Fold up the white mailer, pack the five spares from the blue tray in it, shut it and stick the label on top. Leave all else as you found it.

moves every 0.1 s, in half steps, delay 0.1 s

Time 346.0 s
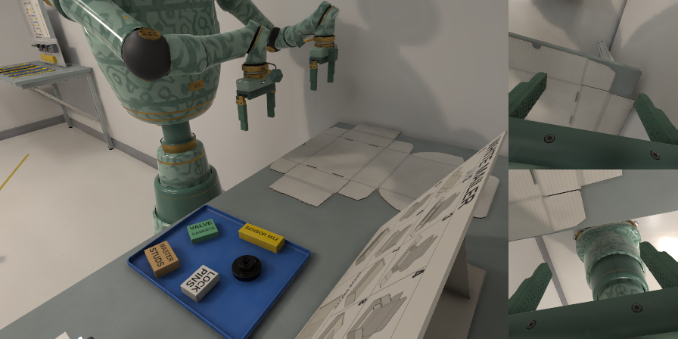C530 R500581456500600500437499422110e450523404 L557574521500600500563500578110e519539579

hold
E490499
E465498
E431495
E398493
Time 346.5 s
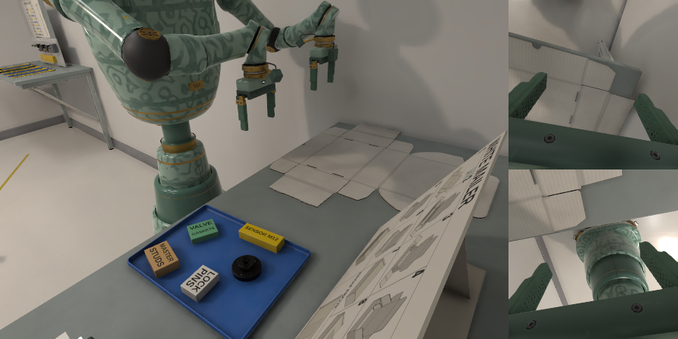C530 R500581456500600500437499422110e450523404 L557574521500600500563500578110e519539579

E377491
E372491
E386492
E416494
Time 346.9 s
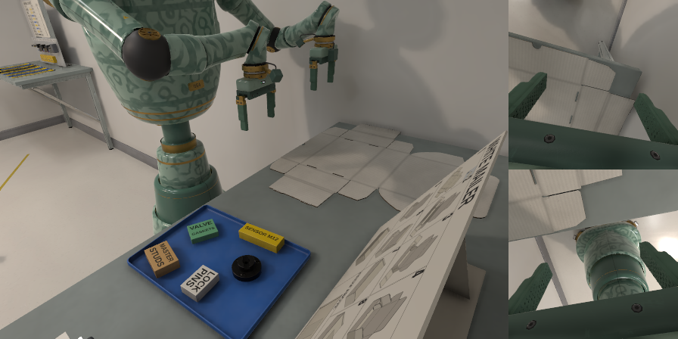C530 R500581456500600500437499422110e450523404 L557574521500600500563500578110e519539579

hold
hold
hold
hold
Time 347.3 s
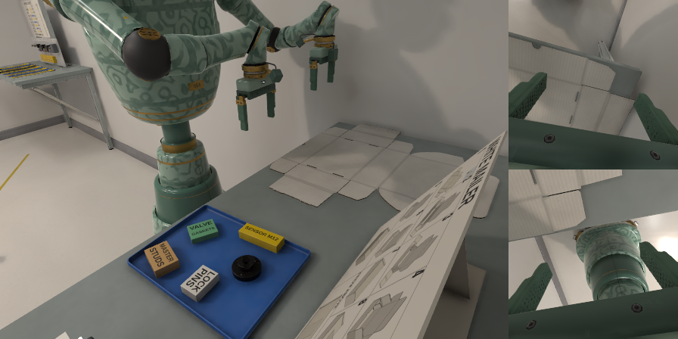C530 R500581456500600500437499422110e450523404 L557574521500600500563500578110e519539579

hold
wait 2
B501500501
B504498503
R500500500 L500500500 B508495507
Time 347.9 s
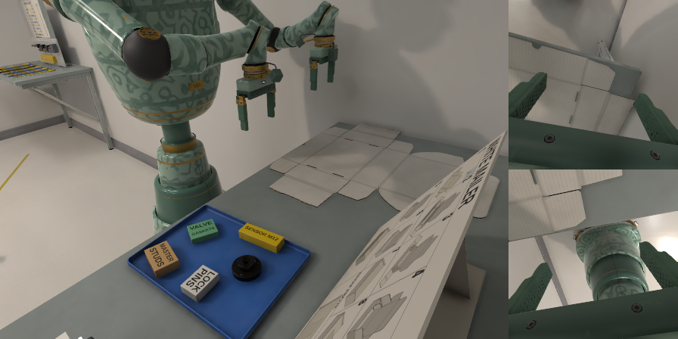C530 R500581456500600500438499422110e450523403 L557573521500600500563500578110e519539579

B512492511
B517490514
B521488517
B524487520
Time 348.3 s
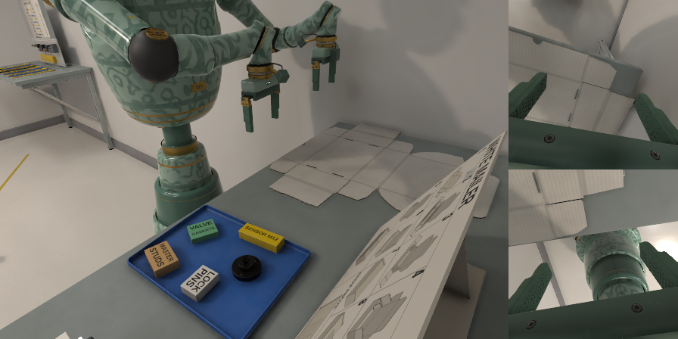C530 R504581452500600499440499420110e455523399 L558573519500600500560500580110e519539576

B527485523
B529484524
B530483525
B531483526
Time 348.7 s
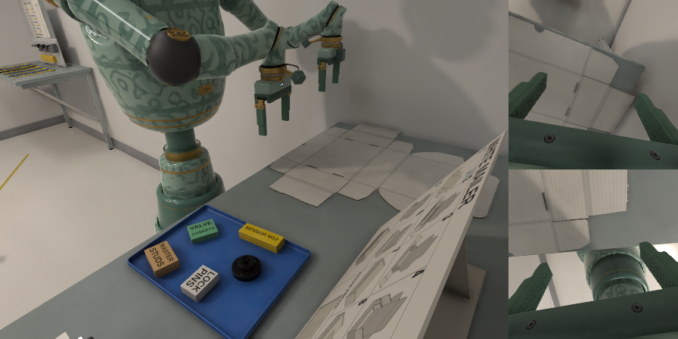C530 R512581445500600500446499416110e466523390 L562574515500600500555500584110e519539570

B531483526
B529483525
B528484523
B526486521
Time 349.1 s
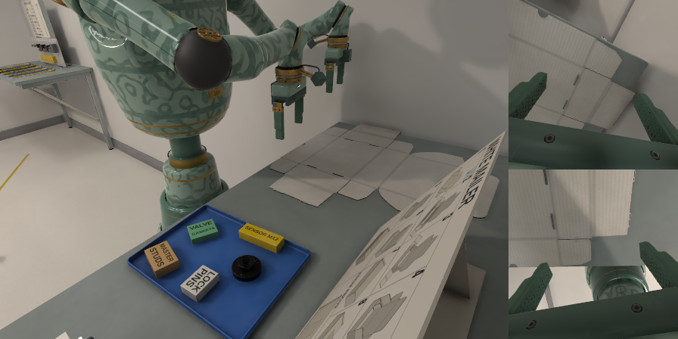C530 R522581438500600500453499412110e483523377 L567574512500600500548500588110e519539562

B522487519
B518489516
B514492512
B510495508
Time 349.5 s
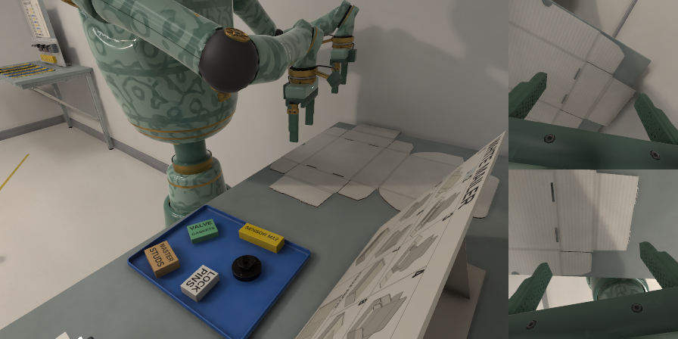C530 R529581434500600500457499410110e492523372 L569574510500600500543500590110e519539558

B506497504
hold
hold
R502496496500502500487
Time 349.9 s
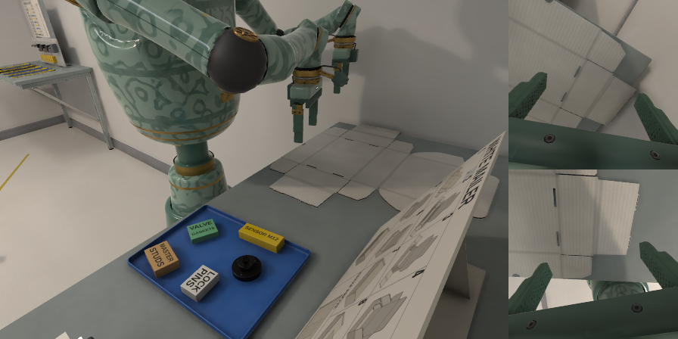C530 R530581433500600500457499410110e494523370 L570574509500600500543500590110e520539557

R527486479500508500500
R551474458501514502488
R565468446503518501500
R568466447504518499487
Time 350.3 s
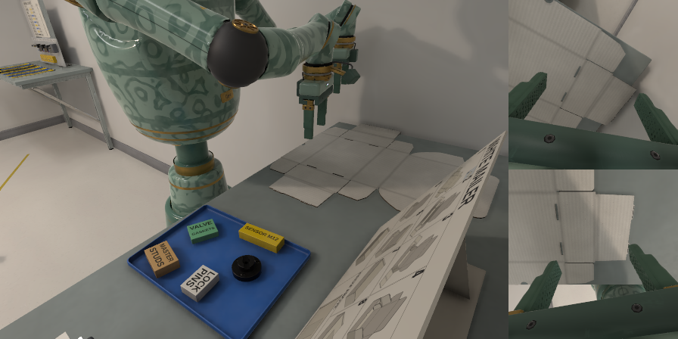C530 R537578428499600500451499413085e495520369 L570574509500600500543500590110e520539557

R567468450505520497500
R567468450505520494488
R568466447508520490500
R565468449508520490500
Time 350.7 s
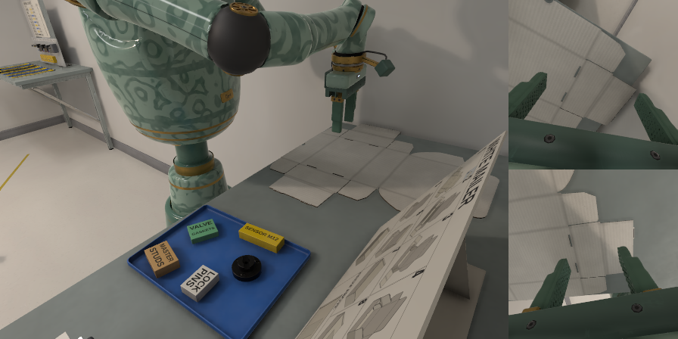C530 R551571417502600504440504420060e496515367 L570574509500600500543500590110e520539557

R541480468
R515492490501504497500
R501498502
hold
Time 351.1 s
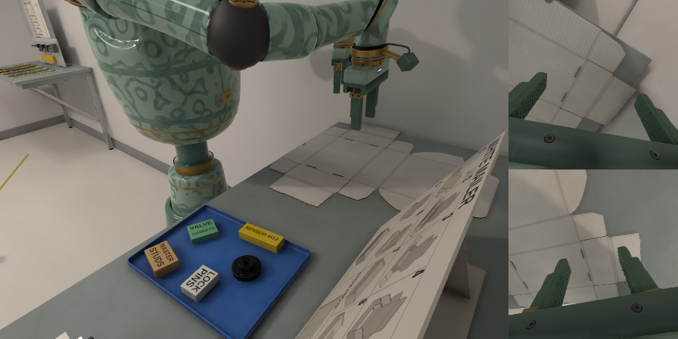C530 R558568411505600507434508425060e496513366 L570574509500600500543500590110e520539557

hold
L499500498500502500500
L501500494498506501500
L501500487497514502500
L502502482497522502500e512498492
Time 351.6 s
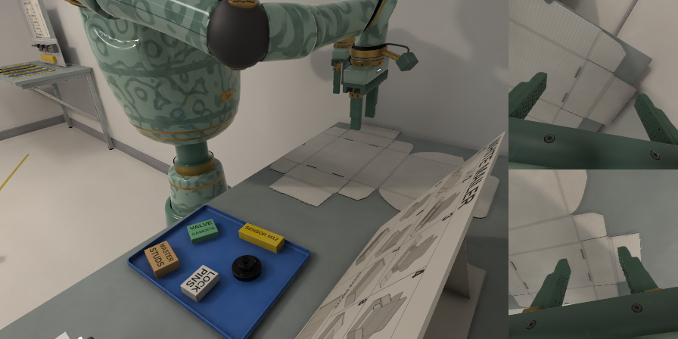C530 R558568411506600506434508425060e496513366 L570574509500600500544500590110e520539557

L504502473495530503500e516496492
L505502468493536504500e520496487
L506502462493544504500e522498483
L506502459491552504500e525498480
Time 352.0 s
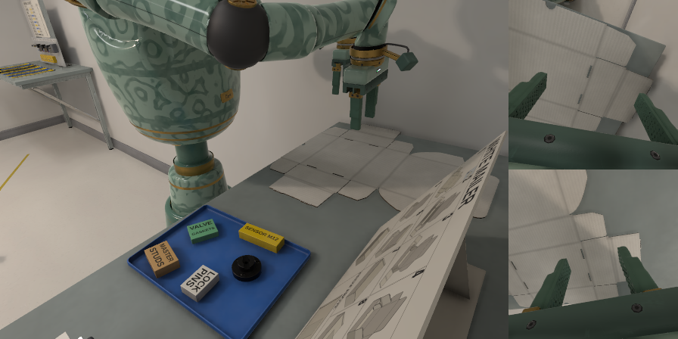C530 R558568411506600506434508425060e496513366 L571574503496600496565505576110e524539553

L507500454488558503500e529496478
L508500448488562503500e531492474
L509498446487566502500e534488472
L511496444486572500500e536486471
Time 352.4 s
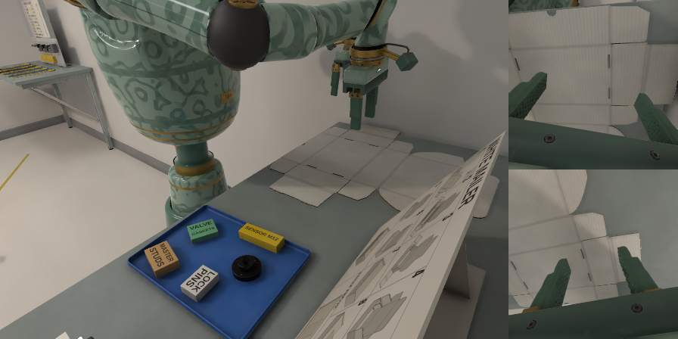C530 R558568411506600506434508425060e496513366 L573575493490599492590512542110e531537548

L512494446484576498500e537484470
L513490445484580498500e539480469
L513488445483582497500e540478466
L516488448484584494500e539474469
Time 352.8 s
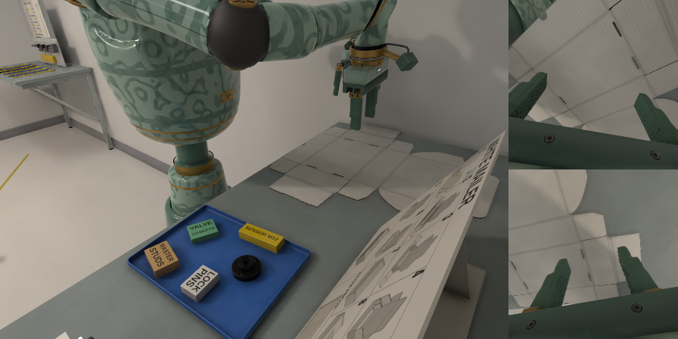C530 R558568411506600506434508425060e496513366 L576574482485598489598514486110e539533541

L518486452484584494500e539468469
L520484455483584492500e539464469
L522480458484582491500e535462469
Re498508501 L525478462485580488500e533460470
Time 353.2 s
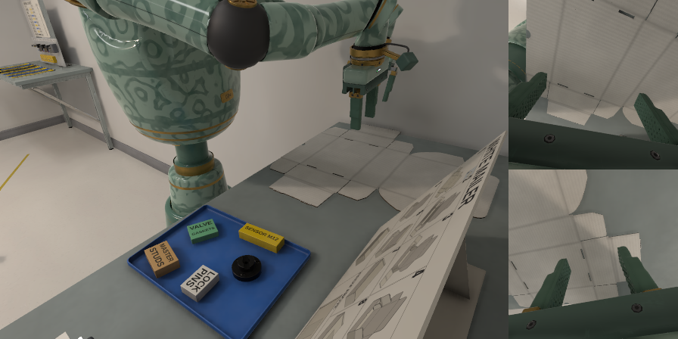C530 R558568411506600506434508425060e496513366 L579572473481598488578507437110e546528536

L528478466485578488500e533458473
L530478473488578489500e531456474
L533474478489574488500e526454475
L533472480489570488500e524454479
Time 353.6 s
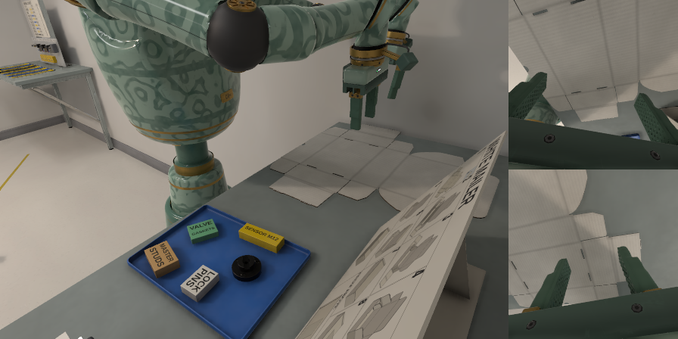C530 R558568411506600506434508425060e496514366 L586567466482598490524495403110e554517528

L534472486489566488500e521456481
L535472491491560487500e519458482
L536470493494556487500e515460483
L534472494495552486500e514460485
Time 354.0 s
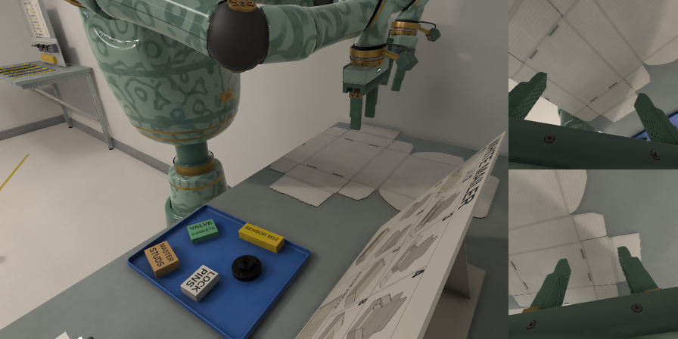C530 R558568411506600506434508425060e496514366 L592562463485598491483488402110e557510525

L532474498497546488500e510460490
L530474501498540489500e509464492
L526474502496534491500e507470493
L523478501497528492500e505476494
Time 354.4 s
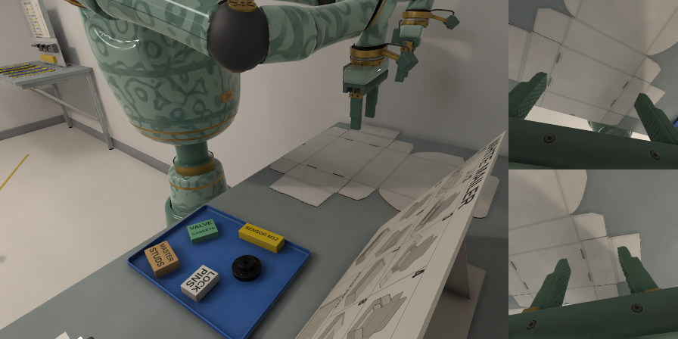C530 R558568411506600506434508425060e496514366 L600556463491599493447489416110e560501522

L518482502500522493500e504480495
L513488501501516494500e502486496
L510490500499510496500e500490500
L503496501499506498500
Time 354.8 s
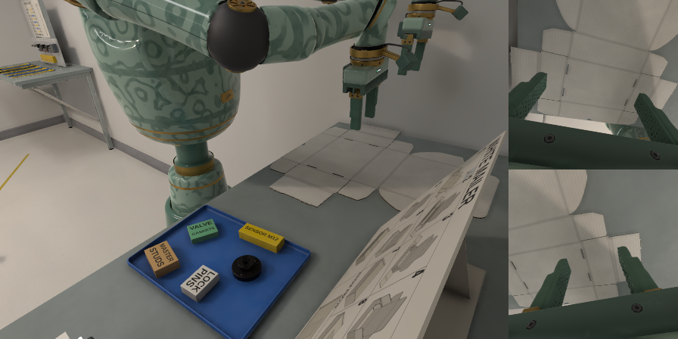C530 R558568411506600506434508425060e496514366 L604553463494600494436491424110e561498521

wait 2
L500498500
hold
R498502501 L498502501
R500514500e503508493 L498514501e500528500
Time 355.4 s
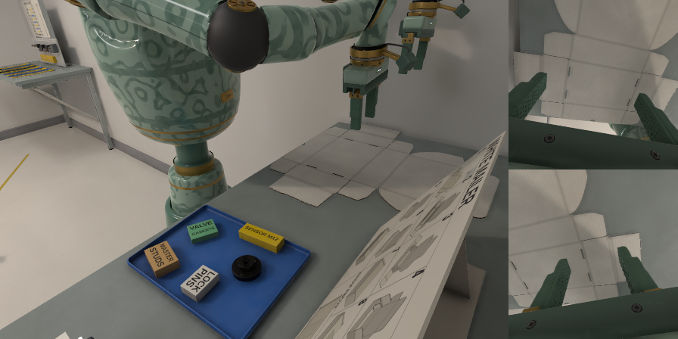C530 R558568411506600506434508425060e496514366 L604553463494600493434491426110e561497521

R500530500e506520491 L500530500e502552499
R500544500e507532488 L500548500501500502500e504566499
R500552500e508538490 L500556500e504568499
R500554500e508540490 L498554501e504566502
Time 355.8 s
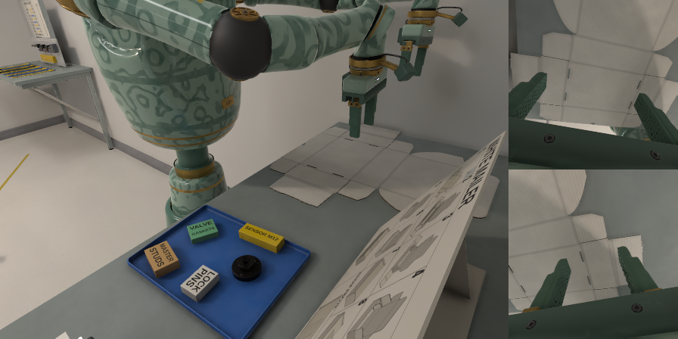C530 R558575411506600506434508425060e497520364 L605561463494600494434491426110e561510521

R500544500e508538490 L498544501e505556504
R498540501e507536488 L500540500e507550503
R497540499e508536487 L500540500e507550503
R499542498e509536489 L500542500e508552504
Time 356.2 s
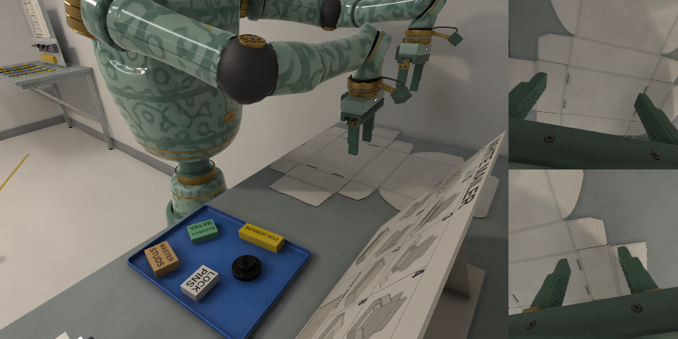C530 R558584412506600506434509425060e498526363 L604569463494600494434491426110e562518522

R500542500e509536489 L498542501e506552505
R500538500e509534489 L498540501e506548505
R498536501e511530488 L498538501e508546504
R498534501e513526487 L498532501e509546506
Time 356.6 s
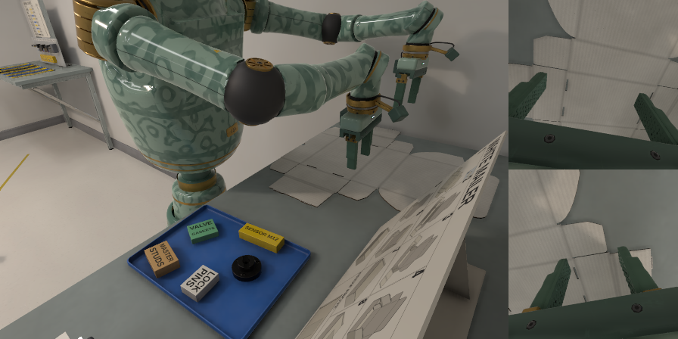C530 R559593411506600506434509425060e500533360 L605578463494600494434491426110e563529523

R500522500e514518485 L498522501e510540508
R498508501e508504490 Le506522505
Re502496496 L500498500
L497494499499500498500
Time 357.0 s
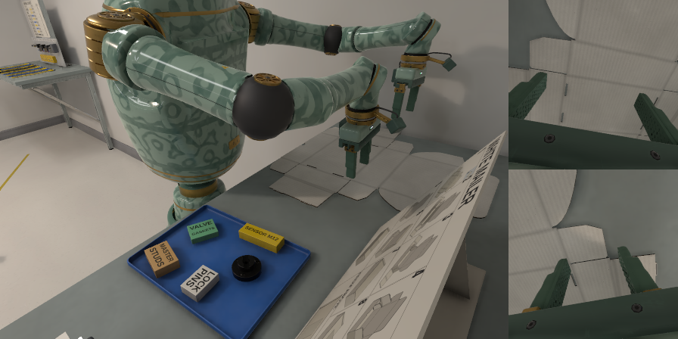C530 R559598411506600506434508425060e503537358 L605584463494600494434491426110e565537524

R497502502500500500500
R500502500
R500502500 L505506504500500500483
R499512498 L521532524
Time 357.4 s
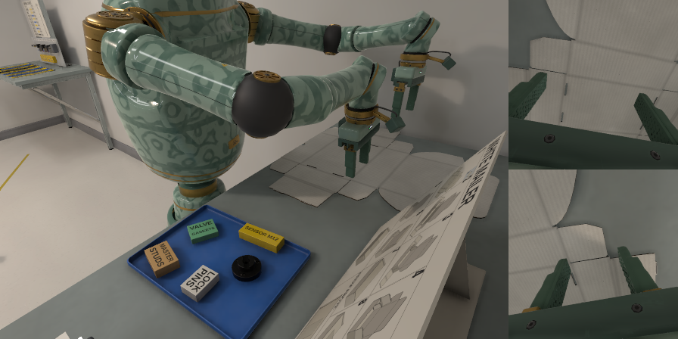C530 R558598411506600506434509425060e503537358 L604583463494600493434491426110e565536524

R498526501 L539564546501500502479
R500534500 L548582560
R502532499 L552582562500498500483
R500532500 L552582562
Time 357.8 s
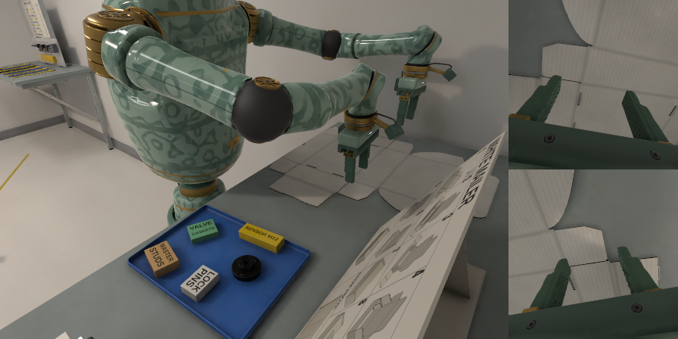C530 R558602411506600506434509425060e502539358 L611594471493600494434491426077e563541525

R498530501 L546578558
R500520500 L529550536
L511518517
hold
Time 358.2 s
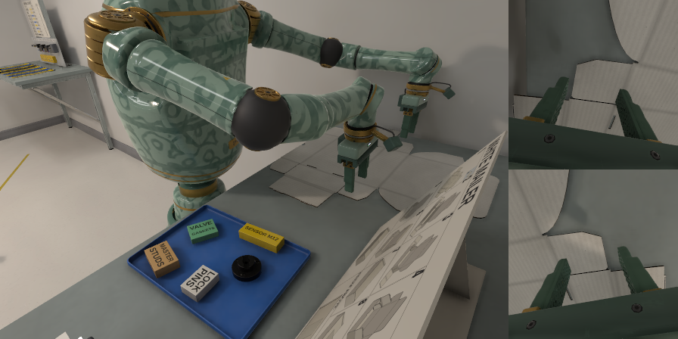C530 R559608411506600506434509425060e502543360 L621608482493600493434491425060e562546522

hold
R503530505 L502526503500500500500
R506558508 L505550504
R503556508 L501548502
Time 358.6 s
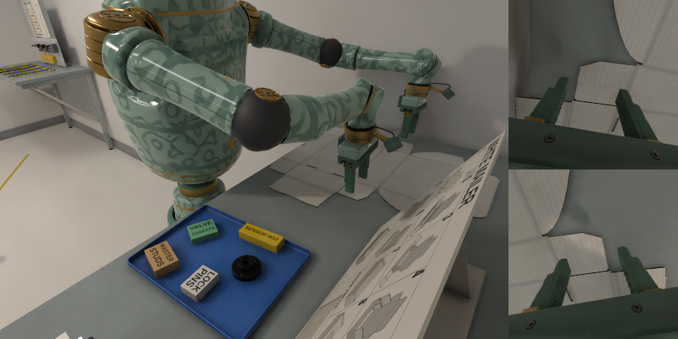C530 R559610411506600506434509425060e502544360 L621610482494600494434491425060e562547521

R502532503 L500528500
R501520502 L497518499
R501524502 L497520499
L497522499
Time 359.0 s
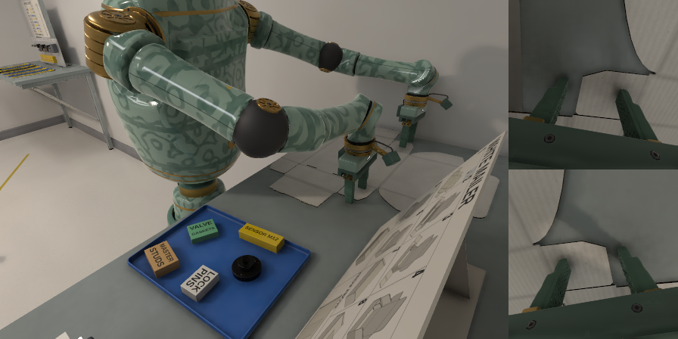C530 R560617412506600506434508425060e502548364 L622616482495600494434492425060e561549518

hold
hold
R508514509 L493512490
R515506514 L489506483
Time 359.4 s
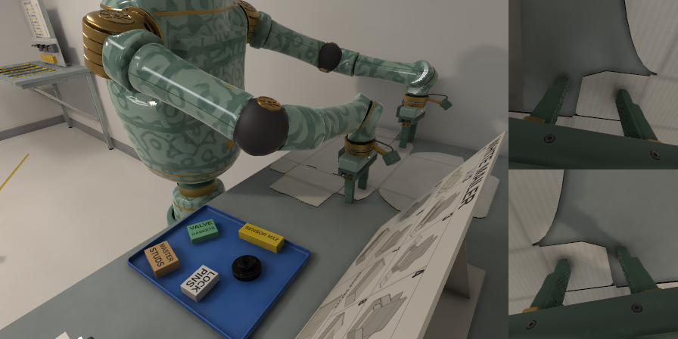C530 R560617412505600504434507425060e503548365 L622617482496600495434494425060e561549518

R521504520 L485504478
R521504520 L482504476
R517504518 L484504480
R513504513 L488504486
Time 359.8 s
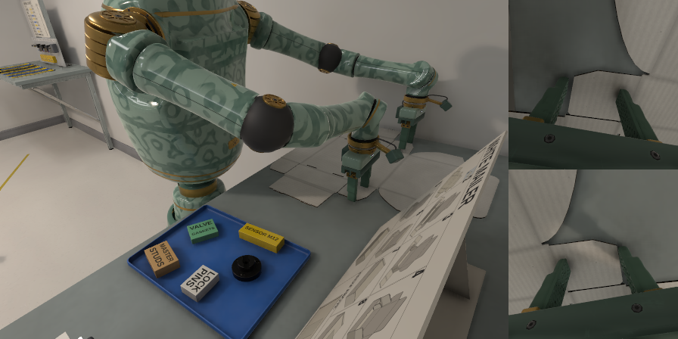C530 R562617415504600504434506425062e505548369 L619617479496600495434494425061e561550519

R513496513502500499500 L490496485498502501500
R512486514498500501500 L489486483503502498500
R512472518493500507500 L488474482510500490500
R512462521485500513500 L483464478516500484500
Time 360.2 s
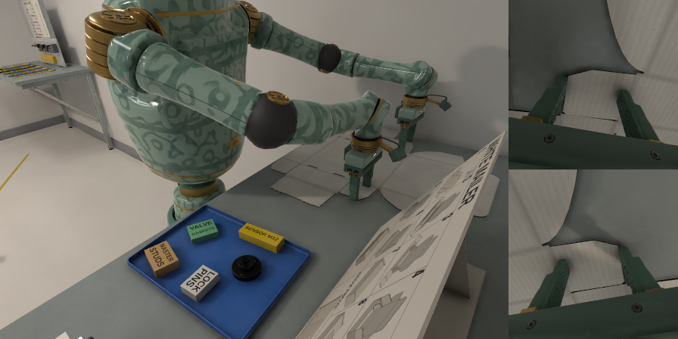C530 R563617415501600502434502425063e506547371 L619616480498600498434497425063e561550520

R515460529481500518500 L479464473519502482500
R517466529482500517500 L478472471517502486500
R510484518498500504500 L488492482503502498500
R498504504512500489500 L499508496488502511500
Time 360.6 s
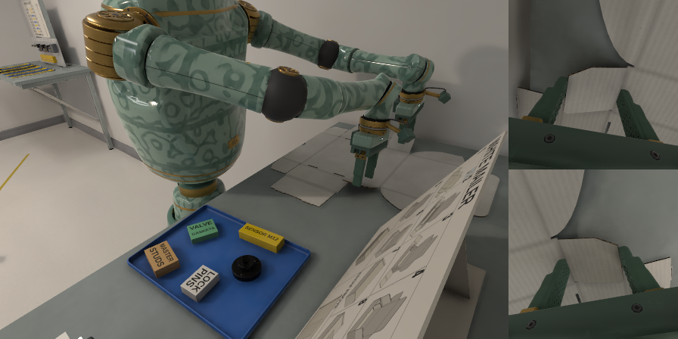C530 R565608417487598485435480427062e513539386 L617607477513598515436520426062e562547522

R491514494519500482500 L505518504479502519500
R489514491521500481500 L507518507477502520500
R484530484524500479500 L512534514474500522500
R481544479528502476500 L514548517472500524500
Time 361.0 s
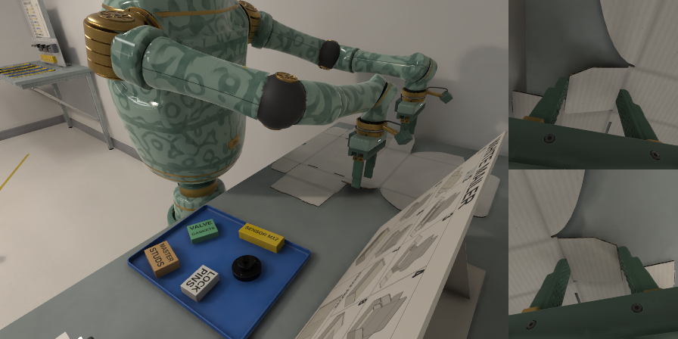C530 R564610416496600495434494425060e509542375 L619610478504600505434506425060e562548522

R492532491521502481500 L502534506479500519500
R507506510512500489500 L489506491488500511500
R515478522 L484478484497500502500
R516462520500500500500 L483462482
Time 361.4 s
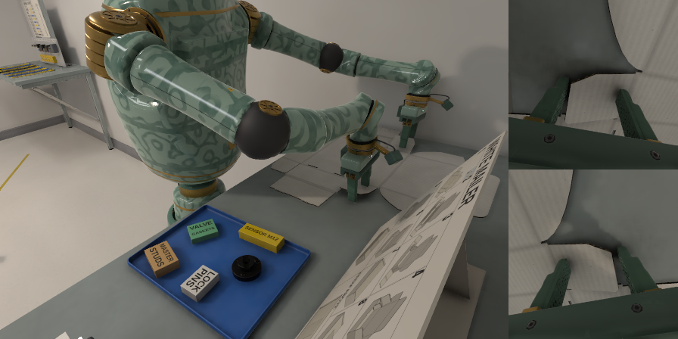C530 R562616415509599510434513426060e502549365 L620616479491599491434487426060e562549518

R520454525498500501500 L478454474501500497500e503484522
R525456534 L472458466e503484519
R532462541503500498500 L467464462498500504500
R536468543508500494500 L463468460493500507500
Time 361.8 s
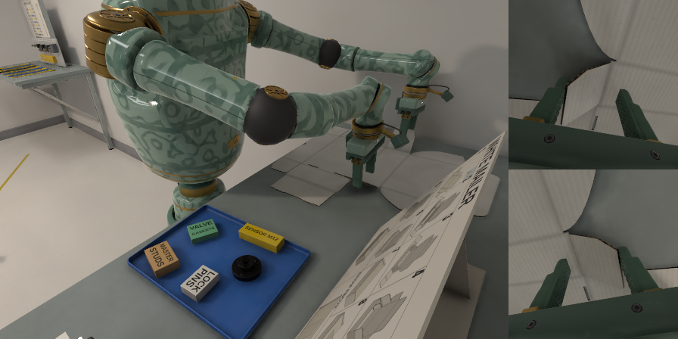C530 R566608419508599509434512426060e506544369 L615607475493599491434488425060e562547522

R538476542510500490500 L462476458490500510500
R535486541513500487500 L463486460486502512500
R534498540516500484500 L466498460484502516500
R532510536518500483500 L467510462482500517500
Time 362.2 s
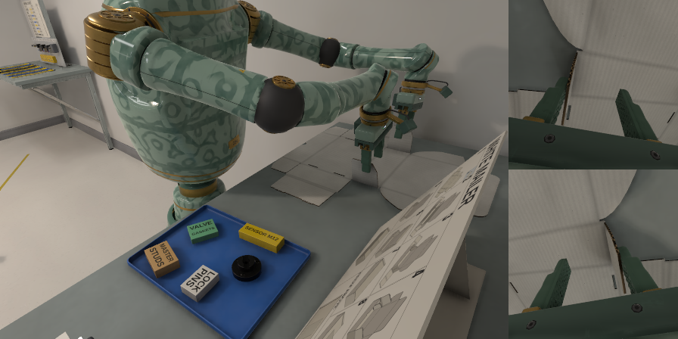C530 R575603429515597517435522427060e509543376 L607602465485598483435478427060e562547523

R529524531518500483500 L470526467481500518500
R522536526518500483500 L475536474481500515500
R514542517515500487500 L482542484485500513500
R508538509510500490500 L490538492491500508500
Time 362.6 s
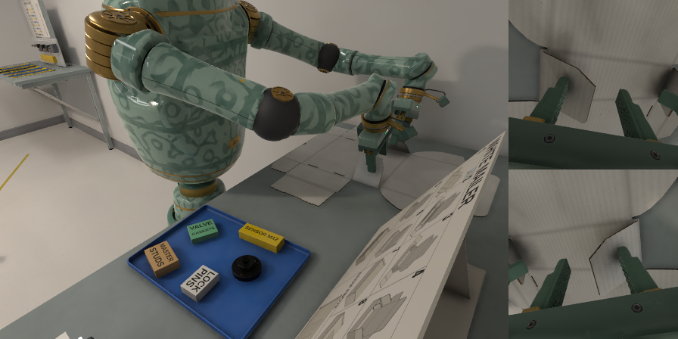C530 R580609435525593529439538431060e507550379 L602608459474592471439462431060e560552520

R504526502 L495524496495500503500
R500512500 L499510498500500500500
R500494500491502508500 L498494501509500492500
R496480498481502518508 L502480503520500484508
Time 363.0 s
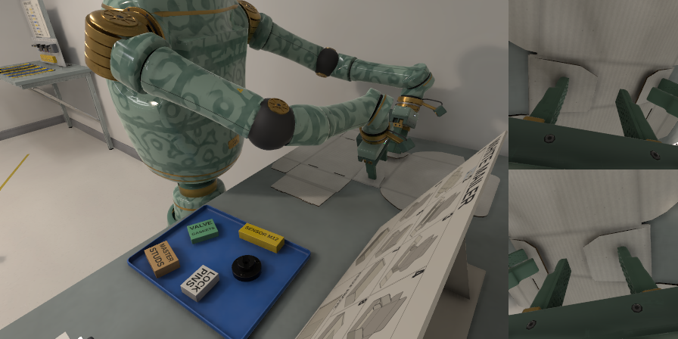C530 R581612436528591531440542432059e506552379 L601612458472591469440458432059e559553519

R490470492474500522500 L511468512528500476500
R478470481474498525494 L516470520529500475500
R467488469478498525500 L525488534526500482494
R458506459482500524493 L534508547525500488487
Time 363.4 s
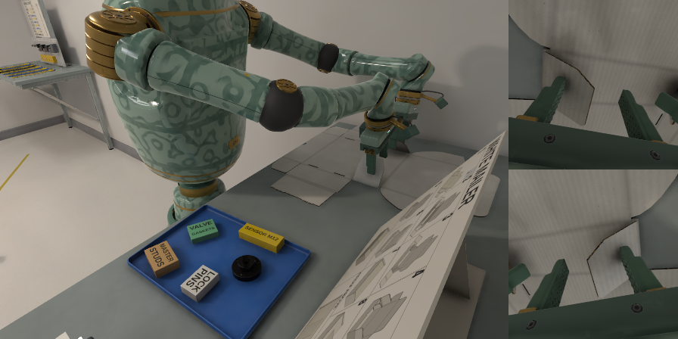C530 R578607433512598515435519426062e511544386 L603606461488598487435482426067e561549521

R452518455485500525500 L538520552525500490500
R453516459489498522500 L534518550523502491500
R468510474494498516500 L520510533514502495500
L506502513506500498500
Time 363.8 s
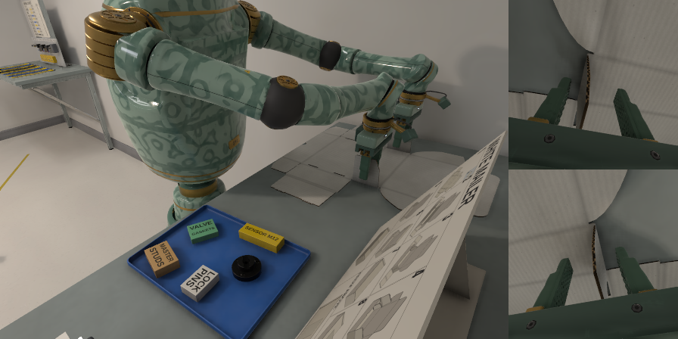C530 R570610426498600506434503425055e511544384 L610610470494600502434498425055e562548519

R496500498
R498500501498500501460 L500498500500500500460
R497500499498500501460 L499498498500500500460
R498498501500500500460 L499500498500500500460
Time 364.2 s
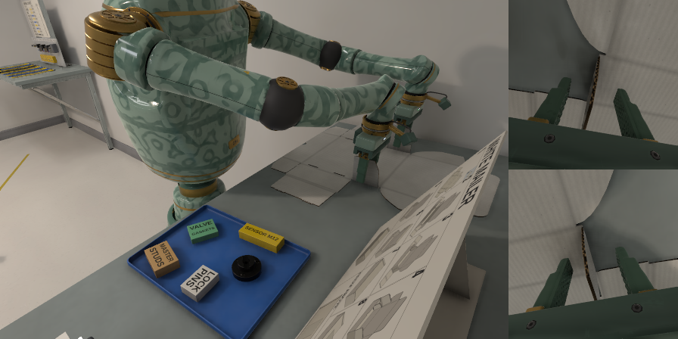C530 R569611424495600505434500425052e511545384 L611610472494600505434500425046e562548519

R499498498500500500479 L499500498500500500484
hold
L502500506
R498500497
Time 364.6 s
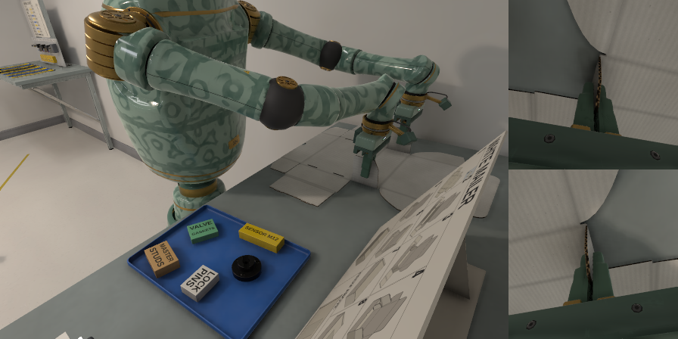C530 R569611425495600505434501425002e511545384 L611610471494600504434499425002e562548518

hold
hold
R497496492489498491500e500490483 L498496504494498487500
R495492489479496480500e497486471 L495492503484496477500
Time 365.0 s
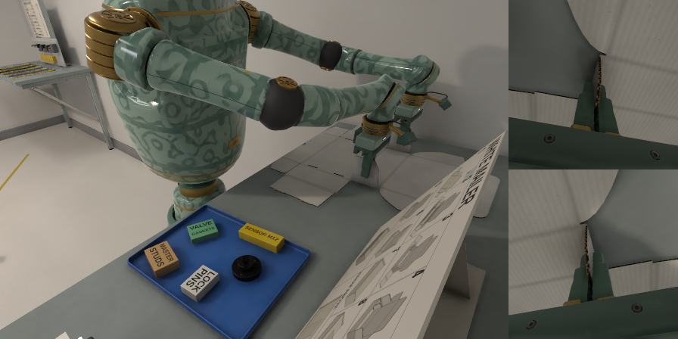C530 R569611425496600505434501425002e511545384 L611610471494600504434499425002e562548518

R494488487475496474500 L491490504478494471500
R494490485475494474500 L491490504478492471500
R495492482475494474500 L489492502480492470500
R494492480475494474500 L489494502480490470500
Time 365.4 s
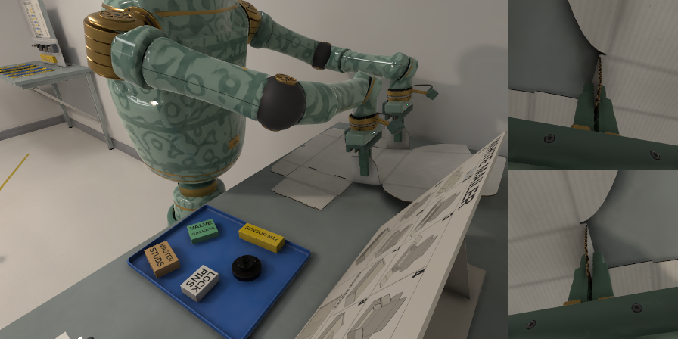C530 R568609423515598491437502422002e510542378 L608608471513599488437499423002e558550532

R494492477472494473500 L487494502480490470500
R493494476472494473500 L487496502480490470500
R494494473472492473500 L486498500481488469500
R493496471474492472500 L486500500481488469500
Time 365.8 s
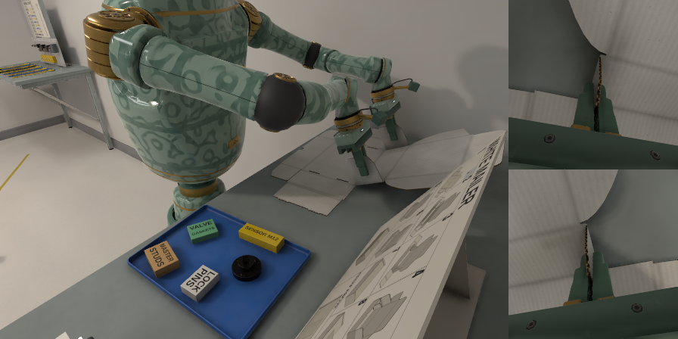C530 R567607420537590476442502418002e509541373 L604606469535590473441499419002e550551547

R494498470474492472500 L486500500481488469500
R491498470474494472500 L486502500483486468500
R491500470476494472500 L486504500483486468500
R490502471476496472500 L484506501484488470500
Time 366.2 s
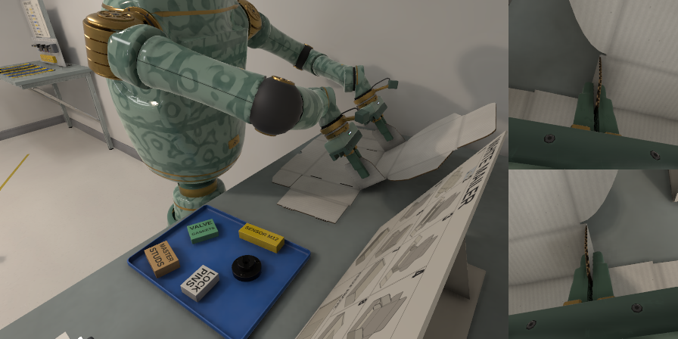C530 R566606416555578468448502415002e508541371 L600605468553578465446499416002e544553552

R491502472476496472500e496510498 L485506503484488470500
R489504473476498472500 L485508503486486468500
R490504475478498471500e487534499 L488510503486488468500
R490506475478500471500e476550497 L488510503486488468500
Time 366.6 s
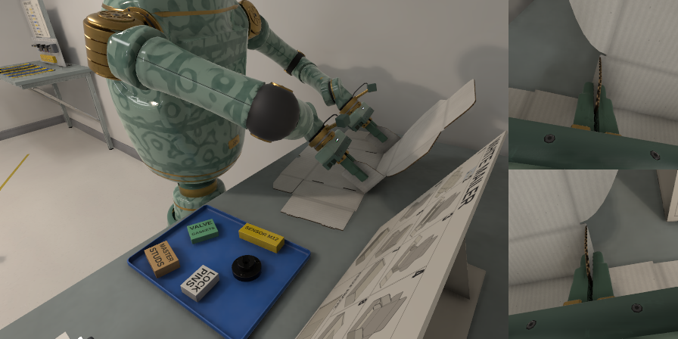C530 R565605413574556463454502411002e506546369 L595604466571556458450499413002e535560557

R489508476479500473500e469558497 L487512506487488470500
R489508476483502478500e469554497 L489512505490490475500
R496506476494504499500e477532487 L501510504501492497500
R506502477506506523500e487506477 L512508504513492523500
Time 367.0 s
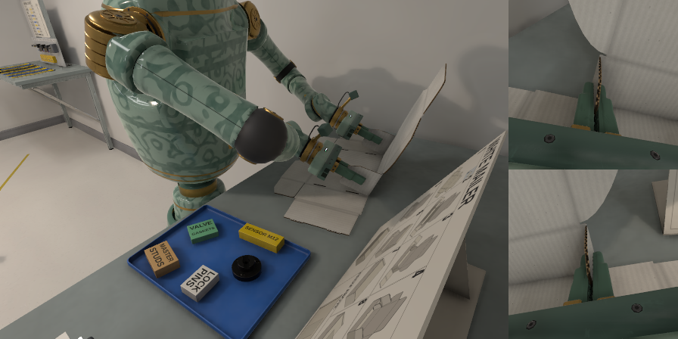C530 R563606411583539462458501409002e502553368 L592605465581539455452499412002e528566556

R511502478514506534500e496484476 L518508502519494535500
R513504479515506536500e504474481 L518508502519494535500
R511504480515506536500e506470484 L518510502519494535500
R511504480513506537500e508470487 L518510502521494534500
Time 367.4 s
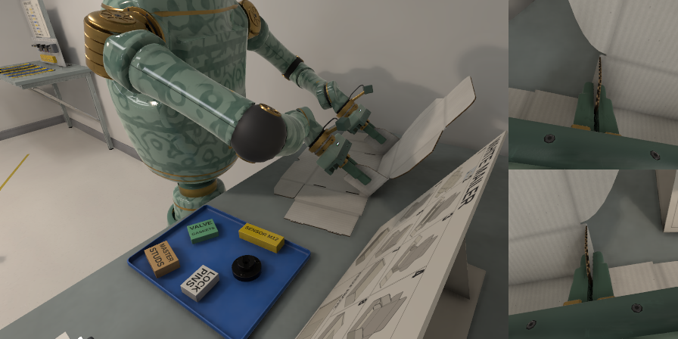C530 R566605410571562467457502410002e501550364 L594604463569562462453499412002e535563554

R511506480513504537500e508472490 L517510500521494534500
R512506482513504537500e507476493 L517512500519494535500
R510508483515504536500e508478497 L519512499518496534500
R510508483515504536500 L517512500520496533500
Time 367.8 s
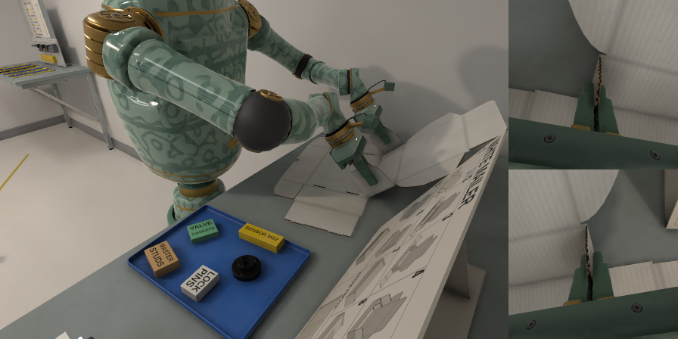C530 R569606408553581475456501410002e502544361 L597605462551581472453498412002e544560547

R512508485515502536500 L517514500520496533500
R510508486514502534528 L516512499519496531528
R505506489507502522500 L511510502512496518500
L504504499506498505500
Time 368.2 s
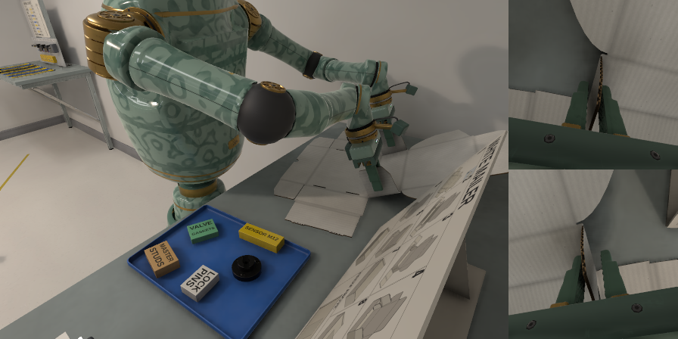C530 R571608405531594485455501411030e504541363 L601607461530594484455499411030e552558535

hold
R497490499498500501508 L498490501500500500508
R492458503503500508500 L493456507503500508500
R477426506508500516513 L486424519508500516513
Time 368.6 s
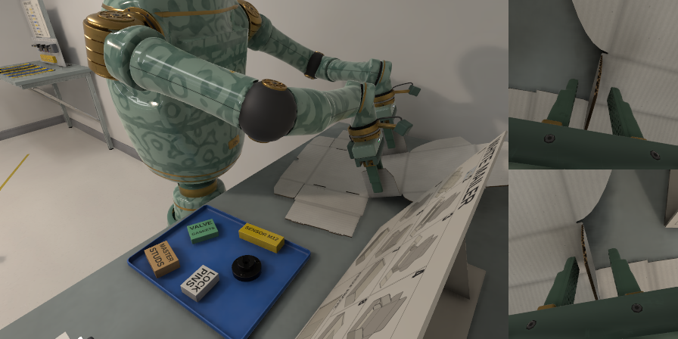C530 R571604405529595485455500411038e505539362 L600604462528595485455499411038e553556535

R447430493513500523500 L478428549510500522500
R417460474517500525512 L473458581511502527512
R401490461517500525500 L473488603510502529500
R399508458516500523510 L476506608509502528510
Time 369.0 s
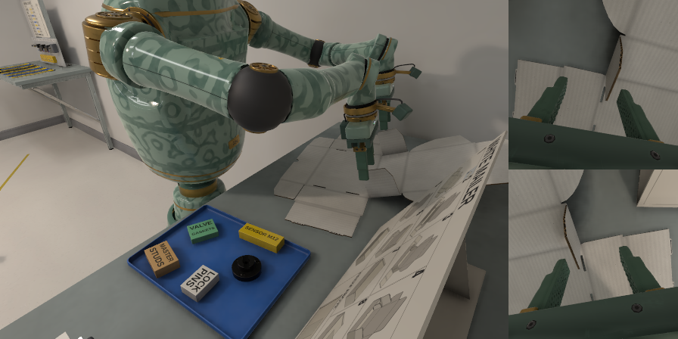C530 R556595401514599496455502411063e499533351 L595594477511599492455498411063e554547543

R403522453513500520500 L481522607507500524500
R408534449511500517508 L484534605505500518508
R416548448508500512500 L491546598502500511500
R430554451505500504500 L500552585499500506500
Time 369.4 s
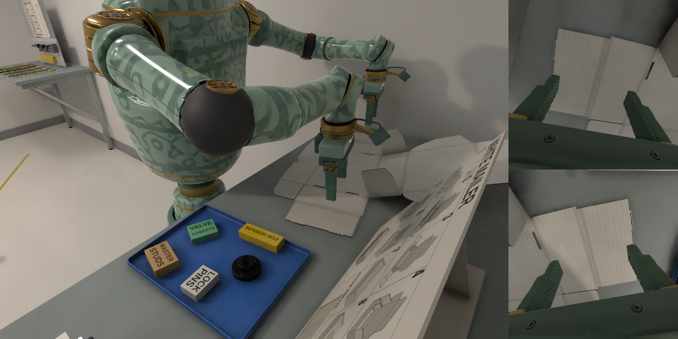C530 R540600393503600503454504411081e489535341 L593599496499600496455496411081e549544553

R456538467 L503538554
R481516486
hold
R500500500
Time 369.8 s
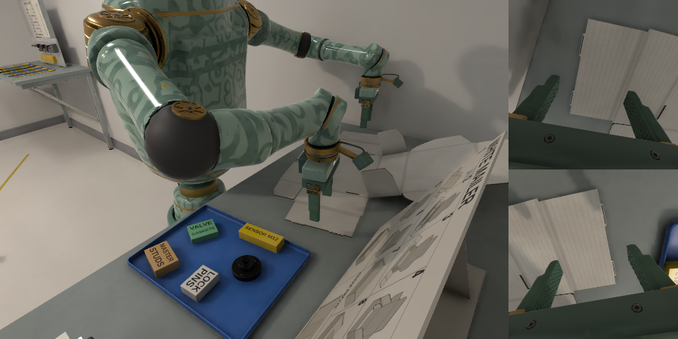C530 R532606387503600505455506411081e479539335 L593606505497600495455494411081e544543559

hold
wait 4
R501500497 L501498497 B500500501
R501500494 L504498492 B498500502
R504500488500502500500 L510500483500502500500 B495500505
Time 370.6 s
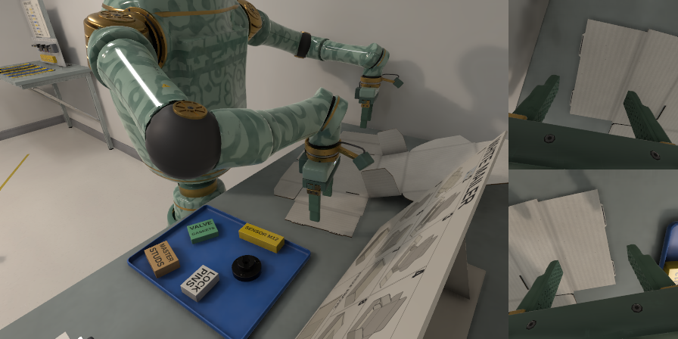C530 R532606387503600505455505411081e479539335 L593606505497600495455494411081e544543559

R503498483500504500500 L515500476500504500500 B492501507
R506498479500504500500 L522498468500504500500 B490501509
R508498473500504500500 L526498464500504500500 B488501511
R510500467500506500500 L530498459500506500500 B486501513
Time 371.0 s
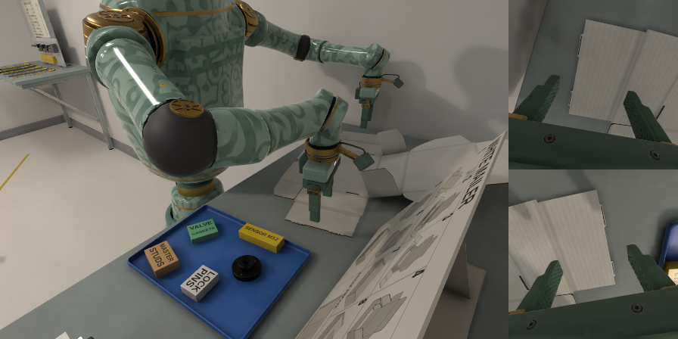C530 R532606387502600505454505411081e478539336 L593606504497600495455494411081e543546557

R510498467500506500500 L531498456500506500500 B485502514
R509498469500506500500 L532500454500506500500 B484502514
R511498468500506500500 L533500454499506498500 B484501514
R508500467500506500500 L532498455501506497500 B485501513
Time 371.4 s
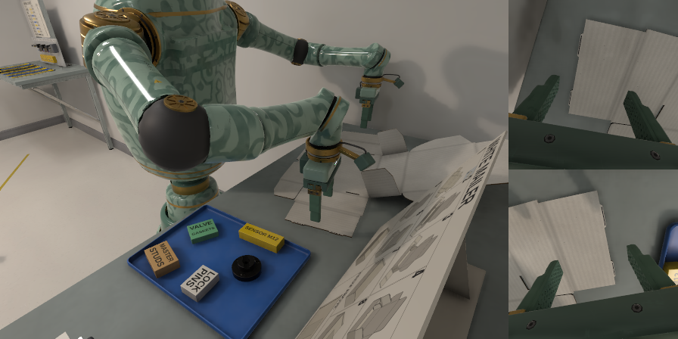C530 R532606387502600505454505411081e475538340 L593606504496600495455494411081e539550552

R508500470499504498500 L529498458501504497500 B486501513
R508500474499504498500 L525500463500504500500 B488502511
R507498480500504500500 L521500472500504500500 B490501509
R505498484 L517498477 B492501507
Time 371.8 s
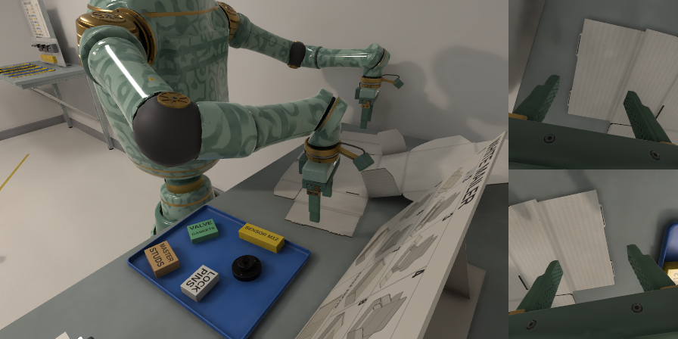C530 R532606387503600505454505411081e473538342 L593606504497600495455494411081e537550549

R502500487500502500500 L509500484 B495500505
L503498494499502498500
hold
L500500500500500500500
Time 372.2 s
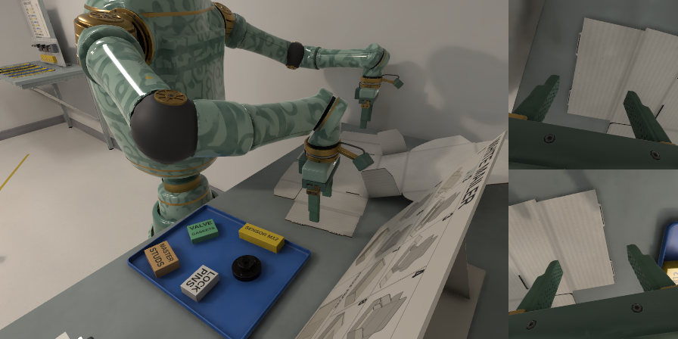C530 R532606386502600505454505411081e472538343 L593606504497600495454495411081e536551548

hold
hold
hold
R498530510 L498530501
R499558519 L496558502
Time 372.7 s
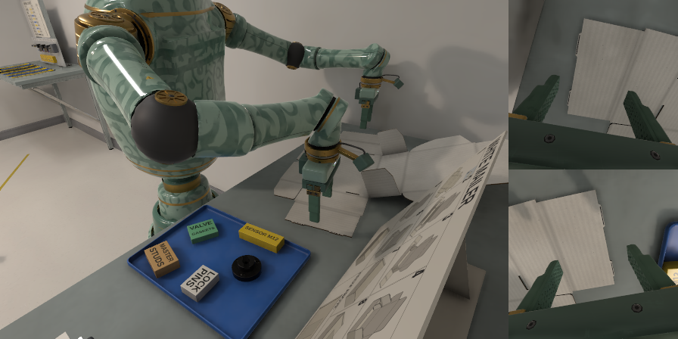C530 R532607386503600505454505411081e473539343 L593606504497600495455495411081e535551547

R499560519 L494562501
R502540512 L496540497
R503518514 L493518490
R507506517 L490504485
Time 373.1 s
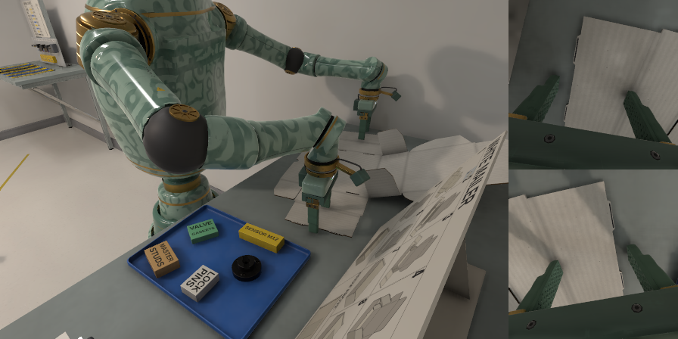C530 R532617390502600505454505411081e474543346 L593616504497600495455494411081e534555546

R509504522 L490502481
R509502522 L489502479
R509502520 L491502482
R508500516 L492500484
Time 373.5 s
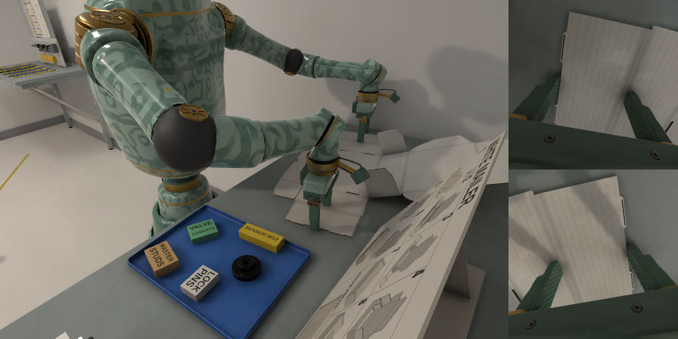C530 R533617392502600503454504411082e477544348 L591617501498600496455496411082e534556545

R507492517 L491492482
R508484519504500498500 L491482480498502501500
R508472523493500504500 L491472478509502495500
R510464527481500510500 L489468474519502490500
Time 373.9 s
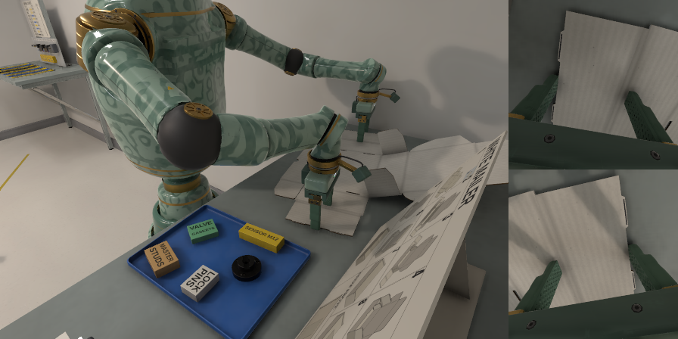C530 R534616393500600500454501411084e480542350 L591615501500600500455500411083e535555545

R513460534477500512500 L485466467523500488500
R516462539482498509500 L482466462518502491500
R519458544500498500507 L479462457498502501500
R517462541519498490500 L480466458481502510500
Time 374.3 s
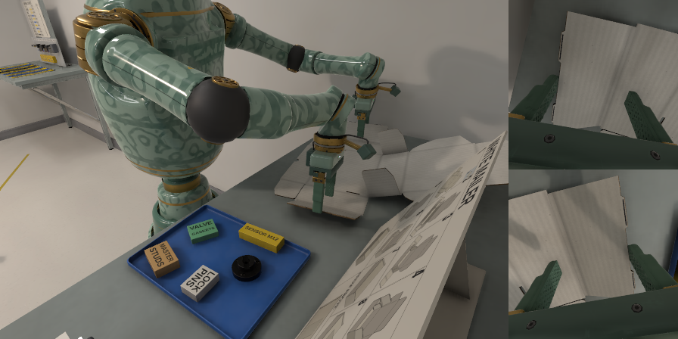C530 R536608396491598482455480413084e490535358 L589606497509598518456520413083e538551542

R502482512527500486500 L494486489473502514500
R485510476524500490500 L512510523477502512500
R476536454520500491500 L521536543477500512500
R475548452521500489500 L522548545476500510500
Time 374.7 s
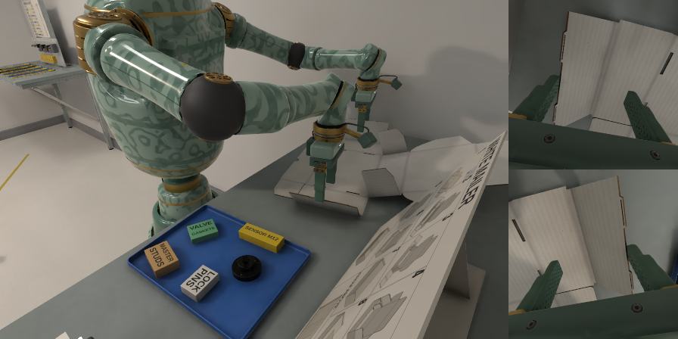C530 R536605397498600495454495411081e484536352 L589604496503600506454506411081e537551545

R483552468520502487500 L512552532476500510500
R494542489519500488500 L504544512478500509500
R506522511512500493500 L495522491
R512496523505500497485 L489496479496500502485
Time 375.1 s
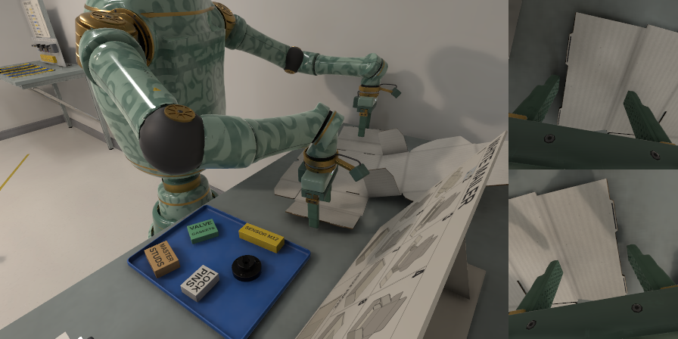C530 R533615391505599510455511412081e472544345 L592614502495599490455488412081e534555547

R512466527496500502500 L484468474505500497500
R511450530489500506460 L484450470509500495463
R516454543483500511465 L480456458518502491500
R517470536473500517467 L485470467529500487472
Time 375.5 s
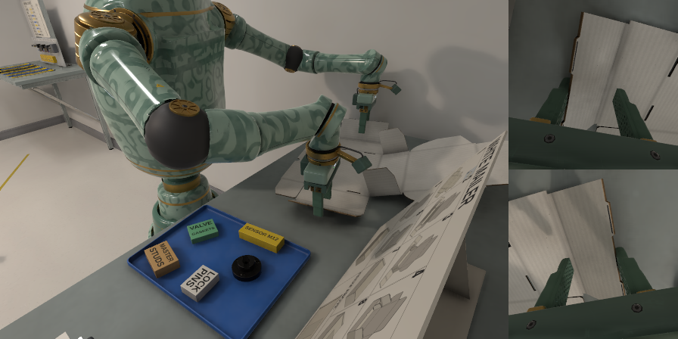C530 R535608396503600506454507411034e480539349 L589607497497600493454493411034e535552546

R514478531468500517500 L487478471535500484500
R510490527468500517500 L486486473532500483500
R506496515479500511500 L491492482519500490500
L496496493507500496500
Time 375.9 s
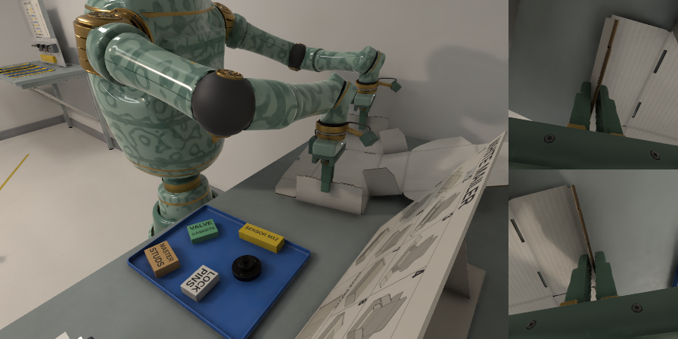C530 R538605401493599487455486412007e491535359 L587604492507599514455515412008e538551541

hold
R498500501497500499493 L499498498500500500492
hold
R501500502500500500500
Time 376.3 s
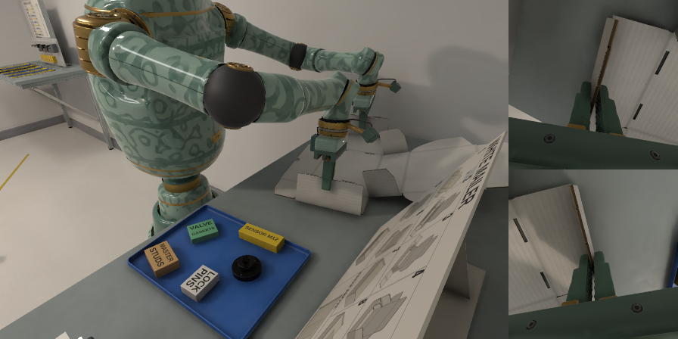C530 R538604402491598483455481413002e493533362 L586604491509598517455519413002e539551540

hold
hold
hold
R502460508514500493500 L493460490488500507500
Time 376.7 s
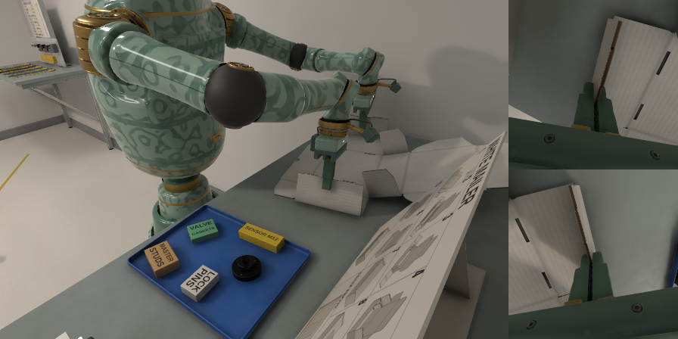C530 R539604402491598483455481413002e493534362 L586604491509598517455519413002e539551540

R509424520527500486500 L487424480473500514500
R520412542534498482500 L478414458465500516500
R523434547534498482500 L475436452465500516500
R505480509532500483500 L496482493467500515500
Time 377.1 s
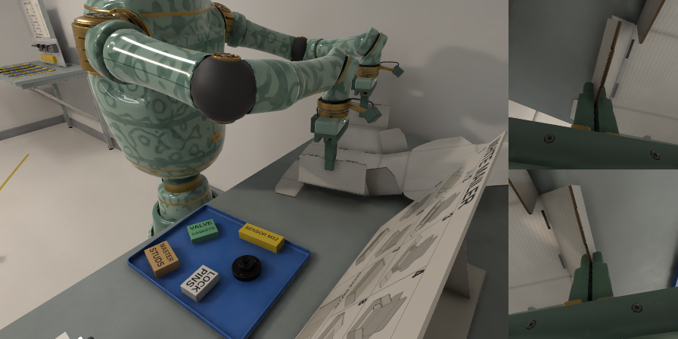C530 R541591407500600500454500411002e490529357 L583590486500600500454500411002e540546542

R478526459533500485510 L522526541467500515510
R469552442529498487505 L525552557471500513505
R474550451523500488538 L521552548476498510540
R483516468514500493500 L516518535485498506540
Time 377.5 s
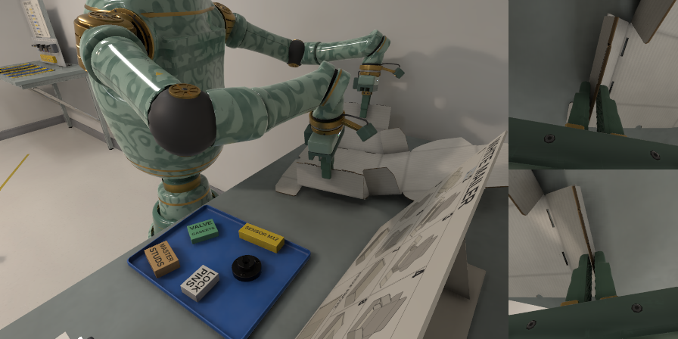C530 R538597401510597521456523413004e477537346 L587596492489597480455477414004e537549547

R485474481504500498540 L509474525496500502540
R476444497495500503515 L492442523505500497500
R459440513489500506508 L468438526511500494500
R439462535488500507500 L439460530514500493500
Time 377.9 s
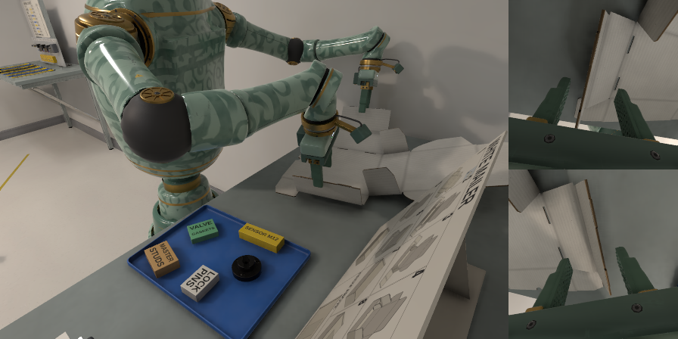C530 R534591398512597522456525414057e470536341 L587590497489597478456475414056e536547551

R425488551486500507500 L416486533514500493503
R416504560486500507500 L404504533512500493500
R420514563488500507500 L403516531512500496500
R436538559490500507500e530524527 L415540520510500497500
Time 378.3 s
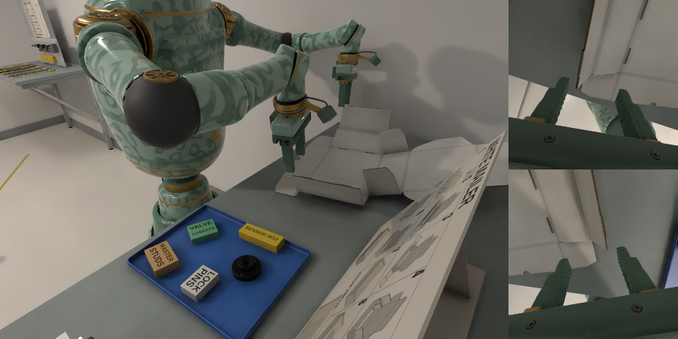C530 R516589410507599512455514412057e474531342 L567588505495599487454486412059e527543568

R455564551492500506503e531544533 L431564507508500498500
R480584543496500505500 L452584491506500499500
R495586534496500502500 L468588483504500500500
R500558518 L482558487
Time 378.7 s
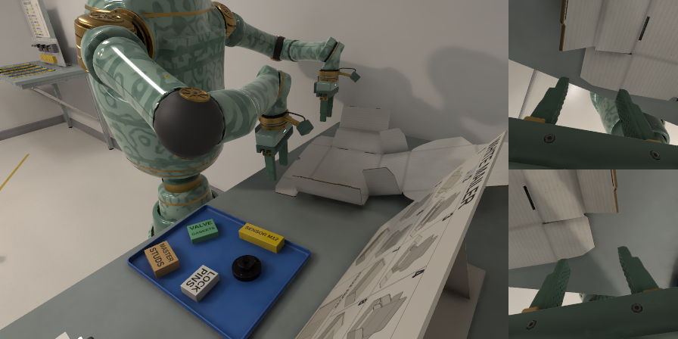C530 R511602418504600508454509412060e478538347 L557601504496600492454491412059e522547571

R499522507 L492522498
L498500501
hold
hold
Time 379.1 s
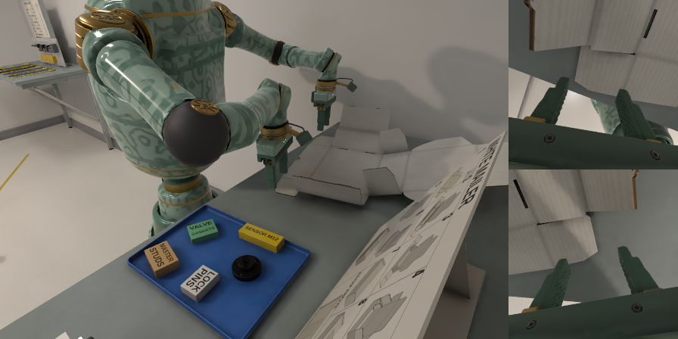C530 R511607420504600507454508411060e479543350 L555606503496600492454491412059e521550570

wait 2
R508526511 L503528505
R514552522500502500500 L507554510500502500500
R512554523 L504556507
R507538514 L500536500
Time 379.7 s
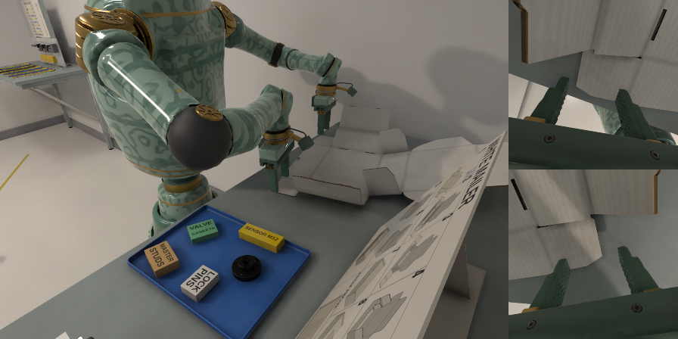C530 R512613422504600507454508412060e480547353 L556612504496600492454491412059e520553569

R507520512 L493516490
R507506517 L492504484
R510504524 L490502481
R512504523 L491502480
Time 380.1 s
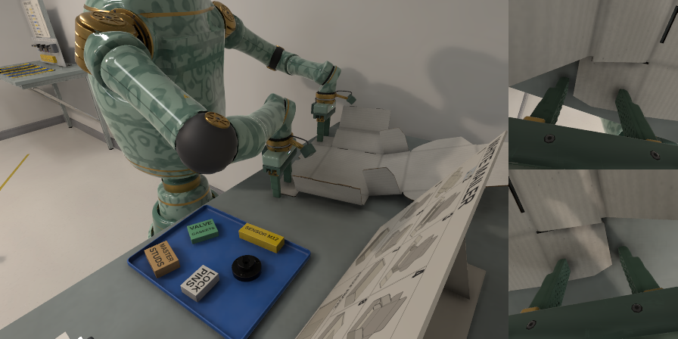C530 R514617425503600506454507412061e483550357 L555617502496600493453492412059e520556567

R511504521 L491502482
R509502518504500498497 L491500482498500501500
R509494518504500498500 L491492482500500500500
R510484519500500500500 L490482481504502498500
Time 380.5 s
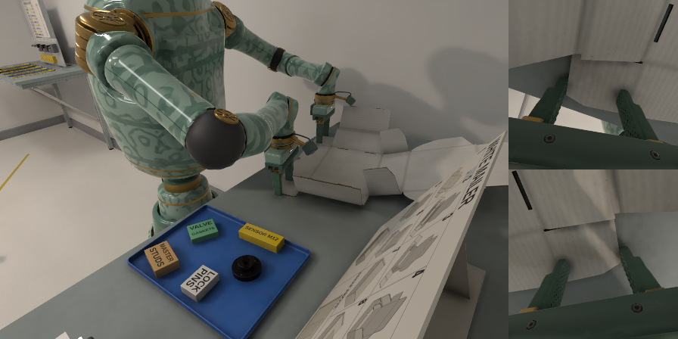C530 R515617427502600504453504412063e485549359 L555617501497600495454494412061e520556567

R509470522491500505500 L485472476511502494508
R509462525482500509507 L483466473517502493500
R512460532480500513500 L480466467520502491500
R515466533481500510500 L480472466518502491500
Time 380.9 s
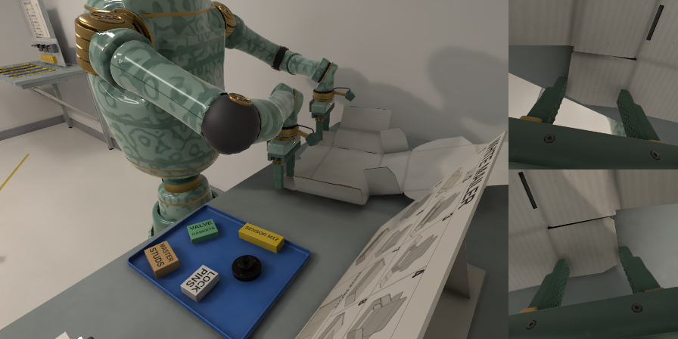C530 R516612428495599491453489412063e495541368 L554610500505599510454511412063e527554561

R509484520496500502500 L486488478502502499500
R500502504515500490500 L495508496483502511500e482510514
R494514492525500487500 L502518508476500515500
R493516486525500487500e446544440 L504520512473500514500
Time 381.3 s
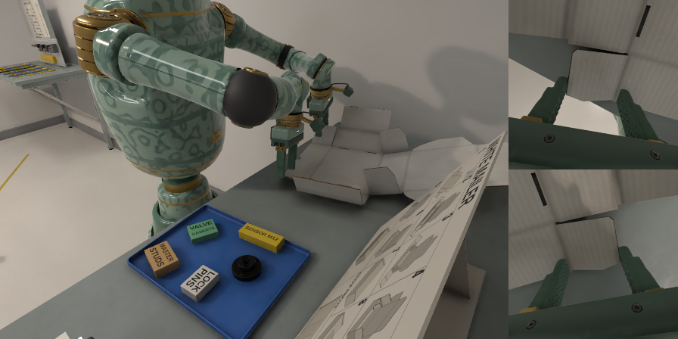C530 R516609429495599488453487412061e495540367 L554608499507599512453514413062e526554561

R489532479528500485500e429558434 L505536518470500516500
R488546477530500484500 L507548521468500517500
R495534491525500487500 L502534508477500512500
R506506511514500493500 L495506491487500505500
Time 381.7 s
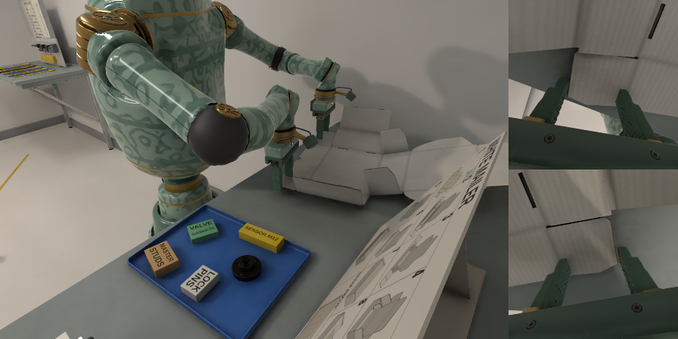C530 R514615426503600506453506412060e484549357 L555614502496600494453493412060e520556567

R511480521 L490478481
R510462524498500501500 L488462477500500500500
R514454531 L483454468502500499500
R519456540 L478458459
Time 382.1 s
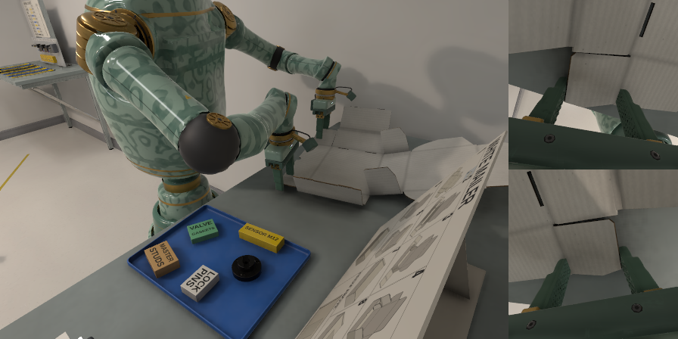C530 R516611429505599510453512412061e485548358 L554610499495599490453488412061e521554567

R524462546505500497500 L476464454495500503500
R525468548509500495500 L475468452491500505500
R524476549512500493500 L472476451488500507500
R523484549516500492500 L472486451485500510500
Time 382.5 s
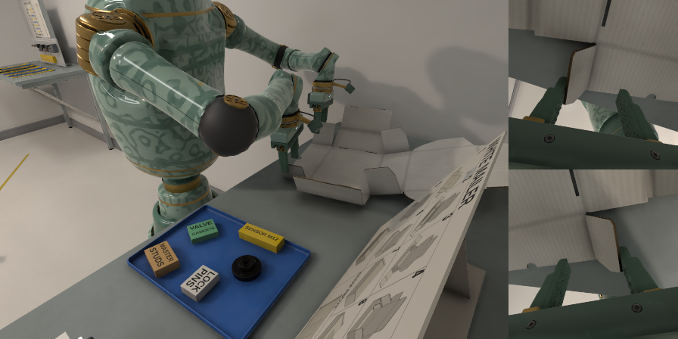C530 R521605437507599513454515413060e490545363 L549604491494599487454485413060e524554564

R524498546519500490500 L476498454481500510500
R522510542520500487500 L477510456479500511500
R520526537520500487500 L479526464479500511500
R516536530521500489500 L483536468479500511500
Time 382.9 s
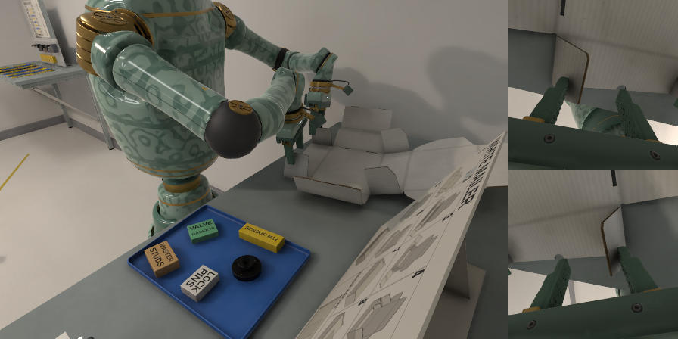C530 R526604448515595527455531416060e489552366 L544603480486595473455469416060e523559561

R511540521518500491500 L489542479482500509500
R506538511512500493500 L494538489488500507500
R502526504 L496526497
L498508501499500498500
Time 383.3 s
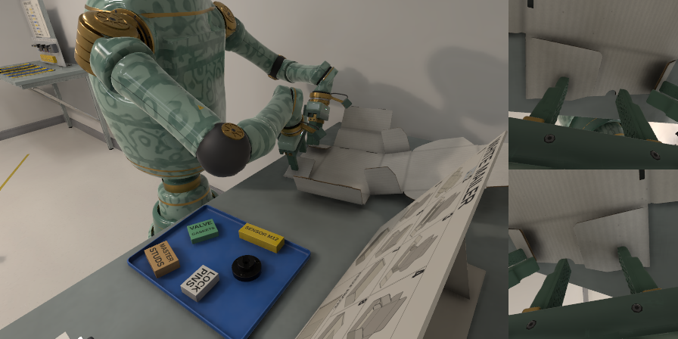C530 R528612452519591537458542420059e485559367 L542611476480591463457458420060e519563561

R499492498489502506500 L498492501512500493500
R498478496477502512508 L499478503524500490508
R494470489468500517500 L506470511530500484500
R486472478467500515500 L514472522531500481496
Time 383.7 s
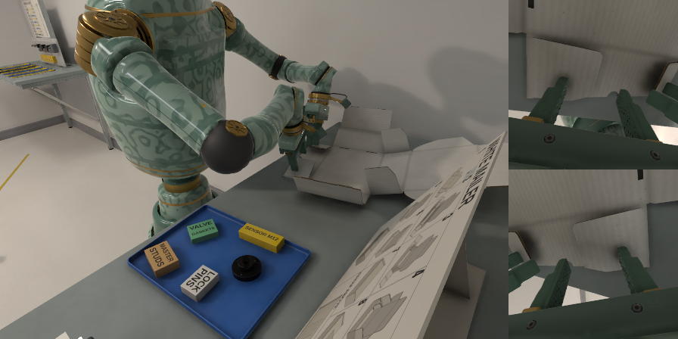C530 R528610451516594530455534417062e489556369 L542609477484594470456466417068e522562559

R487486466467502502496 L522486529520498474500
R489502458467502486492 L530502532506496465495e480502522
R492510455468502478500 L531512533500496462500
R492512455467504477495 L531514533499496460496
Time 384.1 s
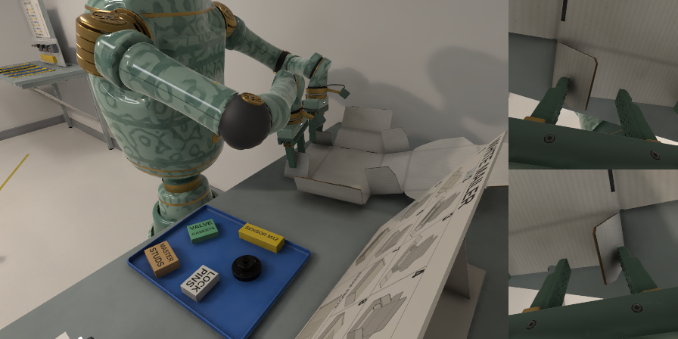C530 R526608444517598505454512412059e495546372 L547607483506598484453488413059e522559561

R492514455467504477500e506496506 L534514534499496460500
R492510459470504477500 L532510531498498462500
R493504474482502487500 L519506519499500476500
R499500489493500495500
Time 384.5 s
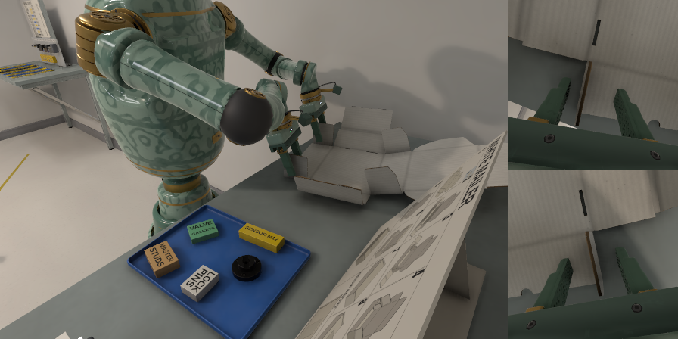C530 R524610436531594486453502412054e496546373 L553609488529594483453499412055e517560567

hold
R500500500500500500460 L500498500500500500460
R498500501500500500460 L498498501500500500460
R498500501500500500460 L498498501500500500460
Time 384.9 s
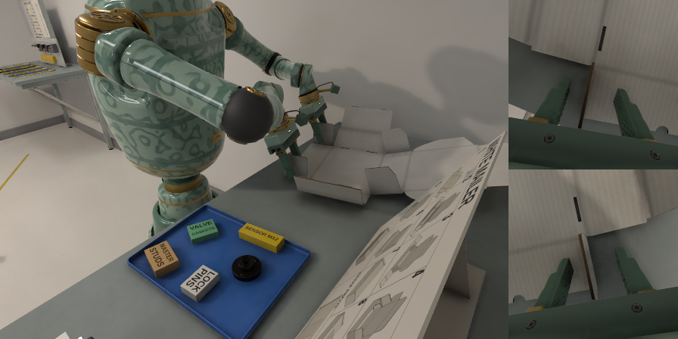C530 R524610435533593483453500412024e496545373 L554610489533593482453500412031e516560568

L498500501500500500484
hold
L501500502
hold
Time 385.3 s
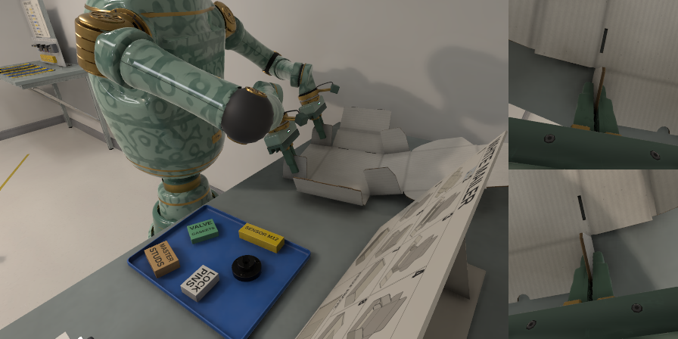C530 R524610435534593483454501411002e496546373 L553609489533593482453500412002e515560568

hold
R492498489505496513500 L486498499507494512500
R485494481509492525500 L468496494512490523500
R482494475511488530500 L461494491515488528500
R483494477512488532500 L460494492514488531500
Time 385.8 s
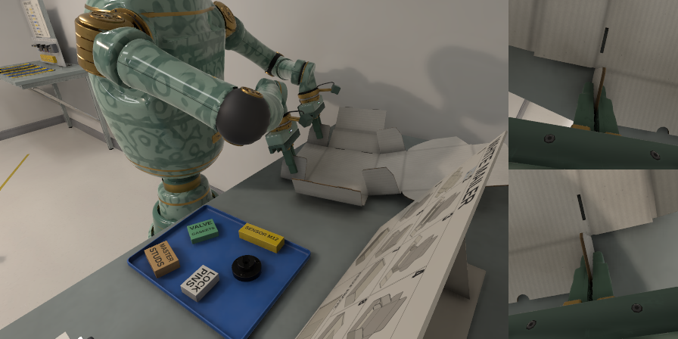C530 R523610433525596488457500410002e495545370 L549609488524596488457499410002e518560565

R483494477512488532500 L460494492512488532500
R484494479512488532500 L461494491512488532500
R486496478511488533500 L463494490512490532500
R487496480511488533500 L463496490512490532500
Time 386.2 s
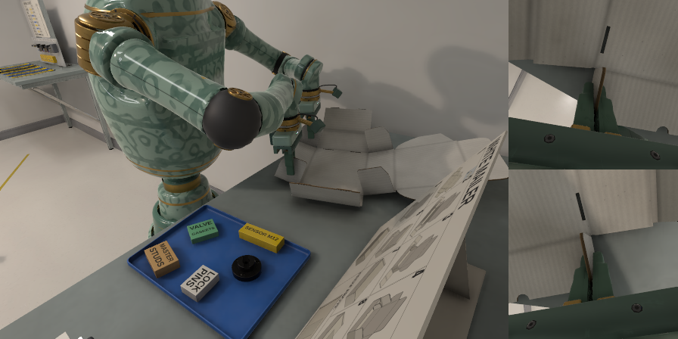C530 R520608428501600500467500406002e491543362 L541607486501600499467499406002e526559557

R488498481509488534500 L463496490511490533500
R488498481509488534500 L462496488509488534500
R488500481507488535500 L462498488507488535500
R489500483507488535500 L462498488507490535500
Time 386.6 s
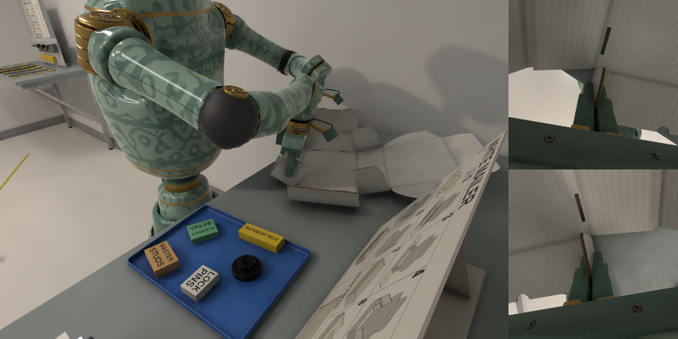C530 R518607425482598505474500403002e490542361 L534607484481598505475500403002e530557553

R490502485507488535500 L463498490506490533500e508504480
R491502487507490530514 L466500491505490531500
R492502493504494520500 L478500493502494521500
hold
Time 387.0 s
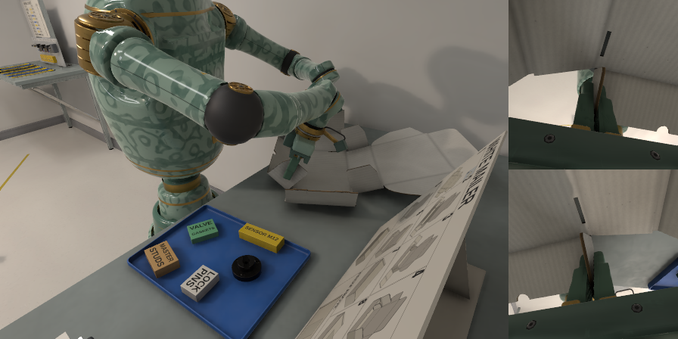C530 R516607421459591507482500402016e492541364 L527607483460591508482500402002e532557548

R498500501 L496500500
R500500500499500498500
R502500499497500486500
R502502499494500472500 L497500499499500503500
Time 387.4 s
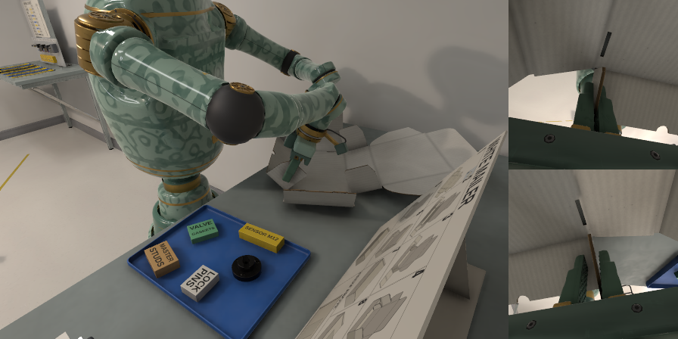C530 R516607421460591507482499402016e492541364 L527607483459591507483500402002e532557548

R501502497495500464500
R501500497494500463500
R501500497494500463500e477510478
R502500499494500463500
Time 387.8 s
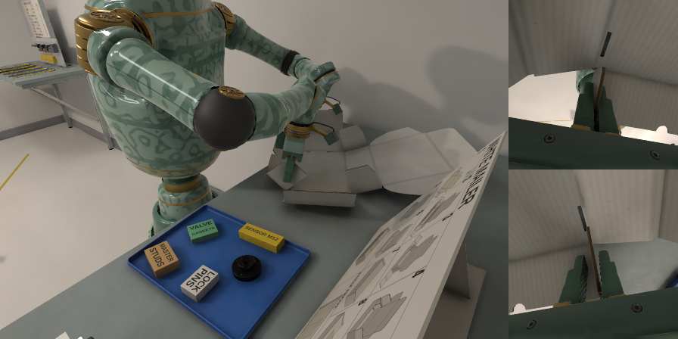C530 R516608421484599502483499402016e489541359 L527607482459591507483500401002e532557548

R502498499494500463500
R502498499493500465500
R502498499493500465500
R504498498494500463500
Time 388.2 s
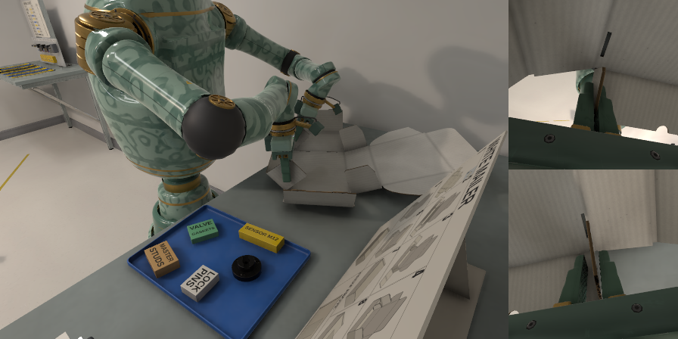C530 R517607421513599497483499402016e484544355 L527607482459591507483500401002e532557548

R501496497494500463500
R501496497494500463500
R502496499492498464500
R502496499494500467500
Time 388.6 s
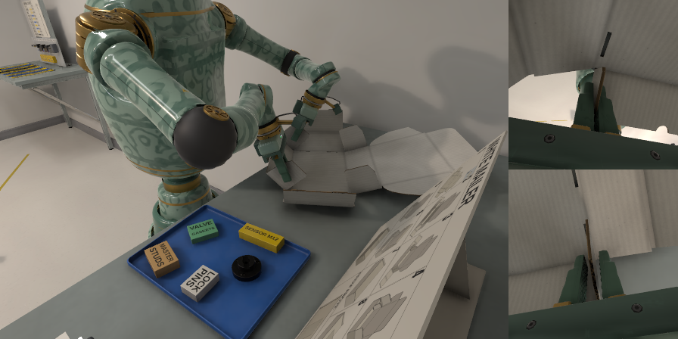C530 R517607421536593494483500402016e481546354 L527607482459591507483500401002e532557548

R500496500497500477500
hold
R500498500
R500498500500500500484
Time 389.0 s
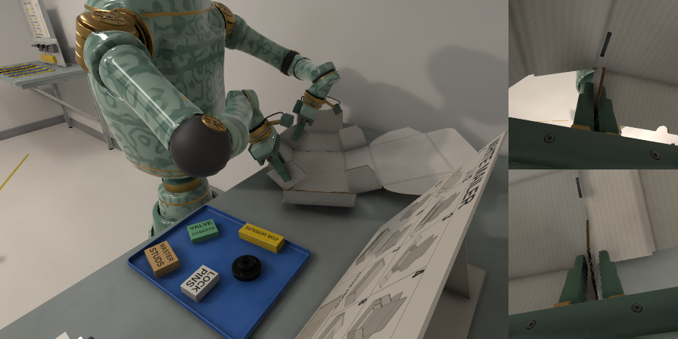C530 R517606420548587492483500401016e479550354 L527607482459591507483500401002e532557548

hold
R500500500
hold
L501500502500502500528
hold
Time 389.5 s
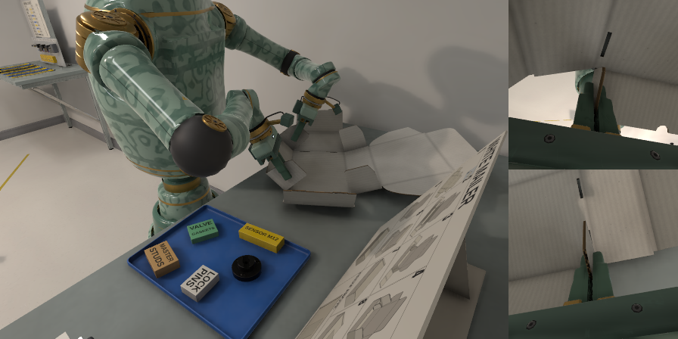C530 R518606421548587492483500402002e480550354 L527607482459591507483499401002e532557548

hold
L498500501501500502500
R500500500500500504500 L504496500501500502518
R504502500502500517500 L531478495
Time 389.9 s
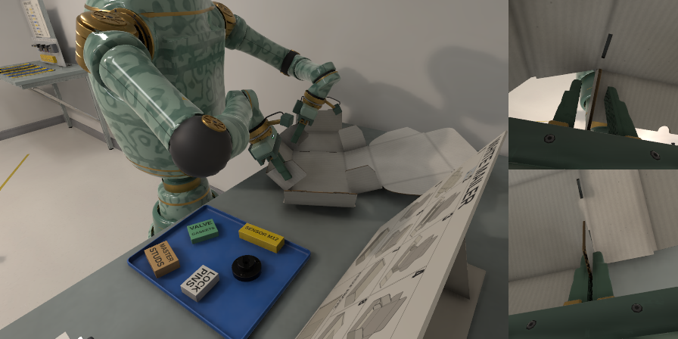C530 R518606420549587492483500401002e479550354 L527607482458591507483500402044e532557548

R509504500504500529500 L562460490
R512506498507500535500 L585466485499500503500
R512506498507500535500 L593484483500500504500
R511508499507500535500 L592496481501500506500
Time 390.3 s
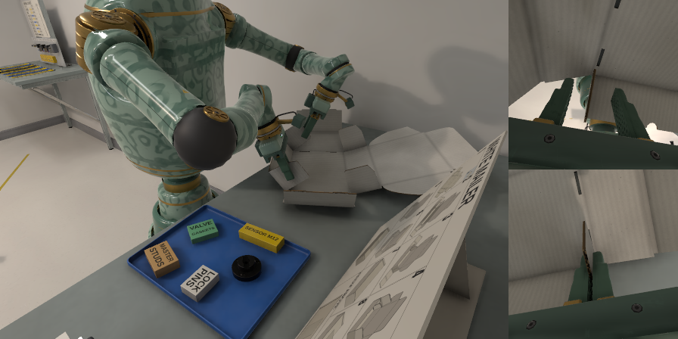C530 R520607420531595495483500401002e482545354 L540601480457590507483499402048e538551541

R511508499505500536500 L592502481501500506500
R511510499507500535500 L594506482500500504500
R512510498507500535500 L594510482502498504488
R511510499506500533500 L588516483501498502500
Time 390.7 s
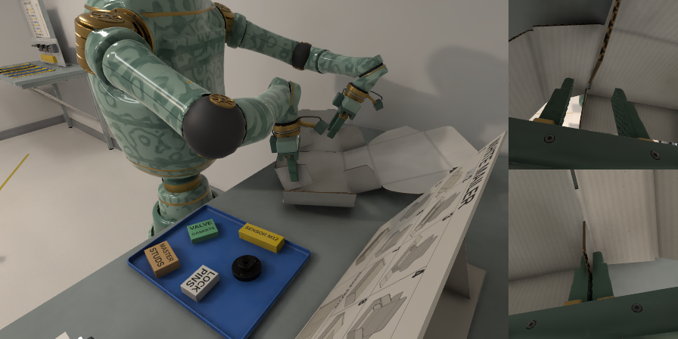C530 R522608420509600498483500401002e485543356 L558601477453588508483499402048e541549531

R511510499505500531500 L582522484
R509512500505500531500 L552520491
R508512498507500530500 L519510497501502497500
R504510500504500520500
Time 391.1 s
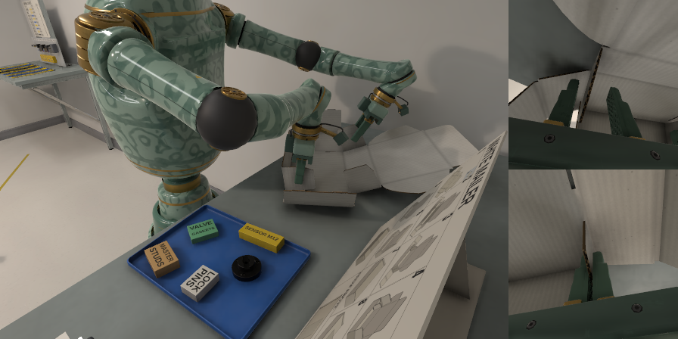C530 R524610419482598503483500401002e491542362 L574605474451587508484500401036e543546511

R503506501502500508500 L501500502
hold
hold
R497502499500500496500 L496506500500500496488
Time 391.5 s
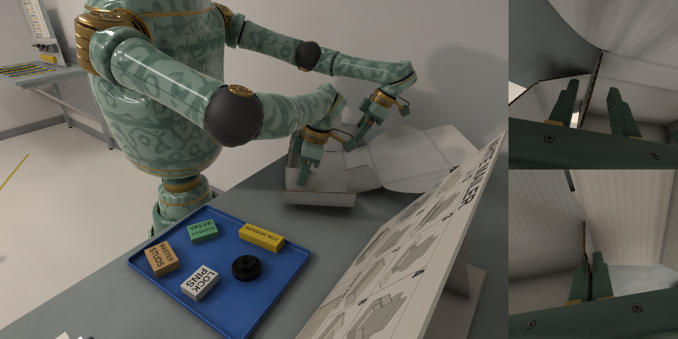C530 R525611419476597504483500401002e492542363 L575605474452588508483500401036e543546511

R497500499499500494500 L491510500499500494464
R497500499499500494500 L491508500
L495502498499500498500
R500502500
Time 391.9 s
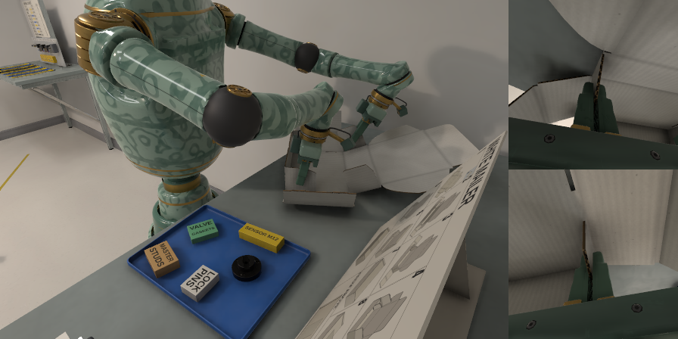C530 R524610419478598503483500401002e491542363 L574606474455589508483500401002e542548514

L496502497499500498500
L493500499497500486500
L489496501494500472500
L486496503492500464500e482532582
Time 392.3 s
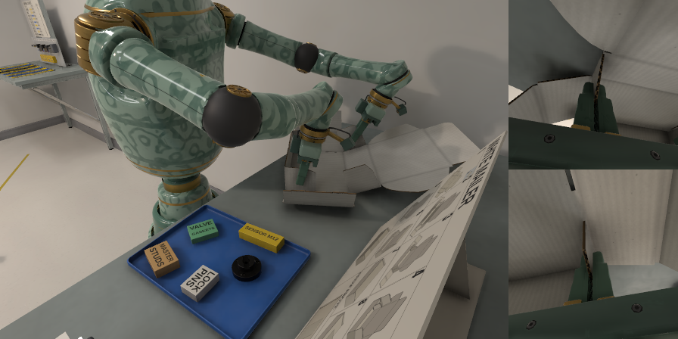C530 R524610419478598503483500401002e491542363 L573606474462592507483501401002e542550522

L484496504494500463500
L484496504494500463500
L484498504494500463500
L485500506494500463500
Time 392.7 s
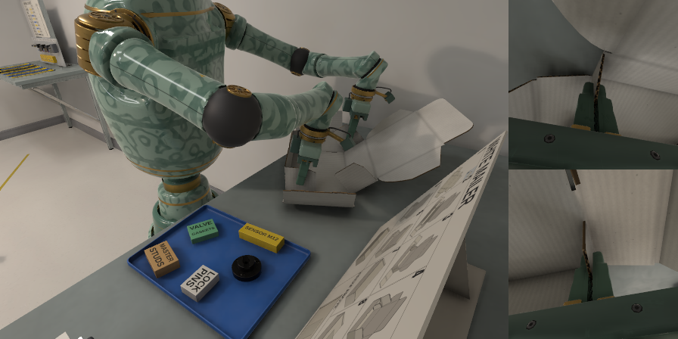C530 R525610419478598503483500401002e491542363 L570605474486599503483500402002e539554533

L485500506494500463500
L485502506494500463500
L485504506496498462500
L486506507496498462500
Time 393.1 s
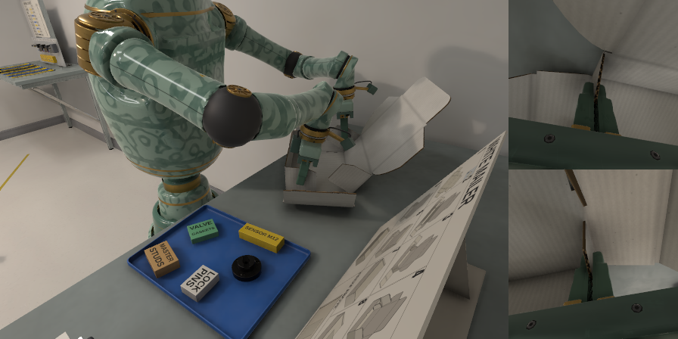C530 R525610419479598503483500402002e491542363 L566605475513599497482499402002e533558543

L488508507496500462500
L488510507496500462500
L488512507497498461500
L489514508497498461500
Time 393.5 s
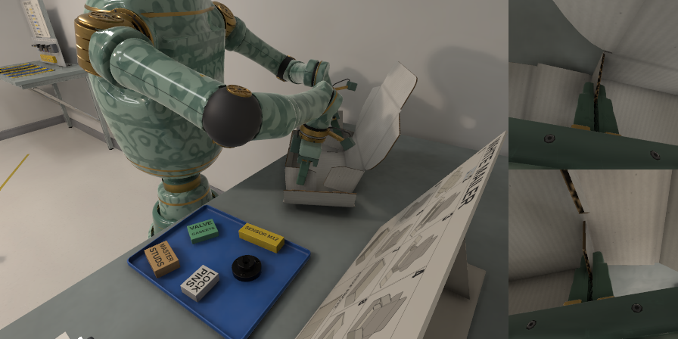C530 R525610420479598503482500402002e491542363 L563605475540591492482499402002e527563550

L489516508496498462500
L489518510496498463500
L491518509498498467500
L495514507500498479500
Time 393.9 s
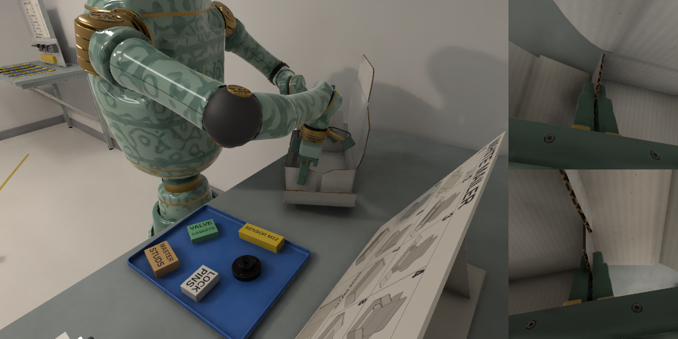C530 R525610420479598503482500402002e491542363 L560607475564576487482499402002e520567554

hold
hold
hold
R497502499501498502524
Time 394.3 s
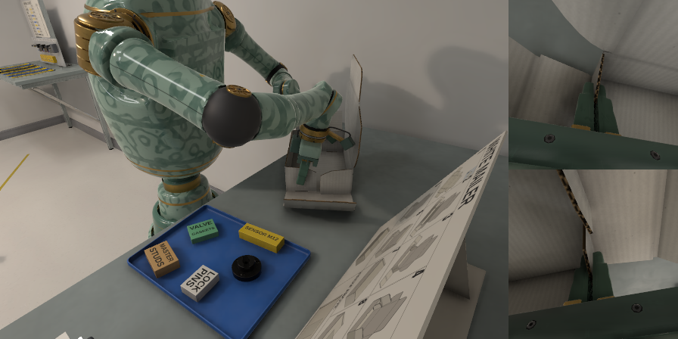C530 R525610420479598503482500402002e491542363 L559607476568572487482499402002e519568555

hold
hold
hold
R500476500
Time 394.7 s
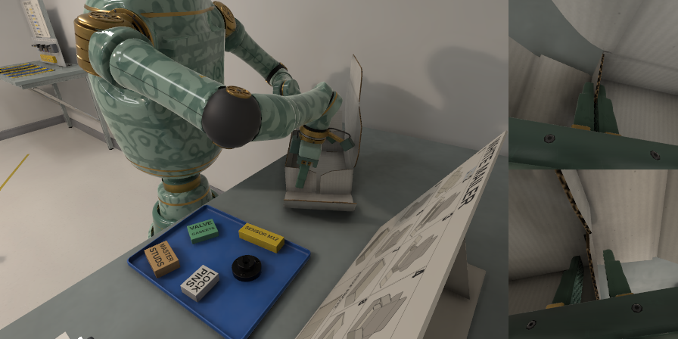C530 R524611419479598504483500401026e491542363 L559607476568572487482499402002e519568555

R500436500
R502410490501500497505
R502410474504500495500
R503430446507500492500
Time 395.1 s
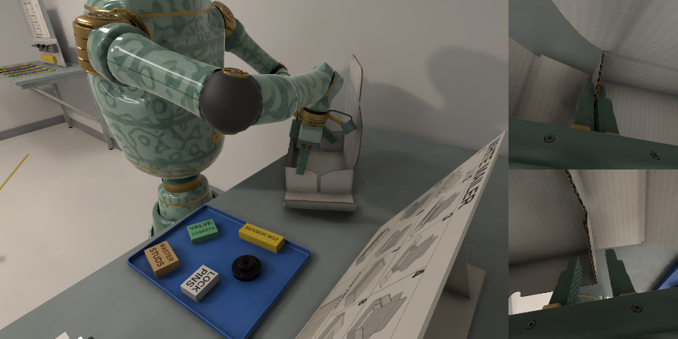C530 R525596417481598505483502401031e491532358 L559607476568572487482499402002e519568555

R505458420510502488500
R506480404513502486504e424506429
R507486399515502485500e418514435
R507486399513502486500
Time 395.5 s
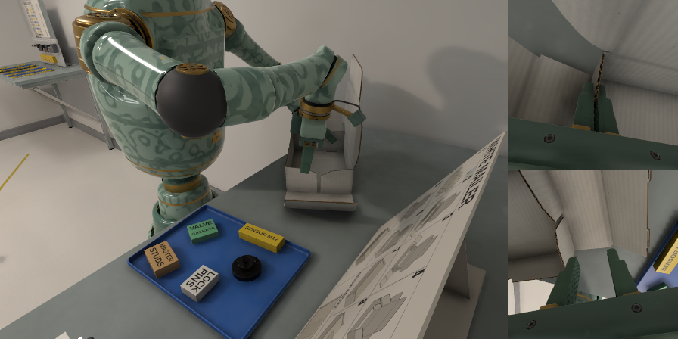C530 R526590401489599513483511402035e481531347 L559607476568572487482499402002e519568555

R508486400513504486500
R508492400514504484506
R508502400516502483500
R507528424518502486503
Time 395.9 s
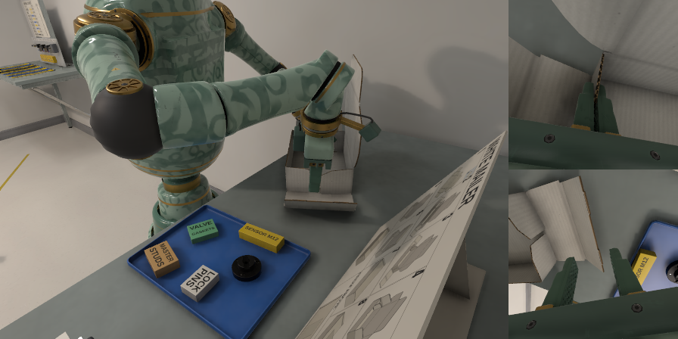C530 R528588378502597525483525405041e460533335 L559607476568572487482499402002e519568555

R507566467516502492500
R507594501515502494504
R507602517513500495500
R502580517512500496500
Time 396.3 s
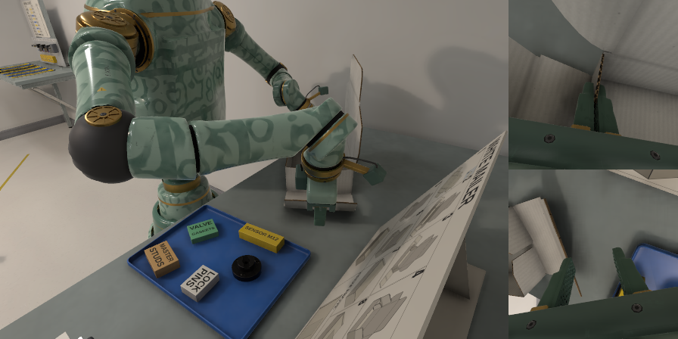C530 R529602374506593535483536408048e456539335 L559607476568572487482499402002e519568555

R501542511
hold
hold
hold
hold
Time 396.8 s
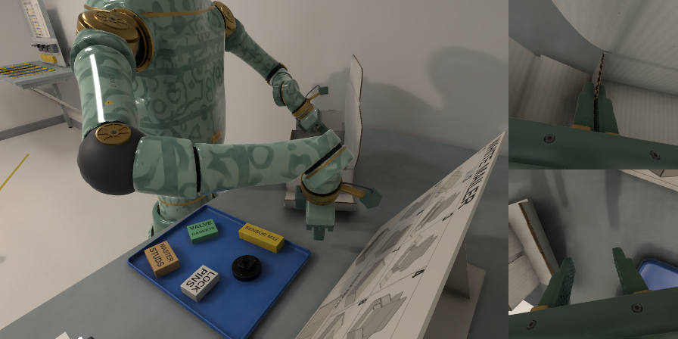C530 R529610376507592538484539409048e456545337 L559607476568572487482499402002e519568555

hold
R501498502
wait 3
R504454507495502498486
R509416520490502494477
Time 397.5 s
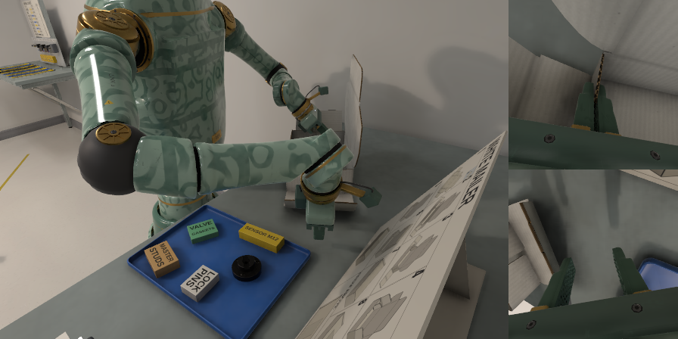C530 R529610376507592538484539409048e456545337 L559607476568572487482499402002e519568555

R517424550487504489500
R527466581488506486496
R533498600493506486500
R534516607493504488500
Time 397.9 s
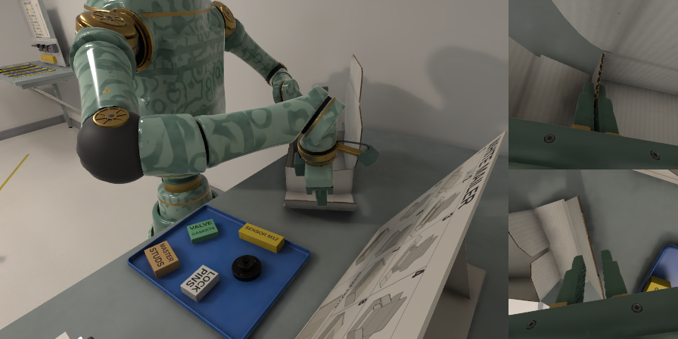C530 R532597385515594531483533407021e459540337 L559607476568572487482499402002e519568555

R530534604495504491500
R526542597
R519532574501500497500
R512516548
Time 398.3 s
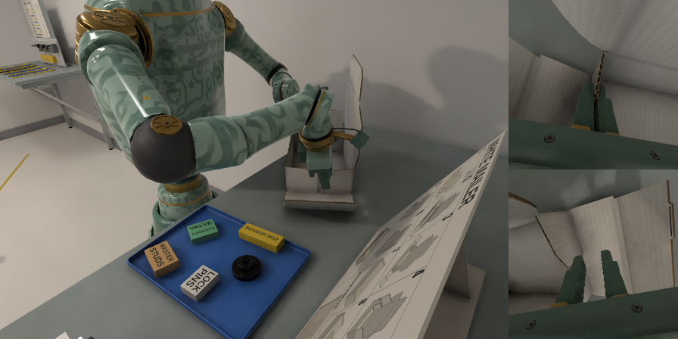C530 R539604408522594527483531406021e473548347 L559607476568572487482499402002e519568555

R505506527
R502496512500500500505
R494462485497500504500
R486426457498498508505
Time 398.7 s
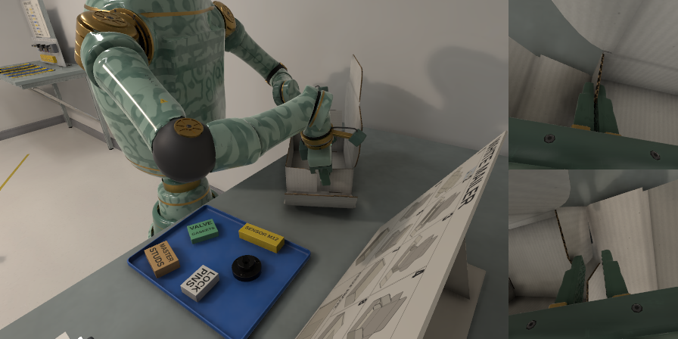C530 R540604413522594527484531406026e475549349 L559607476568572487482499402002e519568555

R479416434497496511500
R476428420498496513504
R471454407500496513500
R470476396502496512505
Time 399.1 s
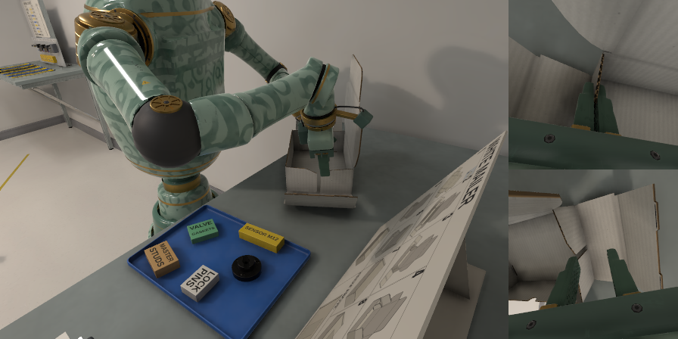C530 R536588399515596526483528405035e469536340 L559607476568572487482499402002e519568555

R470492392502496512500
R471506398504496512504
R480544432508498507500
R492584468513498502504
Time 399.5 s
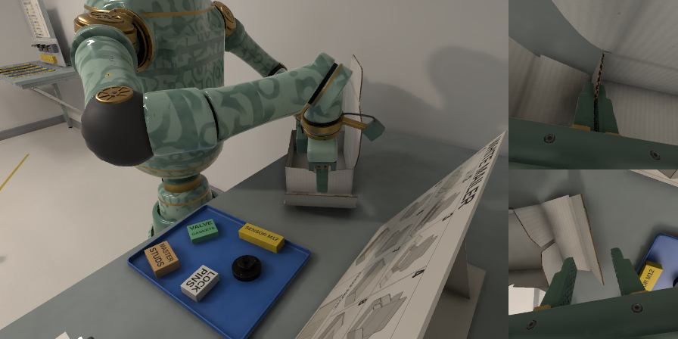C530 R530588378507596529483529406044e458535335 L559607476568572487482499402002e519568555

R500606496513500500500
R503604505514500497500
R501566506
R501526502
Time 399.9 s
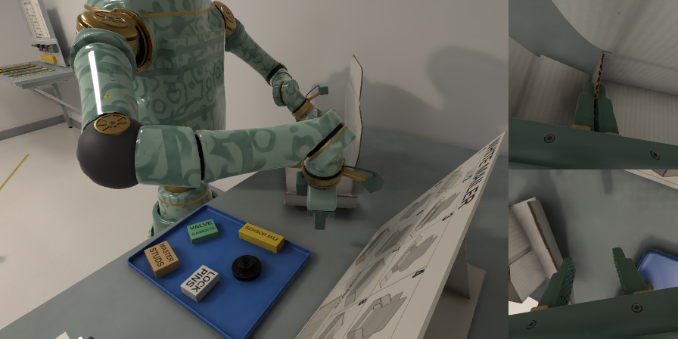C530 R529606377506593537484538409048e457543337 L559607476568572487482499402002e519568555

R501502502
R501500502500500500500
hold
hold
R506508533498500501464
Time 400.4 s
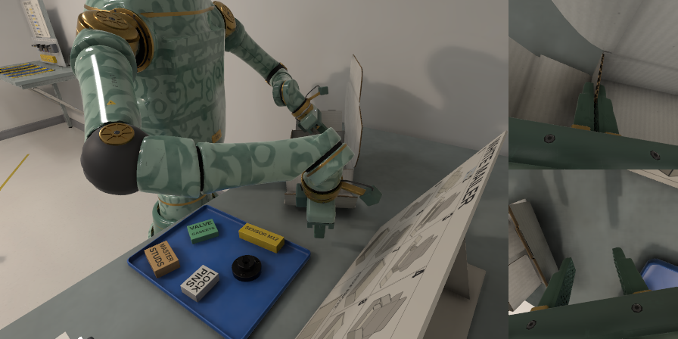C530 R529610377507592538484539409048e457545337 L559607476568572487482499402002e519568555

R511518564496500502500
R512526570496500500500
R511528555496500500504
R507520544
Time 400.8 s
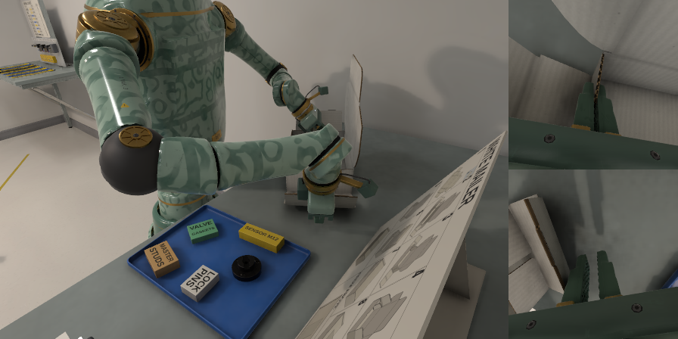C530 R531614388506593536484537408013e463549342 L559607476568572487482499402002e519568555

R507508535500500500524
R503492519508500498500
R502480512519500497521
R500478513519500497500 L502514499
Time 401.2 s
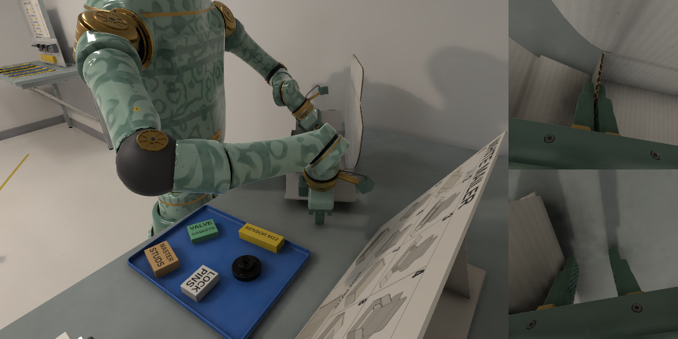C530 R532614393507592539484539409054e463550342 L559607476568572487483499402002e519568555

R503476514512502496515
R512472519508506489500
R522470525506510481500
R531474538502514474500
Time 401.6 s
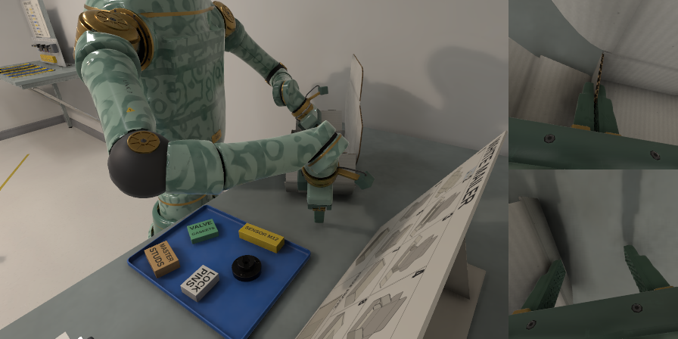C530 R534609397513588546485548414074e461550341 L559607476568572487482499402002e519568555

R534480543498516471500
R524486533499512480500
R509494513500506491500
hold
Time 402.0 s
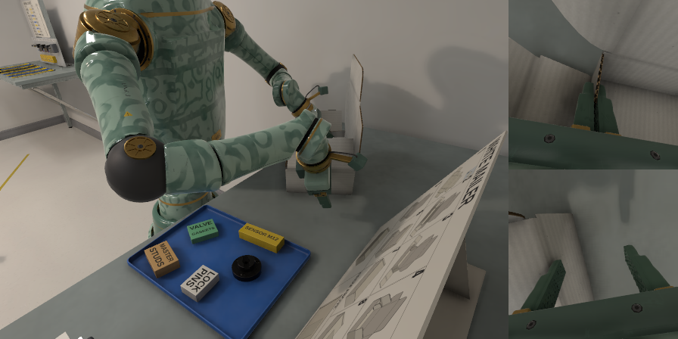C530 R539605403531585543485549414074e460552342 L559607476568572487482499402002e519568555

hold
R513468507498506488500
R525442514496514475500
R532448531496518471500
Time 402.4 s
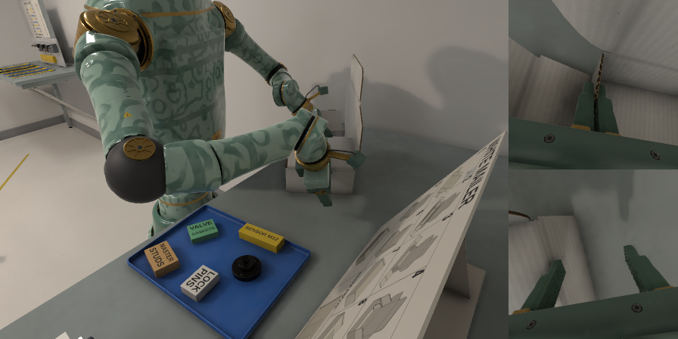C530 R540603404535584543485550415074e460552342 L559607476568572487483499402002e519568555

R531478549496514475482
R524498562495508487500
R514510561489504497492
R510518549480500504500
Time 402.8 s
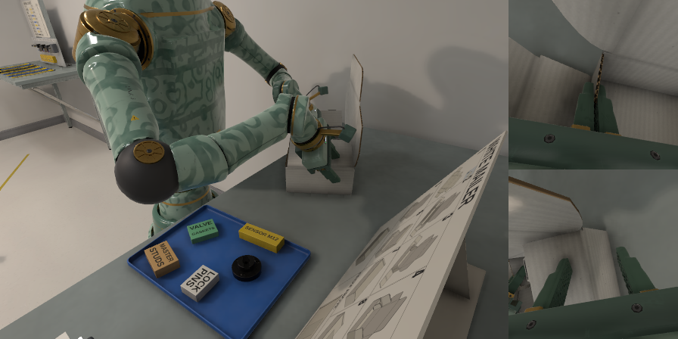C530 R546597414552578535485549414049e465556347 L559607476568572487483499402002e519568555

R507524535470500507500
R503528519464500508500
R501528506461500507493
R499528498465500507500
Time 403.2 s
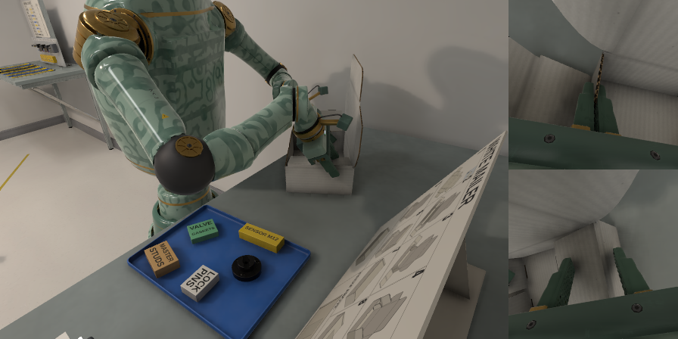C530 R547600420550584520483532407049e474556353 L559607476568572487483499402002e519568555

R500528496472500506490
R499530494478500505493
R498534496482500505490
R499538494482500505491
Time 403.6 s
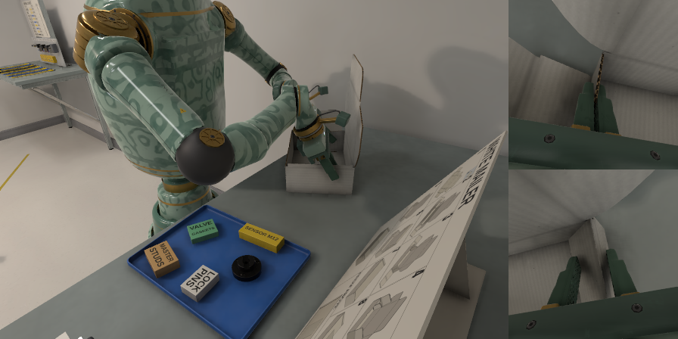C530 R547605419547588501483510402034e480557359 L559607476568572487483499402002e519568555

R499538494484500504490
R499528485480500506490
R496514480479500507479
R498506483484500504500
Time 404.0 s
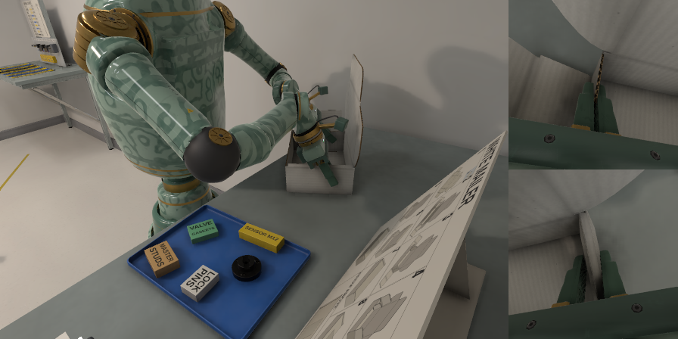C530 R547610418545589489483497402018e482558363 L559607476569572487483499401002e519568555

R499502489490500503511
R500502482
R499502478492502502507
R499502480
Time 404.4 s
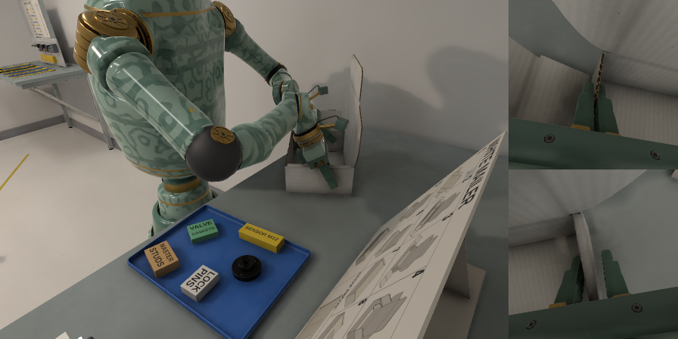C530 R546610415544589485484492402029e482557362 L559607476569572487482499402002e519568555

R500506487496502500500
R502516490
R502528490
R502524490
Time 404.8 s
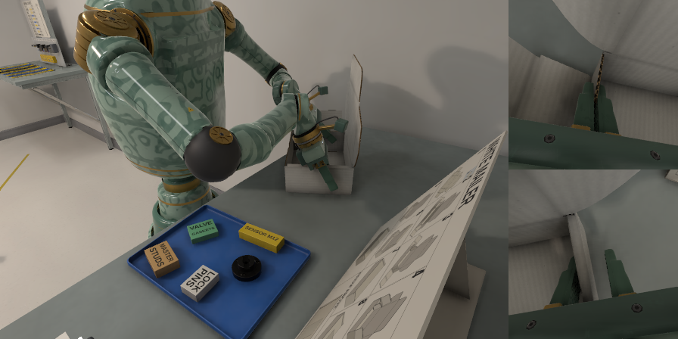C530 R546612414544588484483491402029e482558362 L559607476568572487482499402002e519568555

hold
R500508491
hold
hold
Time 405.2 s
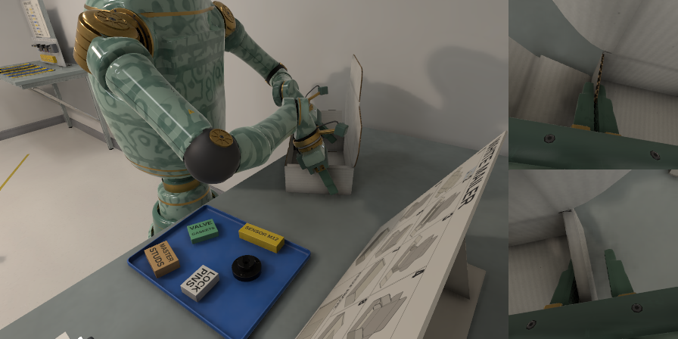C530 R546613414544588484483491402029e481559363 L559607476568572487482499402002e519568555

hold
hold
R501506493498500501507 L502514499501492493500
L502514499501488493511
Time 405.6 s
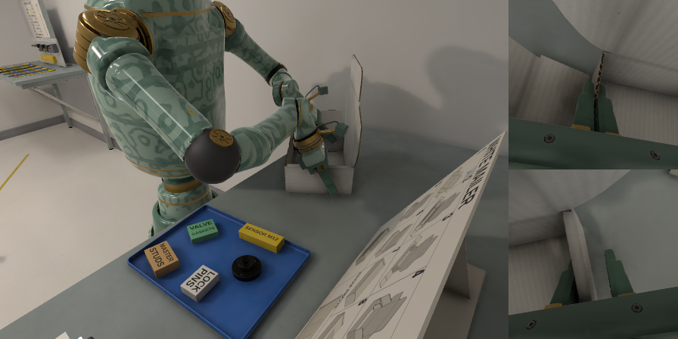C530 R546613414544588484483491402029e482559363 L559607476568572487482499402002e519568555

L502514499502490492500
hold
hold
L497506499499498494511
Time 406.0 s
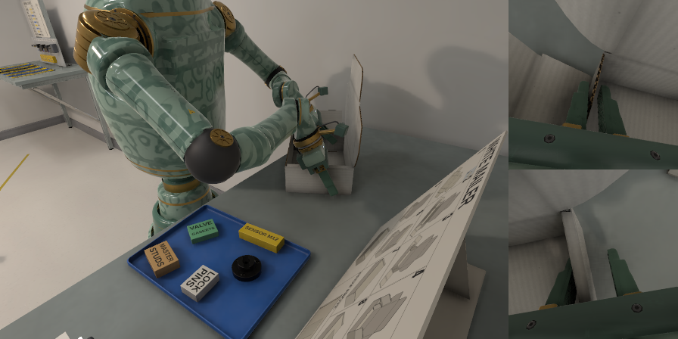C530 R546613414543589483483490402036e482559363 L559607476569572491487500401013e518570553

L488468502499502494500
L478426509499506494507
L480412526497508504500
L485430544498508517500
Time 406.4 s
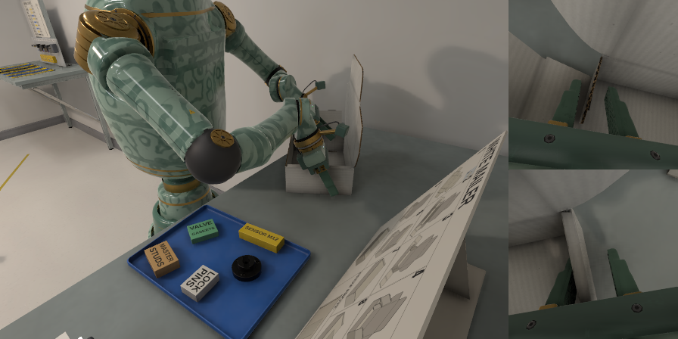C530 R546613413543589483483490402036e482558363 L556598477569571488484499401031e518568556

L495458559496506527500
R499504498500500500490 L500480568495506534503
L503490573496506539500
L503490573495506541500
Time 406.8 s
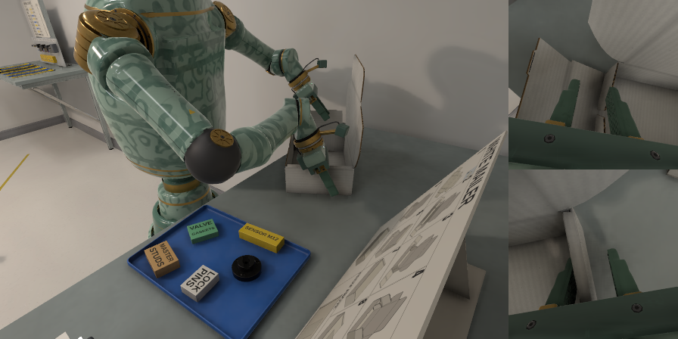C530 R546613414543589484483490402026e482558363 L555590490553583483480493402034e518552572

L503490573495504541500
R499506498 L500488572494504540504
R499510498 L500488572494506540500
R499516498 L500488572492506540500
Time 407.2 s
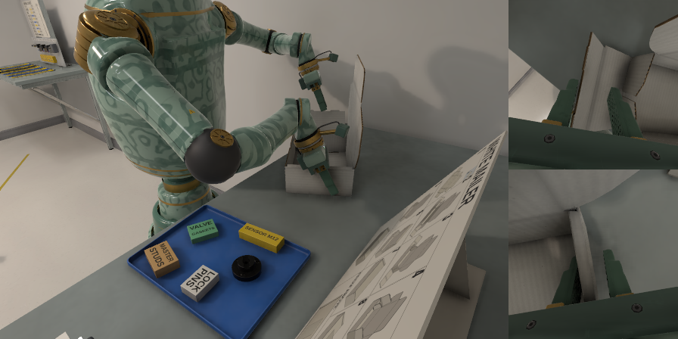C530 R546613414543589484483490402026e482558363 L555588503531593479480485403038e513539582

R499522498 L502492572492506540500
R499526498 L502502567491506539506
R501532497 L501540545489504531500
R501534497 L502580521485502519504
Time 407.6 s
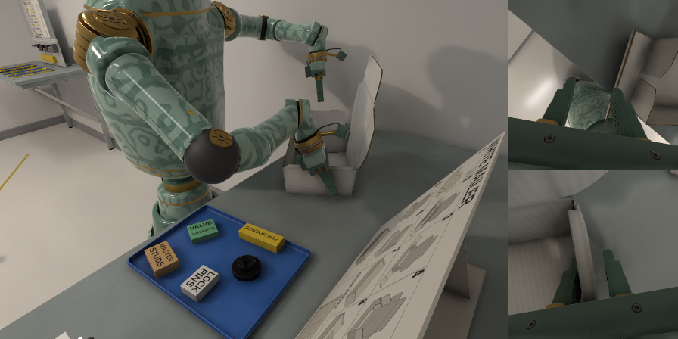C530 R546614414542589484483491402026e481559363 L555587519501596472482472405044e507528588

R500526496 L501606502485502510500
R500518496 L502606495485500506500
L499570494
L498526496497500499500
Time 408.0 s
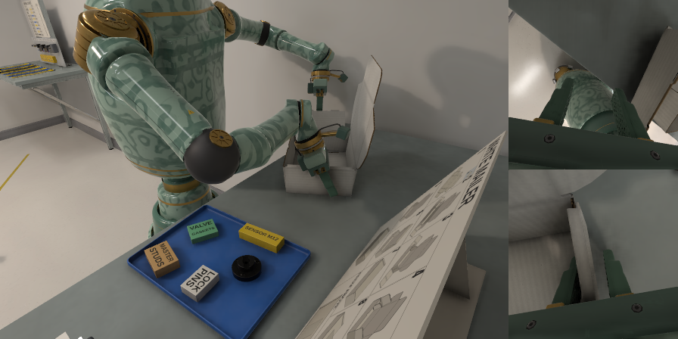C530 R546615414541590485483491402026e481559363 L555606520493593463484462409048e508534587

L501502497
hold
hold
hold
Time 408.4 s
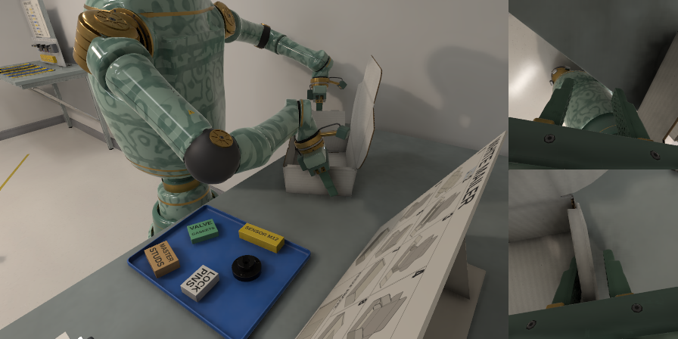C530 R546615414541590485483491402026e481559363 L554609520493592462484461409048e507536587

hold
hold
hold
hold
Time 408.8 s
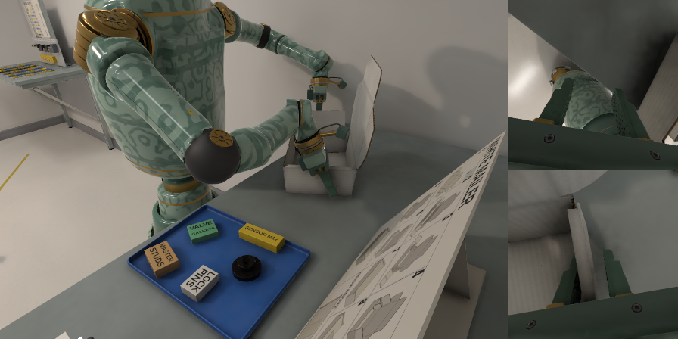C530 R546615414541590485483491402026e481559363 L555609520493592462484461409048e507536587

hold
hold
hold
hold
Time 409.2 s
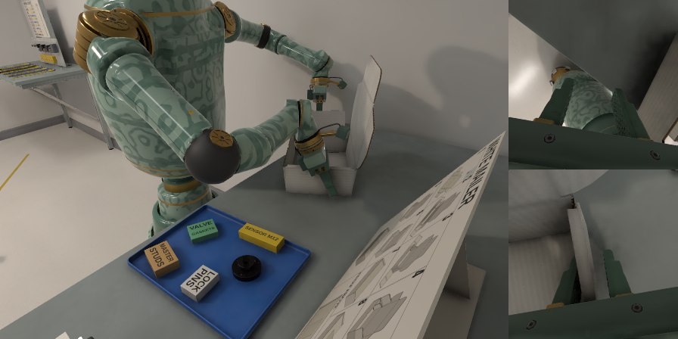C530 R546615414541590484483491402026e481559363 L555609520493592462484461409048e507536587

R503506505495504496500 L502506474498502501500
R504496512495506496488e513500516 L502512449494504501503
R506496511497506495500 L502516436492504502500
R503498505 L499512437494504501509
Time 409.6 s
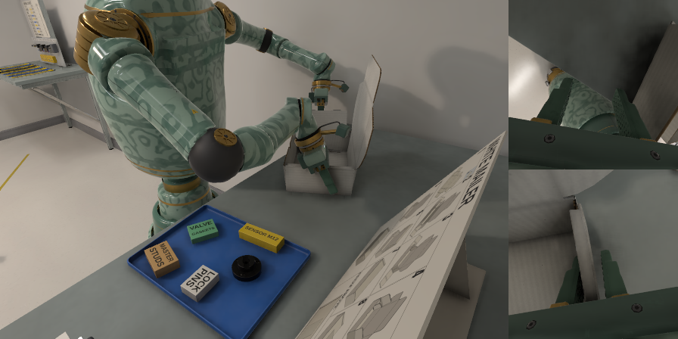C530 R546614415541589483481490402015e483559364 L555610513492591459483458411051e509540584

L493496436492502502500
L490480438491500500515
L495476448489496492500
L501478459487490484500
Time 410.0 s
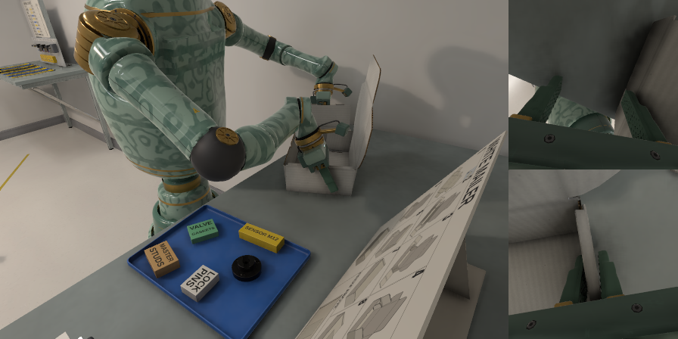C530 R546614416542589482480490403015e483559365 L554608499493588453482453414075e512547579

L504480457489486479500
L507476449493484474500
L510456454493482470500
L512440467493482470500
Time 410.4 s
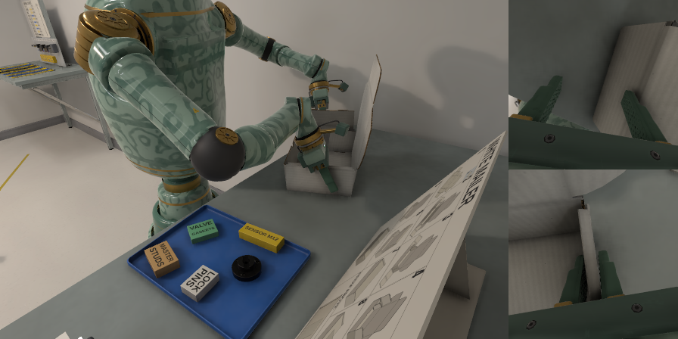C530 R546614416542589482480490403015e483559365 L555604491510585449482451415074e511548580

L506452460493484474500
L501474443496488480482
L492494430500494487500
L486506426506498494479
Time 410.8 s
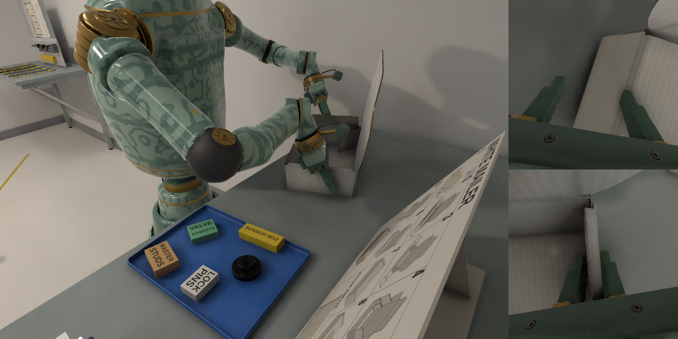C530 R546614414543589483480491402017e482559364 L556596483530580449483452414054e512550578

R500502513496500502496 L481520435515502499500
L481526442526504498503e535558416
R499500507500500500500 L501494502496500500500e496494509
R499500512500498500492 L501488511480500504503
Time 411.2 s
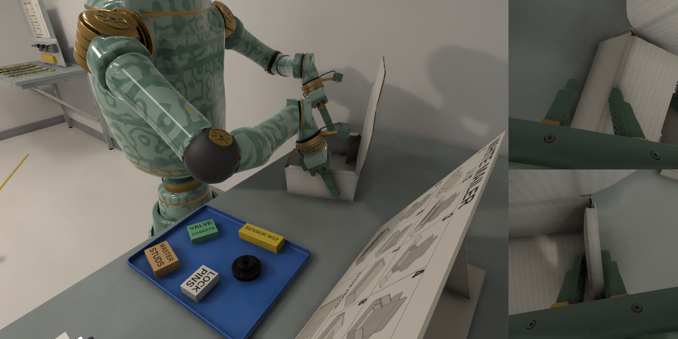C530 R546613413543589485480494402014e481558362 L555597476534584458482462409047e517558568

hold
hold
hold
hold
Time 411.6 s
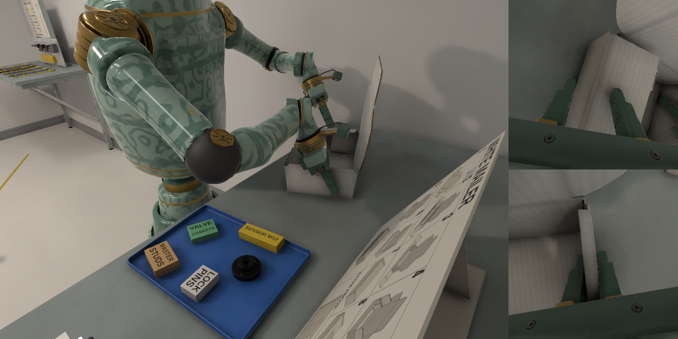C530 R546613413543589484479492402012e482558363 L557596478534582454483457411044e515556572

hold
hold
hold
R498506496496510500500 L503500480502514504500
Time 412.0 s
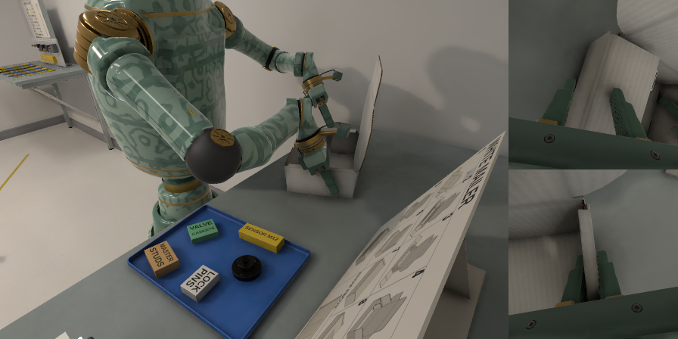C530 R546613413543589483479491402013e482558363 L557596478534582454483457411044e515556572

R498510496493520499500 L506500460503526505500
R498512496493516499500 L507498453504520503500
L505502459506508499503
L505512470512502496500
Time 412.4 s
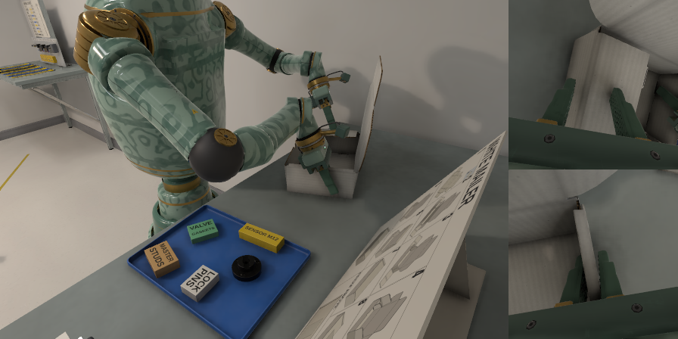C530 R546613413541588478471490405014e483559365 L558596471527584452473459413044e519557567

L507526483520500494500
L508532489526500493500
L511530490528500492500
L506522494518500495500
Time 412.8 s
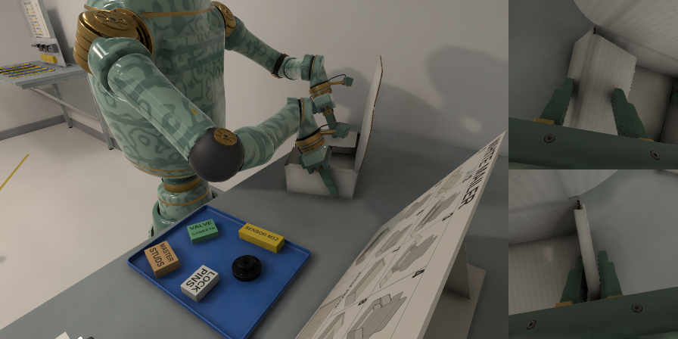C530 R546613413541588478471490405014e483559365 L559601468531589468471477407048e525561555

L503512496505500497497
L501508497
hold
hold
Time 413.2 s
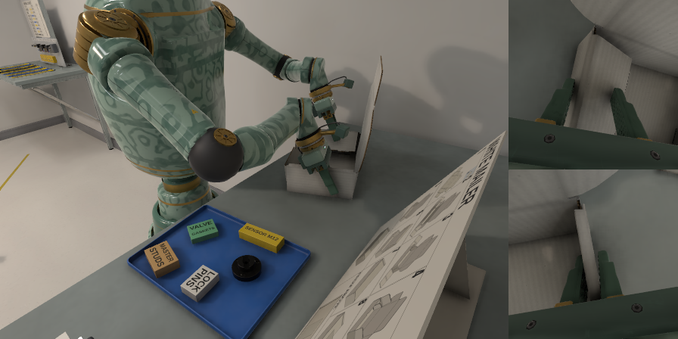C530 R546614412541588478471490405014e483559365 L560602468533590470470480407046e526562554

hold
L507516496508502498495
L513524495518504495490
L512532496520504494500
L505536497516502496490
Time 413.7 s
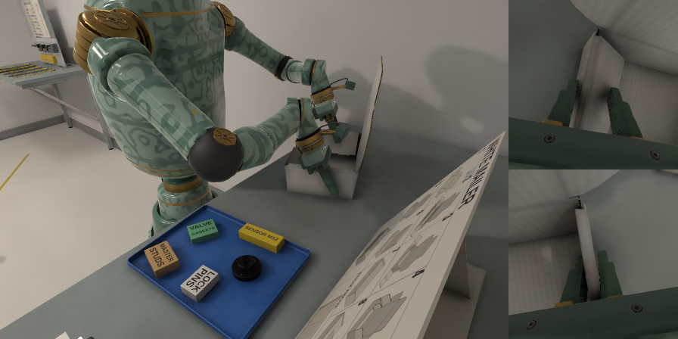C530 R546614412541588477471489405014e483559365 L562605469535591479468491406037e527562550

L501534502514500497489
L498532501514500497481
L502520508518500495500
L500510509520500494493
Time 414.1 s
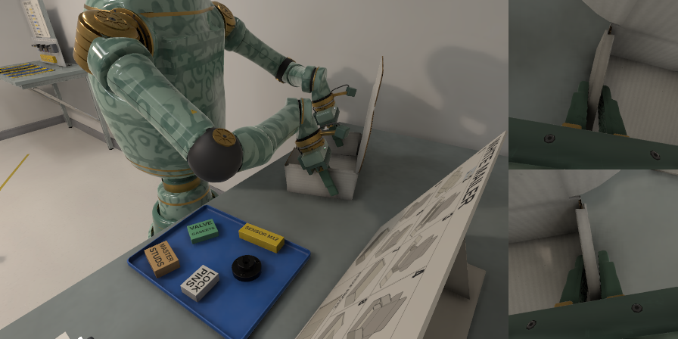C530 R546614412541588477470489405014e482559364 L563609471539591490468504405012e528563547

L499504507513500495494
L500504504510498497511
L504502512
L508498519504498500506
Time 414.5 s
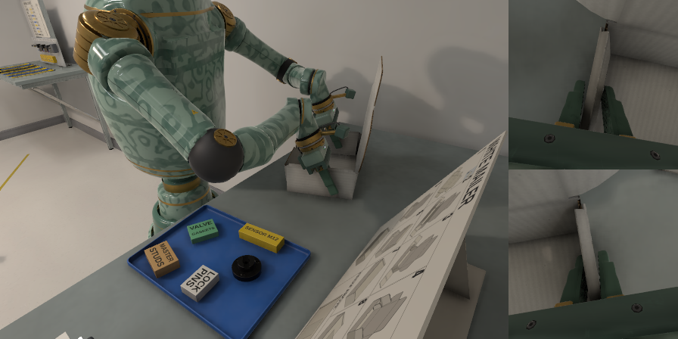C530 R546614412541588478471490405014e483559365 L563609472541591495467509406022e528564546

L507500517
L505504509
L502518504502498499500
L502532504
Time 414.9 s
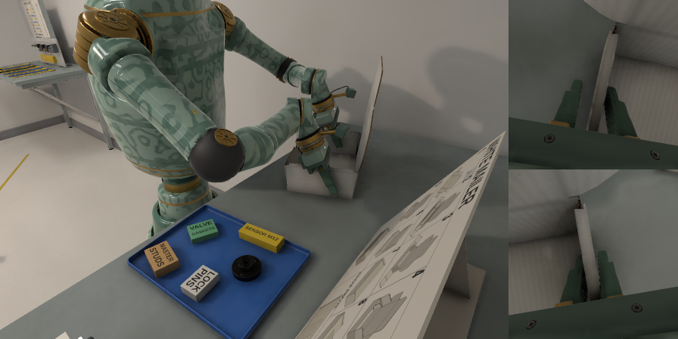C530 R546614413541588478471490405014e483559365 L564610474541591496468510406029e528563547

L502526504
L500512504
hold
hold
L502516504
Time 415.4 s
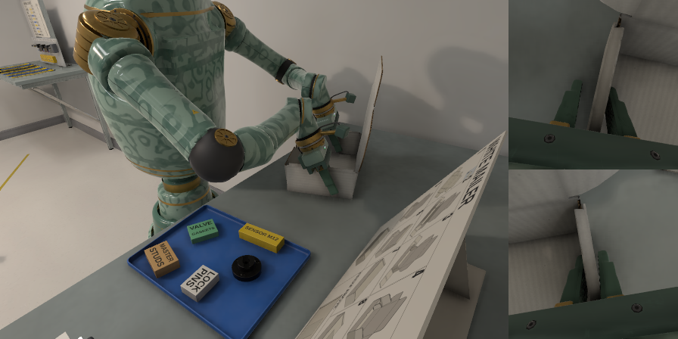C530 R546614413541588478471490405014e483559365 L564613474540591497468510406028e528564547

L502524504
L503530505
L503532505e486516503
L503536505
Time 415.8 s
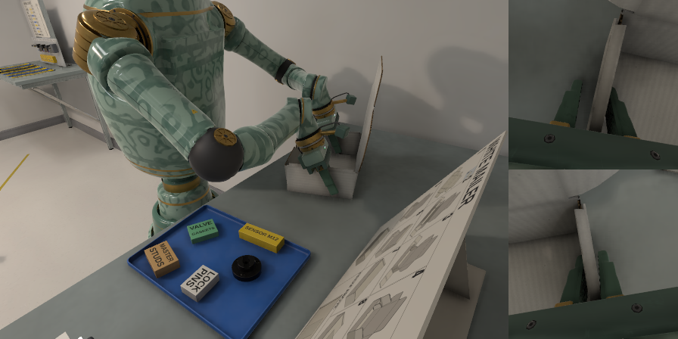C530 R546614413541588478471490405014e483559365 L563614474538592497468510406028e527565546

L505536504
L505530504
L506522503
hold
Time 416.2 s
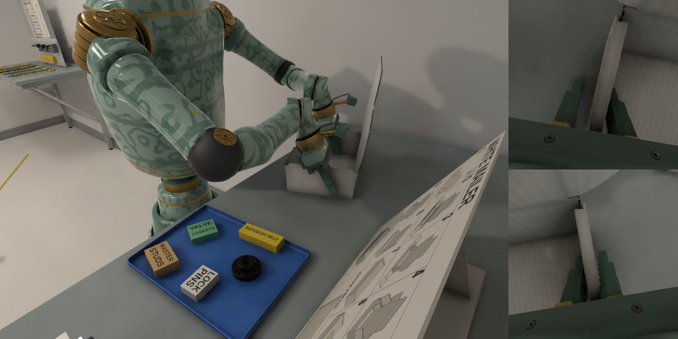C530 R546614413541588478471490405014e483559365 L563615474536593497468510406028e527565546

hold
hold
R496504488496504502512 L506516503499502489500
R494500480496508502500 L506510503
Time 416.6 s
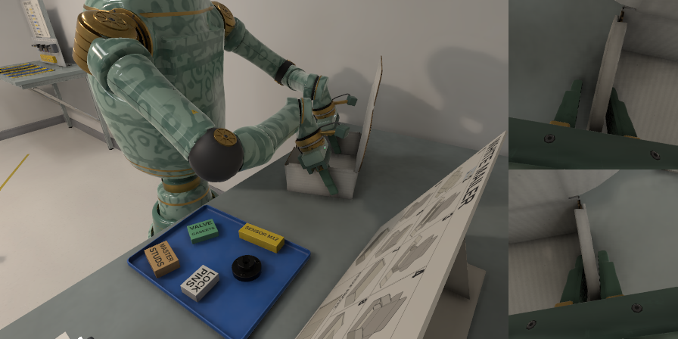C530 R546614413541588478471490405014e483559365 L563614474537593497468510406028e527565546

R496508480 L506508503
R499520489 L506510503497502490500
R500526491
R500530491
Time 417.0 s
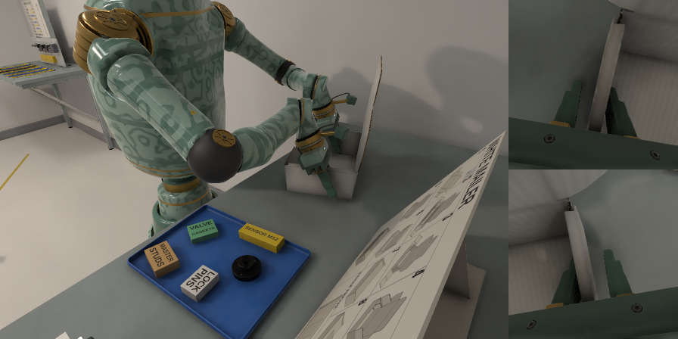C530 R545614411540589476468489406027e482560365 L563614474538592497467510406028e527565546

R500528491
R501528488
R501532488
R501536488
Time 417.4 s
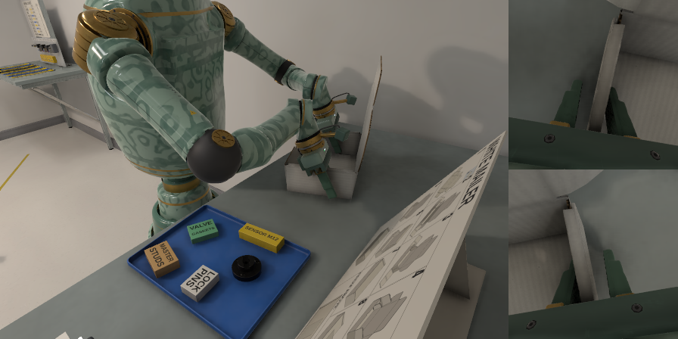C530 R545615411539589477468490406026e482560365 L563614474538592497467511406028e527565546

R502530490
R501524488
R503522489
hold
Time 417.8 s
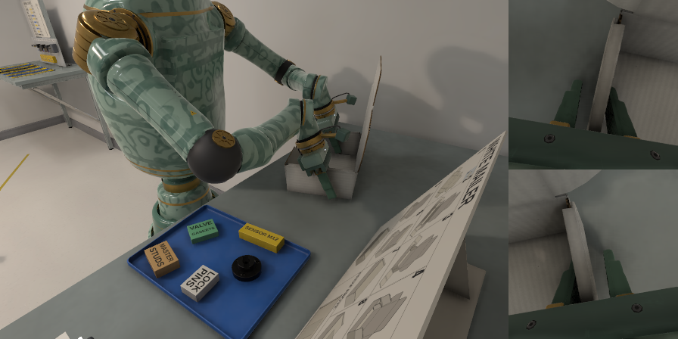C530 R545615411538590477468490406026e482560365 L563614474538592497467510406028e527565546

R503522489
hold
hold
hold
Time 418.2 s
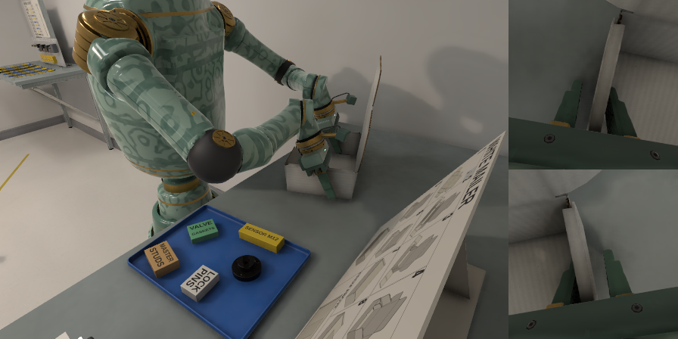C530 R545615411538590477468489406026e482560365 L563614474538592497467510406028e527565546

hold
hold
hold
hold
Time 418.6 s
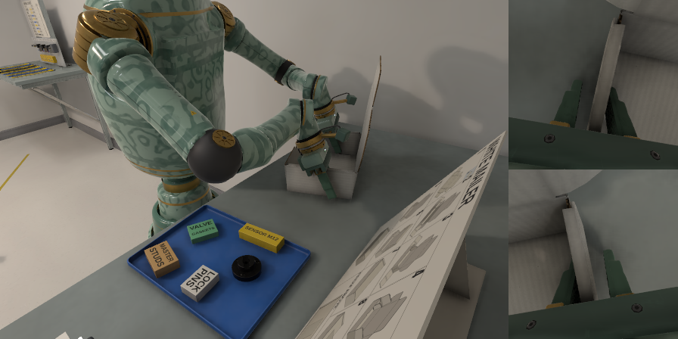C530 R545615411538590477468489406026e482560365 L563614474539592497467511406028e527565546

hold
R502514490494502494500 L505518504
R501510488 L505524504
R502508490 L505528504
L505532504
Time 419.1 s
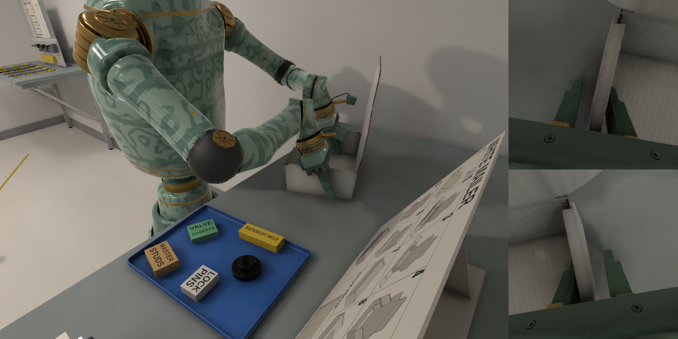C530 R545615411538590477467489406027e482560365 L563614474538592497467510406028e527565546

R502510490 L505532504
L505532504
L507536505
L507540505
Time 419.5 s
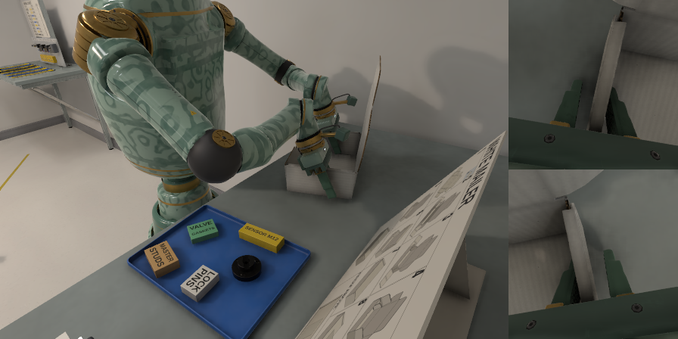C530 R545615411538589477467489406027e482560365 L563615474537593497467510406028e527565546

L507534505
L507528505
L509526504
hold
hold
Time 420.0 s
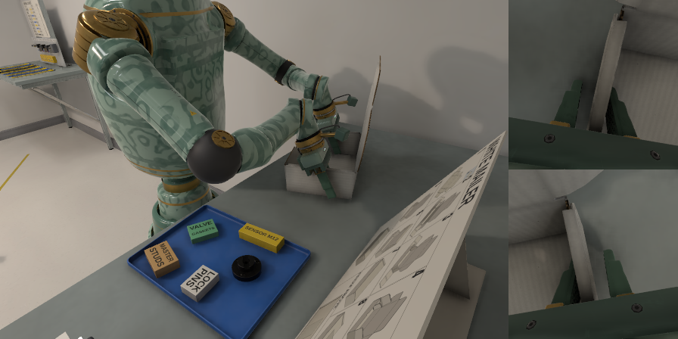C530 R545615411538589477467489406027e482560365 L563615474536593497467510406028e527565546

L504500495498502488491
L502476487498502488480
L501474486
L504486495499500489493
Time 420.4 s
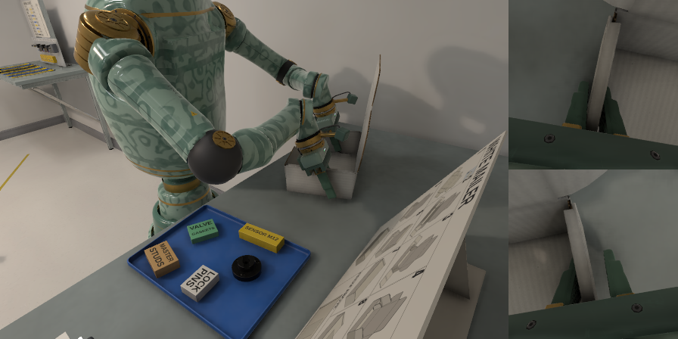C530 R545614411538589477468490406027e482560364 L563611472537593496466509406011e528564545

L502496499500500491494
L503500501503500489495
L504500503505500488495
L504500503
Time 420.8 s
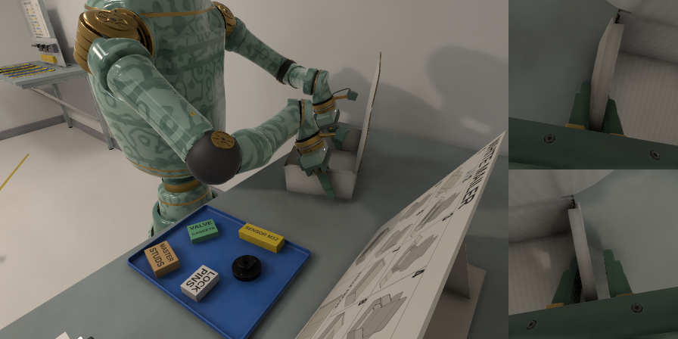C530 R545614411539589477468490406027e482560364 L563610472536593493466507406009e528564546

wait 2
L505506504
L506510506506500490510
L506512508
L504510507
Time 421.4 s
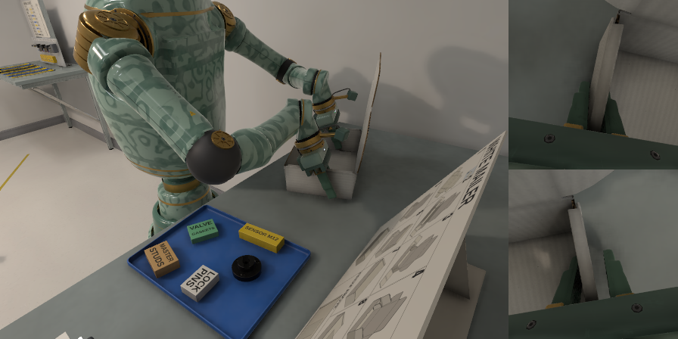C530 R545614411539589477468490406026e482560364 L563611472537593493466507406019e528564546

L504508507
L505510509503500496503
L506514511
L505516509501498497505
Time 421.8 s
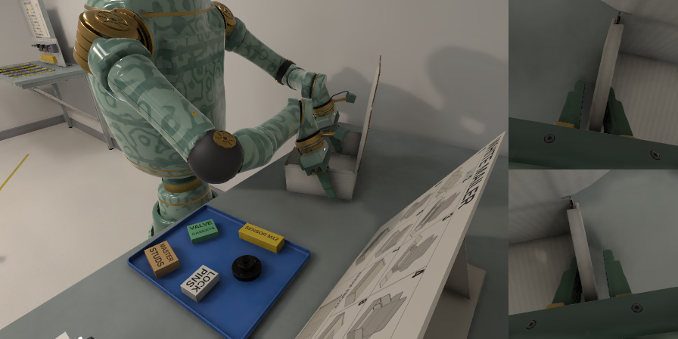C530 R545614411538589475467488406026e482560365 L563613473540592495466510407023e527565546

L505520509
L504522507
L504526507
L506530506
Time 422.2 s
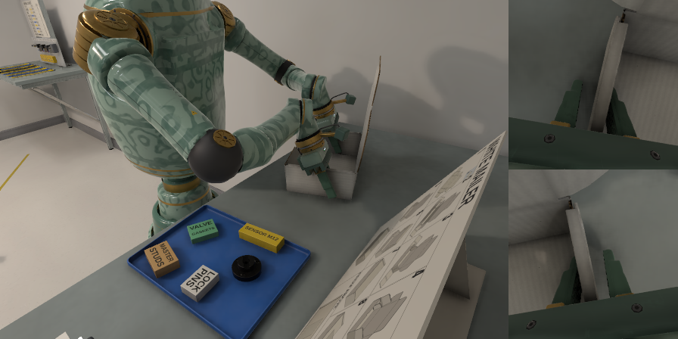C530 R545614411538589475466488407026e483560365 L563614474539592496467510406028e527565546

L505534504
L506536506
L507530505
L507522505
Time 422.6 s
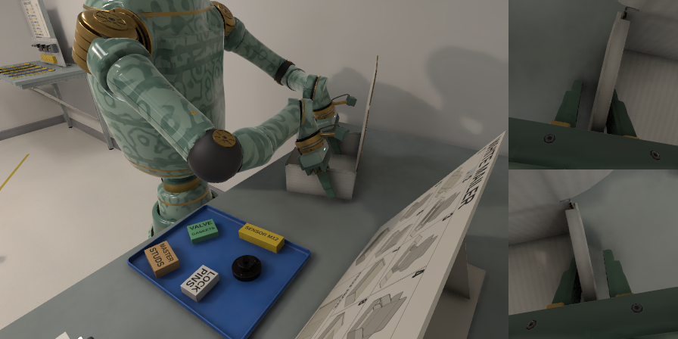C530 R545614411538589475466488407026e483560366 L563615474537593497467510406028e527565546

hold
hold
hold
L505510493497502490500
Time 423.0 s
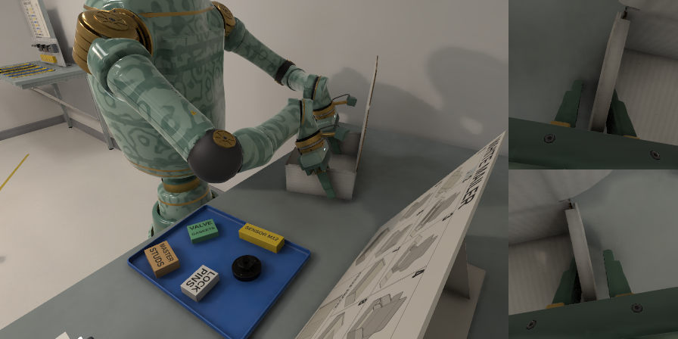C530 R545614411538589475466488407026e483560365 L563615474537593497467510406028e527565546

R502512495498498496487 L501498486497502490485
R503506501 L502498483
R505502504498500496500 L502500490
R505492504496502497496 L504492500499500494496
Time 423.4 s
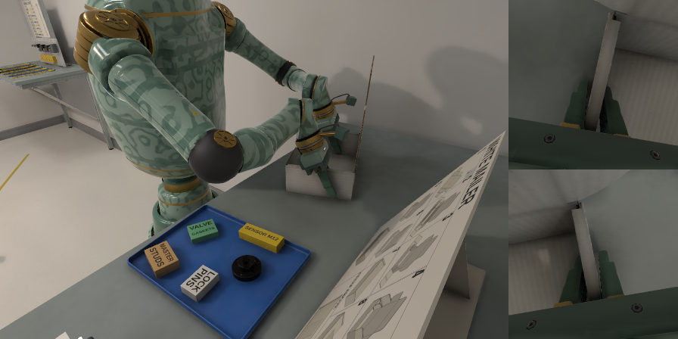C530 R545614411538589476467489406015e483560365 L563614472538592496466510406015e527566545

R504484503 L503484501
R501484502496500497500 L499484498
hold
L499498498
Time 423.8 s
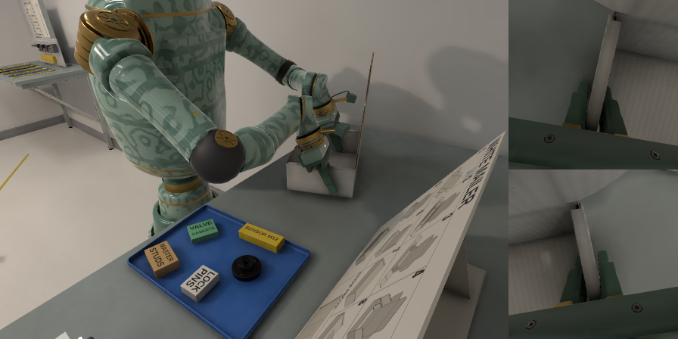C530 R546612412540588476466490406014e482560365 L563612472540591494466509406014e527565546

hold
B499501499
B495505493
B486512480
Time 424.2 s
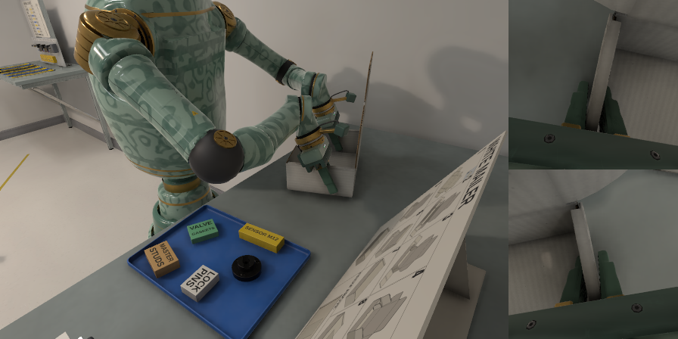C530 R545612412540588476466490406014e481560366 L563612472540591494466509407014e528565546

B477520467
B471526458
B469529456
B471527458
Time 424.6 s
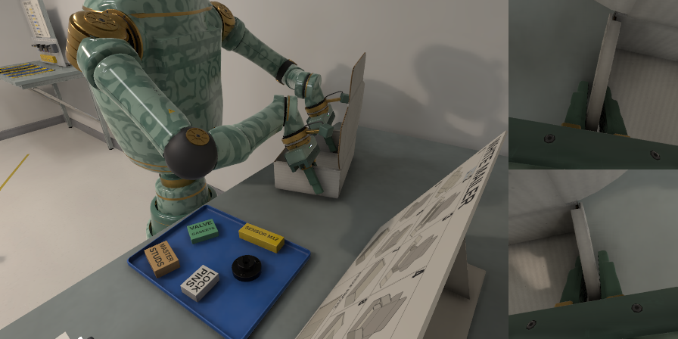C530 R535612412538588473459490409014e468560371 L557612471539591491458509410014e528565548

B477521466
B486513479
hold
hold
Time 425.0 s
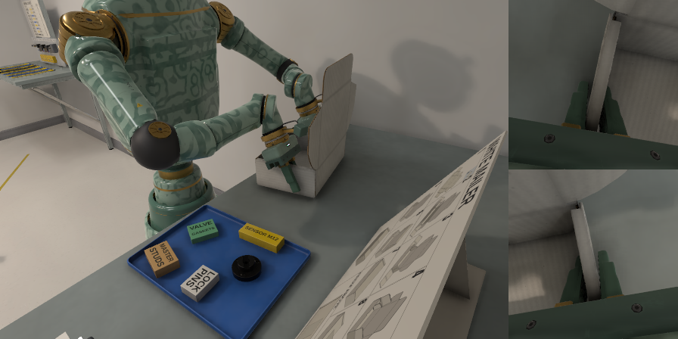C530 R523612415536588469450490414014e453560380 L551611471538591487450509414014e529565549

hold
hold
R511494481495498504500 L504494479503496495500
R524494456495496504500 L511494453505492493500
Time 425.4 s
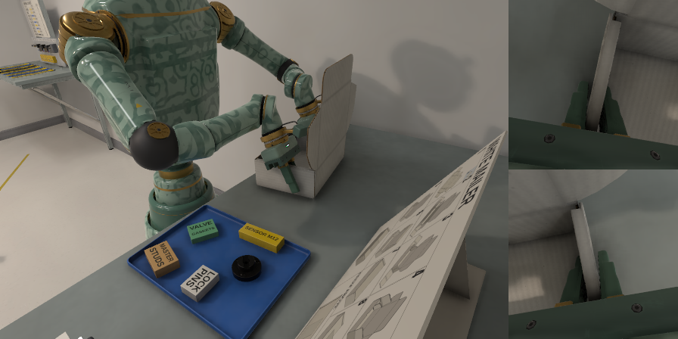C530 R523612414535588469450490414014e452560380 L551612470538591487449509414014e529565550

R528496426495494504500 L513494426506492495500
R527498412495494504500 L510496413505490496500
R524496417495494504500 L507496415
R522498434496496501500 L504498431503494498500
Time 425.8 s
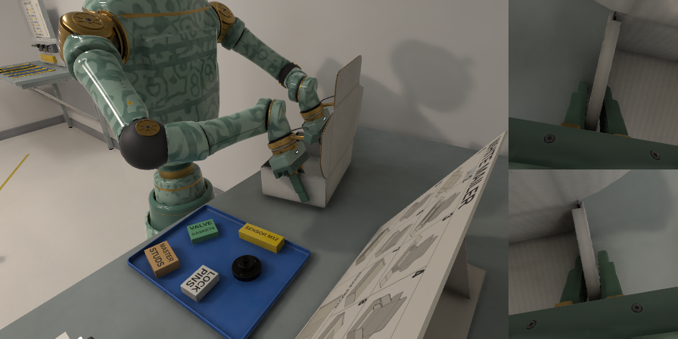C530 R528612401536589471454490412014e449556375 L554611458540591490454510412015e530566536

R513508464 L501508459
R504516489494500502520 L496516482503498498519
R501512504 L496514498
R500506500 L498506501
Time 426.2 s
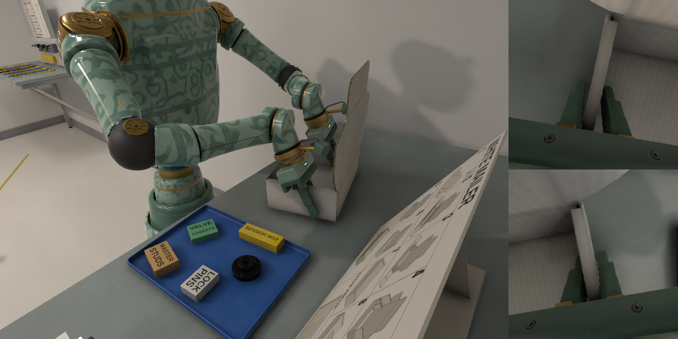C530 R531614392537589472457490410014e447555373 L555613449541591490456511411034e529566526

hold
R499498498498500501506 L500498500502498499506
R500484500 L500482500
R500468500 L500466500
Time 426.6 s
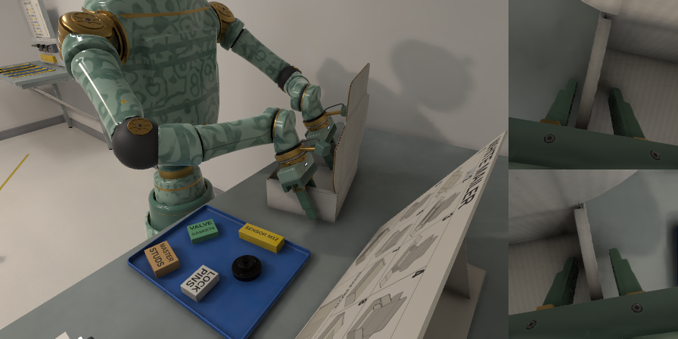C530 R531614392536589470457488411040e448555373 L555613449542591492456512411040e529566525

R500472500 L500470500
hold
hold
hold
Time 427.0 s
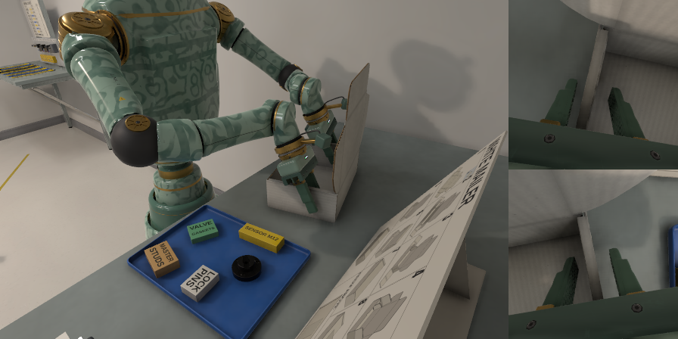C530 R531610392536589470457487411040e449554372 L555609449542590493457513411040e530565524

L498498501
hold
R497498500
hold
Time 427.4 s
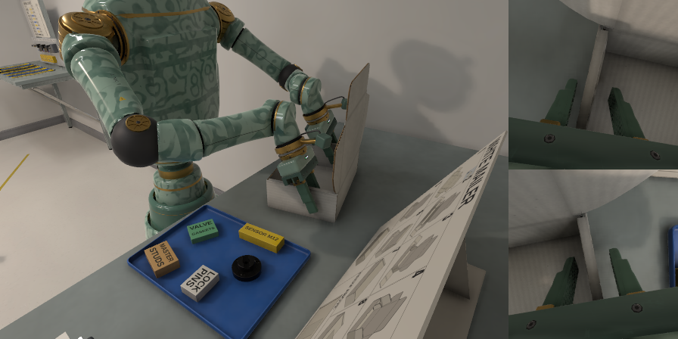C530 R531610392536589470457487411040e449554372 L555609449542590493457513411040e530565524

hold
hold
R489456506e500476487 L491458505
R478414507500500500504 L485418510498500501500
R452408504500490503500 L486400518496490508500
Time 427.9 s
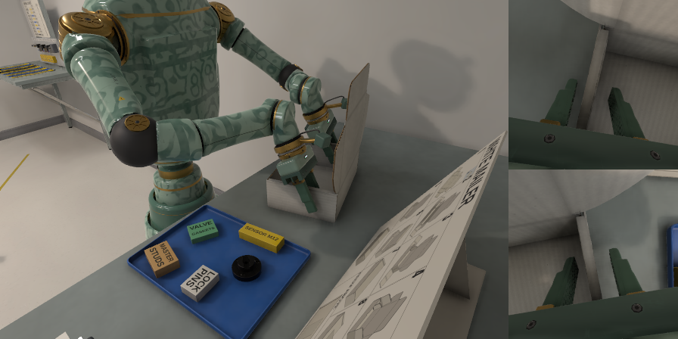C530 R530607392536589470457487411040e448552371 L554606449542591493457513411040e531565525

R428438496502478509507 L491412527494476518500
R408474486504468512500 L501436537490460526500
R395500484506464513507 L509458544488448533500
R388512481505460516500 L513470548487444538500
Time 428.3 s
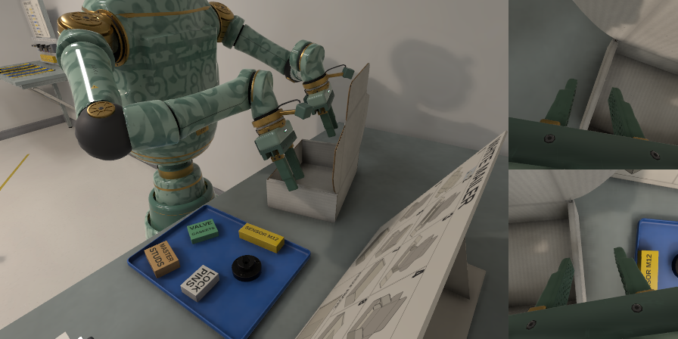C530 R517593391536590476469487406051e438545362 L553589454533594494471504405040e536557527

R388514481505458516508 L513470548487444538500
R387516480505458516500 L512470547487442538500
R385516481505460516507 L513468546487442538500
R385514481505460516500 L513468546487444538500e508476549
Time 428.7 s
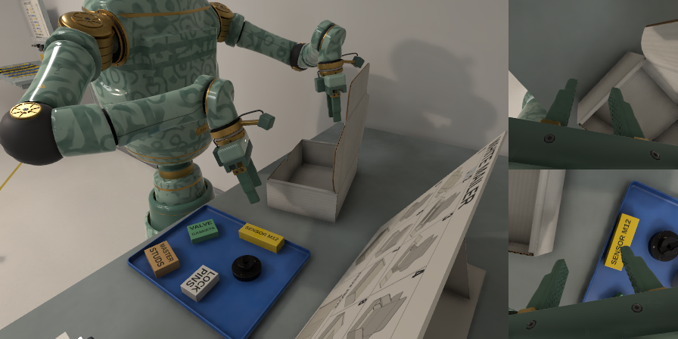C530 R491596387530595491502490401073e410539354 L556582465507600493517492402040e541547539

R384514479505458516507 L515468544487444538500
R386514478506458518500 L514468543485444540500
R393514480505462516500 L515466542486444537500
R430508489503476510500 L515466542486444537500
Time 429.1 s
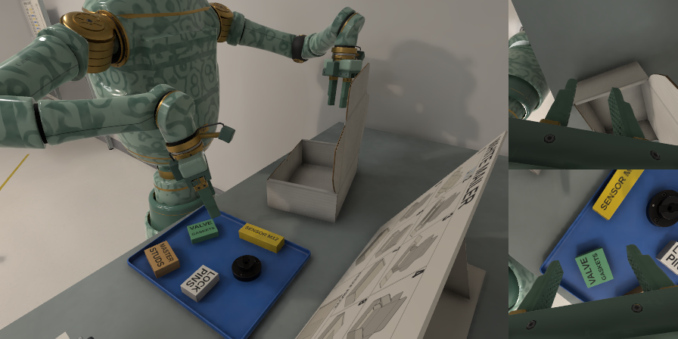C530 R468599382520598502532496405080e389530355 L559575474485597481557493418040e541543550

R472502497 L515468539487448536500
R497500500501498502500 L511480524493468523500
L505494509497488510500
R499500498
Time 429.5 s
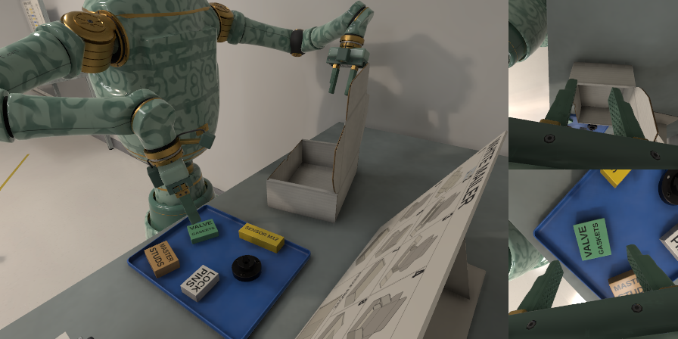C530 R462600381517598505539498408080e386529355 L562570481473591468579502439040e540541557

hold
R501502502500500500493 L498498501
R511524507
R517546512500498500492
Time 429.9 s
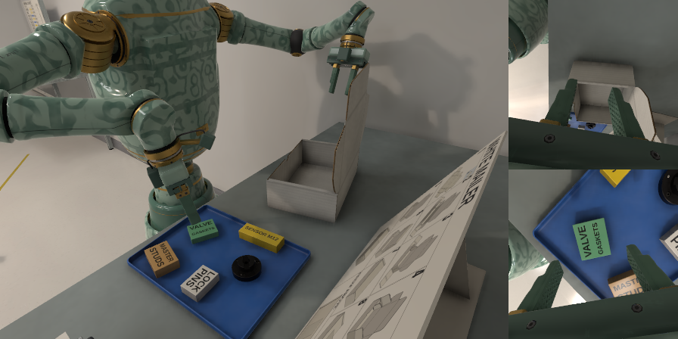C530 R462600381517598505539498408080e386529355 L562570480473591468580502439040e540541557

R516552510 L500500500
R511546507
R502542503
R500540500
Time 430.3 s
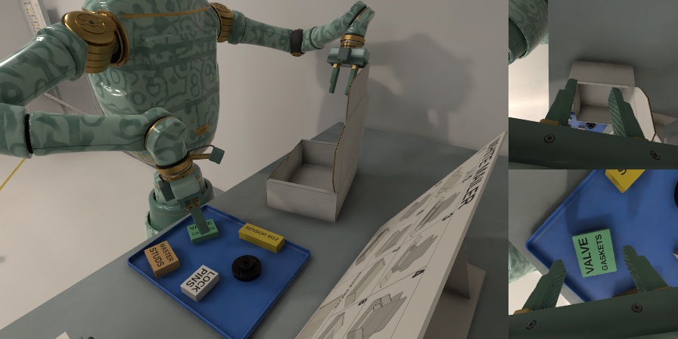C530 R466611383517598505540498408072e392536355 L562570480473591468579502439040e540541557

R498526501
hold
hold
R500498500500500500473
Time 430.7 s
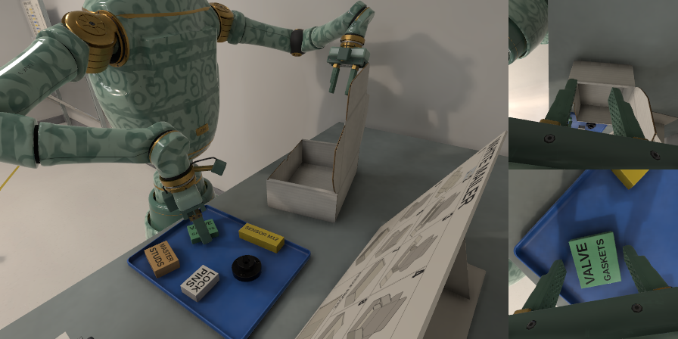C530 R465616383517598505540498408072e392537356 L562570480473591468579502439040e540541557

hold
hold
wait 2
R499498498500500500494
hold
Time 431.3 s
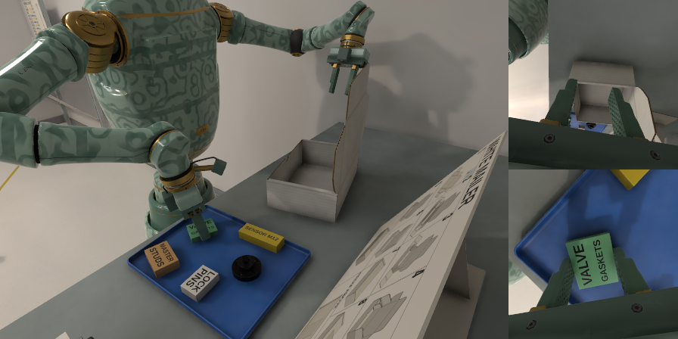C530 R465615383517598505540498408049e392537356 L562570480473591468579502439040e540541557

hold
R498500501
R500494503
R500462503
R503428500500502500500
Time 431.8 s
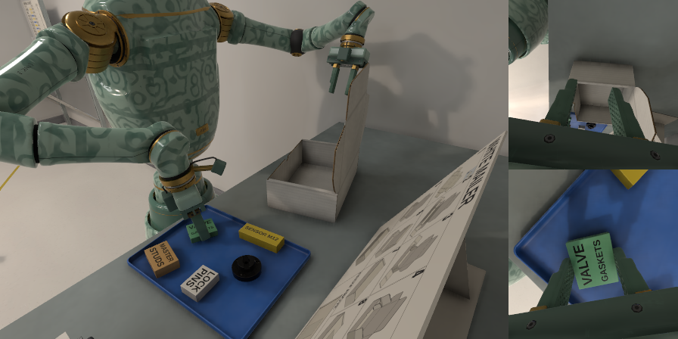C530 R465614383517598505540498408049e392536355 L562570480473591468579502439040e540541557

R521414501500510500500
R548422503500522500500
R579444506500536500500e578510489
R599466506500548500500
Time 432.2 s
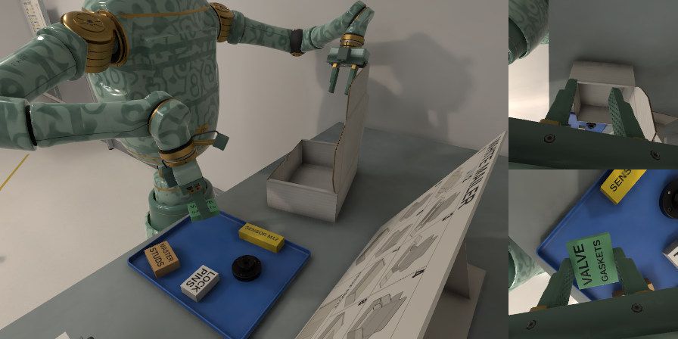C530 R472598383518598503529498404049e399534354 L562570481473591468579502439040e540541557

R609476506500554500500
R610480507502554499500
R610482510502552499500
R609484516499550498500
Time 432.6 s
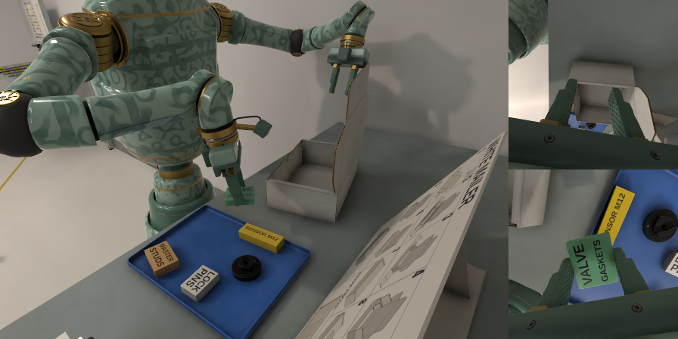C530 R495594385517599497492498400049e423538355 L562570480473591468579502439040e540541557

R608486524499546498500
R605486536499540498500
R597490551502530499500
R589492565500520497500
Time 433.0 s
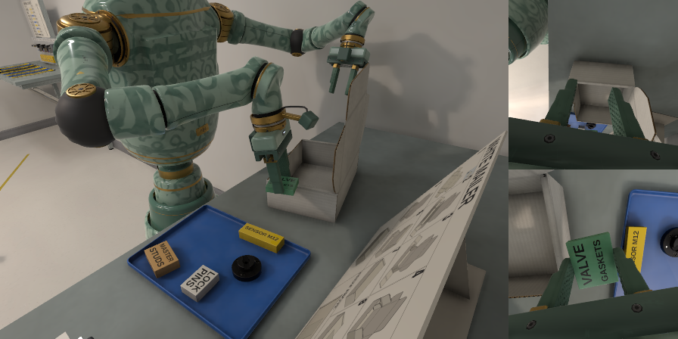C530 R517591390514599491462497408049e447537364 L562570480473591468579502439040e540541557

R582496575500510497500
R576498583
R571506587
R567518582
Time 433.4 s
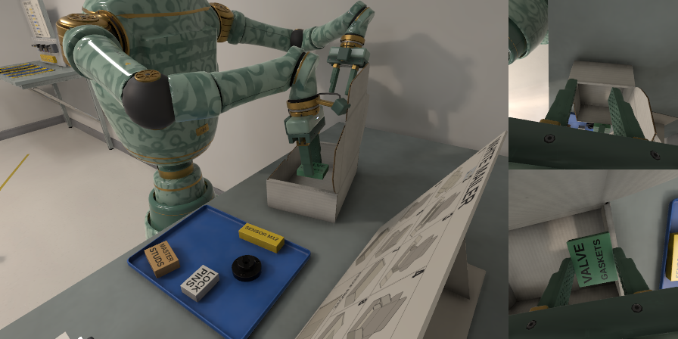C530 R534590406514598490455498411049e465536378 L562570480473591468579502439040e540541557

R550546563
R530574538
R512590516502500499500
R504590505
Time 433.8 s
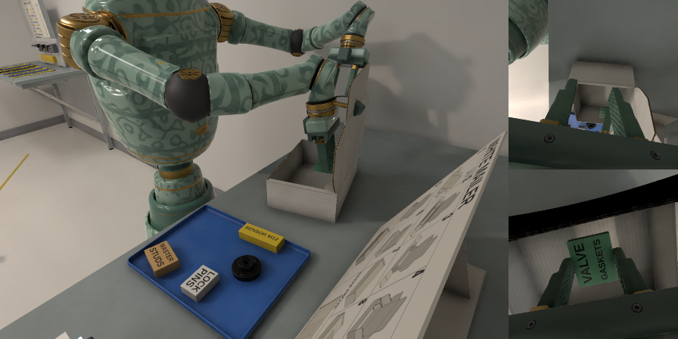C530 R543601417514598490455497411049e471543389 L562570481473591468579502439040e540541557

R500574500
R497554500
R497528500
R497510500
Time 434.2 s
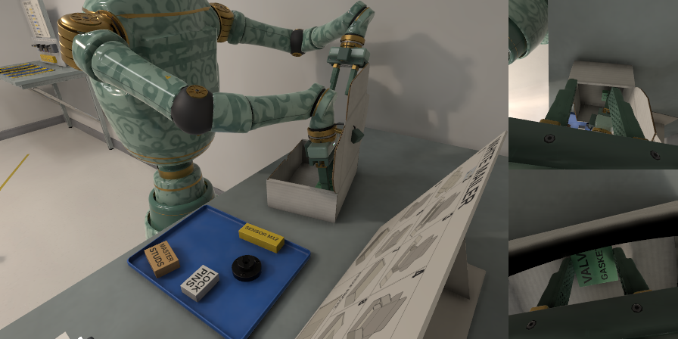C530 R543614417514599491455498411049e471548392 L562570480473591468579502439040e540541557

hold
hold
R499502498498500501512
hold
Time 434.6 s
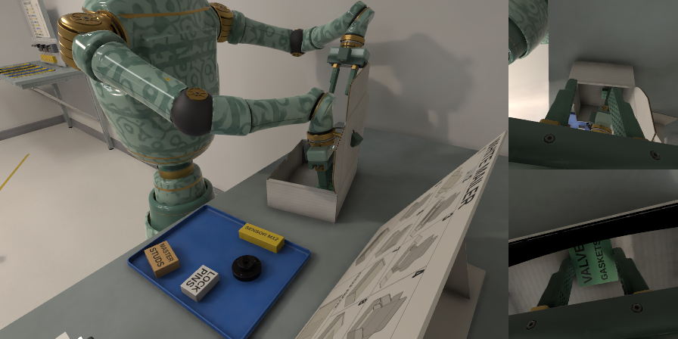C530 R543615417515598491455498411049e470549392 L562570481473591468579502439040e540541557

hold
hold
R498474501
R498430501
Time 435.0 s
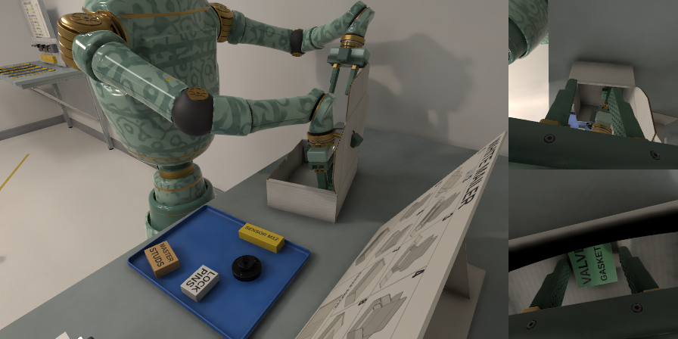C530 R543614417514599490455498411061e471548392 L562570480473591468579502439040e540541557

R495400497
R487394487
R471412467500500500500
R450442443
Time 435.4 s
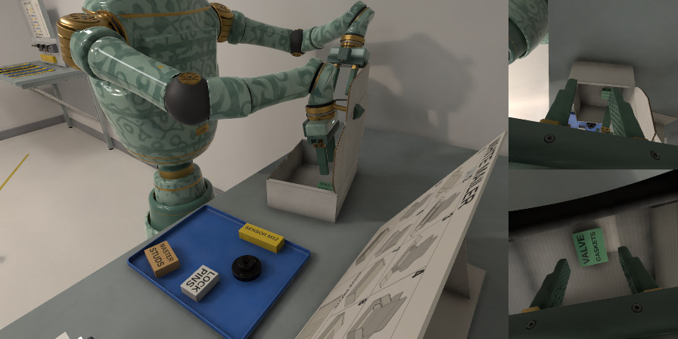C530 R542596416515598490455498411061e470541387 L562570481473591468579502439040e540541557

R432470424
R424488417
R423498416500500500503
R423504416
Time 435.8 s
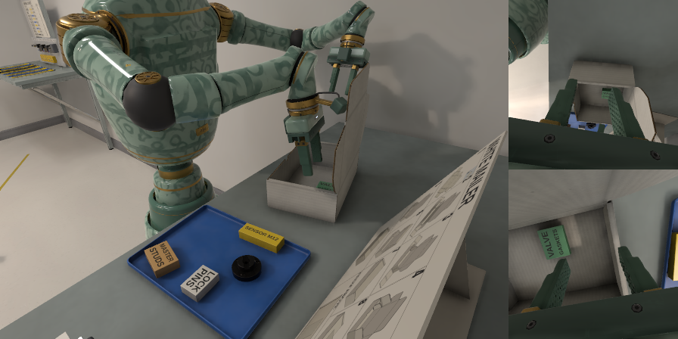C530 R528590400515598490455498411063e459537372 L562570480473591468579502439040e540541557

R423508416500500503503
R423512418500500503500
R421516420500500500506
R421520420500500500500
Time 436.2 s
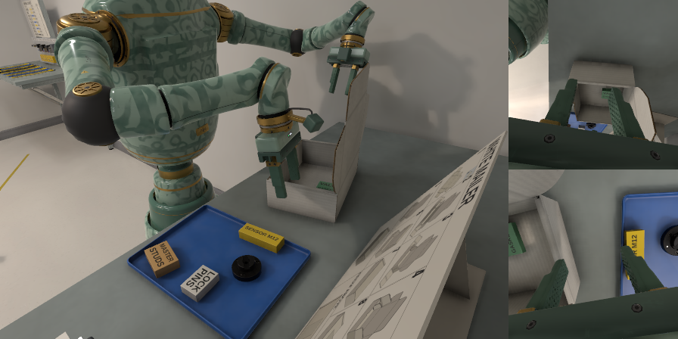C530 R511592381515598490456498410073e435537358 L562570480473591468579502439040e540541557

R422522421500500503506
R424524423
R424524423500500500507
R424524423
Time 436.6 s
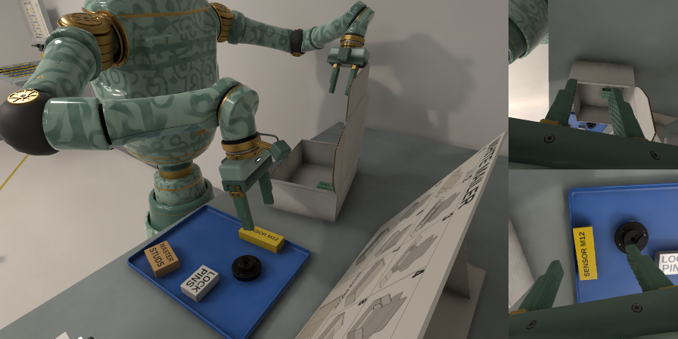C530 R497597367515598491456498410086e421537355 L562570480473591468579502439040e540541557

R439518439
R468510469
hold
hold
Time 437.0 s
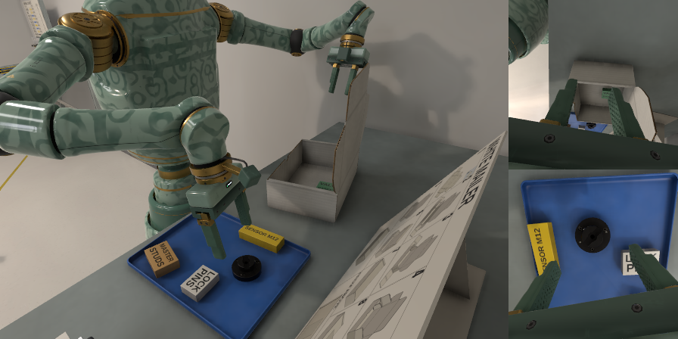C530 R487600357515598491456498410086e407536353 L562570480473591468579502439040e540541557

hold
R514522492498502501493
R527544486500502500492
R525554490500500500500
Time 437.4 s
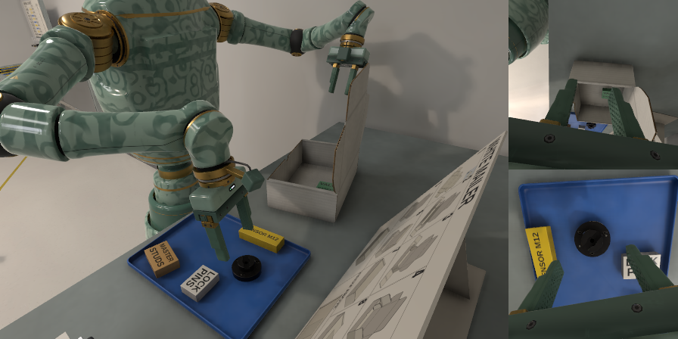C530 R489603356514598490455498411078e408537353 L561570481473591468579502439040e540541557

R513550494
R504546499
R500540500
R500524500
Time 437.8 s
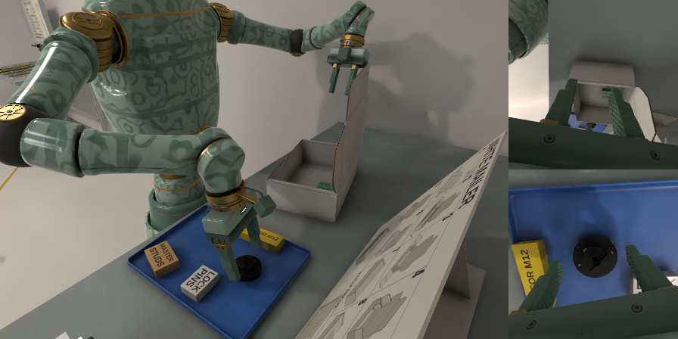C530 R491613355514599490455498411078e413542355 L562570480473591468579502439040e540541557

hold
R500500500
R498500501500500500469
hold
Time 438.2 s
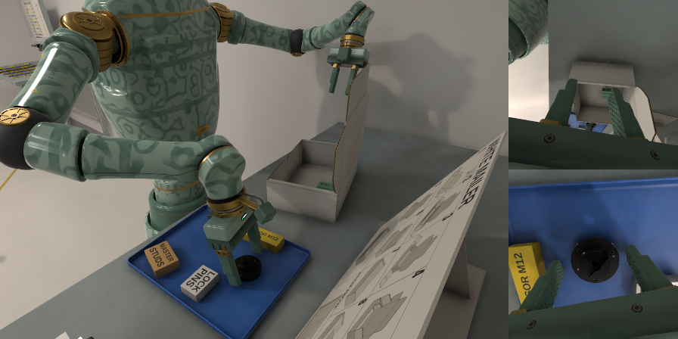C530 R491616355514598490455498411076e413543356 L562570480473591468579502439040e540541557

hold
R500498500
hold
hold
R500462500
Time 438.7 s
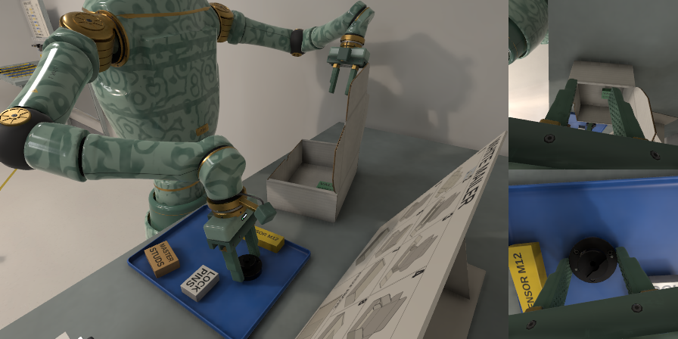C530 R491616355514598490455498411056e413543356 L562570480473591468579502439040e540541557

R501426504
R510410523
R519418544
R533436568
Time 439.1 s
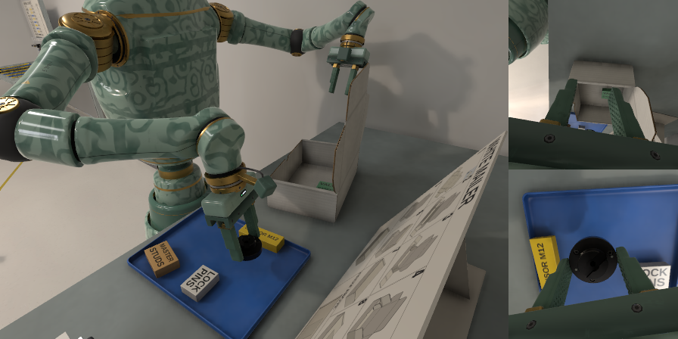C530 R493603357515598490455498411056e413539354 L562570480473591468579502439040e540541557

R541454585
R546468596
R547474598
R548480600
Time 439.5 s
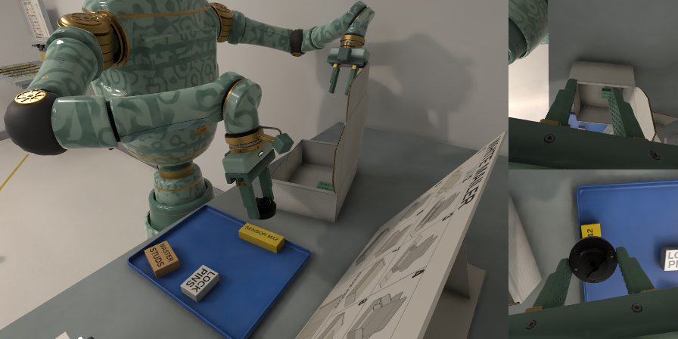C530 R503593377514598490455498411056e427538356 L562570480473591468579502439040e540541557

R548484600
R548486600
R548488600
R548492600
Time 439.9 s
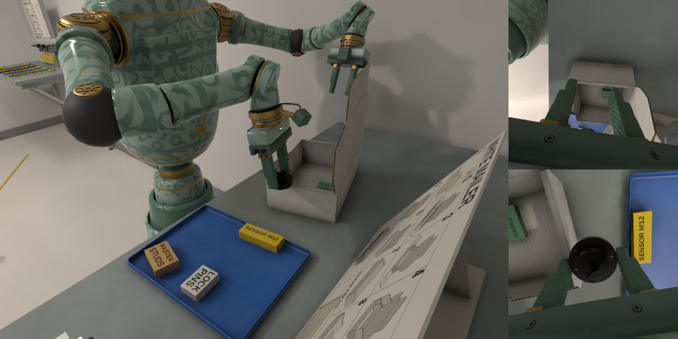C530 R513591398514598490455497411056e445537363 L562570480473591468579502439040e540541557

R550494598
R548496600
R548496600
R547498598
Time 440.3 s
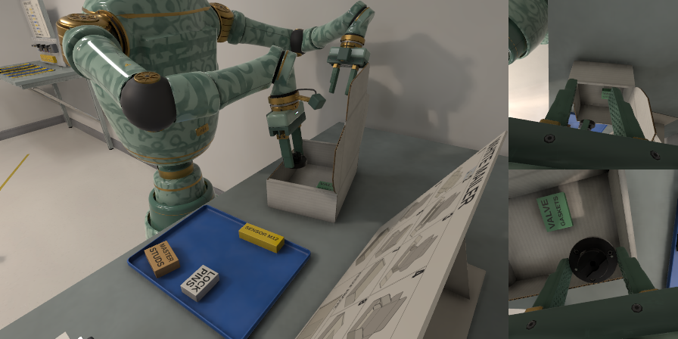C530 R522591416514598490455497411056e458537371 L562570480473591468579502439040e540541557

R549498597
R547506595502500499500
R544518590
R532546566
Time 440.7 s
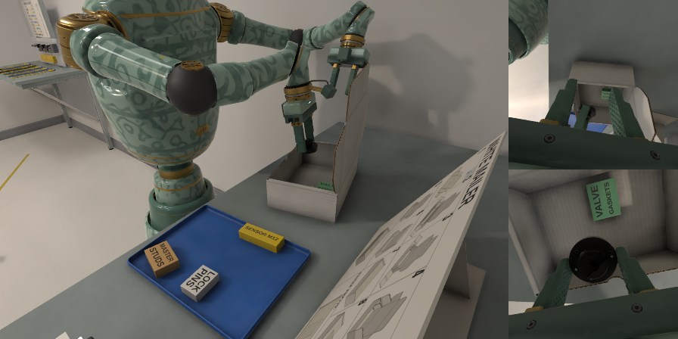C530 R533593438514598490455497411056e475537391 L562570481473591468579502439040e540541557

R518572539
R507586515
R501584502
R499568498
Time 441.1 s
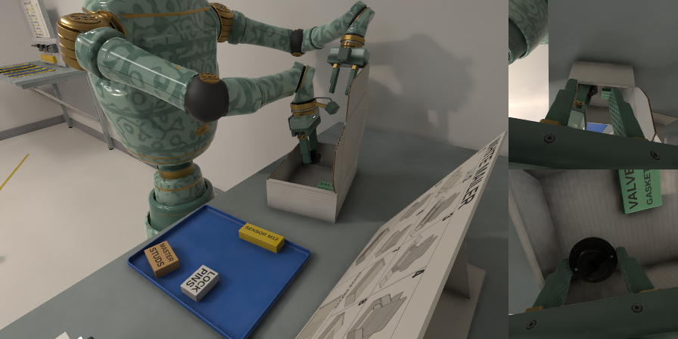C530 R536607443514598490455498411056e476544398 L562570480473591468579502439040e540541557

R499548498
R499524498
hold
hold
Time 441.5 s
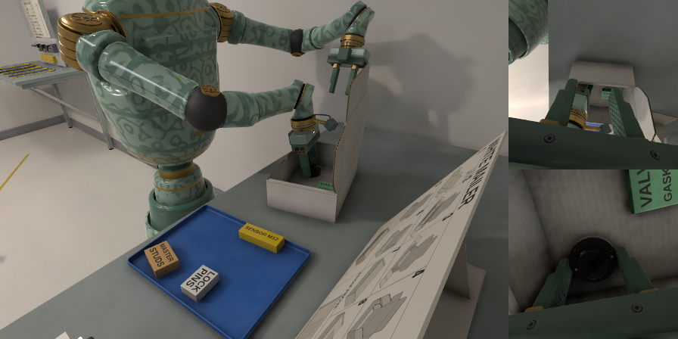C530 R536616443515598490455498411056e474550401 L562570480473591468579502439040e540541557

hold
R499500498500500500512
hold
hold
hold
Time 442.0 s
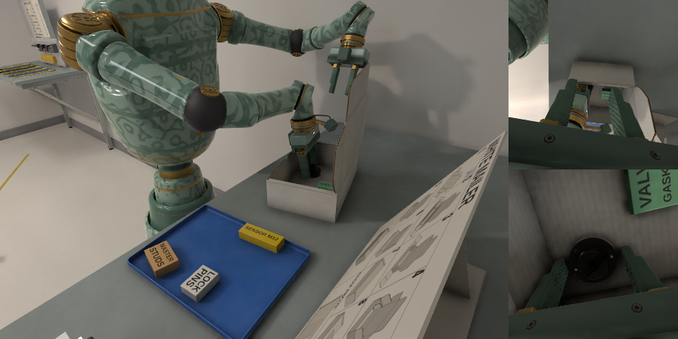C530 R536616443515598490455498411068e474550401 L562570481473591468579502439040e540541557

R498492501
R498452501
R499410498
R493392485
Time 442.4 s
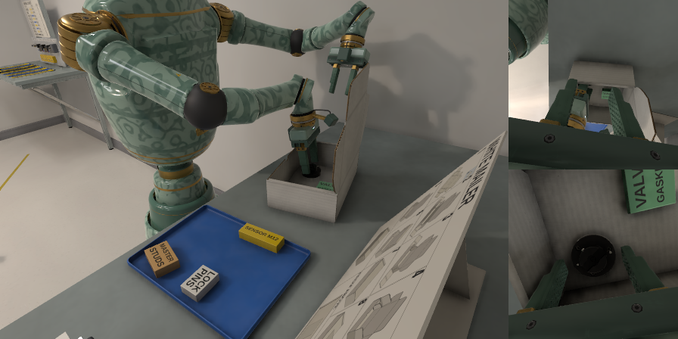C530 R536609443515598490455498411068e474549400 L562570480473591468579502439040e540541557

R487400467
R476428437
R466458409
R461482393e441496419
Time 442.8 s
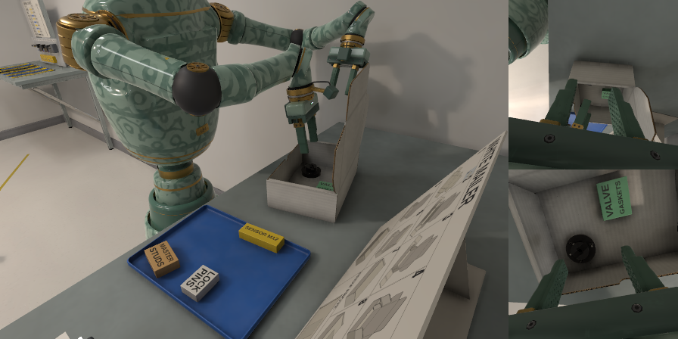C530 R532592434515598490455498411068e474538390 L562570481473591468579502439040e540541557

R460492389e435504424
R459498390
R459500390498502501500
R456502390498508501500
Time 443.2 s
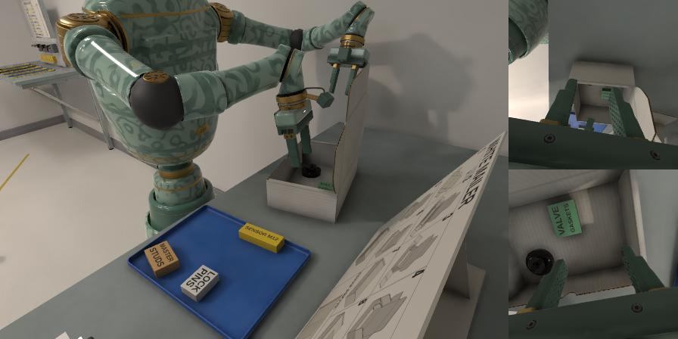C530 R523591409515598490455498411068e457537371 L562570480473591468579502439040e540541557

R451502393498516501500
R445504398500528500500
R440506402500542500500
R435510408500554500500
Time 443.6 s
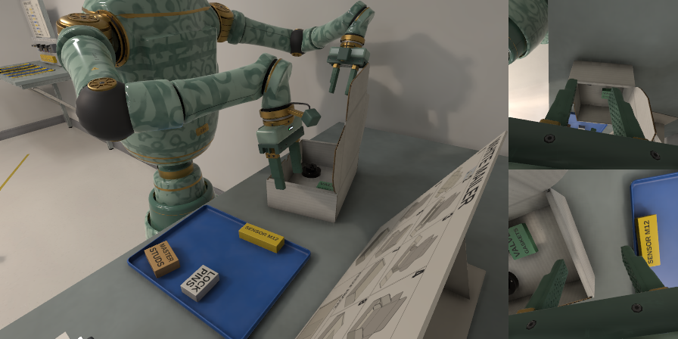C530 R513592387513598488439498421068e441536360 L562570480473591468579502439040e540541557

R434512420501562502500
R435512431501566502500
R438512442500568503500
R438512447498568501500
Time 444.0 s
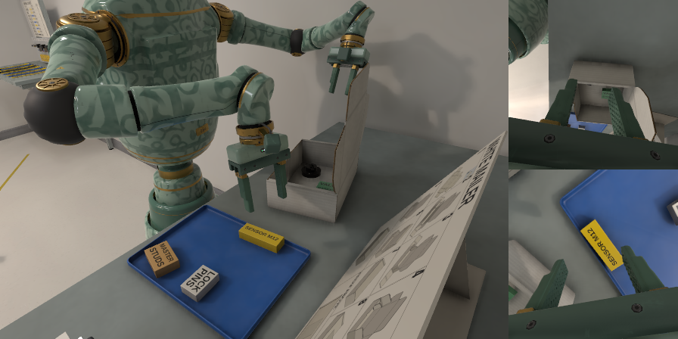C530 R499594372506599484410498457068e428534355 L562570480473591468579502439040e540541557

R439512449500566500500
R440512450500566500500
R440512450501568502500
R439512452501568502500
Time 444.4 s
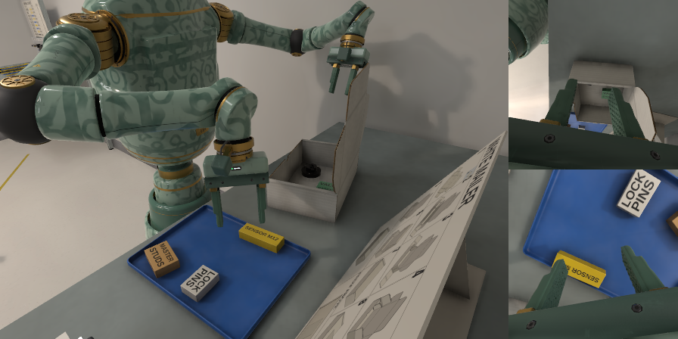C530 R488597363498598483400498498068e421532353 L562570480473591468579502439040e540541557

R440512453500568500500
R440512453500566500500
R444512455500562500500
R464508470500540500500
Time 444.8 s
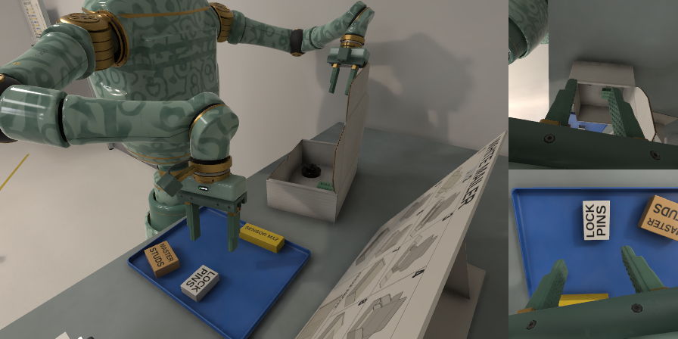C530 R476599353490599486411498546068e412530352 L562570480473591468579502439040e540541557

hold
hold
hold
R489522486500502500496
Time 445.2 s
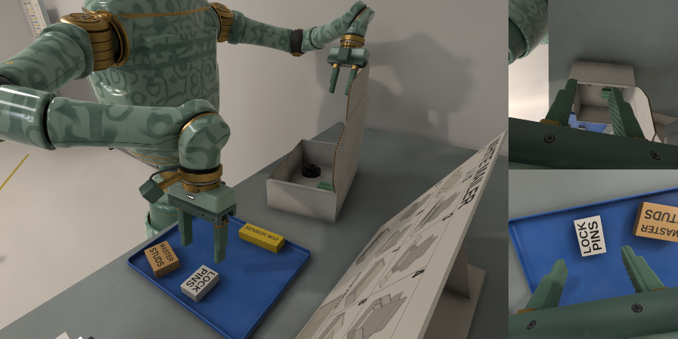C530 R473600350489598487417498556068e408530352 L562570481473591468579502439040e540541557

R480544472500506500494
R483552475
R492548486500502500500
R496544495
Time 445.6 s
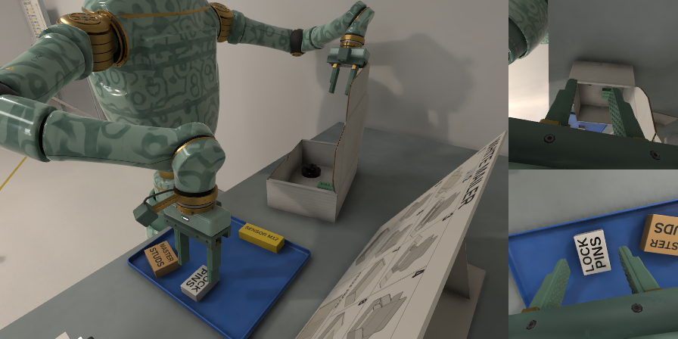C530 R470610346488598487419498558062e407533353 L562570480473591468579502439040e540541557

R499540498
R500524500
hold
hold
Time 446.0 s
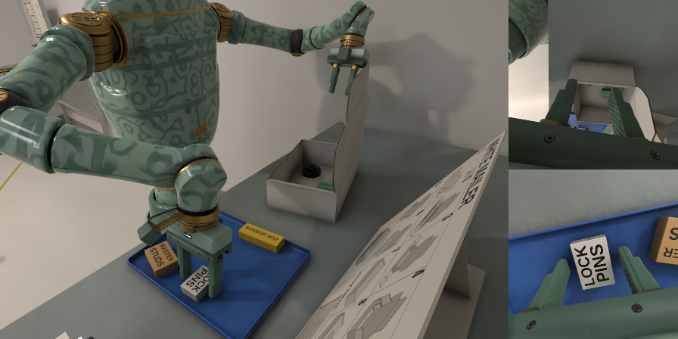C530 R470616345488598487419497558062e408535353 L562570480473591468579502439040e540541557

R500498500500500500473
hold
hold
hold
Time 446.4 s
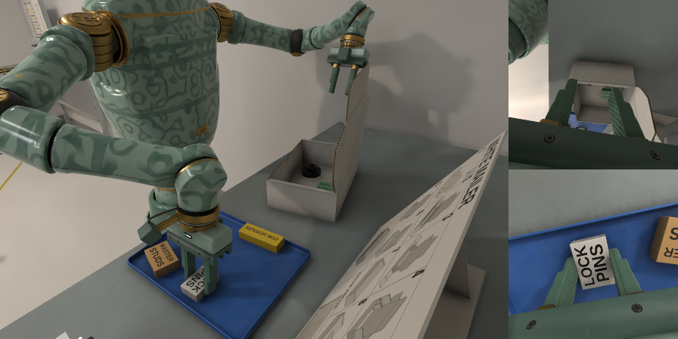C530 R470615345488598487419498558039e409535353 L562570480473591468579502439040e540541557

hold
R498500501500500500494
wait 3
R498460501
R501424504500496500500
R512408516500482500500
R526420530500466500500
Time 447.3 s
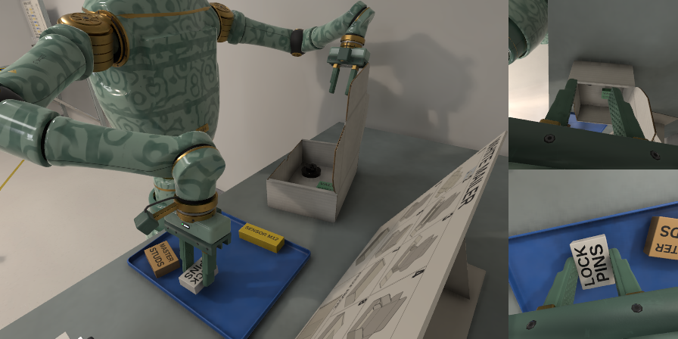C530 R470608346488598487418498557039e407532353 L562570480473591468579502439040e540541557

R542446543498450501500
R551472554498438501500
R554486559498432501500
R553488560500432500500
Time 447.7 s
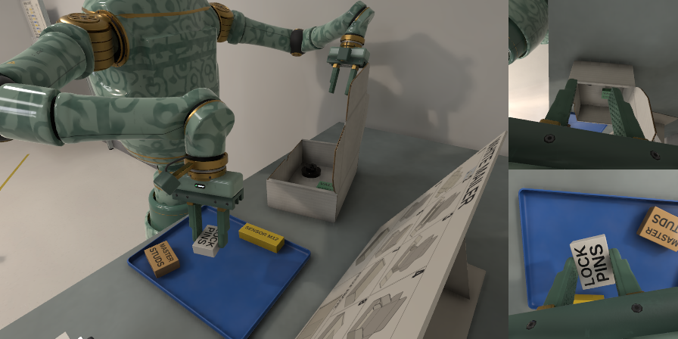C530 R478597354493598484404498528039e411530352 L562570480473591468579502439040e540541557

R553488560500432500500
R556488561500432500500
R556488561500432500500
R554488562502432499500
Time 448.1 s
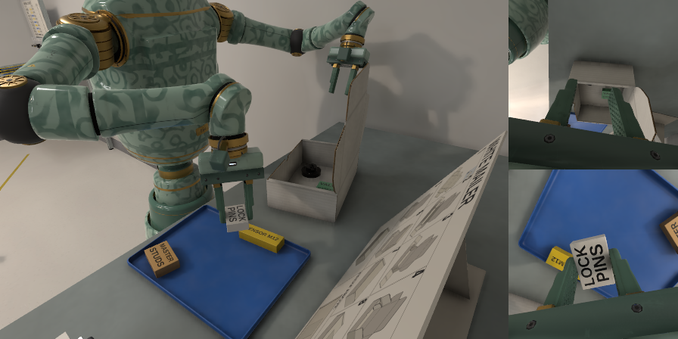C530 R491594368502598482404497473039e423533354 L562570480473591468579502439040e540541557

R552488563500432497500
R554490565499434498500
R557490572500436500500
R562488581500438500500
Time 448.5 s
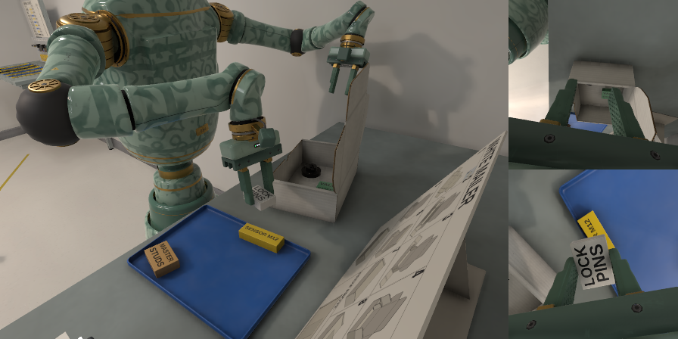C530 R502592381510598486428497431039e433535357 L562570480473591468579502439040e540541557

R562490591500450500500
R560492598499466498500
R556496603502482499500
R553498603502492499500
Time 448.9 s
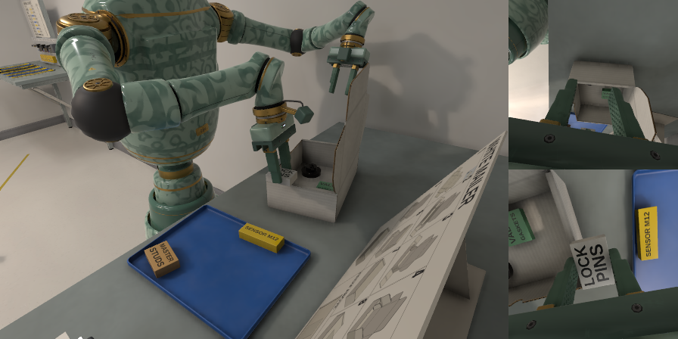C530 R514591398514598489452497412039e446536363 L562570480473591468579502439040e540541557

R552502601
R549514597
R537542575e548534561
R523570548
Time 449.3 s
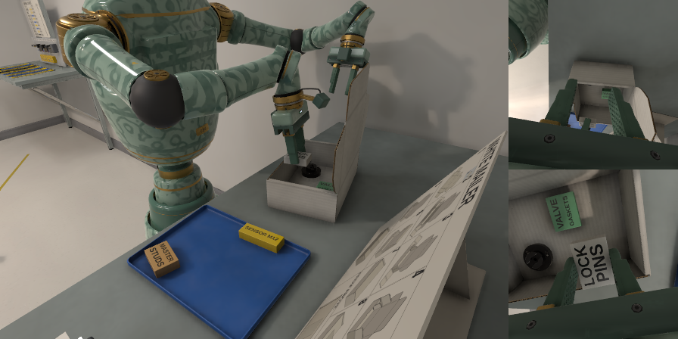C530 R525592419514599490455497411039e462537376 L562570480473591468579502439040e540541557

R510588523
R502590506
R499574498
R498552497
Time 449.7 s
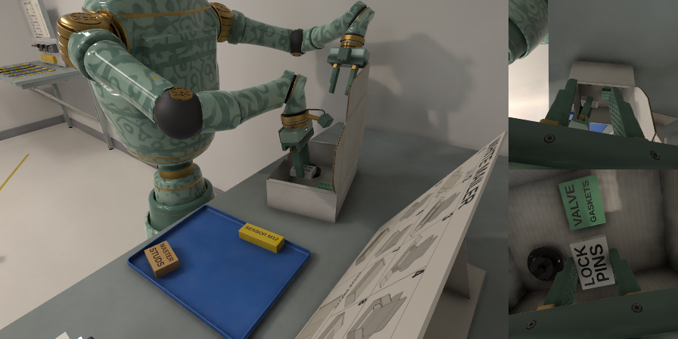C530 R528610425514599490456498410039e464550385 L562570480473591468579502439040e540541557

R498528497
hold
R499500498
hold
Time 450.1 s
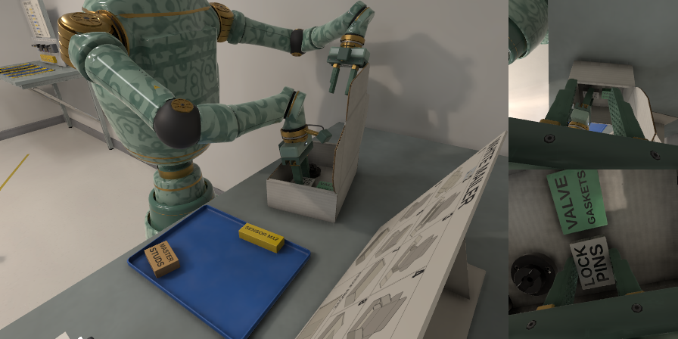C530 R528615425515598491455498411039e464552385 L562570480473591468579502439040e540541557

R498498501500500500512
hold
hold
R499500498
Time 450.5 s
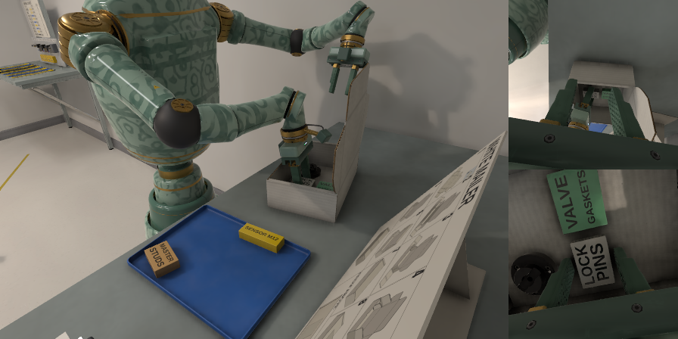C530 R528615425515598491455498411051e464552385 L562570481473591468579502439040e540541557

R499492498
R500454500
R499410498
R494390489
R489398473
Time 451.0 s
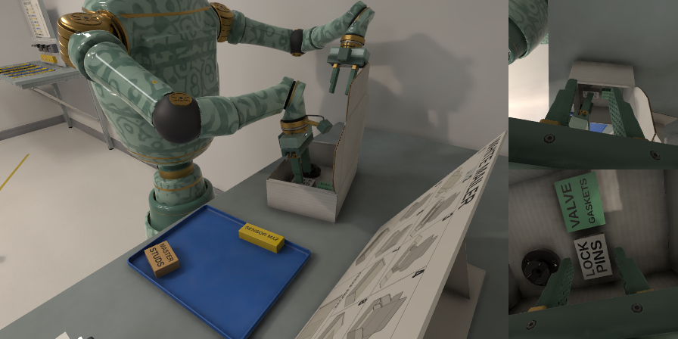C530 R528603425515598491455498411051e465544381 L562570480473591468579502439040e540541557

R480428439
R472460410
R464484393
R458496393498502501503
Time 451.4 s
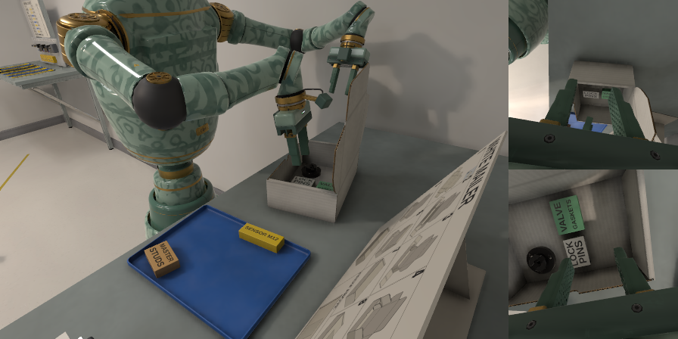C530 R524591411515598491455498411051e456537370 L562570480473591468579502439040e540541557

R448502399498504501500
R435504408500508500500
R420506421500514500500
R408510432498518501507
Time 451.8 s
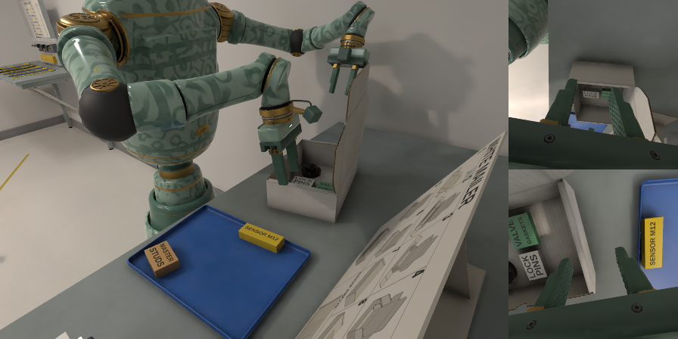C530 R514591393515598490453498412054e443537362 L562570481473591468579502439040e540541557

R400512444498520501500e398500468
R394514454500522500504
R391516462501524502500
R390516467500524503504
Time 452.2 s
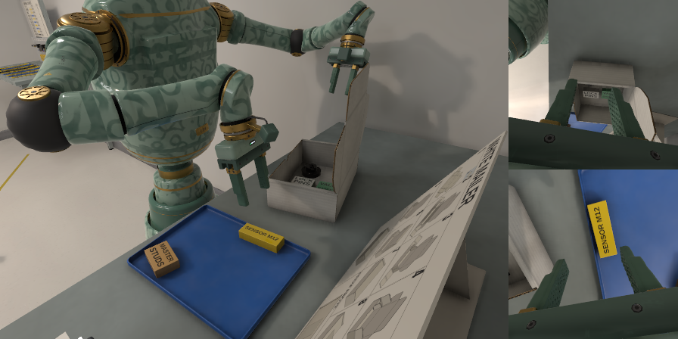C530 R491594379514598488439498420065e416535354 L562570480473591468579502439040e540541557

R388516468500524503500
R388514468500524500505
R388514468500524500500
R390516470501524502504
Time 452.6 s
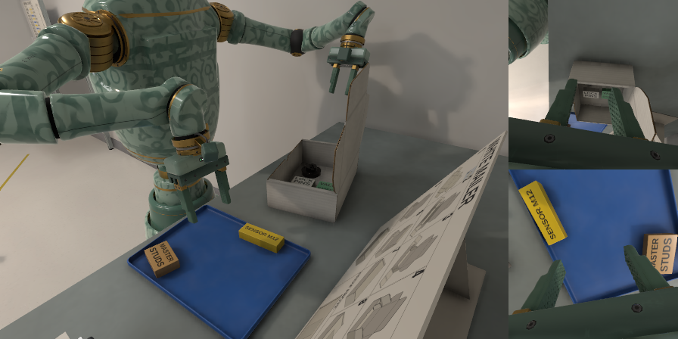C530 R471597373511598486428498430074e399532353 L562570480473591468579502439040e540541557

R390516470501524502500
R398514471498522501500
R434508481498514501500
R474502493
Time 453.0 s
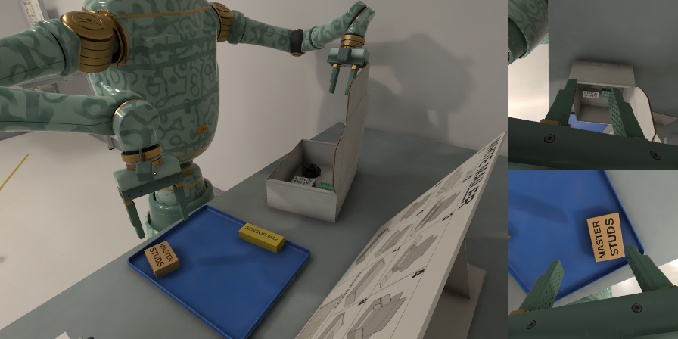C530 R449600367509598484417498444078e377522358 L562570480473591468579502439040e540541557

hold
hold
R510522487500500500485
R519544475500500500482
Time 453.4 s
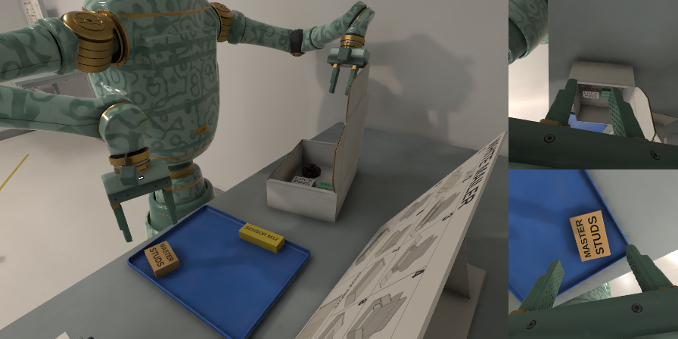C530 R445600366508598484416498445078e375520359 L562570480473591468579502439040e540541557

R517554476
R510548487500498500500
R503544495
R500540500
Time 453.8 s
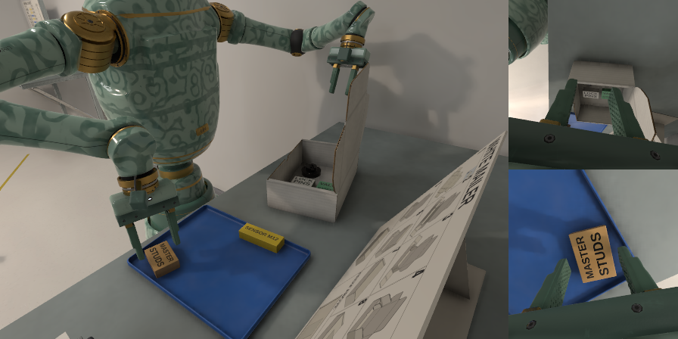C530 R448610362507598484416498445060e380525357 L562570480473591468579502439040e540541557

R500524500
hold
hold
R498498501500500500483
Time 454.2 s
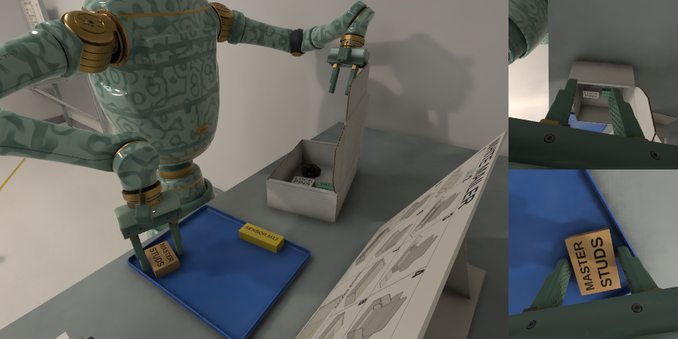C530 R448615362508598484417498445060e381527357 L562570480473591468579502439040e540541557

hold
hold
R500500500
hold
R500500500500500500494
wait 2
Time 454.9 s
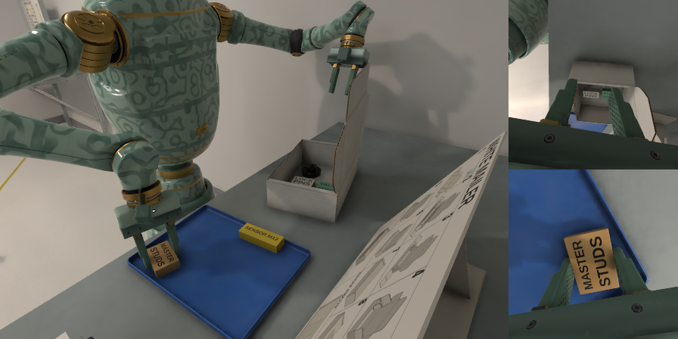C530 R448615362508598484417498445047e381527357 L562570480473591468579502439040e540541557

R500462500
R504426502
R524414511500494500500
R552424520500488500500
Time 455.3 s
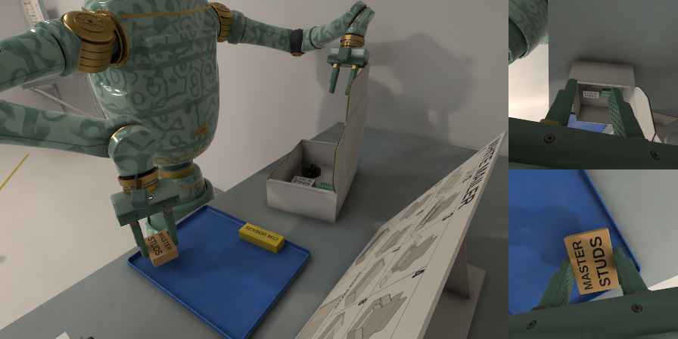C530 R449606362508598484417498444047e379525357 L562570480473591468579502439040e540541557

R581446528500482500500
R599466534500478500500e589534478
R607480538500476500500
R608484540499476498500
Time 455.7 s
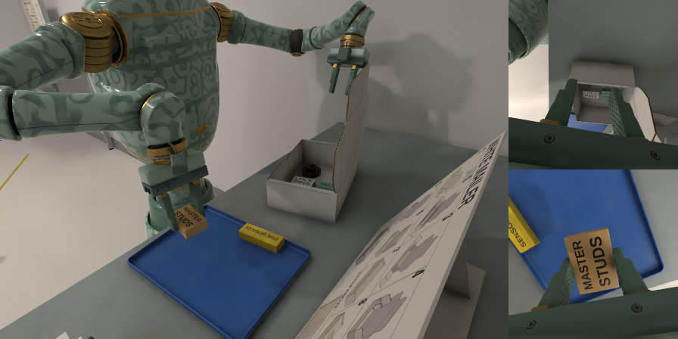C530 R469596369510599486427498432047e396530353 L562570480473591468579502439040e540541557

R608486540499476498500
R608486540500476500500
R608486542500478500500
R607486545500478497500
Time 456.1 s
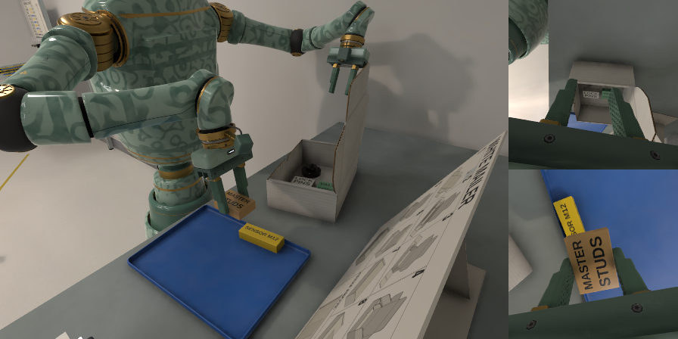C530 R492593377512599488439497421047e420536354 L562570480473591468579502439040e540541557

R604488551500480497500
R600488556500482497500
R595490562499484498500
R592492568499486498500
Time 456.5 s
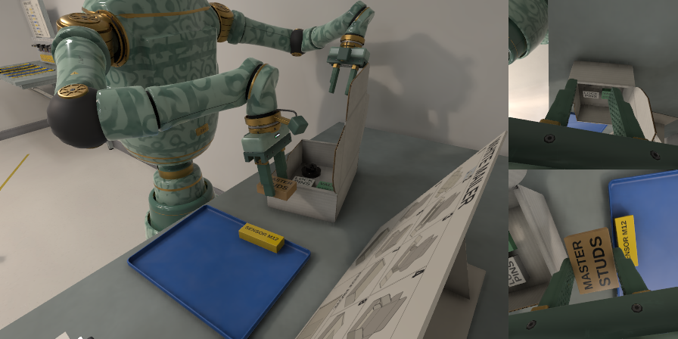C530 R513591388513599489450497413047e441537361 L562570480473591468579502439040e540541557

R585494575502490499500
R579494583502494499500
R572496588
R570498592
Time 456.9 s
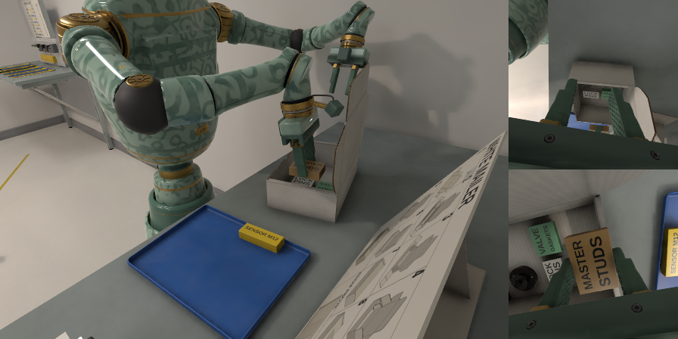C530 R528590403514599490455497411047e456537370 L562570480473591468579502439040e540541557

R567498595
R564500594
R563504593
R560516588
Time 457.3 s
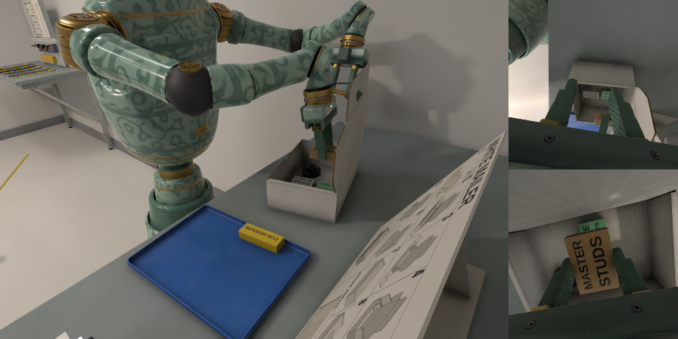C530 R544591425514599490455497411047e475536392 L562570480473591468579502439040e540541557

R546544568
R530572545
R515588519
R504590505
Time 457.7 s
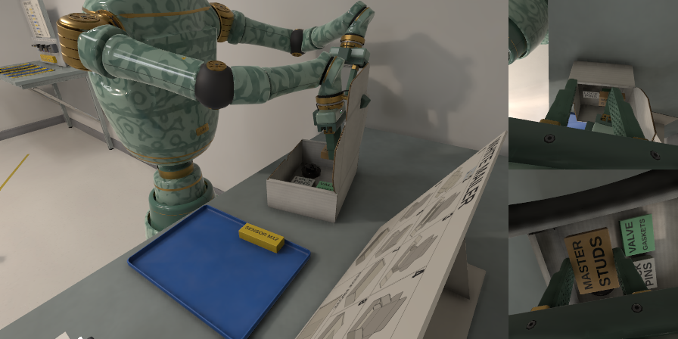C530 R552603435514598490455497411047e480542407 L562570481473591468579502439040e540541557

R499576498
R499554498
R499528498
hold
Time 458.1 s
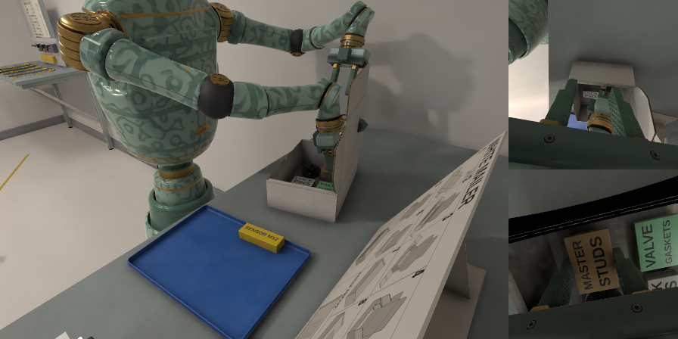C530 R552615435515598490455498411047e479547410 L562570480473591468579502439040e540541557

hold
hold
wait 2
R499500498500500500512
hold
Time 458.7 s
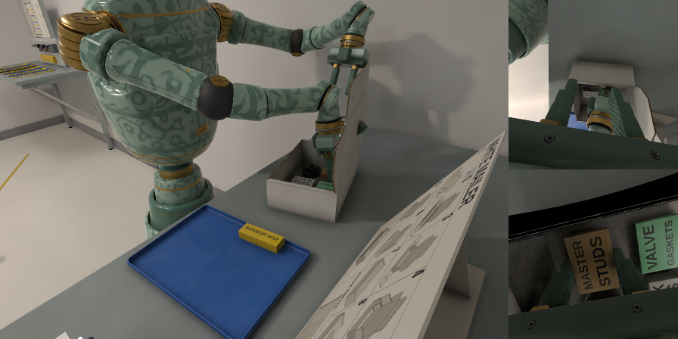C530 R552615435515598490455498411047e479548410 L562570481473591468579502439040e540541557

hold
hold
R500474500
R498430501
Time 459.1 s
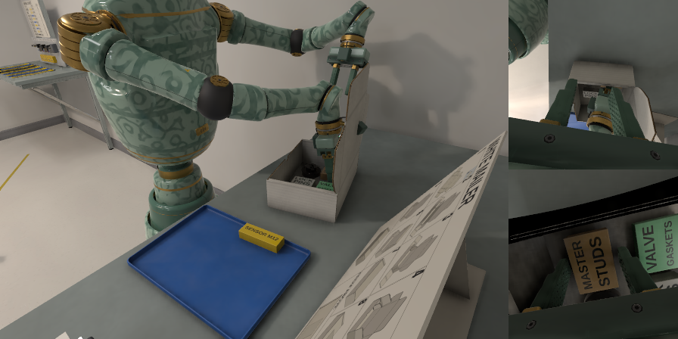C530 R552615435515598490455498411059e479548410 L562570480473591468579502439040e540541557

R493400495
R488394484
R473412463
R453442438
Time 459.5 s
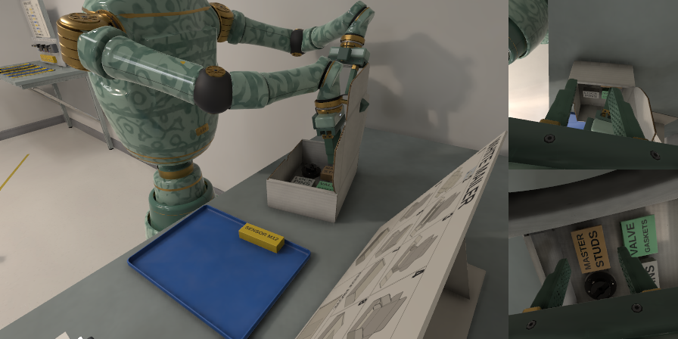C530 R550596433515598490455498411059e478539400 L562570481473591468579502439040e540541557

R438470419
R434488410
R432498408
R431502409
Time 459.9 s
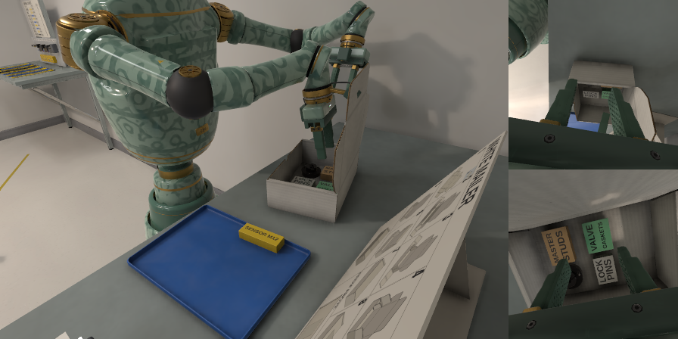C530 R538590416516598490455498411059e466538381 L562570480473591468579502439040e540541557

R430502408
R428502409
R428506412
R423510416498504501500
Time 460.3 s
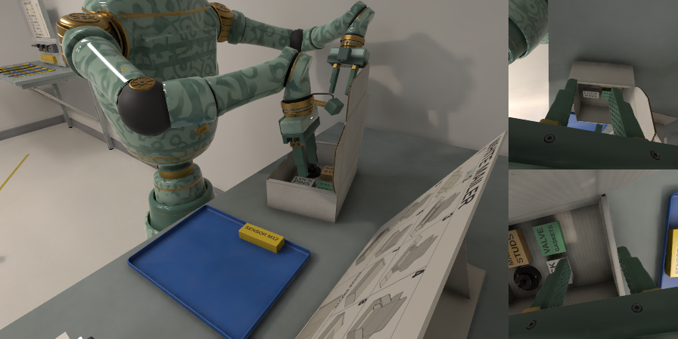C530 R526590400515598490455498411059e454539369 L562570480473591468579502439040e540541557

R418516422498508501500
R411526435500512500500
R407534446501514502503
R404540453500518503500
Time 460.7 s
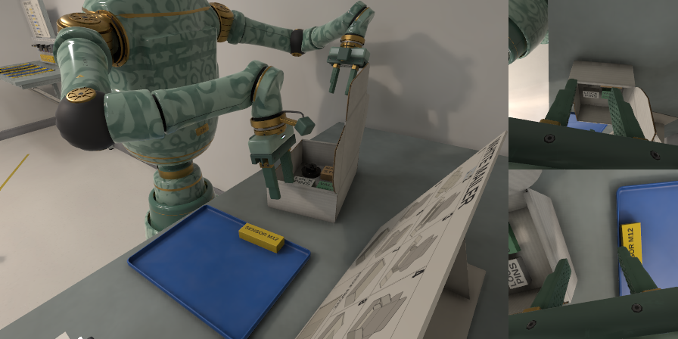C530 R509594384515598489451498413059e435539359 L562570480473591468579502439040e540541557

R426532467500514503500
R460516485500508500500
hold
R500500500
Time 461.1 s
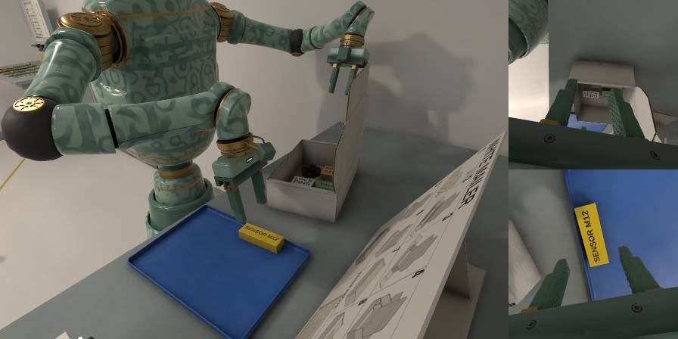C530 R494600377513598488443498418062e420540355 L561570480473591468579502439040e540541557

hold
hold
hold
hold
R515518493500496500484
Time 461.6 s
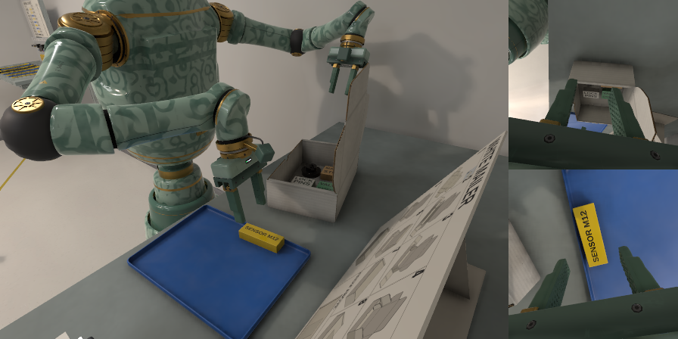C530 R494600377513598488443498418062e420540355 L562570480473591468579502439040e540541557

R529538485500492500482
R524546486
R512544493500496500500
R503542498
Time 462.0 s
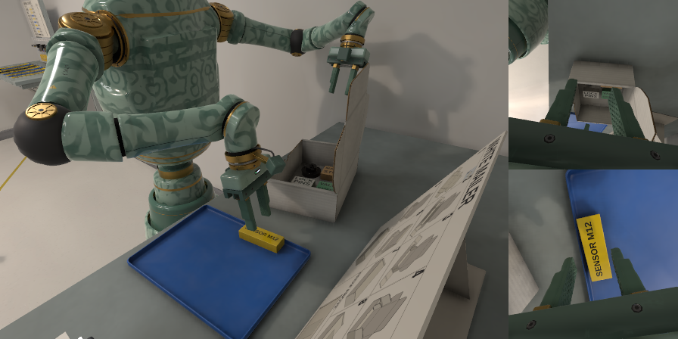C530 R499607375513599489446498416044e423544357 L562571480473591468579502439040e540541557

R500538500
R500522500
hold
hold
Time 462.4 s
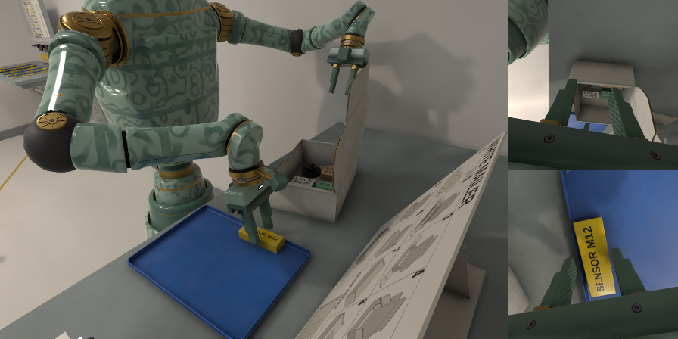C530 R499614375513599489447498416044e424547358 L562570480473591468579502439040e540541557

R498500501500500500483
hold
R500500500
hold
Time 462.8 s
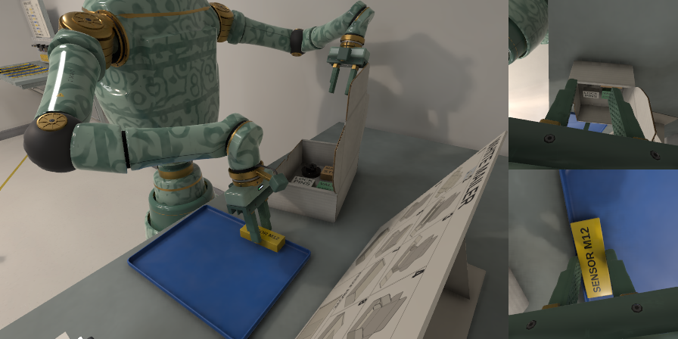C530 R499614375513598489446498416031e424547358 L562570480473591468579502439040e540541557

R500500500500500500493
R500500500500500500504
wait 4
R498462501
R502424503
R518406514500496500500
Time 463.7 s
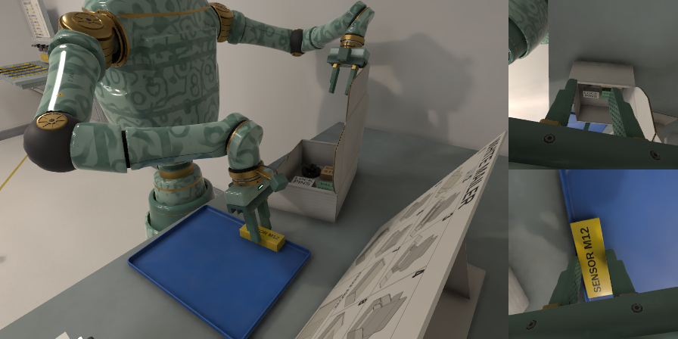C530 R499612375513598489446498416031e423546358 L562570480473591468579502439040e540541557

R540414527500492500500
R565434543500490500500
R580454556500488500500
R583470572500490500500
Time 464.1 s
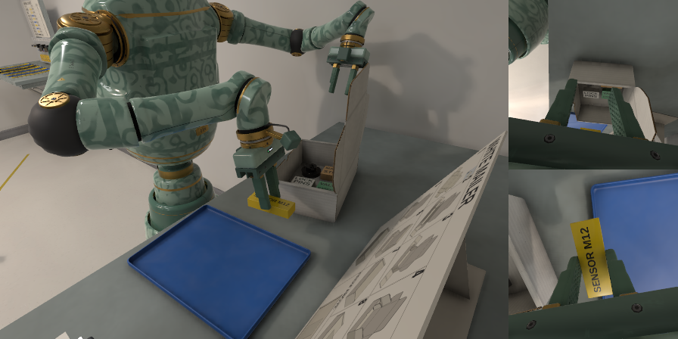C530 R507595379514598490450498413031e432539358 L562570480473591468579502439040e540541557

R577478584500492500500
R569486593
R559498594
R541534572
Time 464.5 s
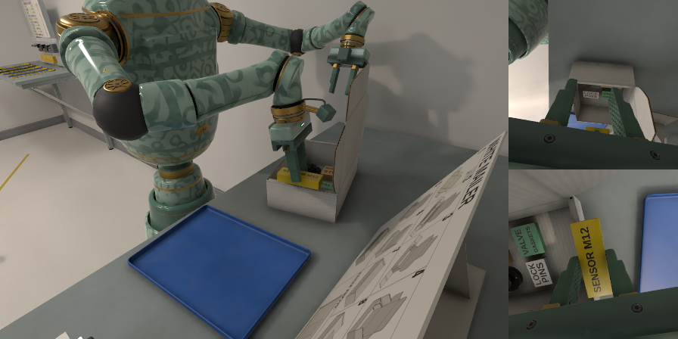C530 R525590399514599490455497411031e455538370 L562570480473591468579502439040e540541557

R528570544
R511590520
R502590506
R497574500
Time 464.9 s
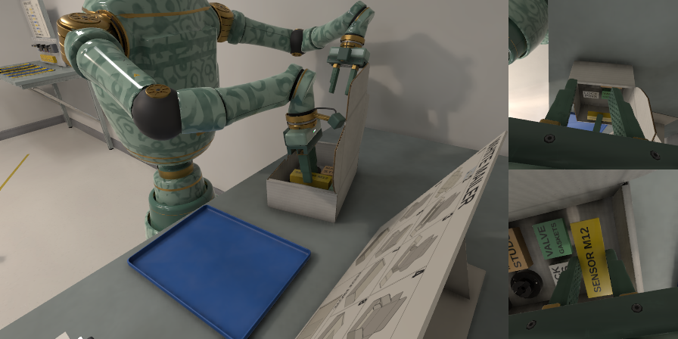C530 R530602407514599490455497411031e459544376 L562570480473591468579502439040e540541557

R499554498
R498528497
R497510500
hold
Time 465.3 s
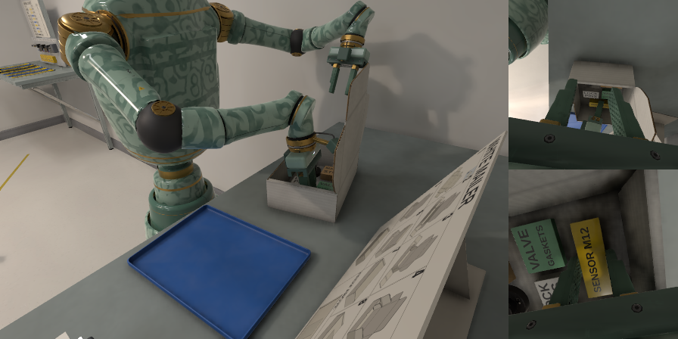C530 R530613407515598490455498411031e458550378 L562570480473591468579502439040e540541557

hold
R499500498500500500512 L519496472486494508500
R499492498 L537492443474488518500
R500456500 L548492429467484523500
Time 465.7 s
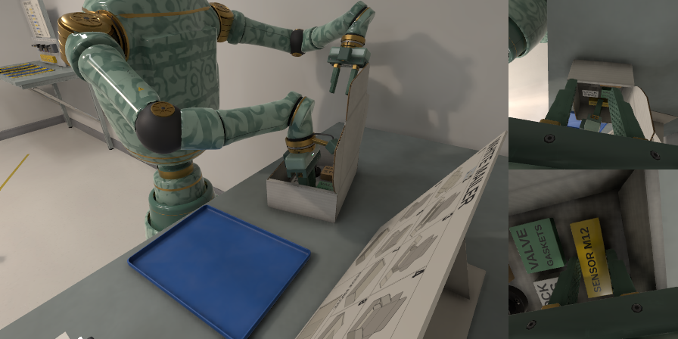C530 R529614407515598490455498410043e458551378 L563570479472589464580501440040e540541556

R500416500 L548490429465482523500
R495392497500496500500 L548490429465482523500
R489392489500490500507 L545490434468484520500
R475406469500478497500 L529494456480490513500
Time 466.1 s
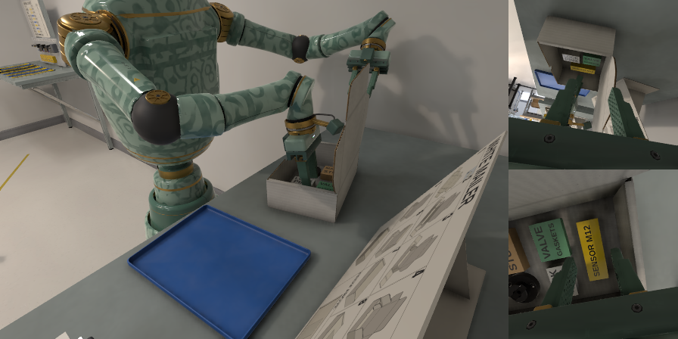C530 R529597407515598491457498410050e458540373 L575568462463570439587503451040e542546540

R459422448499464496506
R446436435499452496500
R441446429499446496507 L497498500499498498500
R439452426498444494500
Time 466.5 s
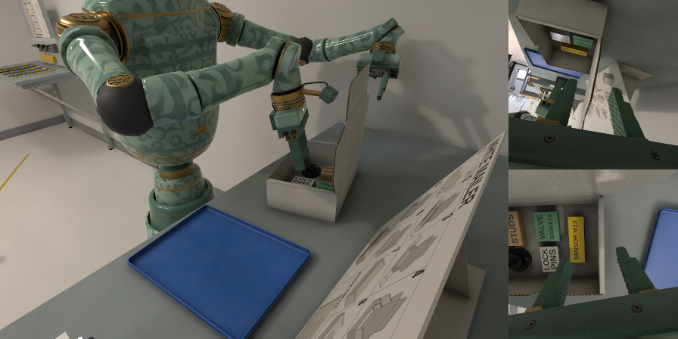C530 R521582396520598495483499402063e444535362 L577567458462565434588503453040e542546538

R438454424498444494507 L500498500
R438454424498444494500
R443456431499448496500
R462472456500466497500
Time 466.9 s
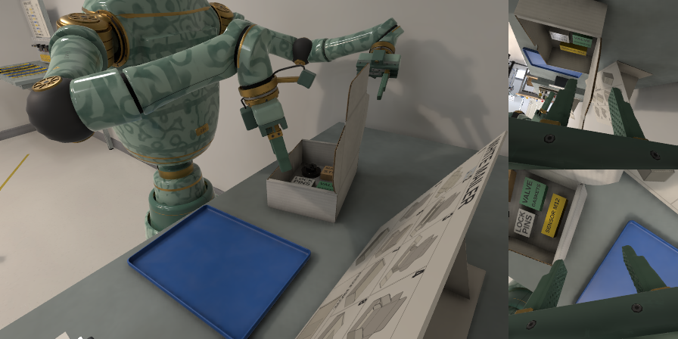C530 R508572380525597504522498402070e425532354 L577567458463564433588503454040e542546538

R485490484
hold
R500498500
R500494500500498500504 L496500498500500500495
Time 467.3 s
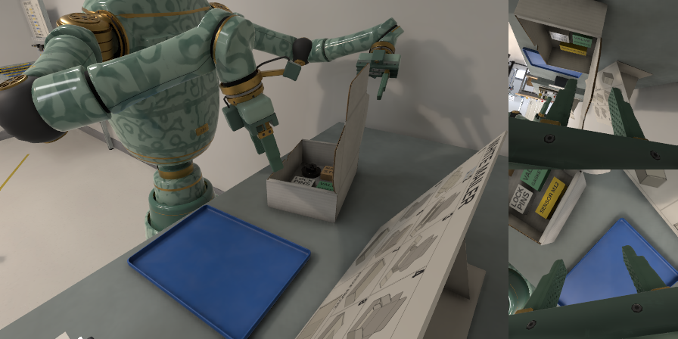C530 R505570377525596507532498405070e423532354 L577567458463564433589503454040e542546538

R506472508499486498500 L490506485
R512448516500472497505 L485514471500500500494
R516434520500464497500 L481518464
R516432520502462496504 L481516464500500500470
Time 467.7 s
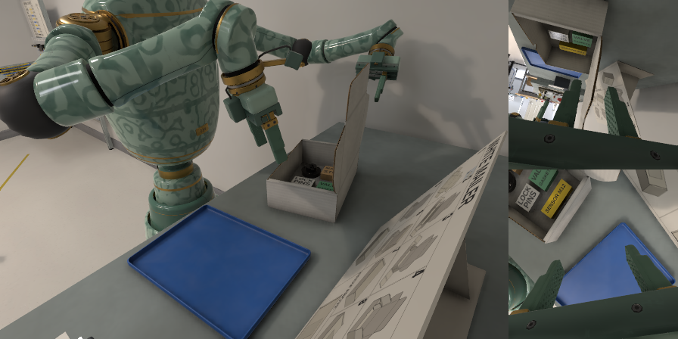C530 R507563378525596510544498410077e427528354 L575569454463564433588503454030e541548536

R517432525502462496500 L487510477
R521436529503464498503 L491504492498500497500
R528448542502466499500 L485504507494500487500
R535460557502468499500e560488521 L474506513487500474500e477544551
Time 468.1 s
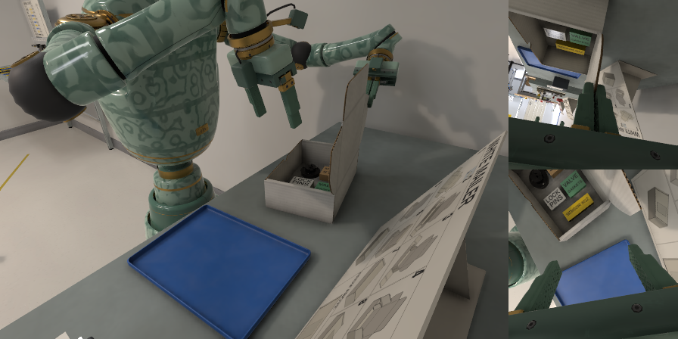C530 R511551383524595518564498423084e432524355 L573571450464564433589502454002e540549535

R541474567500472497500 L468508518484500467500e467554562
R543486573502476496500 L466510519483500465500
R544496575503482498500 L468514518483500465500
R545504576502486499500 L470516516484500464500
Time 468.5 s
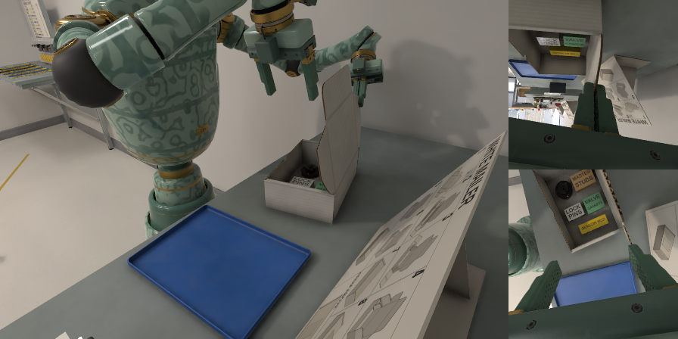C530 R520545398521595524580498439084e448522362 L566572454479562425586475456002e533561549

R545508576502488499500 L471520515484500464500
R544510578502486499500 L472522517485502466500
R544510578502488499500 L472526517485502466500
R545510576503488498500 L476526514487500467500
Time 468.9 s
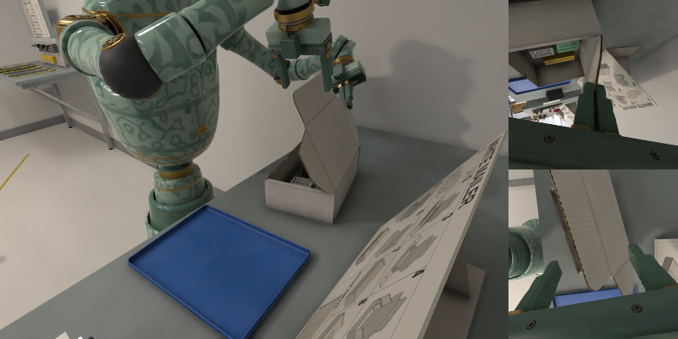C530 R528546412519595527584498446084e457522368 L561574456493556418578452460002e525567556

R545510576502488496500e553512555 L485520510494500479500
R541510572500488497500e549512556 L495510504501502492500
R526506546
R510502515502498499500
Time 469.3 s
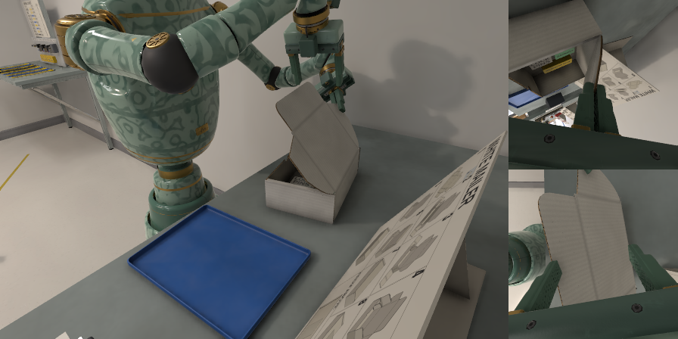C530 R537549428517594529589498454084e469524380 L557576458501550413570437465002e518573561

hold
hold
hold
R500500500
hold
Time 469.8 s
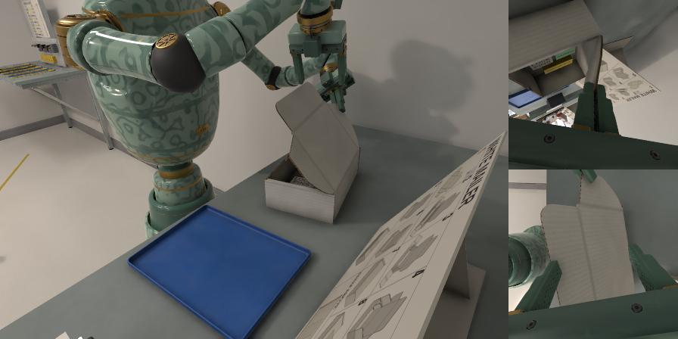C530 R538549430517594530589498455084e470524381 L557576458501550414569437464002e518573561

R502500499
hold
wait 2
R491532505
R482562509
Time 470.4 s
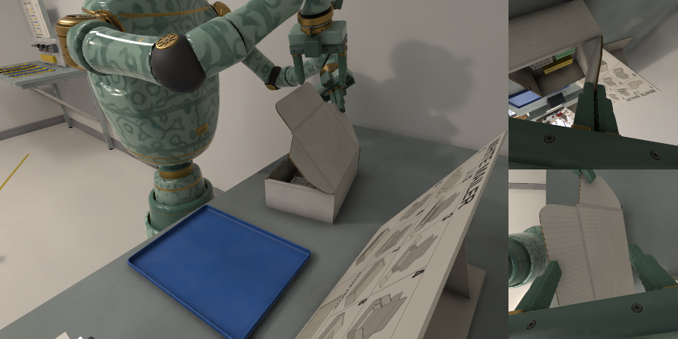C530 R539549430517594530589498455084e470524381 L557576458501550414569437464002e518573561

R476568511
R476554511
R483552508
R492552503 L503504500
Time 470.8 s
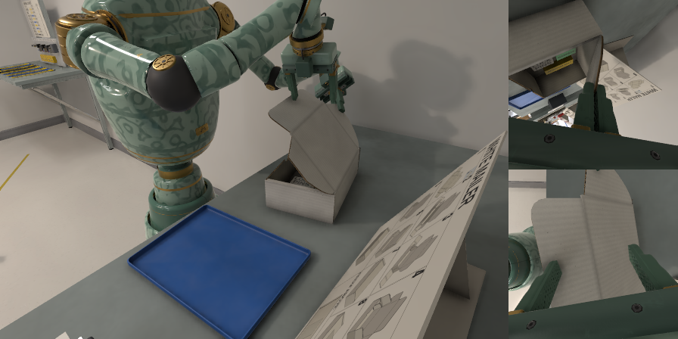C530 R534560432517594530589498455084e467533379 L557577458501550414568436464002e517573561

R502548499
R506546495498500501495
R508542494502500506500
R507540492505500509490
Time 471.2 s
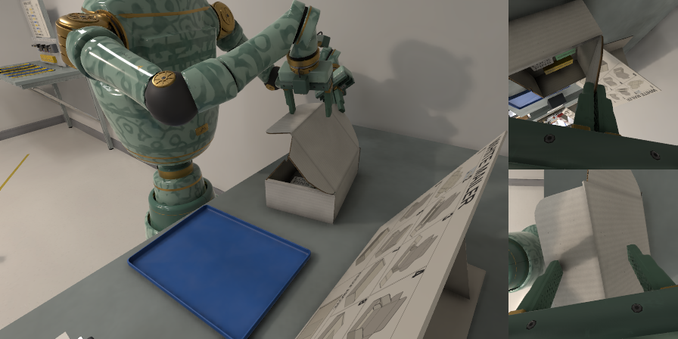C530 R533569433516594531589499455080e465539379 L557577458501550414568436464002e517573561

R507528492499500498500
R508518494492500486490
R508510494487500480500
R509508493487500477490e486524498
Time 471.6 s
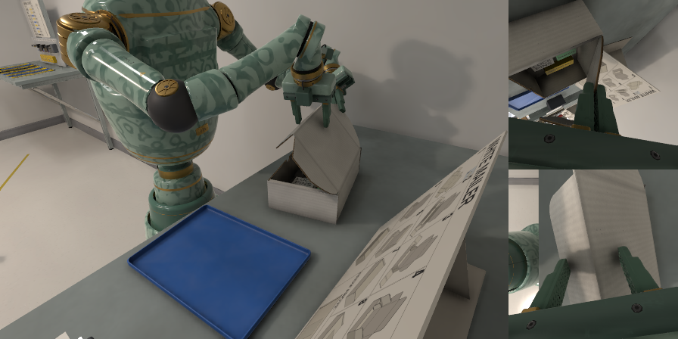C530 R535575432518594530589497455060e464543380 L558577458502550414568436464002e517573561

R509508493486500476488
R511508494487500474490
R512508493486500473490
R511506494486500473490
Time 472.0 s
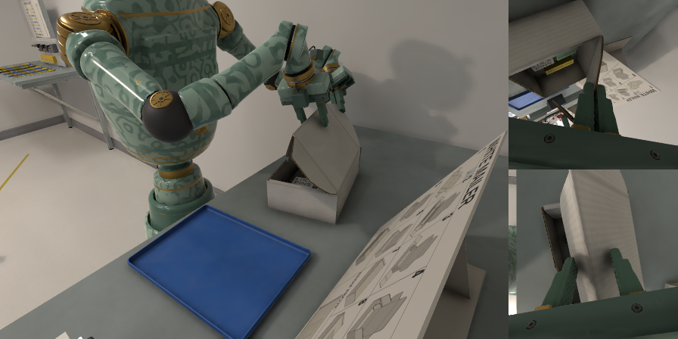C530 R536576431535591522587477456039e460548379 L558577458502550414568436464002e517573561

R512504493485502474488
R512504493485502474490
R514504492485500471490
R512502493486500473490
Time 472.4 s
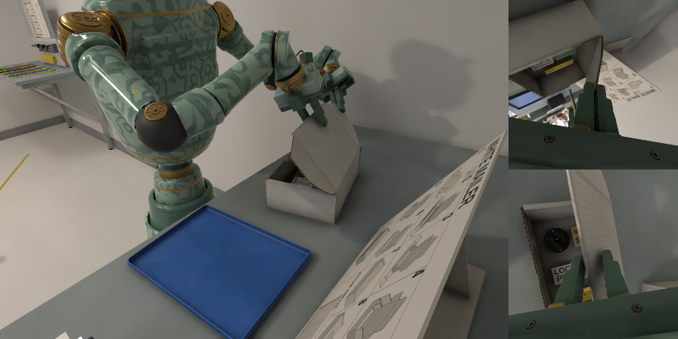C530 R538576430550586513582459459022e458551379 L558577458501550413569437464002e517573561

R508502494492500483497
R503502498496500495503
R503502498
R503500498499502498483
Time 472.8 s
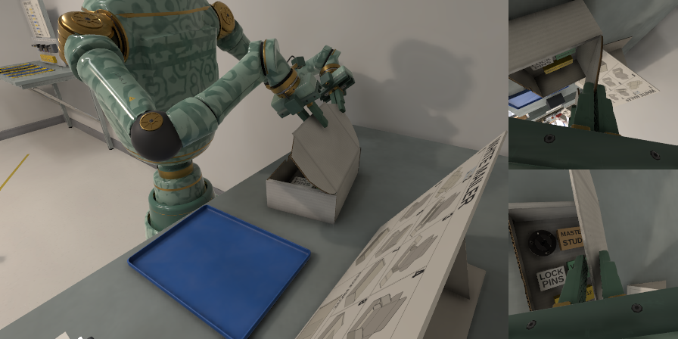C530 R539576429560580509576447462016e455554378 L558577458501550414569437465002e517573561

hold
R502500499500500500500
hold
R497498500500500503522
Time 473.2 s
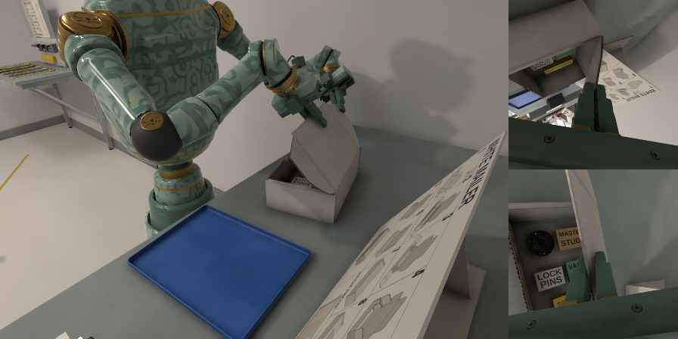C530 R540576429561579508575446462007e455554378 L558577458501550413569437464002e517573561

R480478498
R461452493500498500540
R455436482502498499525
R455440469506498501500
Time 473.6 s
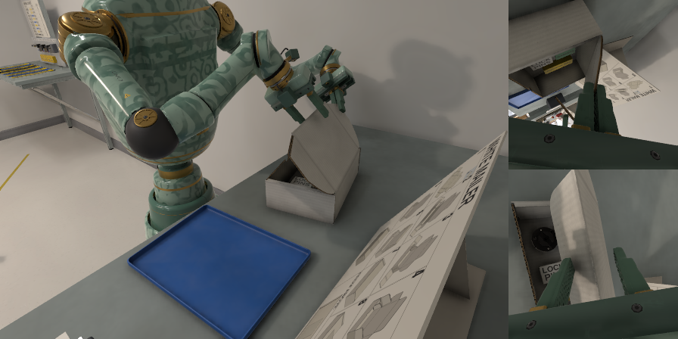C530 R533568427561579509575446462055e453550374 L558577458501550413569437464002e517573561

R462456443513494500500
R468474418520490499497e416504449 L500504500504500502500
R473486401526488497500 L508498497510500513500
R478490398526488497495 L517490492514500524500
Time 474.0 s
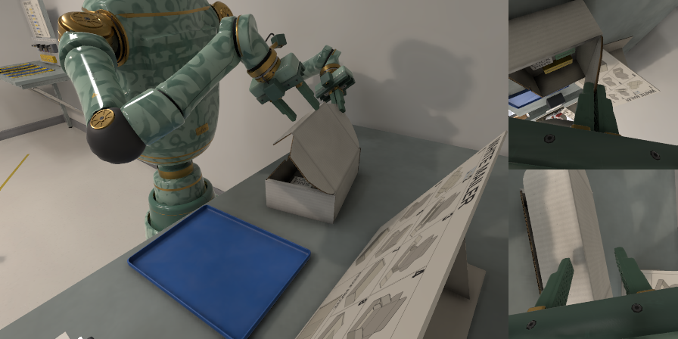C530 R527562415560577520577450460052e443548366 L558576458501550414570438464002e518573561

R481492395526488497500 L521486488518502529500
R479492396529488498496 L523488487518502532500
R478492398529488498500 L524488486518500532500
R479492396526488497497 L527490486517500535500
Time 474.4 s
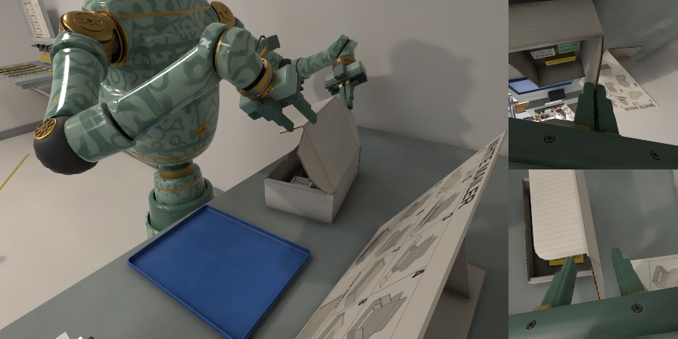C530 R522560391559569542580458457043e423548359 L563573455487560421582462457002e530563553

R487498400528488500500 L527492486516500533500
R499510412529488505500 L524494486516500530500
R527532450526492517500 L514498492511500520500
R552550492520496525495
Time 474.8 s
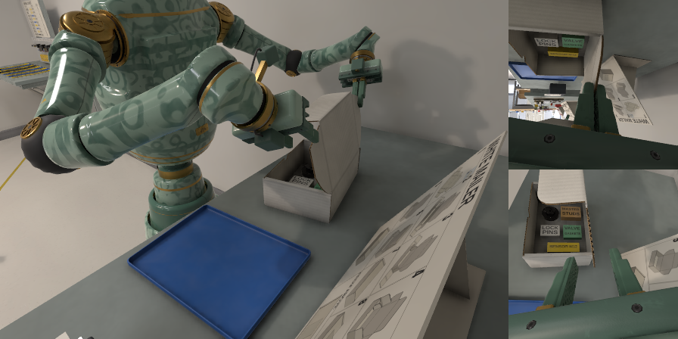C530 R522563373552561560585471456040e426547359 L569571452475564427587483454002e536556545

R551544526511500520500 L498502501
R537528540502502509495
R525520544
R524518543
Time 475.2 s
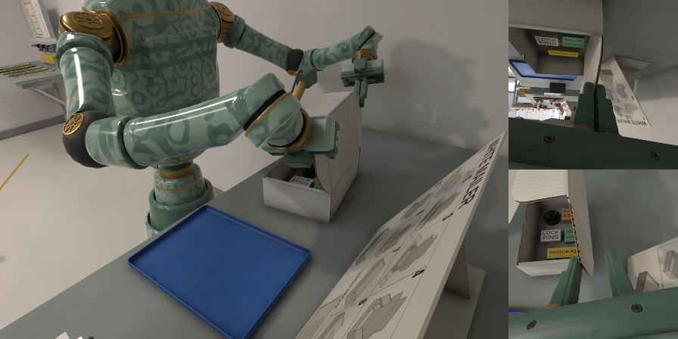C530 R530569378546562563587481455030e436548362 L569571452475564427587483455002e536556544

R515512529
R506504511
hold
R500498500500500500470
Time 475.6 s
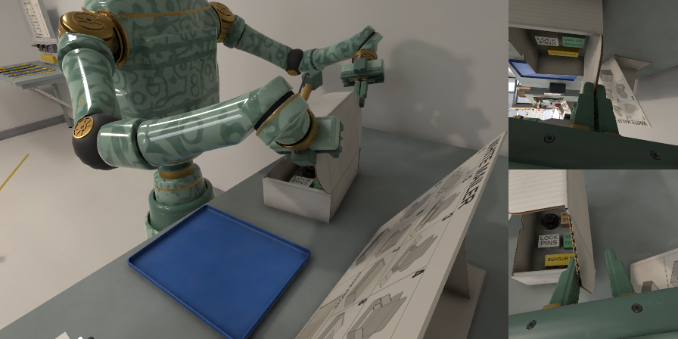C530 R533572383546563563587481455030e438550364 L569571452475564427587483455002e536556544

hold
hold
hold
hold
hold
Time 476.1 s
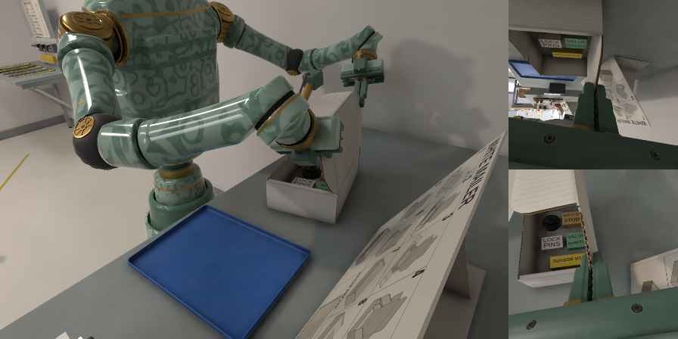C530 R533572383546563563587481455002e438550364 L569571453475564427587482455002e536556545

hold
hold
R498498501
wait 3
R498498501502514499500 L499502498499490506500
R498498501504528499500 L499500498499478508500
R497500502506534501500 L499500498499472508500
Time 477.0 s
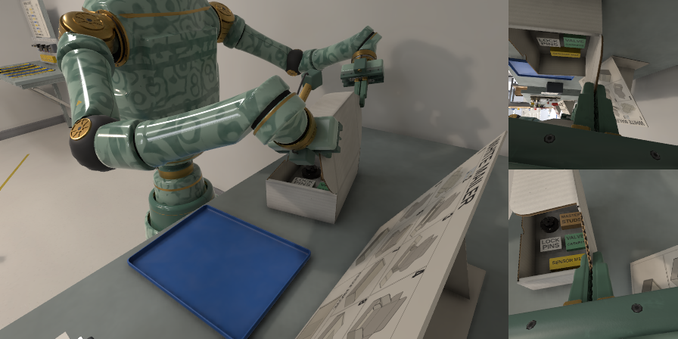C530 R533572383550562560584482449002e437550364 L569571452478563426590483459002e536556545

R497500502506534501500 L500500497498472507500
R500500503506536501500 L502500496498470507500
R500500503504536502500 L501500494498470507500
R500498503504536502500 L501500494499470508500e487516510
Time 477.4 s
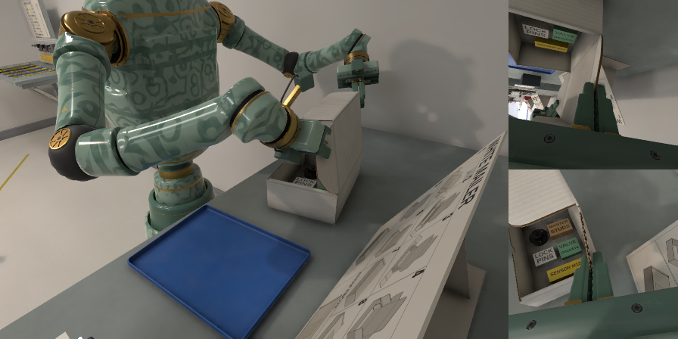C530 R533572383563560549569486429002e428553363 L569571452491561421597487479002e533559550

R498500504504534502500 L502500493501472507500
R501500504504534502500 L504500492501472507500
R502500506504534502500 L502500493499472506500
R502500506502536503500e491510505 L502500493499470506500
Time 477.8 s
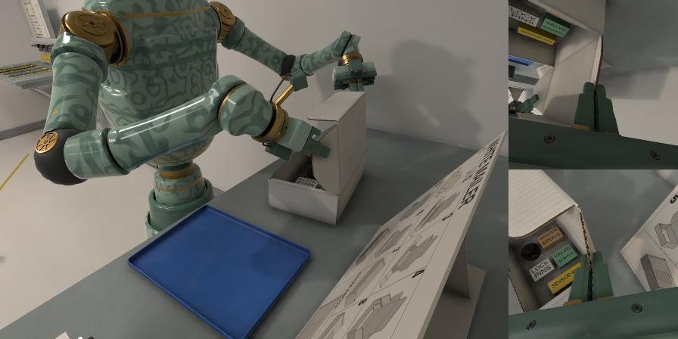C530 R533572384573559534549489413002e422555362 L569571450504560420600491498002e531562552

R502500506502536503500 L504500492501470504500
R502500506501536502500 L505500491501472504500
R502502506501534502500 L504502492500472503500
R502502506500534500500 L501502492498472501500
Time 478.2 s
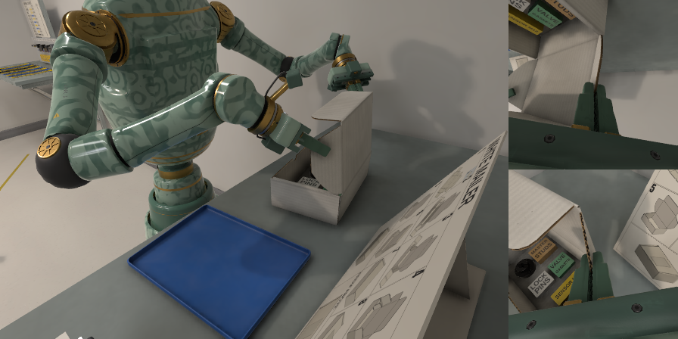C530 R533572386580559513522493403002e421558364 L570571448520559422598495521002e529564552

R502502506500536500500 L503502490498472501500
R502502506501536502500 L504504489498472501500
R505502506501536502500 L504504489500470503500
R505502506503536500500 L504504489501470502500
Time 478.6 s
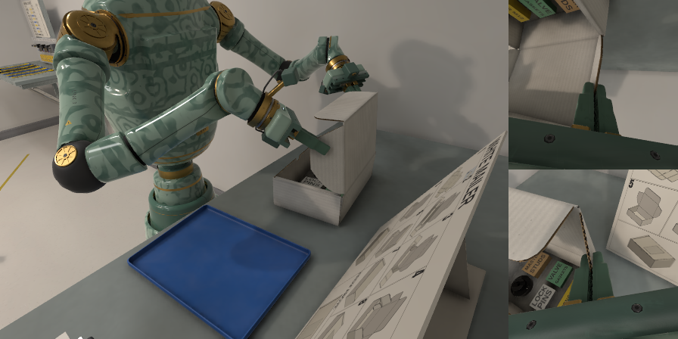C530 R534572387582558496499494400002e423562367 L570571446532558426593496538002e528566550

R505502506501536502500 L505504491500470500500
R507502505501536502500 L505504491498470501500
R505502506500536500500 L505506491498470501500e482526458
R507502505503536500500 L506506488498470501500
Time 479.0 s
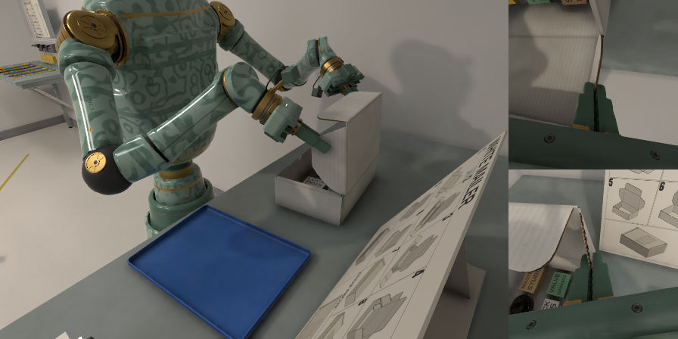C530 R535572389579557476474496404002e431568374 L570571443546558433583498555002e526570543

R507502505503536500500 L504506489500468500500
R508502504501536502500 L504506489501468502500
R508502504501536502500 L506506488501468502500
R509502505503536500500 L507508489500468503500
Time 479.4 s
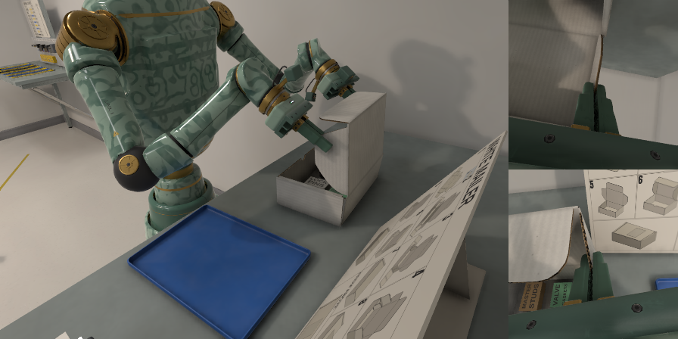C530 R537572391570557456448498415002e442575387 L569571440560557444568500573002e522575531

R507502505502534499500 L505510491497470500500
R493508511491524489500 L497518502491478489500
R480514516483512478500 L487526516484486477500
R472520517479506473500e455516485 L481530525480490472500
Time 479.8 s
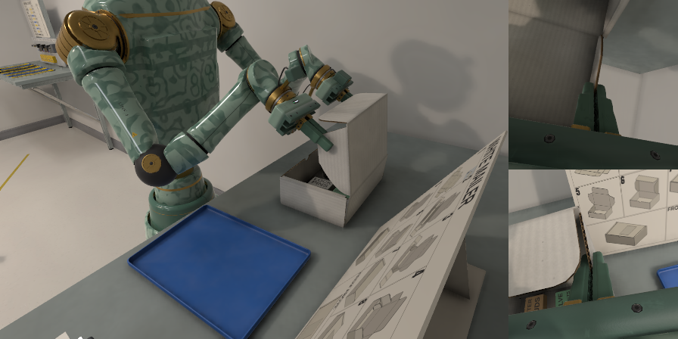C530 R536573394567546442435500424002e442578393 L568573439571547448558503582002e516580531

R474520515479504473500e458512482 L484532525480492472500
R474524513479504473500e460510488 L486534524482494471500
R474526513478504472500e462512494 L486536524482494471500
R476528511478504472500e468510498 L489536524482492471500
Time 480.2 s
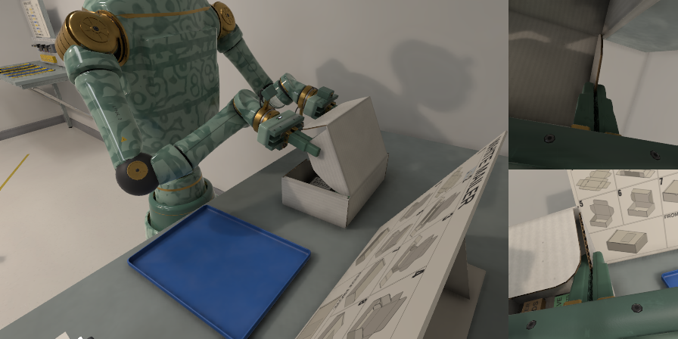C530 R532577397574525437434502425002e436580390 L563578442578524442559504581002e511583541

R477530510478504472500 L490538523481492469500
R481532508476504470500 L493538521481492469500
R481530505479504473500 L492536519480492472500
R486520501488504482500 L496526514489492483500
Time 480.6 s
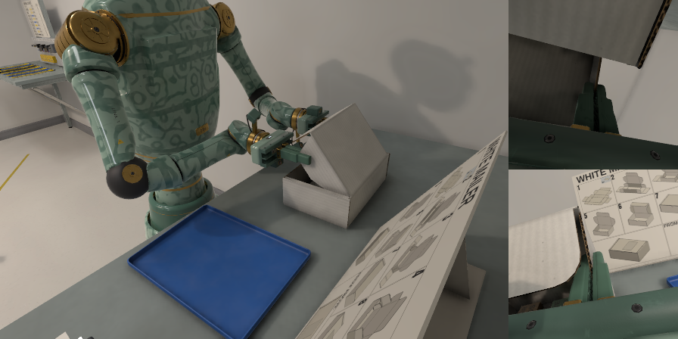C530 R528584400576495435436503424002e430582391 L560585445580494440560505580002e500588548

R492508499497504492500
R495502497
hold
L506504508501492502534
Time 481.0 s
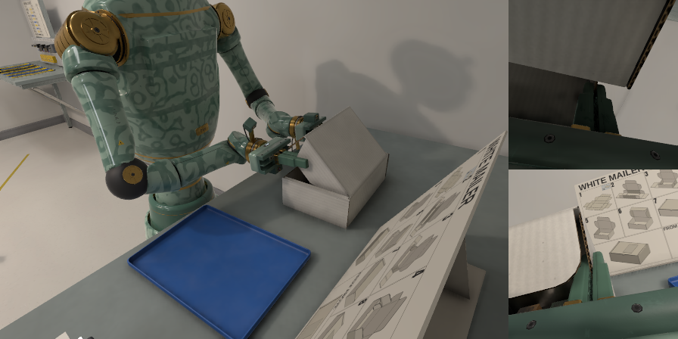C530 R527585401576491435436504424002e429583391 L559586445580491440560505580002e499589548

hold
hold
hold
L495502504501498502500
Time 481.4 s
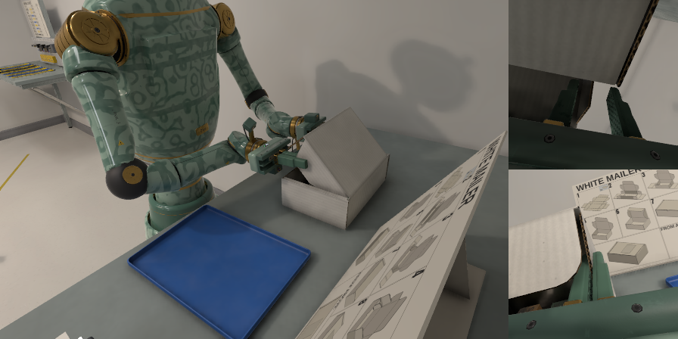C530 R527585400575491434434504425002e429583392 L560587446581491443558505581036e498589548

L476502514505502503500
L455504528512508506500e493494546
L445504533515510506500e495488558
L450504537515510509500e498484558
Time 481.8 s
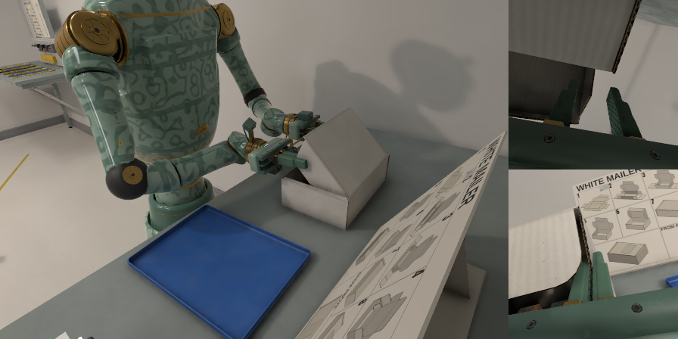C530 R527585400575491434434504425002e429583392 L554588450580497440560502580036e497589552

L484498541517514515500e522468564
L519494546521518519500e556444571
L536486543525520521500e576426564
L536480535528518519500e579416552
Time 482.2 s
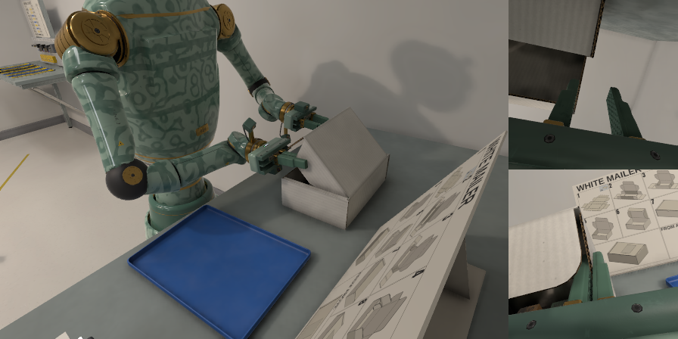C530 R527585400575491434434504425002e429583391 L553587460571517432570498572036e505578569

L529474520530518512500e576420532
L522470508533516507500e571426513
L516470498535516503500
L512466493537516499503
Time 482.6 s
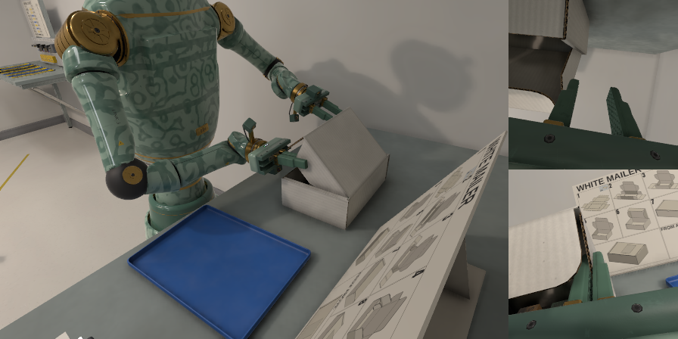C530 R527585400575491434434504425002e429583392 L558582463563535430577489563036e517566573

L511466491537516499500
L511464491537514499500
L510464490534516498500
L507466487534518498503
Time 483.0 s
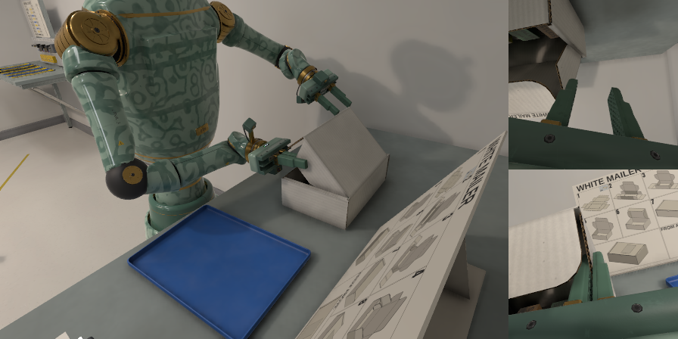C530 R527585400575491434434504425002e429583392 L561575461556553436583470547039e530553568

L506468485534518501500
L502472480534520501505
L500474477531522504500
L495476474529524505506
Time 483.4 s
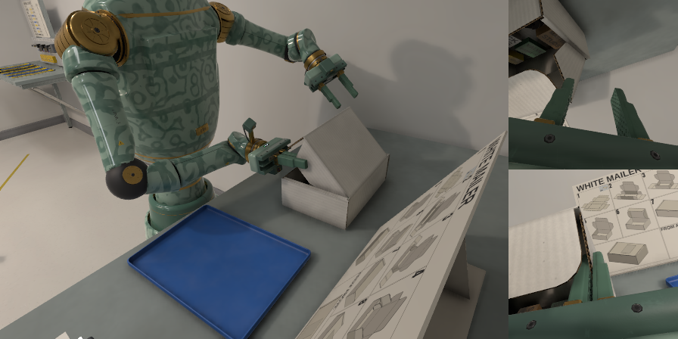C530 R527585400575491434434504425002e429583392 L562569458547567443588461527047e537546560

L488480472527528509500
L485482468526528510507
L483486465524528511500
L481486464523530513507
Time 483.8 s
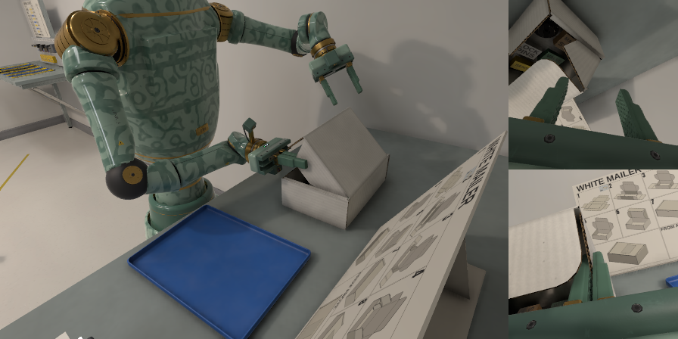C530 R527585400575491434434504425002e429583392 L560565451532580449593464502060e543539549

L480490465521530514500
L479490463520530512505
L476492460520530512500
L475494459518532514504
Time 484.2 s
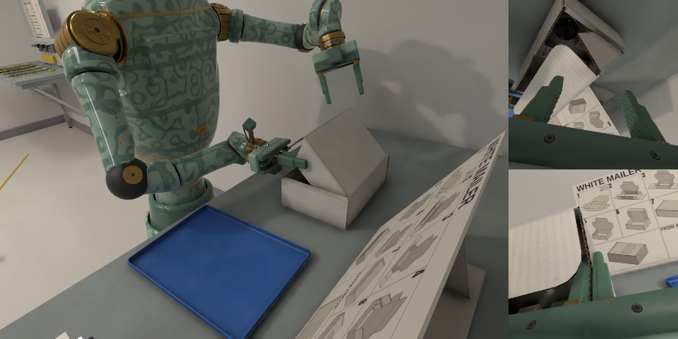C530 R527585400575491434434504425002e429583392 L556564444516588456594472479072e545535540

L470500455518532516500
L466504450515530519500
L461510447512530518500
L458514444511530520500
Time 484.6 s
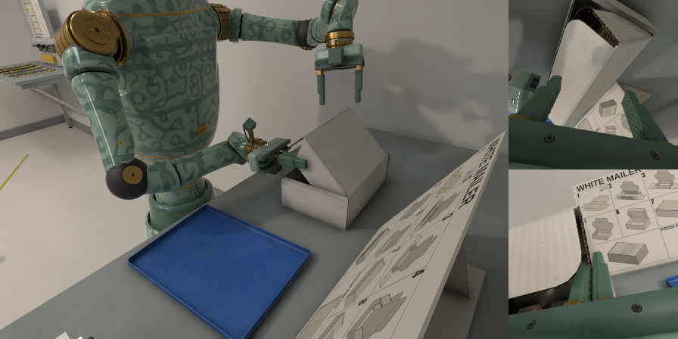C530 R527585400575491434434504425002e429583392 L550564435496594466589488456076e545531525

L458520444511530520500
L460528450508526519490
L475542469504516512500
R500500500500500500534 L490548487
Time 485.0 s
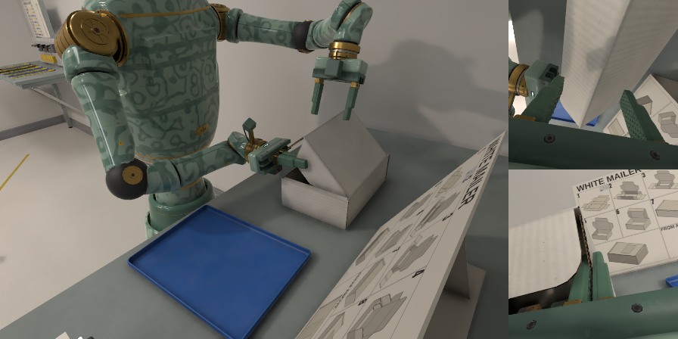C530 R527585400575491434434504425002e429583392 L542569424477594475579503439066e541531508

L500532497
L501512502
hold
R495500504501500502500
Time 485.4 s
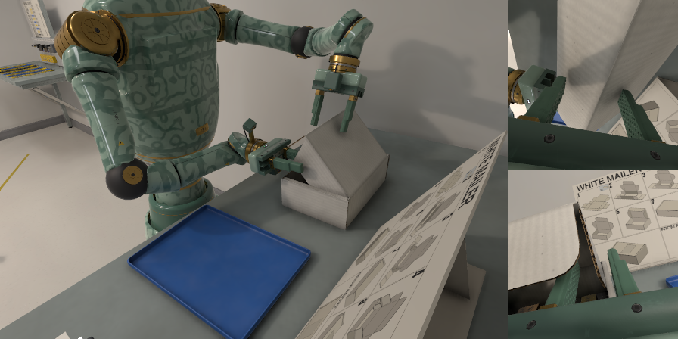C530 R527585400575491434434504425036e429583392 L542575423476594475578503438066e540535506

R475504523502498506500
R451510541504496512500e470512504
R439512551504496515500e462514507
R438510547504494515500e458512505
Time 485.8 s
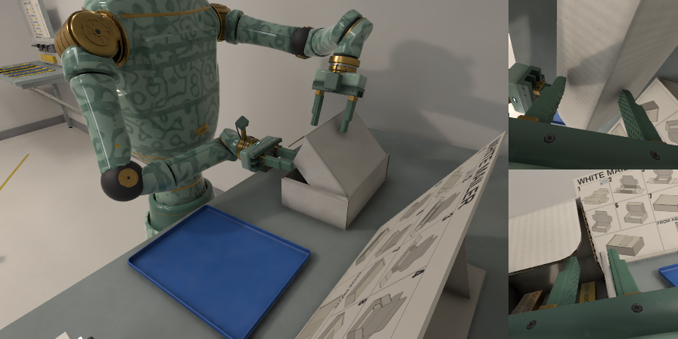C530 R519587407577498436436501423036e424585392 L542575423477594475578503438066e540535506

R443504515508490519500e451496480
R451498480512486521500e446476448 L498500501499500498493
R464494465513486520500e454466439 L496508501495500491500
R477494467511488517500 L495514504489500483487
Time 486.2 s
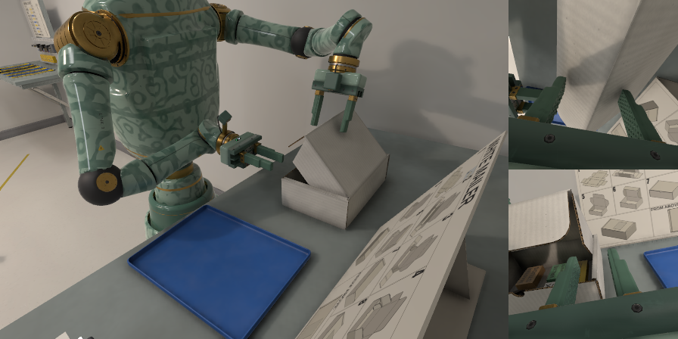C530 R509587407581512442442499418036e416584388 L542575423478594474579501438060e540535507

R484494470510488515500 L493518508485500481500
R483494465507490515500 L495518507484500480497
R474496441495492519500 L495518507485500481500
R465502420481494525500e458432437 L495516504486500483497
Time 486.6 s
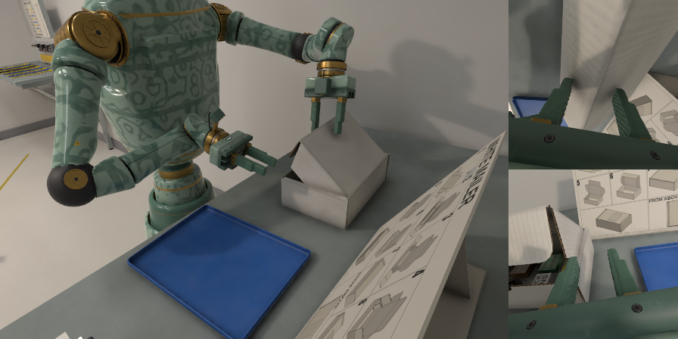C530 R505587399583525450449497414036e409576377 L541578424491593464577484439051e541540513

R461504406473496527500e455420436 L497514502486498483500
R460504404471496528500e454418445 L497516502486498483497
R461504406471496528500e453418453 L497522505483500478500
R460504407471496528497 L495528507482500474500
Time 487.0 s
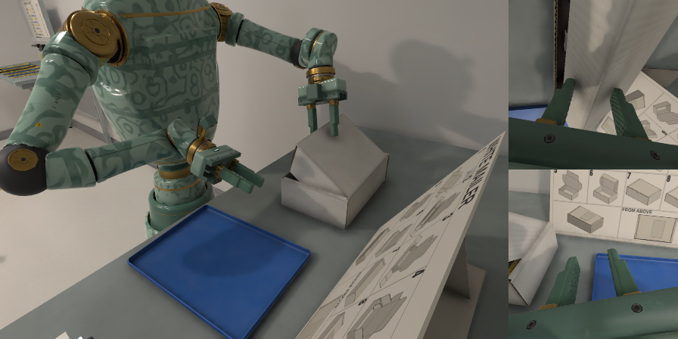C530 R497588380579531448456471415036e399561365 L540581425503589455574468441045e540545519

R455504408471496528500 L495528507484500477500
R449504410471496528500 L493528508489500486500
R443504415473496527500 L492530509494500492500
R438504419473496527500 L490532510499498498516
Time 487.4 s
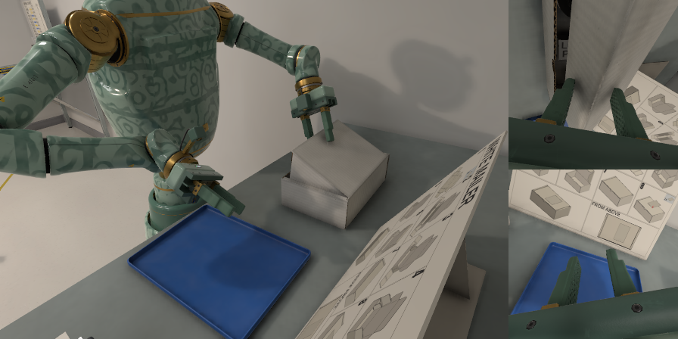C530 R487589361575535444467446423033e389545359 L538587426515582445568452445045e538553526

R431504422472496530500 L487530513506498508500
R423504426471496528500 L484526512511500514512
R414504430471496528500 L483530514510500513500
R409504434473496527500 L483532514505500506506
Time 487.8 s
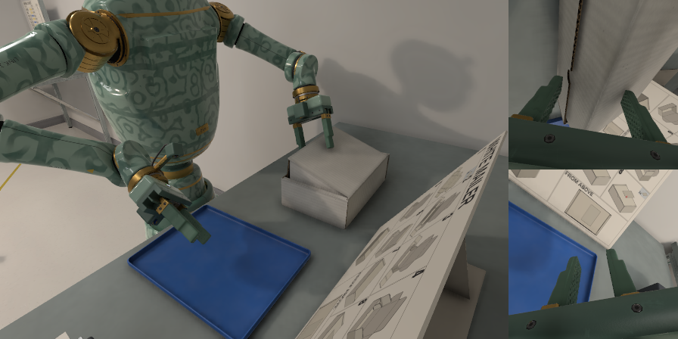C530 R470590343569538438484424436033e376527359 L535593429510585449571458444074e537556528

R402502440473496527500 L486536511
R398502443473496527497 L489536509
R394502446473496527500 L494530505
R393504449473496527500e474446518 L495526504
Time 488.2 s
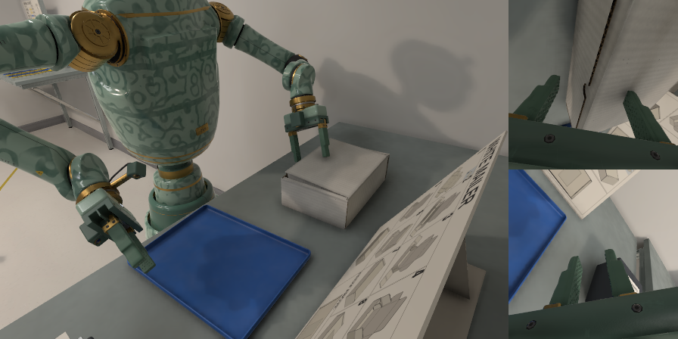C530 R449591331564538433502412452030e370512362 L533600430509586450572459444080e535559529

R392502450473496527500 L500522503
R392502450474496525500 L500518503
R392504450474496525500 L501512502
R400504454475498523500 L501512502
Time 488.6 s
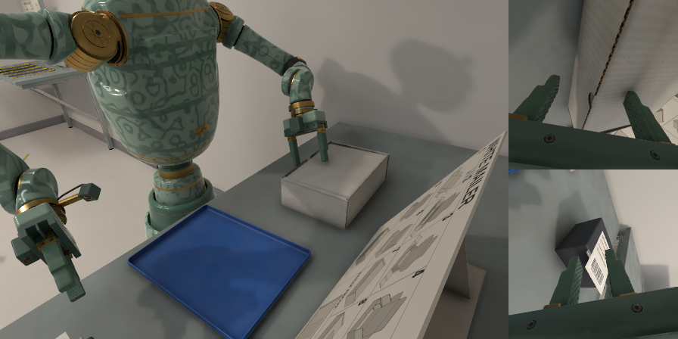C530 R426591321559536428521407470030e366504365 L533602430510585449571458444080e534560530

R436502471484498515500
R477500490
R500498497498502501500
hold
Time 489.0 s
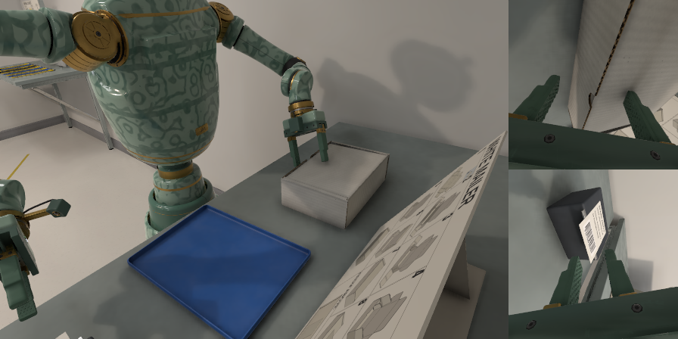C530 R418592317558535426528407477030e366503366 L533602430511585448571457444080e534561530

hold
hold
hold
R503500500
hold
R503500500
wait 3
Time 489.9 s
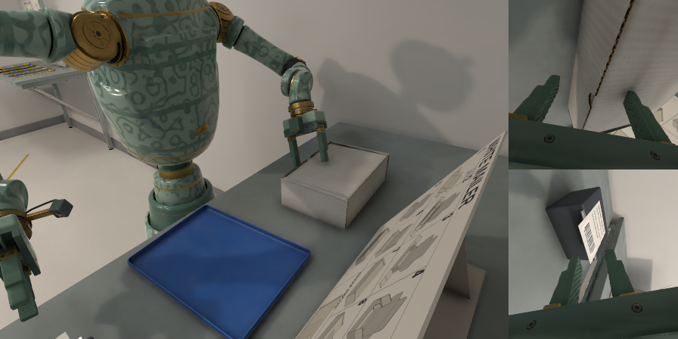C530 R418592317557535426527407477030e366503365 L533602430511585448571457444080e534561530

R508512488493500491497 L501482502
R519524475484500482494 L500452500
R524532469479500476500 L500428497
R522528470480500478500 L499430498
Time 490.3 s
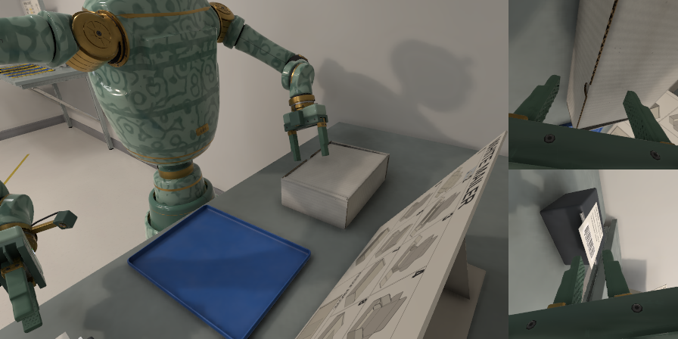C530 R421595313560525424520403484024e367510364 L533596430510586449572459444080e535558529

R522520473486500486500 L498454501
R520512474492502493496
R520506474498502497500
R519504475
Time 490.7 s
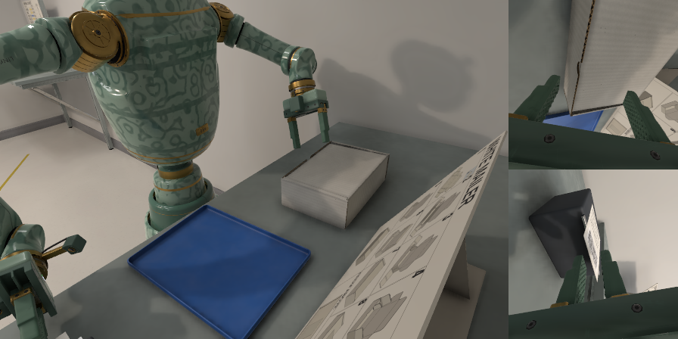C530 R425599308562512422510401493020e371523361 L533589430509586450572459444080e538553528

R512502486
R505500496
R500500500500500500500
R500500500500500500480
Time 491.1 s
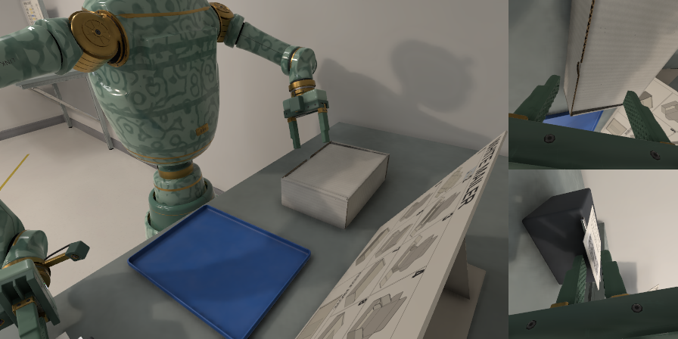C530 R428599305561512422510401493020e372525360 L533589430509586450572459444080e538553528

hold
hold
R498502501
hold
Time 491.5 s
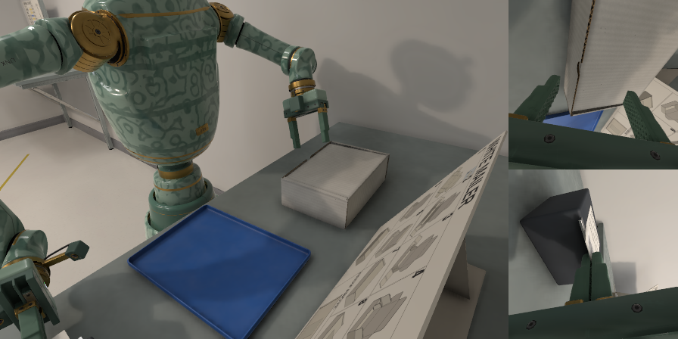C530 R428599305561511422509401493000e372525360 L533589430509586450572459444080e538553528

hold
R492498506 L510496500501486504495
R487492513 L521492501502472509491
R477482523 L526490500500466510500
R468472528 L524490501500464510496
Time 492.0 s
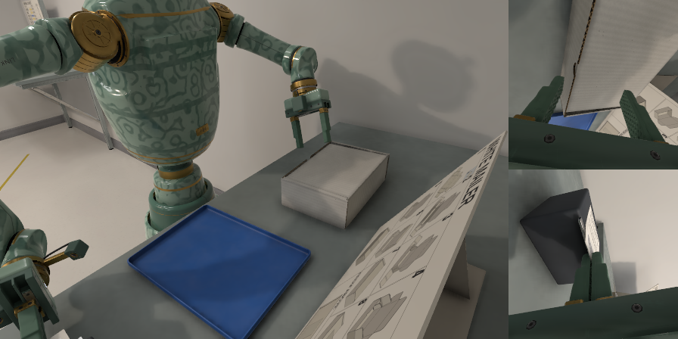C530 R427599306561512422510401492000e372523361 L535588430511587452578462450071e538552527

R460472534 L524490501502464512500
R455472540 L526490500502464512495
R451472544 L523490500502464512500
R449470545501498502500 L524492501502464512495
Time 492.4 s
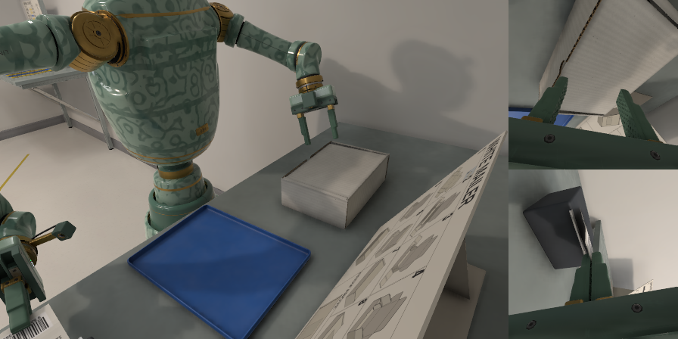C530 R419593313561512422510401492000e369516362 L540586430516588456591469472062e539550525

R448472547 L524492501502466512500
R459472545 L524492501500466510496
R510482545 L523492500500464510500
R569492545 L523492500502464512495
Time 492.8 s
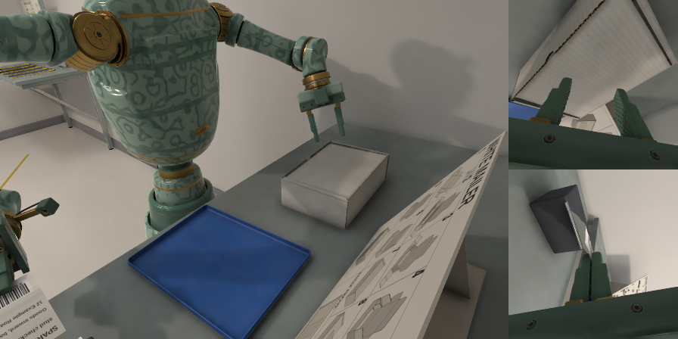C530 R409587322561514422511401491000e366507365 L545585430520590461597477496053e540548522

R604500545 L524490501502464512500
R609500544 L524490501501466512496
R607498545500498500500 L523490500501466512500e499492483
R606498546 L521492501501466512495
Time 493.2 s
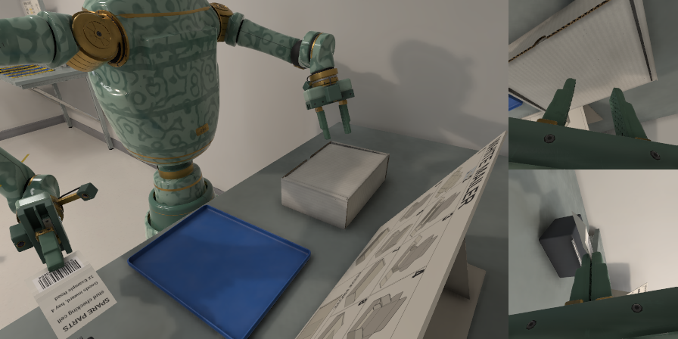C530 R427586331561513422511401492000e368512363 L551583430521592467597485522044e540545519

R604498545501498502500 L522494503502464512500
R603498546 L524492501502464512496
R604498548 L523490500500464510500
R603500549 L521490501503466510495
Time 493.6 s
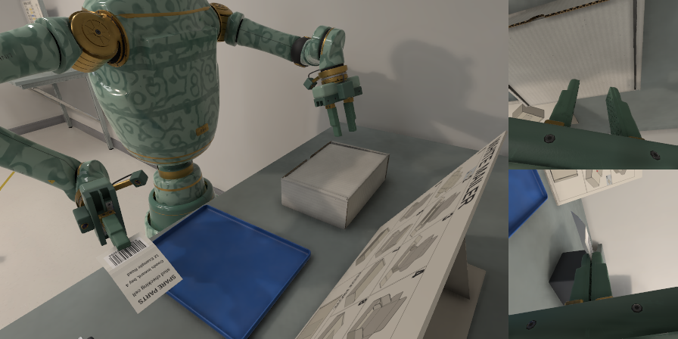C530 R451586342562514423512401492000e375528360 L556581430521594475587494548035e540542515

R601498550500498500500 L521490501503466510500
R601498553e569576494 L521490501502466512496
R599498557 L521492501501464512500
R597498561502498499500 L520492499500466510500
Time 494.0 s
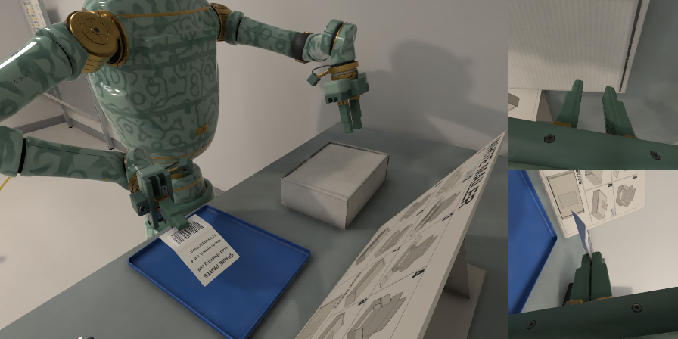C530 R473586352562514423512401492000e389544359 L561579430519596481573499569026e540538510

R592500565 L511494501499478506500
R592500568500498500500 L504496502
R590498572e592568532 L501498502500500500500
R586498577e594560538 L500500500
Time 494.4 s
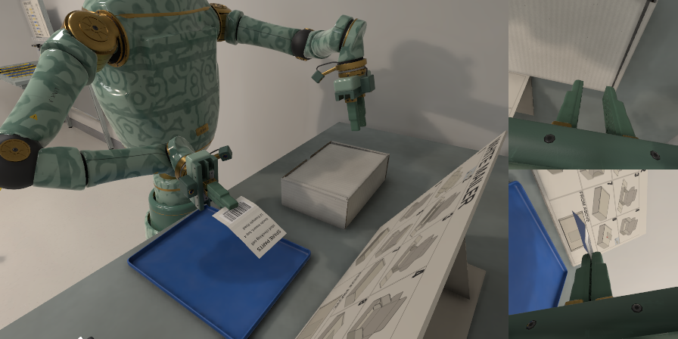C530 R490586364563514424512401492000e402557362 L563579430518597484563502578026e540537509

R583500579501498502500
R579500583
R574498587502498499500
R571500589502498499500e582540565
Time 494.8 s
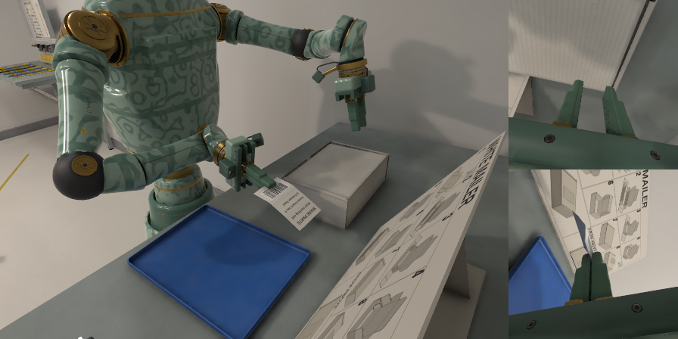C530 R508586380563515424513401492000e421569372 L563579430517597484563502578026e540537509

R568500592e580530569
R566500593500498500500e577524574
R564498594e573520580
R564500594501498502500e570512582
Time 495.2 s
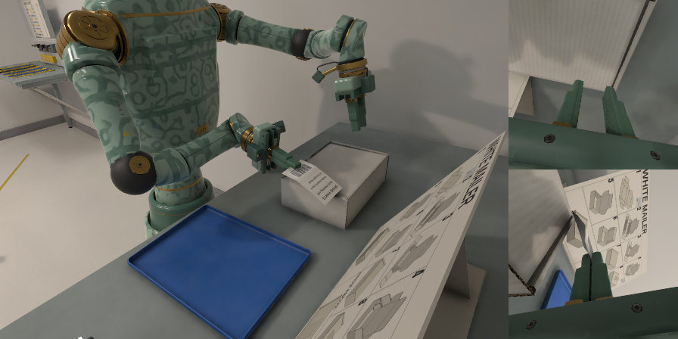C530 R523586399564514425512401491000e438577387 L563579430517597484563502577026e540537509

R566500593e569504583
R561500587e560496580
R537500557500496500500
R513498523
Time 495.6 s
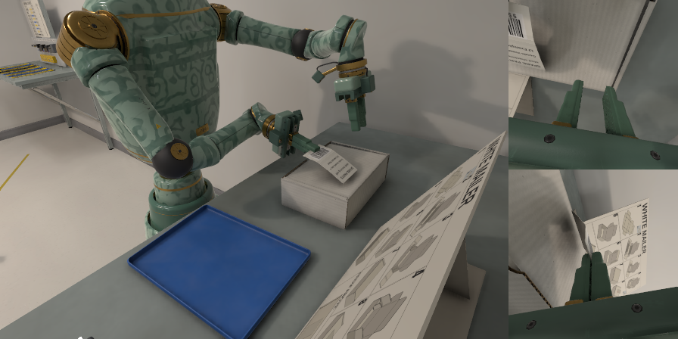C530 R536586418564515425513401491000e453578405 L563579430517597484563502577026e540537509

hold
hold
hold
R500500500
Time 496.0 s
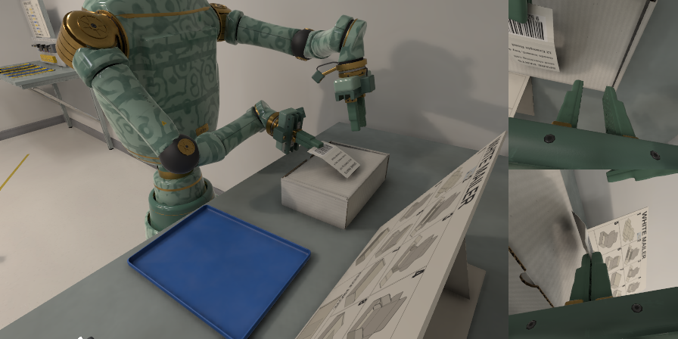C530 R538586421565515426513401492000e454578407 L563579430517597484563502577026e540537509

R500508500 L489506483
R500524500 L474518454
R500536500 L463528430
R499540498 L458530421
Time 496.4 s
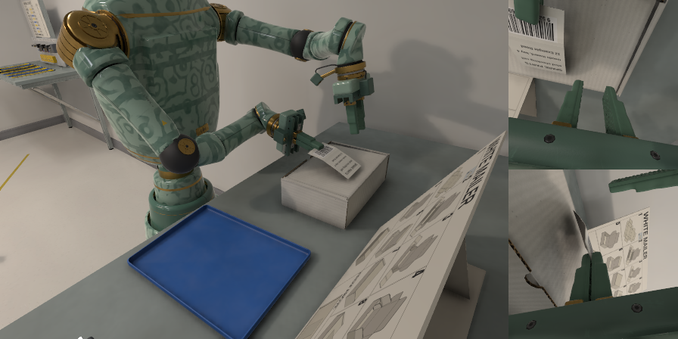C530 R538588421565515426513401492000e454578408 L561580426517597484563502577026e539537505

R498530501 L460532427500500500500
R498516501 L465536436
L475542456
L488550479
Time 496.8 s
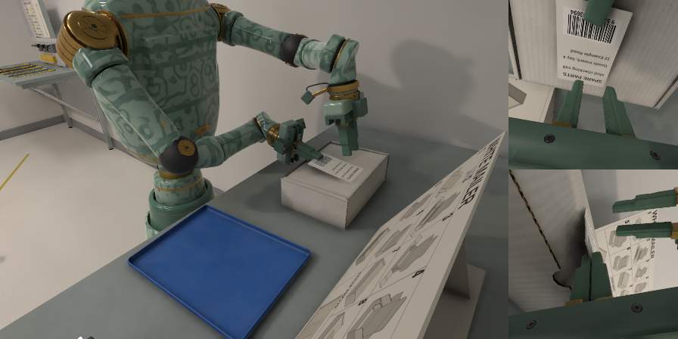C530 R538594421565515426513401492000e453579409 L553588410517597484563502577026e528539488

L496546495
L500532500
L500520500
L500516500
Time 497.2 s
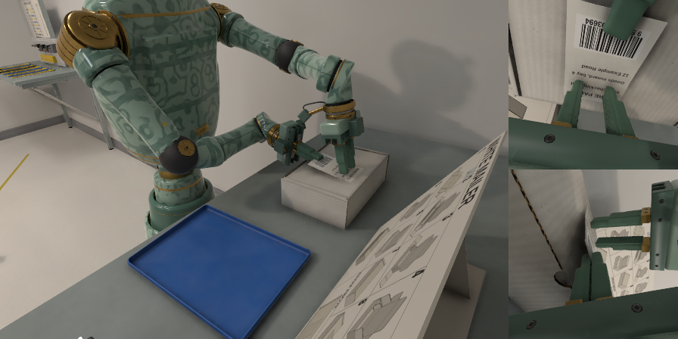C530 R538594421565515426513401492000e453579409 L552596408517597484563502577026e527542488

R498500501500502500512 L498516501
R498500501
hold
hold
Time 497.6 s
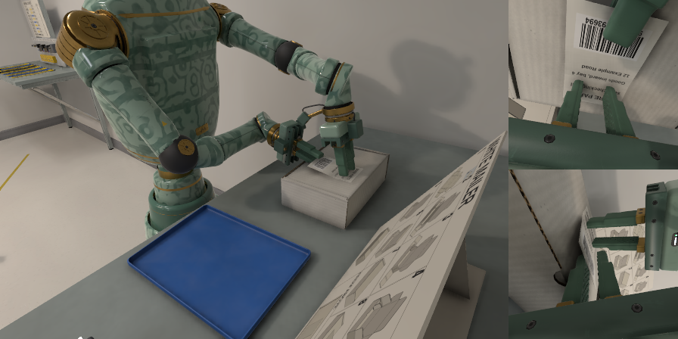C530 R538594421565515425513401492012e453579409 L552597408518597484563501577026e526542487

R493498508
R480494523
R469492535
R465490540
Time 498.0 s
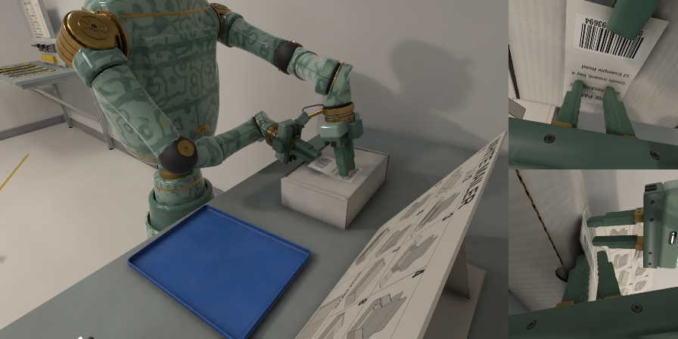C530 R535594424565515425513401491012e451581411 L552597408518597484563501577026e526542487

R460484517e479514499 L498504501
R447472475e465510462 L495486504
R436462441e451506434 L483474514
R433456431 L464466529
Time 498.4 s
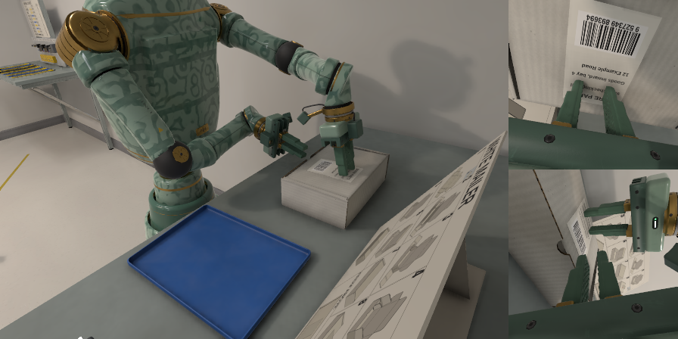C530 R526589424565516426513401491012e444584406 L552596409518597484563501577026e528542489

R431456432 L459486535500500500500
R433458431 L473514524
R431460429e440486430 L490532510
R433460428 L497532502
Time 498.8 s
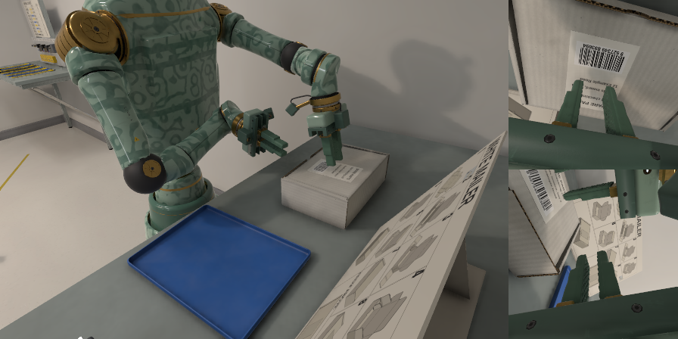C530 R513582412565516426513401491012e435583395 L545594414518597483563502577026e531544495

R433458431 L498522501
R432458434
R447468445 L497502502
R474482470499500498500 L494486505
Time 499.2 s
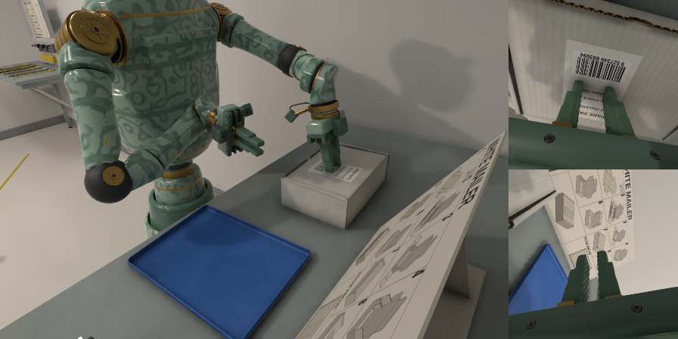C530 R499574398565516426513401491012e421579382 L545597414518597483563502577026e530546495

L482472516
L464466531
L460486534
L473514521
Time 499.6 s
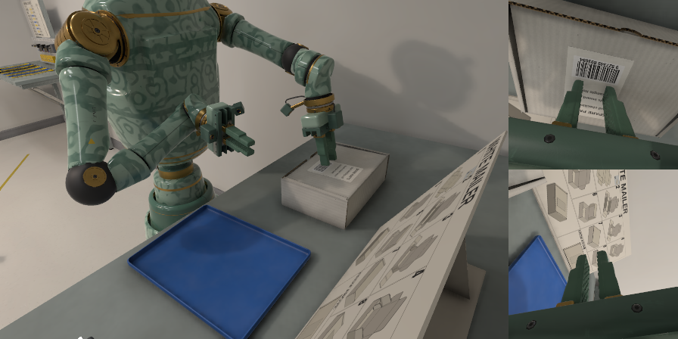C530 R496571394565515426513401491012e417576378 L541593417517597483563502577026e532546498

L489532509
L497534502
L498522501
hold
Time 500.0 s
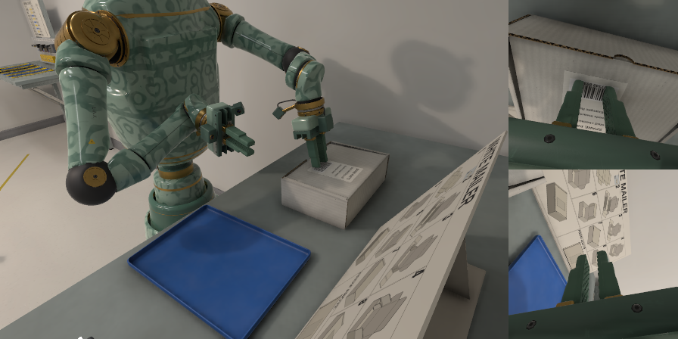C530 R496571394565515426513401491012e417576378 L538598420517597484563502577026e532549501

hold
hold
L498510501500500500500
hold
hold
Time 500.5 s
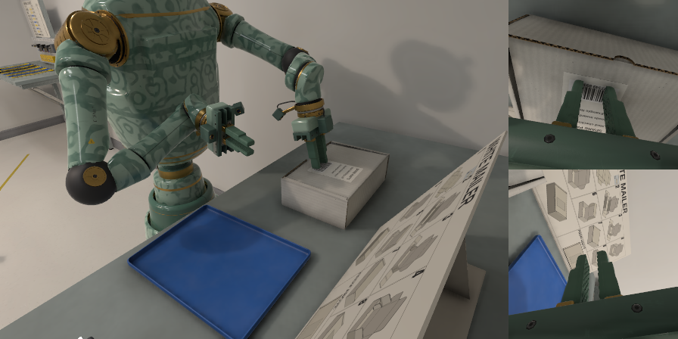C530 R496571394565515426513401491012e417576378 L538598420518597484563501577026e532549501

R500500500500500500540 L502466506500500503503
R500500500500500500540 L510428515500500503519
R500498500500500500536 L534418540
L552440566500500500517
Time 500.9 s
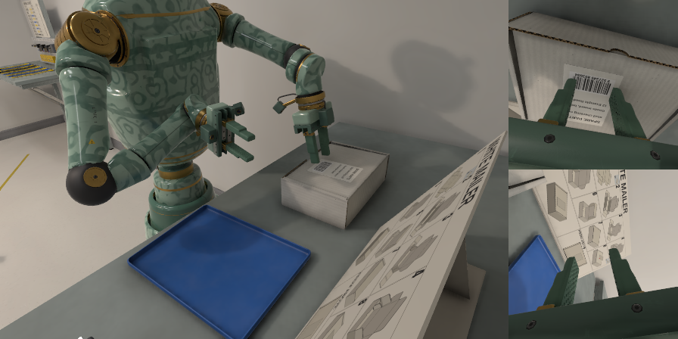C530 R496572394565515426513401491052e417577378 L538591421517597484563502577045e534545502

L566458583
L568466586500500500518
L568470586
L565472582
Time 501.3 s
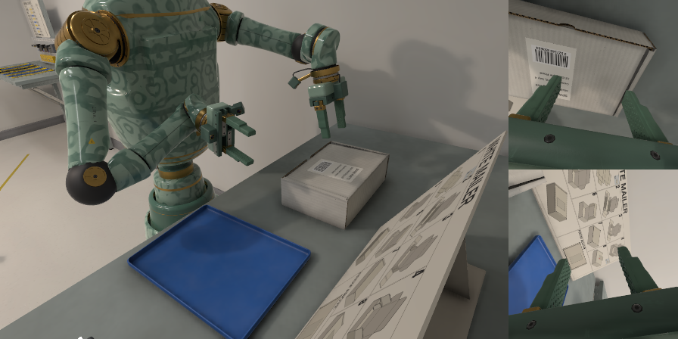C530 R496572394565515426513401491060e417576378 L552581439518597483563502577080e543539521

L542482553
hold
hold
hold
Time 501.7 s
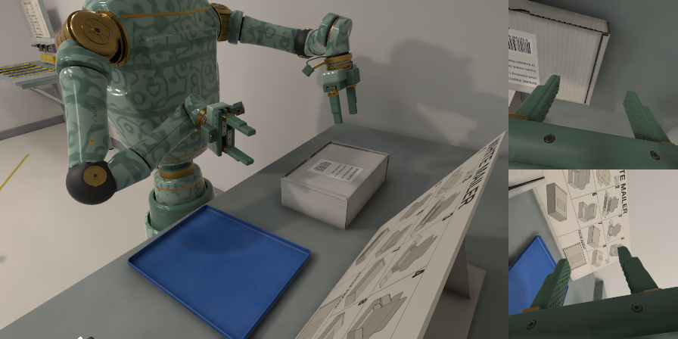C530 R496571394565515426513401491060e417576378 L559578447517597484563502577080e544538527

hold
hold
R498500501
hold
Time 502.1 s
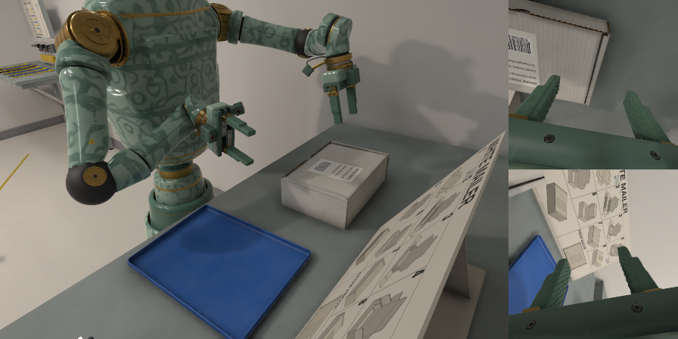C530 R496571394565515426513401491060e417576378 L559578447517597484563502577080e544538527

hold
hold
hold
hold
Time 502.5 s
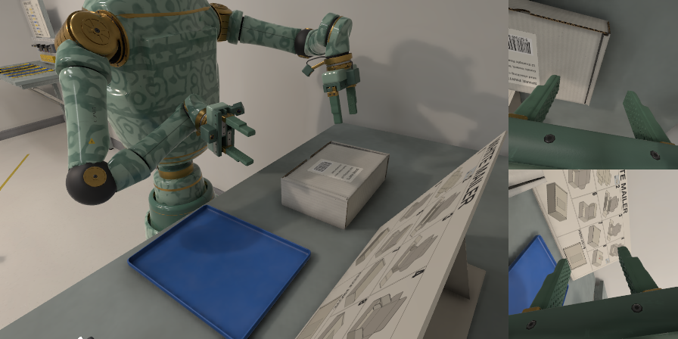C530 R496572394565515426513401491060e417577378 L559578447517597484563502577080e544538527

hold
hold
hold
hold
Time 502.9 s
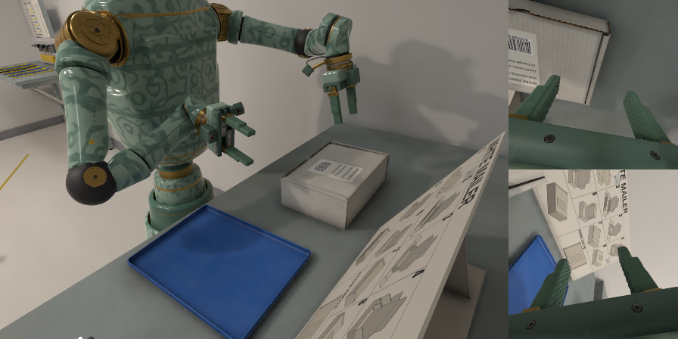C530 R496572394565515426513401491060e417577378 L559578447517597484563502577080e544538527

done
